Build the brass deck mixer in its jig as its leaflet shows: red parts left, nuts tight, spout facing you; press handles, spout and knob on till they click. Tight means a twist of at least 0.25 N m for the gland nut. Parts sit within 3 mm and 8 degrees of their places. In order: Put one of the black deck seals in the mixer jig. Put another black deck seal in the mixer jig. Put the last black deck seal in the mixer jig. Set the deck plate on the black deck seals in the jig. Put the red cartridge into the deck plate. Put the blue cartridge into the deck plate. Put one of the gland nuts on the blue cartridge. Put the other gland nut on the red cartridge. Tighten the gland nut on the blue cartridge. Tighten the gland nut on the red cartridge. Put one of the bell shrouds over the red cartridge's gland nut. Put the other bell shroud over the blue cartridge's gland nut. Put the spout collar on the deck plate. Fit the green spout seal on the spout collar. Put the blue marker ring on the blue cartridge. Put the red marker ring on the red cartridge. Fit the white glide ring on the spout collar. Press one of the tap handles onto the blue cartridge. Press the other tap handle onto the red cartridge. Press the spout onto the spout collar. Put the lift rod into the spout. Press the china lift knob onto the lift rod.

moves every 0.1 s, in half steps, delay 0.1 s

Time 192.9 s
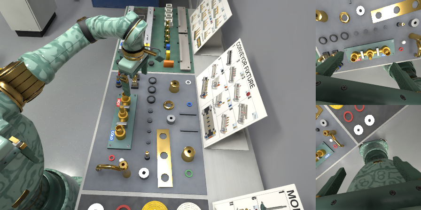C554 R425613281500600500454500411110e408569211 L483635374499600500454500411110e437611421

hold
B500502503
B499508510
L499500502 B497516519
B495523528
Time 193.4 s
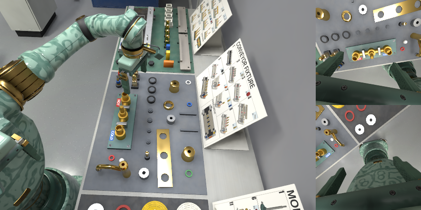C554 R427613286500600501457501410110e412569216 L482634381499600500457500410110e434611427

R499498506 B494529537
B493535544
B492539548
B491542552
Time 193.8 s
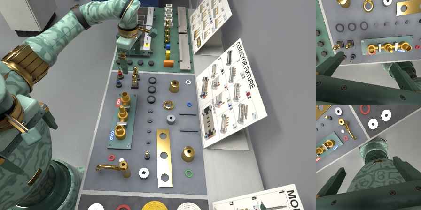C554 R432613309500600500469500405110e426569238 L475635411499600500469500405110e422611450

B491543554
B491543554
B491541551
B492538547
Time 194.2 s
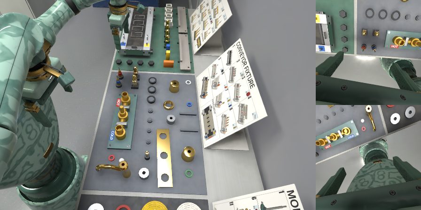C554 R435613340500600500484500401110e440569268 L461635447499600499484499401110e402611476

B493534541
B495527533
B496520525
B498513516
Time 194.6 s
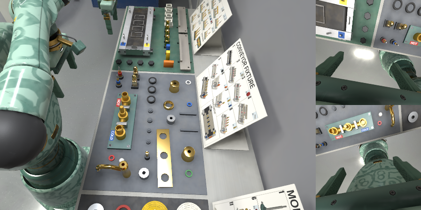C554 R434613360500600500495500400110e447569289 L449635469500600499494499400110e387611492

hold
hold
hold
hold
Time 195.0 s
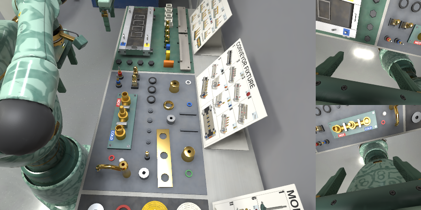C554 R434613361500600500496500400110e447569291 L448635470500600500496500400110e386611493

hold
hold
hold
hold
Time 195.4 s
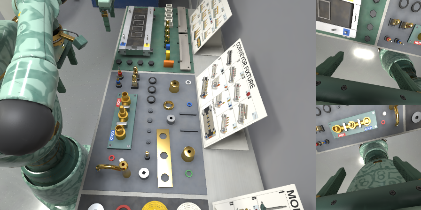C554 R434613361500600500496500400110e447569291 L448635470500600500496499400110e386611493

hold
L500502500
L500504500497498501500
L498506499496498500500
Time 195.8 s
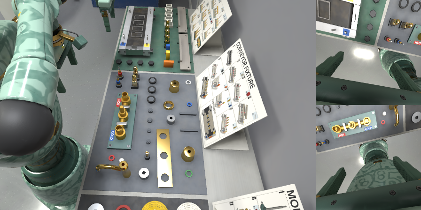C554 R434613361500600500496500400110e447569291 L448635470499600499496499400110e386611493

L497510501495498502500
L498512499493498501500e496514498
L501516498491498500500e499520497
L502518496490498502500e499524497
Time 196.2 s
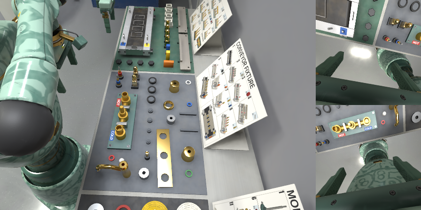C554 R434613361500600500496500400110e447569291 L448638470499600493498493400110e385614493

L503520495487498502500e504522497
L504522493488500501500e499526497
L506528489486500501500e502528496
L511528483484500500500e505528496
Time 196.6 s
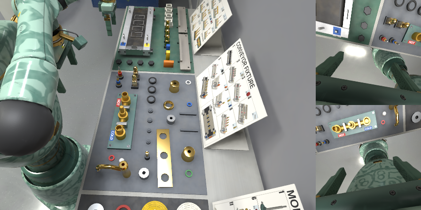C554 R434613361500600500496500400110e447569291 L449643469498599484499484401110e386620493

L514530478484502500500e510534494
L517530473484504500500e517532493
L520532467482504500500e518536492
L524532463482506500500e524538490
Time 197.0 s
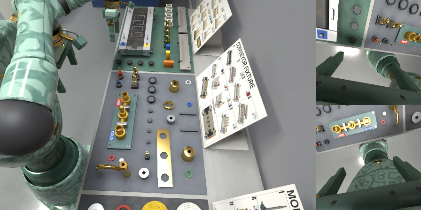C554 R434613361500600500496500400110e447569291 L453650464496596472497472404110e389626491

L530528457482510500500e532536487
L534526448483512498500e540532485
L537524443483512498500e542530484
L538522437486514497500
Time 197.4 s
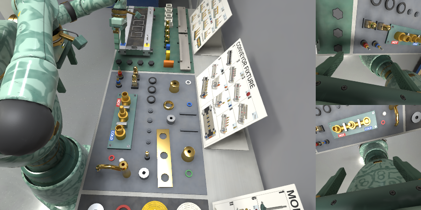C554 R434613361500600500496500400110e447569291 L460656454494592460490460409110e397633489

L540516433488518496500
L541510431490520497500e559512479
L541506431493520496500e559502479
L541502431495520493500e560496477
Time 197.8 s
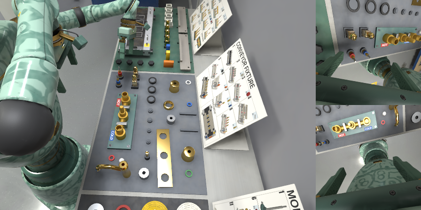C554 R434613361500600500496500400110e447569291 L469659440489589455477454414110e410636484

L539498430498522492500e560490477
L537496434501522494500e561482476
L536494440506520494500e558474476
L533490447509520491500e554466479
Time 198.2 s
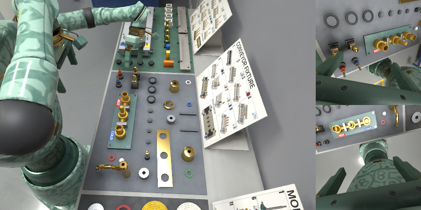C554 R434613361500600500496500400110e447569291 L477659426485590458461456419110e424632479

L531490455510518490500e550462479
L530488461512516490500e545458479
L528486469515516490500e541452479
L527486478516514491500e535450480
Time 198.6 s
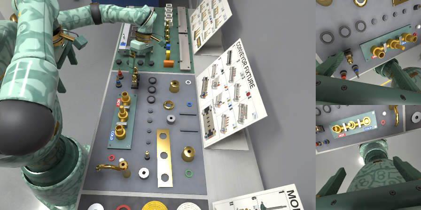C554 R434613361500600500496500400110e447569291 L484657418486594469448466421110e434622474

L527486487517512489500e530448482
L526486494517510489500e524448485
L523484499517508489500e518450487
L522482505516506491500e513452489
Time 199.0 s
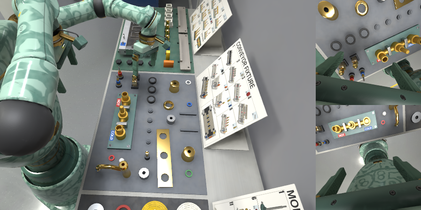C554 R434613361500600500496500400110e447569291 L490654416492598484439482422110e440611471

L522482510516504491500e511454488
L519484510515504492500e508458489
L517484511513504493500e505460491
L514484512511502492500e504468493
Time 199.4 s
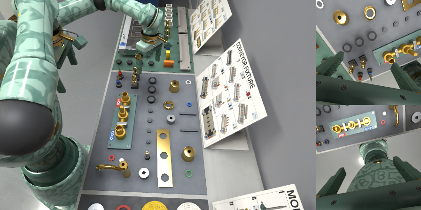C554 R434613361500600500496500400110e447569291 L494651418496600493437492423110e442602468

L512486511510500494500e500474496
L509490509507500495500e500478496
L507492508506500497500
L503494504
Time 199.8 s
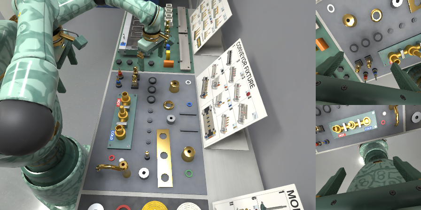C554 R434613361500600500496500400110e447569291 L496649420500600499436499423110e442597467

L502496501
hold
hold
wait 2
L497500501
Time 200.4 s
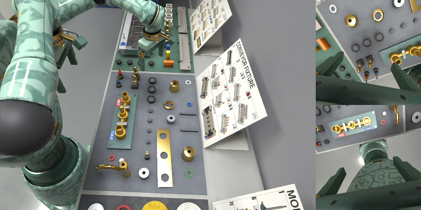C554 R434613361500600500496500400110e447569291 L497649420500600500437500423110e442597467

hold
L497498501
L498498499
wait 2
R508510484500506500460 L498522499
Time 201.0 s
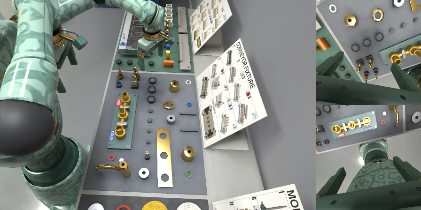C554 R434613361500600500496500400110e447569291 L496649421500600500437500423110e442597467

R520522463500510500460 L498550499500502500500
R534536441500514500460 L500578500
R541544427500514500484 L500596500500500500460
R545550420500512500500 L500606500500500500460
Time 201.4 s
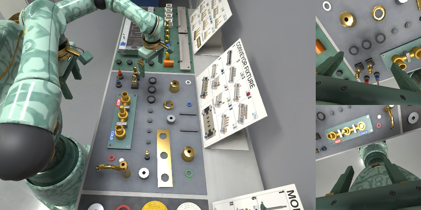C554 R441620350500600501486501401064e449575278 L496665421499600500436500423110e443605467

R546550418500512500500 L500606500499500497460
R549552417498514499500 L498590499499500497483
R549552417498514499500 L498566499
R547550416497514501500 L499536497
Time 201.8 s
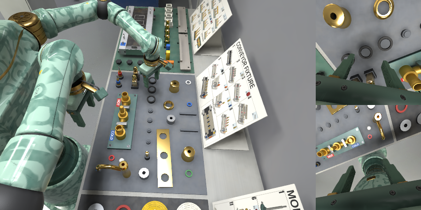C554 R452632332500600501477501403064e445583260 L496684421500600500436500423064e443615467

R546550418497512501500
R548552419500512500500
R548554419501514498500 L499498502
R546558422498514499500
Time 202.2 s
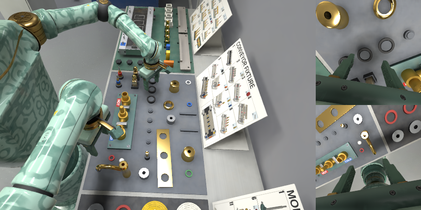C554 R462643315500600501467501405064e439591246 L496686421500600500436500423064e443616466

R543560428498514499500
R534554445498512499500
R521546466498512499500
R508526484
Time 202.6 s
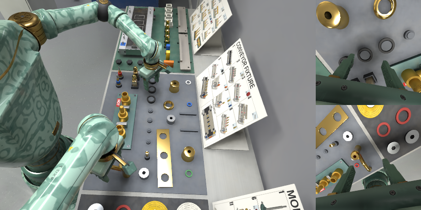C554 R470655303499600500458500409064e435597239 L496686421500600500436500423064e443616466

R502508496
hold
hold
R500498500
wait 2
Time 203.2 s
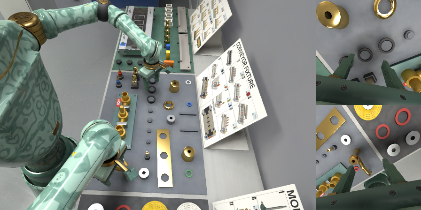C554 R470656302500600500458500409064e434598239 L496686421500600500436500423064e443616466

R499496502
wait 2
R498500499
hold
L499506506
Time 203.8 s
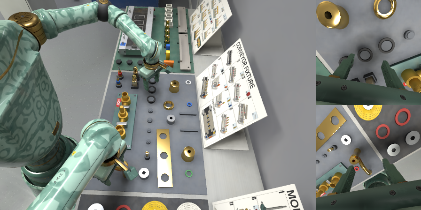C554 R470656302500600500458500409064e434598239 L496686421500600500436500423064e443616466

L500522516
L500534518
L498536508
L499532502
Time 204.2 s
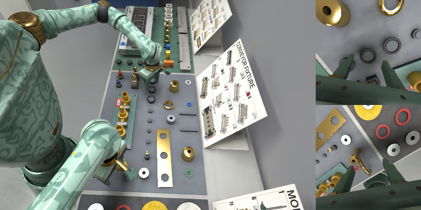C554 R470656302500600500458500409064e434598239 L496692423500600500436500423064e442619467

L500526500
L498518499500500500485
L498510499
L500504500
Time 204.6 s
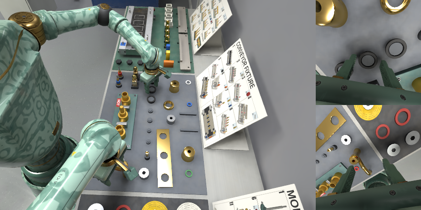C554 R470656302500600500458500409064e434598239 L496696423500600500436500423049e443621466

hold
hold
L500500500500500500491
hold
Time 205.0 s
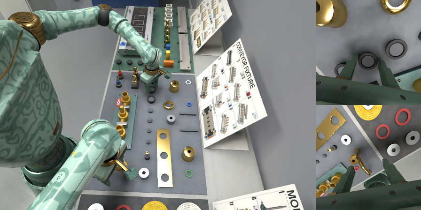C554 R470656302500600500458500409064e434598239 L497697423500600500436500423043e443622466

L498498499
hold
L498498499500500500496
L498496499
L498492499
L498476499
L494456494500496500500
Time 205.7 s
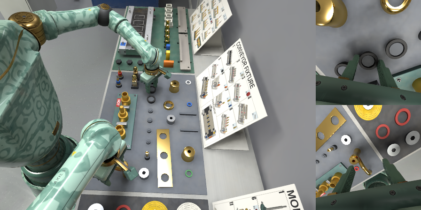C554 R470656302500600500458500409064e434598239 L496696423500600500436500423043e443620466

L479444471500490500500
L462440448500486500500e508460498
L451442431500484500500
L446446423500482500500
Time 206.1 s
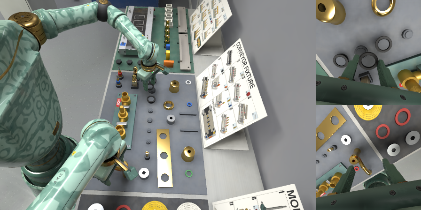C554 R470656302500600500458500409064e434598239 L491684415501600500442501418043e444613466

L442452422499482502500
L441456419499482502500
L440458416499484502500
L440460416499484502500
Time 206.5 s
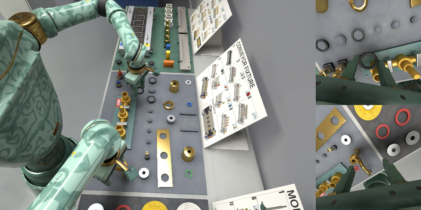C554 R470656302500600500458500409064e435598239 L480673398501600500454501411043e449606460

L439466418499484502500
L442478422500482500500
L457498441498482499500
L472514463497484501500
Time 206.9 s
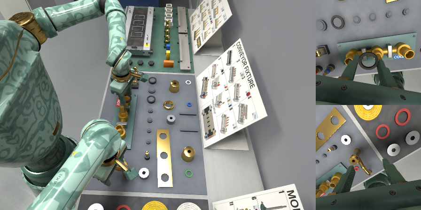C554 R470656302500600500458500409064e435598239 L468667381501600501465501406043e455599449

L487514482
hold
hold
hold
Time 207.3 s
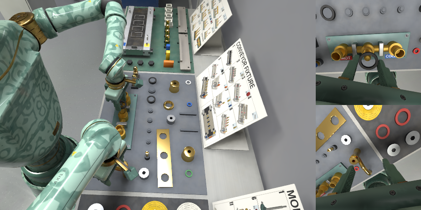C554 R470656302500600500458500409064e434598239 L466670377500600500471500404043e456600447

L496506503
L494514503
L494526503
L497536501
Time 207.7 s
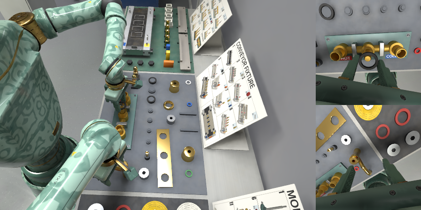C554 R470656302500600500458500409064e434598239 L465673378500600500471500404043e456602447

L499538502
L500534500
L500526500
L498516499
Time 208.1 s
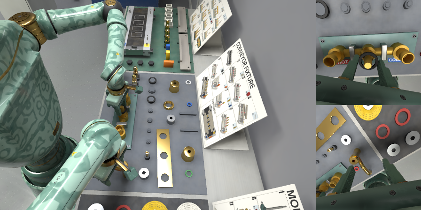C554 R470656302500600500458500409064e434598239 L465681378500600500471500404043e456607447

L497508501
hold
hold
L500498500
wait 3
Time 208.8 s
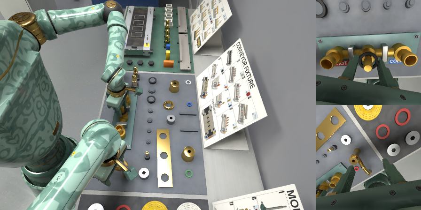C554 R470656302500600500458500409064e434598239 L465682378500600500471500404043e456608447

L500502500
L500504500
L500506500
L499508502
L497510501
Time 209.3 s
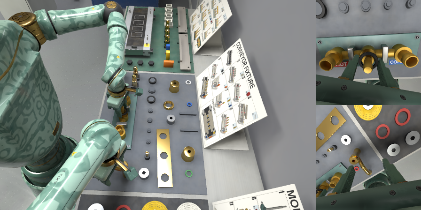C554 R470656302500600500458500409064e434598239 L465683378500600500471500404043e456609447

L498510499
L500510500
L500510500
L500508500
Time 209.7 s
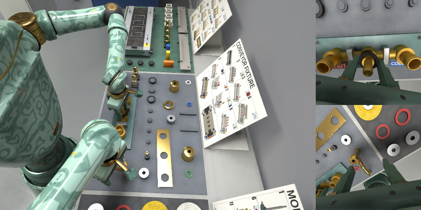C554 R470656302500600500458500409064e434598239 L465685378500600500471500404043e456611446

L498508499
L498510499
L500508500
L500506500
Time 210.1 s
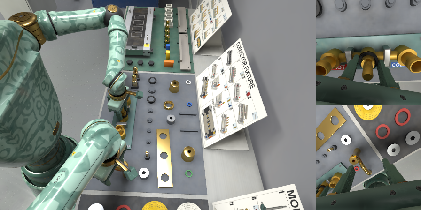C554 R470656302500600500458500409064e434598239 L465687378500600500471500404043e456612446

L500504500
L500504500
L500504500
L500500500
hold
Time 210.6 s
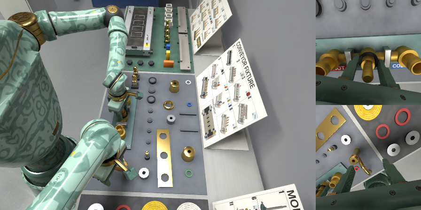C554 R470656302500600500458500409064e434598239 L465688378500600500471500404043e457612446

hold
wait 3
L499500502500500500513
hold
hold
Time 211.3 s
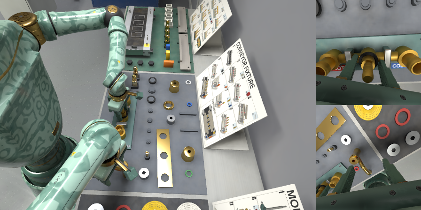C554 R470656302500600500458500409064e434598239 L465688378500600500471500404056e456612446

L498498499
L498494499
L498482499
L499464502
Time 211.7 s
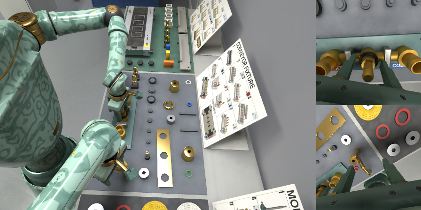C554 R470656302500600500458500409064e434598239 L465687378500600500471500404056e456611446

L501442503
L504420505500504500507
L521420520502508501500
L541438538502512501500
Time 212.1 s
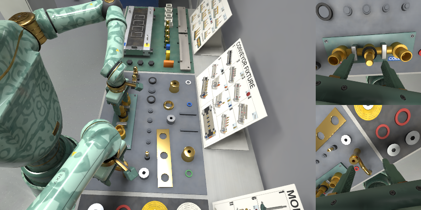C554 R470656302500600500458500409064e434598239 L467672380500600500468500405063e455601449

L559470554500514500500
L570502564500514500500
L573524566502512501500
L572536565502512501500
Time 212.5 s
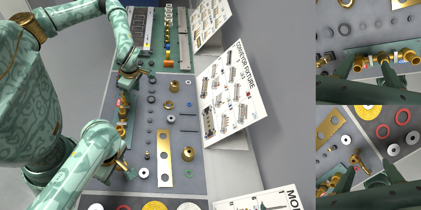C554 R470656302500600500458500409064e434598239 L481670393500600500458500409063e451603457

L569544562501514498500
L565552557501514498500
L549556544501512498500
L531552528501512498500
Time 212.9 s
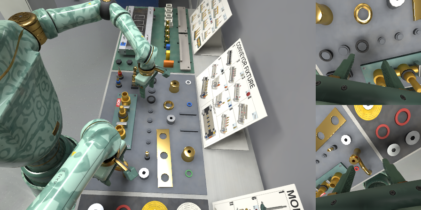C554 R470656302500600500458500409064e434598239 L494681405499600500449500414063e449612459

L516536513501510498500
L504516505
hold
hold
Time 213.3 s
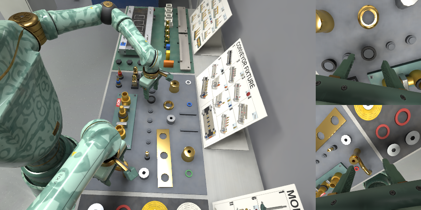C554 R470656302500600500458500409064e434598239 L496686407500600500446500416063e449615459

L498502499
L499514497
L499528497
L498536499
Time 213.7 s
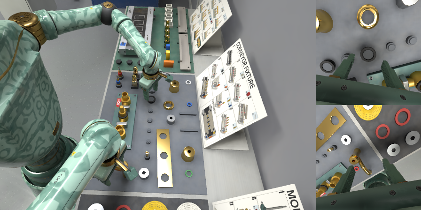C554 R470656302500600500458500409064e434598239 L496689407500600501446500416063e450617458

L498534499
L500528500
L500522500498500499485
L498514499
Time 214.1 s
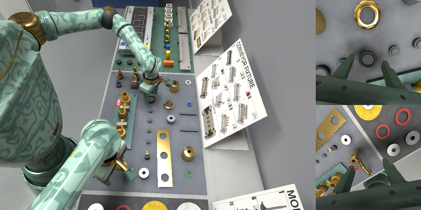C554 R470656302500600500458500409064e434598239 L496696407500600500446500416058e450620457

L497508501
hold
hold
L500498500500500500491
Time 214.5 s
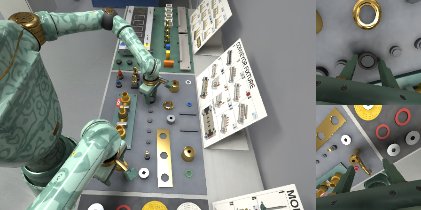C554 R470656302500600500458500409064e434598239 L496697407500600500446500416043e449621457

hold
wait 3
L498498499
L498492499
L497476496
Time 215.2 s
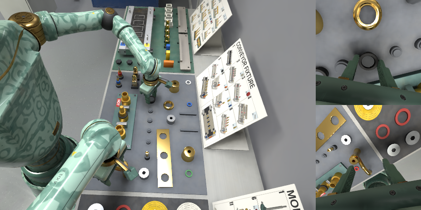C554 R470656302500600500458500409064e434598239 L496696407500600500446500416043e449621457

L493460492500496500500
L482448474502492501500
L468440454500490500500
L457444436500490500500
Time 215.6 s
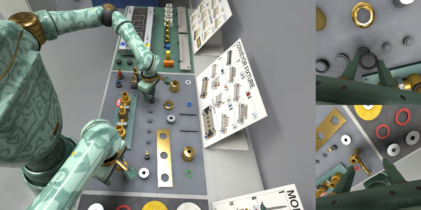C554 R470656302500600500458500409064e434598239 L493686401501600500450500413043e450615457

L451452426500490500500
L449460421500490500500
L447464420499490502500
L447466420499490502500
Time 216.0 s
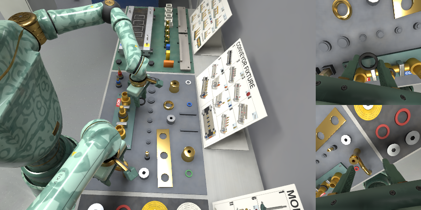C554 R470656302500600500458500409064e434598239 L482677384501600500457501410043e455608449

L447466420499490502500
L446472419500490500500
L447480417500488500500
L447496420497488501500
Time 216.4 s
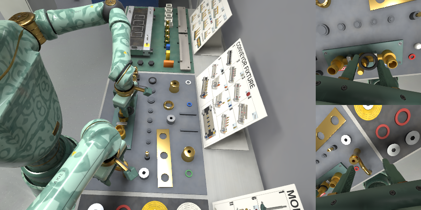C554 R470656302500600500458500409064e435598239 L471671367500600501465501406043e460601435

L453512430497490501500
L468526454498490499500
L484532478498490499500
L494522494
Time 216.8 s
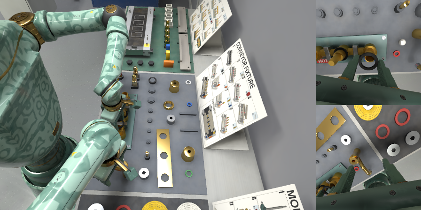C554 R470656302500600500458500409064e435598239 L464676356500600500473500404043e462603425

L498508499
hold
hold
hold
L500502500
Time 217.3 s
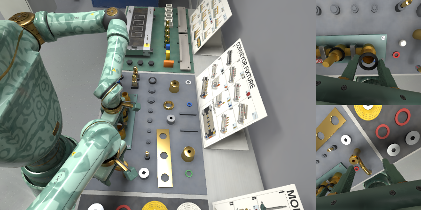C554 R470656302500600500458500409064e434598239 L464677355500600500473500404043e462604425

L500506500
L500508500
L500510500
L498510499
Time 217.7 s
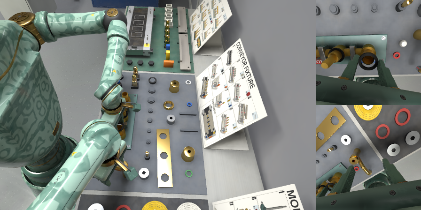C554 R470656302500600500458500409064e434598239 L465678355500600500473500404043e462605425

L498510499
L499510502
L499510502
L498512499
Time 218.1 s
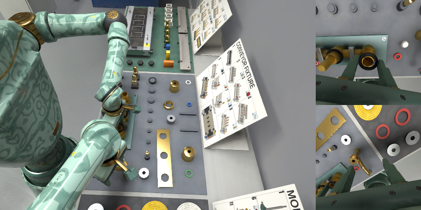C554 R470656302500600500458500409064e434598239 L464681356500600500473500404043e462607424

L498510499
L500510500
L500510500
L499512502
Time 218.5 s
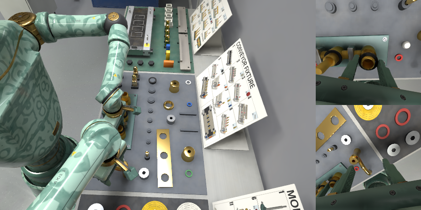C554 R470656302500600500458500409064e434598239 L465683355500600500473500404043e462608424

L497512501
L498510499
L500510500
L500510500
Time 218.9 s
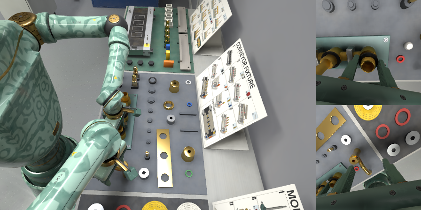C554 R470656302500600500458500409064e434598239 L464686355500600500473500404043e462610424

L500510500
L498508499
L498506499
L500504500
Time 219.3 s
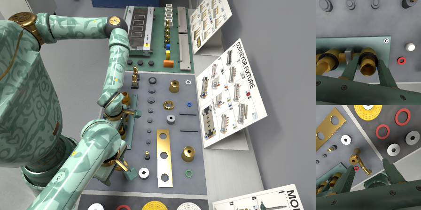C554 R470656302500600500458500409064e434598239 L464688355500600500473500404043e462611424

L500504500
hold
L500500500
hold
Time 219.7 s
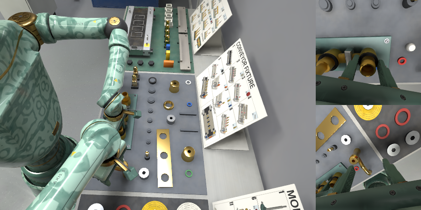C554 R470656302500600500458500409064e434598239 L464688355500600500473500404043e462611423

hold
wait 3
L500500500500500500513
hold
hold
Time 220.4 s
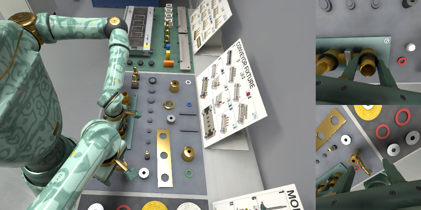C554 R470656302500600500458500409064e434598239 L465688355500600500473500404056e462611424

L497498501
hold
hold
L500490500
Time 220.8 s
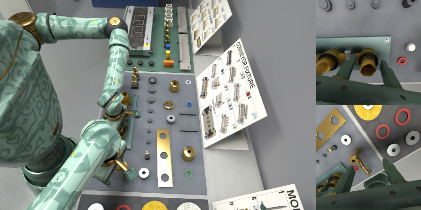C554 R470656302500600500458500409064e434598239 L464688355500600500473500404056e462611424

L500470500500502500500
R503500504500504500500 L500448504500504500500
R518508514500516500500 L505426516500506500500
R535516528500530500500 L513414534502508501507
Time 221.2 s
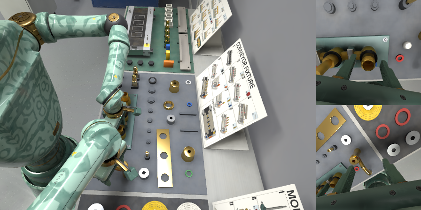C554 R471656303500600500455500411064e436598241 L465680356500600500471500404056e462604426

R550522538500536500500 L526426562502508501500
R556526543498536499500 L534448586500508500500
R560528545499536497500 L538476599500508500500
R560528545499538497500 L540498603502508501500
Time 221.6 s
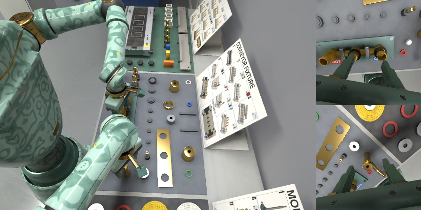C554 R482662311499600499434499425064e445602251 L470666371501600499465500406063e457598443

R559528543501538498500 L540514603502508501500
R559528543501536498500 L543520602502508501500
R559530543501536498500 L540522603502508501500
R556532543499536497500 L540522603502508501500
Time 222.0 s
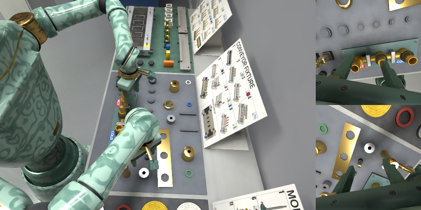C554 R495668320499600500416499446064e452607265 L479669393500600500459500409063e449603459

R555536541499538497500 L540522603503508499500
R554542540499538497500 L541522601501508498500
R549548535501536498500 L540522600500508500500
R542552531501536498500 L540524600502508501500
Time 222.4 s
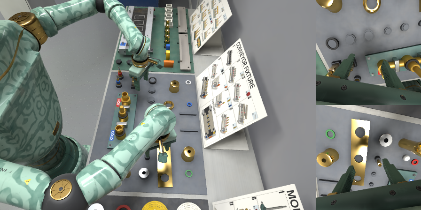C554 R506677329499600499404499472064e457614280 L488674415500600499454499411063e441608470

R531556523499536497500 L540530599503508499500
R518552514499534497500 L536538589501508498500
R509532505499520497500 L526542566500508500500
L517538541501508498500
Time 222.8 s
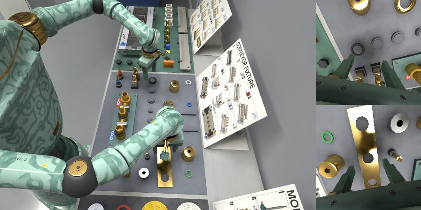C554 R512688334499600500400499496064e457621289 L495682436500600500448499414063e436613474

L508522515501506498500
R498498499
hold
L498498499
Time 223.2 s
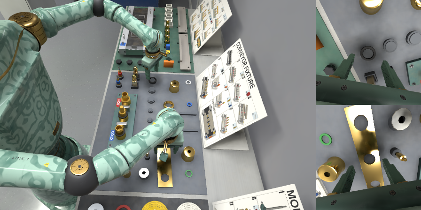C554 R512688334500600499400500497064e457621288 L497686439500600500445500416063e436614474

L500502500
L500516500
L501530498
L501534498
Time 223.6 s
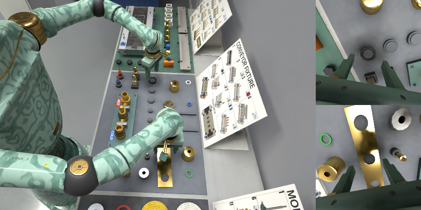C554 R512688334500600499400500497064e457621288 L497688439500600500445500416063e437616473

L500532500
L497528501
L497522501500500500485
L498512499
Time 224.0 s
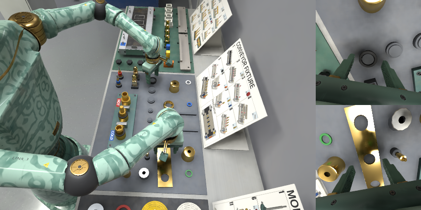C554 R512688334500600499400500497064e457621288 L497695439500600500445500416063e437619472

L501506498
hold
hold
L497498501500500500491
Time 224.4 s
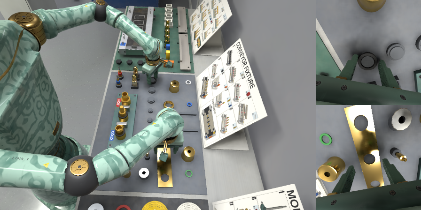C554 R512688334500600499400500497064e457621288 L497697439500600500445500416048e438619472

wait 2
L498500499
hold
L498498499
L498496499
L498484499500498500500
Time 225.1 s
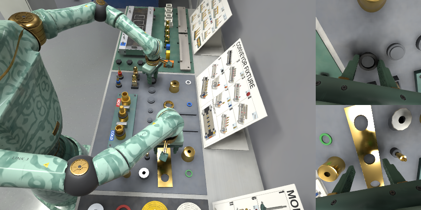C554 R512688334500600499400500497064e457621288 L497697439500600500445500416043e437619472

L496466498
L483452484501496498500
L469446465500490500500
L455448449500488500500
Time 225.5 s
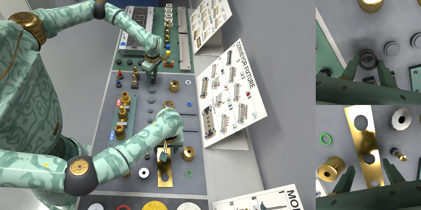C554 R512688334500600499400500497064e457621288 L495689437501600500448501415043e436615474

L445454437500486500500
L441458432499486502500
L439462431499488502500
L438466429499488502500
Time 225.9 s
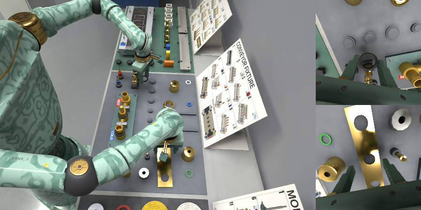C554 R512688333500600499400500497064e457621288 L484679423501600500457501410043e436610474

L437470426499488502500
L437478426499488502500
L438486429500486500500
L450500444500486500500
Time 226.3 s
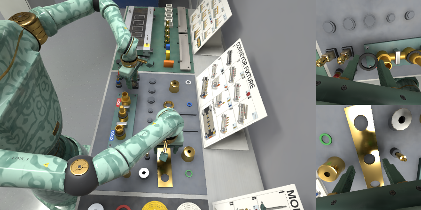C554 R512688334500600499400500497064e457621288 L471674407500600500465501406043e441607470

L467518464499488502500
L483520482497492501500
L495510493498496499500
hold
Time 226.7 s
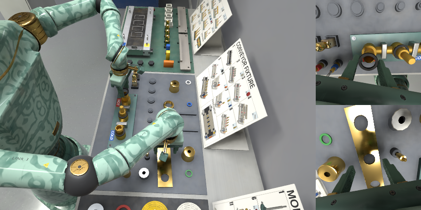C554 R512688334500600499400500497064e457621288 L465677401500600500472500404043e443608467

hold
hold
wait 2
L500502500
L503506499
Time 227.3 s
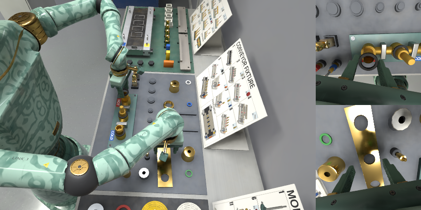C554 R512688334500600499400500497064e457621288 L466677400500600500473500404043e443608467

L503510499
L500510500
L497510501
L497510501
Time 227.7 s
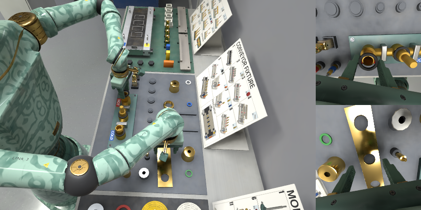C554 R512688334500600499400500497064e457621288 L466679400500600500473500404043e443609467

L500510500
L500510500
L498510499
L498510499
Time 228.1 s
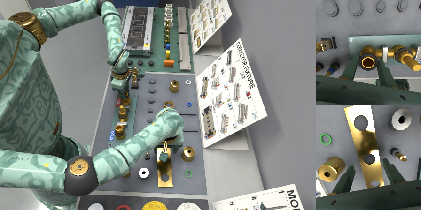C554 R512688334500600499400500497064e457621288 L466682400500600500473500404043e444611467

L500510500
L500510500
L498510499
L498510499
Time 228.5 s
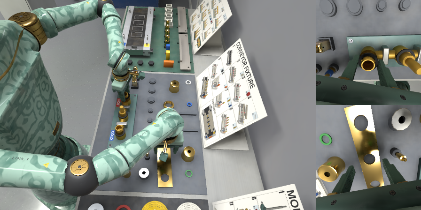C554 R512688334500600499400500497064e457621288 L466684400500600500473500404043e444612466

L497510501
L497510501
L500510500
L500510500
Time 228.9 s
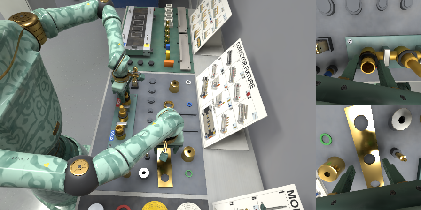C554 R512688334500600499400500497064e457621288 L466687400500600500473500404043e444614466

L498508499
L498506499
L498504499
L500504500
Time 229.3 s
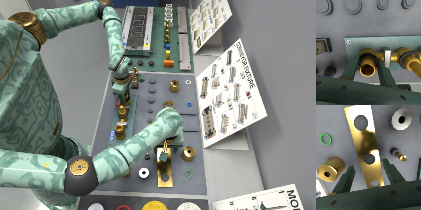C554 R512688334500600499400500497064e457621288 L466688400500600501473501404043e444615466

hold
L500500500
hold
hold
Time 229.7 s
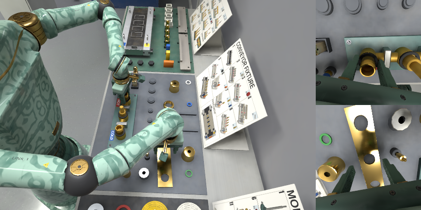C554 R512688334500600499400500497064e457621288 L466688400500600500473501404043e444614466

hold
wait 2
R496514498 L500500500500500500513
R493528496
R495530497
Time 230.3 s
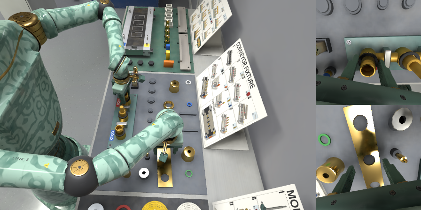C554 R512691333500600499400500497064e457622288 L466688400500600501473501404056e444615466

R496522498 L497498501
R498518499 L497496501
R500518500 L498492499
R499516502 L500476500
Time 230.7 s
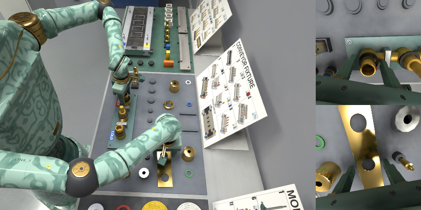C554 R511696333500600499400500497064e456625289 L466687400500600500473501404056e444614466

R499510502 L499460502
R498504499 L497446505
R498502499500500500482 L494442515500500500484
L486450543
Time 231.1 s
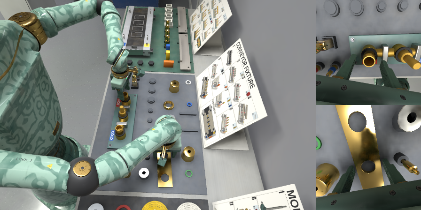C554 R511698333500600499400500497057e456626289 L466677402501600500473500404042e442608468

R499500502 L478464572
L473476590
L472484596
L471490598
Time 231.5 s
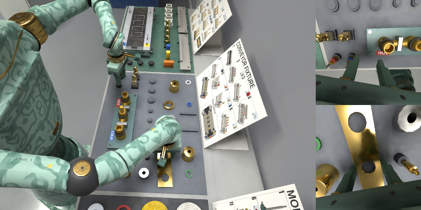C554 R511698333500600499400500497056e456626290 L460671419501600499473500404040e425606482

L471494598
R500498500 L471500598
R499494502 L472506591
R499474502 L478518572504500502500
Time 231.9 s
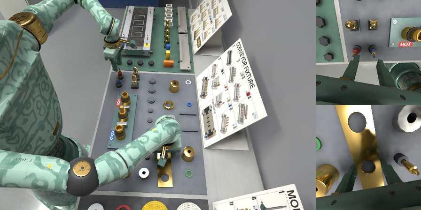C554 R511698333500600499400500497056e456626289 L453671439501600499473499404040e403609491

R495450504500502500500 L485524546
R486420513 L492516523
R472402528 L495506509
R454406544 L496500503
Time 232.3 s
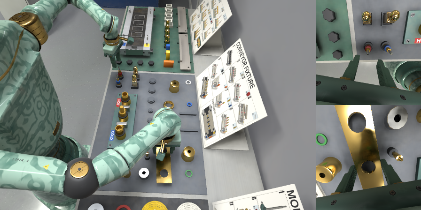C554 R508684336500600499400500498056e457618286 L452674446500600500473500404040e398610492

R440422557500502500500
R431440565
R426454571
R421464576
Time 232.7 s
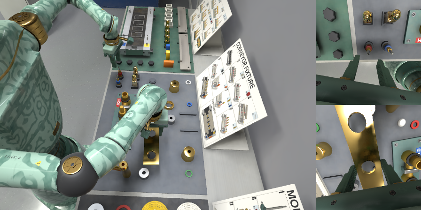C554 R494672349500600499400500500056e458611287 L451674446500600501473501404040e398610492

R421468576e503498533
R421472576502502501500e502502539
R421478576
R422484574
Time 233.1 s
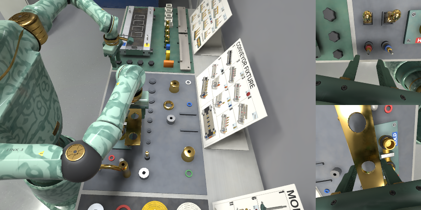C554 R477667366500600499400500501056e458610296 L452674446500600501473501404040e398610492

R427492570500500500500
R445506552
R464518533
R482512513
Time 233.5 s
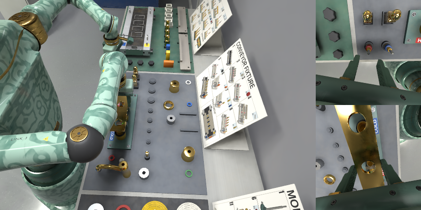C554 R464670378499600499400499501056e457612305 L451674446500600501473501404040e398610492

R495500502
hold
hold
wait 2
R498496499
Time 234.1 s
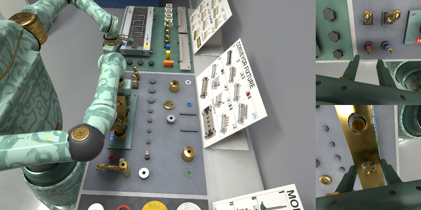C554 R464670377499600499400499501056e457613306 L451674446500600501473501404040e398610492

hold
hold
R498494499
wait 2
R504500497501504498500
R508508498502508496500
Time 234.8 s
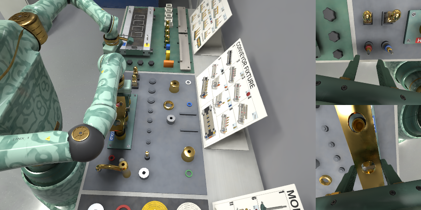C554 R465670377500600500400500502056e457613305 L451674446500600501473501404040e398610492

R505520498
R500524500
R500520500
R498510499
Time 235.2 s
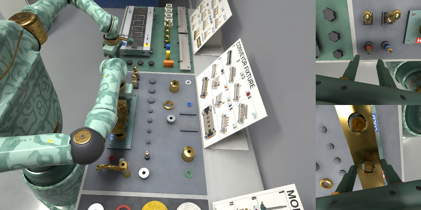C554 R466676377501600500400501504056e457617305 L451674446500600501473501404040e398610492

R498502499
hold
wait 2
R497494501
R496496503
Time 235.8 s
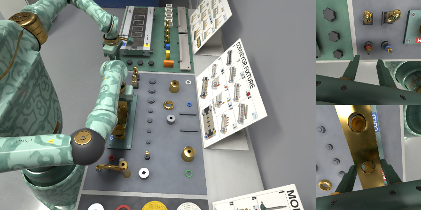C554 R466677377501600500400501504056e457617305 L451674446500600501473501404040e398610492

hold
R497496501
R498498499
R498500499
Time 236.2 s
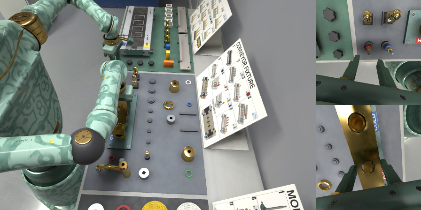C554 R466678377501600500400501504056e457618305 L451674446500600501473501404040e398610492

R500500500
R500498500
R498500499
R498504499
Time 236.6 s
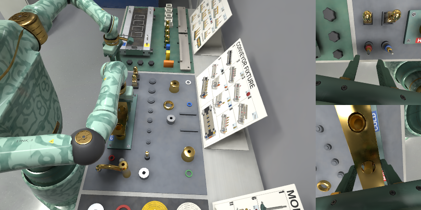C554 R466679378501600500400501504056e457618306 L451674446500600501473501404040e398610492

R498506499
R498506499
R498504499
R498504499
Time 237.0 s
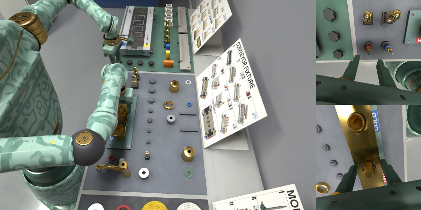C554 R466681377501600500400501504056e457620306 L451674446500600501473501404040e398610492

R497506501
R498506499
R498504499
R498504499
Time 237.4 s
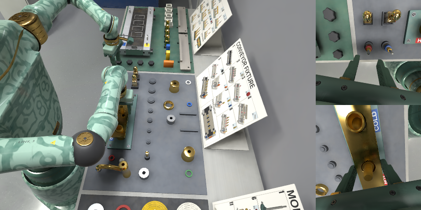C554 R466684377501600500400501504056e456621306 L451674446500600501473501404040e398610492

R498504499
R497502501
R497500501
R498500499
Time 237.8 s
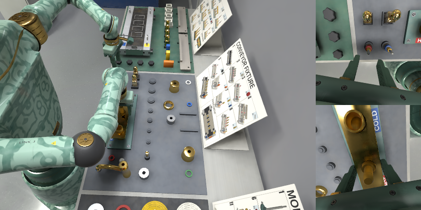C554 R466685377501600500400501504056e456622306 L451674446500600501473501404040e398610492

R498500499
R498494499
hold
hold
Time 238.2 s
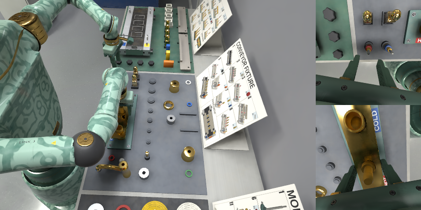C554 R466685377501600500400501504056e456622306 L451674446500600501473501404040e398610492

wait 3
R498494499502500501512 L500500500
R500498500 L505514498
L511530497
R500502500 L509542496
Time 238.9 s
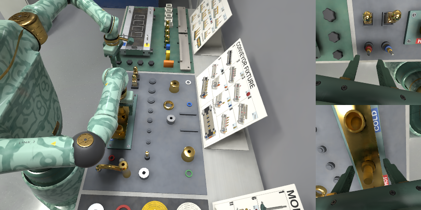C554 R466685377500600501400500504068e456622306 L452676446500600501473501404040e400610492

L504548497
R498498499 L500548500
R498492499 L498544499
R500472496500490500500 L500532500
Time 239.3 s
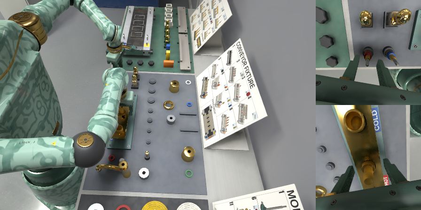C554 R466685377500600501400500504068e456622306 L453687446500600501473501404040e403612491

R502452488500478500492 L500522500
R507440465500470500500 L498514499
R515440442500466500500 L498508499500500500471
R521452423499464502500
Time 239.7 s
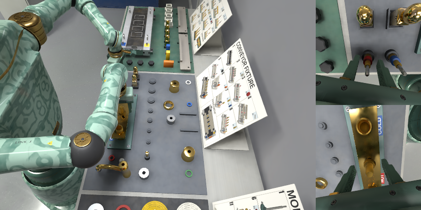C554 R467675372501600501401501487060e458613298 L453692446500600501473501404040e404613491

R524466413499462502500
R524480408499462502500
R523490406499464502500
R524494404497464501500e483488421 L498496499
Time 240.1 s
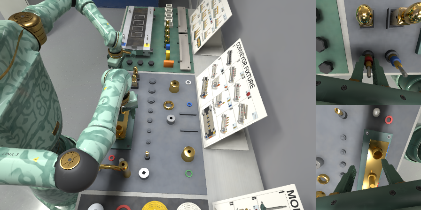C554 R473668352500600501410501457060e457607281 L453692446500600501473501404019e404613491

R527496403497464501500 L498490499
R526496405499464502500 L498474499
R524496404500464500500 L499452497
R524498404500464500500 L501424489
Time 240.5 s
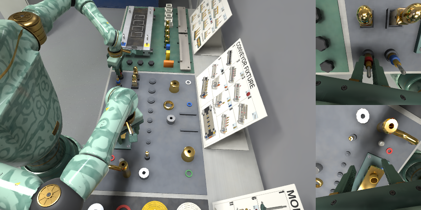C554 R478668334500600500423500437060e452604264 L453688445500600501473501404019e402611491

R525498407497464501500 L505406478
R525502407497464501500 L511406458
R525508411500464500500 L517416439500500500500
R520520424500464500500 L521436418
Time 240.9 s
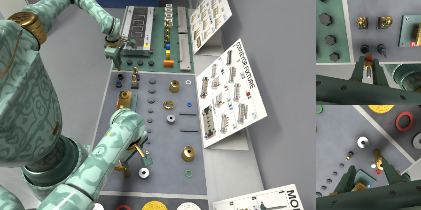C554 R484668313500600500443500418060e445602251 L455669439501600500473501404019e408608490

R513528446500466500500 L523456401e600470456
R506520472497478501500 L527476394e607468444
R503506490 L527492394
L525510398
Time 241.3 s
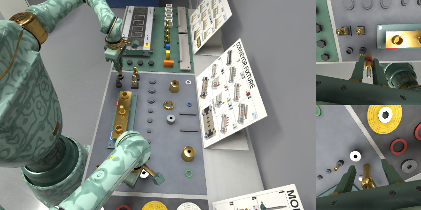C554 R487672303499600499460499408060e443603248 L461661418500600501473501404019e430602479

L521524405
L515534433
L507538465
L502526488
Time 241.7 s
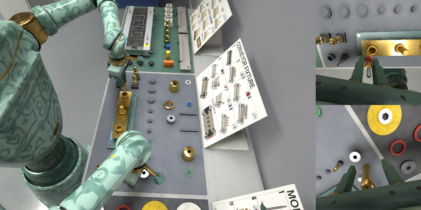C554 R487672303500600499460499408060e443603248 L465667401500600501473501404019e443604467

L499510497
hold
hold
L497500501
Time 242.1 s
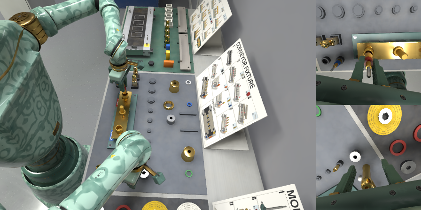C554 R487672303500600499460499408060e443603248 L466669400500600501473501404019e443605467

L497504501
L498508499
L498510499
L498510499
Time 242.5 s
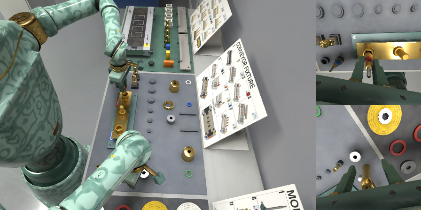C554 R487672304500600499460499408060e443603248 L465672400500600501473501404019e443606467

L498510499
L500510500
L500510500
L497510501
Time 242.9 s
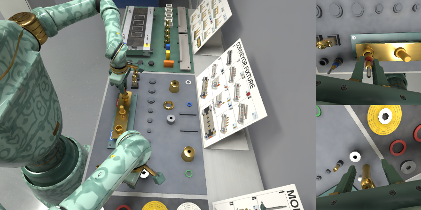C554 R487672304500600499460499408060e443603248 L466674400500600501473501404019e443607467

L497510501
L498510499
L498510499
L498510499
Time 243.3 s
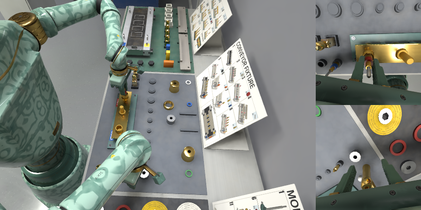C554 R487672304500600499460499408060e443603248 L466676400500600501473501404019e443609467

L498510499
L498508499
L498506499
L498504499
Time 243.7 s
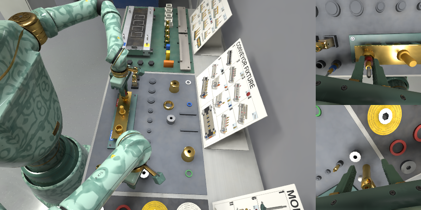C554 R487672304500600499460499408060e443603248 L466678400500600501473501404019e444610467

L498504499
L498498499
hold
hold
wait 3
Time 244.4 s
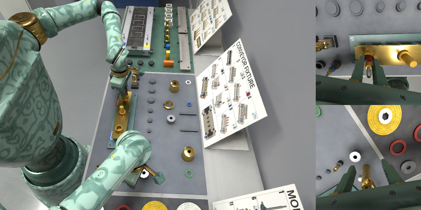C554 R487672304500600499460499408060e443603248 L466678400500600501473501404019e444610467

L498500499500500500510
hold
hold
hold
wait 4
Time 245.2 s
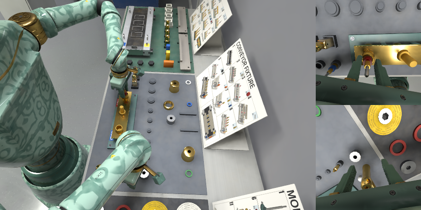C554 R487672304500600499460499408060e443603248 L465679400500600501473501404029e444610467

L500498500
L500496500
L500484500
L497466501
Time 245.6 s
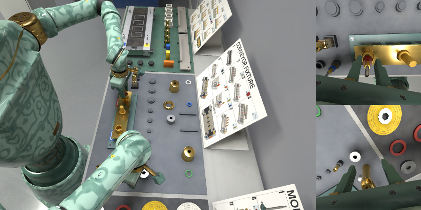C554 R487672304500600499460499408060e443603248 L466677400500600501473501404029e444609467

L497444501
L498424504
L492424519500500500511
L482446547
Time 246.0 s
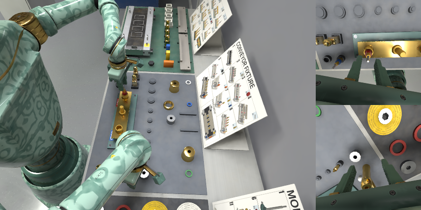C554 R487672303500600499460499408060e443603248 L465663402501600501473501404029e441601469

L472478574
L466508589
L465530592
L466546589
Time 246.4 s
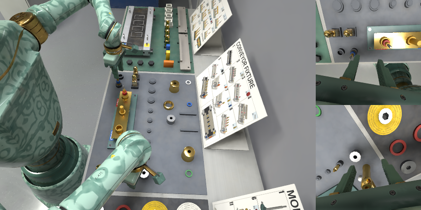C554 R487672304500600499460499408060e443603248 L458663419501600500473500404040e425604482

L471552575
L480552550
L489540526
L495520509
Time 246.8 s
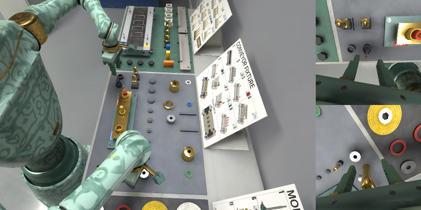C554 R487672304500600499460499408060e443603248 L453674430501600500472500404040e412609488

hold
hold
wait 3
L501498498
hold
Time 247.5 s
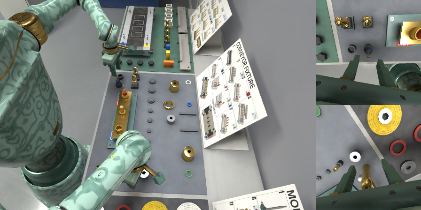C554 R487672304500600499460499408060e443603248 L453674431501600501473501404040e412609488

hold
hold
L497514501
L495532502
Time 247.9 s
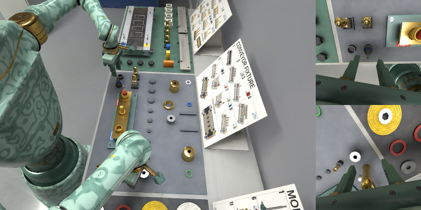C554 R487672304500600499460499408060e443603248 L453675430501600501473501404040e413609488

L495546502
L497550501
L500548500
L500544500
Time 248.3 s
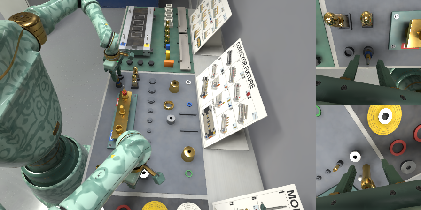C554 R487672304500600499460499408060e443603248 L453686431500600501473501404040e414613488

L498534499
L500524500
L500514500
L498508499
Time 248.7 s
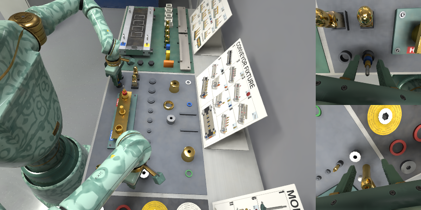C554 R487672304500600499460499408060e443603248 L453692431500600501473501404040e415615487

L498502499
hold
L500498500500500500471
hold
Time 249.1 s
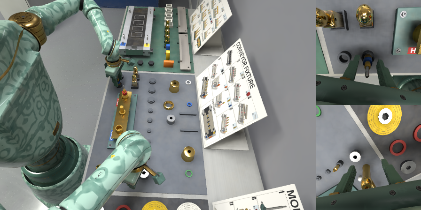C554 R487672304500600499460499408060e443603248 L453692431500600501473501404023e415615487

hold
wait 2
L500498500
L500492500
L498474499
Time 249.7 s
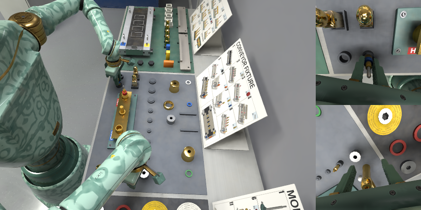C554 R487672304500600499460499408060e443603248 L453692431500600501473501404019e415615487

L497452496
L500428487
L502410474
L507408454
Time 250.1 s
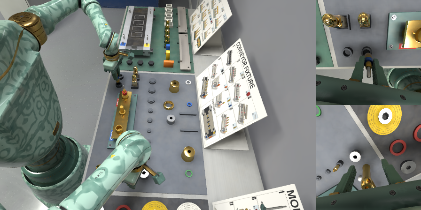C554 R487672304500600499460499408060e443603248 L453677428501600501473501404019e415611487

L508416434e562458469
L510434417e579452454
L512448405e590458437
L513462398
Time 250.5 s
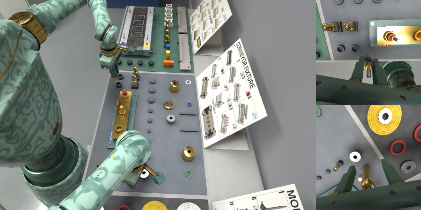C554 R487672304500600499460499408060e443603249 L456662411500600501473501404019e431602477

L513472394
L512476393
L512478393
L513480391
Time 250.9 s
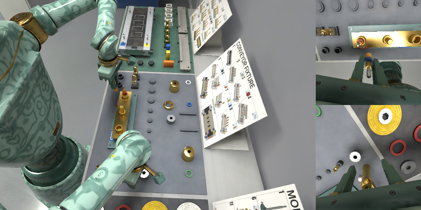C554 R487672304500600499460499408060e443603248 L459657388500600502473502404019e449595458

L515484390
L514494392
L513510394
L510538408
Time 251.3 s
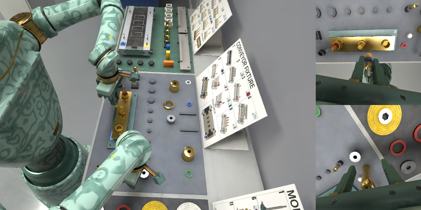C554 R487672304500600499460499408060e443603248 L463656365500600502473502404019e458592435

L508560430496500498500e522552433
L505562460
L502552483
L500530496
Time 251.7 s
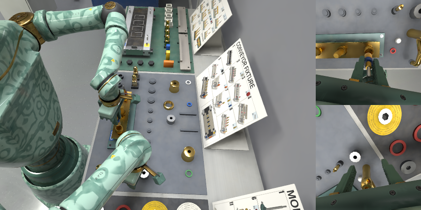C554 R487672304500600499460499408060e443603248 L464668355500600501473501404019e462601425

hold
hold
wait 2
L499500502
L496502503
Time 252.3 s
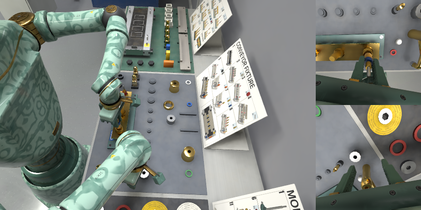C554 R487672304500600499460499408060e443603248 L465670355500600501473501404019e462602425

L496506503
L497508501
L499510502
L499510502
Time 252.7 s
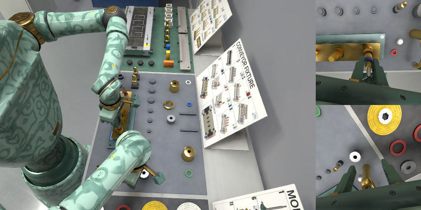C554 R487672304500600499460499408060e443603248 L464672356500600501473501404019e462603425

L500510500
L498510499
L498510499
L499510502
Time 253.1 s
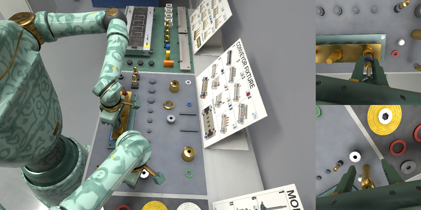C554 R487672303500600499460499408060e443603248 L464674355500600501473501404019e462605425

L499508502
L497508501
L498510499
L498510499
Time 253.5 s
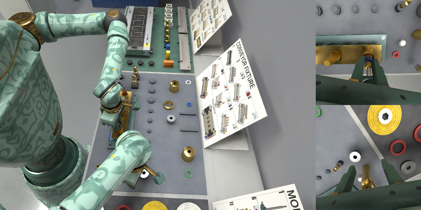C554 R487672304500600499460499408060e443603248 L464677356500600501473501404019e462607425

L499510502
L499508502
L498506499
L498504499
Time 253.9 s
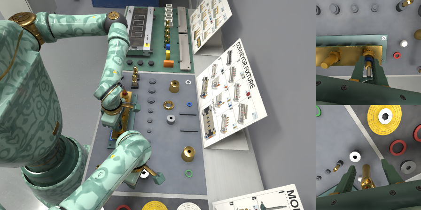C554 R487672304500600499460499408060e443603248 L464678356500600501473501404019e462608425

L500498500
hold
hold
L497500501
hold
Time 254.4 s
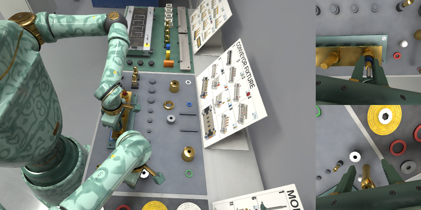C554 R487672304500600499460499408060e443603248 L464678356500600501473501404019e462608425

hold
L500500500500500500510
hold
L497498501
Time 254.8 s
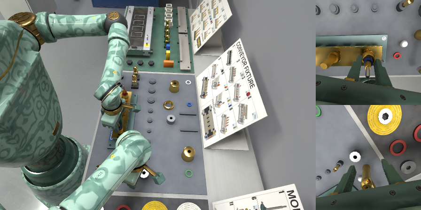C554 R487672304500600499460499408060e443603248 L464679356500600501473501404029e462608425

L497496501
L500494500
L500480500
L498462499
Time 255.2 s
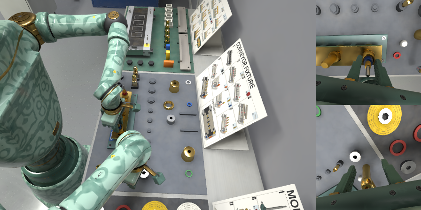C554 R487672304500600499460499408060e443603248 L464677356500600501473501404029e462607425

R502510508500498500500 L499442502
R509524521500496500500 L499428502500500500530
R516540534500496500500 L510434519502502501500
R521552541500496500500 L523454542502506501500
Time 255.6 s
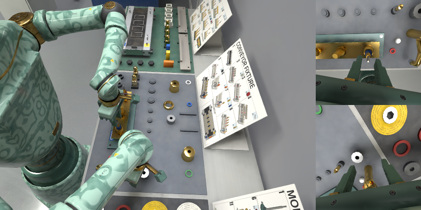C554 R489677307499600499462499408060e446606253 L465663357501600501472501404058e461597427

R519554537500496500500 L536476564500506500500
R512548524501496498500 L544496583500506500500
R505530512 L548508589502506501500e480528580
L548516589502506501500e478532572
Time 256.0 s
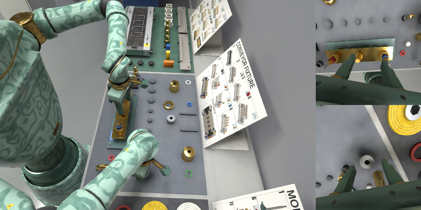C554 R492687313499600499464499407060e450612259 L474661374500600500467500405059e457599443

L547520586502506501500
L547522586501508498500
L546528583501508498500
L544534580502506501500
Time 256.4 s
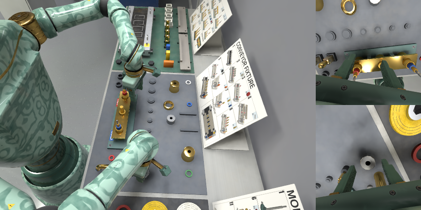C554 R492687313500600499464499407060e449612259 L484666392500600500462500407059e451605456

L534536563502506501500
L523534542501506498500
L510524519
hold
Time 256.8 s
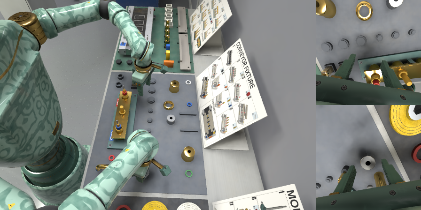C554 R492687313500600499464499407060e449612259 L489674402500600501459501409059e448610460

hold
L498498499500500500500
hold
L500498500
R497512501
R496526503
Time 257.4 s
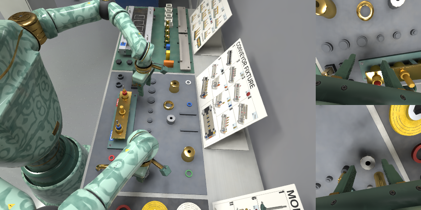C554 R492688313500600499464499407060e449612259 L489674402500600501459501409059e448610460

R496532503
R497528501
R500524500
R500520500
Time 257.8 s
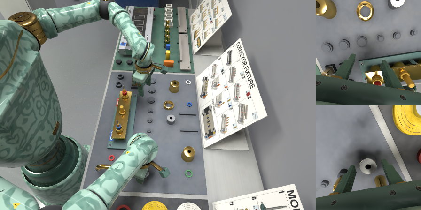C554 R492694313500600499464499407060e450616260 L489674402500600501459501409059e448610460

R497516501
R498510499
R500506500
R500504500
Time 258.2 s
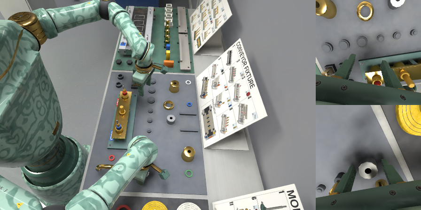C554 R492697313500600499464499407060e450617260 L489674402500600501459501409059e448610460

hold
hold
R500498500500500500470
hold
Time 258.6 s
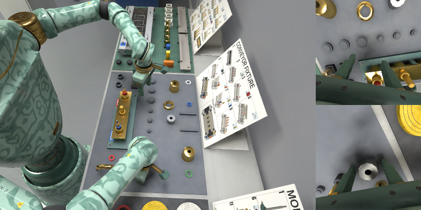C554 R492698313500600499464499407060e450618260 L489674402500600501459501409059e448610460

hold
R497500501
R497498501
R497496501
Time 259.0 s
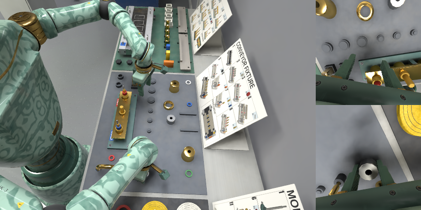C554 R492698314500600499464499407039e450618260 L489674402500600501459501409059e448610460

R500488500
R499468502500498500500
R494442508500496500500
R487418520500496500500
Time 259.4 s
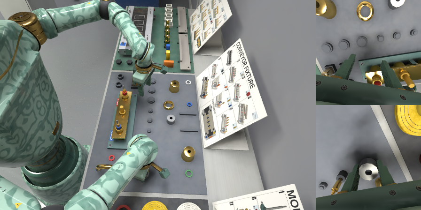C554 R491691314500600499466499406039e450614260 L489674402500600501459501409059e448610460

R479406534499496502500
R468410551499496502500
R459418564500496500500
R452430574500496500500
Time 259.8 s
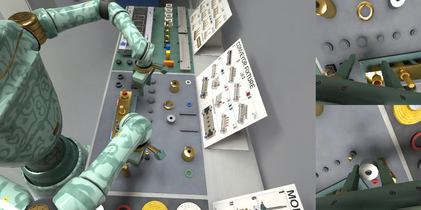C554 R485672324500600499468499405039e451603262 L489674402500600501459501409059e448610460

R447440578499496502500
R447448583499496502500
R445454586500496500500
R445464586500496500500
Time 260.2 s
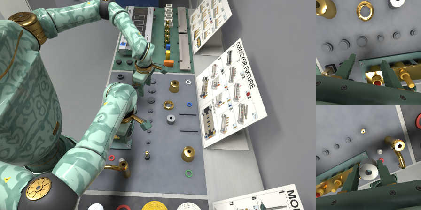C554 R473661342500600498471498404039e454596274 L489674402500600501459501409059e448610460

R448480577502496501500e514500555
R462504555502496501500
R480518530
R492512511
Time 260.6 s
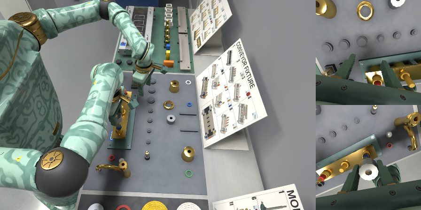C554 R465661354500600498474498404039e457597284 L489674402500600501459501409059e449610460

hold
R499500502500498500500
R500500500
hold
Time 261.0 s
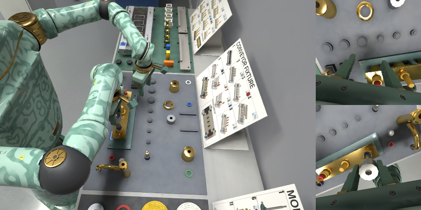C554 R465661355499600499474498403039e457598284 L489674402500600501459501409059e448610460

R498500499
R498506504
R500518504
R501536503
R500546500
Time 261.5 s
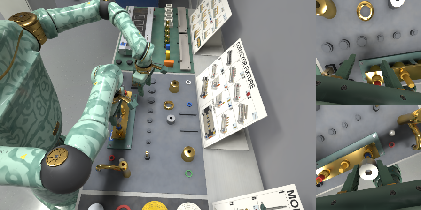C554 R465665355499600499474498403039e457600285 L489674402500600501459501409059e448610460

R498544499
R498532499
R498522499
R498512499
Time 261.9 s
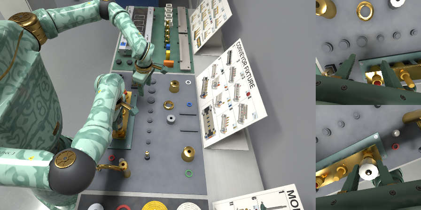C554 R465673355499600499474498403039e458605285 L489674402500600501459501409059e448610460

R498504499
hold
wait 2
R499500502
R500502500
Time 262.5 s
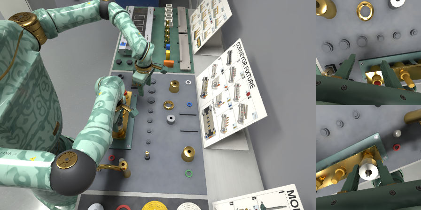C554 R465675355500600499474499403039e458606285 L489674402500600501459501409059e448610460

R500502500
hold
R497502501
R498504499
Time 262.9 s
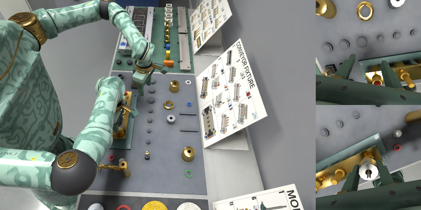C554 R465675355500600499474498403039e458606285 L489674402500600501459501409059e448610460

R500504500
R500504500
R498508499
R498508499
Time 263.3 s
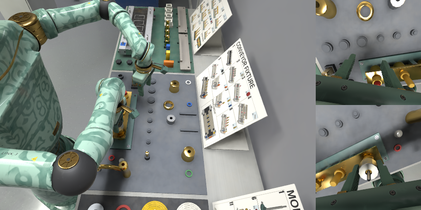C554 R465677355499600499474498403039e458607286 L489674402500600501459501409059e448610460

R500506500
R500504500
R497504501
R497504501
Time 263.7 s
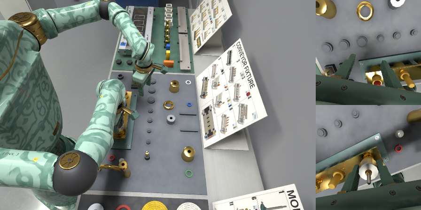C554 R465678355500600499474499403039e458608285 L489674402500600501459501409059e449610460

R498498499
hold
hold
hold
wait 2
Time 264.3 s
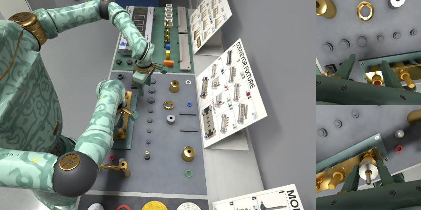C554 R465678355500600499474499403039e458608285 L489674402500600501459501409059e448610460

R497498501500500500512
hold
hold
hold
hold
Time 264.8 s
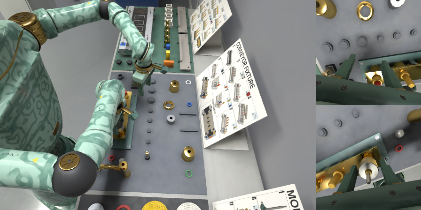C554 R465678355500600499474499403051e458608285 L489674402500600501459501409059e448610460

R500498500
R500488500
R500466500500502500500
R499442493500504500500 L505500496
R498420478500506500500 L517504484500496500500
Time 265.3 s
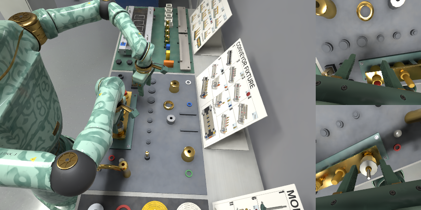C554 R465671355500600499473499404051e457604284 L490674402500600501459501409059e449610460

R498416456500506500503 L533508468500492500500
R498432427500506500500 L551514450500492500500
R497458403499508502500 L566516440500492500500
R496484392499508502500 L571520434501492498500
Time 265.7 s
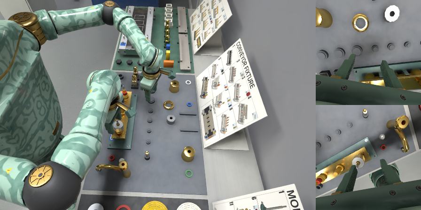C554 R465657340500600499468499405054e453594270 L501677393499600501464500407059e456612448

R496502389499508502500 L573522435499492497500
R494518388497508501500 L571526436499492497500
R494528401498506499500 L561532444499492497500
R496538430500506500500 L543536462499492497500
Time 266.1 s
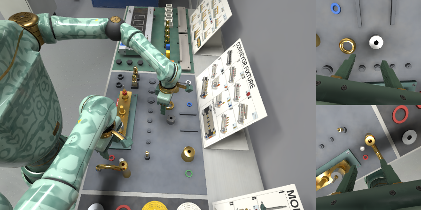C554 R465660318500600499463499407054e443595250 L516683380499600501470500405059e462617426

R497536460499506502500 L525532479499494497500
R498520483497504501500 L511518492
hold
L500498500501500498500
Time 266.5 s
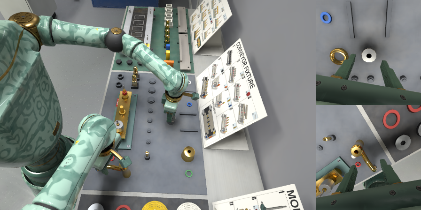C554 R465665312500600499460499408054e440598246 L519687378500600500473500404059e462620419

hold
hold
L501514498
L501530498
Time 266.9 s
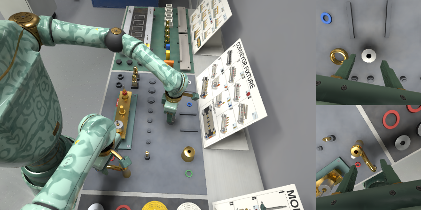C554 R465665312500600499460499408054e440598246 L519688377500600501473501404059e462621418

L501536498
L501532498
L498526499
L497522501
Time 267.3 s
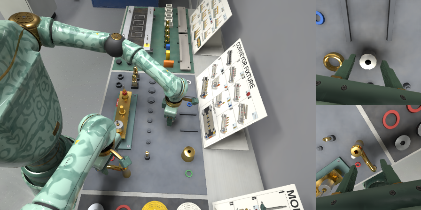C554 R465665312500600499460499408054e440598246 L519696377500600501473501404059e461625416

L499514502
L500508500
L500506500
L500504500
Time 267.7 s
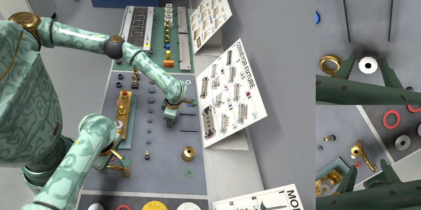C554 R465665312500600499460499408054e440598246 L520698377500600501473501404059e461626415

hold
L498500499
L498500499500500500471
hold
hold
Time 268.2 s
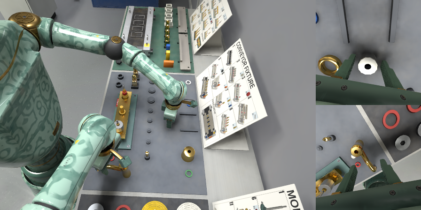C554 R465665312500600499460499408054e440598246 L520699377500600501473501404040e461627415

hold
hold
L500496500
L497492501
L495476502
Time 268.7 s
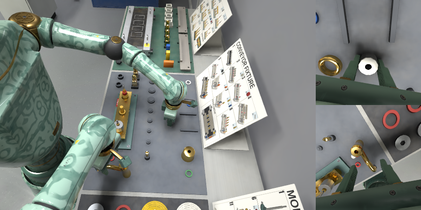C554 R465665312500600499460499408054e440598246 L520698377500600501473501404039e461626415

L487460507
R497500501 L469444515
L446434525e500454586
L430434533e491450593
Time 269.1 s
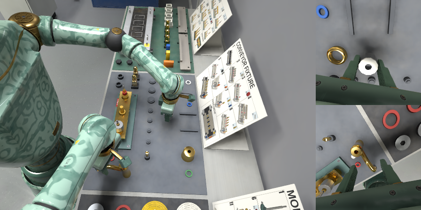C554 R464665312500600499460499408054e440598246 L513687380501600501473501404039e461620428

L422438536e485454587
L419442536e480456580
L419444538
R500498500 L419442538
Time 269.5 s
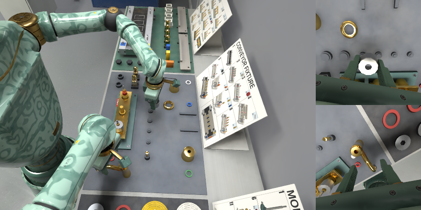C554 R464665312500600499460499408054e440598246 L496675387501600501473501404039e457610446

L417444537
L417446537
L417450537
L417456537
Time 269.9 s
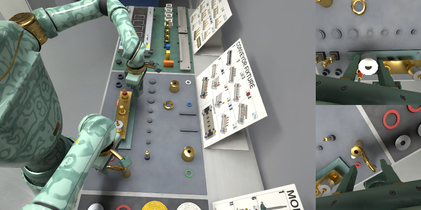C554 R465665312500600499460499408054e440598246 L479663395501600501473501404039e449602459

L422468536
L440490527
L464510517
L483512507500500500500
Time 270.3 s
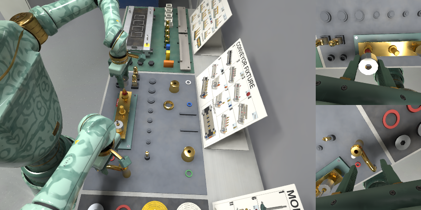C554 R464665312500600499460499408054e440598246 L466661400500600501473501404039e443599467

hold
hold
hold
L500506500
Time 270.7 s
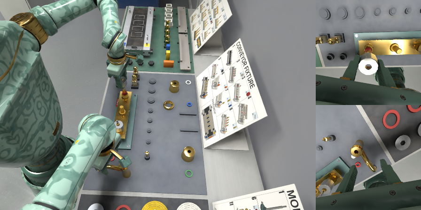C554 R465665312500600499460499408054e440598246 L465661400501600501472501404039e442600468

L502516501
L502534501
L500546500
L498546499
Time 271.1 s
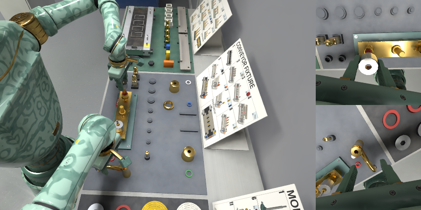C554 R465665312500600499460499408054e440598246 L466668400500600501472501404039e443604467

L498538499
L497526501
L497516501
hold
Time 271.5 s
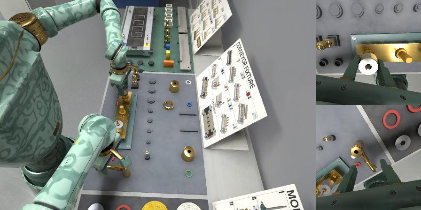C554 R465665312500600499460499408054e440598246 L465675401500600501473501404039e443608467

L500500500
hold
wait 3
L500500500
L501502498
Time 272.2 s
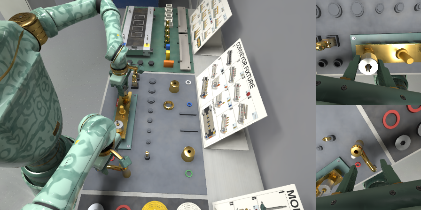C554 R465665312500600499460499408054e440598246 L466675401501600501473501404039e443608467

hold
L498502499
L497504501
L499504502
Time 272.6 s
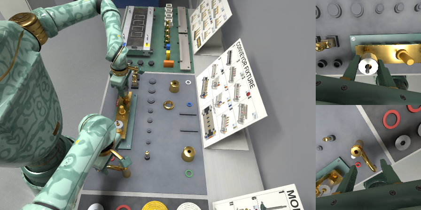C554 R465665312500600499460499408054e440598246 L466676400501600501473501404039e443609467

L500504500
L498506499
L498508499
L500508500
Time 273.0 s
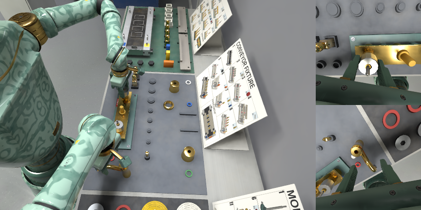C554 R465665312500600499460499408054e440598246 L466678400500600501473501404039e444610467

L500506500
L498504499
L498502499
L498498499
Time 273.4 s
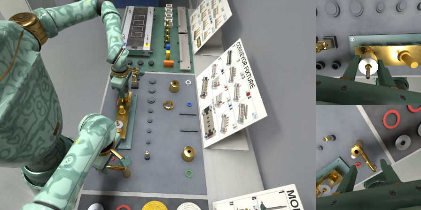C554 R465665312500600499460499408054e440598246 L466679401500600500473500404039e443610467

hold
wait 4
R499494520500496500500
R500490543500494500500
R500484568500492500500
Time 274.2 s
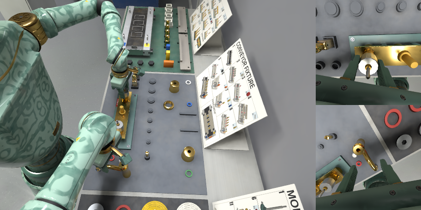C554 R465664317500600498462498407054e443598249 L466679401500600500473500404039e443610467

R501480587500492500500
R502480598500492500500
R500480602501492498500
R500484602501492498500
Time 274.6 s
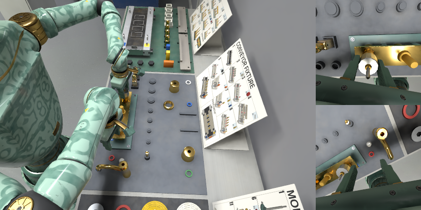C554 R465660337500600498468498405054e452595267 L466679401500600500473500404039e443610467

R500490598503492499500
R500506577502492501500
R501518550502492501500
R500514525
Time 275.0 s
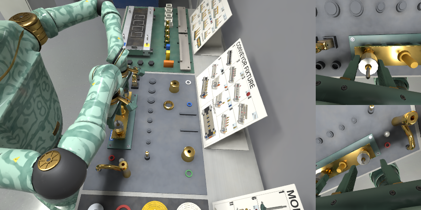C554 R465661354499600498474498404054e456596283 L466679401500600500473500404039e443610467

hold
R498500499501500498500
hold
R498502499
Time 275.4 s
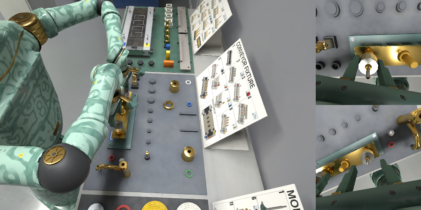C554 R465662355500600499474498403054e457597284 L466679401500600500472500404039e443610467

R500508500
R500520500
R500536500
R498548499
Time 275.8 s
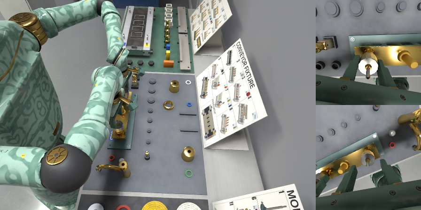C554 R465666355499600498474498403054e457599285 L466679401500600500473500404039e443610467

R498550499
R498544499
R498534499
R496524498
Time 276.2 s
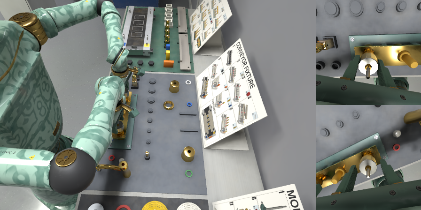C554 R465676355499600498474498403054e458605285 L466679401500600500473500404039e443610467

R498514499
R500508500500500500476 L498498499500508500500
L498498499502548501500
R497500496500508500500 L498498499502592501500
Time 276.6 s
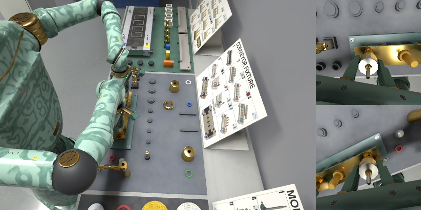C554 R465678355500600499474499403039e458606286 L466679401500600500458500409039e443611467

R497500496498548499500e500518496 L498498499502612501500
R497500496498592499500 L498498499502616501500
R497500496498614499500 L500498500502616501500
R497500496496618498500 L500498500503616499500
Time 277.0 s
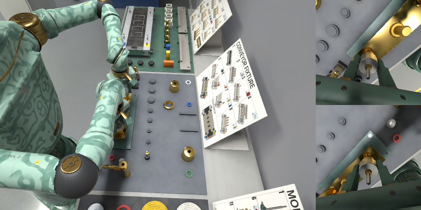C554 R465678355500600499427499432039e458611284 L466679401500600500404500472039e443615468

R497500496496620498500 L500498500503616499500
R497500496498620499500 L500498500504616500500
R499500497498620499500e496536498 L501498498504616500500
R499498497498618499500 L501498498503616499500
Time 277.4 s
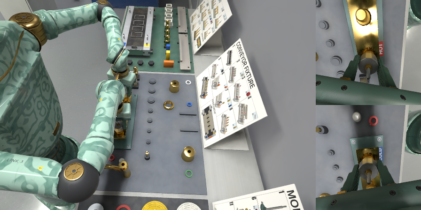C554 R465679355500600499401500514039e457617284 L466679401500600501417500555039e442619468

R498498499498618499500 L501498498502616501500
R498498499498618499500 L501496498502616501500
R498498499496618498500e492538502 L501496498504616502500
R499498497496618498500 L501496498504616500500
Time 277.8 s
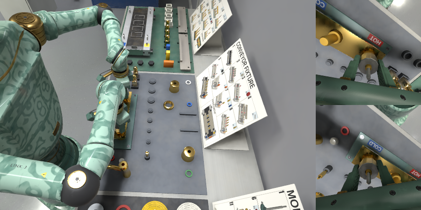C554 R465679355499600499448500585039e456625283 L466679401500600500489500599039e441623468

R499498497497618496500 L501496498504616500500
R499498497497618496500e498510504 L501496498504618500500
R499498497496618498500e503496504 L502496496503618499500
R499498497496616498500e503494504 L500496496503616499500
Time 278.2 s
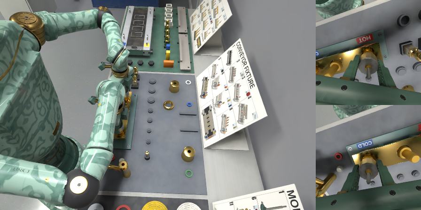C554 R465679355499600500533500594039e455629283 L466679401500600500569500572039e440627467

R499498497496616498500e503494504 L500496496503616499500
R499498497496618498500e503494504 L500496496503608499500
R499498497496618500500e503494504 L500496496501568498500
R499498497496608500500e502496505 L500496496501526498510
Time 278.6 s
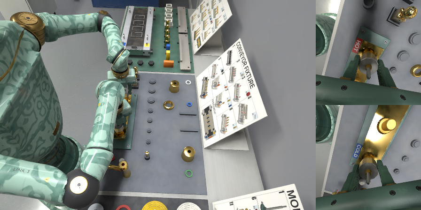C554 R465679355500600500594500535039e455629283 L466679401500600501600500509039e440630467

R499498497497568501500 L500496496501506498508
R499498497497526501510 L499498497500492500500
R499498497497504501508 L500500500498450499500
R498498499499492502500 L500500500498408499500
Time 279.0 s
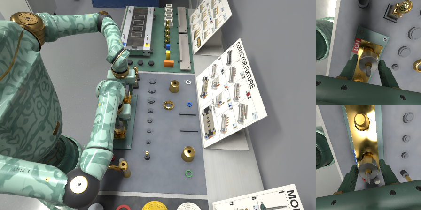C554 R465679355500600499600500505047e455630284 L466679400500600501598500521047e440630466

R497498501500450500500 L497500501498388499500
R498498499500406500500 L497498501498382499500
R498500499501386503500 L500498500499382497500
R498500499501384503500 L500498500498384499500
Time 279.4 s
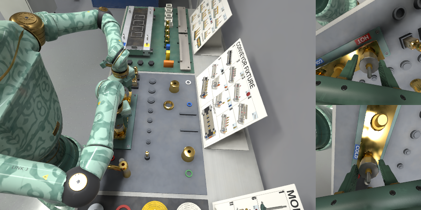C554 R465679355500600499581501559047e456624284 L466679400501600501548499588047e441625467

R500498500501384503500 L498500499498384499500
R500498500502384501500 L499500502498384499500
R498498499502384501500 L500498500498384499500
R498498499501384503500 L500498500498384499500
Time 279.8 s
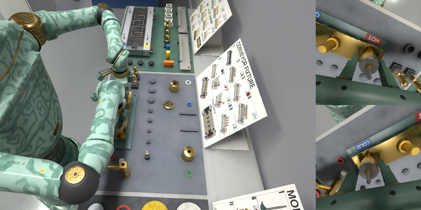C554 R465679355500600499507501600047e457616284 L466679401501600500463500593047e442621468

R499498502501384503500 L498498499500384500500
R500498500502384501500 L497498501500384500500
R498498499502384501500 L500498500498382499500
R498498499501384503500 L500498500498382499500
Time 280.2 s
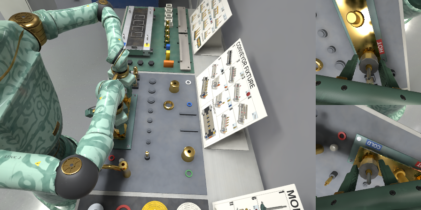C554 R465679355500600499428501570047e458609285 L466679400500600501405500531047e443617467

R498500499501384503500e500480504 L499500502498384499500
R500500500501384503500 L497500501498384499500
R500498500502384501500 L498498499498384499500
R498498499502382501500 L498498499498384499500
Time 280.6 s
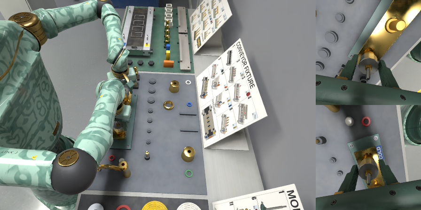C554 R465679355500600498401500490047e458604286 L466679401500600500415500447047e443613467

R498498499501384503500 L500498500498384499500
R498500499501384503500 L500498500498384499500
R500500500501384503500 L500498500498384499500
R500498500501384503500 L498500499498384499500
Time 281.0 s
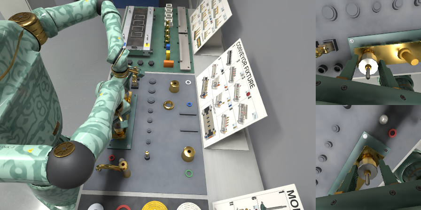C554 R465679355500600499444499417047e457599288 L466679400500600500486500401047e444609467

R500498500501384503500 L497500501498384499500
R497498501502384501500 L497498501498392499500
R497498501502382501500 L500498500500432500500
R500498500501390503500 L500498500500476500500
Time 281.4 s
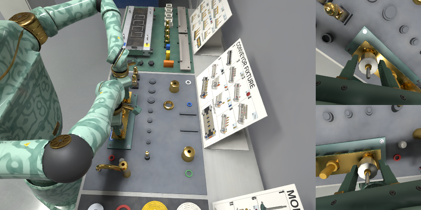C554 R465678355500600499528499404047e457595289 L466679400500600500555500416047e444605466

R501500498499432502500 L500500500500496500500
R500500500500476500500
L498498499
hold
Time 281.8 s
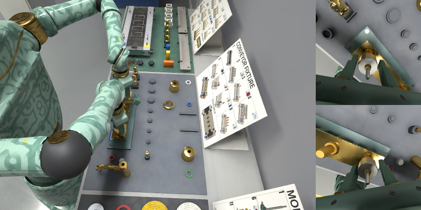C554 R465679355500600499556499417047e457594290 L466679400500600500557500418047e444605466

hold
hold
L500500500500500500483
hold
hold
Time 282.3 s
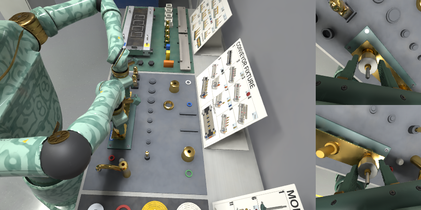C554 R465679355500600499556499417047e457594290 L466679401500600500556500417039e444605466

hold
R498498499500500500483 L498498499500526500500
L498498499500572500500
R500498500500526500500e502510496 L498498499502606501500
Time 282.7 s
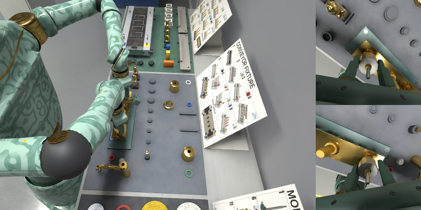C554 R465679355500600499556499417039e457594290 L466679401500600500535500406039e444607466

R501498498498572499500 L498498499502616501500
R501498498499606497500 L498498499502616501500
R501498498499618497500 L498498499504616502500
R501498498497618496500 L498498499504616502500
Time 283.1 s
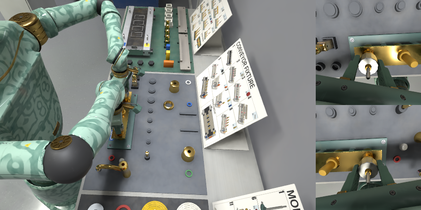C554 R465679355499600500492499400040e457598288 L466679400500600500451500413040e443611467

R502498496496618498500 L500498500504616500500
R500498496496618498500 L500498500503618499500
R500498496496618498500 L500498500503618499500
R500498496496618498500 L500498500503616499500
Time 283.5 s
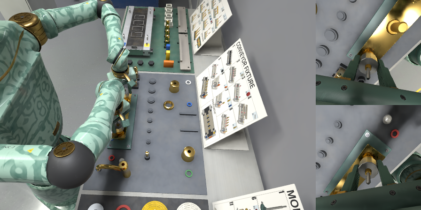C554 R465679356500600500418500442040e458601287 L466679400500600500402500482040e443615468

R498498495496618498500e501526494 L500498500503616499500e498524499
R498498495496618498500 L500498500503616499500
R498498495498618499500 L501498498503616499500
R498498495498618499500 L501496498503616499500
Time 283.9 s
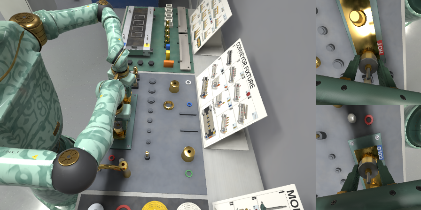C554 R465679356500600499403500525040e458607286 L466679401500600500423500564040e442619468

R497498494498620499500 L501496498503618499500
R496498495498618499500 L501496498503618499500
R496498495496618498500 L501496498503616499500
R496498495496618498500 L501496498503616499500
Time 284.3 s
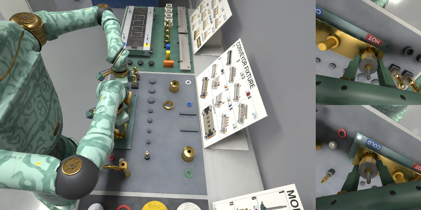C554 R465679355500600500458500591040e458613284 L466679401500600500500500600040e441623468

R496498495496618498500 L501496498504616500500
R495498497496618498500 L502496496504616500500
R495496497496618498500 L502496496503616499500
R496496498498618499500 L502496496503618499500
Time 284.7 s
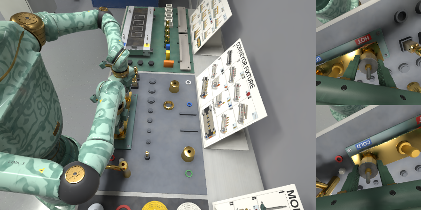C554 R465679355500600500543500590040e457619283 L466679401500600500576500565040e440627467

R496496498498618499500e494538503 L502496496503618499500
R496496500498616499500 L502496496501590498500
R496496500498616499500 L500496496501544498500
R497496501500592500500 L500496496501512498510
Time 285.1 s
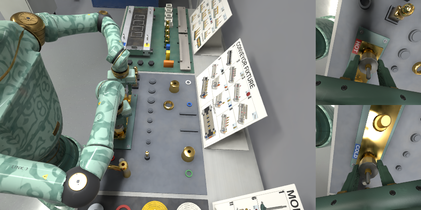C554 R465679355500600499597500525040e455627283 L466679401500600501600500507039e440630467

R497496501500546500500 L500496496499500497508
hold
L498500499500500500500
R498496499500500500510 L498500499500474500500
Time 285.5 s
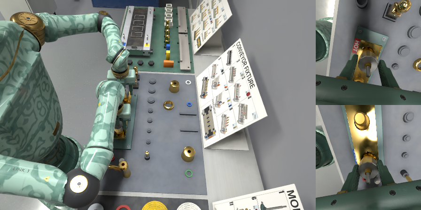C554 R465679355500600499600500505040e455629284 L466679400500600501600500506047e440630466

R498496499500500500507 L498498499500428500500
R497496501500474500500 L499498502498394499500
R497500501499426502500 L499498502498384499500
R500500500501394503500 L500500500498384499500
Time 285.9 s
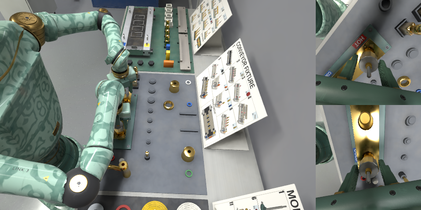C554 R465679355500600498595501530047e456626284 L466679401500600501574499568048e441626467

R500498500501384503500 L498500499498384499500
R498498499502384501500 L498498499498384499500
R498498499502384501500 L499496502498384499500
R498498499501384503500 L499498502498382499500
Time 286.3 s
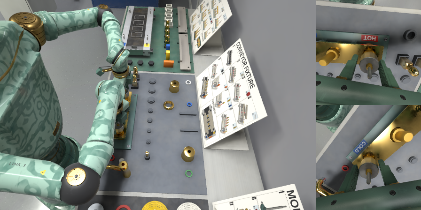C554 R465679355500600499539501592047e457618284 L466679401500600500496500600048e441622468

R500498500501384503500 L498500499498382499500
R500500500502384501500 L498500499500384500500
R498500499502384501500 L500498500500384500500
R498498499501384503500e501478503 L500498500499384497500e503488499
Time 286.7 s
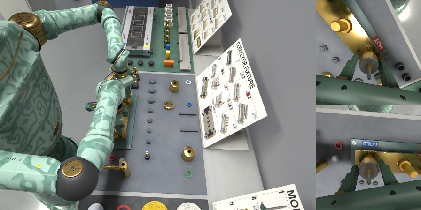C554 R465679355500600499454501589047e458611285 L466679400500600501420500560048e442618467

R500498500501384503500 L500498500499384497500
R500498500502384501500 L497498501498384499500
R500498500502384501500 L498498499498384499500
R498498499501384503500 L498498499498384499500
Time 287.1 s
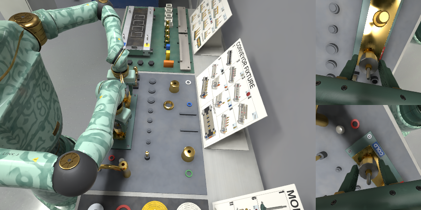C554 R465679355500600499402500522047e458606286 L466679400501600501403501478048e443615467

R498498499501384503500 L499500502498384499500
R500498500501382503500 L499500502498384499500
R498500499501384503500 L500498500498384499500
R498498499502384501500 L498498499498382499500
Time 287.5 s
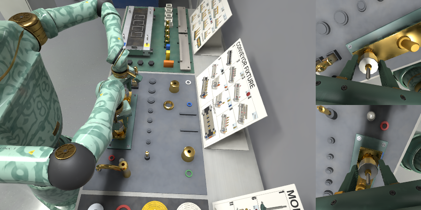C554 R465679355500600498421499439047e458601287 L466679401500600501454501411048e443611467

R500498500502384501500 L498498499498382499500
R500500500501384503500 L498498499498384499500
R500498500501384503500 L500500500498384499500
R498498499501384503500 L500498500499410497500
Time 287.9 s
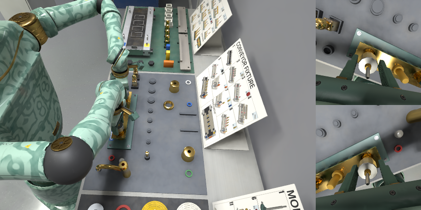C554 R465679355500600499495499400047e457597289 L466679400500600500539500408048e444607466

R498498499501382503500 L499498502501456498500
R497500501502408501500
R500500500500456500500 L498500499
R500498500
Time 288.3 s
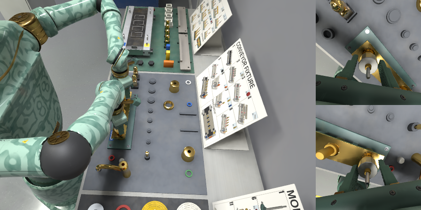C554 R465679355500600499556499417047e457594290 L466679401500600501557501418047e444606466

hold
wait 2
L500498500500500500483
hold
hold
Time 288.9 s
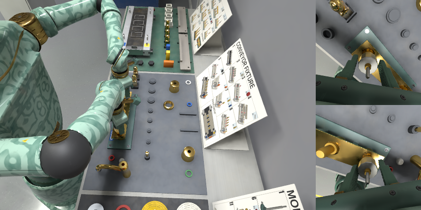C554 R465678355500600498555499417047e457594290 L466679401500600501556501417040e444606466

hold
R498500499500500500483 L500500500498508499500
L500500500500548500500
R501500498500508500500 L500500500501592503500
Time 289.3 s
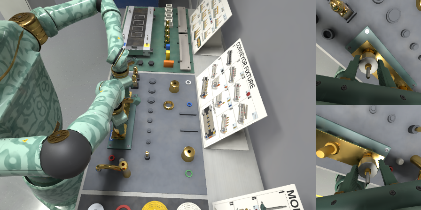C554 R465679355500600499555499417039e457594290 L466679401500600501551500414039e444607466

R501500498500548500500 L498498499501612503500
R501500498499592497500e502518488 L500498500502616501500
R501500498499614497500 L500498500504618502500
R501500498499618497500 L500498500504616502500
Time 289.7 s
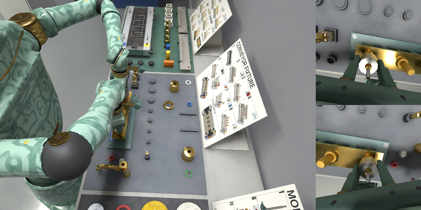C554 R465679355499600499513499401039e457597288 L466679401501600500471500404039e443611467

R502498496496618498500 L500498500504616500500
R500498496496618498500 L500498500504616500500
R500498496496618498500 L500498500504618500500
R500498496496618498500 L500498500503618499500
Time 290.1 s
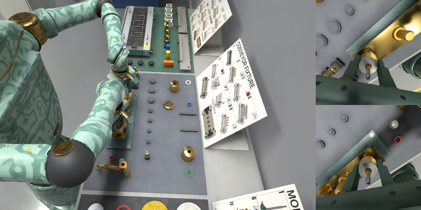C554 R465679356499600500433500426039e458601287 L466679401500600500408500461039e443614467

R500498496496618498500 L501498498503616499500
R498498495496618498500 L501498498503616499500
R498498495496618498500 L501498498503616499500
R498498495496618498500 L501498498502616501500
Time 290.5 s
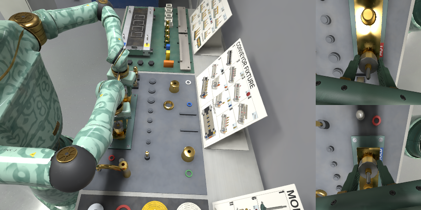C554 R465679356500600500400500504039e458605286 L466679401500600500411500546039e442618468

R498498495498618499500 L501498498502618501500
R496498495498618499500 L501498498502618501500
R496498495496618498500 L501498498503616499500
R496498495496618498500e498532495 L501498498503616499500
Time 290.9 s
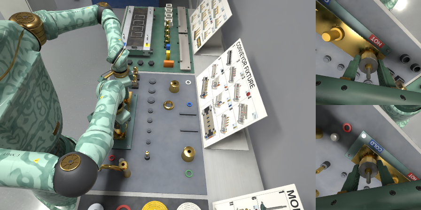C554 R465679355500600500439500579039e458611285 L466679401500600500478500598039e441622468

R496498495496618498500 L501498498503616499500
R496498495498618499500 L502496496503616499500e498524495
R495498497498618499500 L502496496504618500500
R496498498496618498500 L502496496503618499500
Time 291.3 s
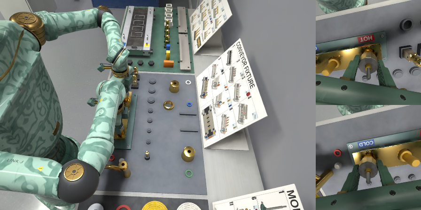C554 R465679355500600500522500598039e457618283 L466679401500600500561500580039e440627467

R496498498496618498500 L502496496503616499500
R496498498498616499500 L502496496501608498500
R496498500498616499500 L502496496501568498500
R496496500498610499500 L502496496501526498510
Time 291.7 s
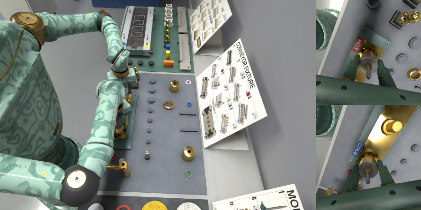C554 R465679355500600499589500546039e456625283 L466679401500600501599500511039e440630467

R497496501500570500500 L502496496501504498508
hold
hold
R498496499500500500510 L497500501498492499500
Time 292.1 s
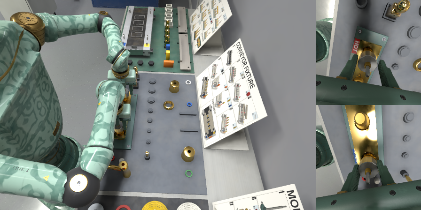C554 R465679355500600499600500506039e455627284 L466679400500600501600500506047e440630466

R498496499500500500508 L497500501498452499500
R497498501500492500500 L497500501498408499500
R500500500502452501500 L498498499498388499500
R500500500501408503500 L498498499498384499500
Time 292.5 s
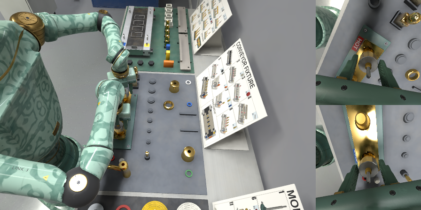C554 R465679355500600499599500512047e456626284 L466679401500600501587499550047e440627467

R498500499501388503500 L498498499498384499500
R498498499502384501500 L500498500498382499500
R498498499502384501500e504472500 L500498500498384499500
R498498499501382503500 L498500499498384499500
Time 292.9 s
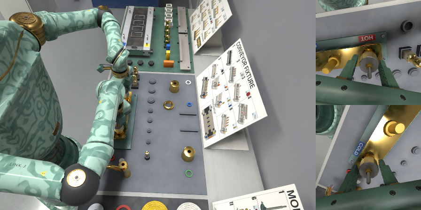C554 R465679355500600499558501581047e457619283 L466679400501600500517500599047e441623467

R500498500501382503500 L497500501498384499500
R500498500502384501500 L499498502498384499500
R498498499502384501500 L500498500498382499500
R498498499502384501500 L500498500500382500500
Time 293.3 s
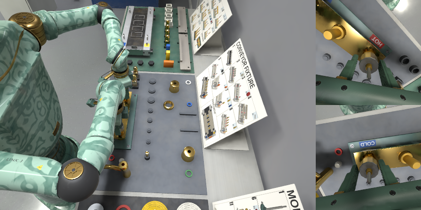C554 R465679355500600499474501597047e458612284 L466679401501600500435500576047e442619468

R500500500502384501500 L498498499500384500500
R500500500501384503500 L498498499498384499500
R500498500501384503500 L500498500498384499500
R500498500502384501500 L499498502498384499500
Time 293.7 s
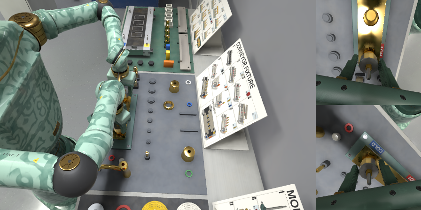C554 R465679355499600498410500543047e458606286 L466679400500600501400500499047e443615467

R498498499502384501500 L497500501498384499500
R498498499501384503500 L498500499498384499500
R497498501501384503500 L500498500498384499500
R500500500501384503500e499488502 L500498500498384499500
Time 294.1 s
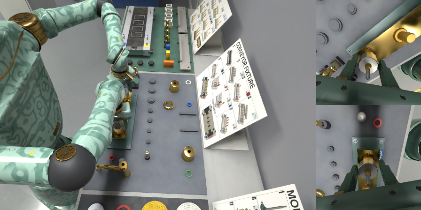C554 R465679355500600498409499458047e458601287 L466679400500600500436500423047e443611467

R500498500502382501500 L498498499498382499500
R498500499501382503500 L498500499498384499500
R498500499501384503500 L498500499499384497500
R500498500501384503500 L500498500499392497500
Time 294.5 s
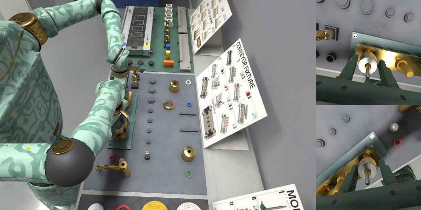C554 R465679355500600499485498401047e457597288 L466679400501600501529500404047e444607466

R500498500502384501500 L499498502500432500500
R500498500502392501500
R497500501499432502500 L500498500500496500500
R498498499500476500500
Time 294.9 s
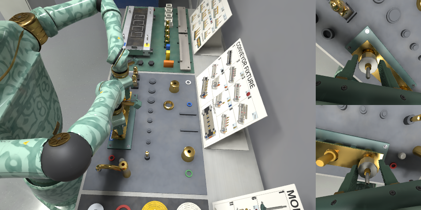C554 R465679355500600499552499414047e457595290 L466679401500600501557501418047e444605466

R500498500
hold
L498500499500502500483
R498498499500500500500
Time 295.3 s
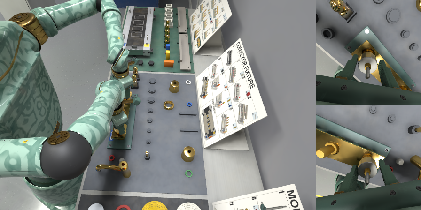C554 R465679355500600499555499417047e457594290 L466679400500600501557501418047e444605466

hold
hold
R500500500500500500483 L500498500498508499500
L498498499500548500500
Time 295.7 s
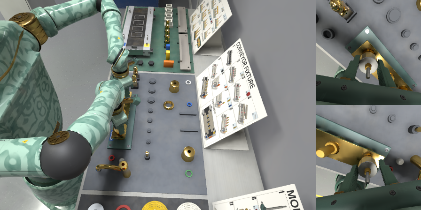C554 R465678355500600499556499417046e457594290 L466679401500600501556501417039e444606466

R501500498500508500500 L498498499502592501500
R501500498498548499500 L498498499502612501500
R501500498498592499500 L498498499502616501500
R501500498499614497500 L498498499504616502500
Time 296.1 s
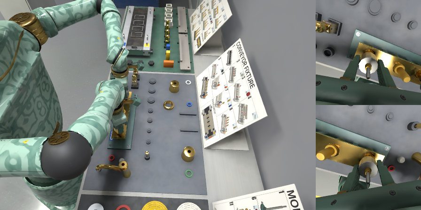C554 R465678355499600499534499406039e457596289 L466679401501600500492500400039e443609467

R501500498497618496500 L498498499504616502500
R500500496496618498500 L500498500504616502500
R500500496496618498500 L500498500504618500500
R500500496496618498500 L500498500504618500500
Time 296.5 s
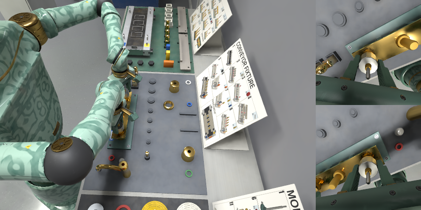C554 R465679355499600500451500413039e457599287 L466679400500600499419500442039e443613467

R500498496496618498500e502522496 L500498500504616500500
R500498496496620500500 L500498500503616499500
R498498495496620500500 L500498500503616499500
R498498495496618500500 L500496500503616499500e496524500
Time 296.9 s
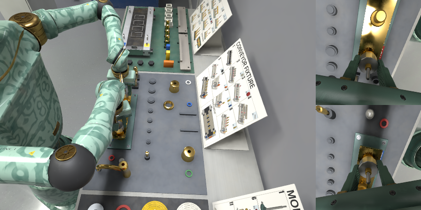C554 R465679356500600500402500483039e458604286 L466679401500600500403500525039e442617468

R498498495496618500500 L501496498503616499500
R497498494498618499500 L501496498502616501500
R497498494498618499500 L501496498502618501500
R496498495498618499500 L501496498503618499500
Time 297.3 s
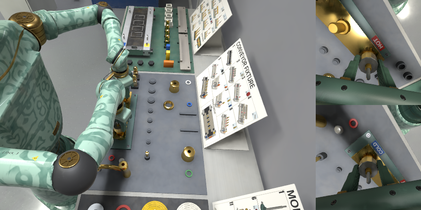C554 R465679355500600500423500564039e458609285 L466679401500600500457500590039e441622468

R496498495496618498500e499532497 L501496498503616499500
R496498495496618498500 L501496498503616499500
R495498497496618498500 L502496496503616499500
R495498497498618499500 L502496496503616499500
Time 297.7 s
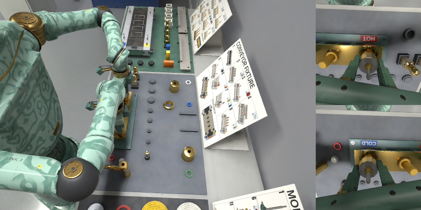C554 R465679355500600500500500600039e457616284 L466679401500600500542501591039e440626468

R495498497498618499500 L502496496503616499500
R496498498498618499500 L502496496504618497500
R496498498498618499500 L502496496501610498500
R496498498498618499500 L502496496501568498500
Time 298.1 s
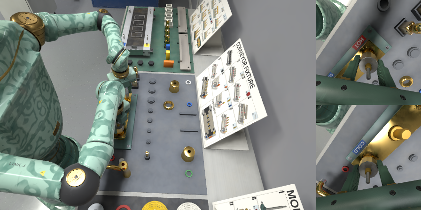C554 R465679355500600499584500555039e456623283 L466679401499600500599501517039e440630467

R496498500498610499500 L500496496501524498510
R497496501498568499500 L500496496501504498508
R497496501499524502500
hold
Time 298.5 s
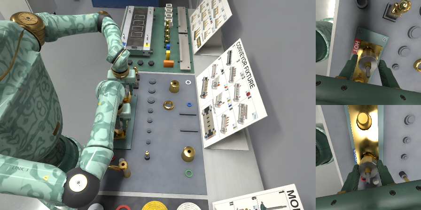C554 R465679355500600499600500506039e455627284 L466679400500600501600500506047e440630466

R498496499500502500510 L499500502498492499500
R498496499500500500508 L500498500498450499500
R498496499499492502500 L498498499498408499500
R498500499499452502500 L498498499498388499500
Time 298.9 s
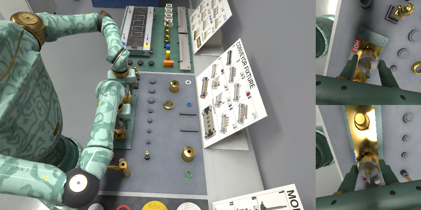C554 R465678355500600499600500506047e455627284 L466679400500600500595500531047e440628467

R500500500499408502500 L498500499498384499500
R499498502502386501500 L500498500498382499500
R497498501502384501500 L499498502498382499500
R498500499501384503500 L497498501500384500500
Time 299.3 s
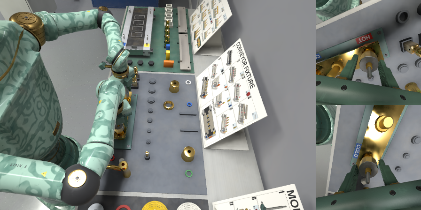C554 R465679355500600499574501567047e457620284 L466679400500600500538500593047e441624468

R498500499501384503500e504474502 L498500499500384500500
R500498500502384501500 L500500500498384499500
R498498499502384501500 L500498500498384499500
R498498499501384503500 L497498501498384499500
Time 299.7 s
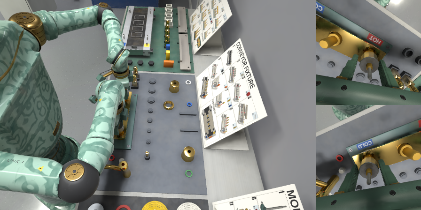C554 R465679355500600499496501600047e458613284 L466679400500600500453500588047e442620468

R500498500501384503500 L498498499499384497500
R500498500502384501500 L500498500499384497500
R498498499502384501500 L500498500498384499500
R498498499501384503500 L497498501498384499500
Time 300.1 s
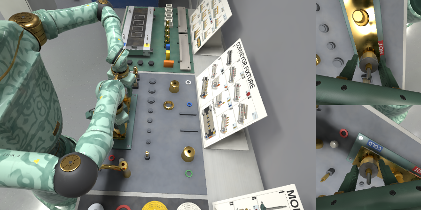C554 R465679355500600499421501561047e458607285 L466679400501600501402501521047e443616467

R500498500501384503500 L498498499498384499500
R500500500501382503500 L500500500498382499500
R500500500502382501500 L500500500498382499500
R500498500502384501500 L498498499498384499500
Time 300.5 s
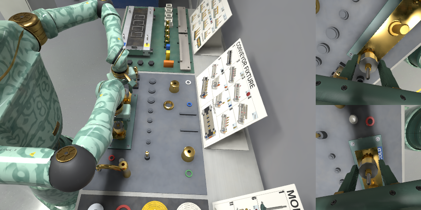C554 R465679355500600498402499478047e458601287 L466679400501600501421501438047e443612467

R498498499501384503500e499488502 L497498501498384499500
R498498499501384503500 L497498501498384499500
R498500499501384503500 L500498500498384499500
R500498500501384503500 L500498500498384499500
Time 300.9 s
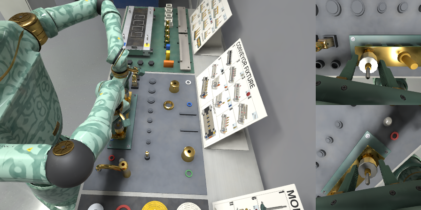C554 R465679355500600499454499411047e457598288 L466679400500600501497501400047e444608466

R500498500501384503500 L500500500498392499500
R497500501501384503500 L500500500499432497500
R500498500502390501500
R498498499502432501500 L497498501500496500500
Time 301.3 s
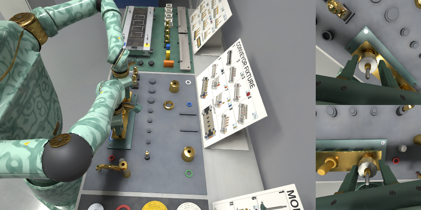C554 R465679355499600499538499407047e457595290 L466679400500600501556500417047e444605466

R498498499500476500500
L500498500
hold
L498498499500502500483
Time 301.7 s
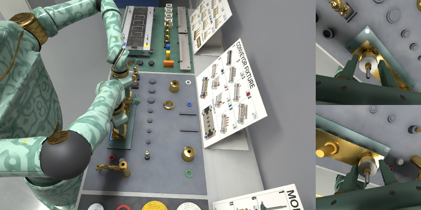C554 R465679355500600499556499417047e457594290 L466679401500600501557501418047e444605466

hold
hold
hold
R500500500500500500483 L498498499500508500500
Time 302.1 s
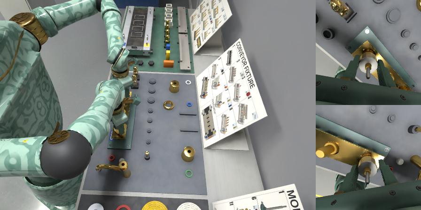C554 R465678355500600499556499417047e457594290 L466679401500600501556501417040e444605466

L498498499500548500500
R498500499500508500500 L498498499500592500500
R499498497498548499500 L498498499502612501500
R499498497499592497500 L498498499502616501500
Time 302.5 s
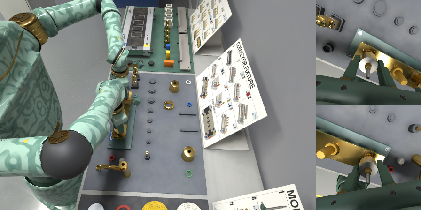C554 R465679355499600499543499410040e457595290 L466679401501600500503500400040e444608467

R499498497499614497500 L498498499504616502500
R499498497496618498500 L498498499504616502500
R499498497496620498500 L498498499504616502500
R500498496496620498500 L500498500504618500500
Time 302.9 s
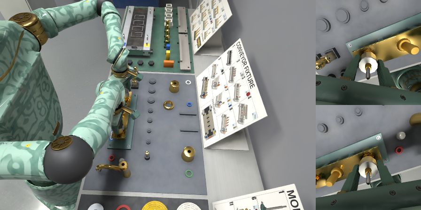C554 R465679355499600500460499408040e457598288 L466679400500600500426500433040e443612467

R500498496496618498500 L500498500503618499500
R500498496496618498500 L500498500503616499500e497524501
R498498495496618498500 L500498500503616499500
R498498495496618498500e501526494 L500498500503616499500
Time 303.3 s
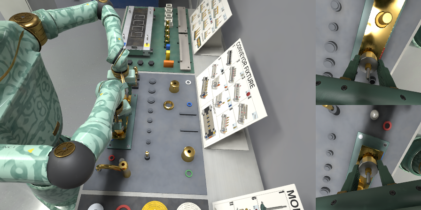C554 R465679356500600499402500482040e458602287 L466679401500600500403500525040e443617468

R498498495498620499500 L500498500503616499500
R498498495498620499500 L501498498502616501500
R497498496498618499500 L501498498502618501500
R497498496498618499500 L501498498502618501500
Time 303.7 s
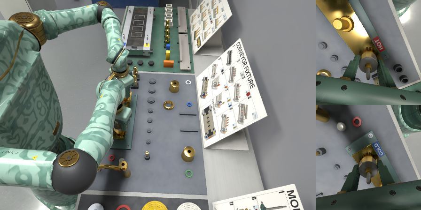C554 R465679355500600499417500555040e458608285 L466679401500600500448500585040e442620468

R497498496498618499500 L501498498503616499500
R496498495496618498500 L501496498503616499500
R496498495496618498500 L501496498503616499500
R496498495496618498500 L502496496504616500500
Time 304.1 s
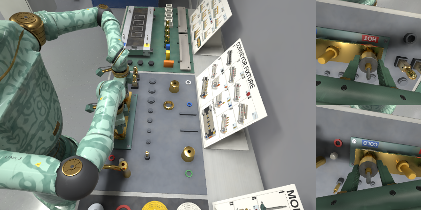C554 R465679355500600500489500599040e457613284 L466679401500600500532500595040e441624468

R496498498496620498500 L502496496503616499500
R496498498496618498500 L502496496503616499500
R496496498498618499500 L502496496501618498500
R496496498498618499500 L502496496501610498500
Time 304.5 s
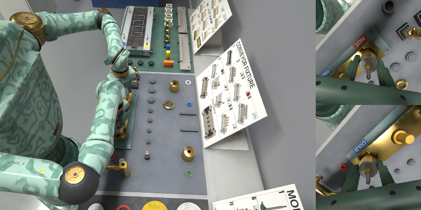C554 R465679355500600499569500572040e457620283 L466679401499600501593500536040e440628467

R496496498498618499500e495540502 L502496496501568498500e498518495
R496496498498610499500 L500496496501524498510
R498496499500570500500 L500496496501506498507
R498496499500526500510 L499498497500492500500
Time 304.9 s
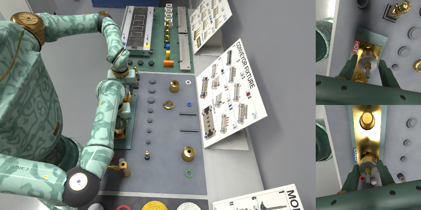C554 R465679355500600499600500508040e456627284 L466679400500600501600500506048e440631466

R498496499500506500507 L498500499498450499500
R498498499500494500500 L497500501498408499500
R500500500499452502500 L497500501498388499500
R500500500501408503500 L500498500498384499500
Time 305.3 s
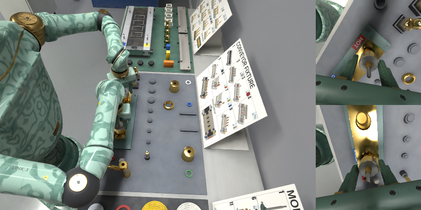C554 R465679355500600498598501521047e456625284 L466679400500600501580500559047e440627467

R497498501502388501500 L500498500498384499500
R497498501502384501500 L500498500498384499500
R498498499501384503500 L498498499498384499500
R500498500501384503500 L498498499498382499500
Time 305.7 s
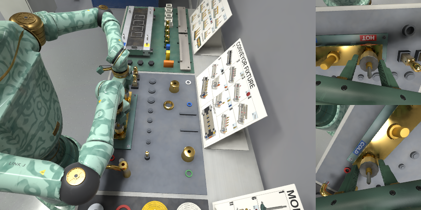C554 R465679355500600498549502587047e457618284 L466679400500600500506500600047e441623467

R500498500502384501500 L499500502500382500500
R498498499502384501500 L499500502500384500500
R498498499501384503500 L498498499498384499500
R498498499501384503500 L498498499499384497500
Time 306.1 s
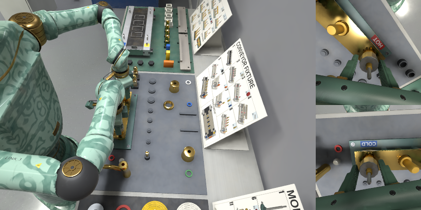C554 R465679355500600498464501593047e458611285 L466679400500600500427500569047e442619468

R500498500502384501500 L500498500499384497500
R500500500502382501500 L500498500498384499500
R498500499501382503500 L498498499498384499500
R498498499501384503500 L497498501498384499500
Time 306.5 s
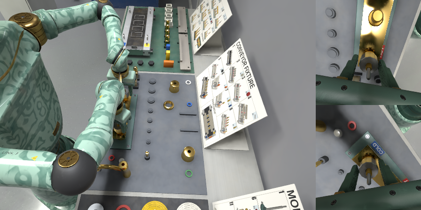C554 R465679355500600498405500532047e458605286 L466679400501600501401501488047e443615467

R500498500502384501500 L499500502498384499500
R498498499502384501500 L500500500498384499500
R498498499501384503500e499486506 L498498499498384499500
R500498500501384503500 L498498499498382499500
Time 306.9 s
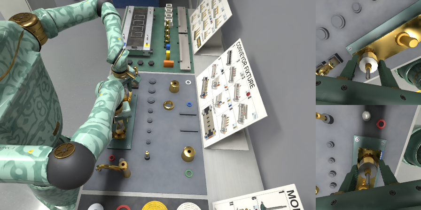C554 R465679355500600499415499448047e457600287 L466679401500600501445501416047e444611467

R500500500501384503500 L498498499498384499500
R500500500501384503500 L500498500498384499500
R499498502501384503500 L499500502498384499500
R498498499502384501500 L499500502498392499500
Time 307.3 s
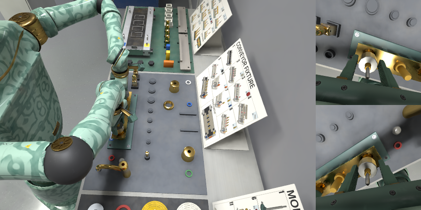C554 R465679355499600498485498401047e457597289 L466679400500600501529501404047e444607466

R498498499502384501500 L498498499499432497500
R498498499501392503500 L498498499500476500484
R500500500499432502500 L500498500500496500500
R500500500500476500500
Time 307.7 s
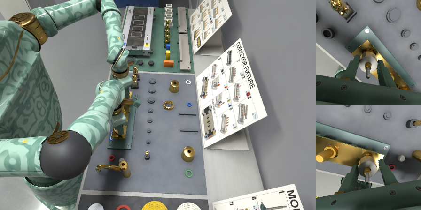C554 R465679355500600498554499416047e457594290 L466679400500600501557501418039e444605466

hold
R500498500500500500483 L500498500500508500500
L500498500500550500500
R501498498500508500500 L500498500502594501500
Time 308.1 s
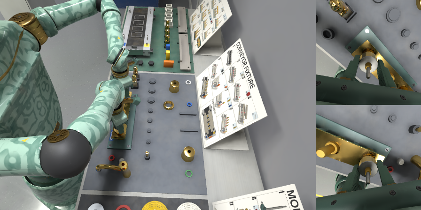C554 R465679355499600499556499417039e457594290 L466679401500600500544500410040e444606466

R501498498499548497500 L498498499502616501500
R501498498499584497500 L498498499502612501500
R501498498498566499500 L498500499502570501500
L501500498502528501500
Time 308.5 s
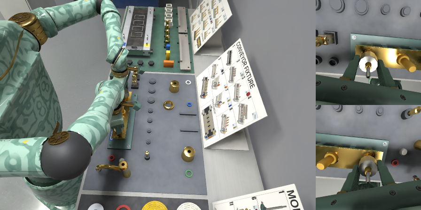C554 R464679355499600499520499402040e457595290 L466679401501600500476500403040e443609467

hold
hold
hold
hold
R502500496499504497510
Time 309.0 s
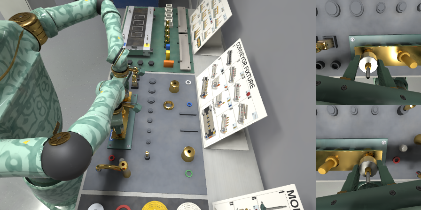C554 R465679355499600499518499402039e457595290 L466679400500600500473500404039e444609467

R502500496499504497508
R500498500500502500500
hold
R498500499500476500500
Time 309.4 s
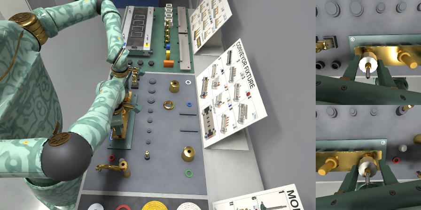C554 R465678355499600499516499401047e457595289 L466679400500600500473500404039e444609467

R499500497500434500500
R498500499502404501500
R500498500501394503500
R500498500499416502500
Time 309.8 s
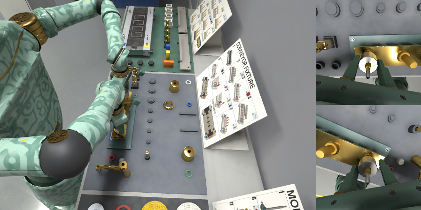C554 R465679355499600499571500429047e457593290 L466679400500600500473500404039e444609467

R500498500500460500500
R498500499500490500483
hold
hold
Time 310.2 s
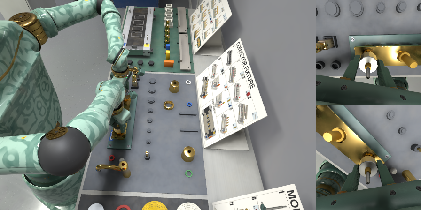C554 R465679355500600498582500443039e456592291 L466679400500600500473500404039e444609467

hold
R498500499500526500500
R498500499499568497500
R500500500499598497500
R500498500499608497500
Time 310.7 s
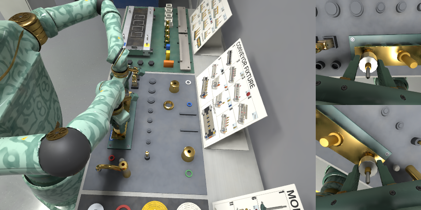C554 R465679355500600498561499421040e457594290 L466679400500600500473500404039e444609467

R501498498499586497500
R501500498498542499500
R501500498498514499500
hold
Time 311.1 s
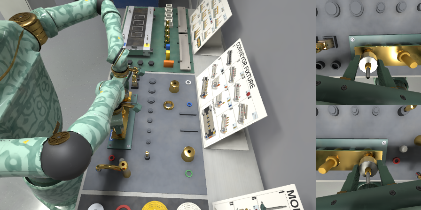C554 R465678355499600499517499402040e457595290 L466679400500600500473500404039e444609467

hold
L498500499500500500510
L498500499500500500508
L500500500
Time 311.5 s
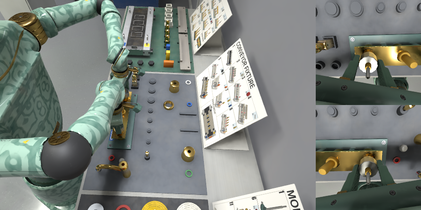C554 R465679355499600499517499401039e457595290 L466679400500600500473500404049e444609467

hold
L500500500501478498500
L500498500501434498500
L498498499498404499500
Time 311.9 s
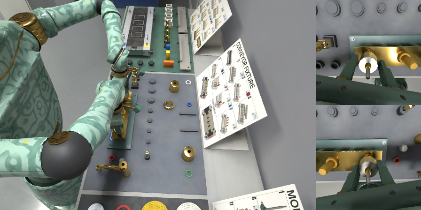C554 R465679355500600499517499401039e457595290 L466679400501600501486501401047e444608466

L500498500498394499500
L499500502498418499500
L500498500500460500500
L498500499500490500483
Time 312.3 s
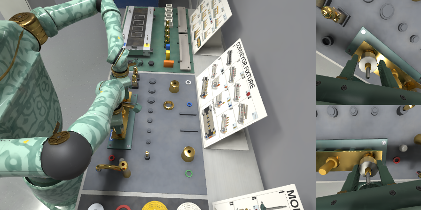C554 R465679355500600499517499401039e457595290 L466679401500600500549500413047e444606466

hold
R499500497 L500498500500500500500
hold
L498498499500524500500
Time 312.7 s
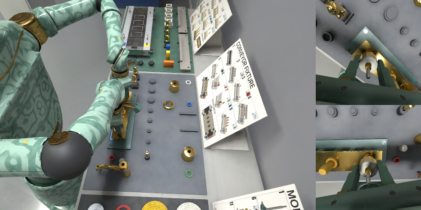C554 R465679355500600499517499401039e457595290 L466679401500600501550500413039e444606466

L498498499500566500500
L498498499502598501500
L498500499504608502500
L498500499504586502500
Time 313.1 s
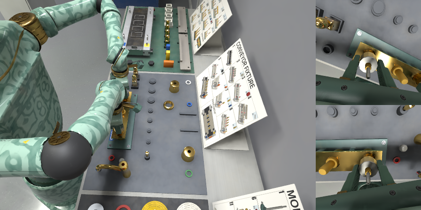C554 R465679355500600499517499401039e457595290 L466679400501600500492500400040e443608467

L498500499504544502500
hold
hold
R499500497500500500510
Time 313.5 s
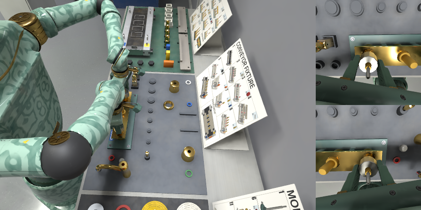C554 R465679355500600499517499401039e457595290 L466679401500600500474500403039e444609467

R499500497500500500508
hold
hold
R500498500498492499500
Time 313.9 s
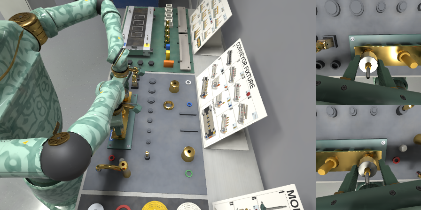C554 R465679355500600499516499401047e457595289 L466679401500600500474500403039e444609467

R500498500500456500500e500500500
R500498500502416501500
R498500499501398503500
R498500499499402502500
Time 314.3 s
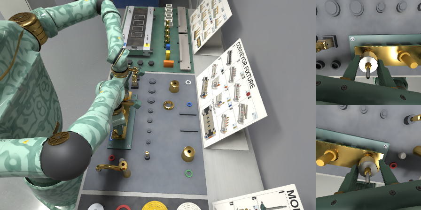C554 R465679355500600499555499417047e457594290 L466679401500600500474500404039e444609467

R500498500500438500500
R500500500500476500483
R498500499
hold
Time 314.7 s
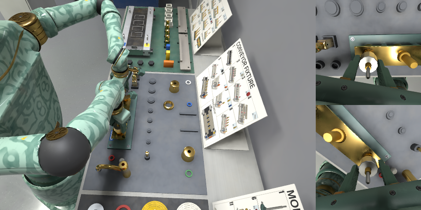C554 R465678355500600499582499443039e457593291 L466679401500600500474500404039e444609467

L500500500501502498500
R498500499500508500500
R498500499500546500500
R498500499498588499500
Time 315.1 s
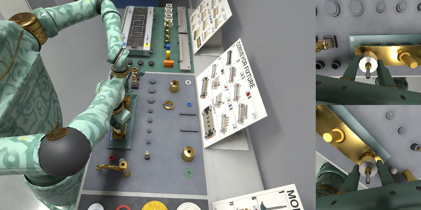C554 R465678355499600499575500433040e457593290 L466679401500600500473500404039e444609467

R500500500499606497500
R501500498499602497500
R501498498499566497500
hold
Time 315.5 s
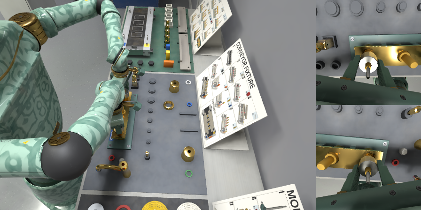C554 R464679355499600500519500402040e457595289 L466679401500600500473500404039e443609467

R502498496498506499500
hold
L500500500503502499510
L500500500503502499508
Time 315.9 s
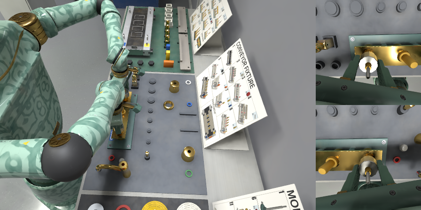C554 R464679355499600499517500401039e457596289 L466679401500600500473501404049e444609467

L499498497500494500500
L498498499498456499500
L500500500498416499500
L500500500500396500500
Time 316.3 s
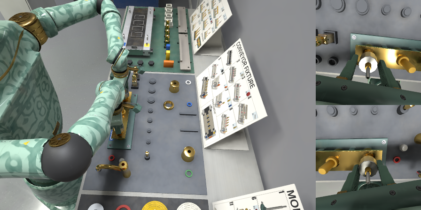C554 R464679355499600499517500401039e457596289 L466679401500600500504500400047e444608467

L498498499498400499500
L498498499499438497500
L500500500500478500483
hold
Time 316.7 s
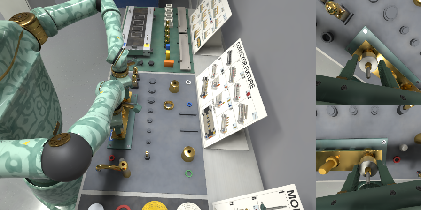C554 R464679355499600499516500401039e457596289 L466679401500600500550500413040e444605466

hold
hold
L500498500500508500500
L500498500500544500500
L498498499502586501500
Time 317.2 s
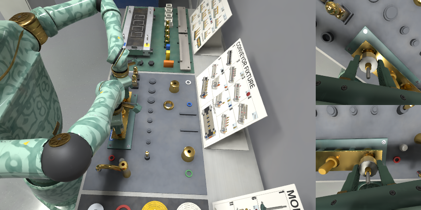C554 R464679355499600499516500401039e457596289 L466679401500600500539500408040e444606466

L498498499502606501500
L498500499504602502500
L498500499502566501500
hold
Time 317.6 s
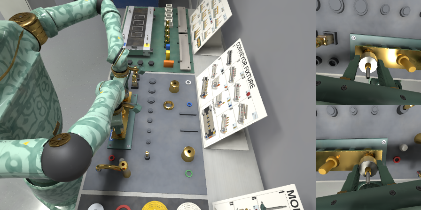C554 R464679355499600499516500401039e457596289 L466679401500600500475500403040e443609467

L500500500503506499500
hold
R500500500500500500500
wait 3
R498500499500500500512 L500500500503502499512
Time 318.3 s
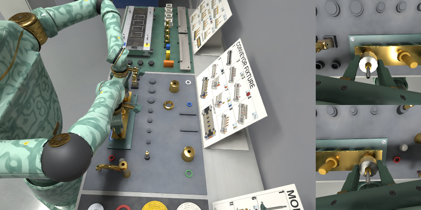C554 R464679355499600500516500401039e457596289 L466679401500600500474500404039e443609467

hold
hold
R500498500
hold
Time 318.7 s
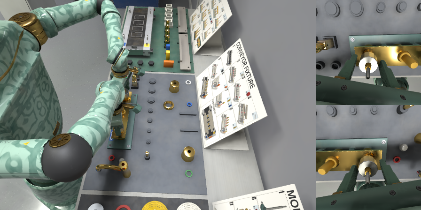C554 R464679355499600500516500401051e457596289 L466679401500600501473501404051e444609467

R501496498 L498498499
R501494498498500499500 L498494499
R501478498498502499500 L500478500
R501458498498508499500 L502458501500500500516
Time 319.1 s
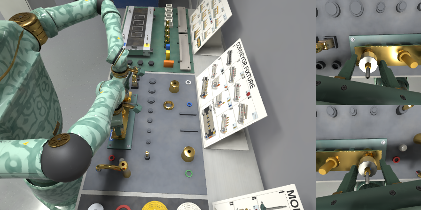C554 R465678355499600499516499401051e457594289 L466678400500600501473501404051e444608467

R506432489501514498500 L514434508
R511412479500520500516 L531420514
R525410461500524500500 L558436524
R539422444500524500500 L581466534
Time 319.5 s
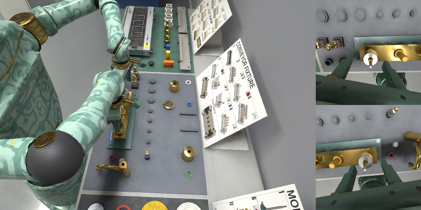C554 R467662352500600499504499400067e453584283 L471664403501600500472501404067e442600468

R550444427500524500500 L596496542
R558464417500526500500 L597516543
R559484411500526500500 L596528542500500500500
R560494408500524500500 L596534542
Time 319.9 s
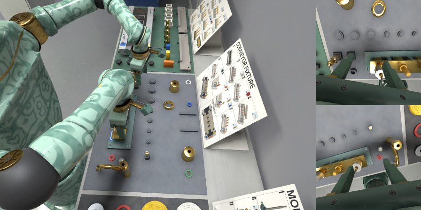C554 R478651336500600500485500401067e449581270 L491664412500600500472500404067e445604465

R560504408500524500500 L596540542
R559512411498524499500 L594540541
R547522430498524499500 L590544539
R532528453498524499500 L589548538501500498500
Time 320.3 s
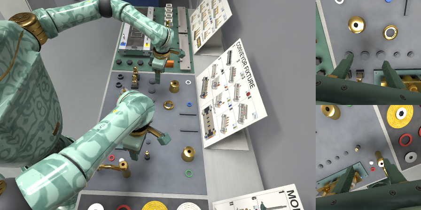C554 R492653315500600500466500406067e446584261 L514673422499600500473499404067e451610456

R516522474498516499500 L568550529
R505508491 L544548519
L522532510
R496498503500500500500 L507514504
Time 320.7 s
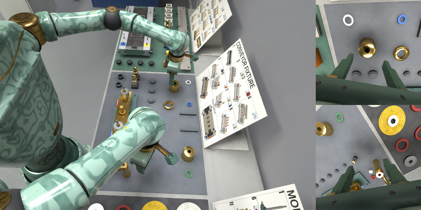C554 R495656312500600500459500409067e446586260 L524682427499600499473499404067e456617446

hold
hold
L504514497
R498500499 L507530495
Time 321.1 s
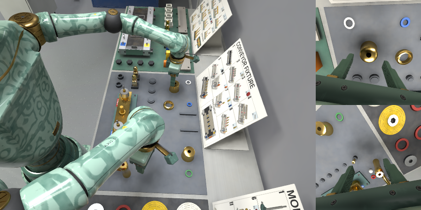C554 R494656312500600500459500409067e446586260 L525683427500600500473500404067e456618446

L506540494
L501540498
L498532499
L499522502
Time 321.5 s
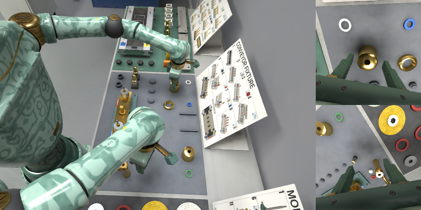C554 R494657312500600500459500409067e446586260 L526692426500600500473500404067e457622442

L500514500
L498508499
hold
hold
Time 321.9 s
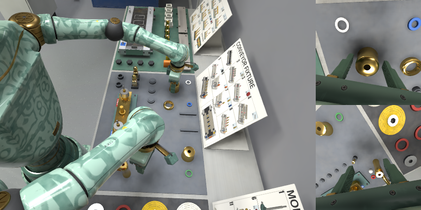C554 R494657312500600500459500409067e446586260 L526694426500600500473500404067e457623442

hold
L500500500500500500472
hold
hold
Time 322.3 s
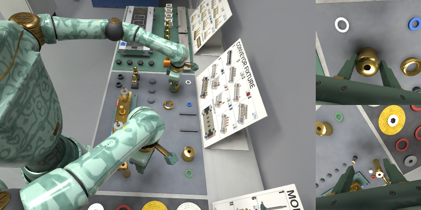C554 R494657312500600500459500409067e446586260 L526694427500600500473500404047e457624441

hold
L498498499
L498496499500500500492
L495484497
L488466496
L472448489
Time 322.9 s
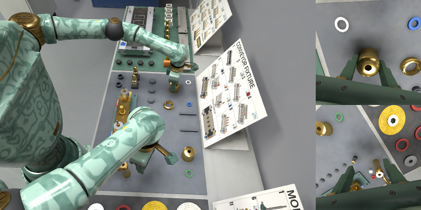C554 R495657312500600500459500409067e446586260 L525693426500600500472500404047e456622444

L446436478e478456563
L426434472e471450568
L415436468
L411438466
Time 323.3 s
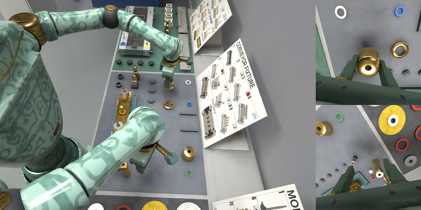C554 R494657312500600500459500409067e446586260 L513680421501600500473501404047e450612458

L412440465
L412442465
L411444464
L409444463
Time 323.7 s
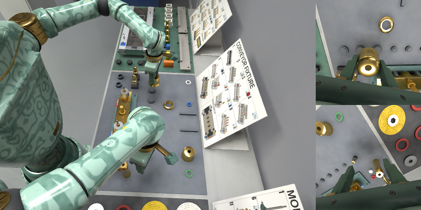C554 R494657312499600500459500409067e446586260 L495668413501600500473500404047e445604465

L409446463500500500500
L409452463
L409460463
L424480469
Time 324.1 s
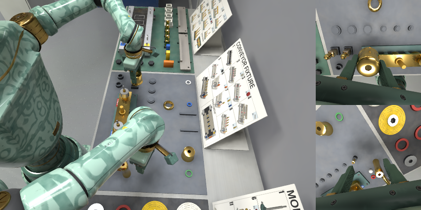C554 R494657312500600500459500409067e446586260 L475657405501600500473501404047e441597468

L449504477
L473516488
L488510496
hold
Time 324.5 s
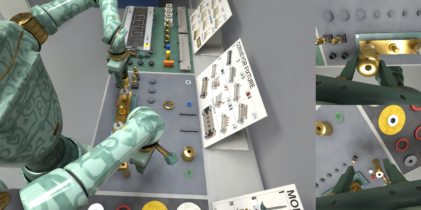C554 R494657312500600500459500409067e446586260 L466658400500600500472500404047e442597467

hold
hold
L498504499
L496512498
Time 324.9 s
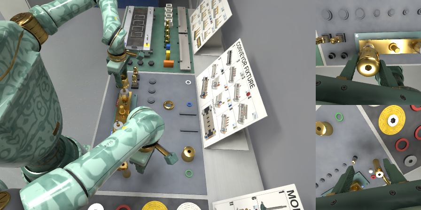C554 R494657312500600500459500409067e446586260 L466658400500600500473500404047e442597467

L496520498
L500524500
L500528500
L500530500
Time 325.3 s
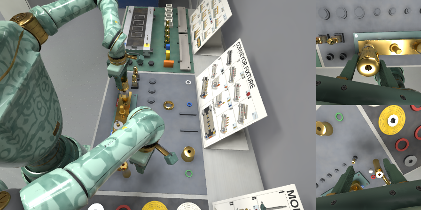C554 R494657312500600500459500409067e446586260 L466663400500600500473500404047e443600467

L498524499
L498516499
hold
hold
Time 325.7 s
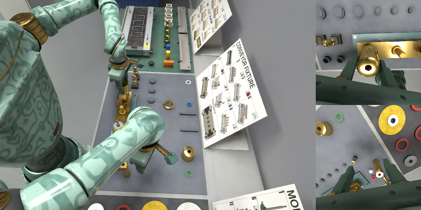C554 R494657312500600500459500409067e446586260 L466668400500600500473500404047e443603467

hold
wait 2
L499500502
L499504502
L499506502
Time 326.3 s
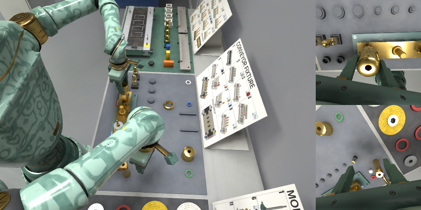C554 R494657312500600500459500409067e446586260 L466669400500600500473500404047e443603467

L498508499
L498508499
L498508499
L499508502
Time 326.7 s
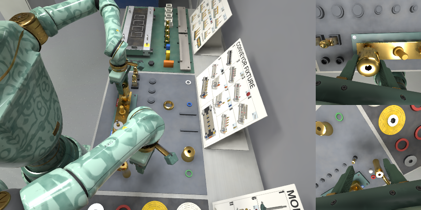C554 R494657312500600500459500409067e446586260 L466671400500600500473500404047e443604467

L499510502
L498510499
L498508499
L498508499
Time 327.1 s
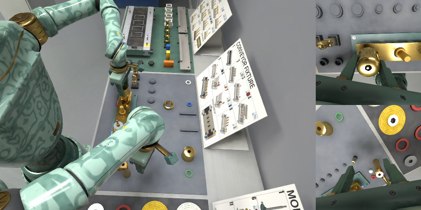C554 R494657312500600500459500409067e446586260 L466673400500600500473500404047e443606467

L498508499
L498508499
L500508500
L500508500
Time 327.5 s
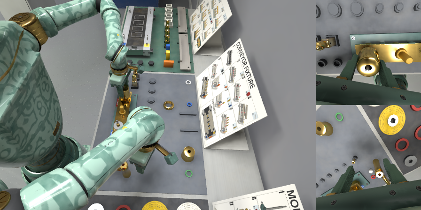C554 R494657312500600500459500409067e446586260 L466676400500600500473500404047e444607467

L498508499
L498508499
L498508499
L498508499
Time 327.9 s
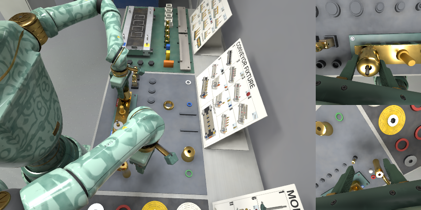C554 R494657312500600500459500409067e446586260 L466678400500600501473501404047e444608467

L498498499
hold
hold
hold
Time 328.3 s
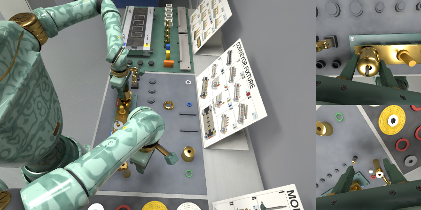C554 R494657312500600500459500409067e446586260 L466678400500600501473501404047e444608467

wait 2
L497494501
L497490501
L500492500
hold
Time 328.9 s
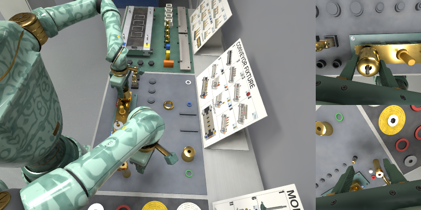C554 R494657312500600500459500409067e446586260 L466677400500600500473500404047e444608467

hold
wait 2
L499498502
L499502502
L499506502
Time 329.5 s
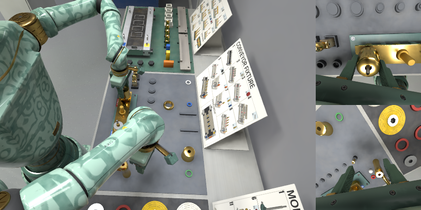C554 R494657312500600500459500409067e446586260 L466677401500600500473500404047e443608467

L498508499
L498508499
L500508500
L500506500
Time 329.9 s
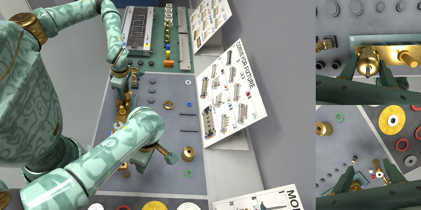C554 R494657312500600500459500409067e446586260 L466679401500600500473501404047e444609467

L498504499
L497504501
hold
hold
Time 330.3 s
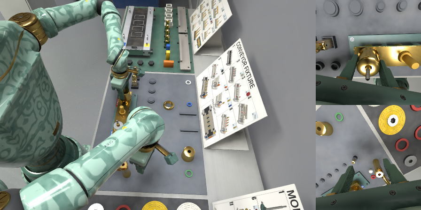C554 R494657312500600500459500409067e446586260 L466680400500600500473500404047e444610467

L500498500
hold
hold
hold
R520498504500496500500 L498498499500500500513
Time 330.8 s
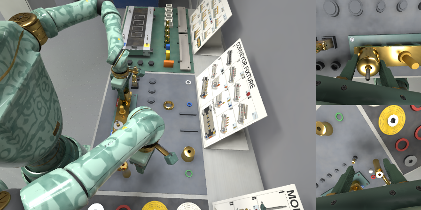C554 R494657312500600500459500409067e446586260 L466680400500600500473500404047e444610467

R545498508500492500500
R570500513500492500500 L499500502
R589502516500492500500
R597506518500492500500
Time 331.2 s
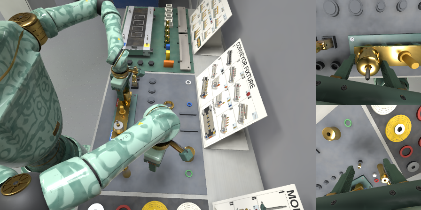C554 R509657314499600500464499407067e452589272 L466680401500600500473500404060e444610467

R597510518499492497500 L500498500
R576520515499492497500 L500480500
R549530510499490497500 L500458500
R523522503 L505434496500502500500
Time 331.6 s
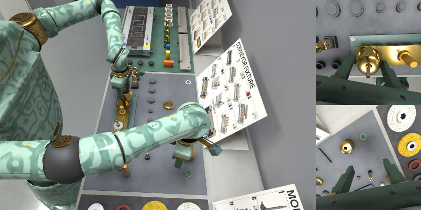C554 R525661318498600500470499405067e458600292 L466676401500600500473500404060e443607467

R507508499 L515420492500506500512
L540420480500508500500
L563430470500510500500
L578442464502512501500
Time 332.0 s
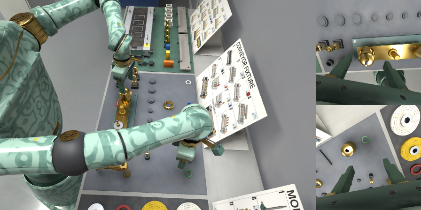C554 R525662318499600500471499404067e458601294 L474659397500600500467500406072e446598463

L578452464502514501500
L562476469500512500500
L543502480498512499500
L523512492
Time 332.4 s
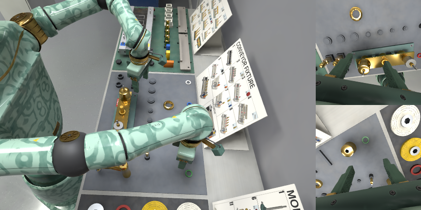C554 R526662318500600500471499404067e458601293 L488654391499600500458500409072e452596453

hold
L498500499501500498500
hold
hold
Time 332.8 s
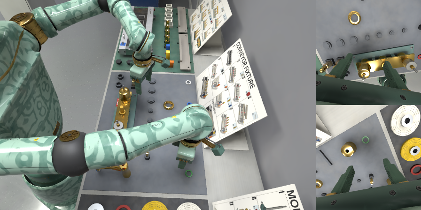C554 R526662318500600500471499404067e458601293 L489655390500600500457500410072e453597452

R500500500 B503505501
B507513503
B511520504
B513524505
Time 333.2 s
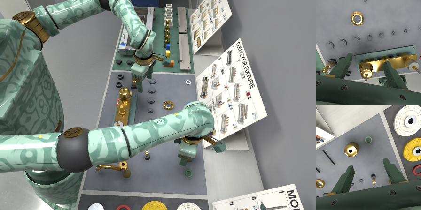C554 R529662324500600500472500404067e461601299 L492655396500600500458500409072e455597457

B512523505
L498498499 B509516504
hold
hold
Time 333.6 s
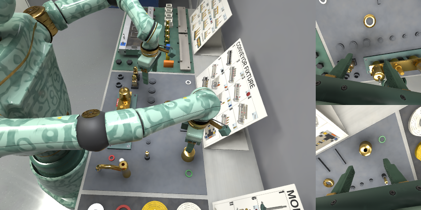C554 R533662333499600499473499404067e466601307 L496655405500600500459500409072e458597465

hold
hold
hold
hold
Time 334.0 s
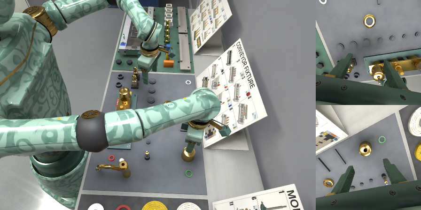C554 R533662333500600499473499404067e466601307 L495655405500600500459500409072e458597465

hold
R498500499 L498500499
R500512500e505512496 L500512500e503508499
R500532500e509526487 L500530500e506520501
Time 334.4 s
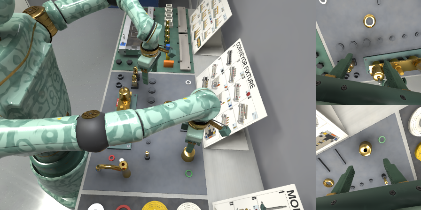C554 R533663332500600499473499404067e466602307 L495656404500600500459500409072e458598465

R500548500e514534482 L502546501e511530506
R502546501e512534482 L502546501499500502500e512534504
R500534500500500500500e512528482 L499536502e510530503
R498530499e512526482 L498532499500500500500e510530503
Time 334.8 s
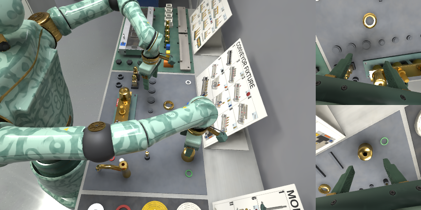C554 R534673332499600499473499404067e469609303 L496665404499600500459499409072e460604466

R498530499e510526481 L498530499e510530503
R498530499e510526481 L498530499e509528505
R497526501e510522481 L497528501e509524505
R497522501e511522479 L497524501e509524505
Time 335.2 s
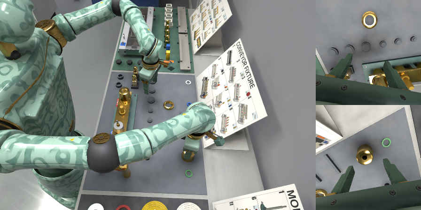C554 R533680332499600499473499404067e471614298 L496672404499600500459500409072e462611467

R498514499e509518480 L497516501501500498500e506518506
R498502499 L497502501
R497494501
hold
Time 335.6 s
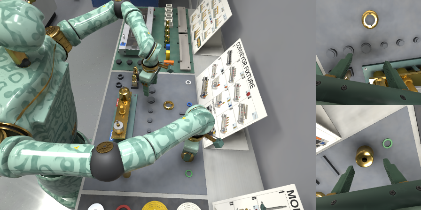C554 R533681332499600499473499404067e472616296 L495674404500600500459500409072e463612468

hold
hold
R512518504501500498500
R520536509
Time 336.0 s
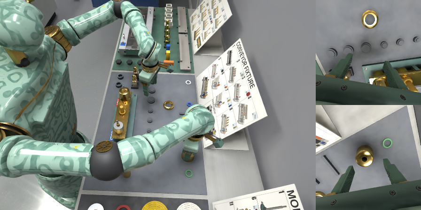C554 R534683333500600500473500404067e472618297 L495674404500600500459500409072e463612468

R514546508 L500500500
R505544503
R500534500
R498522499
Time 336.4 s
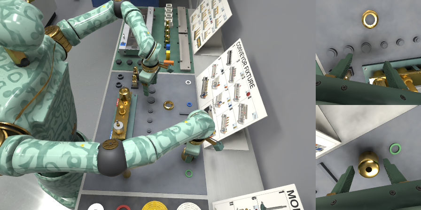C554 R536692334500600500473500404067e473624301 L495674404500600500459500409072e463613468

R498514499
R500508500
hold
hold
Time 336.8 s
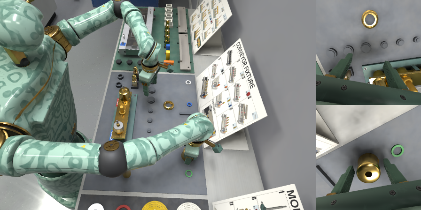C554 R536694333500600500473500404067e473625301 L495674404500600500459500409072e463613468

R497500501500500500472
hold
hold
hold
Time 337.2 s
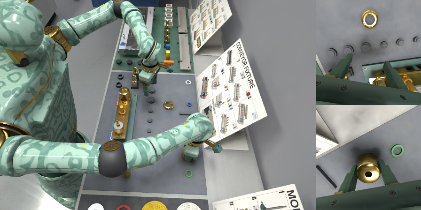C554 R536694333500600500473500404047e473625301 L495674404500600500459500409072e463613468

hold
R500496500500500500491
R497492501
R495476502
R486458504
R462446512
R438440519
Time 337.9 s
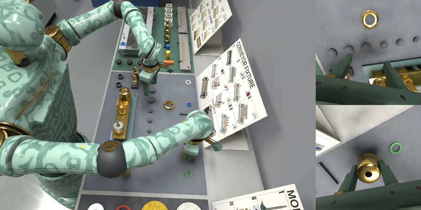C554 R534688334500600500473500404047e472619296 L495674404500600500459500409072e463613468

R420440523
R412444526
R408450528
R408452528
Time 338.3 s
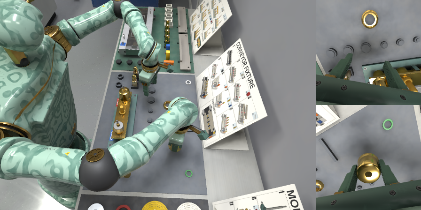C554 R517677339501600500473500404047e468608286 L495674404500600500459500409072e463613468

R408454528
R408454528
R408454528
R407454530
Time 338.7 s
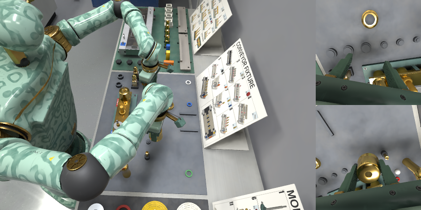C554 R498667345501600500473500404047e464600281 L495674404500600500459500409072e463613468

R407454530
R408456528
R410464529
R413474528
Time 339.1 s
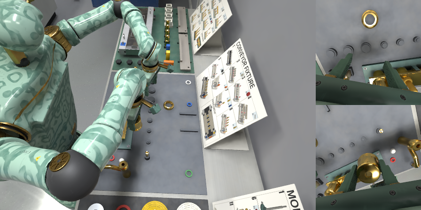C554 R478658351501600500473500404047e461594281 L495674404500600500459500409072e463613468

R432492521
R457508513
R478510507
hold
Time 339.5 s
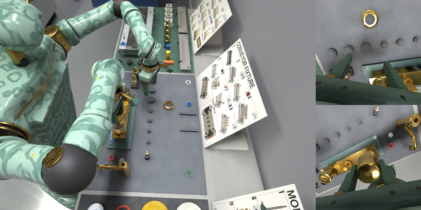C554 R466658355500600500473500404047e461594283 L495674404500600500459500409072e463613468

R497498501
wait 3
R499498502
hold
R499500502
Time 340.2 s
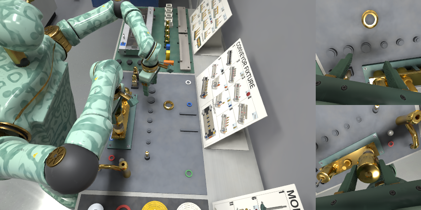C554 R465658355500600500473500404047e462594284 L495674404500600500459500409072e463613468

hold
hold
hold
R497502501
R496510500
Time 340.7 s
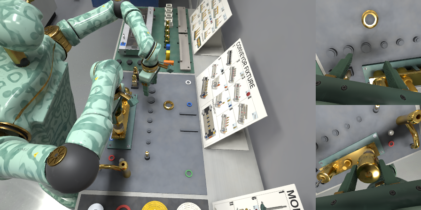C554 R465658355500600500473500404047e462594284 L495674404500600500459500409072e463613468

R496518498
R498524499
R498530499
R497532501
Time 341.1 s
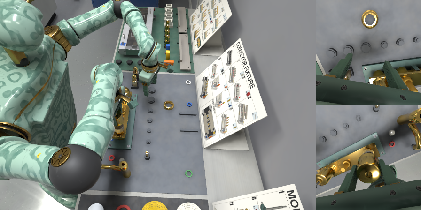C554 R465663355500600500473500404047e463597284 L495674404500600500459500409072e463613468

R499524502
R498514499
R498506499
hold
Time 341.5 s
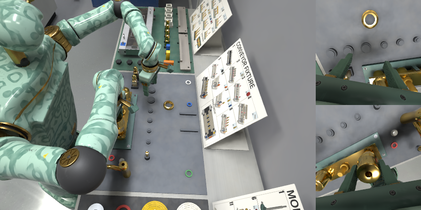C554 R465668355500600500473500404047e464599284 L495674404500600500459500409072e463613468

hold
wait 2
R499500502
R499504502
R498508499
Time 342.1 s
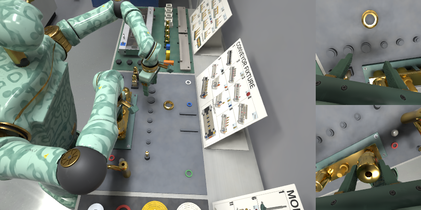C554 R465669356500600500473500404047e465600285 L495674404500600500459500409072e463613468

R498508499
R498508499501500498500
R498508499
R500508500
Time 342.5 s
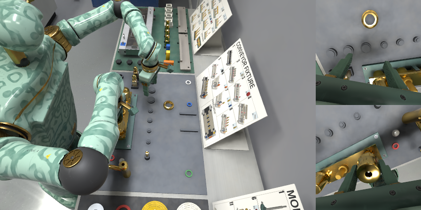C554 R465671355500600500473500404047e465601284 L495674404500600500459500409072e463613468

R499508502
R499508502
R498508499
R498508499
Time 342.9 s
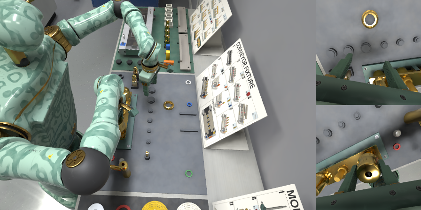C554 R465673356500600500473500404047e466602285 L495674404500600500459500409072e463613468

R498510499
R497510501
R497508501
R500508500
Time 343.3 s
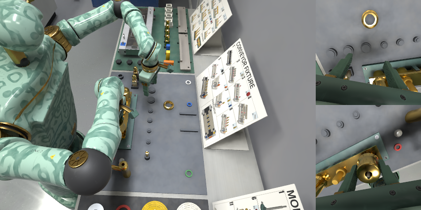C554 R465676356500600500473500404047e466603285 L495674404500600500459500409072e463613468

R500508500
R498508499
R497508501
R498508499
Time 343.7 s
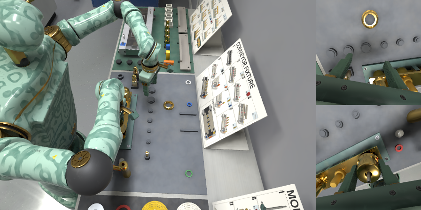C554 R465678356500600500473500404047e467605285 L495674404500600500459500409072e463613468

R500508500
R500506500
R498502499
R498502499
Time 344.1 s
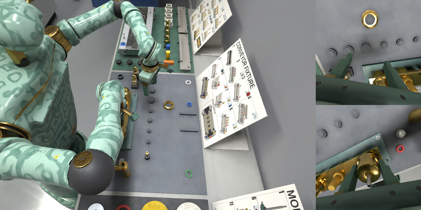C554 R465680355500600500473500404047e467606285 L495674404500600500459500409072e463613468

R497502501
hold
hold
hold
R500500500500500500512 L514506496500496500500
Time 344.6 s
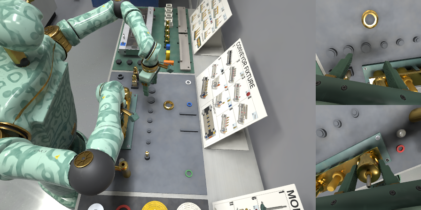C554 R465680356500600500473500404047e467606286 L495674404500600500459500409072e463613468

L532512490500492500500
L554522483500490500500
R498498499 L570528479500490500500
R498496499 L577536480498490499500
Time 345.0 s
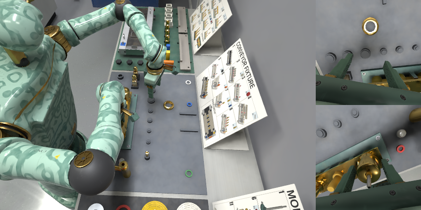C554 R465680356500600500473500404059e467606286 L504678402499600500465500407072e467616460

R498492499 L572540479498490499500
R500474500 L551542484499490497500
R504454497500500500489 L530538491499492497500
R523444487 L511524497
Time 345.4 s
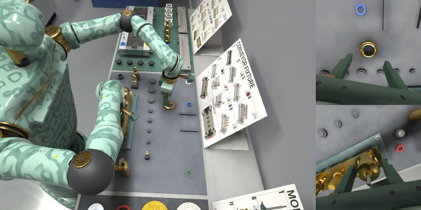C554 R465676355500600500473500404059e466603285 L518687399499600500472500404072e472623452

R546446473 L503508499501498498500
R571468456
R586494448
R593512445
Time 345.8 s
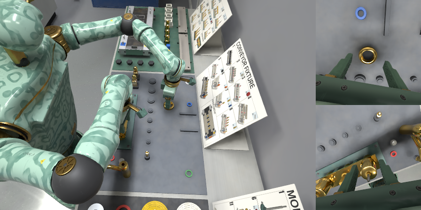C554 R477668348500600501473501404048e462600278 L518689398499600500473500404072e472623451

R593522445
R593526445
R593528445
R593528445
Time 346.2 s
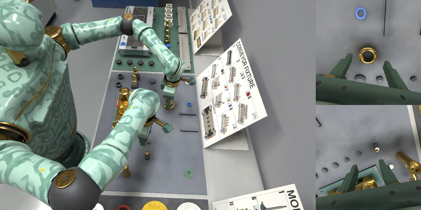C554 R500673335500600501473500404048e463605274 L519689398500600500473500404072e472623452

R593528445
R594528446
R592530447
R590536446
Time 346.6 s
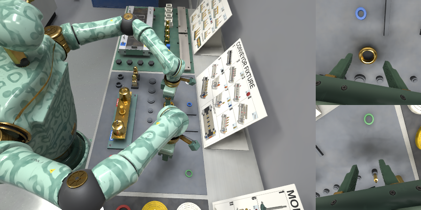C554 R518678325500600501473500404048e466611278 L519689398500600500473500404072e472623452

R585540450
R565544462
R542542477
R520526488
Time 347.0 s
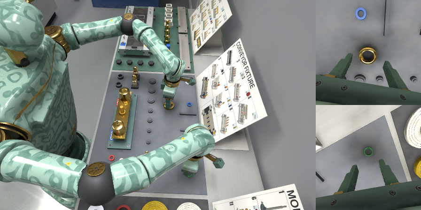C554 R534687316499600501473500404048e470619285 L519689398500600500473500404072e472623452

hold
hold
hold
hold
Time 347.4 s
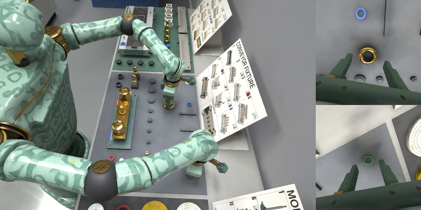C554 R536689315500600500473500404048e470620286 L519689398500600500473500404072e472623452

hold
L497498501
hold
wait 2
L496514503
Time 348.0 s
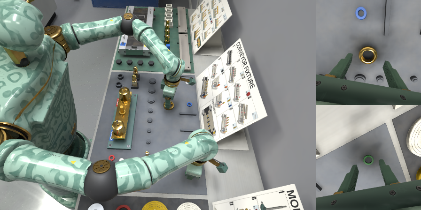C554 R536689315501600500473500404048e470620286 L518689399500600500473500404072e472623452

L494528503
L495528502
L496522498
L498520499
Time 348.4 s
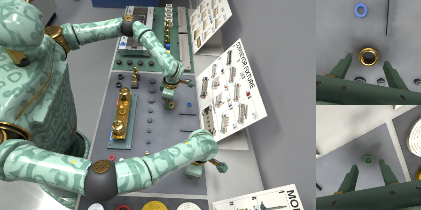C554 R536689315501600500473500404048e470620286 L518694399499600500473500404072e472626452

L498518499498500499500
L500514500
L499510502
L498506499
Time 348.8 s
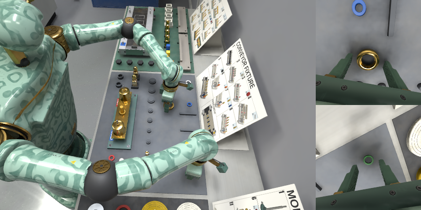C554 R536689315501600500473500404048e470620286 L518698399500600500473500404072e472629452

hold
L500500500
L500500500500500500471
hold
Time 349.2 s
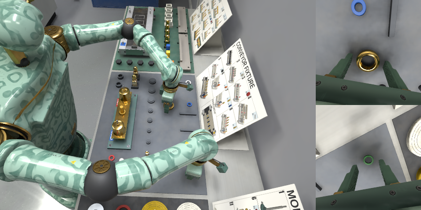C554 R536689315501600500473500404048e470620286 L518699399500600500473500404070e472629452

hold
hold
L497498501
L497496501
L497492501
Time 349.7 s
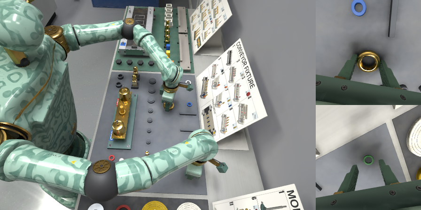C554 R536689315501600500473500404048e470620286 L518699399500600500473500404051e472629452

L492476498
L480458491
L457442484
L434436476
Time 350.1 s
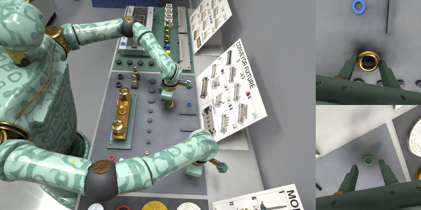C554 R536689315501600500473500404048e470620286 L515692398500600500473500404052e471624454

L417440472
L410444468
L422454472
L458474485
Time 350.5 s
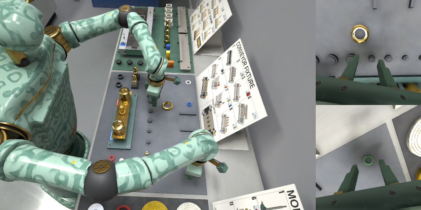C554 R536689315500600500473500404048e470620286 L498680391501600500473500404043e469613456

hold
hold
L512502507500500500500
L529506513500500500529
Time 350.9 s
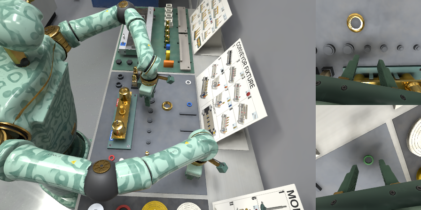C554 R536689315500600500473500404048e470620286 L495678390500600500473500404043e469613456

L549512519
L564516525
L569522528
L565530528
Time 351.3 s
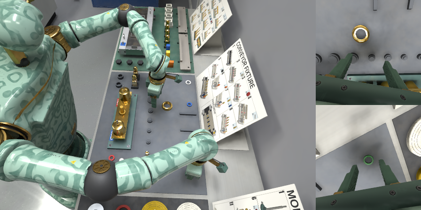C554 R536689315501600500473500404048e470620286 L507681395499600500473499404072e470618455

L546534520
L527534510
L510520503
hold
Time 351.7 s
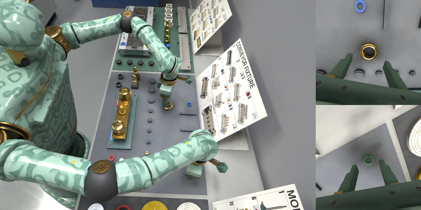C554 R536689315501600500473500404048e470620286 L516688398499600500473499404072e471623454

hold
hold
L502514496
L501530494
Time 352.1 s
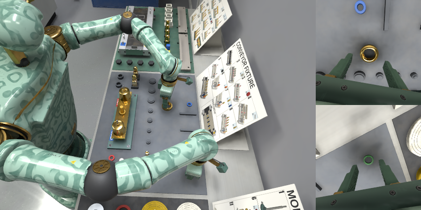C554 R536689315501600500473500404048e470620286 L516689398500600500473500404072e471624453

L500532496
L498526499
L498522499
L498520499
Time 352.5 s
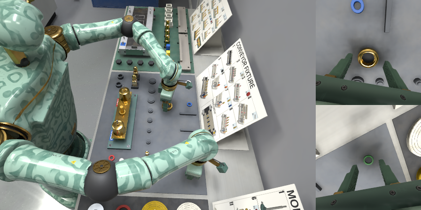C554 R536689315501600500473500404048e470620286 L516695398500600500473500404072e472627453

L500514500
L500508500
L498504499
L497504501
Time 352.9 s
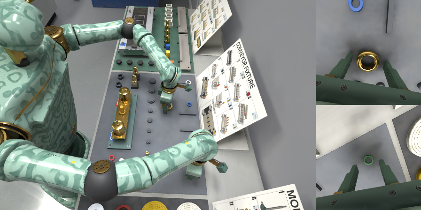C554 R536689315501600500473500404048e470620286 L516698398500600500473500404072e472629452

hold
hold
L500498500500500500471
hold
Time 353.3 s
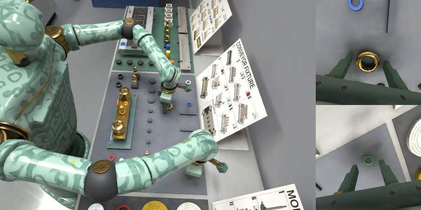C554 R536689315501600500473500404048e470620286 L516699398500600500473500404067e472629452

hold
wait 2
L498498499
L496492498
L490476497
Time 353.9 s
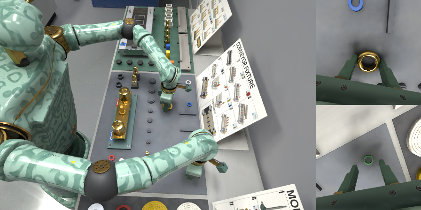C554 R536689315501600500473500404048e470620286 L516699398500600500473500404051e472629452

L482458495
L460442486
L435436477
L420436471
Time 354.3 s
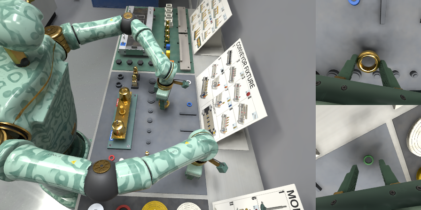C554 R536689315500600500473500404048e470620286 L508688394500600500473500404051e470621455

L414440470
L410442468
L409444467
L409448467
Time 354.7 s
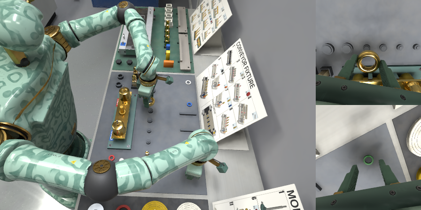C554 R536689315500600500473500404048e470620286 L489675387500600500473500404051e468610455

L407452466
L407462466
L413476467
L436500475
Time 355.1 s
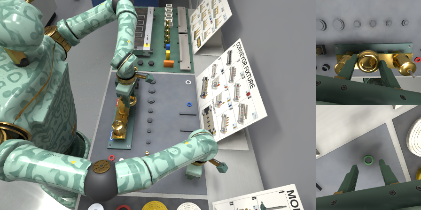C554 R536689315500600500473500404048e470620286 L470667380500600500473500404051e467600450

L460520486
L482520495
L494506499
hold
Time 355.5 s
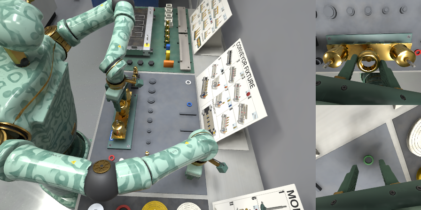C554 R536689315500600500473500404048e470620286 L466671378499600500473500404051e468600448

hold
L497504496
L497512496
L496520498
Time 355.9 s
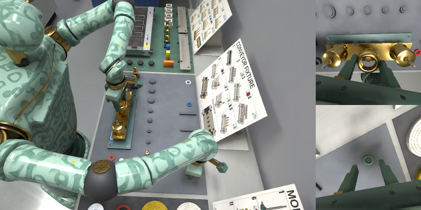C554 R536689315501600500473500404048e470620286 L465672377499600500473500404051e468601447

L498524499
L498530499
L498532499
L497524501
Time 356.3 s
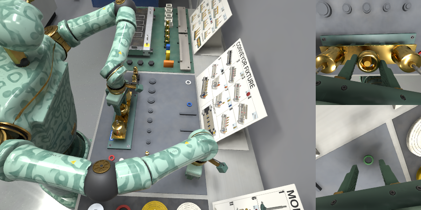C554 R536689315501600500473500404048e470620286 L465679377499600500473500404051e470605446

L499514502
L500506500
hold
hold
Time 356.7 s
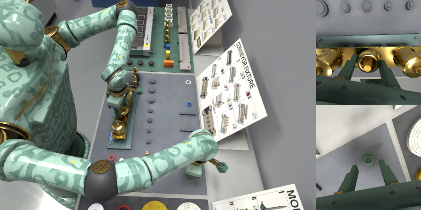C554 R536689315501600500473500404048e470620286 L465681377499600500473500404051e470607446

hold
L497498501
L498500504
L498502504
L499506502
L500508500
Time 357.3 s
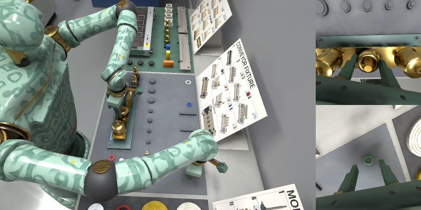C554 R536689315501600500473500404048e470620286 L465682378499600500473500404051e471607446

L498508499
L498508499
L499506502
L499504502
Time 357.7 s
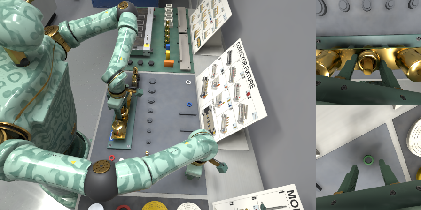C554 R536689315501600500473500404048e470620286 L465684378499600500473500404051e471609446

L497504501
L498502499
L498498499
hold
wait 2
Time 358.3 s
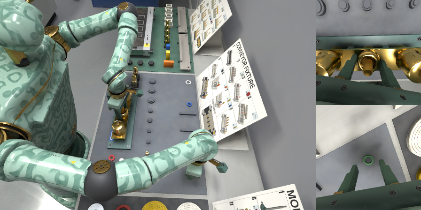C554 R536689315501600500473500404048e470620286 L465684378499600500473500404051e471609446

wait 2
R497514501 L499498502500500500512
R497528501
R498528499
R500520500 L498500499
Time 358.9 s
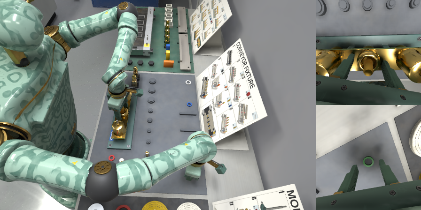C554 R535693315500600500473500404048e471623286 L465684378499600500473500404063e471609446

R499518502 L498498499
R499518502 L498492499
R498514499 L500476500
R498508499500500500485 L501460503
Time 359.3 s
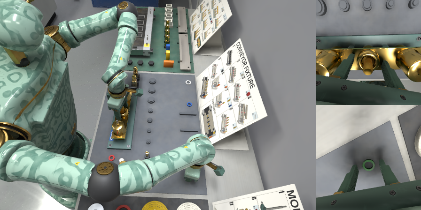C554 R536697315500600500473500404048e471625286 L465682378499600500473500404063e471607446

R500504500 L510438512500502500500
R499504502500500500482 L520426526500504500481
L536436547500504500500
L553456562500506500500
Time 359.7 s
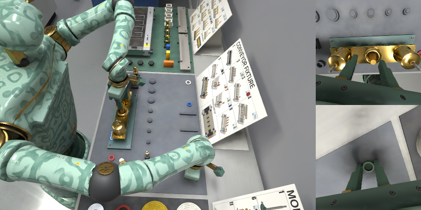C554 R536698315500600500473500404026e471626287 L470668383500600499471499404044e465600454

R500500500500500500497 L563478574502506501500
L565492578503506499500
L565500578503506499500
L565506578503506499500
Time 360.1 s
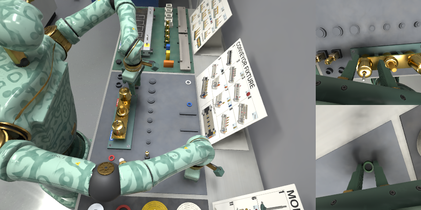C554 R536698315500600500473500404024e471626286 L483665400500600499466499406044e460604467

R498498499 L565510578
R497494501 L565512578501504498500
R492478507 L563518574500506500500
R483464516 L558524569502506501500
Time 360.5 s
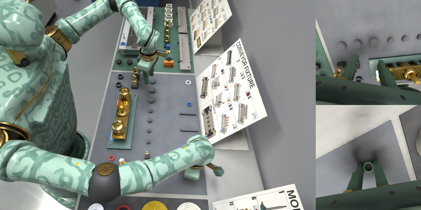C554 R535696316500600500473500404024e471625286 L497668416499600499462499407044e456610476

R462456534 L544530553503506499500
R441456552 L527532535501506498500
R429458562 L511520517
R426462567
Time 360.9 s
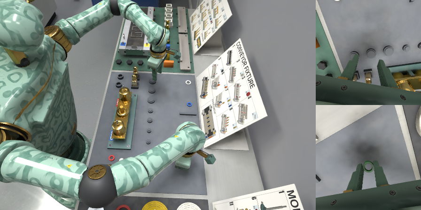C554 R524688326501600500473500404024e468616281 L503674425499600499459499409044e456615478

R424466571 L500500500
R422470570
R422470570
R424470571
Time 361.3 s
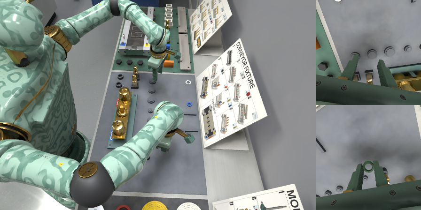C554 R507681340501600500473500404024e467610282 L504674425500600500459500409044e456615478

R423470572
R421470571
R422470570
R424470571
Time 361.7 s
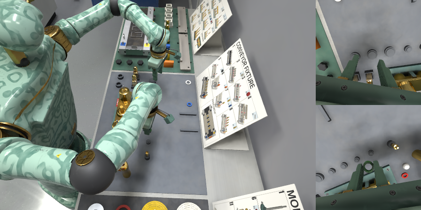C554 R491675355501600500473500404024e468605288 L504674425500600500459500409044e456615478

R423472572500500500500
R424476571
R425480569
R429486564
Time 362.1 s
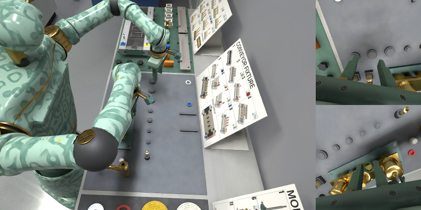C554 R472669372501600500473500404024e468601300 L504674425500600500459500409044e456615478

R444500550
R463512532
R483512516
R495504504
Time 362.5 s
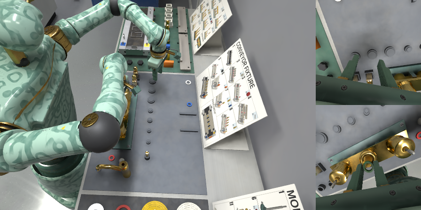C554 R466671378501600500473500404024e469602307 L504674425500600500459500409044e456615478

hold
hold
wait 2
R498502499
R501506498
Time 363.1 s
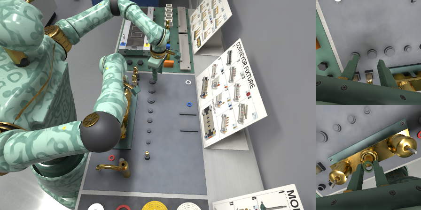C554 R466671378501600500473500404024e469602307 L504674425500600500459500409044e456615478

R501506498
R500504500
R498504499
R498506499
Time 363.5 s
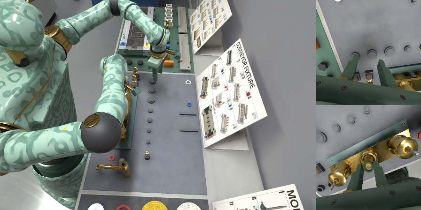C554 R466672378501600500473500404024e469603307 L504674425500600500459500409044e456615478

R498506499
R498504499
R499506502
R499508502
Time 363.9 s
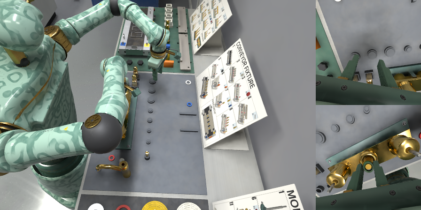C554 R466674378501600500473500404024e470604307 L504674425500600500459500409044e456615478

R498510499
R500512500
R500494500500500500509
hold
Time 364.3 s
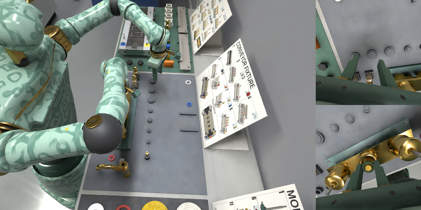C554 R466676378500600500473500404027e470604307 L504674425500600500459500409044e456616478

hold
hold
hold
hold
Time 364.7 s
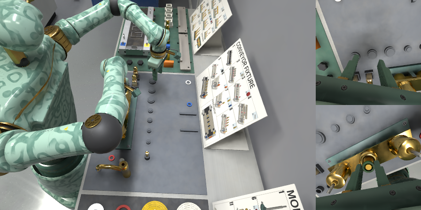C554 R466674378501600500473500404028e470604307 L503674425500600500459500409044e456615478

hold
R497500501
R496502500
R498506499
R498510499
R498510499
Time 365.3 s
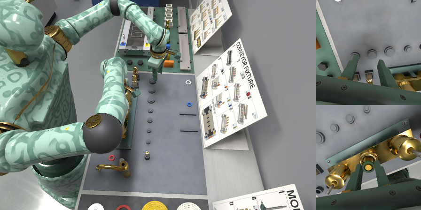C554 R466676378501600500473500404028e470605307 L504674425500600500459500409044e456615478

R498510499
R498510499
R498510499
R497510501
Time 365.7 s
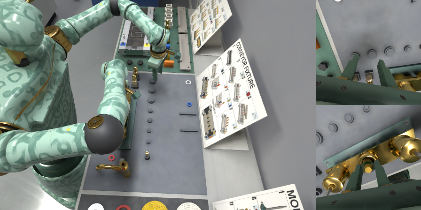C554 R466678378501600500473500404028e470606307 L504674425500600500459500409044e456615478

R497510501
R498510499
R498510499
R498508499
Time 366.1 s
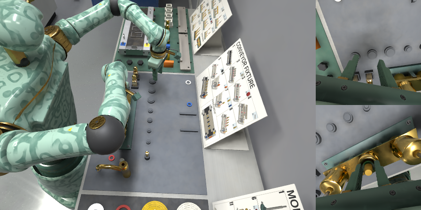C554 R466680378501600500473500404028e471607308 L504674425500600500459500409044e456615478

R497506501
R497504501
R498504499
hold
hold
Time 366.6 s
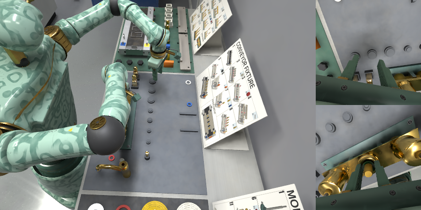C554 R466681378501600500473500404028e471608308 L504674425500600500459500409044e456615478

R498500499
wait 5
R497500501500500500512
hold
hold
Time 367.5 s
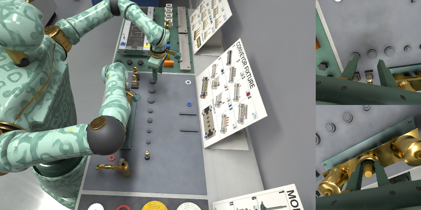C554 R466681378501600500473500404040e471608308 L504674425500600500459500409044e456615478

hold
R500498500
R500496500
R498484499 L507500495500498500500
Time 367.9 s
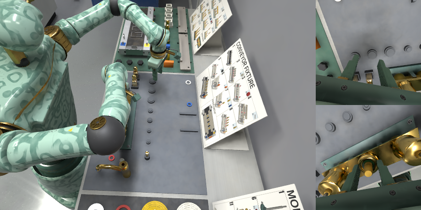C554 R466681378501600500473500404040e471608308 L504674425500600500459500409044e456615478

R499466497500502500500 L521504486500496500500
R499444488 L539508473500494500500
R500424475500504500500 L558512463500494500500
R497420455500506500504 L569514455500494500500
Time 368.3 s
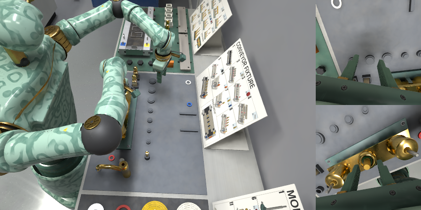C554 R466669375501600500471501404040e468601304 L512676420499600500463499407044e462616470

R495432432 L576516450501494498500
R494450413500504500500 L579516449499494497500
R494470401499506502500 L579518449499492497500
R494486397 L576522450499492497500
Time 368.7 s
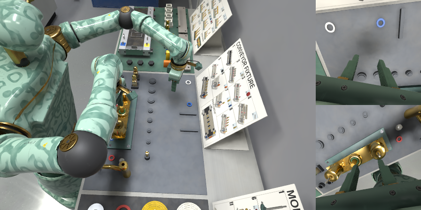C554 R465658358501600501467501405044e463595286 L529680410499600499467499405044e472620452

R493496394497504501500 L575528452501494498500
R494500392498506499500 L562530460501494498500
R494502392 L542532472500494496500
R493504394499504502500 L524526485500494496500
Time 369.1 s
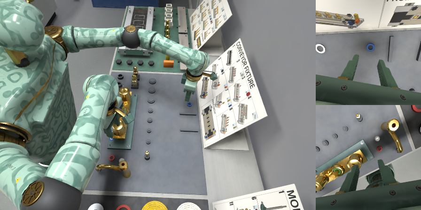C554 R464658335501600501465501406044e453597263 L542687402499600499472499404044e476628429

R493508394499506502500
R492512396497506501500
R493518399497504501500
R495526416497504501500
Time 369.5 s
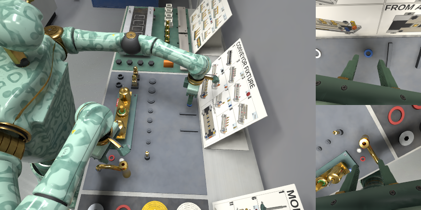C554 R463660313501600501461501408044e437603245 L543688401500600500473500404044e476629427

R495536441497504501500
R496530469498504499500
R498514487
hold
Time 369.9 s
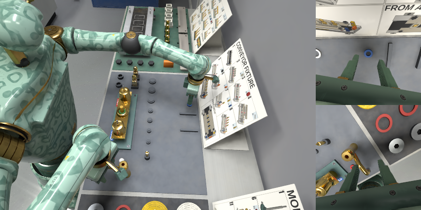C554 R463666304501600501459501409044e431608239 L544688401500600500473500404044e476629427

hold
R500500500
hold
hold
R500500500
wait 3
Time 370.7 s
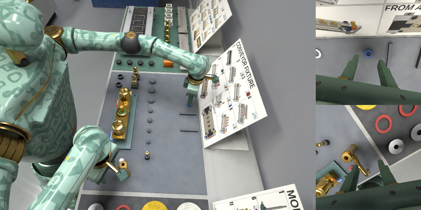C554 R463666304501600500459501409044e431608239 L544688401500600500473500404044e476629427

L500514500
L501530498
L499534497
L498526499
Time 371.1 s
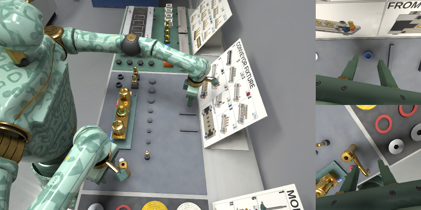C554 R463666304501600500459501409044e431608239 L544693401500600500474500404044e476632425

R498498499 L498522499
L500520500
L500514500
L499510502500500500485
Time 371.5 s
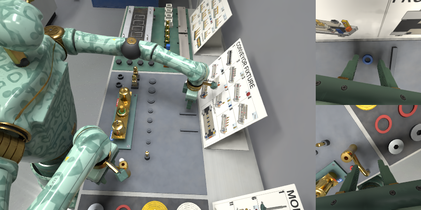C554 R463666304501600500459501409044e431608239 L544698401500600500473500404044e476634424

L499506502
hold
L500500500
L500500500500500500491
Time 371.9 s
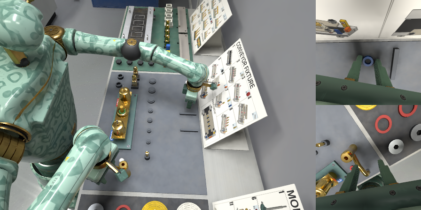C554 R463666304501600500459501409044e431608239 L544699401500600500473500404029e476635424

hold
L498498499
hold
hold
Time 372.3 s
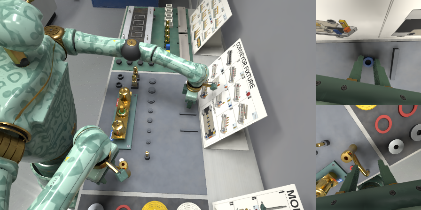C554 R463666304501600500459501409044e431608239 L544699401499600500473500404024e476635423

L499496502
L498492499
L491478495
L481462490
L457452479e499456561
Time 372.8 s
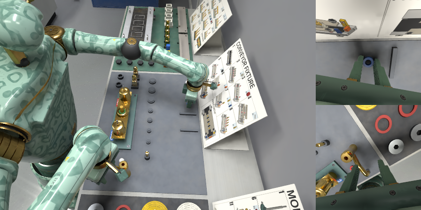C554 R464666304501600500459501409044e431608239 L543696400500600500473500404024e476632428

L435448465e495446565
L418452459
L412456453499500502500
L410458452
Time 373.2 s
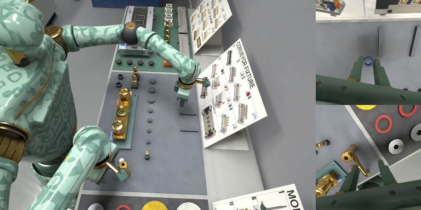C554 R463666304501600500459501409044e431608239 L529686392501600500473500404024e475621440

L410458452
L410460452
L411462450
L411462450499500502500
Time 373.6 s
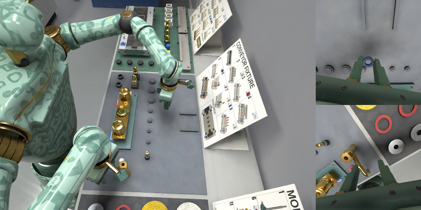C554 R463666304501600500459501409044e431608239 L510677382500600500473500404024e473612442

L411460450
L409460449
L409460449
L411462450
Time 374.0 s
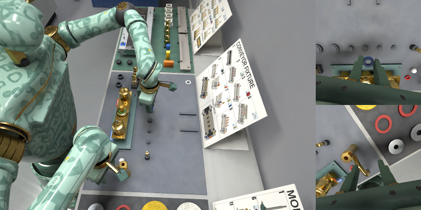C554 R463666304501600500459501409044e431608239 L491668371500600500473500404024e471602438

L411464450
L411470450
L414476452
L433494464
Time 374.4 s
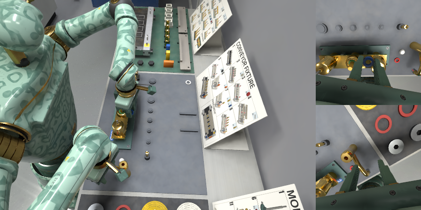C554 R463666304501600500459501409044e431608239 L473661360500600500473500404024e468593429

L456508477
L479508489
L493502496
hold
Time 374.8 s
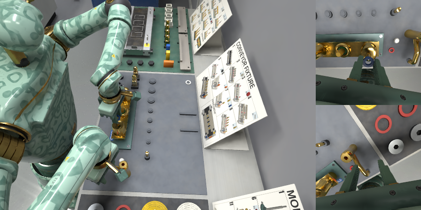C554 R463666304501600500459501409044e431608239 L465662355499600500473500404024e467593425

hold
L498508499
L496520498
L496528500
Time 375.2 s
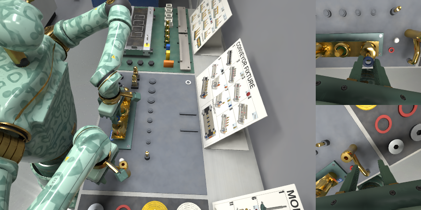C554 R463666304501600500459501409044e431608239 L465664355499600500473500404024e468594425

L497532501
L499526502
L498516499
L498506499
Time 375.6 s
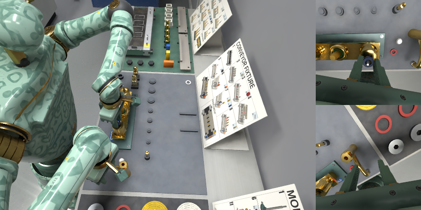C554 R463666304501600500459501409044e431608239 L464670355499600500473500404024e469597424

hold
hold
L499500502
L501502503
L501504503
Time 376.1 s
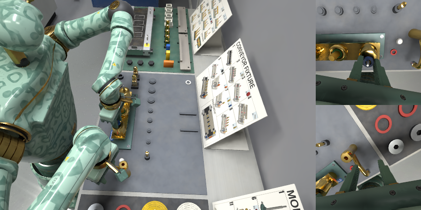C554 R463666304501600500459501409044e431608239 L464670355499600500473500404024e469597424

hold
L500502500
L500504500
L500504500
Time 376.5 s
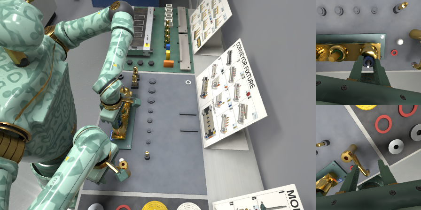C554 R463666304501600500459501409044e431608239 L465671355499600500473500404024e470598424

L497504501
L497504501
L498504499
L500504500
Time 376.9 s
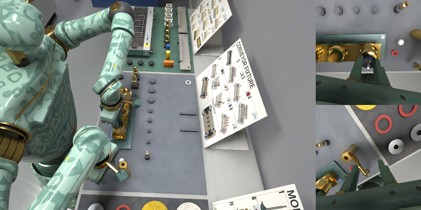C554 R463666304501600500459501409044e431608239 L464672355499600500473500404024e470598424

L500504500
L499504502
L497504501
L497498501
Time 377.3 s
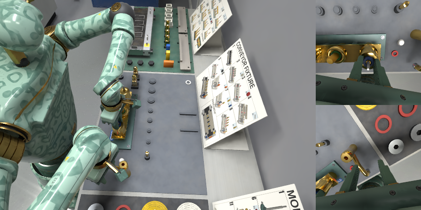C554 R463666304501600500459501409044e431608239 L465673355499600500473499404024e470599424

hold
L500500500
L500500500
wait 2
L500500500500500500512
hold
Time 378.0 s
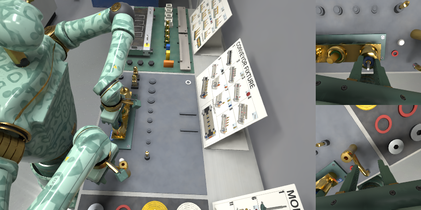C554 R463666304501600500459501409044e431608239 L465673355499600500473500404036e470598424

hold
hold
L497498501
L497496501
L500484500
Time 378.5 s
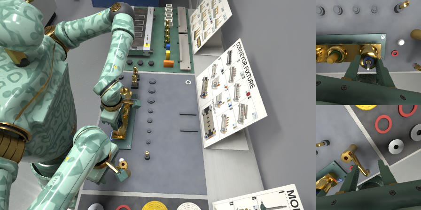C554 R463666304501600500459501409044e431608239 L464673355499600500473500404036e470598424

L500464500
L505450512500500500512
L514442530501502498500
R498498512500508500500 L528450553500504500500
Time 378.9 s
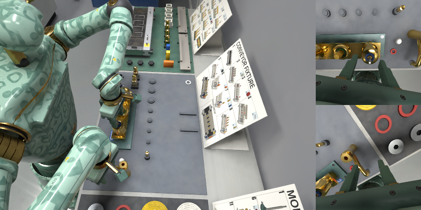C554 R463666304501600500459501409044e431608239 L466663358500600500473500404048e467593428

R493498535500522500500 L541468576500504500500
R489502555500530500500 L548488593500504500500
R487512572500534500500 L549500599502504501500
R485524576500534500500 L550508597502504501500
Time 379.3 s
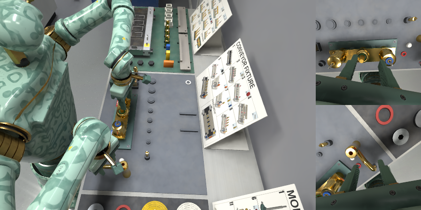C554 R461667315501600500441500419044e440606246 L475659377500600499470499405048e465594447

R487536572501534498500 L551510595502504501500
R488552561503534499500 L550512597503504499500
R489566546502534501500 L550512597503504499500
R493570530502536501500 L551510595
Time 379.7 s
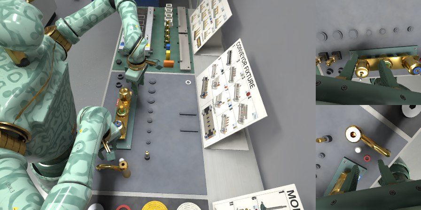C554 R459678328501600500423500437044e454611257 L486661398500600499467499406048e460601465

R496566516501536498500 L551510595502504501500
R497550505501526498500 L551512595
R499522502 L551512595501504498500
R500504500 L549512596501504498500
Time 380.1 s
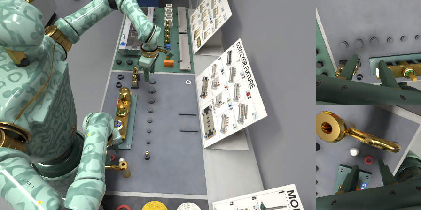C554 R458689330501600500412501452044e457618260 L497664418500600499464499407048e455608476

L549512596503504499500
R498500499500500500500 L550516594503504499500
L551522591502504501500
L542528579500504500500
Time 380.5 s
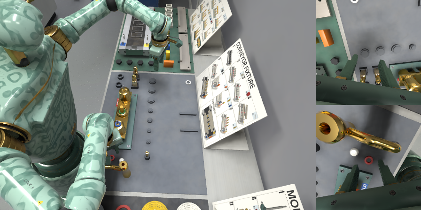C554 R458689330501600500412501452044e457618259 L507668439499600499461499408048e451614483

L529532556501504498500
L517528532
hold
hold
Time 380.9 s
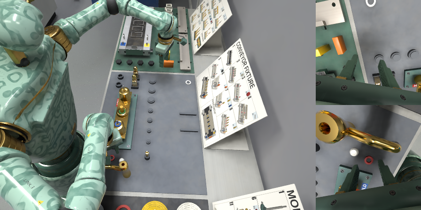C554 R458689330501600500412501452044e457618259 L512673447499600499459499409048e450618484

L498498499
hold
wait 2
L501498498
hold
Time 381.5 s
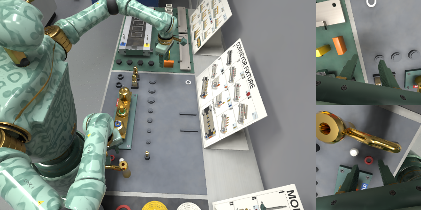C554 R458689330501600500412501452044e457618259 L511673447500600500460500409048e450618484

hold
hold
R498514504
R498528504
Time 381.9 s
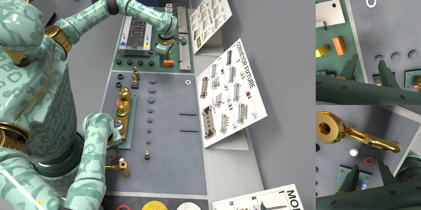C554 R458690330501600500412501452044e458619260 L512673447500600500460500409048e450618484

R498528504
R497522501
R498520499
R500518500
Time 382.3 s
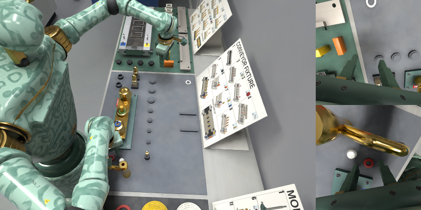C554 R458695331501600500412501452044e459622261 L512673447500600500460500409048e450618484

R500514500
R498510499500500500485
R500506500
R500502500
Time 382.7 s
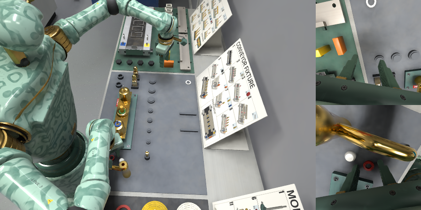C554 R458698331501600500412501452029e459624261 L512673447500600500460500409048e450618484

hold
R498500499500500500491
hold
hold
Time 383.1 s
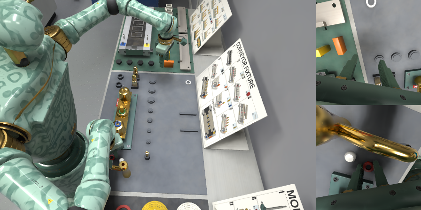C554 R458698331501600500412501452024e459624261 L512673447500600500460500409048e450618484

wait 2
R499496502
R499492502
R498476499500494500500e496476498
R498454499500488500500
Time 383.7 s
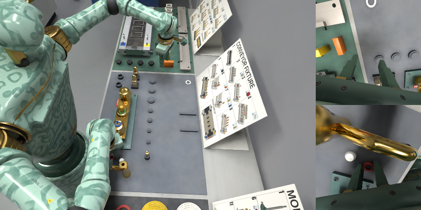C554 R458697331501600500412501452024e459622261 L512673447500600500460500409048e450618484

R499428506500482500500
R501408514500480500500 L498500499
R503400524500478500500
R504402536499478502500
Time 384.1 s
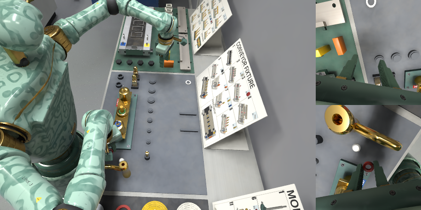C554 R458680333501600500420501440025e457610262 L512673447500600500460500409048e450618484

R506408553499478502500
R509418568500478500500
R510434583500478500500
R511450594500478500500
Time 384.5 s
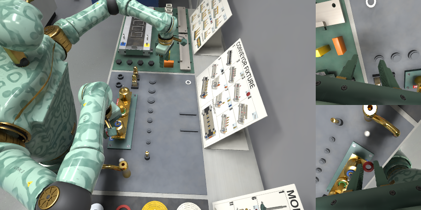C554 R460662345501600500431501428024e461599275 L512673447500600500460500409048e450618484

R514466602500478500500
R514476605503478499500
R513480607503478499500
R513482607501478498500
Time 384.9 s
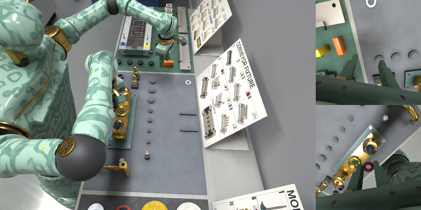C554 R462655367501600500443500418024e465594298 L512673447500600500460500409048e450618484

R515488608501478498500
R515496608503478499500
R514516601503478499500
R512534588501478498500
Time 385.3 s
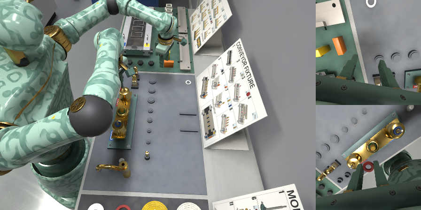C554 R465653390500600500458500409024e464595320 L512673447500600500460500409048e450618484

R507544558501478498500
R504544527503480499500
R501528507503486499500
hold
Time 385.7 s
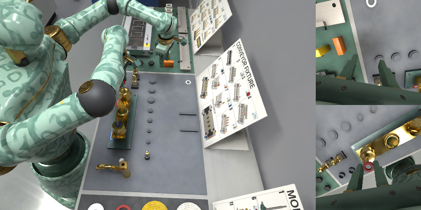C554 R467661400501600500472500404024e465600328 L512673447500600500460500409048e450618484

hold
hold
R500510500
R500520500
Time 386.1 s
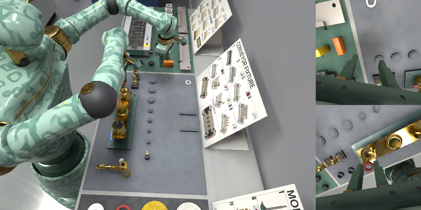C554 R467662400501600500473501404024e465600328 L512673447500600500460500409048e450618484

R500528500
R498530499
R498526499
R500516500
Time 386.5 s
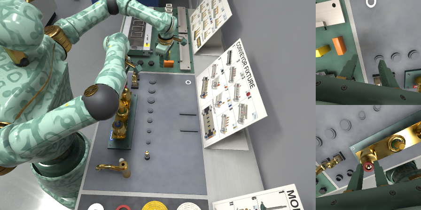C554 R467668400501600500473500404024e466604328 L512673447500600500460500409048e450618484

R498508499
hold
hold
hold
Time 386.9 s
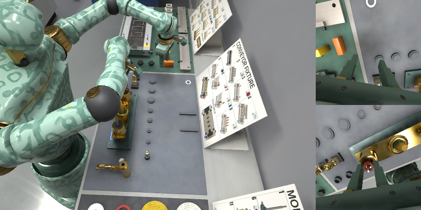C554 R467670400501600500473501404024e466604328 L512673447500600500460500409048e450618484

hold
hold
R497498501
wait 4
R501500498
hold
R499502497
R498502499
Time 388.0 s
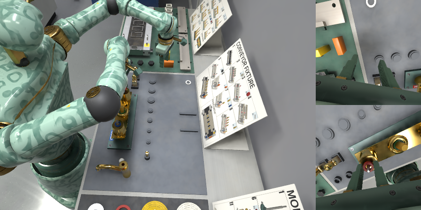C554 R467670400501600500473501404024e466604328 L512673447500600500460500409048e450618484

R498504499
R500504500
R500504500
R497504501
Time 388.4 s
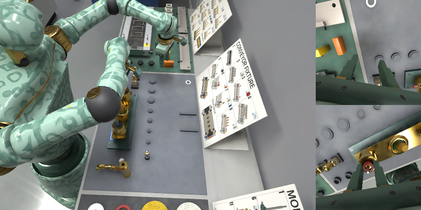C554 R467671400501600500473500404024e466605328 L512673447500600500460500409048e450618484

R498504499
R498504499
R500504500
R500504500
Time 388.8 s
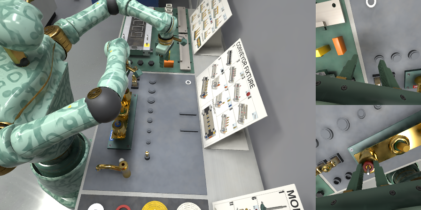C554 R467672400501600500473501404024e467605329 L512673447500600500460500409048e450618484

R498504499
R498498499
hold
hold
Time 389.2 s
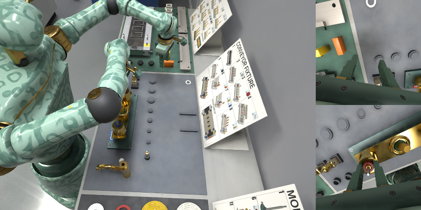C554 R467672400501600500473501404024e467605328 L512673447500600500460500409048e450618484

hold
hold
hold
R500500500500500500512
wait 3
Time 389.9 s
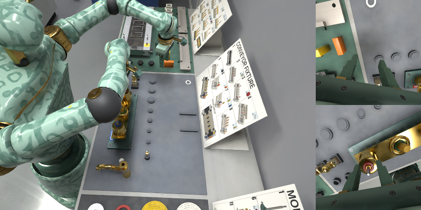C554 R467672400501600500473501404036e467606329 L512673447500600500460500409048e450618484

R498498499 L506500497500498500500
R498496499 L522506493500496500500
R498484499 L542512489500494500500
R498464499 L562518481500492500500
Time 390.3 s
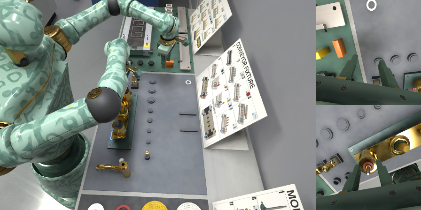C554 R467670400501600500473500404036e466605328 L518675445499600500463499407048e454618480

R499448488500502500511 L576522477500492500500
R500444462 L583526476501492498500
R502450433500504500500 L586528475501492498500
R502466406 L583534476501492498500
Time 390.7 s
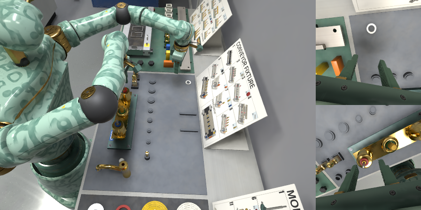C554 R467660393501600500471501404047e466598320 L534680442499600499468499405048e467623464

R501484392499504502500 L568538479501492498500
R501494387499506502500 L544538485502492496500
R502500386 L524530493500494496500
R502502386498504499500 L511514497
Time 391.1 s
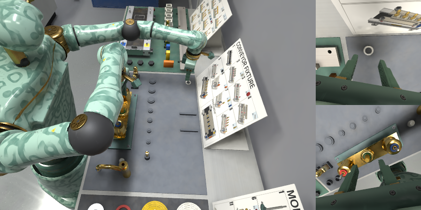C554 R468658369501600501469501405047e466596296 L545688439499600499473499404048e473629447

R501504387497506501500 L503502499501498498500
R499504386499506502500
R500504385499504502500
R502504386497504501500
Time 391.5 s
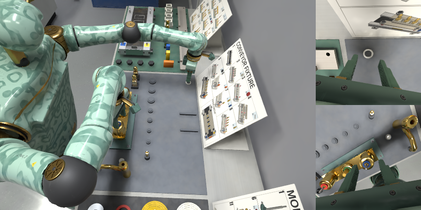C554 R469659342501600501465501406047e459597272 L545689438500600500474500403048e474629446

R501504387497504501500
R501506387497506501500
R502508386
R501514387500504500500 L500500500
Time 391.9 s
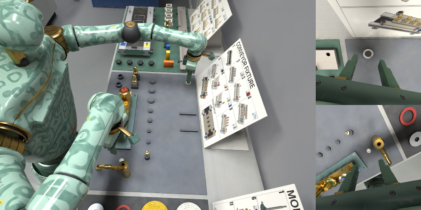C554 R470660320501600501462501407047e445601252 L545689438500600500474500403048e474629446

R501520401500504500500
R500528428497506501500
R500528457
R500516482 L499498502
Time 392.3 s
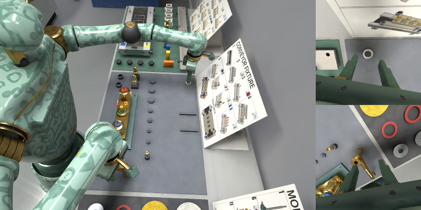C554 R471665304501600501459501409047e434607241 L545689438500600500474500403048e474629446

hold
hold
hold
R498500499 L498514499
L498528499
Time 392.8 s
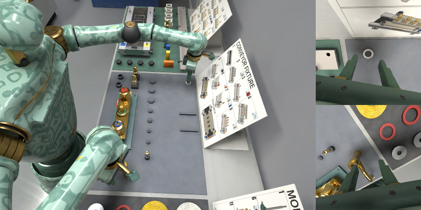C554 R471666304501600500459500409047e434607241 L545689439500600500474500403048e474630446

L500530500
L500524500
L498520499
L498518499
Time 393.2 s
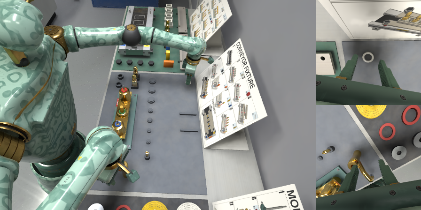C554 R471666304501600500459500409047e434608241 L545695438500600500474500403048e474633445

L500514500
L500510500500500500485
hold
L497502501
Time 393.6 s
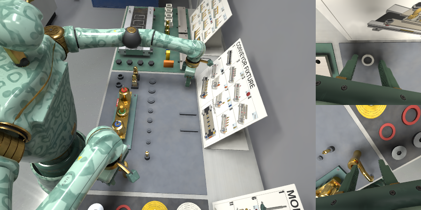C554 R471666304501600500459500409047e434608241 L545698438500600500474500403033e474635444

L499502502500500500491
hold
hold
hold
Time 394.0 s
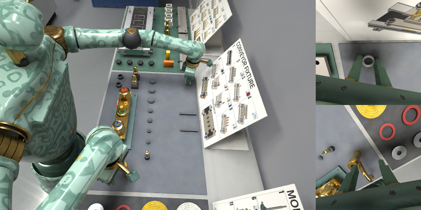C554 R471666304501600500459500409047e434608241 L545699439500600500474500403028e474635443

hold
L498496499
L498490499
L489476494
L479462484
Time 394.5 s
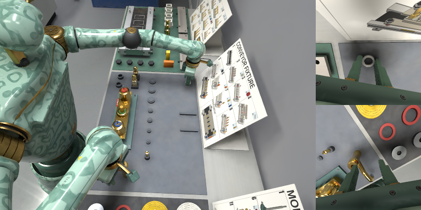C554 R471666304501600500459500409047e434608241 L545698438500600500474500403028e473633446

L456456468e480456567
L432456453
L415462443499500502500
L410464439
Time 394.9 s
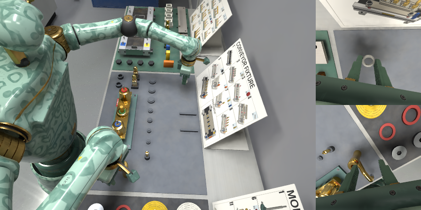C554 R471666304501600500459500409047e434608241 L535689430501600500474501403028e468624460

L409468436499500502500
L409470433
L409472433
L408472435
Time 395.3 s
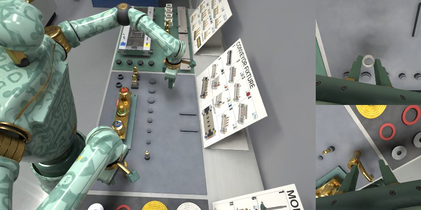C554 R471666304501600500459500409047e434608241 L516682416501600500474501403028e465617466

L409472433
L409470433
L409470433
L410472434
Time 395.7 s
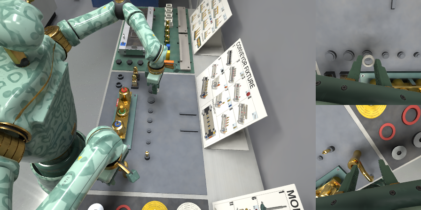C554 R471666304501600500459500409047e434608241 L495675400500600500474500403028e464610464

L410472434497500501500
L409474433
L409478433
L411484437
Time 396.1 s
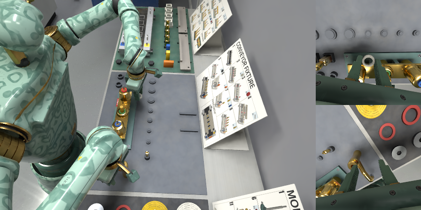C554 R471666304501600500459500409047e434608241 L478670387501600500474500403028e465601455

L430500449
L453512466
L475512482
hold
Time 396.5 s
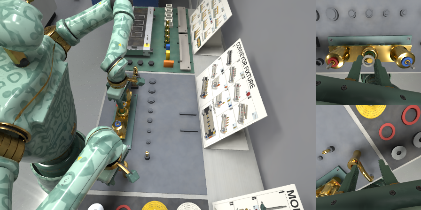C554 R471666304501600500459500409047e434608241 L466671377500600500474500403028e467598447

hold
hold
L497502501
L496504503
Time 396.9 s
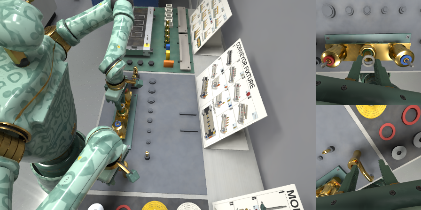C554 R471666304501600500459500409047e434608241 L465671377500600500474499403028e467598447

L496506503
L499508502
L499510502
L500508500
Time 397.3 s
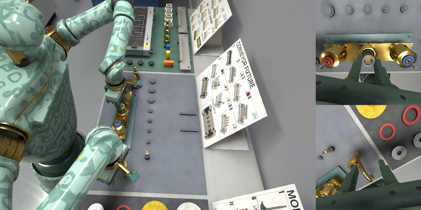C554 R471666304501600500459500409047e434608241 L465673378500600500474499403028e468600447

L500506500
L498506499
L497506501
L500498500
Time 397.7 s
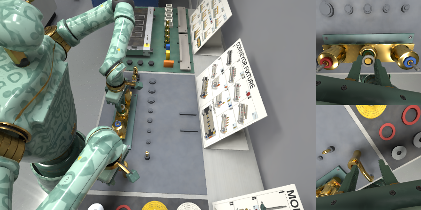C554 R471666304501600500459500409047e434608241 L465674378500600500474500403028e468600447

hold
hold
L497500501
hold
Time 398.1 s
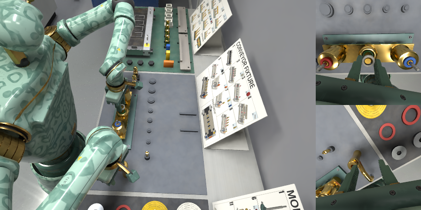C554 R471666304501600500459500409047e434608241 L465674378500600500474499403028e468600447

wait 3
L500500500
hold
L499500502
L499504502
L500508500
L500508500
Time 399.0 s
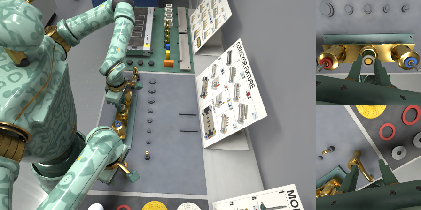C554 R471666304501600500459500409047e434608241 L465675378500600500474500403028e468601447

L498508499
L498508499
L500508500
L500510500
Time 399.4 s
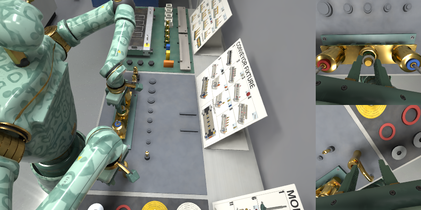C554 R471666304501600500459500409047e434608241 L465677378500600500474500403028e469602447

L500510500
L500510500
L500508500
L500508500
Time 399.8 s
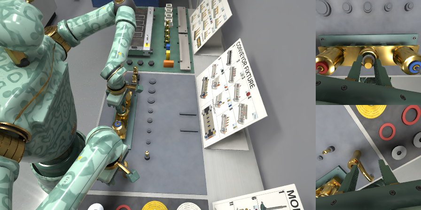C554 R471666304501600500459500409047e434608241 L465679378500600500474500403028e469604446

L500498500
hold
hold
hold
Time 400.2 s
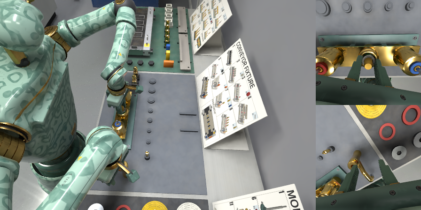C554 R471666304501600500459500409047e434608241 L465679378500600500474500403028e469603446

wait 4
L499500502
L499502502
L500506500
L500506500
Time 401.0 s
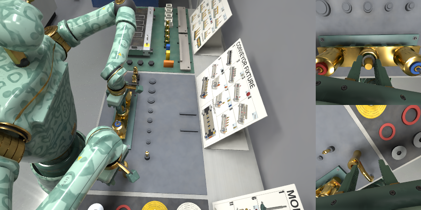C554 R471666304501600500459500409047e434608241 L465680378500600500474500403028e469604446

L500506500
L500506500
L500506500
L500504500
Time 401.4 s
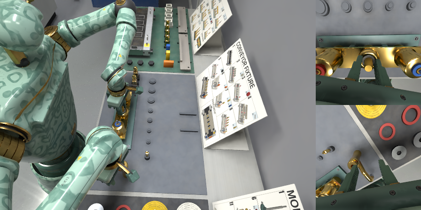C554 R471666304501600500459500409047e434608241 L465681378500600500474500403028e470605446

L500506500
hold
L500500500
hold
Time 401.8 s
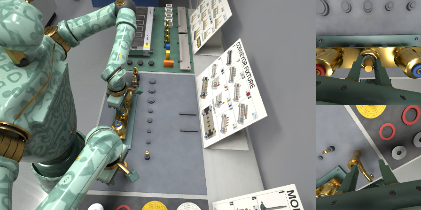C554 R471666304501600500459500409047e434608241 L465681378500600500474500403028e470605446

hold
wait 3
L500500500500500500512
hold
hold
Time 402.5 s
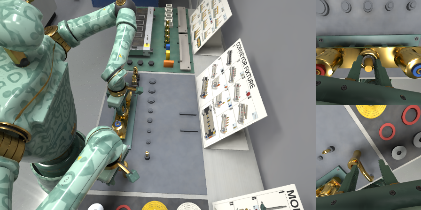C554 R471666304501600500459500409047e434608241 L465681378500600500474500403040e470605446

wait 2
L497498501
L497492501
L499474502500498500500
L500452504500494500500
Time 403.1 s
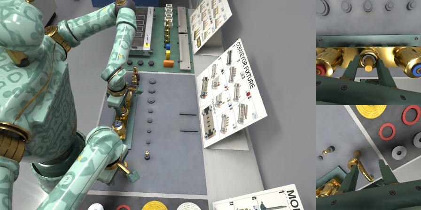C554 R471666304501600500459500409047e434608241 L465680378500600500474499403040e469603447

L502426517501492498500
L505412532501490498496
L511420560500490500500
L516440585502490501500
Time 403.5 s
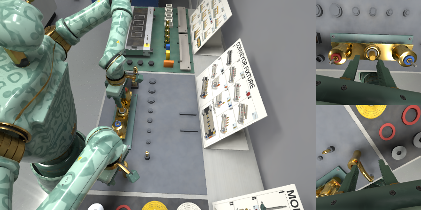C554 R471666304501600500459501409047e434608241 L466664383501600499480499402036e461593456

L518468602502490501500
L520492608502488501500
L519508610502490501500
L519520610502490501500
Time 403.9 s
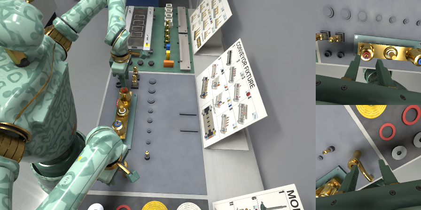C554 R471666304501600500459501409047e434608241 L470658405500600499488499401036e449596476

L518532607502490501500
L516544597502490501500
L513550570502490501500
L507548542503490499500
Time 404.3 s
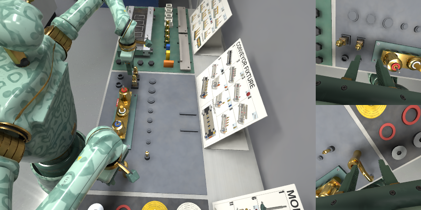C554 R471666304501600500459501409047e434608241 L473666426500600498495498400036e439607490

L502532517
hold
hold
hold
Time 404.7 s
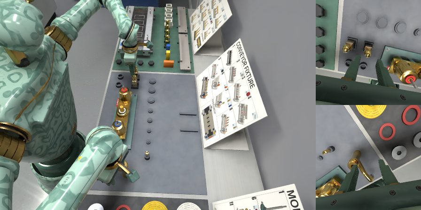C554 R471666304501600500459500409047e434608241 L474672429500600500499500400036e438610491

R498496499 L499496502
R497486501e498496499 L497484501e497496501
R497470501e497488501 L498470499e495484502
R497458501e496482500 L497460501e494472499
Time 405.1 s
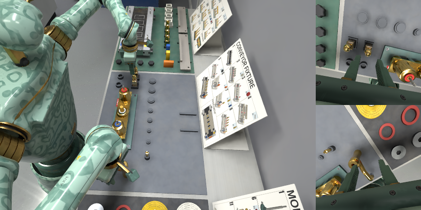C554 R470663304501600500459500409047e433606241 L474668429500600500498500400036e437608491

R498450499499500497500e492470502 L497450501e492464498
R498458499e492468502 L498456499e493464496
R498470499500500500500e494472503 L498468499e495470497
R500472500e496474503 L500472500e494472499
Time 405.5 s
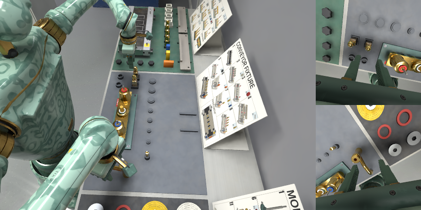C554 R470654304502600500459501409047e432600242 L473659429500600500498500400036e436601490

R500460500e494466503 L500462500e492464498
R497458501e494464503 L498458499e493462496
R497460501e494464503 L498460499e493462496
R500466500e494466503 L500466500e494464499
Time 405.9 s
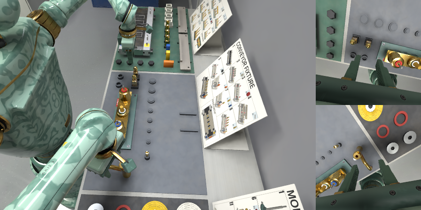C554 R470645304502600500459501409047e430593242 L473651429500600500498500400036e435593490

R500462500e494464503 L500462500e492462498
R500462500e494464503 L498462499e494462499
R500458500e495462504 L498458499e493460496
R500458500e495460504 L500458500e493460496
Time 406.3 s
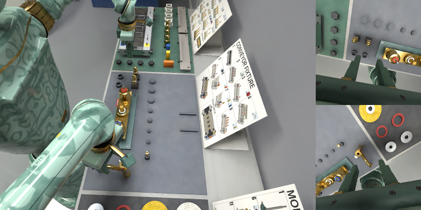C554 R470637304502600500459501409047e429585243 L473643429500600500498500400036e433584489

R500460500e495460504 L500458500e493460496
R500462500e495464504 L500462500e495462497
R500470500e496466503 L500470500e496466495
R500480500500500500500e498476504 L500480500e496474498
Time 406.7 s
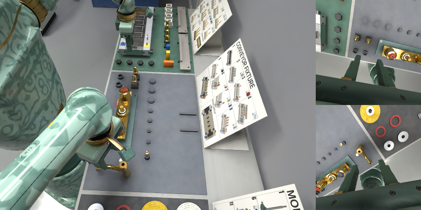C554 R471629304502600500459501409047e428577244 L474635429500600500498500400036e432576488

L500494500e501494498
R500498500 Le500500500
hold
hold
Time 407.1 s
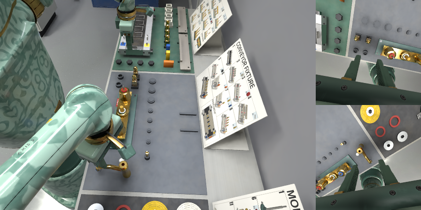C554 R471629304501600500459500409047e428575244 L474634429500600500498500400036e432575488

hold
L499514502
L500536500
L500560500
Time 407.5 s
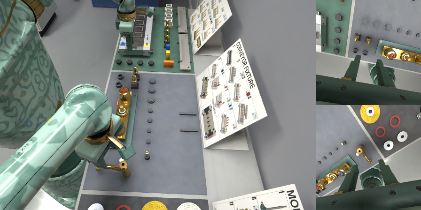C554 R471628304501600500459501409047e428575244 L474638429500600500499500400036e433577488

L500576500
L499586502
L497590501
L497590501
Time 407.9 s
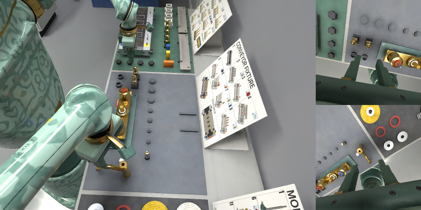C554 R471628304501600500459501409047e428575244 L474656430500600500499500400036e435586487

L500586500498500499500
L500570500
L500552500
L500526500
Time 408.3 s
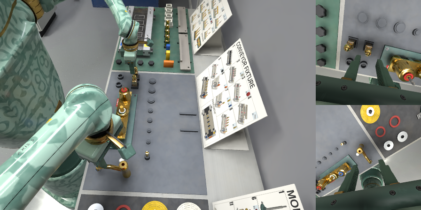C554 R471628304501600500459501409047e428575244 L474672430500600500499500400036e436594486

hold
hold
L498514499
L500534500500498500500
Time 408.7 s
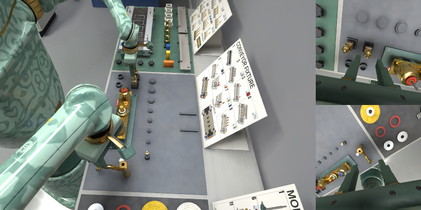C554 R471628304501600500459501409047e428575244 L474674430500600500499500400036e436595486

L500556500
L498568499
L498562499
L500550500
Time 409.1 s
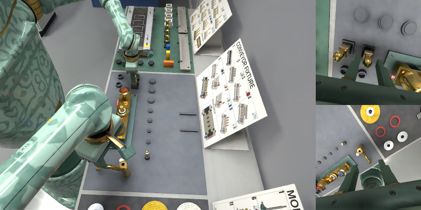C554 R471628304501600500459501409047e428575244 L474687430500600500500500400036e438602484

L498536499
L498524499
L500512500
L500506500
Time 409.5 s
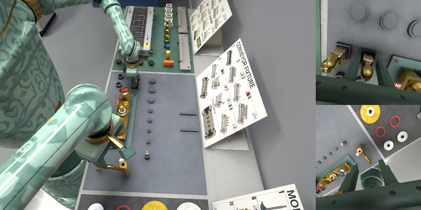C554 R471628304501600500459501409047e428575244 L474693430500600500500500400036e438605482

hold
hold
L499500502500500500476
hold
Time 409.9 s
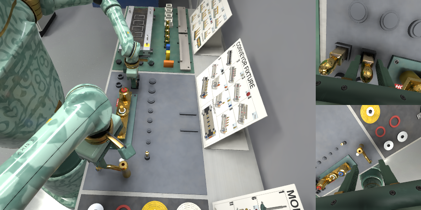C554 R471628304501600500459501409047e428575244 L474694430500600500500500400032e438605482

hold
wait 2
L499498497
L499492497
L499472497
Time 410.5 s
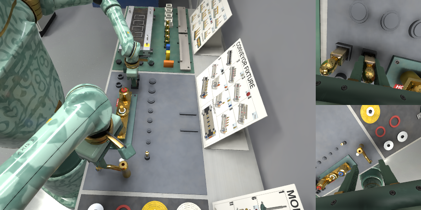C554 R471628304501600500459501409047e428575244 L474694430500600500500500400022e439605482

L497448496
L497420489
L497402480
L496394464e515440492
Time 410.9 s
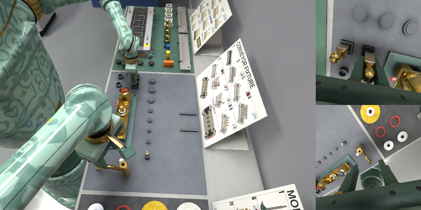C554 R471628304501600500459501409047e428575244 L474681428500600500500500400022e438598484

L493398449e525442479
L491412432e535450464
L488424416
L487440405500502500500
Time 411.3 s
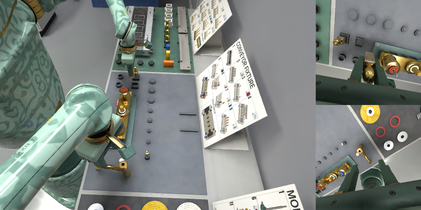C554 R471628304501600500459500409047e428576244 L472661416500600500500500400022e445587477

L486452398
L484460394
L482464393
L482466393
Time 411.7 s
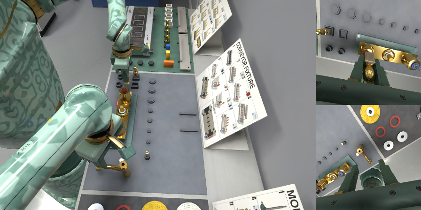C554 R471628304501600500459500409047e428576244 L470652394500600500499500400022e456579459

L485468392
L485474392
L483486391
L485512401
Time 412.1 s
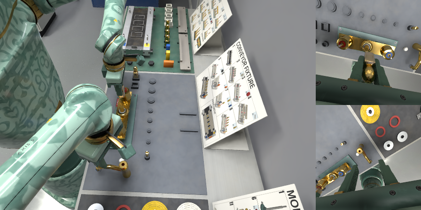C554 R471628304501600500459500409047e428576244 L467646370499600500499500400022e461574436

L488538416e510538417
L491550448e508548447
L496548478e504536480
L499528497
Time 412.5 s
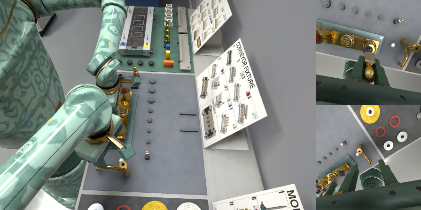C554 R471629303501600500459501409047e428575244 L465654355499600501499501400022e463582424

L501508503498502499500
hold
hold
hold
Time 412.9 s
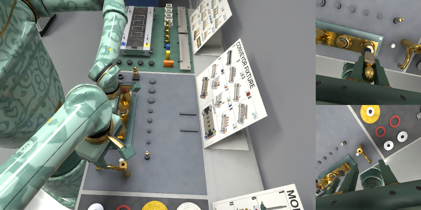C554 R471628304501600500459501409047e428575244 L465657355500600500498500400022e463583424

hold
hold
L499498502
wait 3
L497500501
L494502503
L494506503
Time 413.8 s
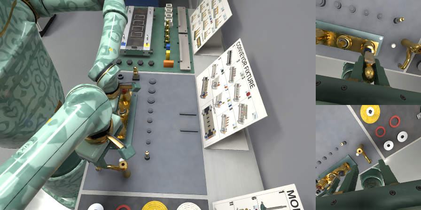C554 R471628304501600500459501409047e428575244 L465657355500600500498500400022e463583425

L497508501
L500508500
L500508500
L497508501
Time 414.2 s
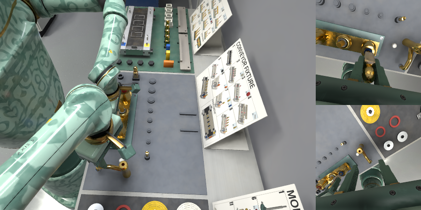C554 R471628304501600500459501409047e428575244 L464659356500600500498500400022e463584424

L497508501
L499508502
L500508500
L500506500
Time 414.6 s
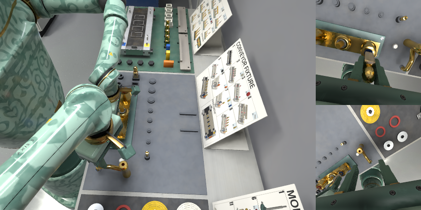C554 R471628304501600500459501409047e428575244 L464662356500600500498500400022e463586424

L498506499
L500508500
L500508500
L500508500
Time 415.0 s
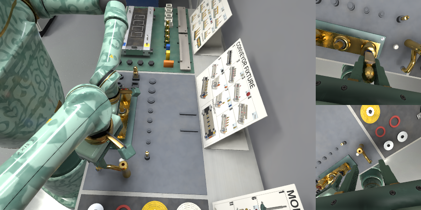C554 R471628304501600500459501409047e428575244 L464664356500600500498500400022e463587424

L500508500
L499506502
L499504502
L498502499
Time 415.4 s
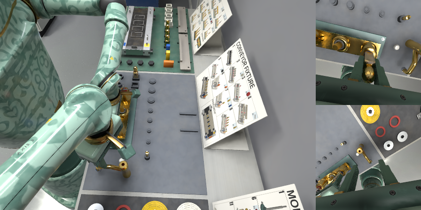C554 R471628304501600500459501409047e428575244 L464666356500600500498500400022e463588424

L498502499
L500504500
hold
L500498500
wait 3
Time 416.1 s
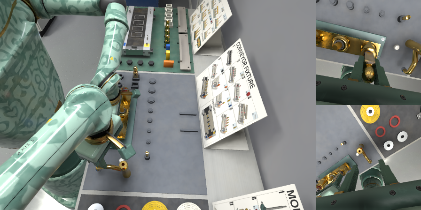C554 R471628304501600500459501409047e428575244 L464666356500600500498500400022e463588424

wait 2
L500504500
L500510500
L500516500
L500518500
L500518500
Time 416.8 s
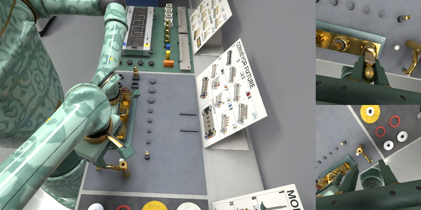C554 R470628304501600500459501409047e428575244 L464666356500600500498500400022e463589424

L500516500
L500506500
L500498500
L500496500
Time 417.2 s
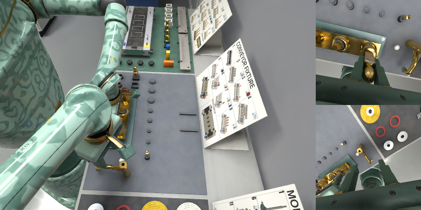C554 R471629304501600500459501409047e428576244 L464666356500600500498500400022e463588424

hold
hold
hold
L500496500500500500512
hold
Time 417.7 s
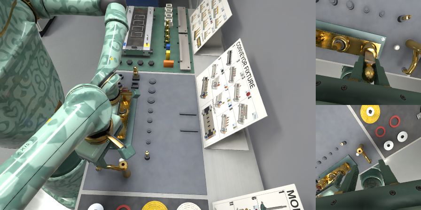C554 R471628304501600500459501409047e428575244 L464666356500600499498499400026e463588424

hold
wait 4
L498498499
L498492499
L499474502
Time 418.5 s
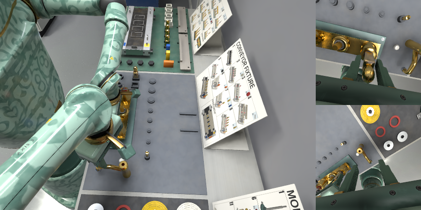C554 R471628304501600500459501409047e428575244 L464665356500600500498500400034e463588424

R499502502500502500500 L499452502
R502516505500516500500 L500424500
R502532510500530500500 L500406504502500501508
R502542513500536500500 L502414522
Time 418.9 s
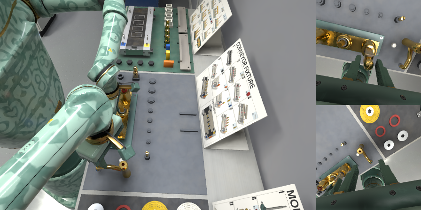C554 R471631304501600500452500412047e429577245 L464653356500600499498499400034e462577426

R503544515500538500500 L505438546
R505546516500538500500 L510470575
R503546515500536500500 L513500600500498500500e490504596
R503546515500536500500 L514520610e487524606
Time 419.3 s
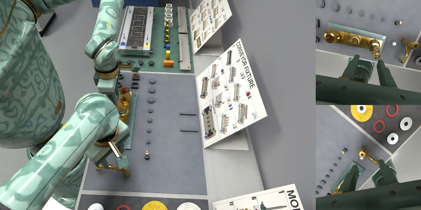C554 R472641307500600500429500429047e433583247 L466642367500600499498499400042e460572441

R504544514500538500500 L513530611
R504546514501538498500 L512536609
R504546514501536498500 L513538607
R502546513500536500500 L513538607
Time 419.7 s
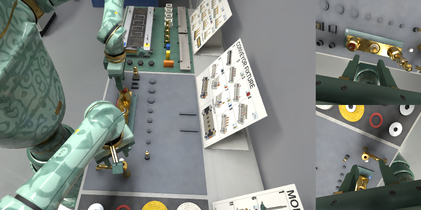C554 R473651310500600500412500452047e436589249 L468648391500600499499499400042e454579463

R502544513500538500500 L513536607
R503546515500538500500 L513536607
R502546513500536500500 L512536606
R502544510500536500500 L512538606
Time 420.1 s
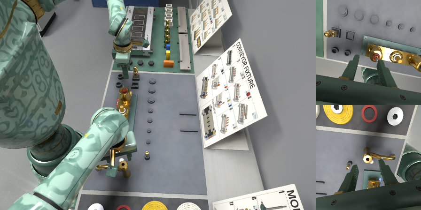C554 R474662313500600500402500478047e438596252 L471656414500600499499499400042e442586481

R501540507501534498500 L513540604
R500526504501522498500 L512544601502500501500
L511548594
L510548571
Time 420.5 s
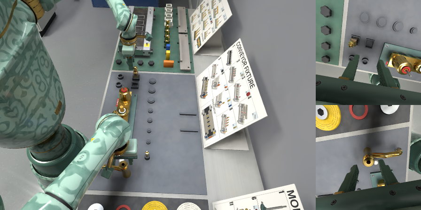C554 R474669315500600500400500498047e439600253 L473666436500600499499499400042e429592492

L505542546
L502524522
hold
L500500500
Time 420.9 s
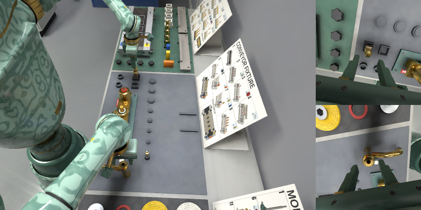C554 R474669315500600500400500498047e439600253 L474673445500600499499499400042e427594493

hold
hold
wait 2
L499498497
hold
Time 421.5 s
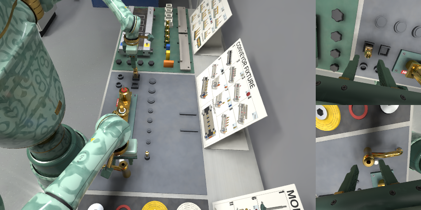C554 R474669315500600500400500498047e439600253 L474673445500600500499500400042e427594493

hold
hold
L502514501
L504534502500498500500
L502556501
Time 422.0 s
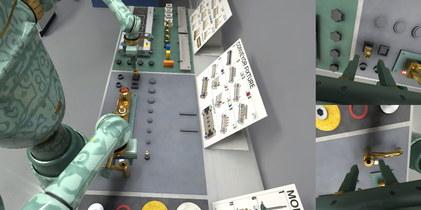C554 R474668315500600500400500498047e439600252 L475675445500600500499500400042e428596492

L500568500
L498562499
L498550499
L498534499
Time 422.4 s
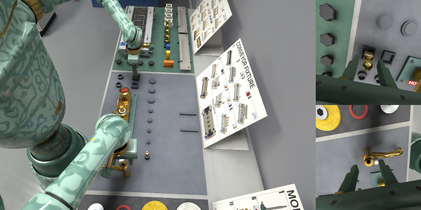C554 R474669315500600500400500498047e439600253 L475689445499600500500500400042e430602490

L498522499
L500514500
L500508500
hold
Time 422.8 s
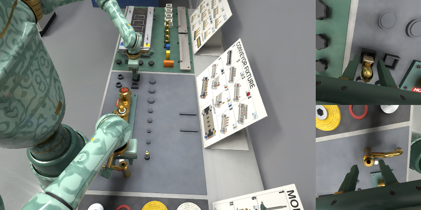C554 R474669315500600500400500498047e439600252 L475694445500600500500500400042e431604489

hold
L497500501500500500470
hold
L500500500
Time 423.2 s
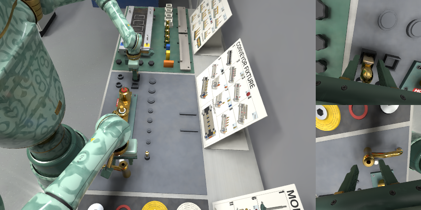C554 R474669315500600500400500498047e439600253 L475694445500600500500500400022e431604489

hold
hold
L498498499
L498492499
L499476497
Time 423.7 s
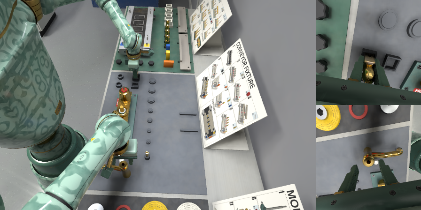C554 R474669315500600500400500498047e439600253 L475693445500600500500500400022e431604490

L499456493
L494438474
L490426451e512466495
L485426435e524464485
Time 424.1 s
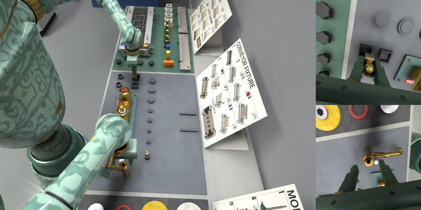C554 R474668315500600500400500498047e439600253 L474682440500600500500500400024e431598490

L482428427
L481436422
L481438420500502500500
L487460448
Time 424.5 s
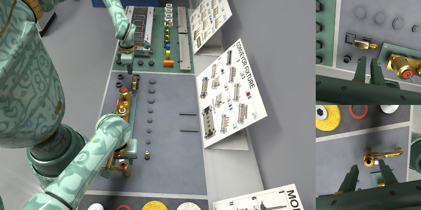C554 R474669315500600500400500498047e439600253 L470666421500600500499500400012e439592484

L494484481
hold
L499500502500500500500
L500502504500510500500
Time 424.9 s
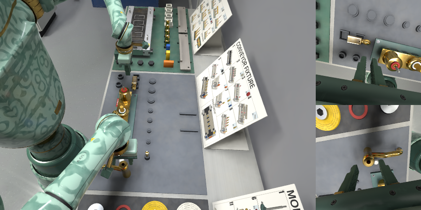C554 R474669315500600500400500498047e439600253 L470665421500600500499500400012e440591483

L502508510500526500500
L503512515500534500500
L504512518500538500530
L505512516500538500500
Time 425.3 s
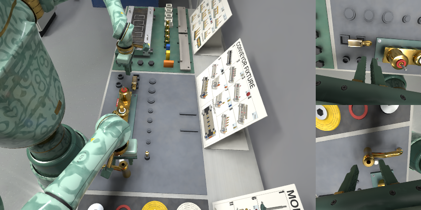C554 R474669315500600500400500498047e439600253 L470668424500600500472500404040e438593484

L503512515500538500500
L503512515500538500500
L504512518502538501500
L504512518502538501500
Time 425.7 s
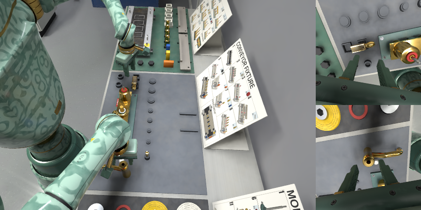C554 R474669315500600500400500498047e439600253 L471670427500600500449500414042e436595486

L505510516501536498500
L503512515500536500500
L503512515500538500500
L503512515500538500500
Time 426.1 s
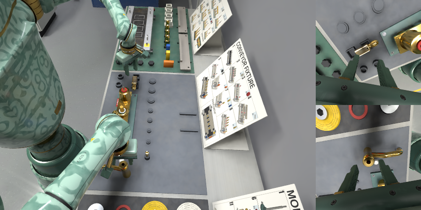C554 R474669315500600500400500498047e439600253 L472673430500600500427500432042e434597488

L503514515500538500500
L503514515500538500500
L503514515500536500500
L504514514500536500500
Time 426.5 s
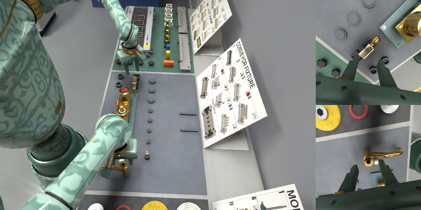C554 R474669315500600500400500498047e439600253 L473676434500600500411500455042e432599489

L502516513501538498500
L501518512501538498500
L502516510500538500500
L501518507500538500500
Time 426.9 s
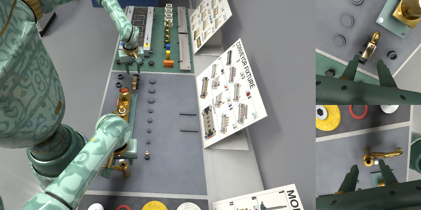C554 R474669315500600500400500498047e439600253 L473680436500600500402500482042e431601489

L502520505500536500500
L501514503500528500500
L500506500
hold
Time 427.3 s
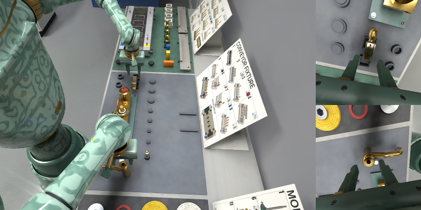C554 R474669315500600500400500498047e439600253 L474683437500600500400500502042e431603489

hold
R500498500500498500500 L500500500
R499490497500484500500 L500514500500502500500
R499480497500470500500 L500528500
R499474497500464500500 L498536499
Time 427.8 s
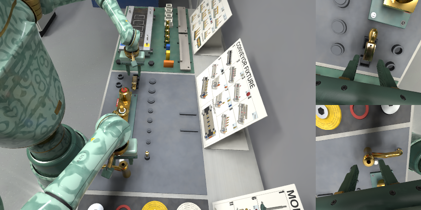C554 R474667314500600500401500490047e439598252 L474686437500600500400500502042e432605488

R500474496500464500500 L501534498
R500474496500464500500 L500528500
R500474496500464500500 L500522500
R499474497500464500500 L498516499
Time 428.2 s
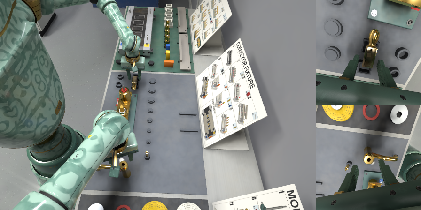C554 R474662314501600500407501463047e438594251 L474692437500600500400500502042e432608487

R500474496500464500500 L498508499500500500486
R500474496500462500500 L498504499e504496497
R500474496499462502497 L500504500500500500473
R500474496500464500500
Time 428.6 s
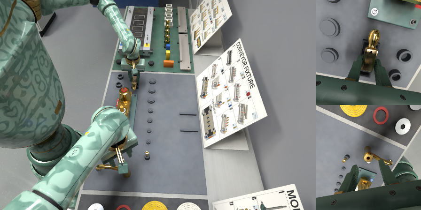C554 R474656313501600500421501439047e438589251 L474695437500600500400500502025e433608486

R499476497500464500500
R499476497500464500500
R500474496500464500500
R500474496500464500500
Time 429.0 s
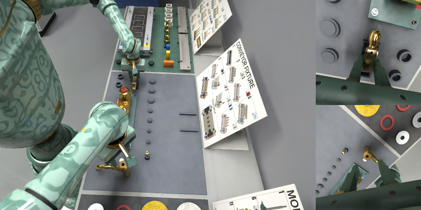C554 R474651312501600500441501419044e437585250 L474695437500600500400500502025e433608486

R502474496500464500500
R502474496499464502500 L499500502
R500474496499464502500 L497494501
R499474497500464500500 L498474499
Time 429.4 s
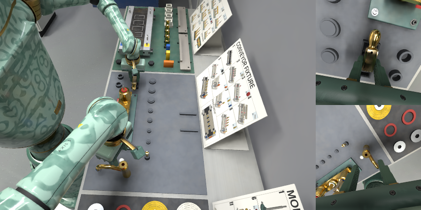C554 R475645311500600500465500406044e436581250 L474694437500600500400500502025e433608487

R499476497500464500500 L500450491
R498476495500464500500 L502424476
R499476497503466499500 L502406462
R501468519514478499500 L503400447
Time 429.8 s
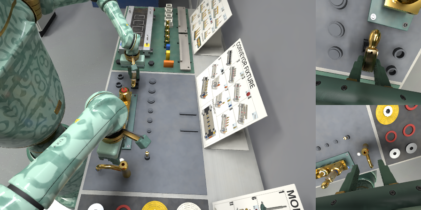C554 R475639310500600501495501400044e435578249 L474680432500600500400500502025e434602487

R502462544528492499500 L502402437500500500500
R501460553537500499500 L502404433
R500458555537502499500 L504406429
R500456555537502499500 L503406427
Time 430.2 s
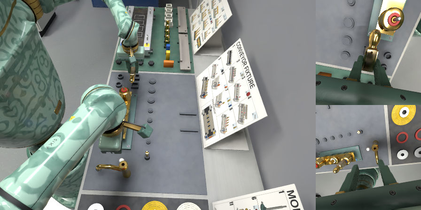C554 R475631321501597524498524403044e433580248 L475660418500600500400500503025e442592481

R499456556539500498500 L503408427
R500456555539500498500 L503414427500500500500
R500456555537502499500 L503424427
R500456555537502499500 L502452440
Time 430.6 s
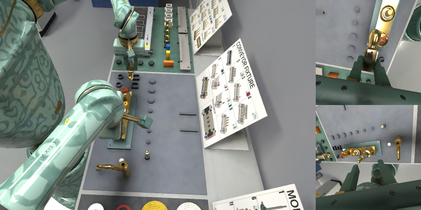C554 R475622331501589547499547411044e433583247 L476643405500600500400500503025e450580469

R502454556538500500500 L501478451497498501500
R502452556539500498500 L500488453484498500500
R501456550537500499500 L499488447470500500500
R499472531523502499500 L495486445463502501500
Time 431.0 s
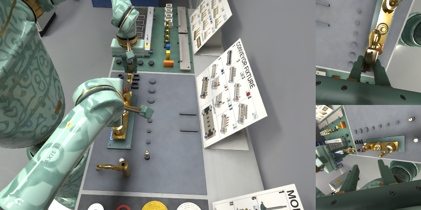C554 R476613343502573569499569427044e434588247 L477638393500600493400500502025e453581465

R499490511509502500500 L495484445461500502500
L497482446461500502500
L495482445462500500500
L495482445462500500500e495530509
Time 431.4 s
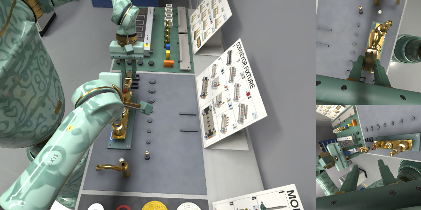C554 R476610345502568573499573432044e434589247 L477635381499594466400500502025e452588467

L497480446461500502500
L497480446461500502500
L497480446461500502500
L497478446462500500500
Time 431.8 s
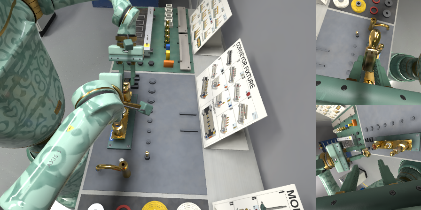C554 R476610345502568573499573432044e434589247 L476631369499581442400500502025e452595468

L497478451465500502500
L495486470477500501500
hold
R499498502
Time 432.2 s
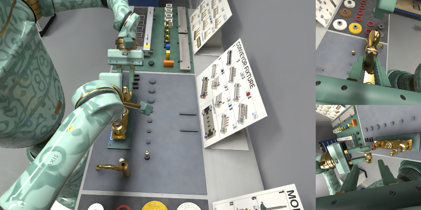C554 R476610345502568573499573432044e434589247 L476628361498568427400499502025e451601467

hold
hold
L500498500
R500508509
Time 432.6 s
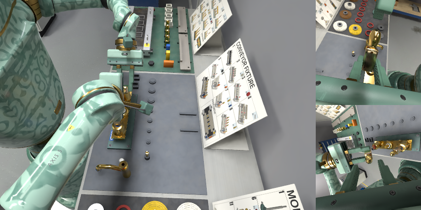C554 R476610345502568573499573432044e434589247 L476628361498568427400500502025e451601467

R500522525
R504534536
R504536539
R502534535
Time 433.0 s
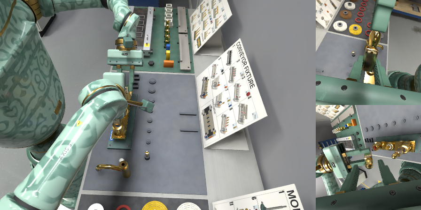C554 R476617352502568573499573432044e438592251 L476628361498568427400500502025e451601467

R501528532
R499524527
R498522524
R500516518
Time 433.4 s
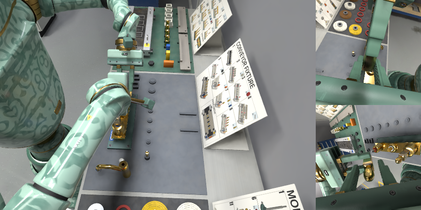C554 R477623358502568573499573432044e441594255 L476628361498568427400500502025e451601467

R500510513
R498506508
R498504504
hold
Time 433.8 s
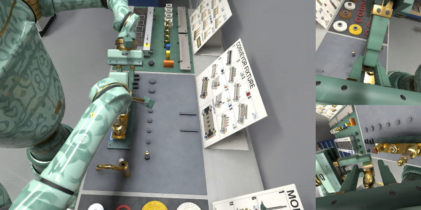C554 R477624360502568573499573432044e442595256 L476628361498568427400500502025e451601467

hold
R500498500501500498468
hold
hold
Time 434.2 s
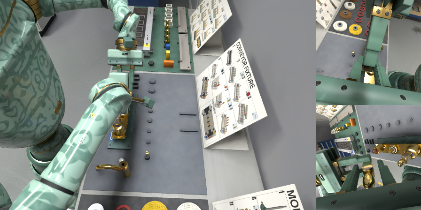C554 R477624360502568574499574432022e442595256 L476628361498568427400500502025e451601467

hold
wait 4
L498498499500500500513
hold
hold
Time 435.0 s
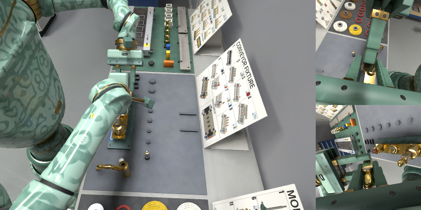C554 R477625360502568574499574432022e442596256 L476628361499568427400500502038e451601467

L499500502
hold
hold
L498496504
L498492508
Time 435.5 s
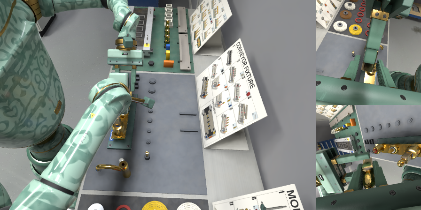C554 R477625360502568574499574432022e442596256 L476628361498568427400500502038e451601468

L500484518
L500474530
L500464538
L499456545
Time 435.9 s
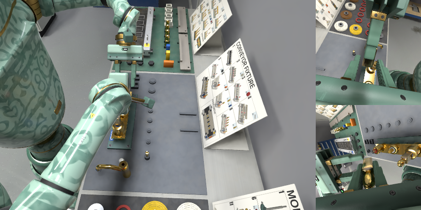C554 R477625360502568574499574432022e442596256 L476624366499568426400500502038e449599472

R496504482491500500500 L501472546507502499500
R496514452477500501500e492466489 L501504541523502499500
R496520430467500503500 L501528537535500498500
R496522423463500501500 L502534535538500497500
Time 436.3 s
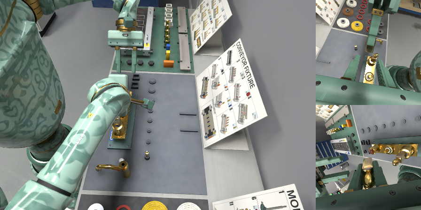C554 R477627354502575566499566425022e440590254 L476621375498575434400500502038e447593475

R494522422463500501500 L501534537538500497500
R494520422462500503500 L500532538537500499500
R494520422461500502500 L500530538537498499500
R496520423461500502500 L503530538538498497500
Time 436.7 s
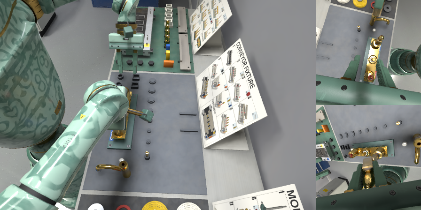C554 R476632337502590543498543410022e437584251 L477628383499590457400500502038e449587472

R495520420462500503500 L503530538539500498500
R495520420463500501500 L502530539539500498500
R495518420463500501500 L500530538538500497500
R494516422461500502500 L500528538538500497500
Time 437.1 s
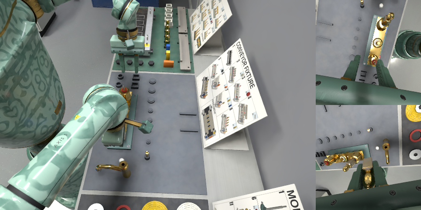C554 R475637320501598518498518402022e435579249 L477635392500599484400500502038e452581467

R496512439470500502500 L499520531528500499500
R499504472484500500500 L499508515513500500500
R499498493
hold
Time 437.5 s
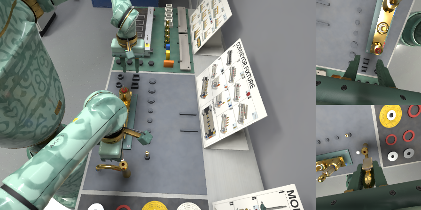C554 R475639310500600500498500400022e435576250 L477639397500600500400500502038e453579464

hold
R498482508 L500504518501486498500
R497466523 L500508538501472498507
R493466555 L499510554498466499500
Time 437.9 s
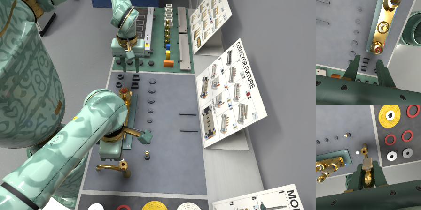C554 R475637311501600500498500400022e436574251 L477640399500600501400500495040e451579467

R492478584 L497512557497466501500
R492494600500498500500 L499514558500464500500
R493506603 L500514559500464500500
R490512604 L499512558500466500500
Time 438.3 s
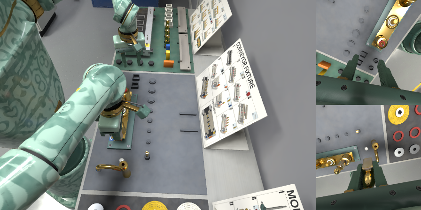C554 R473634329500600499498499400022e446573265 L477643411500600500405500469045e445580477

R490514604 L499512558500466500500
R490518604 L499512558500466500500
R490518604 L499512558500466500500
R490518604 L499512556500466500500
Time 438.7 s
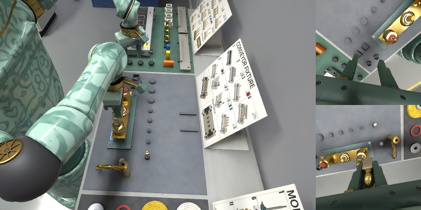C554 R471638351500600499498499400022e456575284 L476646424500600499416500446045e437582485

R490516604 L499514556502466501500
R490518604 L499516558502466501500
R492518604 L499518556500466500500
R493522603 L498520555501466498500
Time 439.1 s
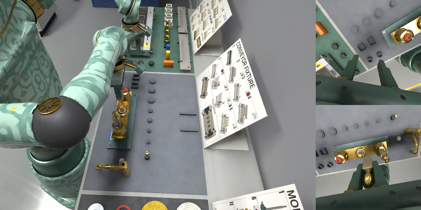C554 R469642374500600499498499400022e460578305 L476649436500600500433500426045e429584491

R492528600 L499524554501466498500
R493536594 L498528542500466500500
R493544582 L499530531500468500500
R496546554 L500520518500480500500
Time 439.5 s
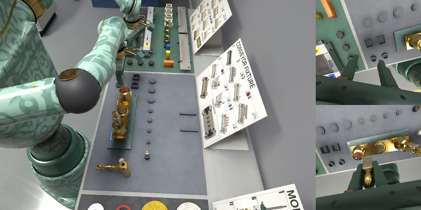C554 R467649395500600499498499400022e458584326 L476655447500600500454500411045e424587495

R498540529
R500524509
hold
hold
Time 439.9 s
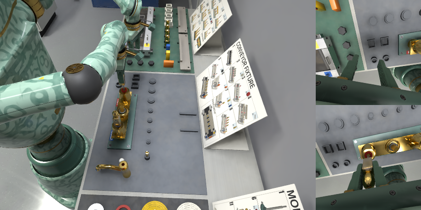C554 R466656401500600500498500400022e457588330 L476657448500600500459500409045e424587495

R501498498500498500500
hold
hold
hold
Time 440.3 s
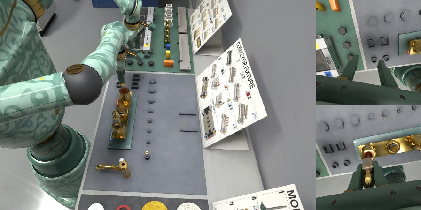C554 R467656400500600500499500400022e457588330 L476657448500600500459500409045e424587495

R500500500500502500500
R503504499
R503506499500502500500
R501508498
R498508499
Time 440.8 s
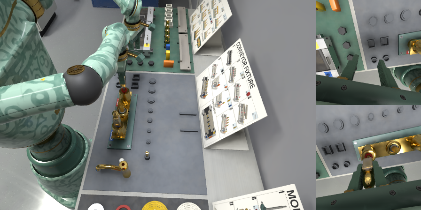C554 R467658400500600500498500400022e457589330 L476657448500600500459500409045e424587495

R498508499
R498508499
R500510500
R500510500
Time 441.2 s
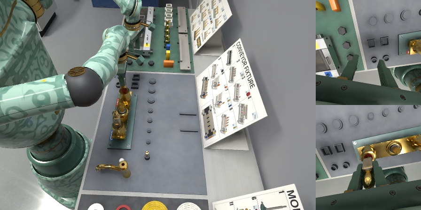C554 R467660400500600500498500400022e457590330 L476657448500600500459500409045e424587495

R498508499
R498508499
R498508499
R498508499
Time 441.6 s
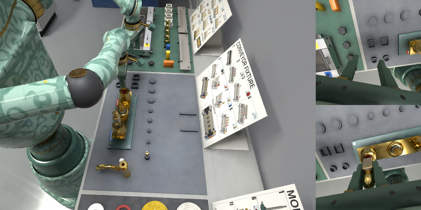C554 R467663400500600500498500400022e457592330 L476657448500600500459500409045e424587495

R500508500
R500506500
hold
R498500499
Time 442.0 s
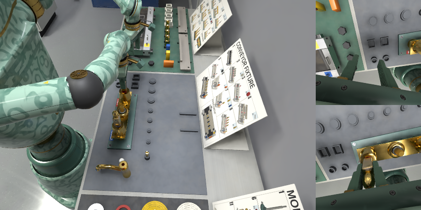C554 R467664400500600500498500400022e457593330 L476657448500600500459500409045e424587495

R498500499
R498500499
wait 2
R498502499
R498506499
R498510499
R498514499
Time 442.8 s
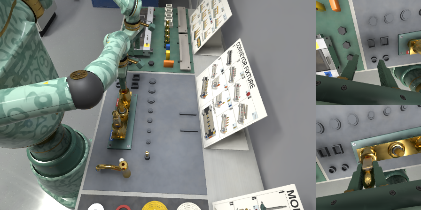C554 R467665400500600500498500400022e457593330 L476657448500600500459500409045e424587495

hold
R498512499
R498502499
R498492499
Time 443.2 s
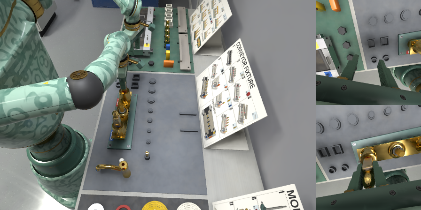C554 R467665400500600500498500400022e457593330 L476657448500600500459500409045e424587495

R498490499
hold
hold
hold
R498498499
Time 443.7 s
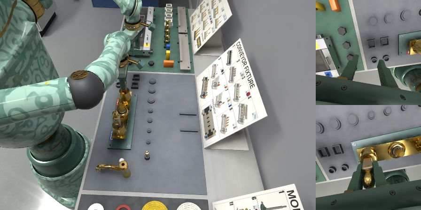C554 R467665400500600500498500400022e457593330 L476657448500600500459500409045e424587495

hold
hold
hold
R498498499500500500512
hold
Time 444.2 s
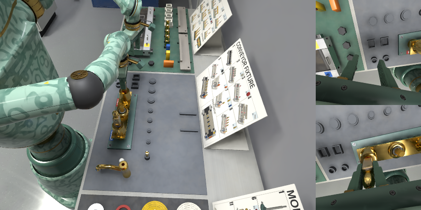C554 R467665400500600500498500400033e457593330 L476657448500600500459500409045e424587495

hold
hold
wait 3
R498494499
R498488499
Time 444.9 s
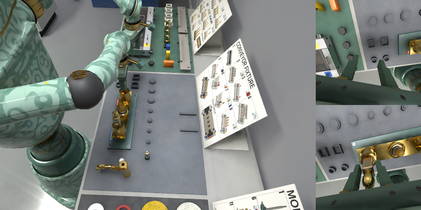C554 R467664400500600500498500400034e457593330 L476657448500600500459500409045e424587495

R500472500
R500454500
R501432498500502500500
R500416496500506500513
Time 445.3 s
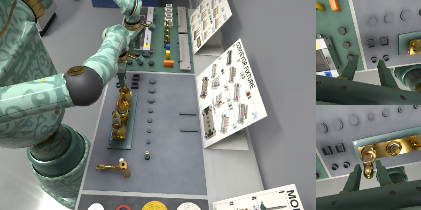C554 R467655400500600500497500400034e457587329 L476657448500600500459500409045e424587495

R500418479500518500500
R500432457500528500500
R504456437500534500500
R506478421499536502500
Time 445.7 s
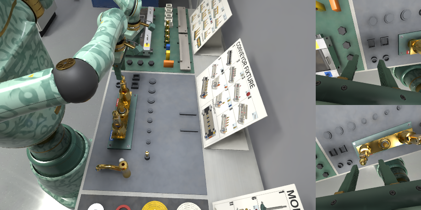C554 R468641392501600501479501402047e458577320 L476657448500600500459500409045e424587495

R505496414499538502500e509504419
R504506412498538499500e505508414
R503514413497536501500e500512419
R505516414499536502500
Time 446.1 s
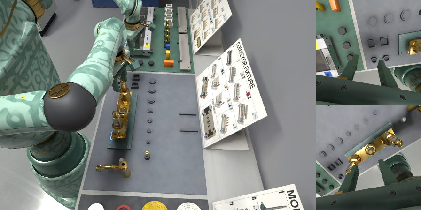C554 R469641374501600500453501412047e460578302 L476657448500600500459500409045e424587495

R505518414499536502500
R505518414500536500500
R504518416500536500500
R504518416497536501500
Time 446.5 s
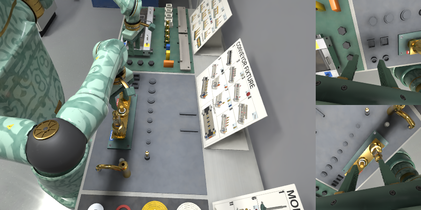C554 R471645355501600501431501427047e457581284 L476657448500600500459500409045e424587495

R504516416497536501500
R504516416500536500500
R504520416500536500500
R505524419499536502500
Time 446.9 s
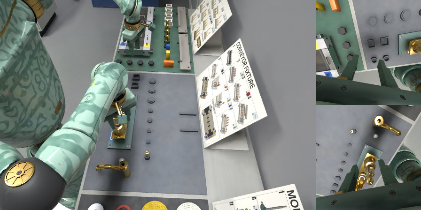C554 R472649337501600501414501449047e450584268 L476657448500600500459500409045e424587495

R506528421499536502500
R505536423498536499500
R503548431498536499500
R502558440500536500500
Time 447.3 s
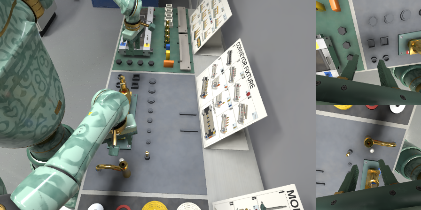C554 R474657321501600500403501474047e443589256 L476657448500600500459500409045e424587495

R501560460500536500500
R501556478498534499500
R500536491498524499500
R499514497
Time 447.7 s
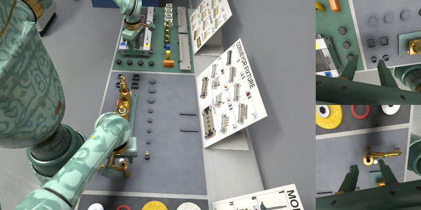C554 R474669315500600500400500498047e440596253 L476657448500600500459500409045e424587495

hold
hold
R501514503
R505530503
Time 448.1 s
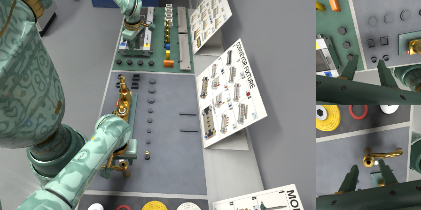C554 R474670315501600500400501498047e440597253 L476657448500600500459500409045e424587495

R504538502
R500536500
R498528499
R500520500
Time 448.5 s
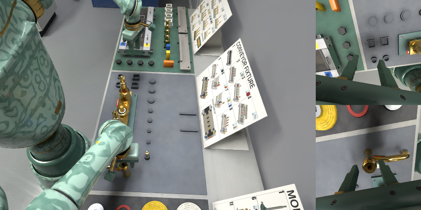C554 R475678315500600500400500498047e440601255 L476657448500600500459500409045e424587495

R500514500
R500508500
hold
hold
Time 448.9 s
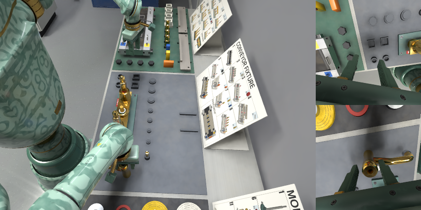C554 R475680315501600500400501498047e440602255 L476657448500600500459500409045e424587495

R497500501500502500475
hold
R500500500
hold
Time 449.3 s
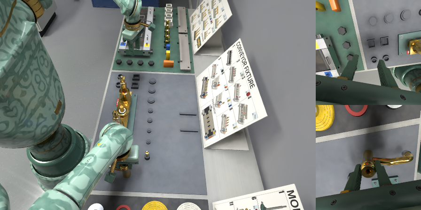C554 R475680315501600500400501499031e440602255 L476657448500600500459500409045e424587495

hold
R500498500
R500492500
R500474500
R497452501
R498426504
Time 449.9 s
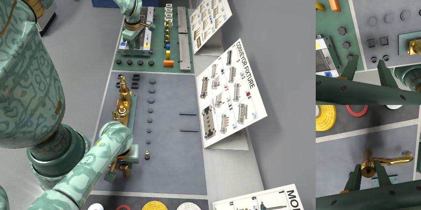C554 R475675315501600500400501499031e440599254 L476657448500600500459500409045e424587495

R499404506
R500394513
R498394521
R496398534
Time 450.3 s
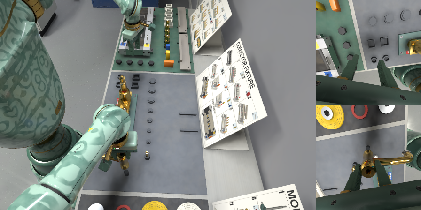C554 R475654318501600500400501499031e441589254 L476657448500600500459500409045e424587495

R493402544
R492410557500502500500
R490418570
R489430580
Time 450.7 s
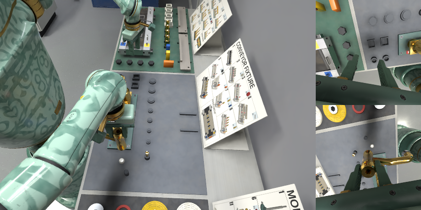C554 R473635329501600500400501500031e446579262 L476657448500600500459500409045e424587495

R490442587
R490450592
R488454595500502500500
R487460597
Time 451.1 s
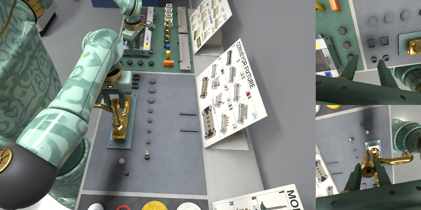C554 R470623352501600500400501501031e453572279 L476657448500600500459500409045e424587495

R486472599
R488500595
R489528589e521528579
R490560570e519550562
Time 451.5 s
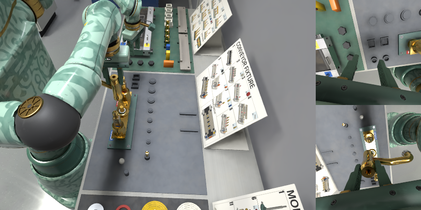C554 R467624370501600499400501501031e458573298 L476657448500600500459500409045e424587495

R493584548502502501500e515560544
R497594528e510562524
R497594514e507560513
R497574505
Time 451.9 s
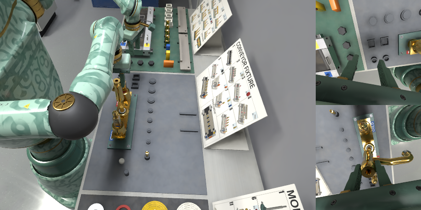C554 R466644377500600500400500502031e461585305 L476657448500600500459500409045e424587495

R497552501
R498526499
hold
R499498497
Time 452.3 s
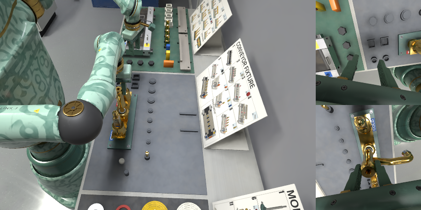C554 R466651378500600500400500502031e461590306 L476657448500600500459500409045e424587495

hold
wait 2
R497498501
R497502501500498500500
R496504500500496500500
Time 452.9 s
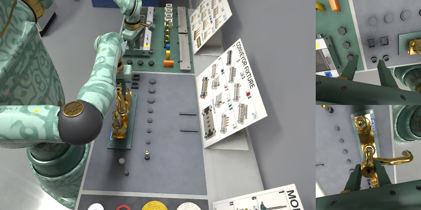C554 R466652378500600500400500502031e461590306 L476657448500600500459500409045e424587495

R496506500
R497506501
R499506502
R500506500
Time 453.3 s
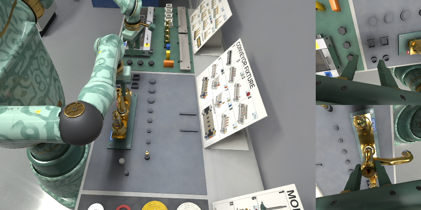C554 R466654378501600500400501500031e461591306 L476657448500600500459500409045e424587495

R498506499
R498506499
R498506499
R498508499
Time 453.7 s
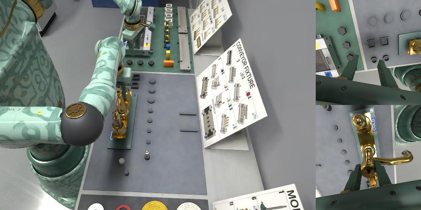C554 R466656378500600500400500500031e461593306 L476657448500600500459500409045e424587495

R498508499
R498506499
R500506500
R500506500
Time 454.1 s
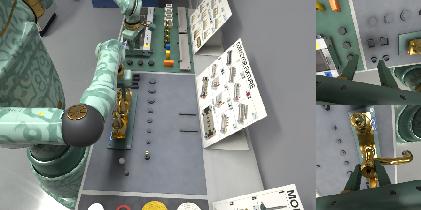C554 R466658378501600500400501500031e461594306 L476657448500600500459500409045e424587495

R498508499
R498506499
R498502499
R498500499
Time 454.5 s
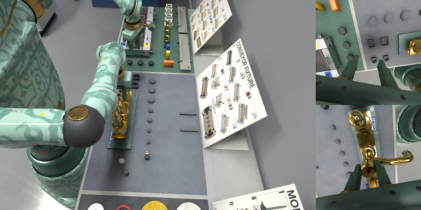C554 R466660378501600500400501500031e461595306 L476657448500600500459500409045e424587495

hold
hold
R500500500
hold
hold
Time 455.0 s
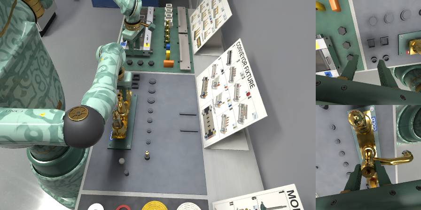C554 R466660378500600500400500500031e461595306 L476657448500600500459500409045e424587495

R498504499
R498508499
R498512499
R500516500
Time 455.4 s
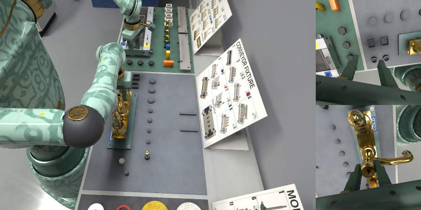C554 R466660378501600500400501500031e461595306 L476657448500600500459500409045e424587495

R500518500
R498514499
R498504499
R498494499
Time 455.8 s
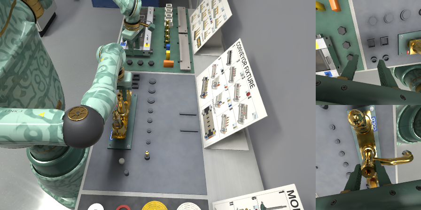C554 R466661378501600500400501500031e461595306 L476657448500600500459500409045e424587495

R498492499
R498490499
hold
hold
R498496499
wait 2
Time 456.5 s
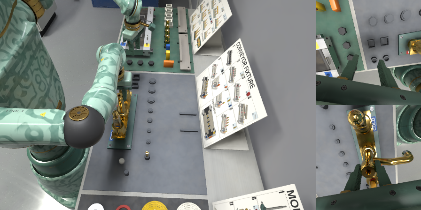C554 R466661378501600500400501500031e461595306 L476657448500600500459500409045e424587495

hold
R498498499500500500512
hold
hold
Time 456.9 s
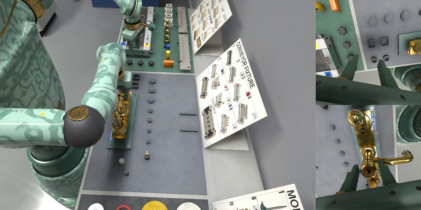C554 R466660378501600500400501500043e461595306 L476657448500600500459500409045e424587495

hold
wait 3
R500494500
R500484500
R500466500
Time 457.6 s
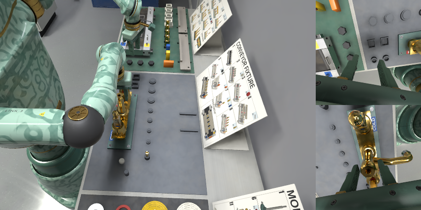C554 R466659378500600500400500500043e461594306 L476657448500600500459500409045e424587495

R499450497500496500500
R501436494500484500500
R508430486500472500488
R519438469500466500500
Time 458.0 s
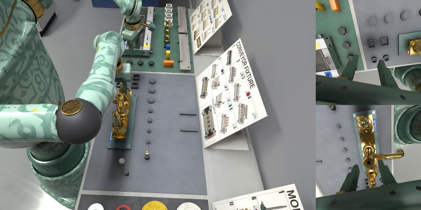C554 R467646377501600500401501489043e461585304 L476657448500600500459500409045e424587495

R527458453499466502500
R533484443499466502500
R536508437500466500500
R536522437500466500500
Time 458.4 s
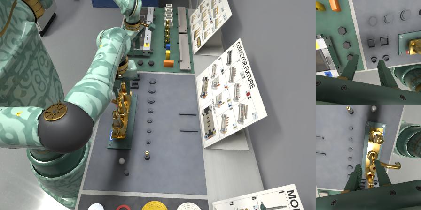C554 R474642365500600501407501464031e459580294 L476657448500600500459500409045e424587495

R535530439500466500500
R534536441498464499500
R534538441498464499500
R533538443500466500500
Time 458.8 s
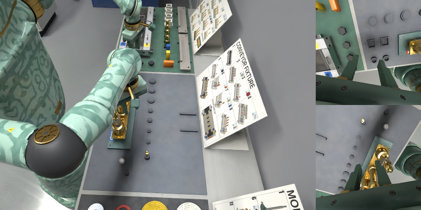C554 R482649352500600500420500440031e457583285 L476657448500600500459500409045e424587495

R532540444500466500500
R532544444500466500500
R530546448500466500500
R528550451500466500500
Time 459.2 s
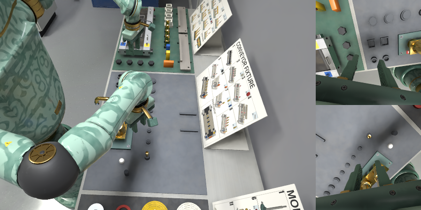C554 R489659340500600500438500422031e455586278 L476657448500600500459500409045e424587495

R523556456500466500500
R521562464501464498500
R516564470499464497500
R509558482499466497500
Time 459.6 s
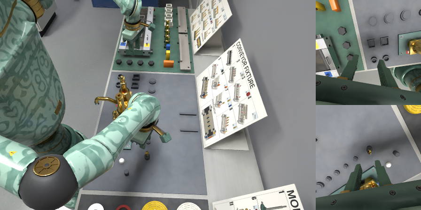C554 R494672332500600500461500408031e455593276 L476657448500600500459500409045e424587495

R505546491500472500500
R501524498500484500500
hold
hold
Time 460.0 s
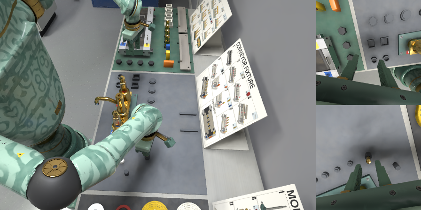C554 R495679331500600500474500404031e455596277 L476657448500600500459500409045e424587495

R498498499
R498504499
R500520500
R499532502
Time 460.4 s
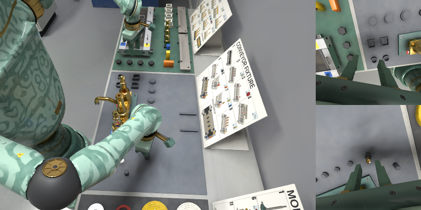C554 R495680331500600500473500404031e455597277 L476657448500600500459500409045e424587495

R499536502
R499534502
R498528499
R498520499
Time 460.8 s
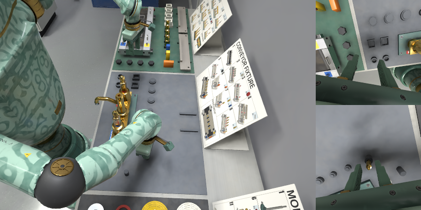C554 R494688331500600500473500404031e455602279 L476657448500600500459500409045e424587495

R500512500
R500506500
hold
hold
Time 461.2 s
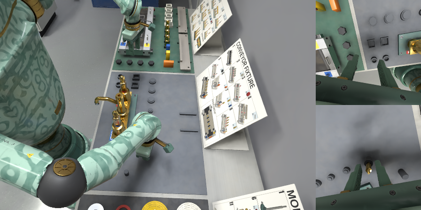C554 R495690331500600500473500404031e455603279 L476657448500600500459500409045e424587495

R500498500500500500469
hold
hold
hold
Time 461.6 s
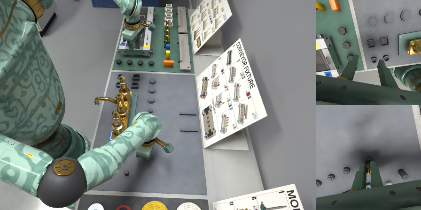C554 R495690331500600500473500404011e455603280 L476657448500600500459500409045e424587495

hold
R498496499
R498488499
R498468499e498488490
R498446504
R493428510
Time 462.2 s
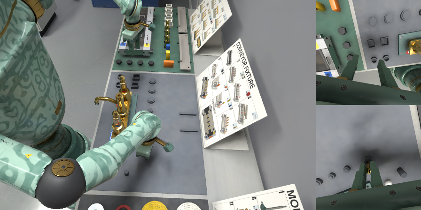C554 R494685331501600500473500404011e455600278 L476657448500600500459500409045e424587495

R484420526
R470420548
R461424565
R456428574
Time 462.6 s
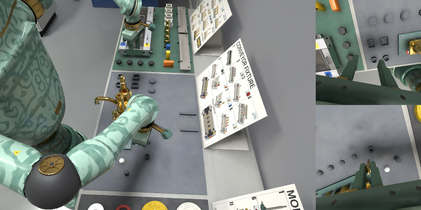C554 R490668339501600500473500404011e456590279 L476657448500600500459500409045e424587495

R453432575
R452434577
R452436577
R451436578
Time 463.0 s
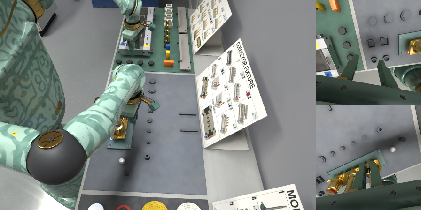C554 R480654355501600500473500404011e458582289 L476657448500600500459500409045e424587495

R451440578
R453446579
R458462571
R468488551
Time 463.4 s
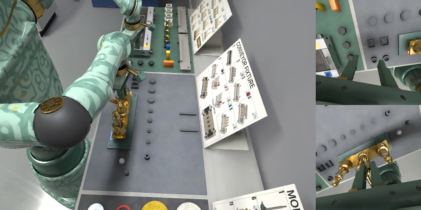C554 R469642372500600500473500404011e459576303 L476657448500600500459500409045e424587495

R480506530
R491508513
hold
hold
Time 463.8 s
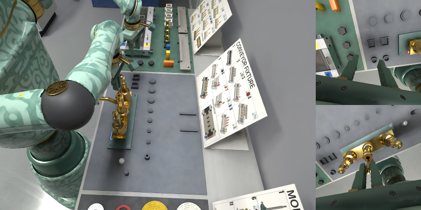C554 R466642378500600500473500404011e459576306 L476657448500600500459500409045e424587495

hold
R501502498
R503506499
R502508501
R500510500
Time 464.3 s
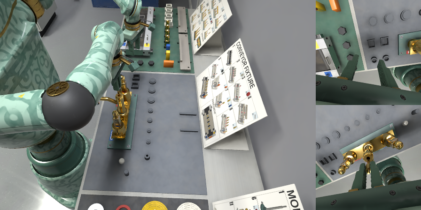C554 R466643378500600500473500404011e460577306 L476657448500600500459500409045e424587495

R498510499
R498510499
R498510499
R500510500
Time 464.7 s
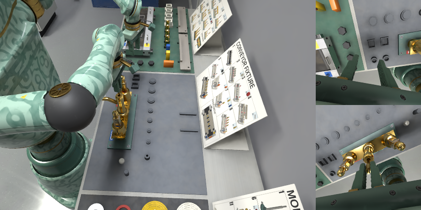C554 R466646378500600500473500404011e460579306 L476657448500600500459500409045e424587495

R500508500
R497508501
R498510499
R500510500
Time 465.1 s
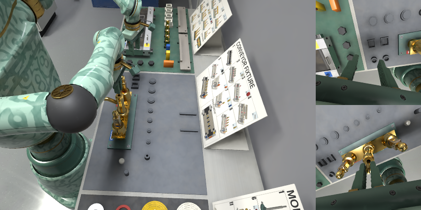C554 R466648378500600500473500404011e460580307 L476657448500600500459500409045e424587495

R500510500
R498510499
R498510499
R498510499
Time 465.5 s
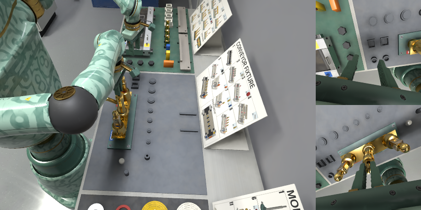C554 R466650378500600500473500404011e460581307 L476657448500600500459500409045e424587495

R500510500
R499508502
R499508502
R498506499
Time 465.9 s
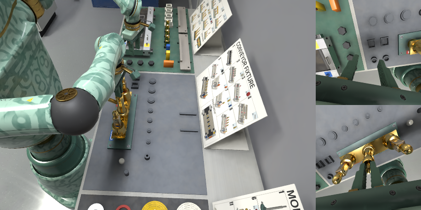C554 R466652378500600500473500404011e460583307 L476657448500600500459500409045e424587495

R498504499
R498504499
hold
hold
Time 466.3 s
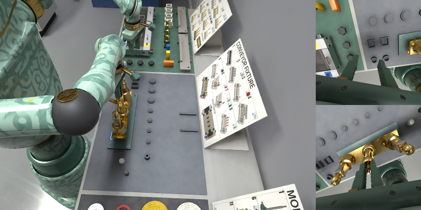C554 R466653378500600500473500404011e460583307 L476657448500600500459500409045e424587495

R500502500500500500510
hold
hold
R498500499
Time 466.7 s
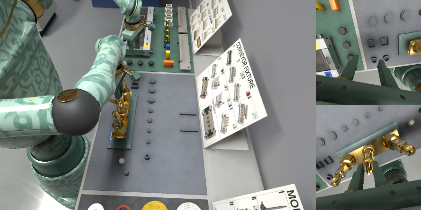C554 R466654378500600500473500404021e460583307 L476657448500600500459500409045e424587495

R498498499
R498496499
R498488499
R500472500e499490497
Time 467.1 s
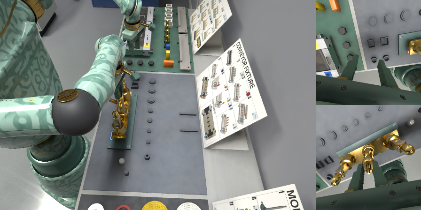C554 R466653378500600500473500404021e460583307 L476657448500600500459500409045e424587495

R499450497
R499426488
R500420470500500500520
R501440442
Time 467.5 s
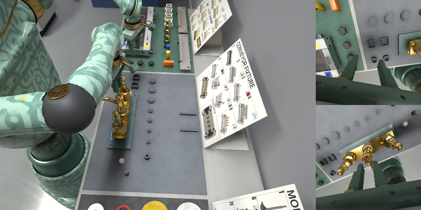C554 R466639375501600500473501404035e459575303 L476657448500600500459500409045e424588495

R504470416
R504502403
R502524402
R502538403
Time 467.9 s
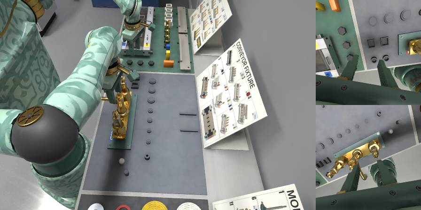C554 R467637356501600501473501404041e456573284 L476657448500600500459500409045e424588495

R501550408
R501562417
R500572428
R501582439
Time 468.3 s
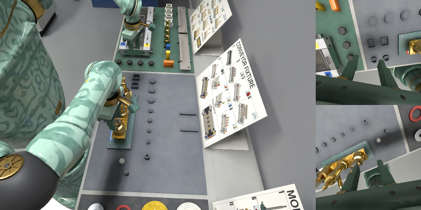C554 R468651338500600501473501404041e450580269 L476657448500600500459500409045e424588495

R501590451
R500594462
R500596470
R499598481
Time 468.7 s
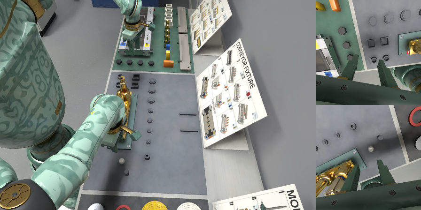C554 R469671329500600500473500404041e448591264 L476657448500600500459500409045e424588495

R499592488
R498574495e499550506
R498548499e496538503
R500522500e497520501
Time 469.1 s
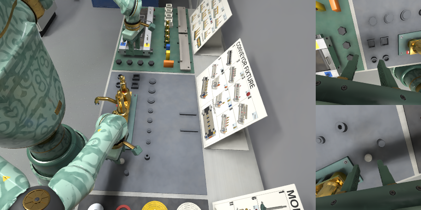C554 R469687327500600500473500404041e448601265 L476657448500600500459500409045e424587495

Re500504500
hold
R497498501
R497504501
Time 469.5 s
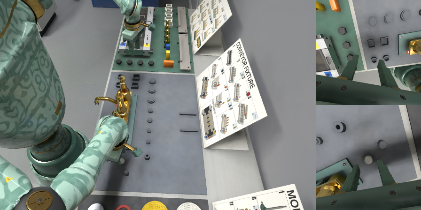C554 R469688327500600500473500404041e448602265 L476657448500600500459500409045e424588495

R500518500
R500528500
R500530500
R500526500
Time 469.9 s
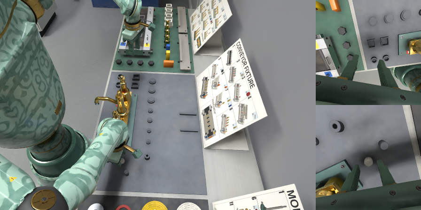C554 R469693327500600500473500404041e448605266 L476657448500600500459500409045e424588495

R497522501
R498518499
R500512500
R500506500
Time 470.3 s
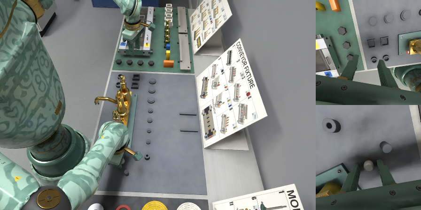C554 R469697327500600500473500404041e448607267 L476657448500600500459500409045e424588495

hold
hold
R498500499500500500471
hold
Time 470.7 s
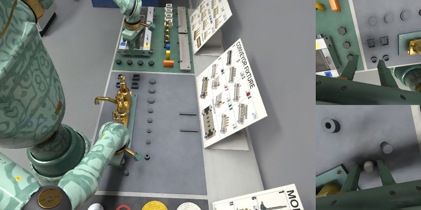C554 R469698327500600500473500404024e448608267 L476657448500600500459500409045e424588495

hold
R500498500
hold
R500496500
R500488500
R500468500
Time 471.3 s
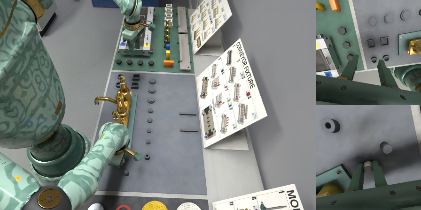C554 R469697327500600500473500404021e448607267 L476657448500600500459500409045e424588495

R499444502
R499416506
R499400511
R498394517
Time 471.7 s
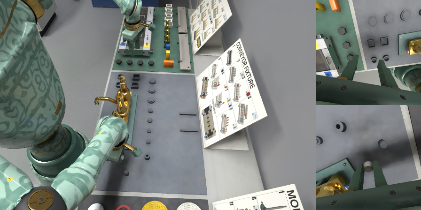C554 R469683328501600500473501404021e448597264 L476657448500600500459500409045e424588495

R498394526
R497394535
R496398546
R498404555
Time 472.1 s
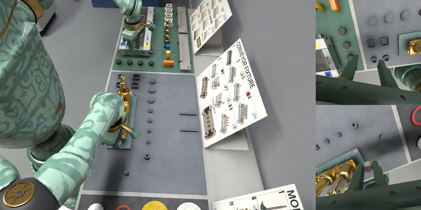C554 R468660334501600500473500404021e450584268 L476657448500600500459500409045e424588495

R497410566
R496418575
R495426581
R495432586
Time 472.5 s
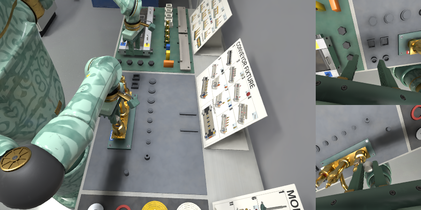C554 R467642349500600500473500404021e455574281 L476657448500600500459500409045e424588495

R495440590
R495456595
R495482590
R495526572
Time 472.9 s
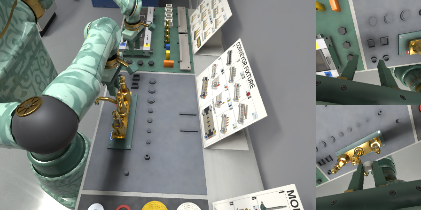C554 R466631369500600500473500404021e457569299 L476657448500600500459500409045e424588495

R497556548
R499560522
R501546507
R500524500
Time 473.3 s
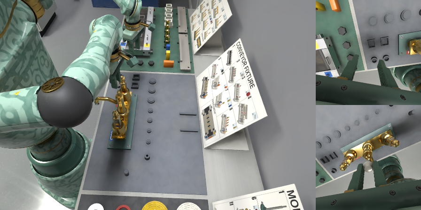C554 R466641378500600500473500404021e459576306 L476657448500600500459500409045e424588495

hold
hold
hold
R501502498
R501506498
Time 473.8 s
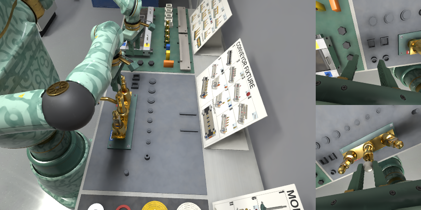C554 R466643378500600500473500404021e460577306 L476657448500600500459500409045e424588495

R500508500
R500510500
R500510500
R498510499
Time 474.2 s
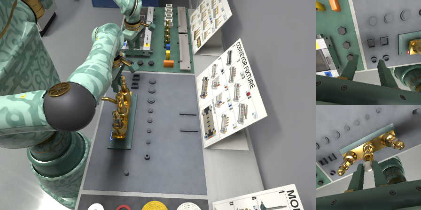C554 R466645378500600500473500404021e460578306 L476657448500600500459500409045e424588495

R498510499
R500510500
R500508500
R498506499
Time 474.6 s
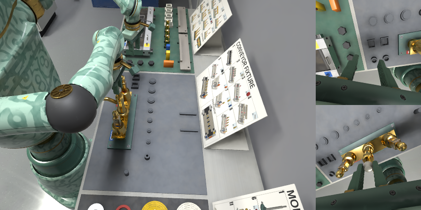C554 R466647378500600500473500404021e460579307 L476657448500600500459500409045e424588495

hold
R498502499
hold
R500502500
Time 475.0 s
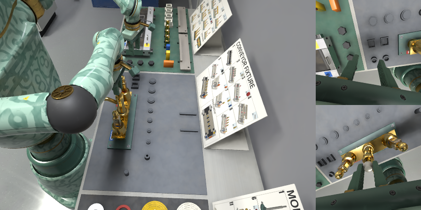C554 R466648378500600500473500404021e460580306 L476657448500600500459500409045e424588495

hold
hold
R498504499
R498508499
R498512499
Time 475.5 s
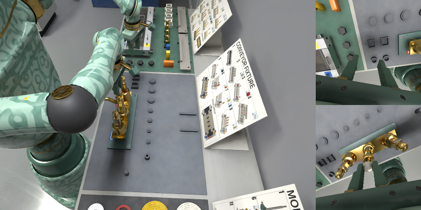C554 R466648378500600501473501404021e460580307 L476657448500600500459500409045e424588495

R499514497
hold
hold
R501506498
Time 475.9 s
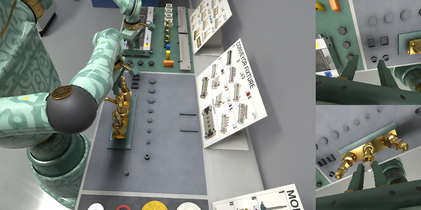C554 R466648378500600501473501404021e460580306 L476657448500600500459500409045e424588495

R501500498
R498498499
R498498499
hold
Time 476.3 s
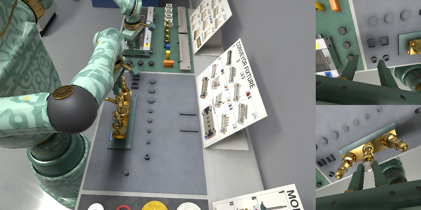C554 R466648378500600500473500404021e460580307 L476657448500600500459500409045e424588495

hold
R500500500500500500512
hold
hold
hold
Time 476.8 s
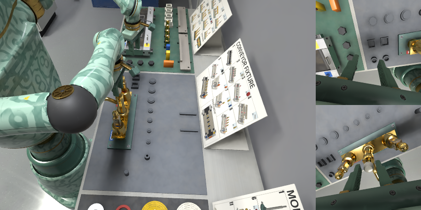C554 R466648378500600500473500404033e460580307 L476657448500600500459500409045e424588495

hold
hold
R498498499
R498496499
R500492500
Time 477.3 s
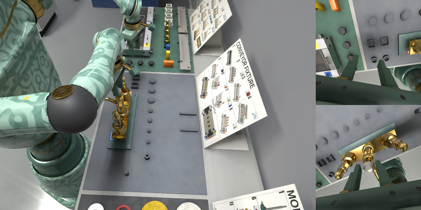C554 R466648378500600500473500404033e460580307 L476657448500600500459500409045e424588495

R498478499
R497464494500500500517e498488487
R490460468e495482466
R482466440
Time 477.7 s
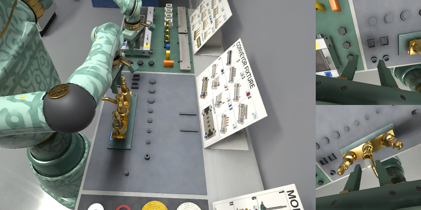C554 R465641375500600500473500404050e459577303 L476657448500600500459500409045e424588495

R475474419
R472482408
R469488404
R469494404
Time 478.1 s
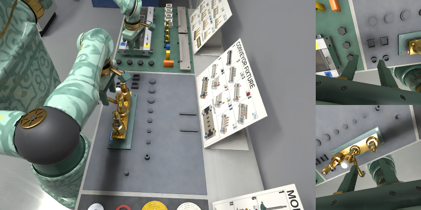C554 R460637356501600501473501404050e455573284 L476657448500600500459500409045e424588495

R469502404
R471508410
R478518431
R485524456
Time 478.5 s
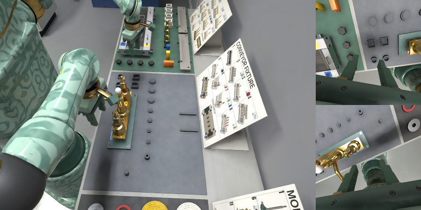C554 R455639338501600501473501404050e448574266 L476657448500600500459500409045e424588495

R492518477
hold
hold
hold
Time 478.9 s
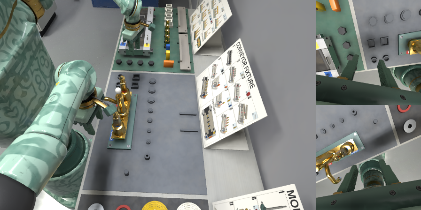C554 R454641335500600500473500404050e446575264 L476657448500600500459500409045e424588495

hold
hold
hold
hold
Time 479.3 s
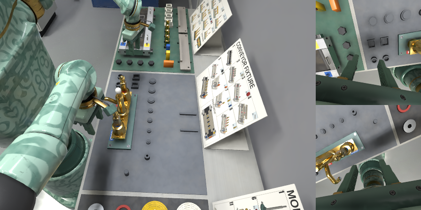C554 R454641335500600500473500404050e446575264 L476657448500600500459500409045e424588495

hold
hold
hold
hold
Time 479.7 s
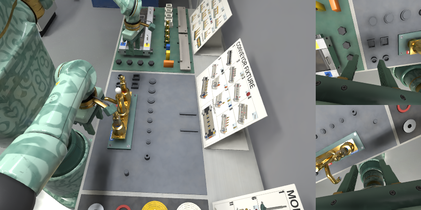C554 R454641335500600500473500404050e446575264 L476657448500600500459500409045e424588495

done
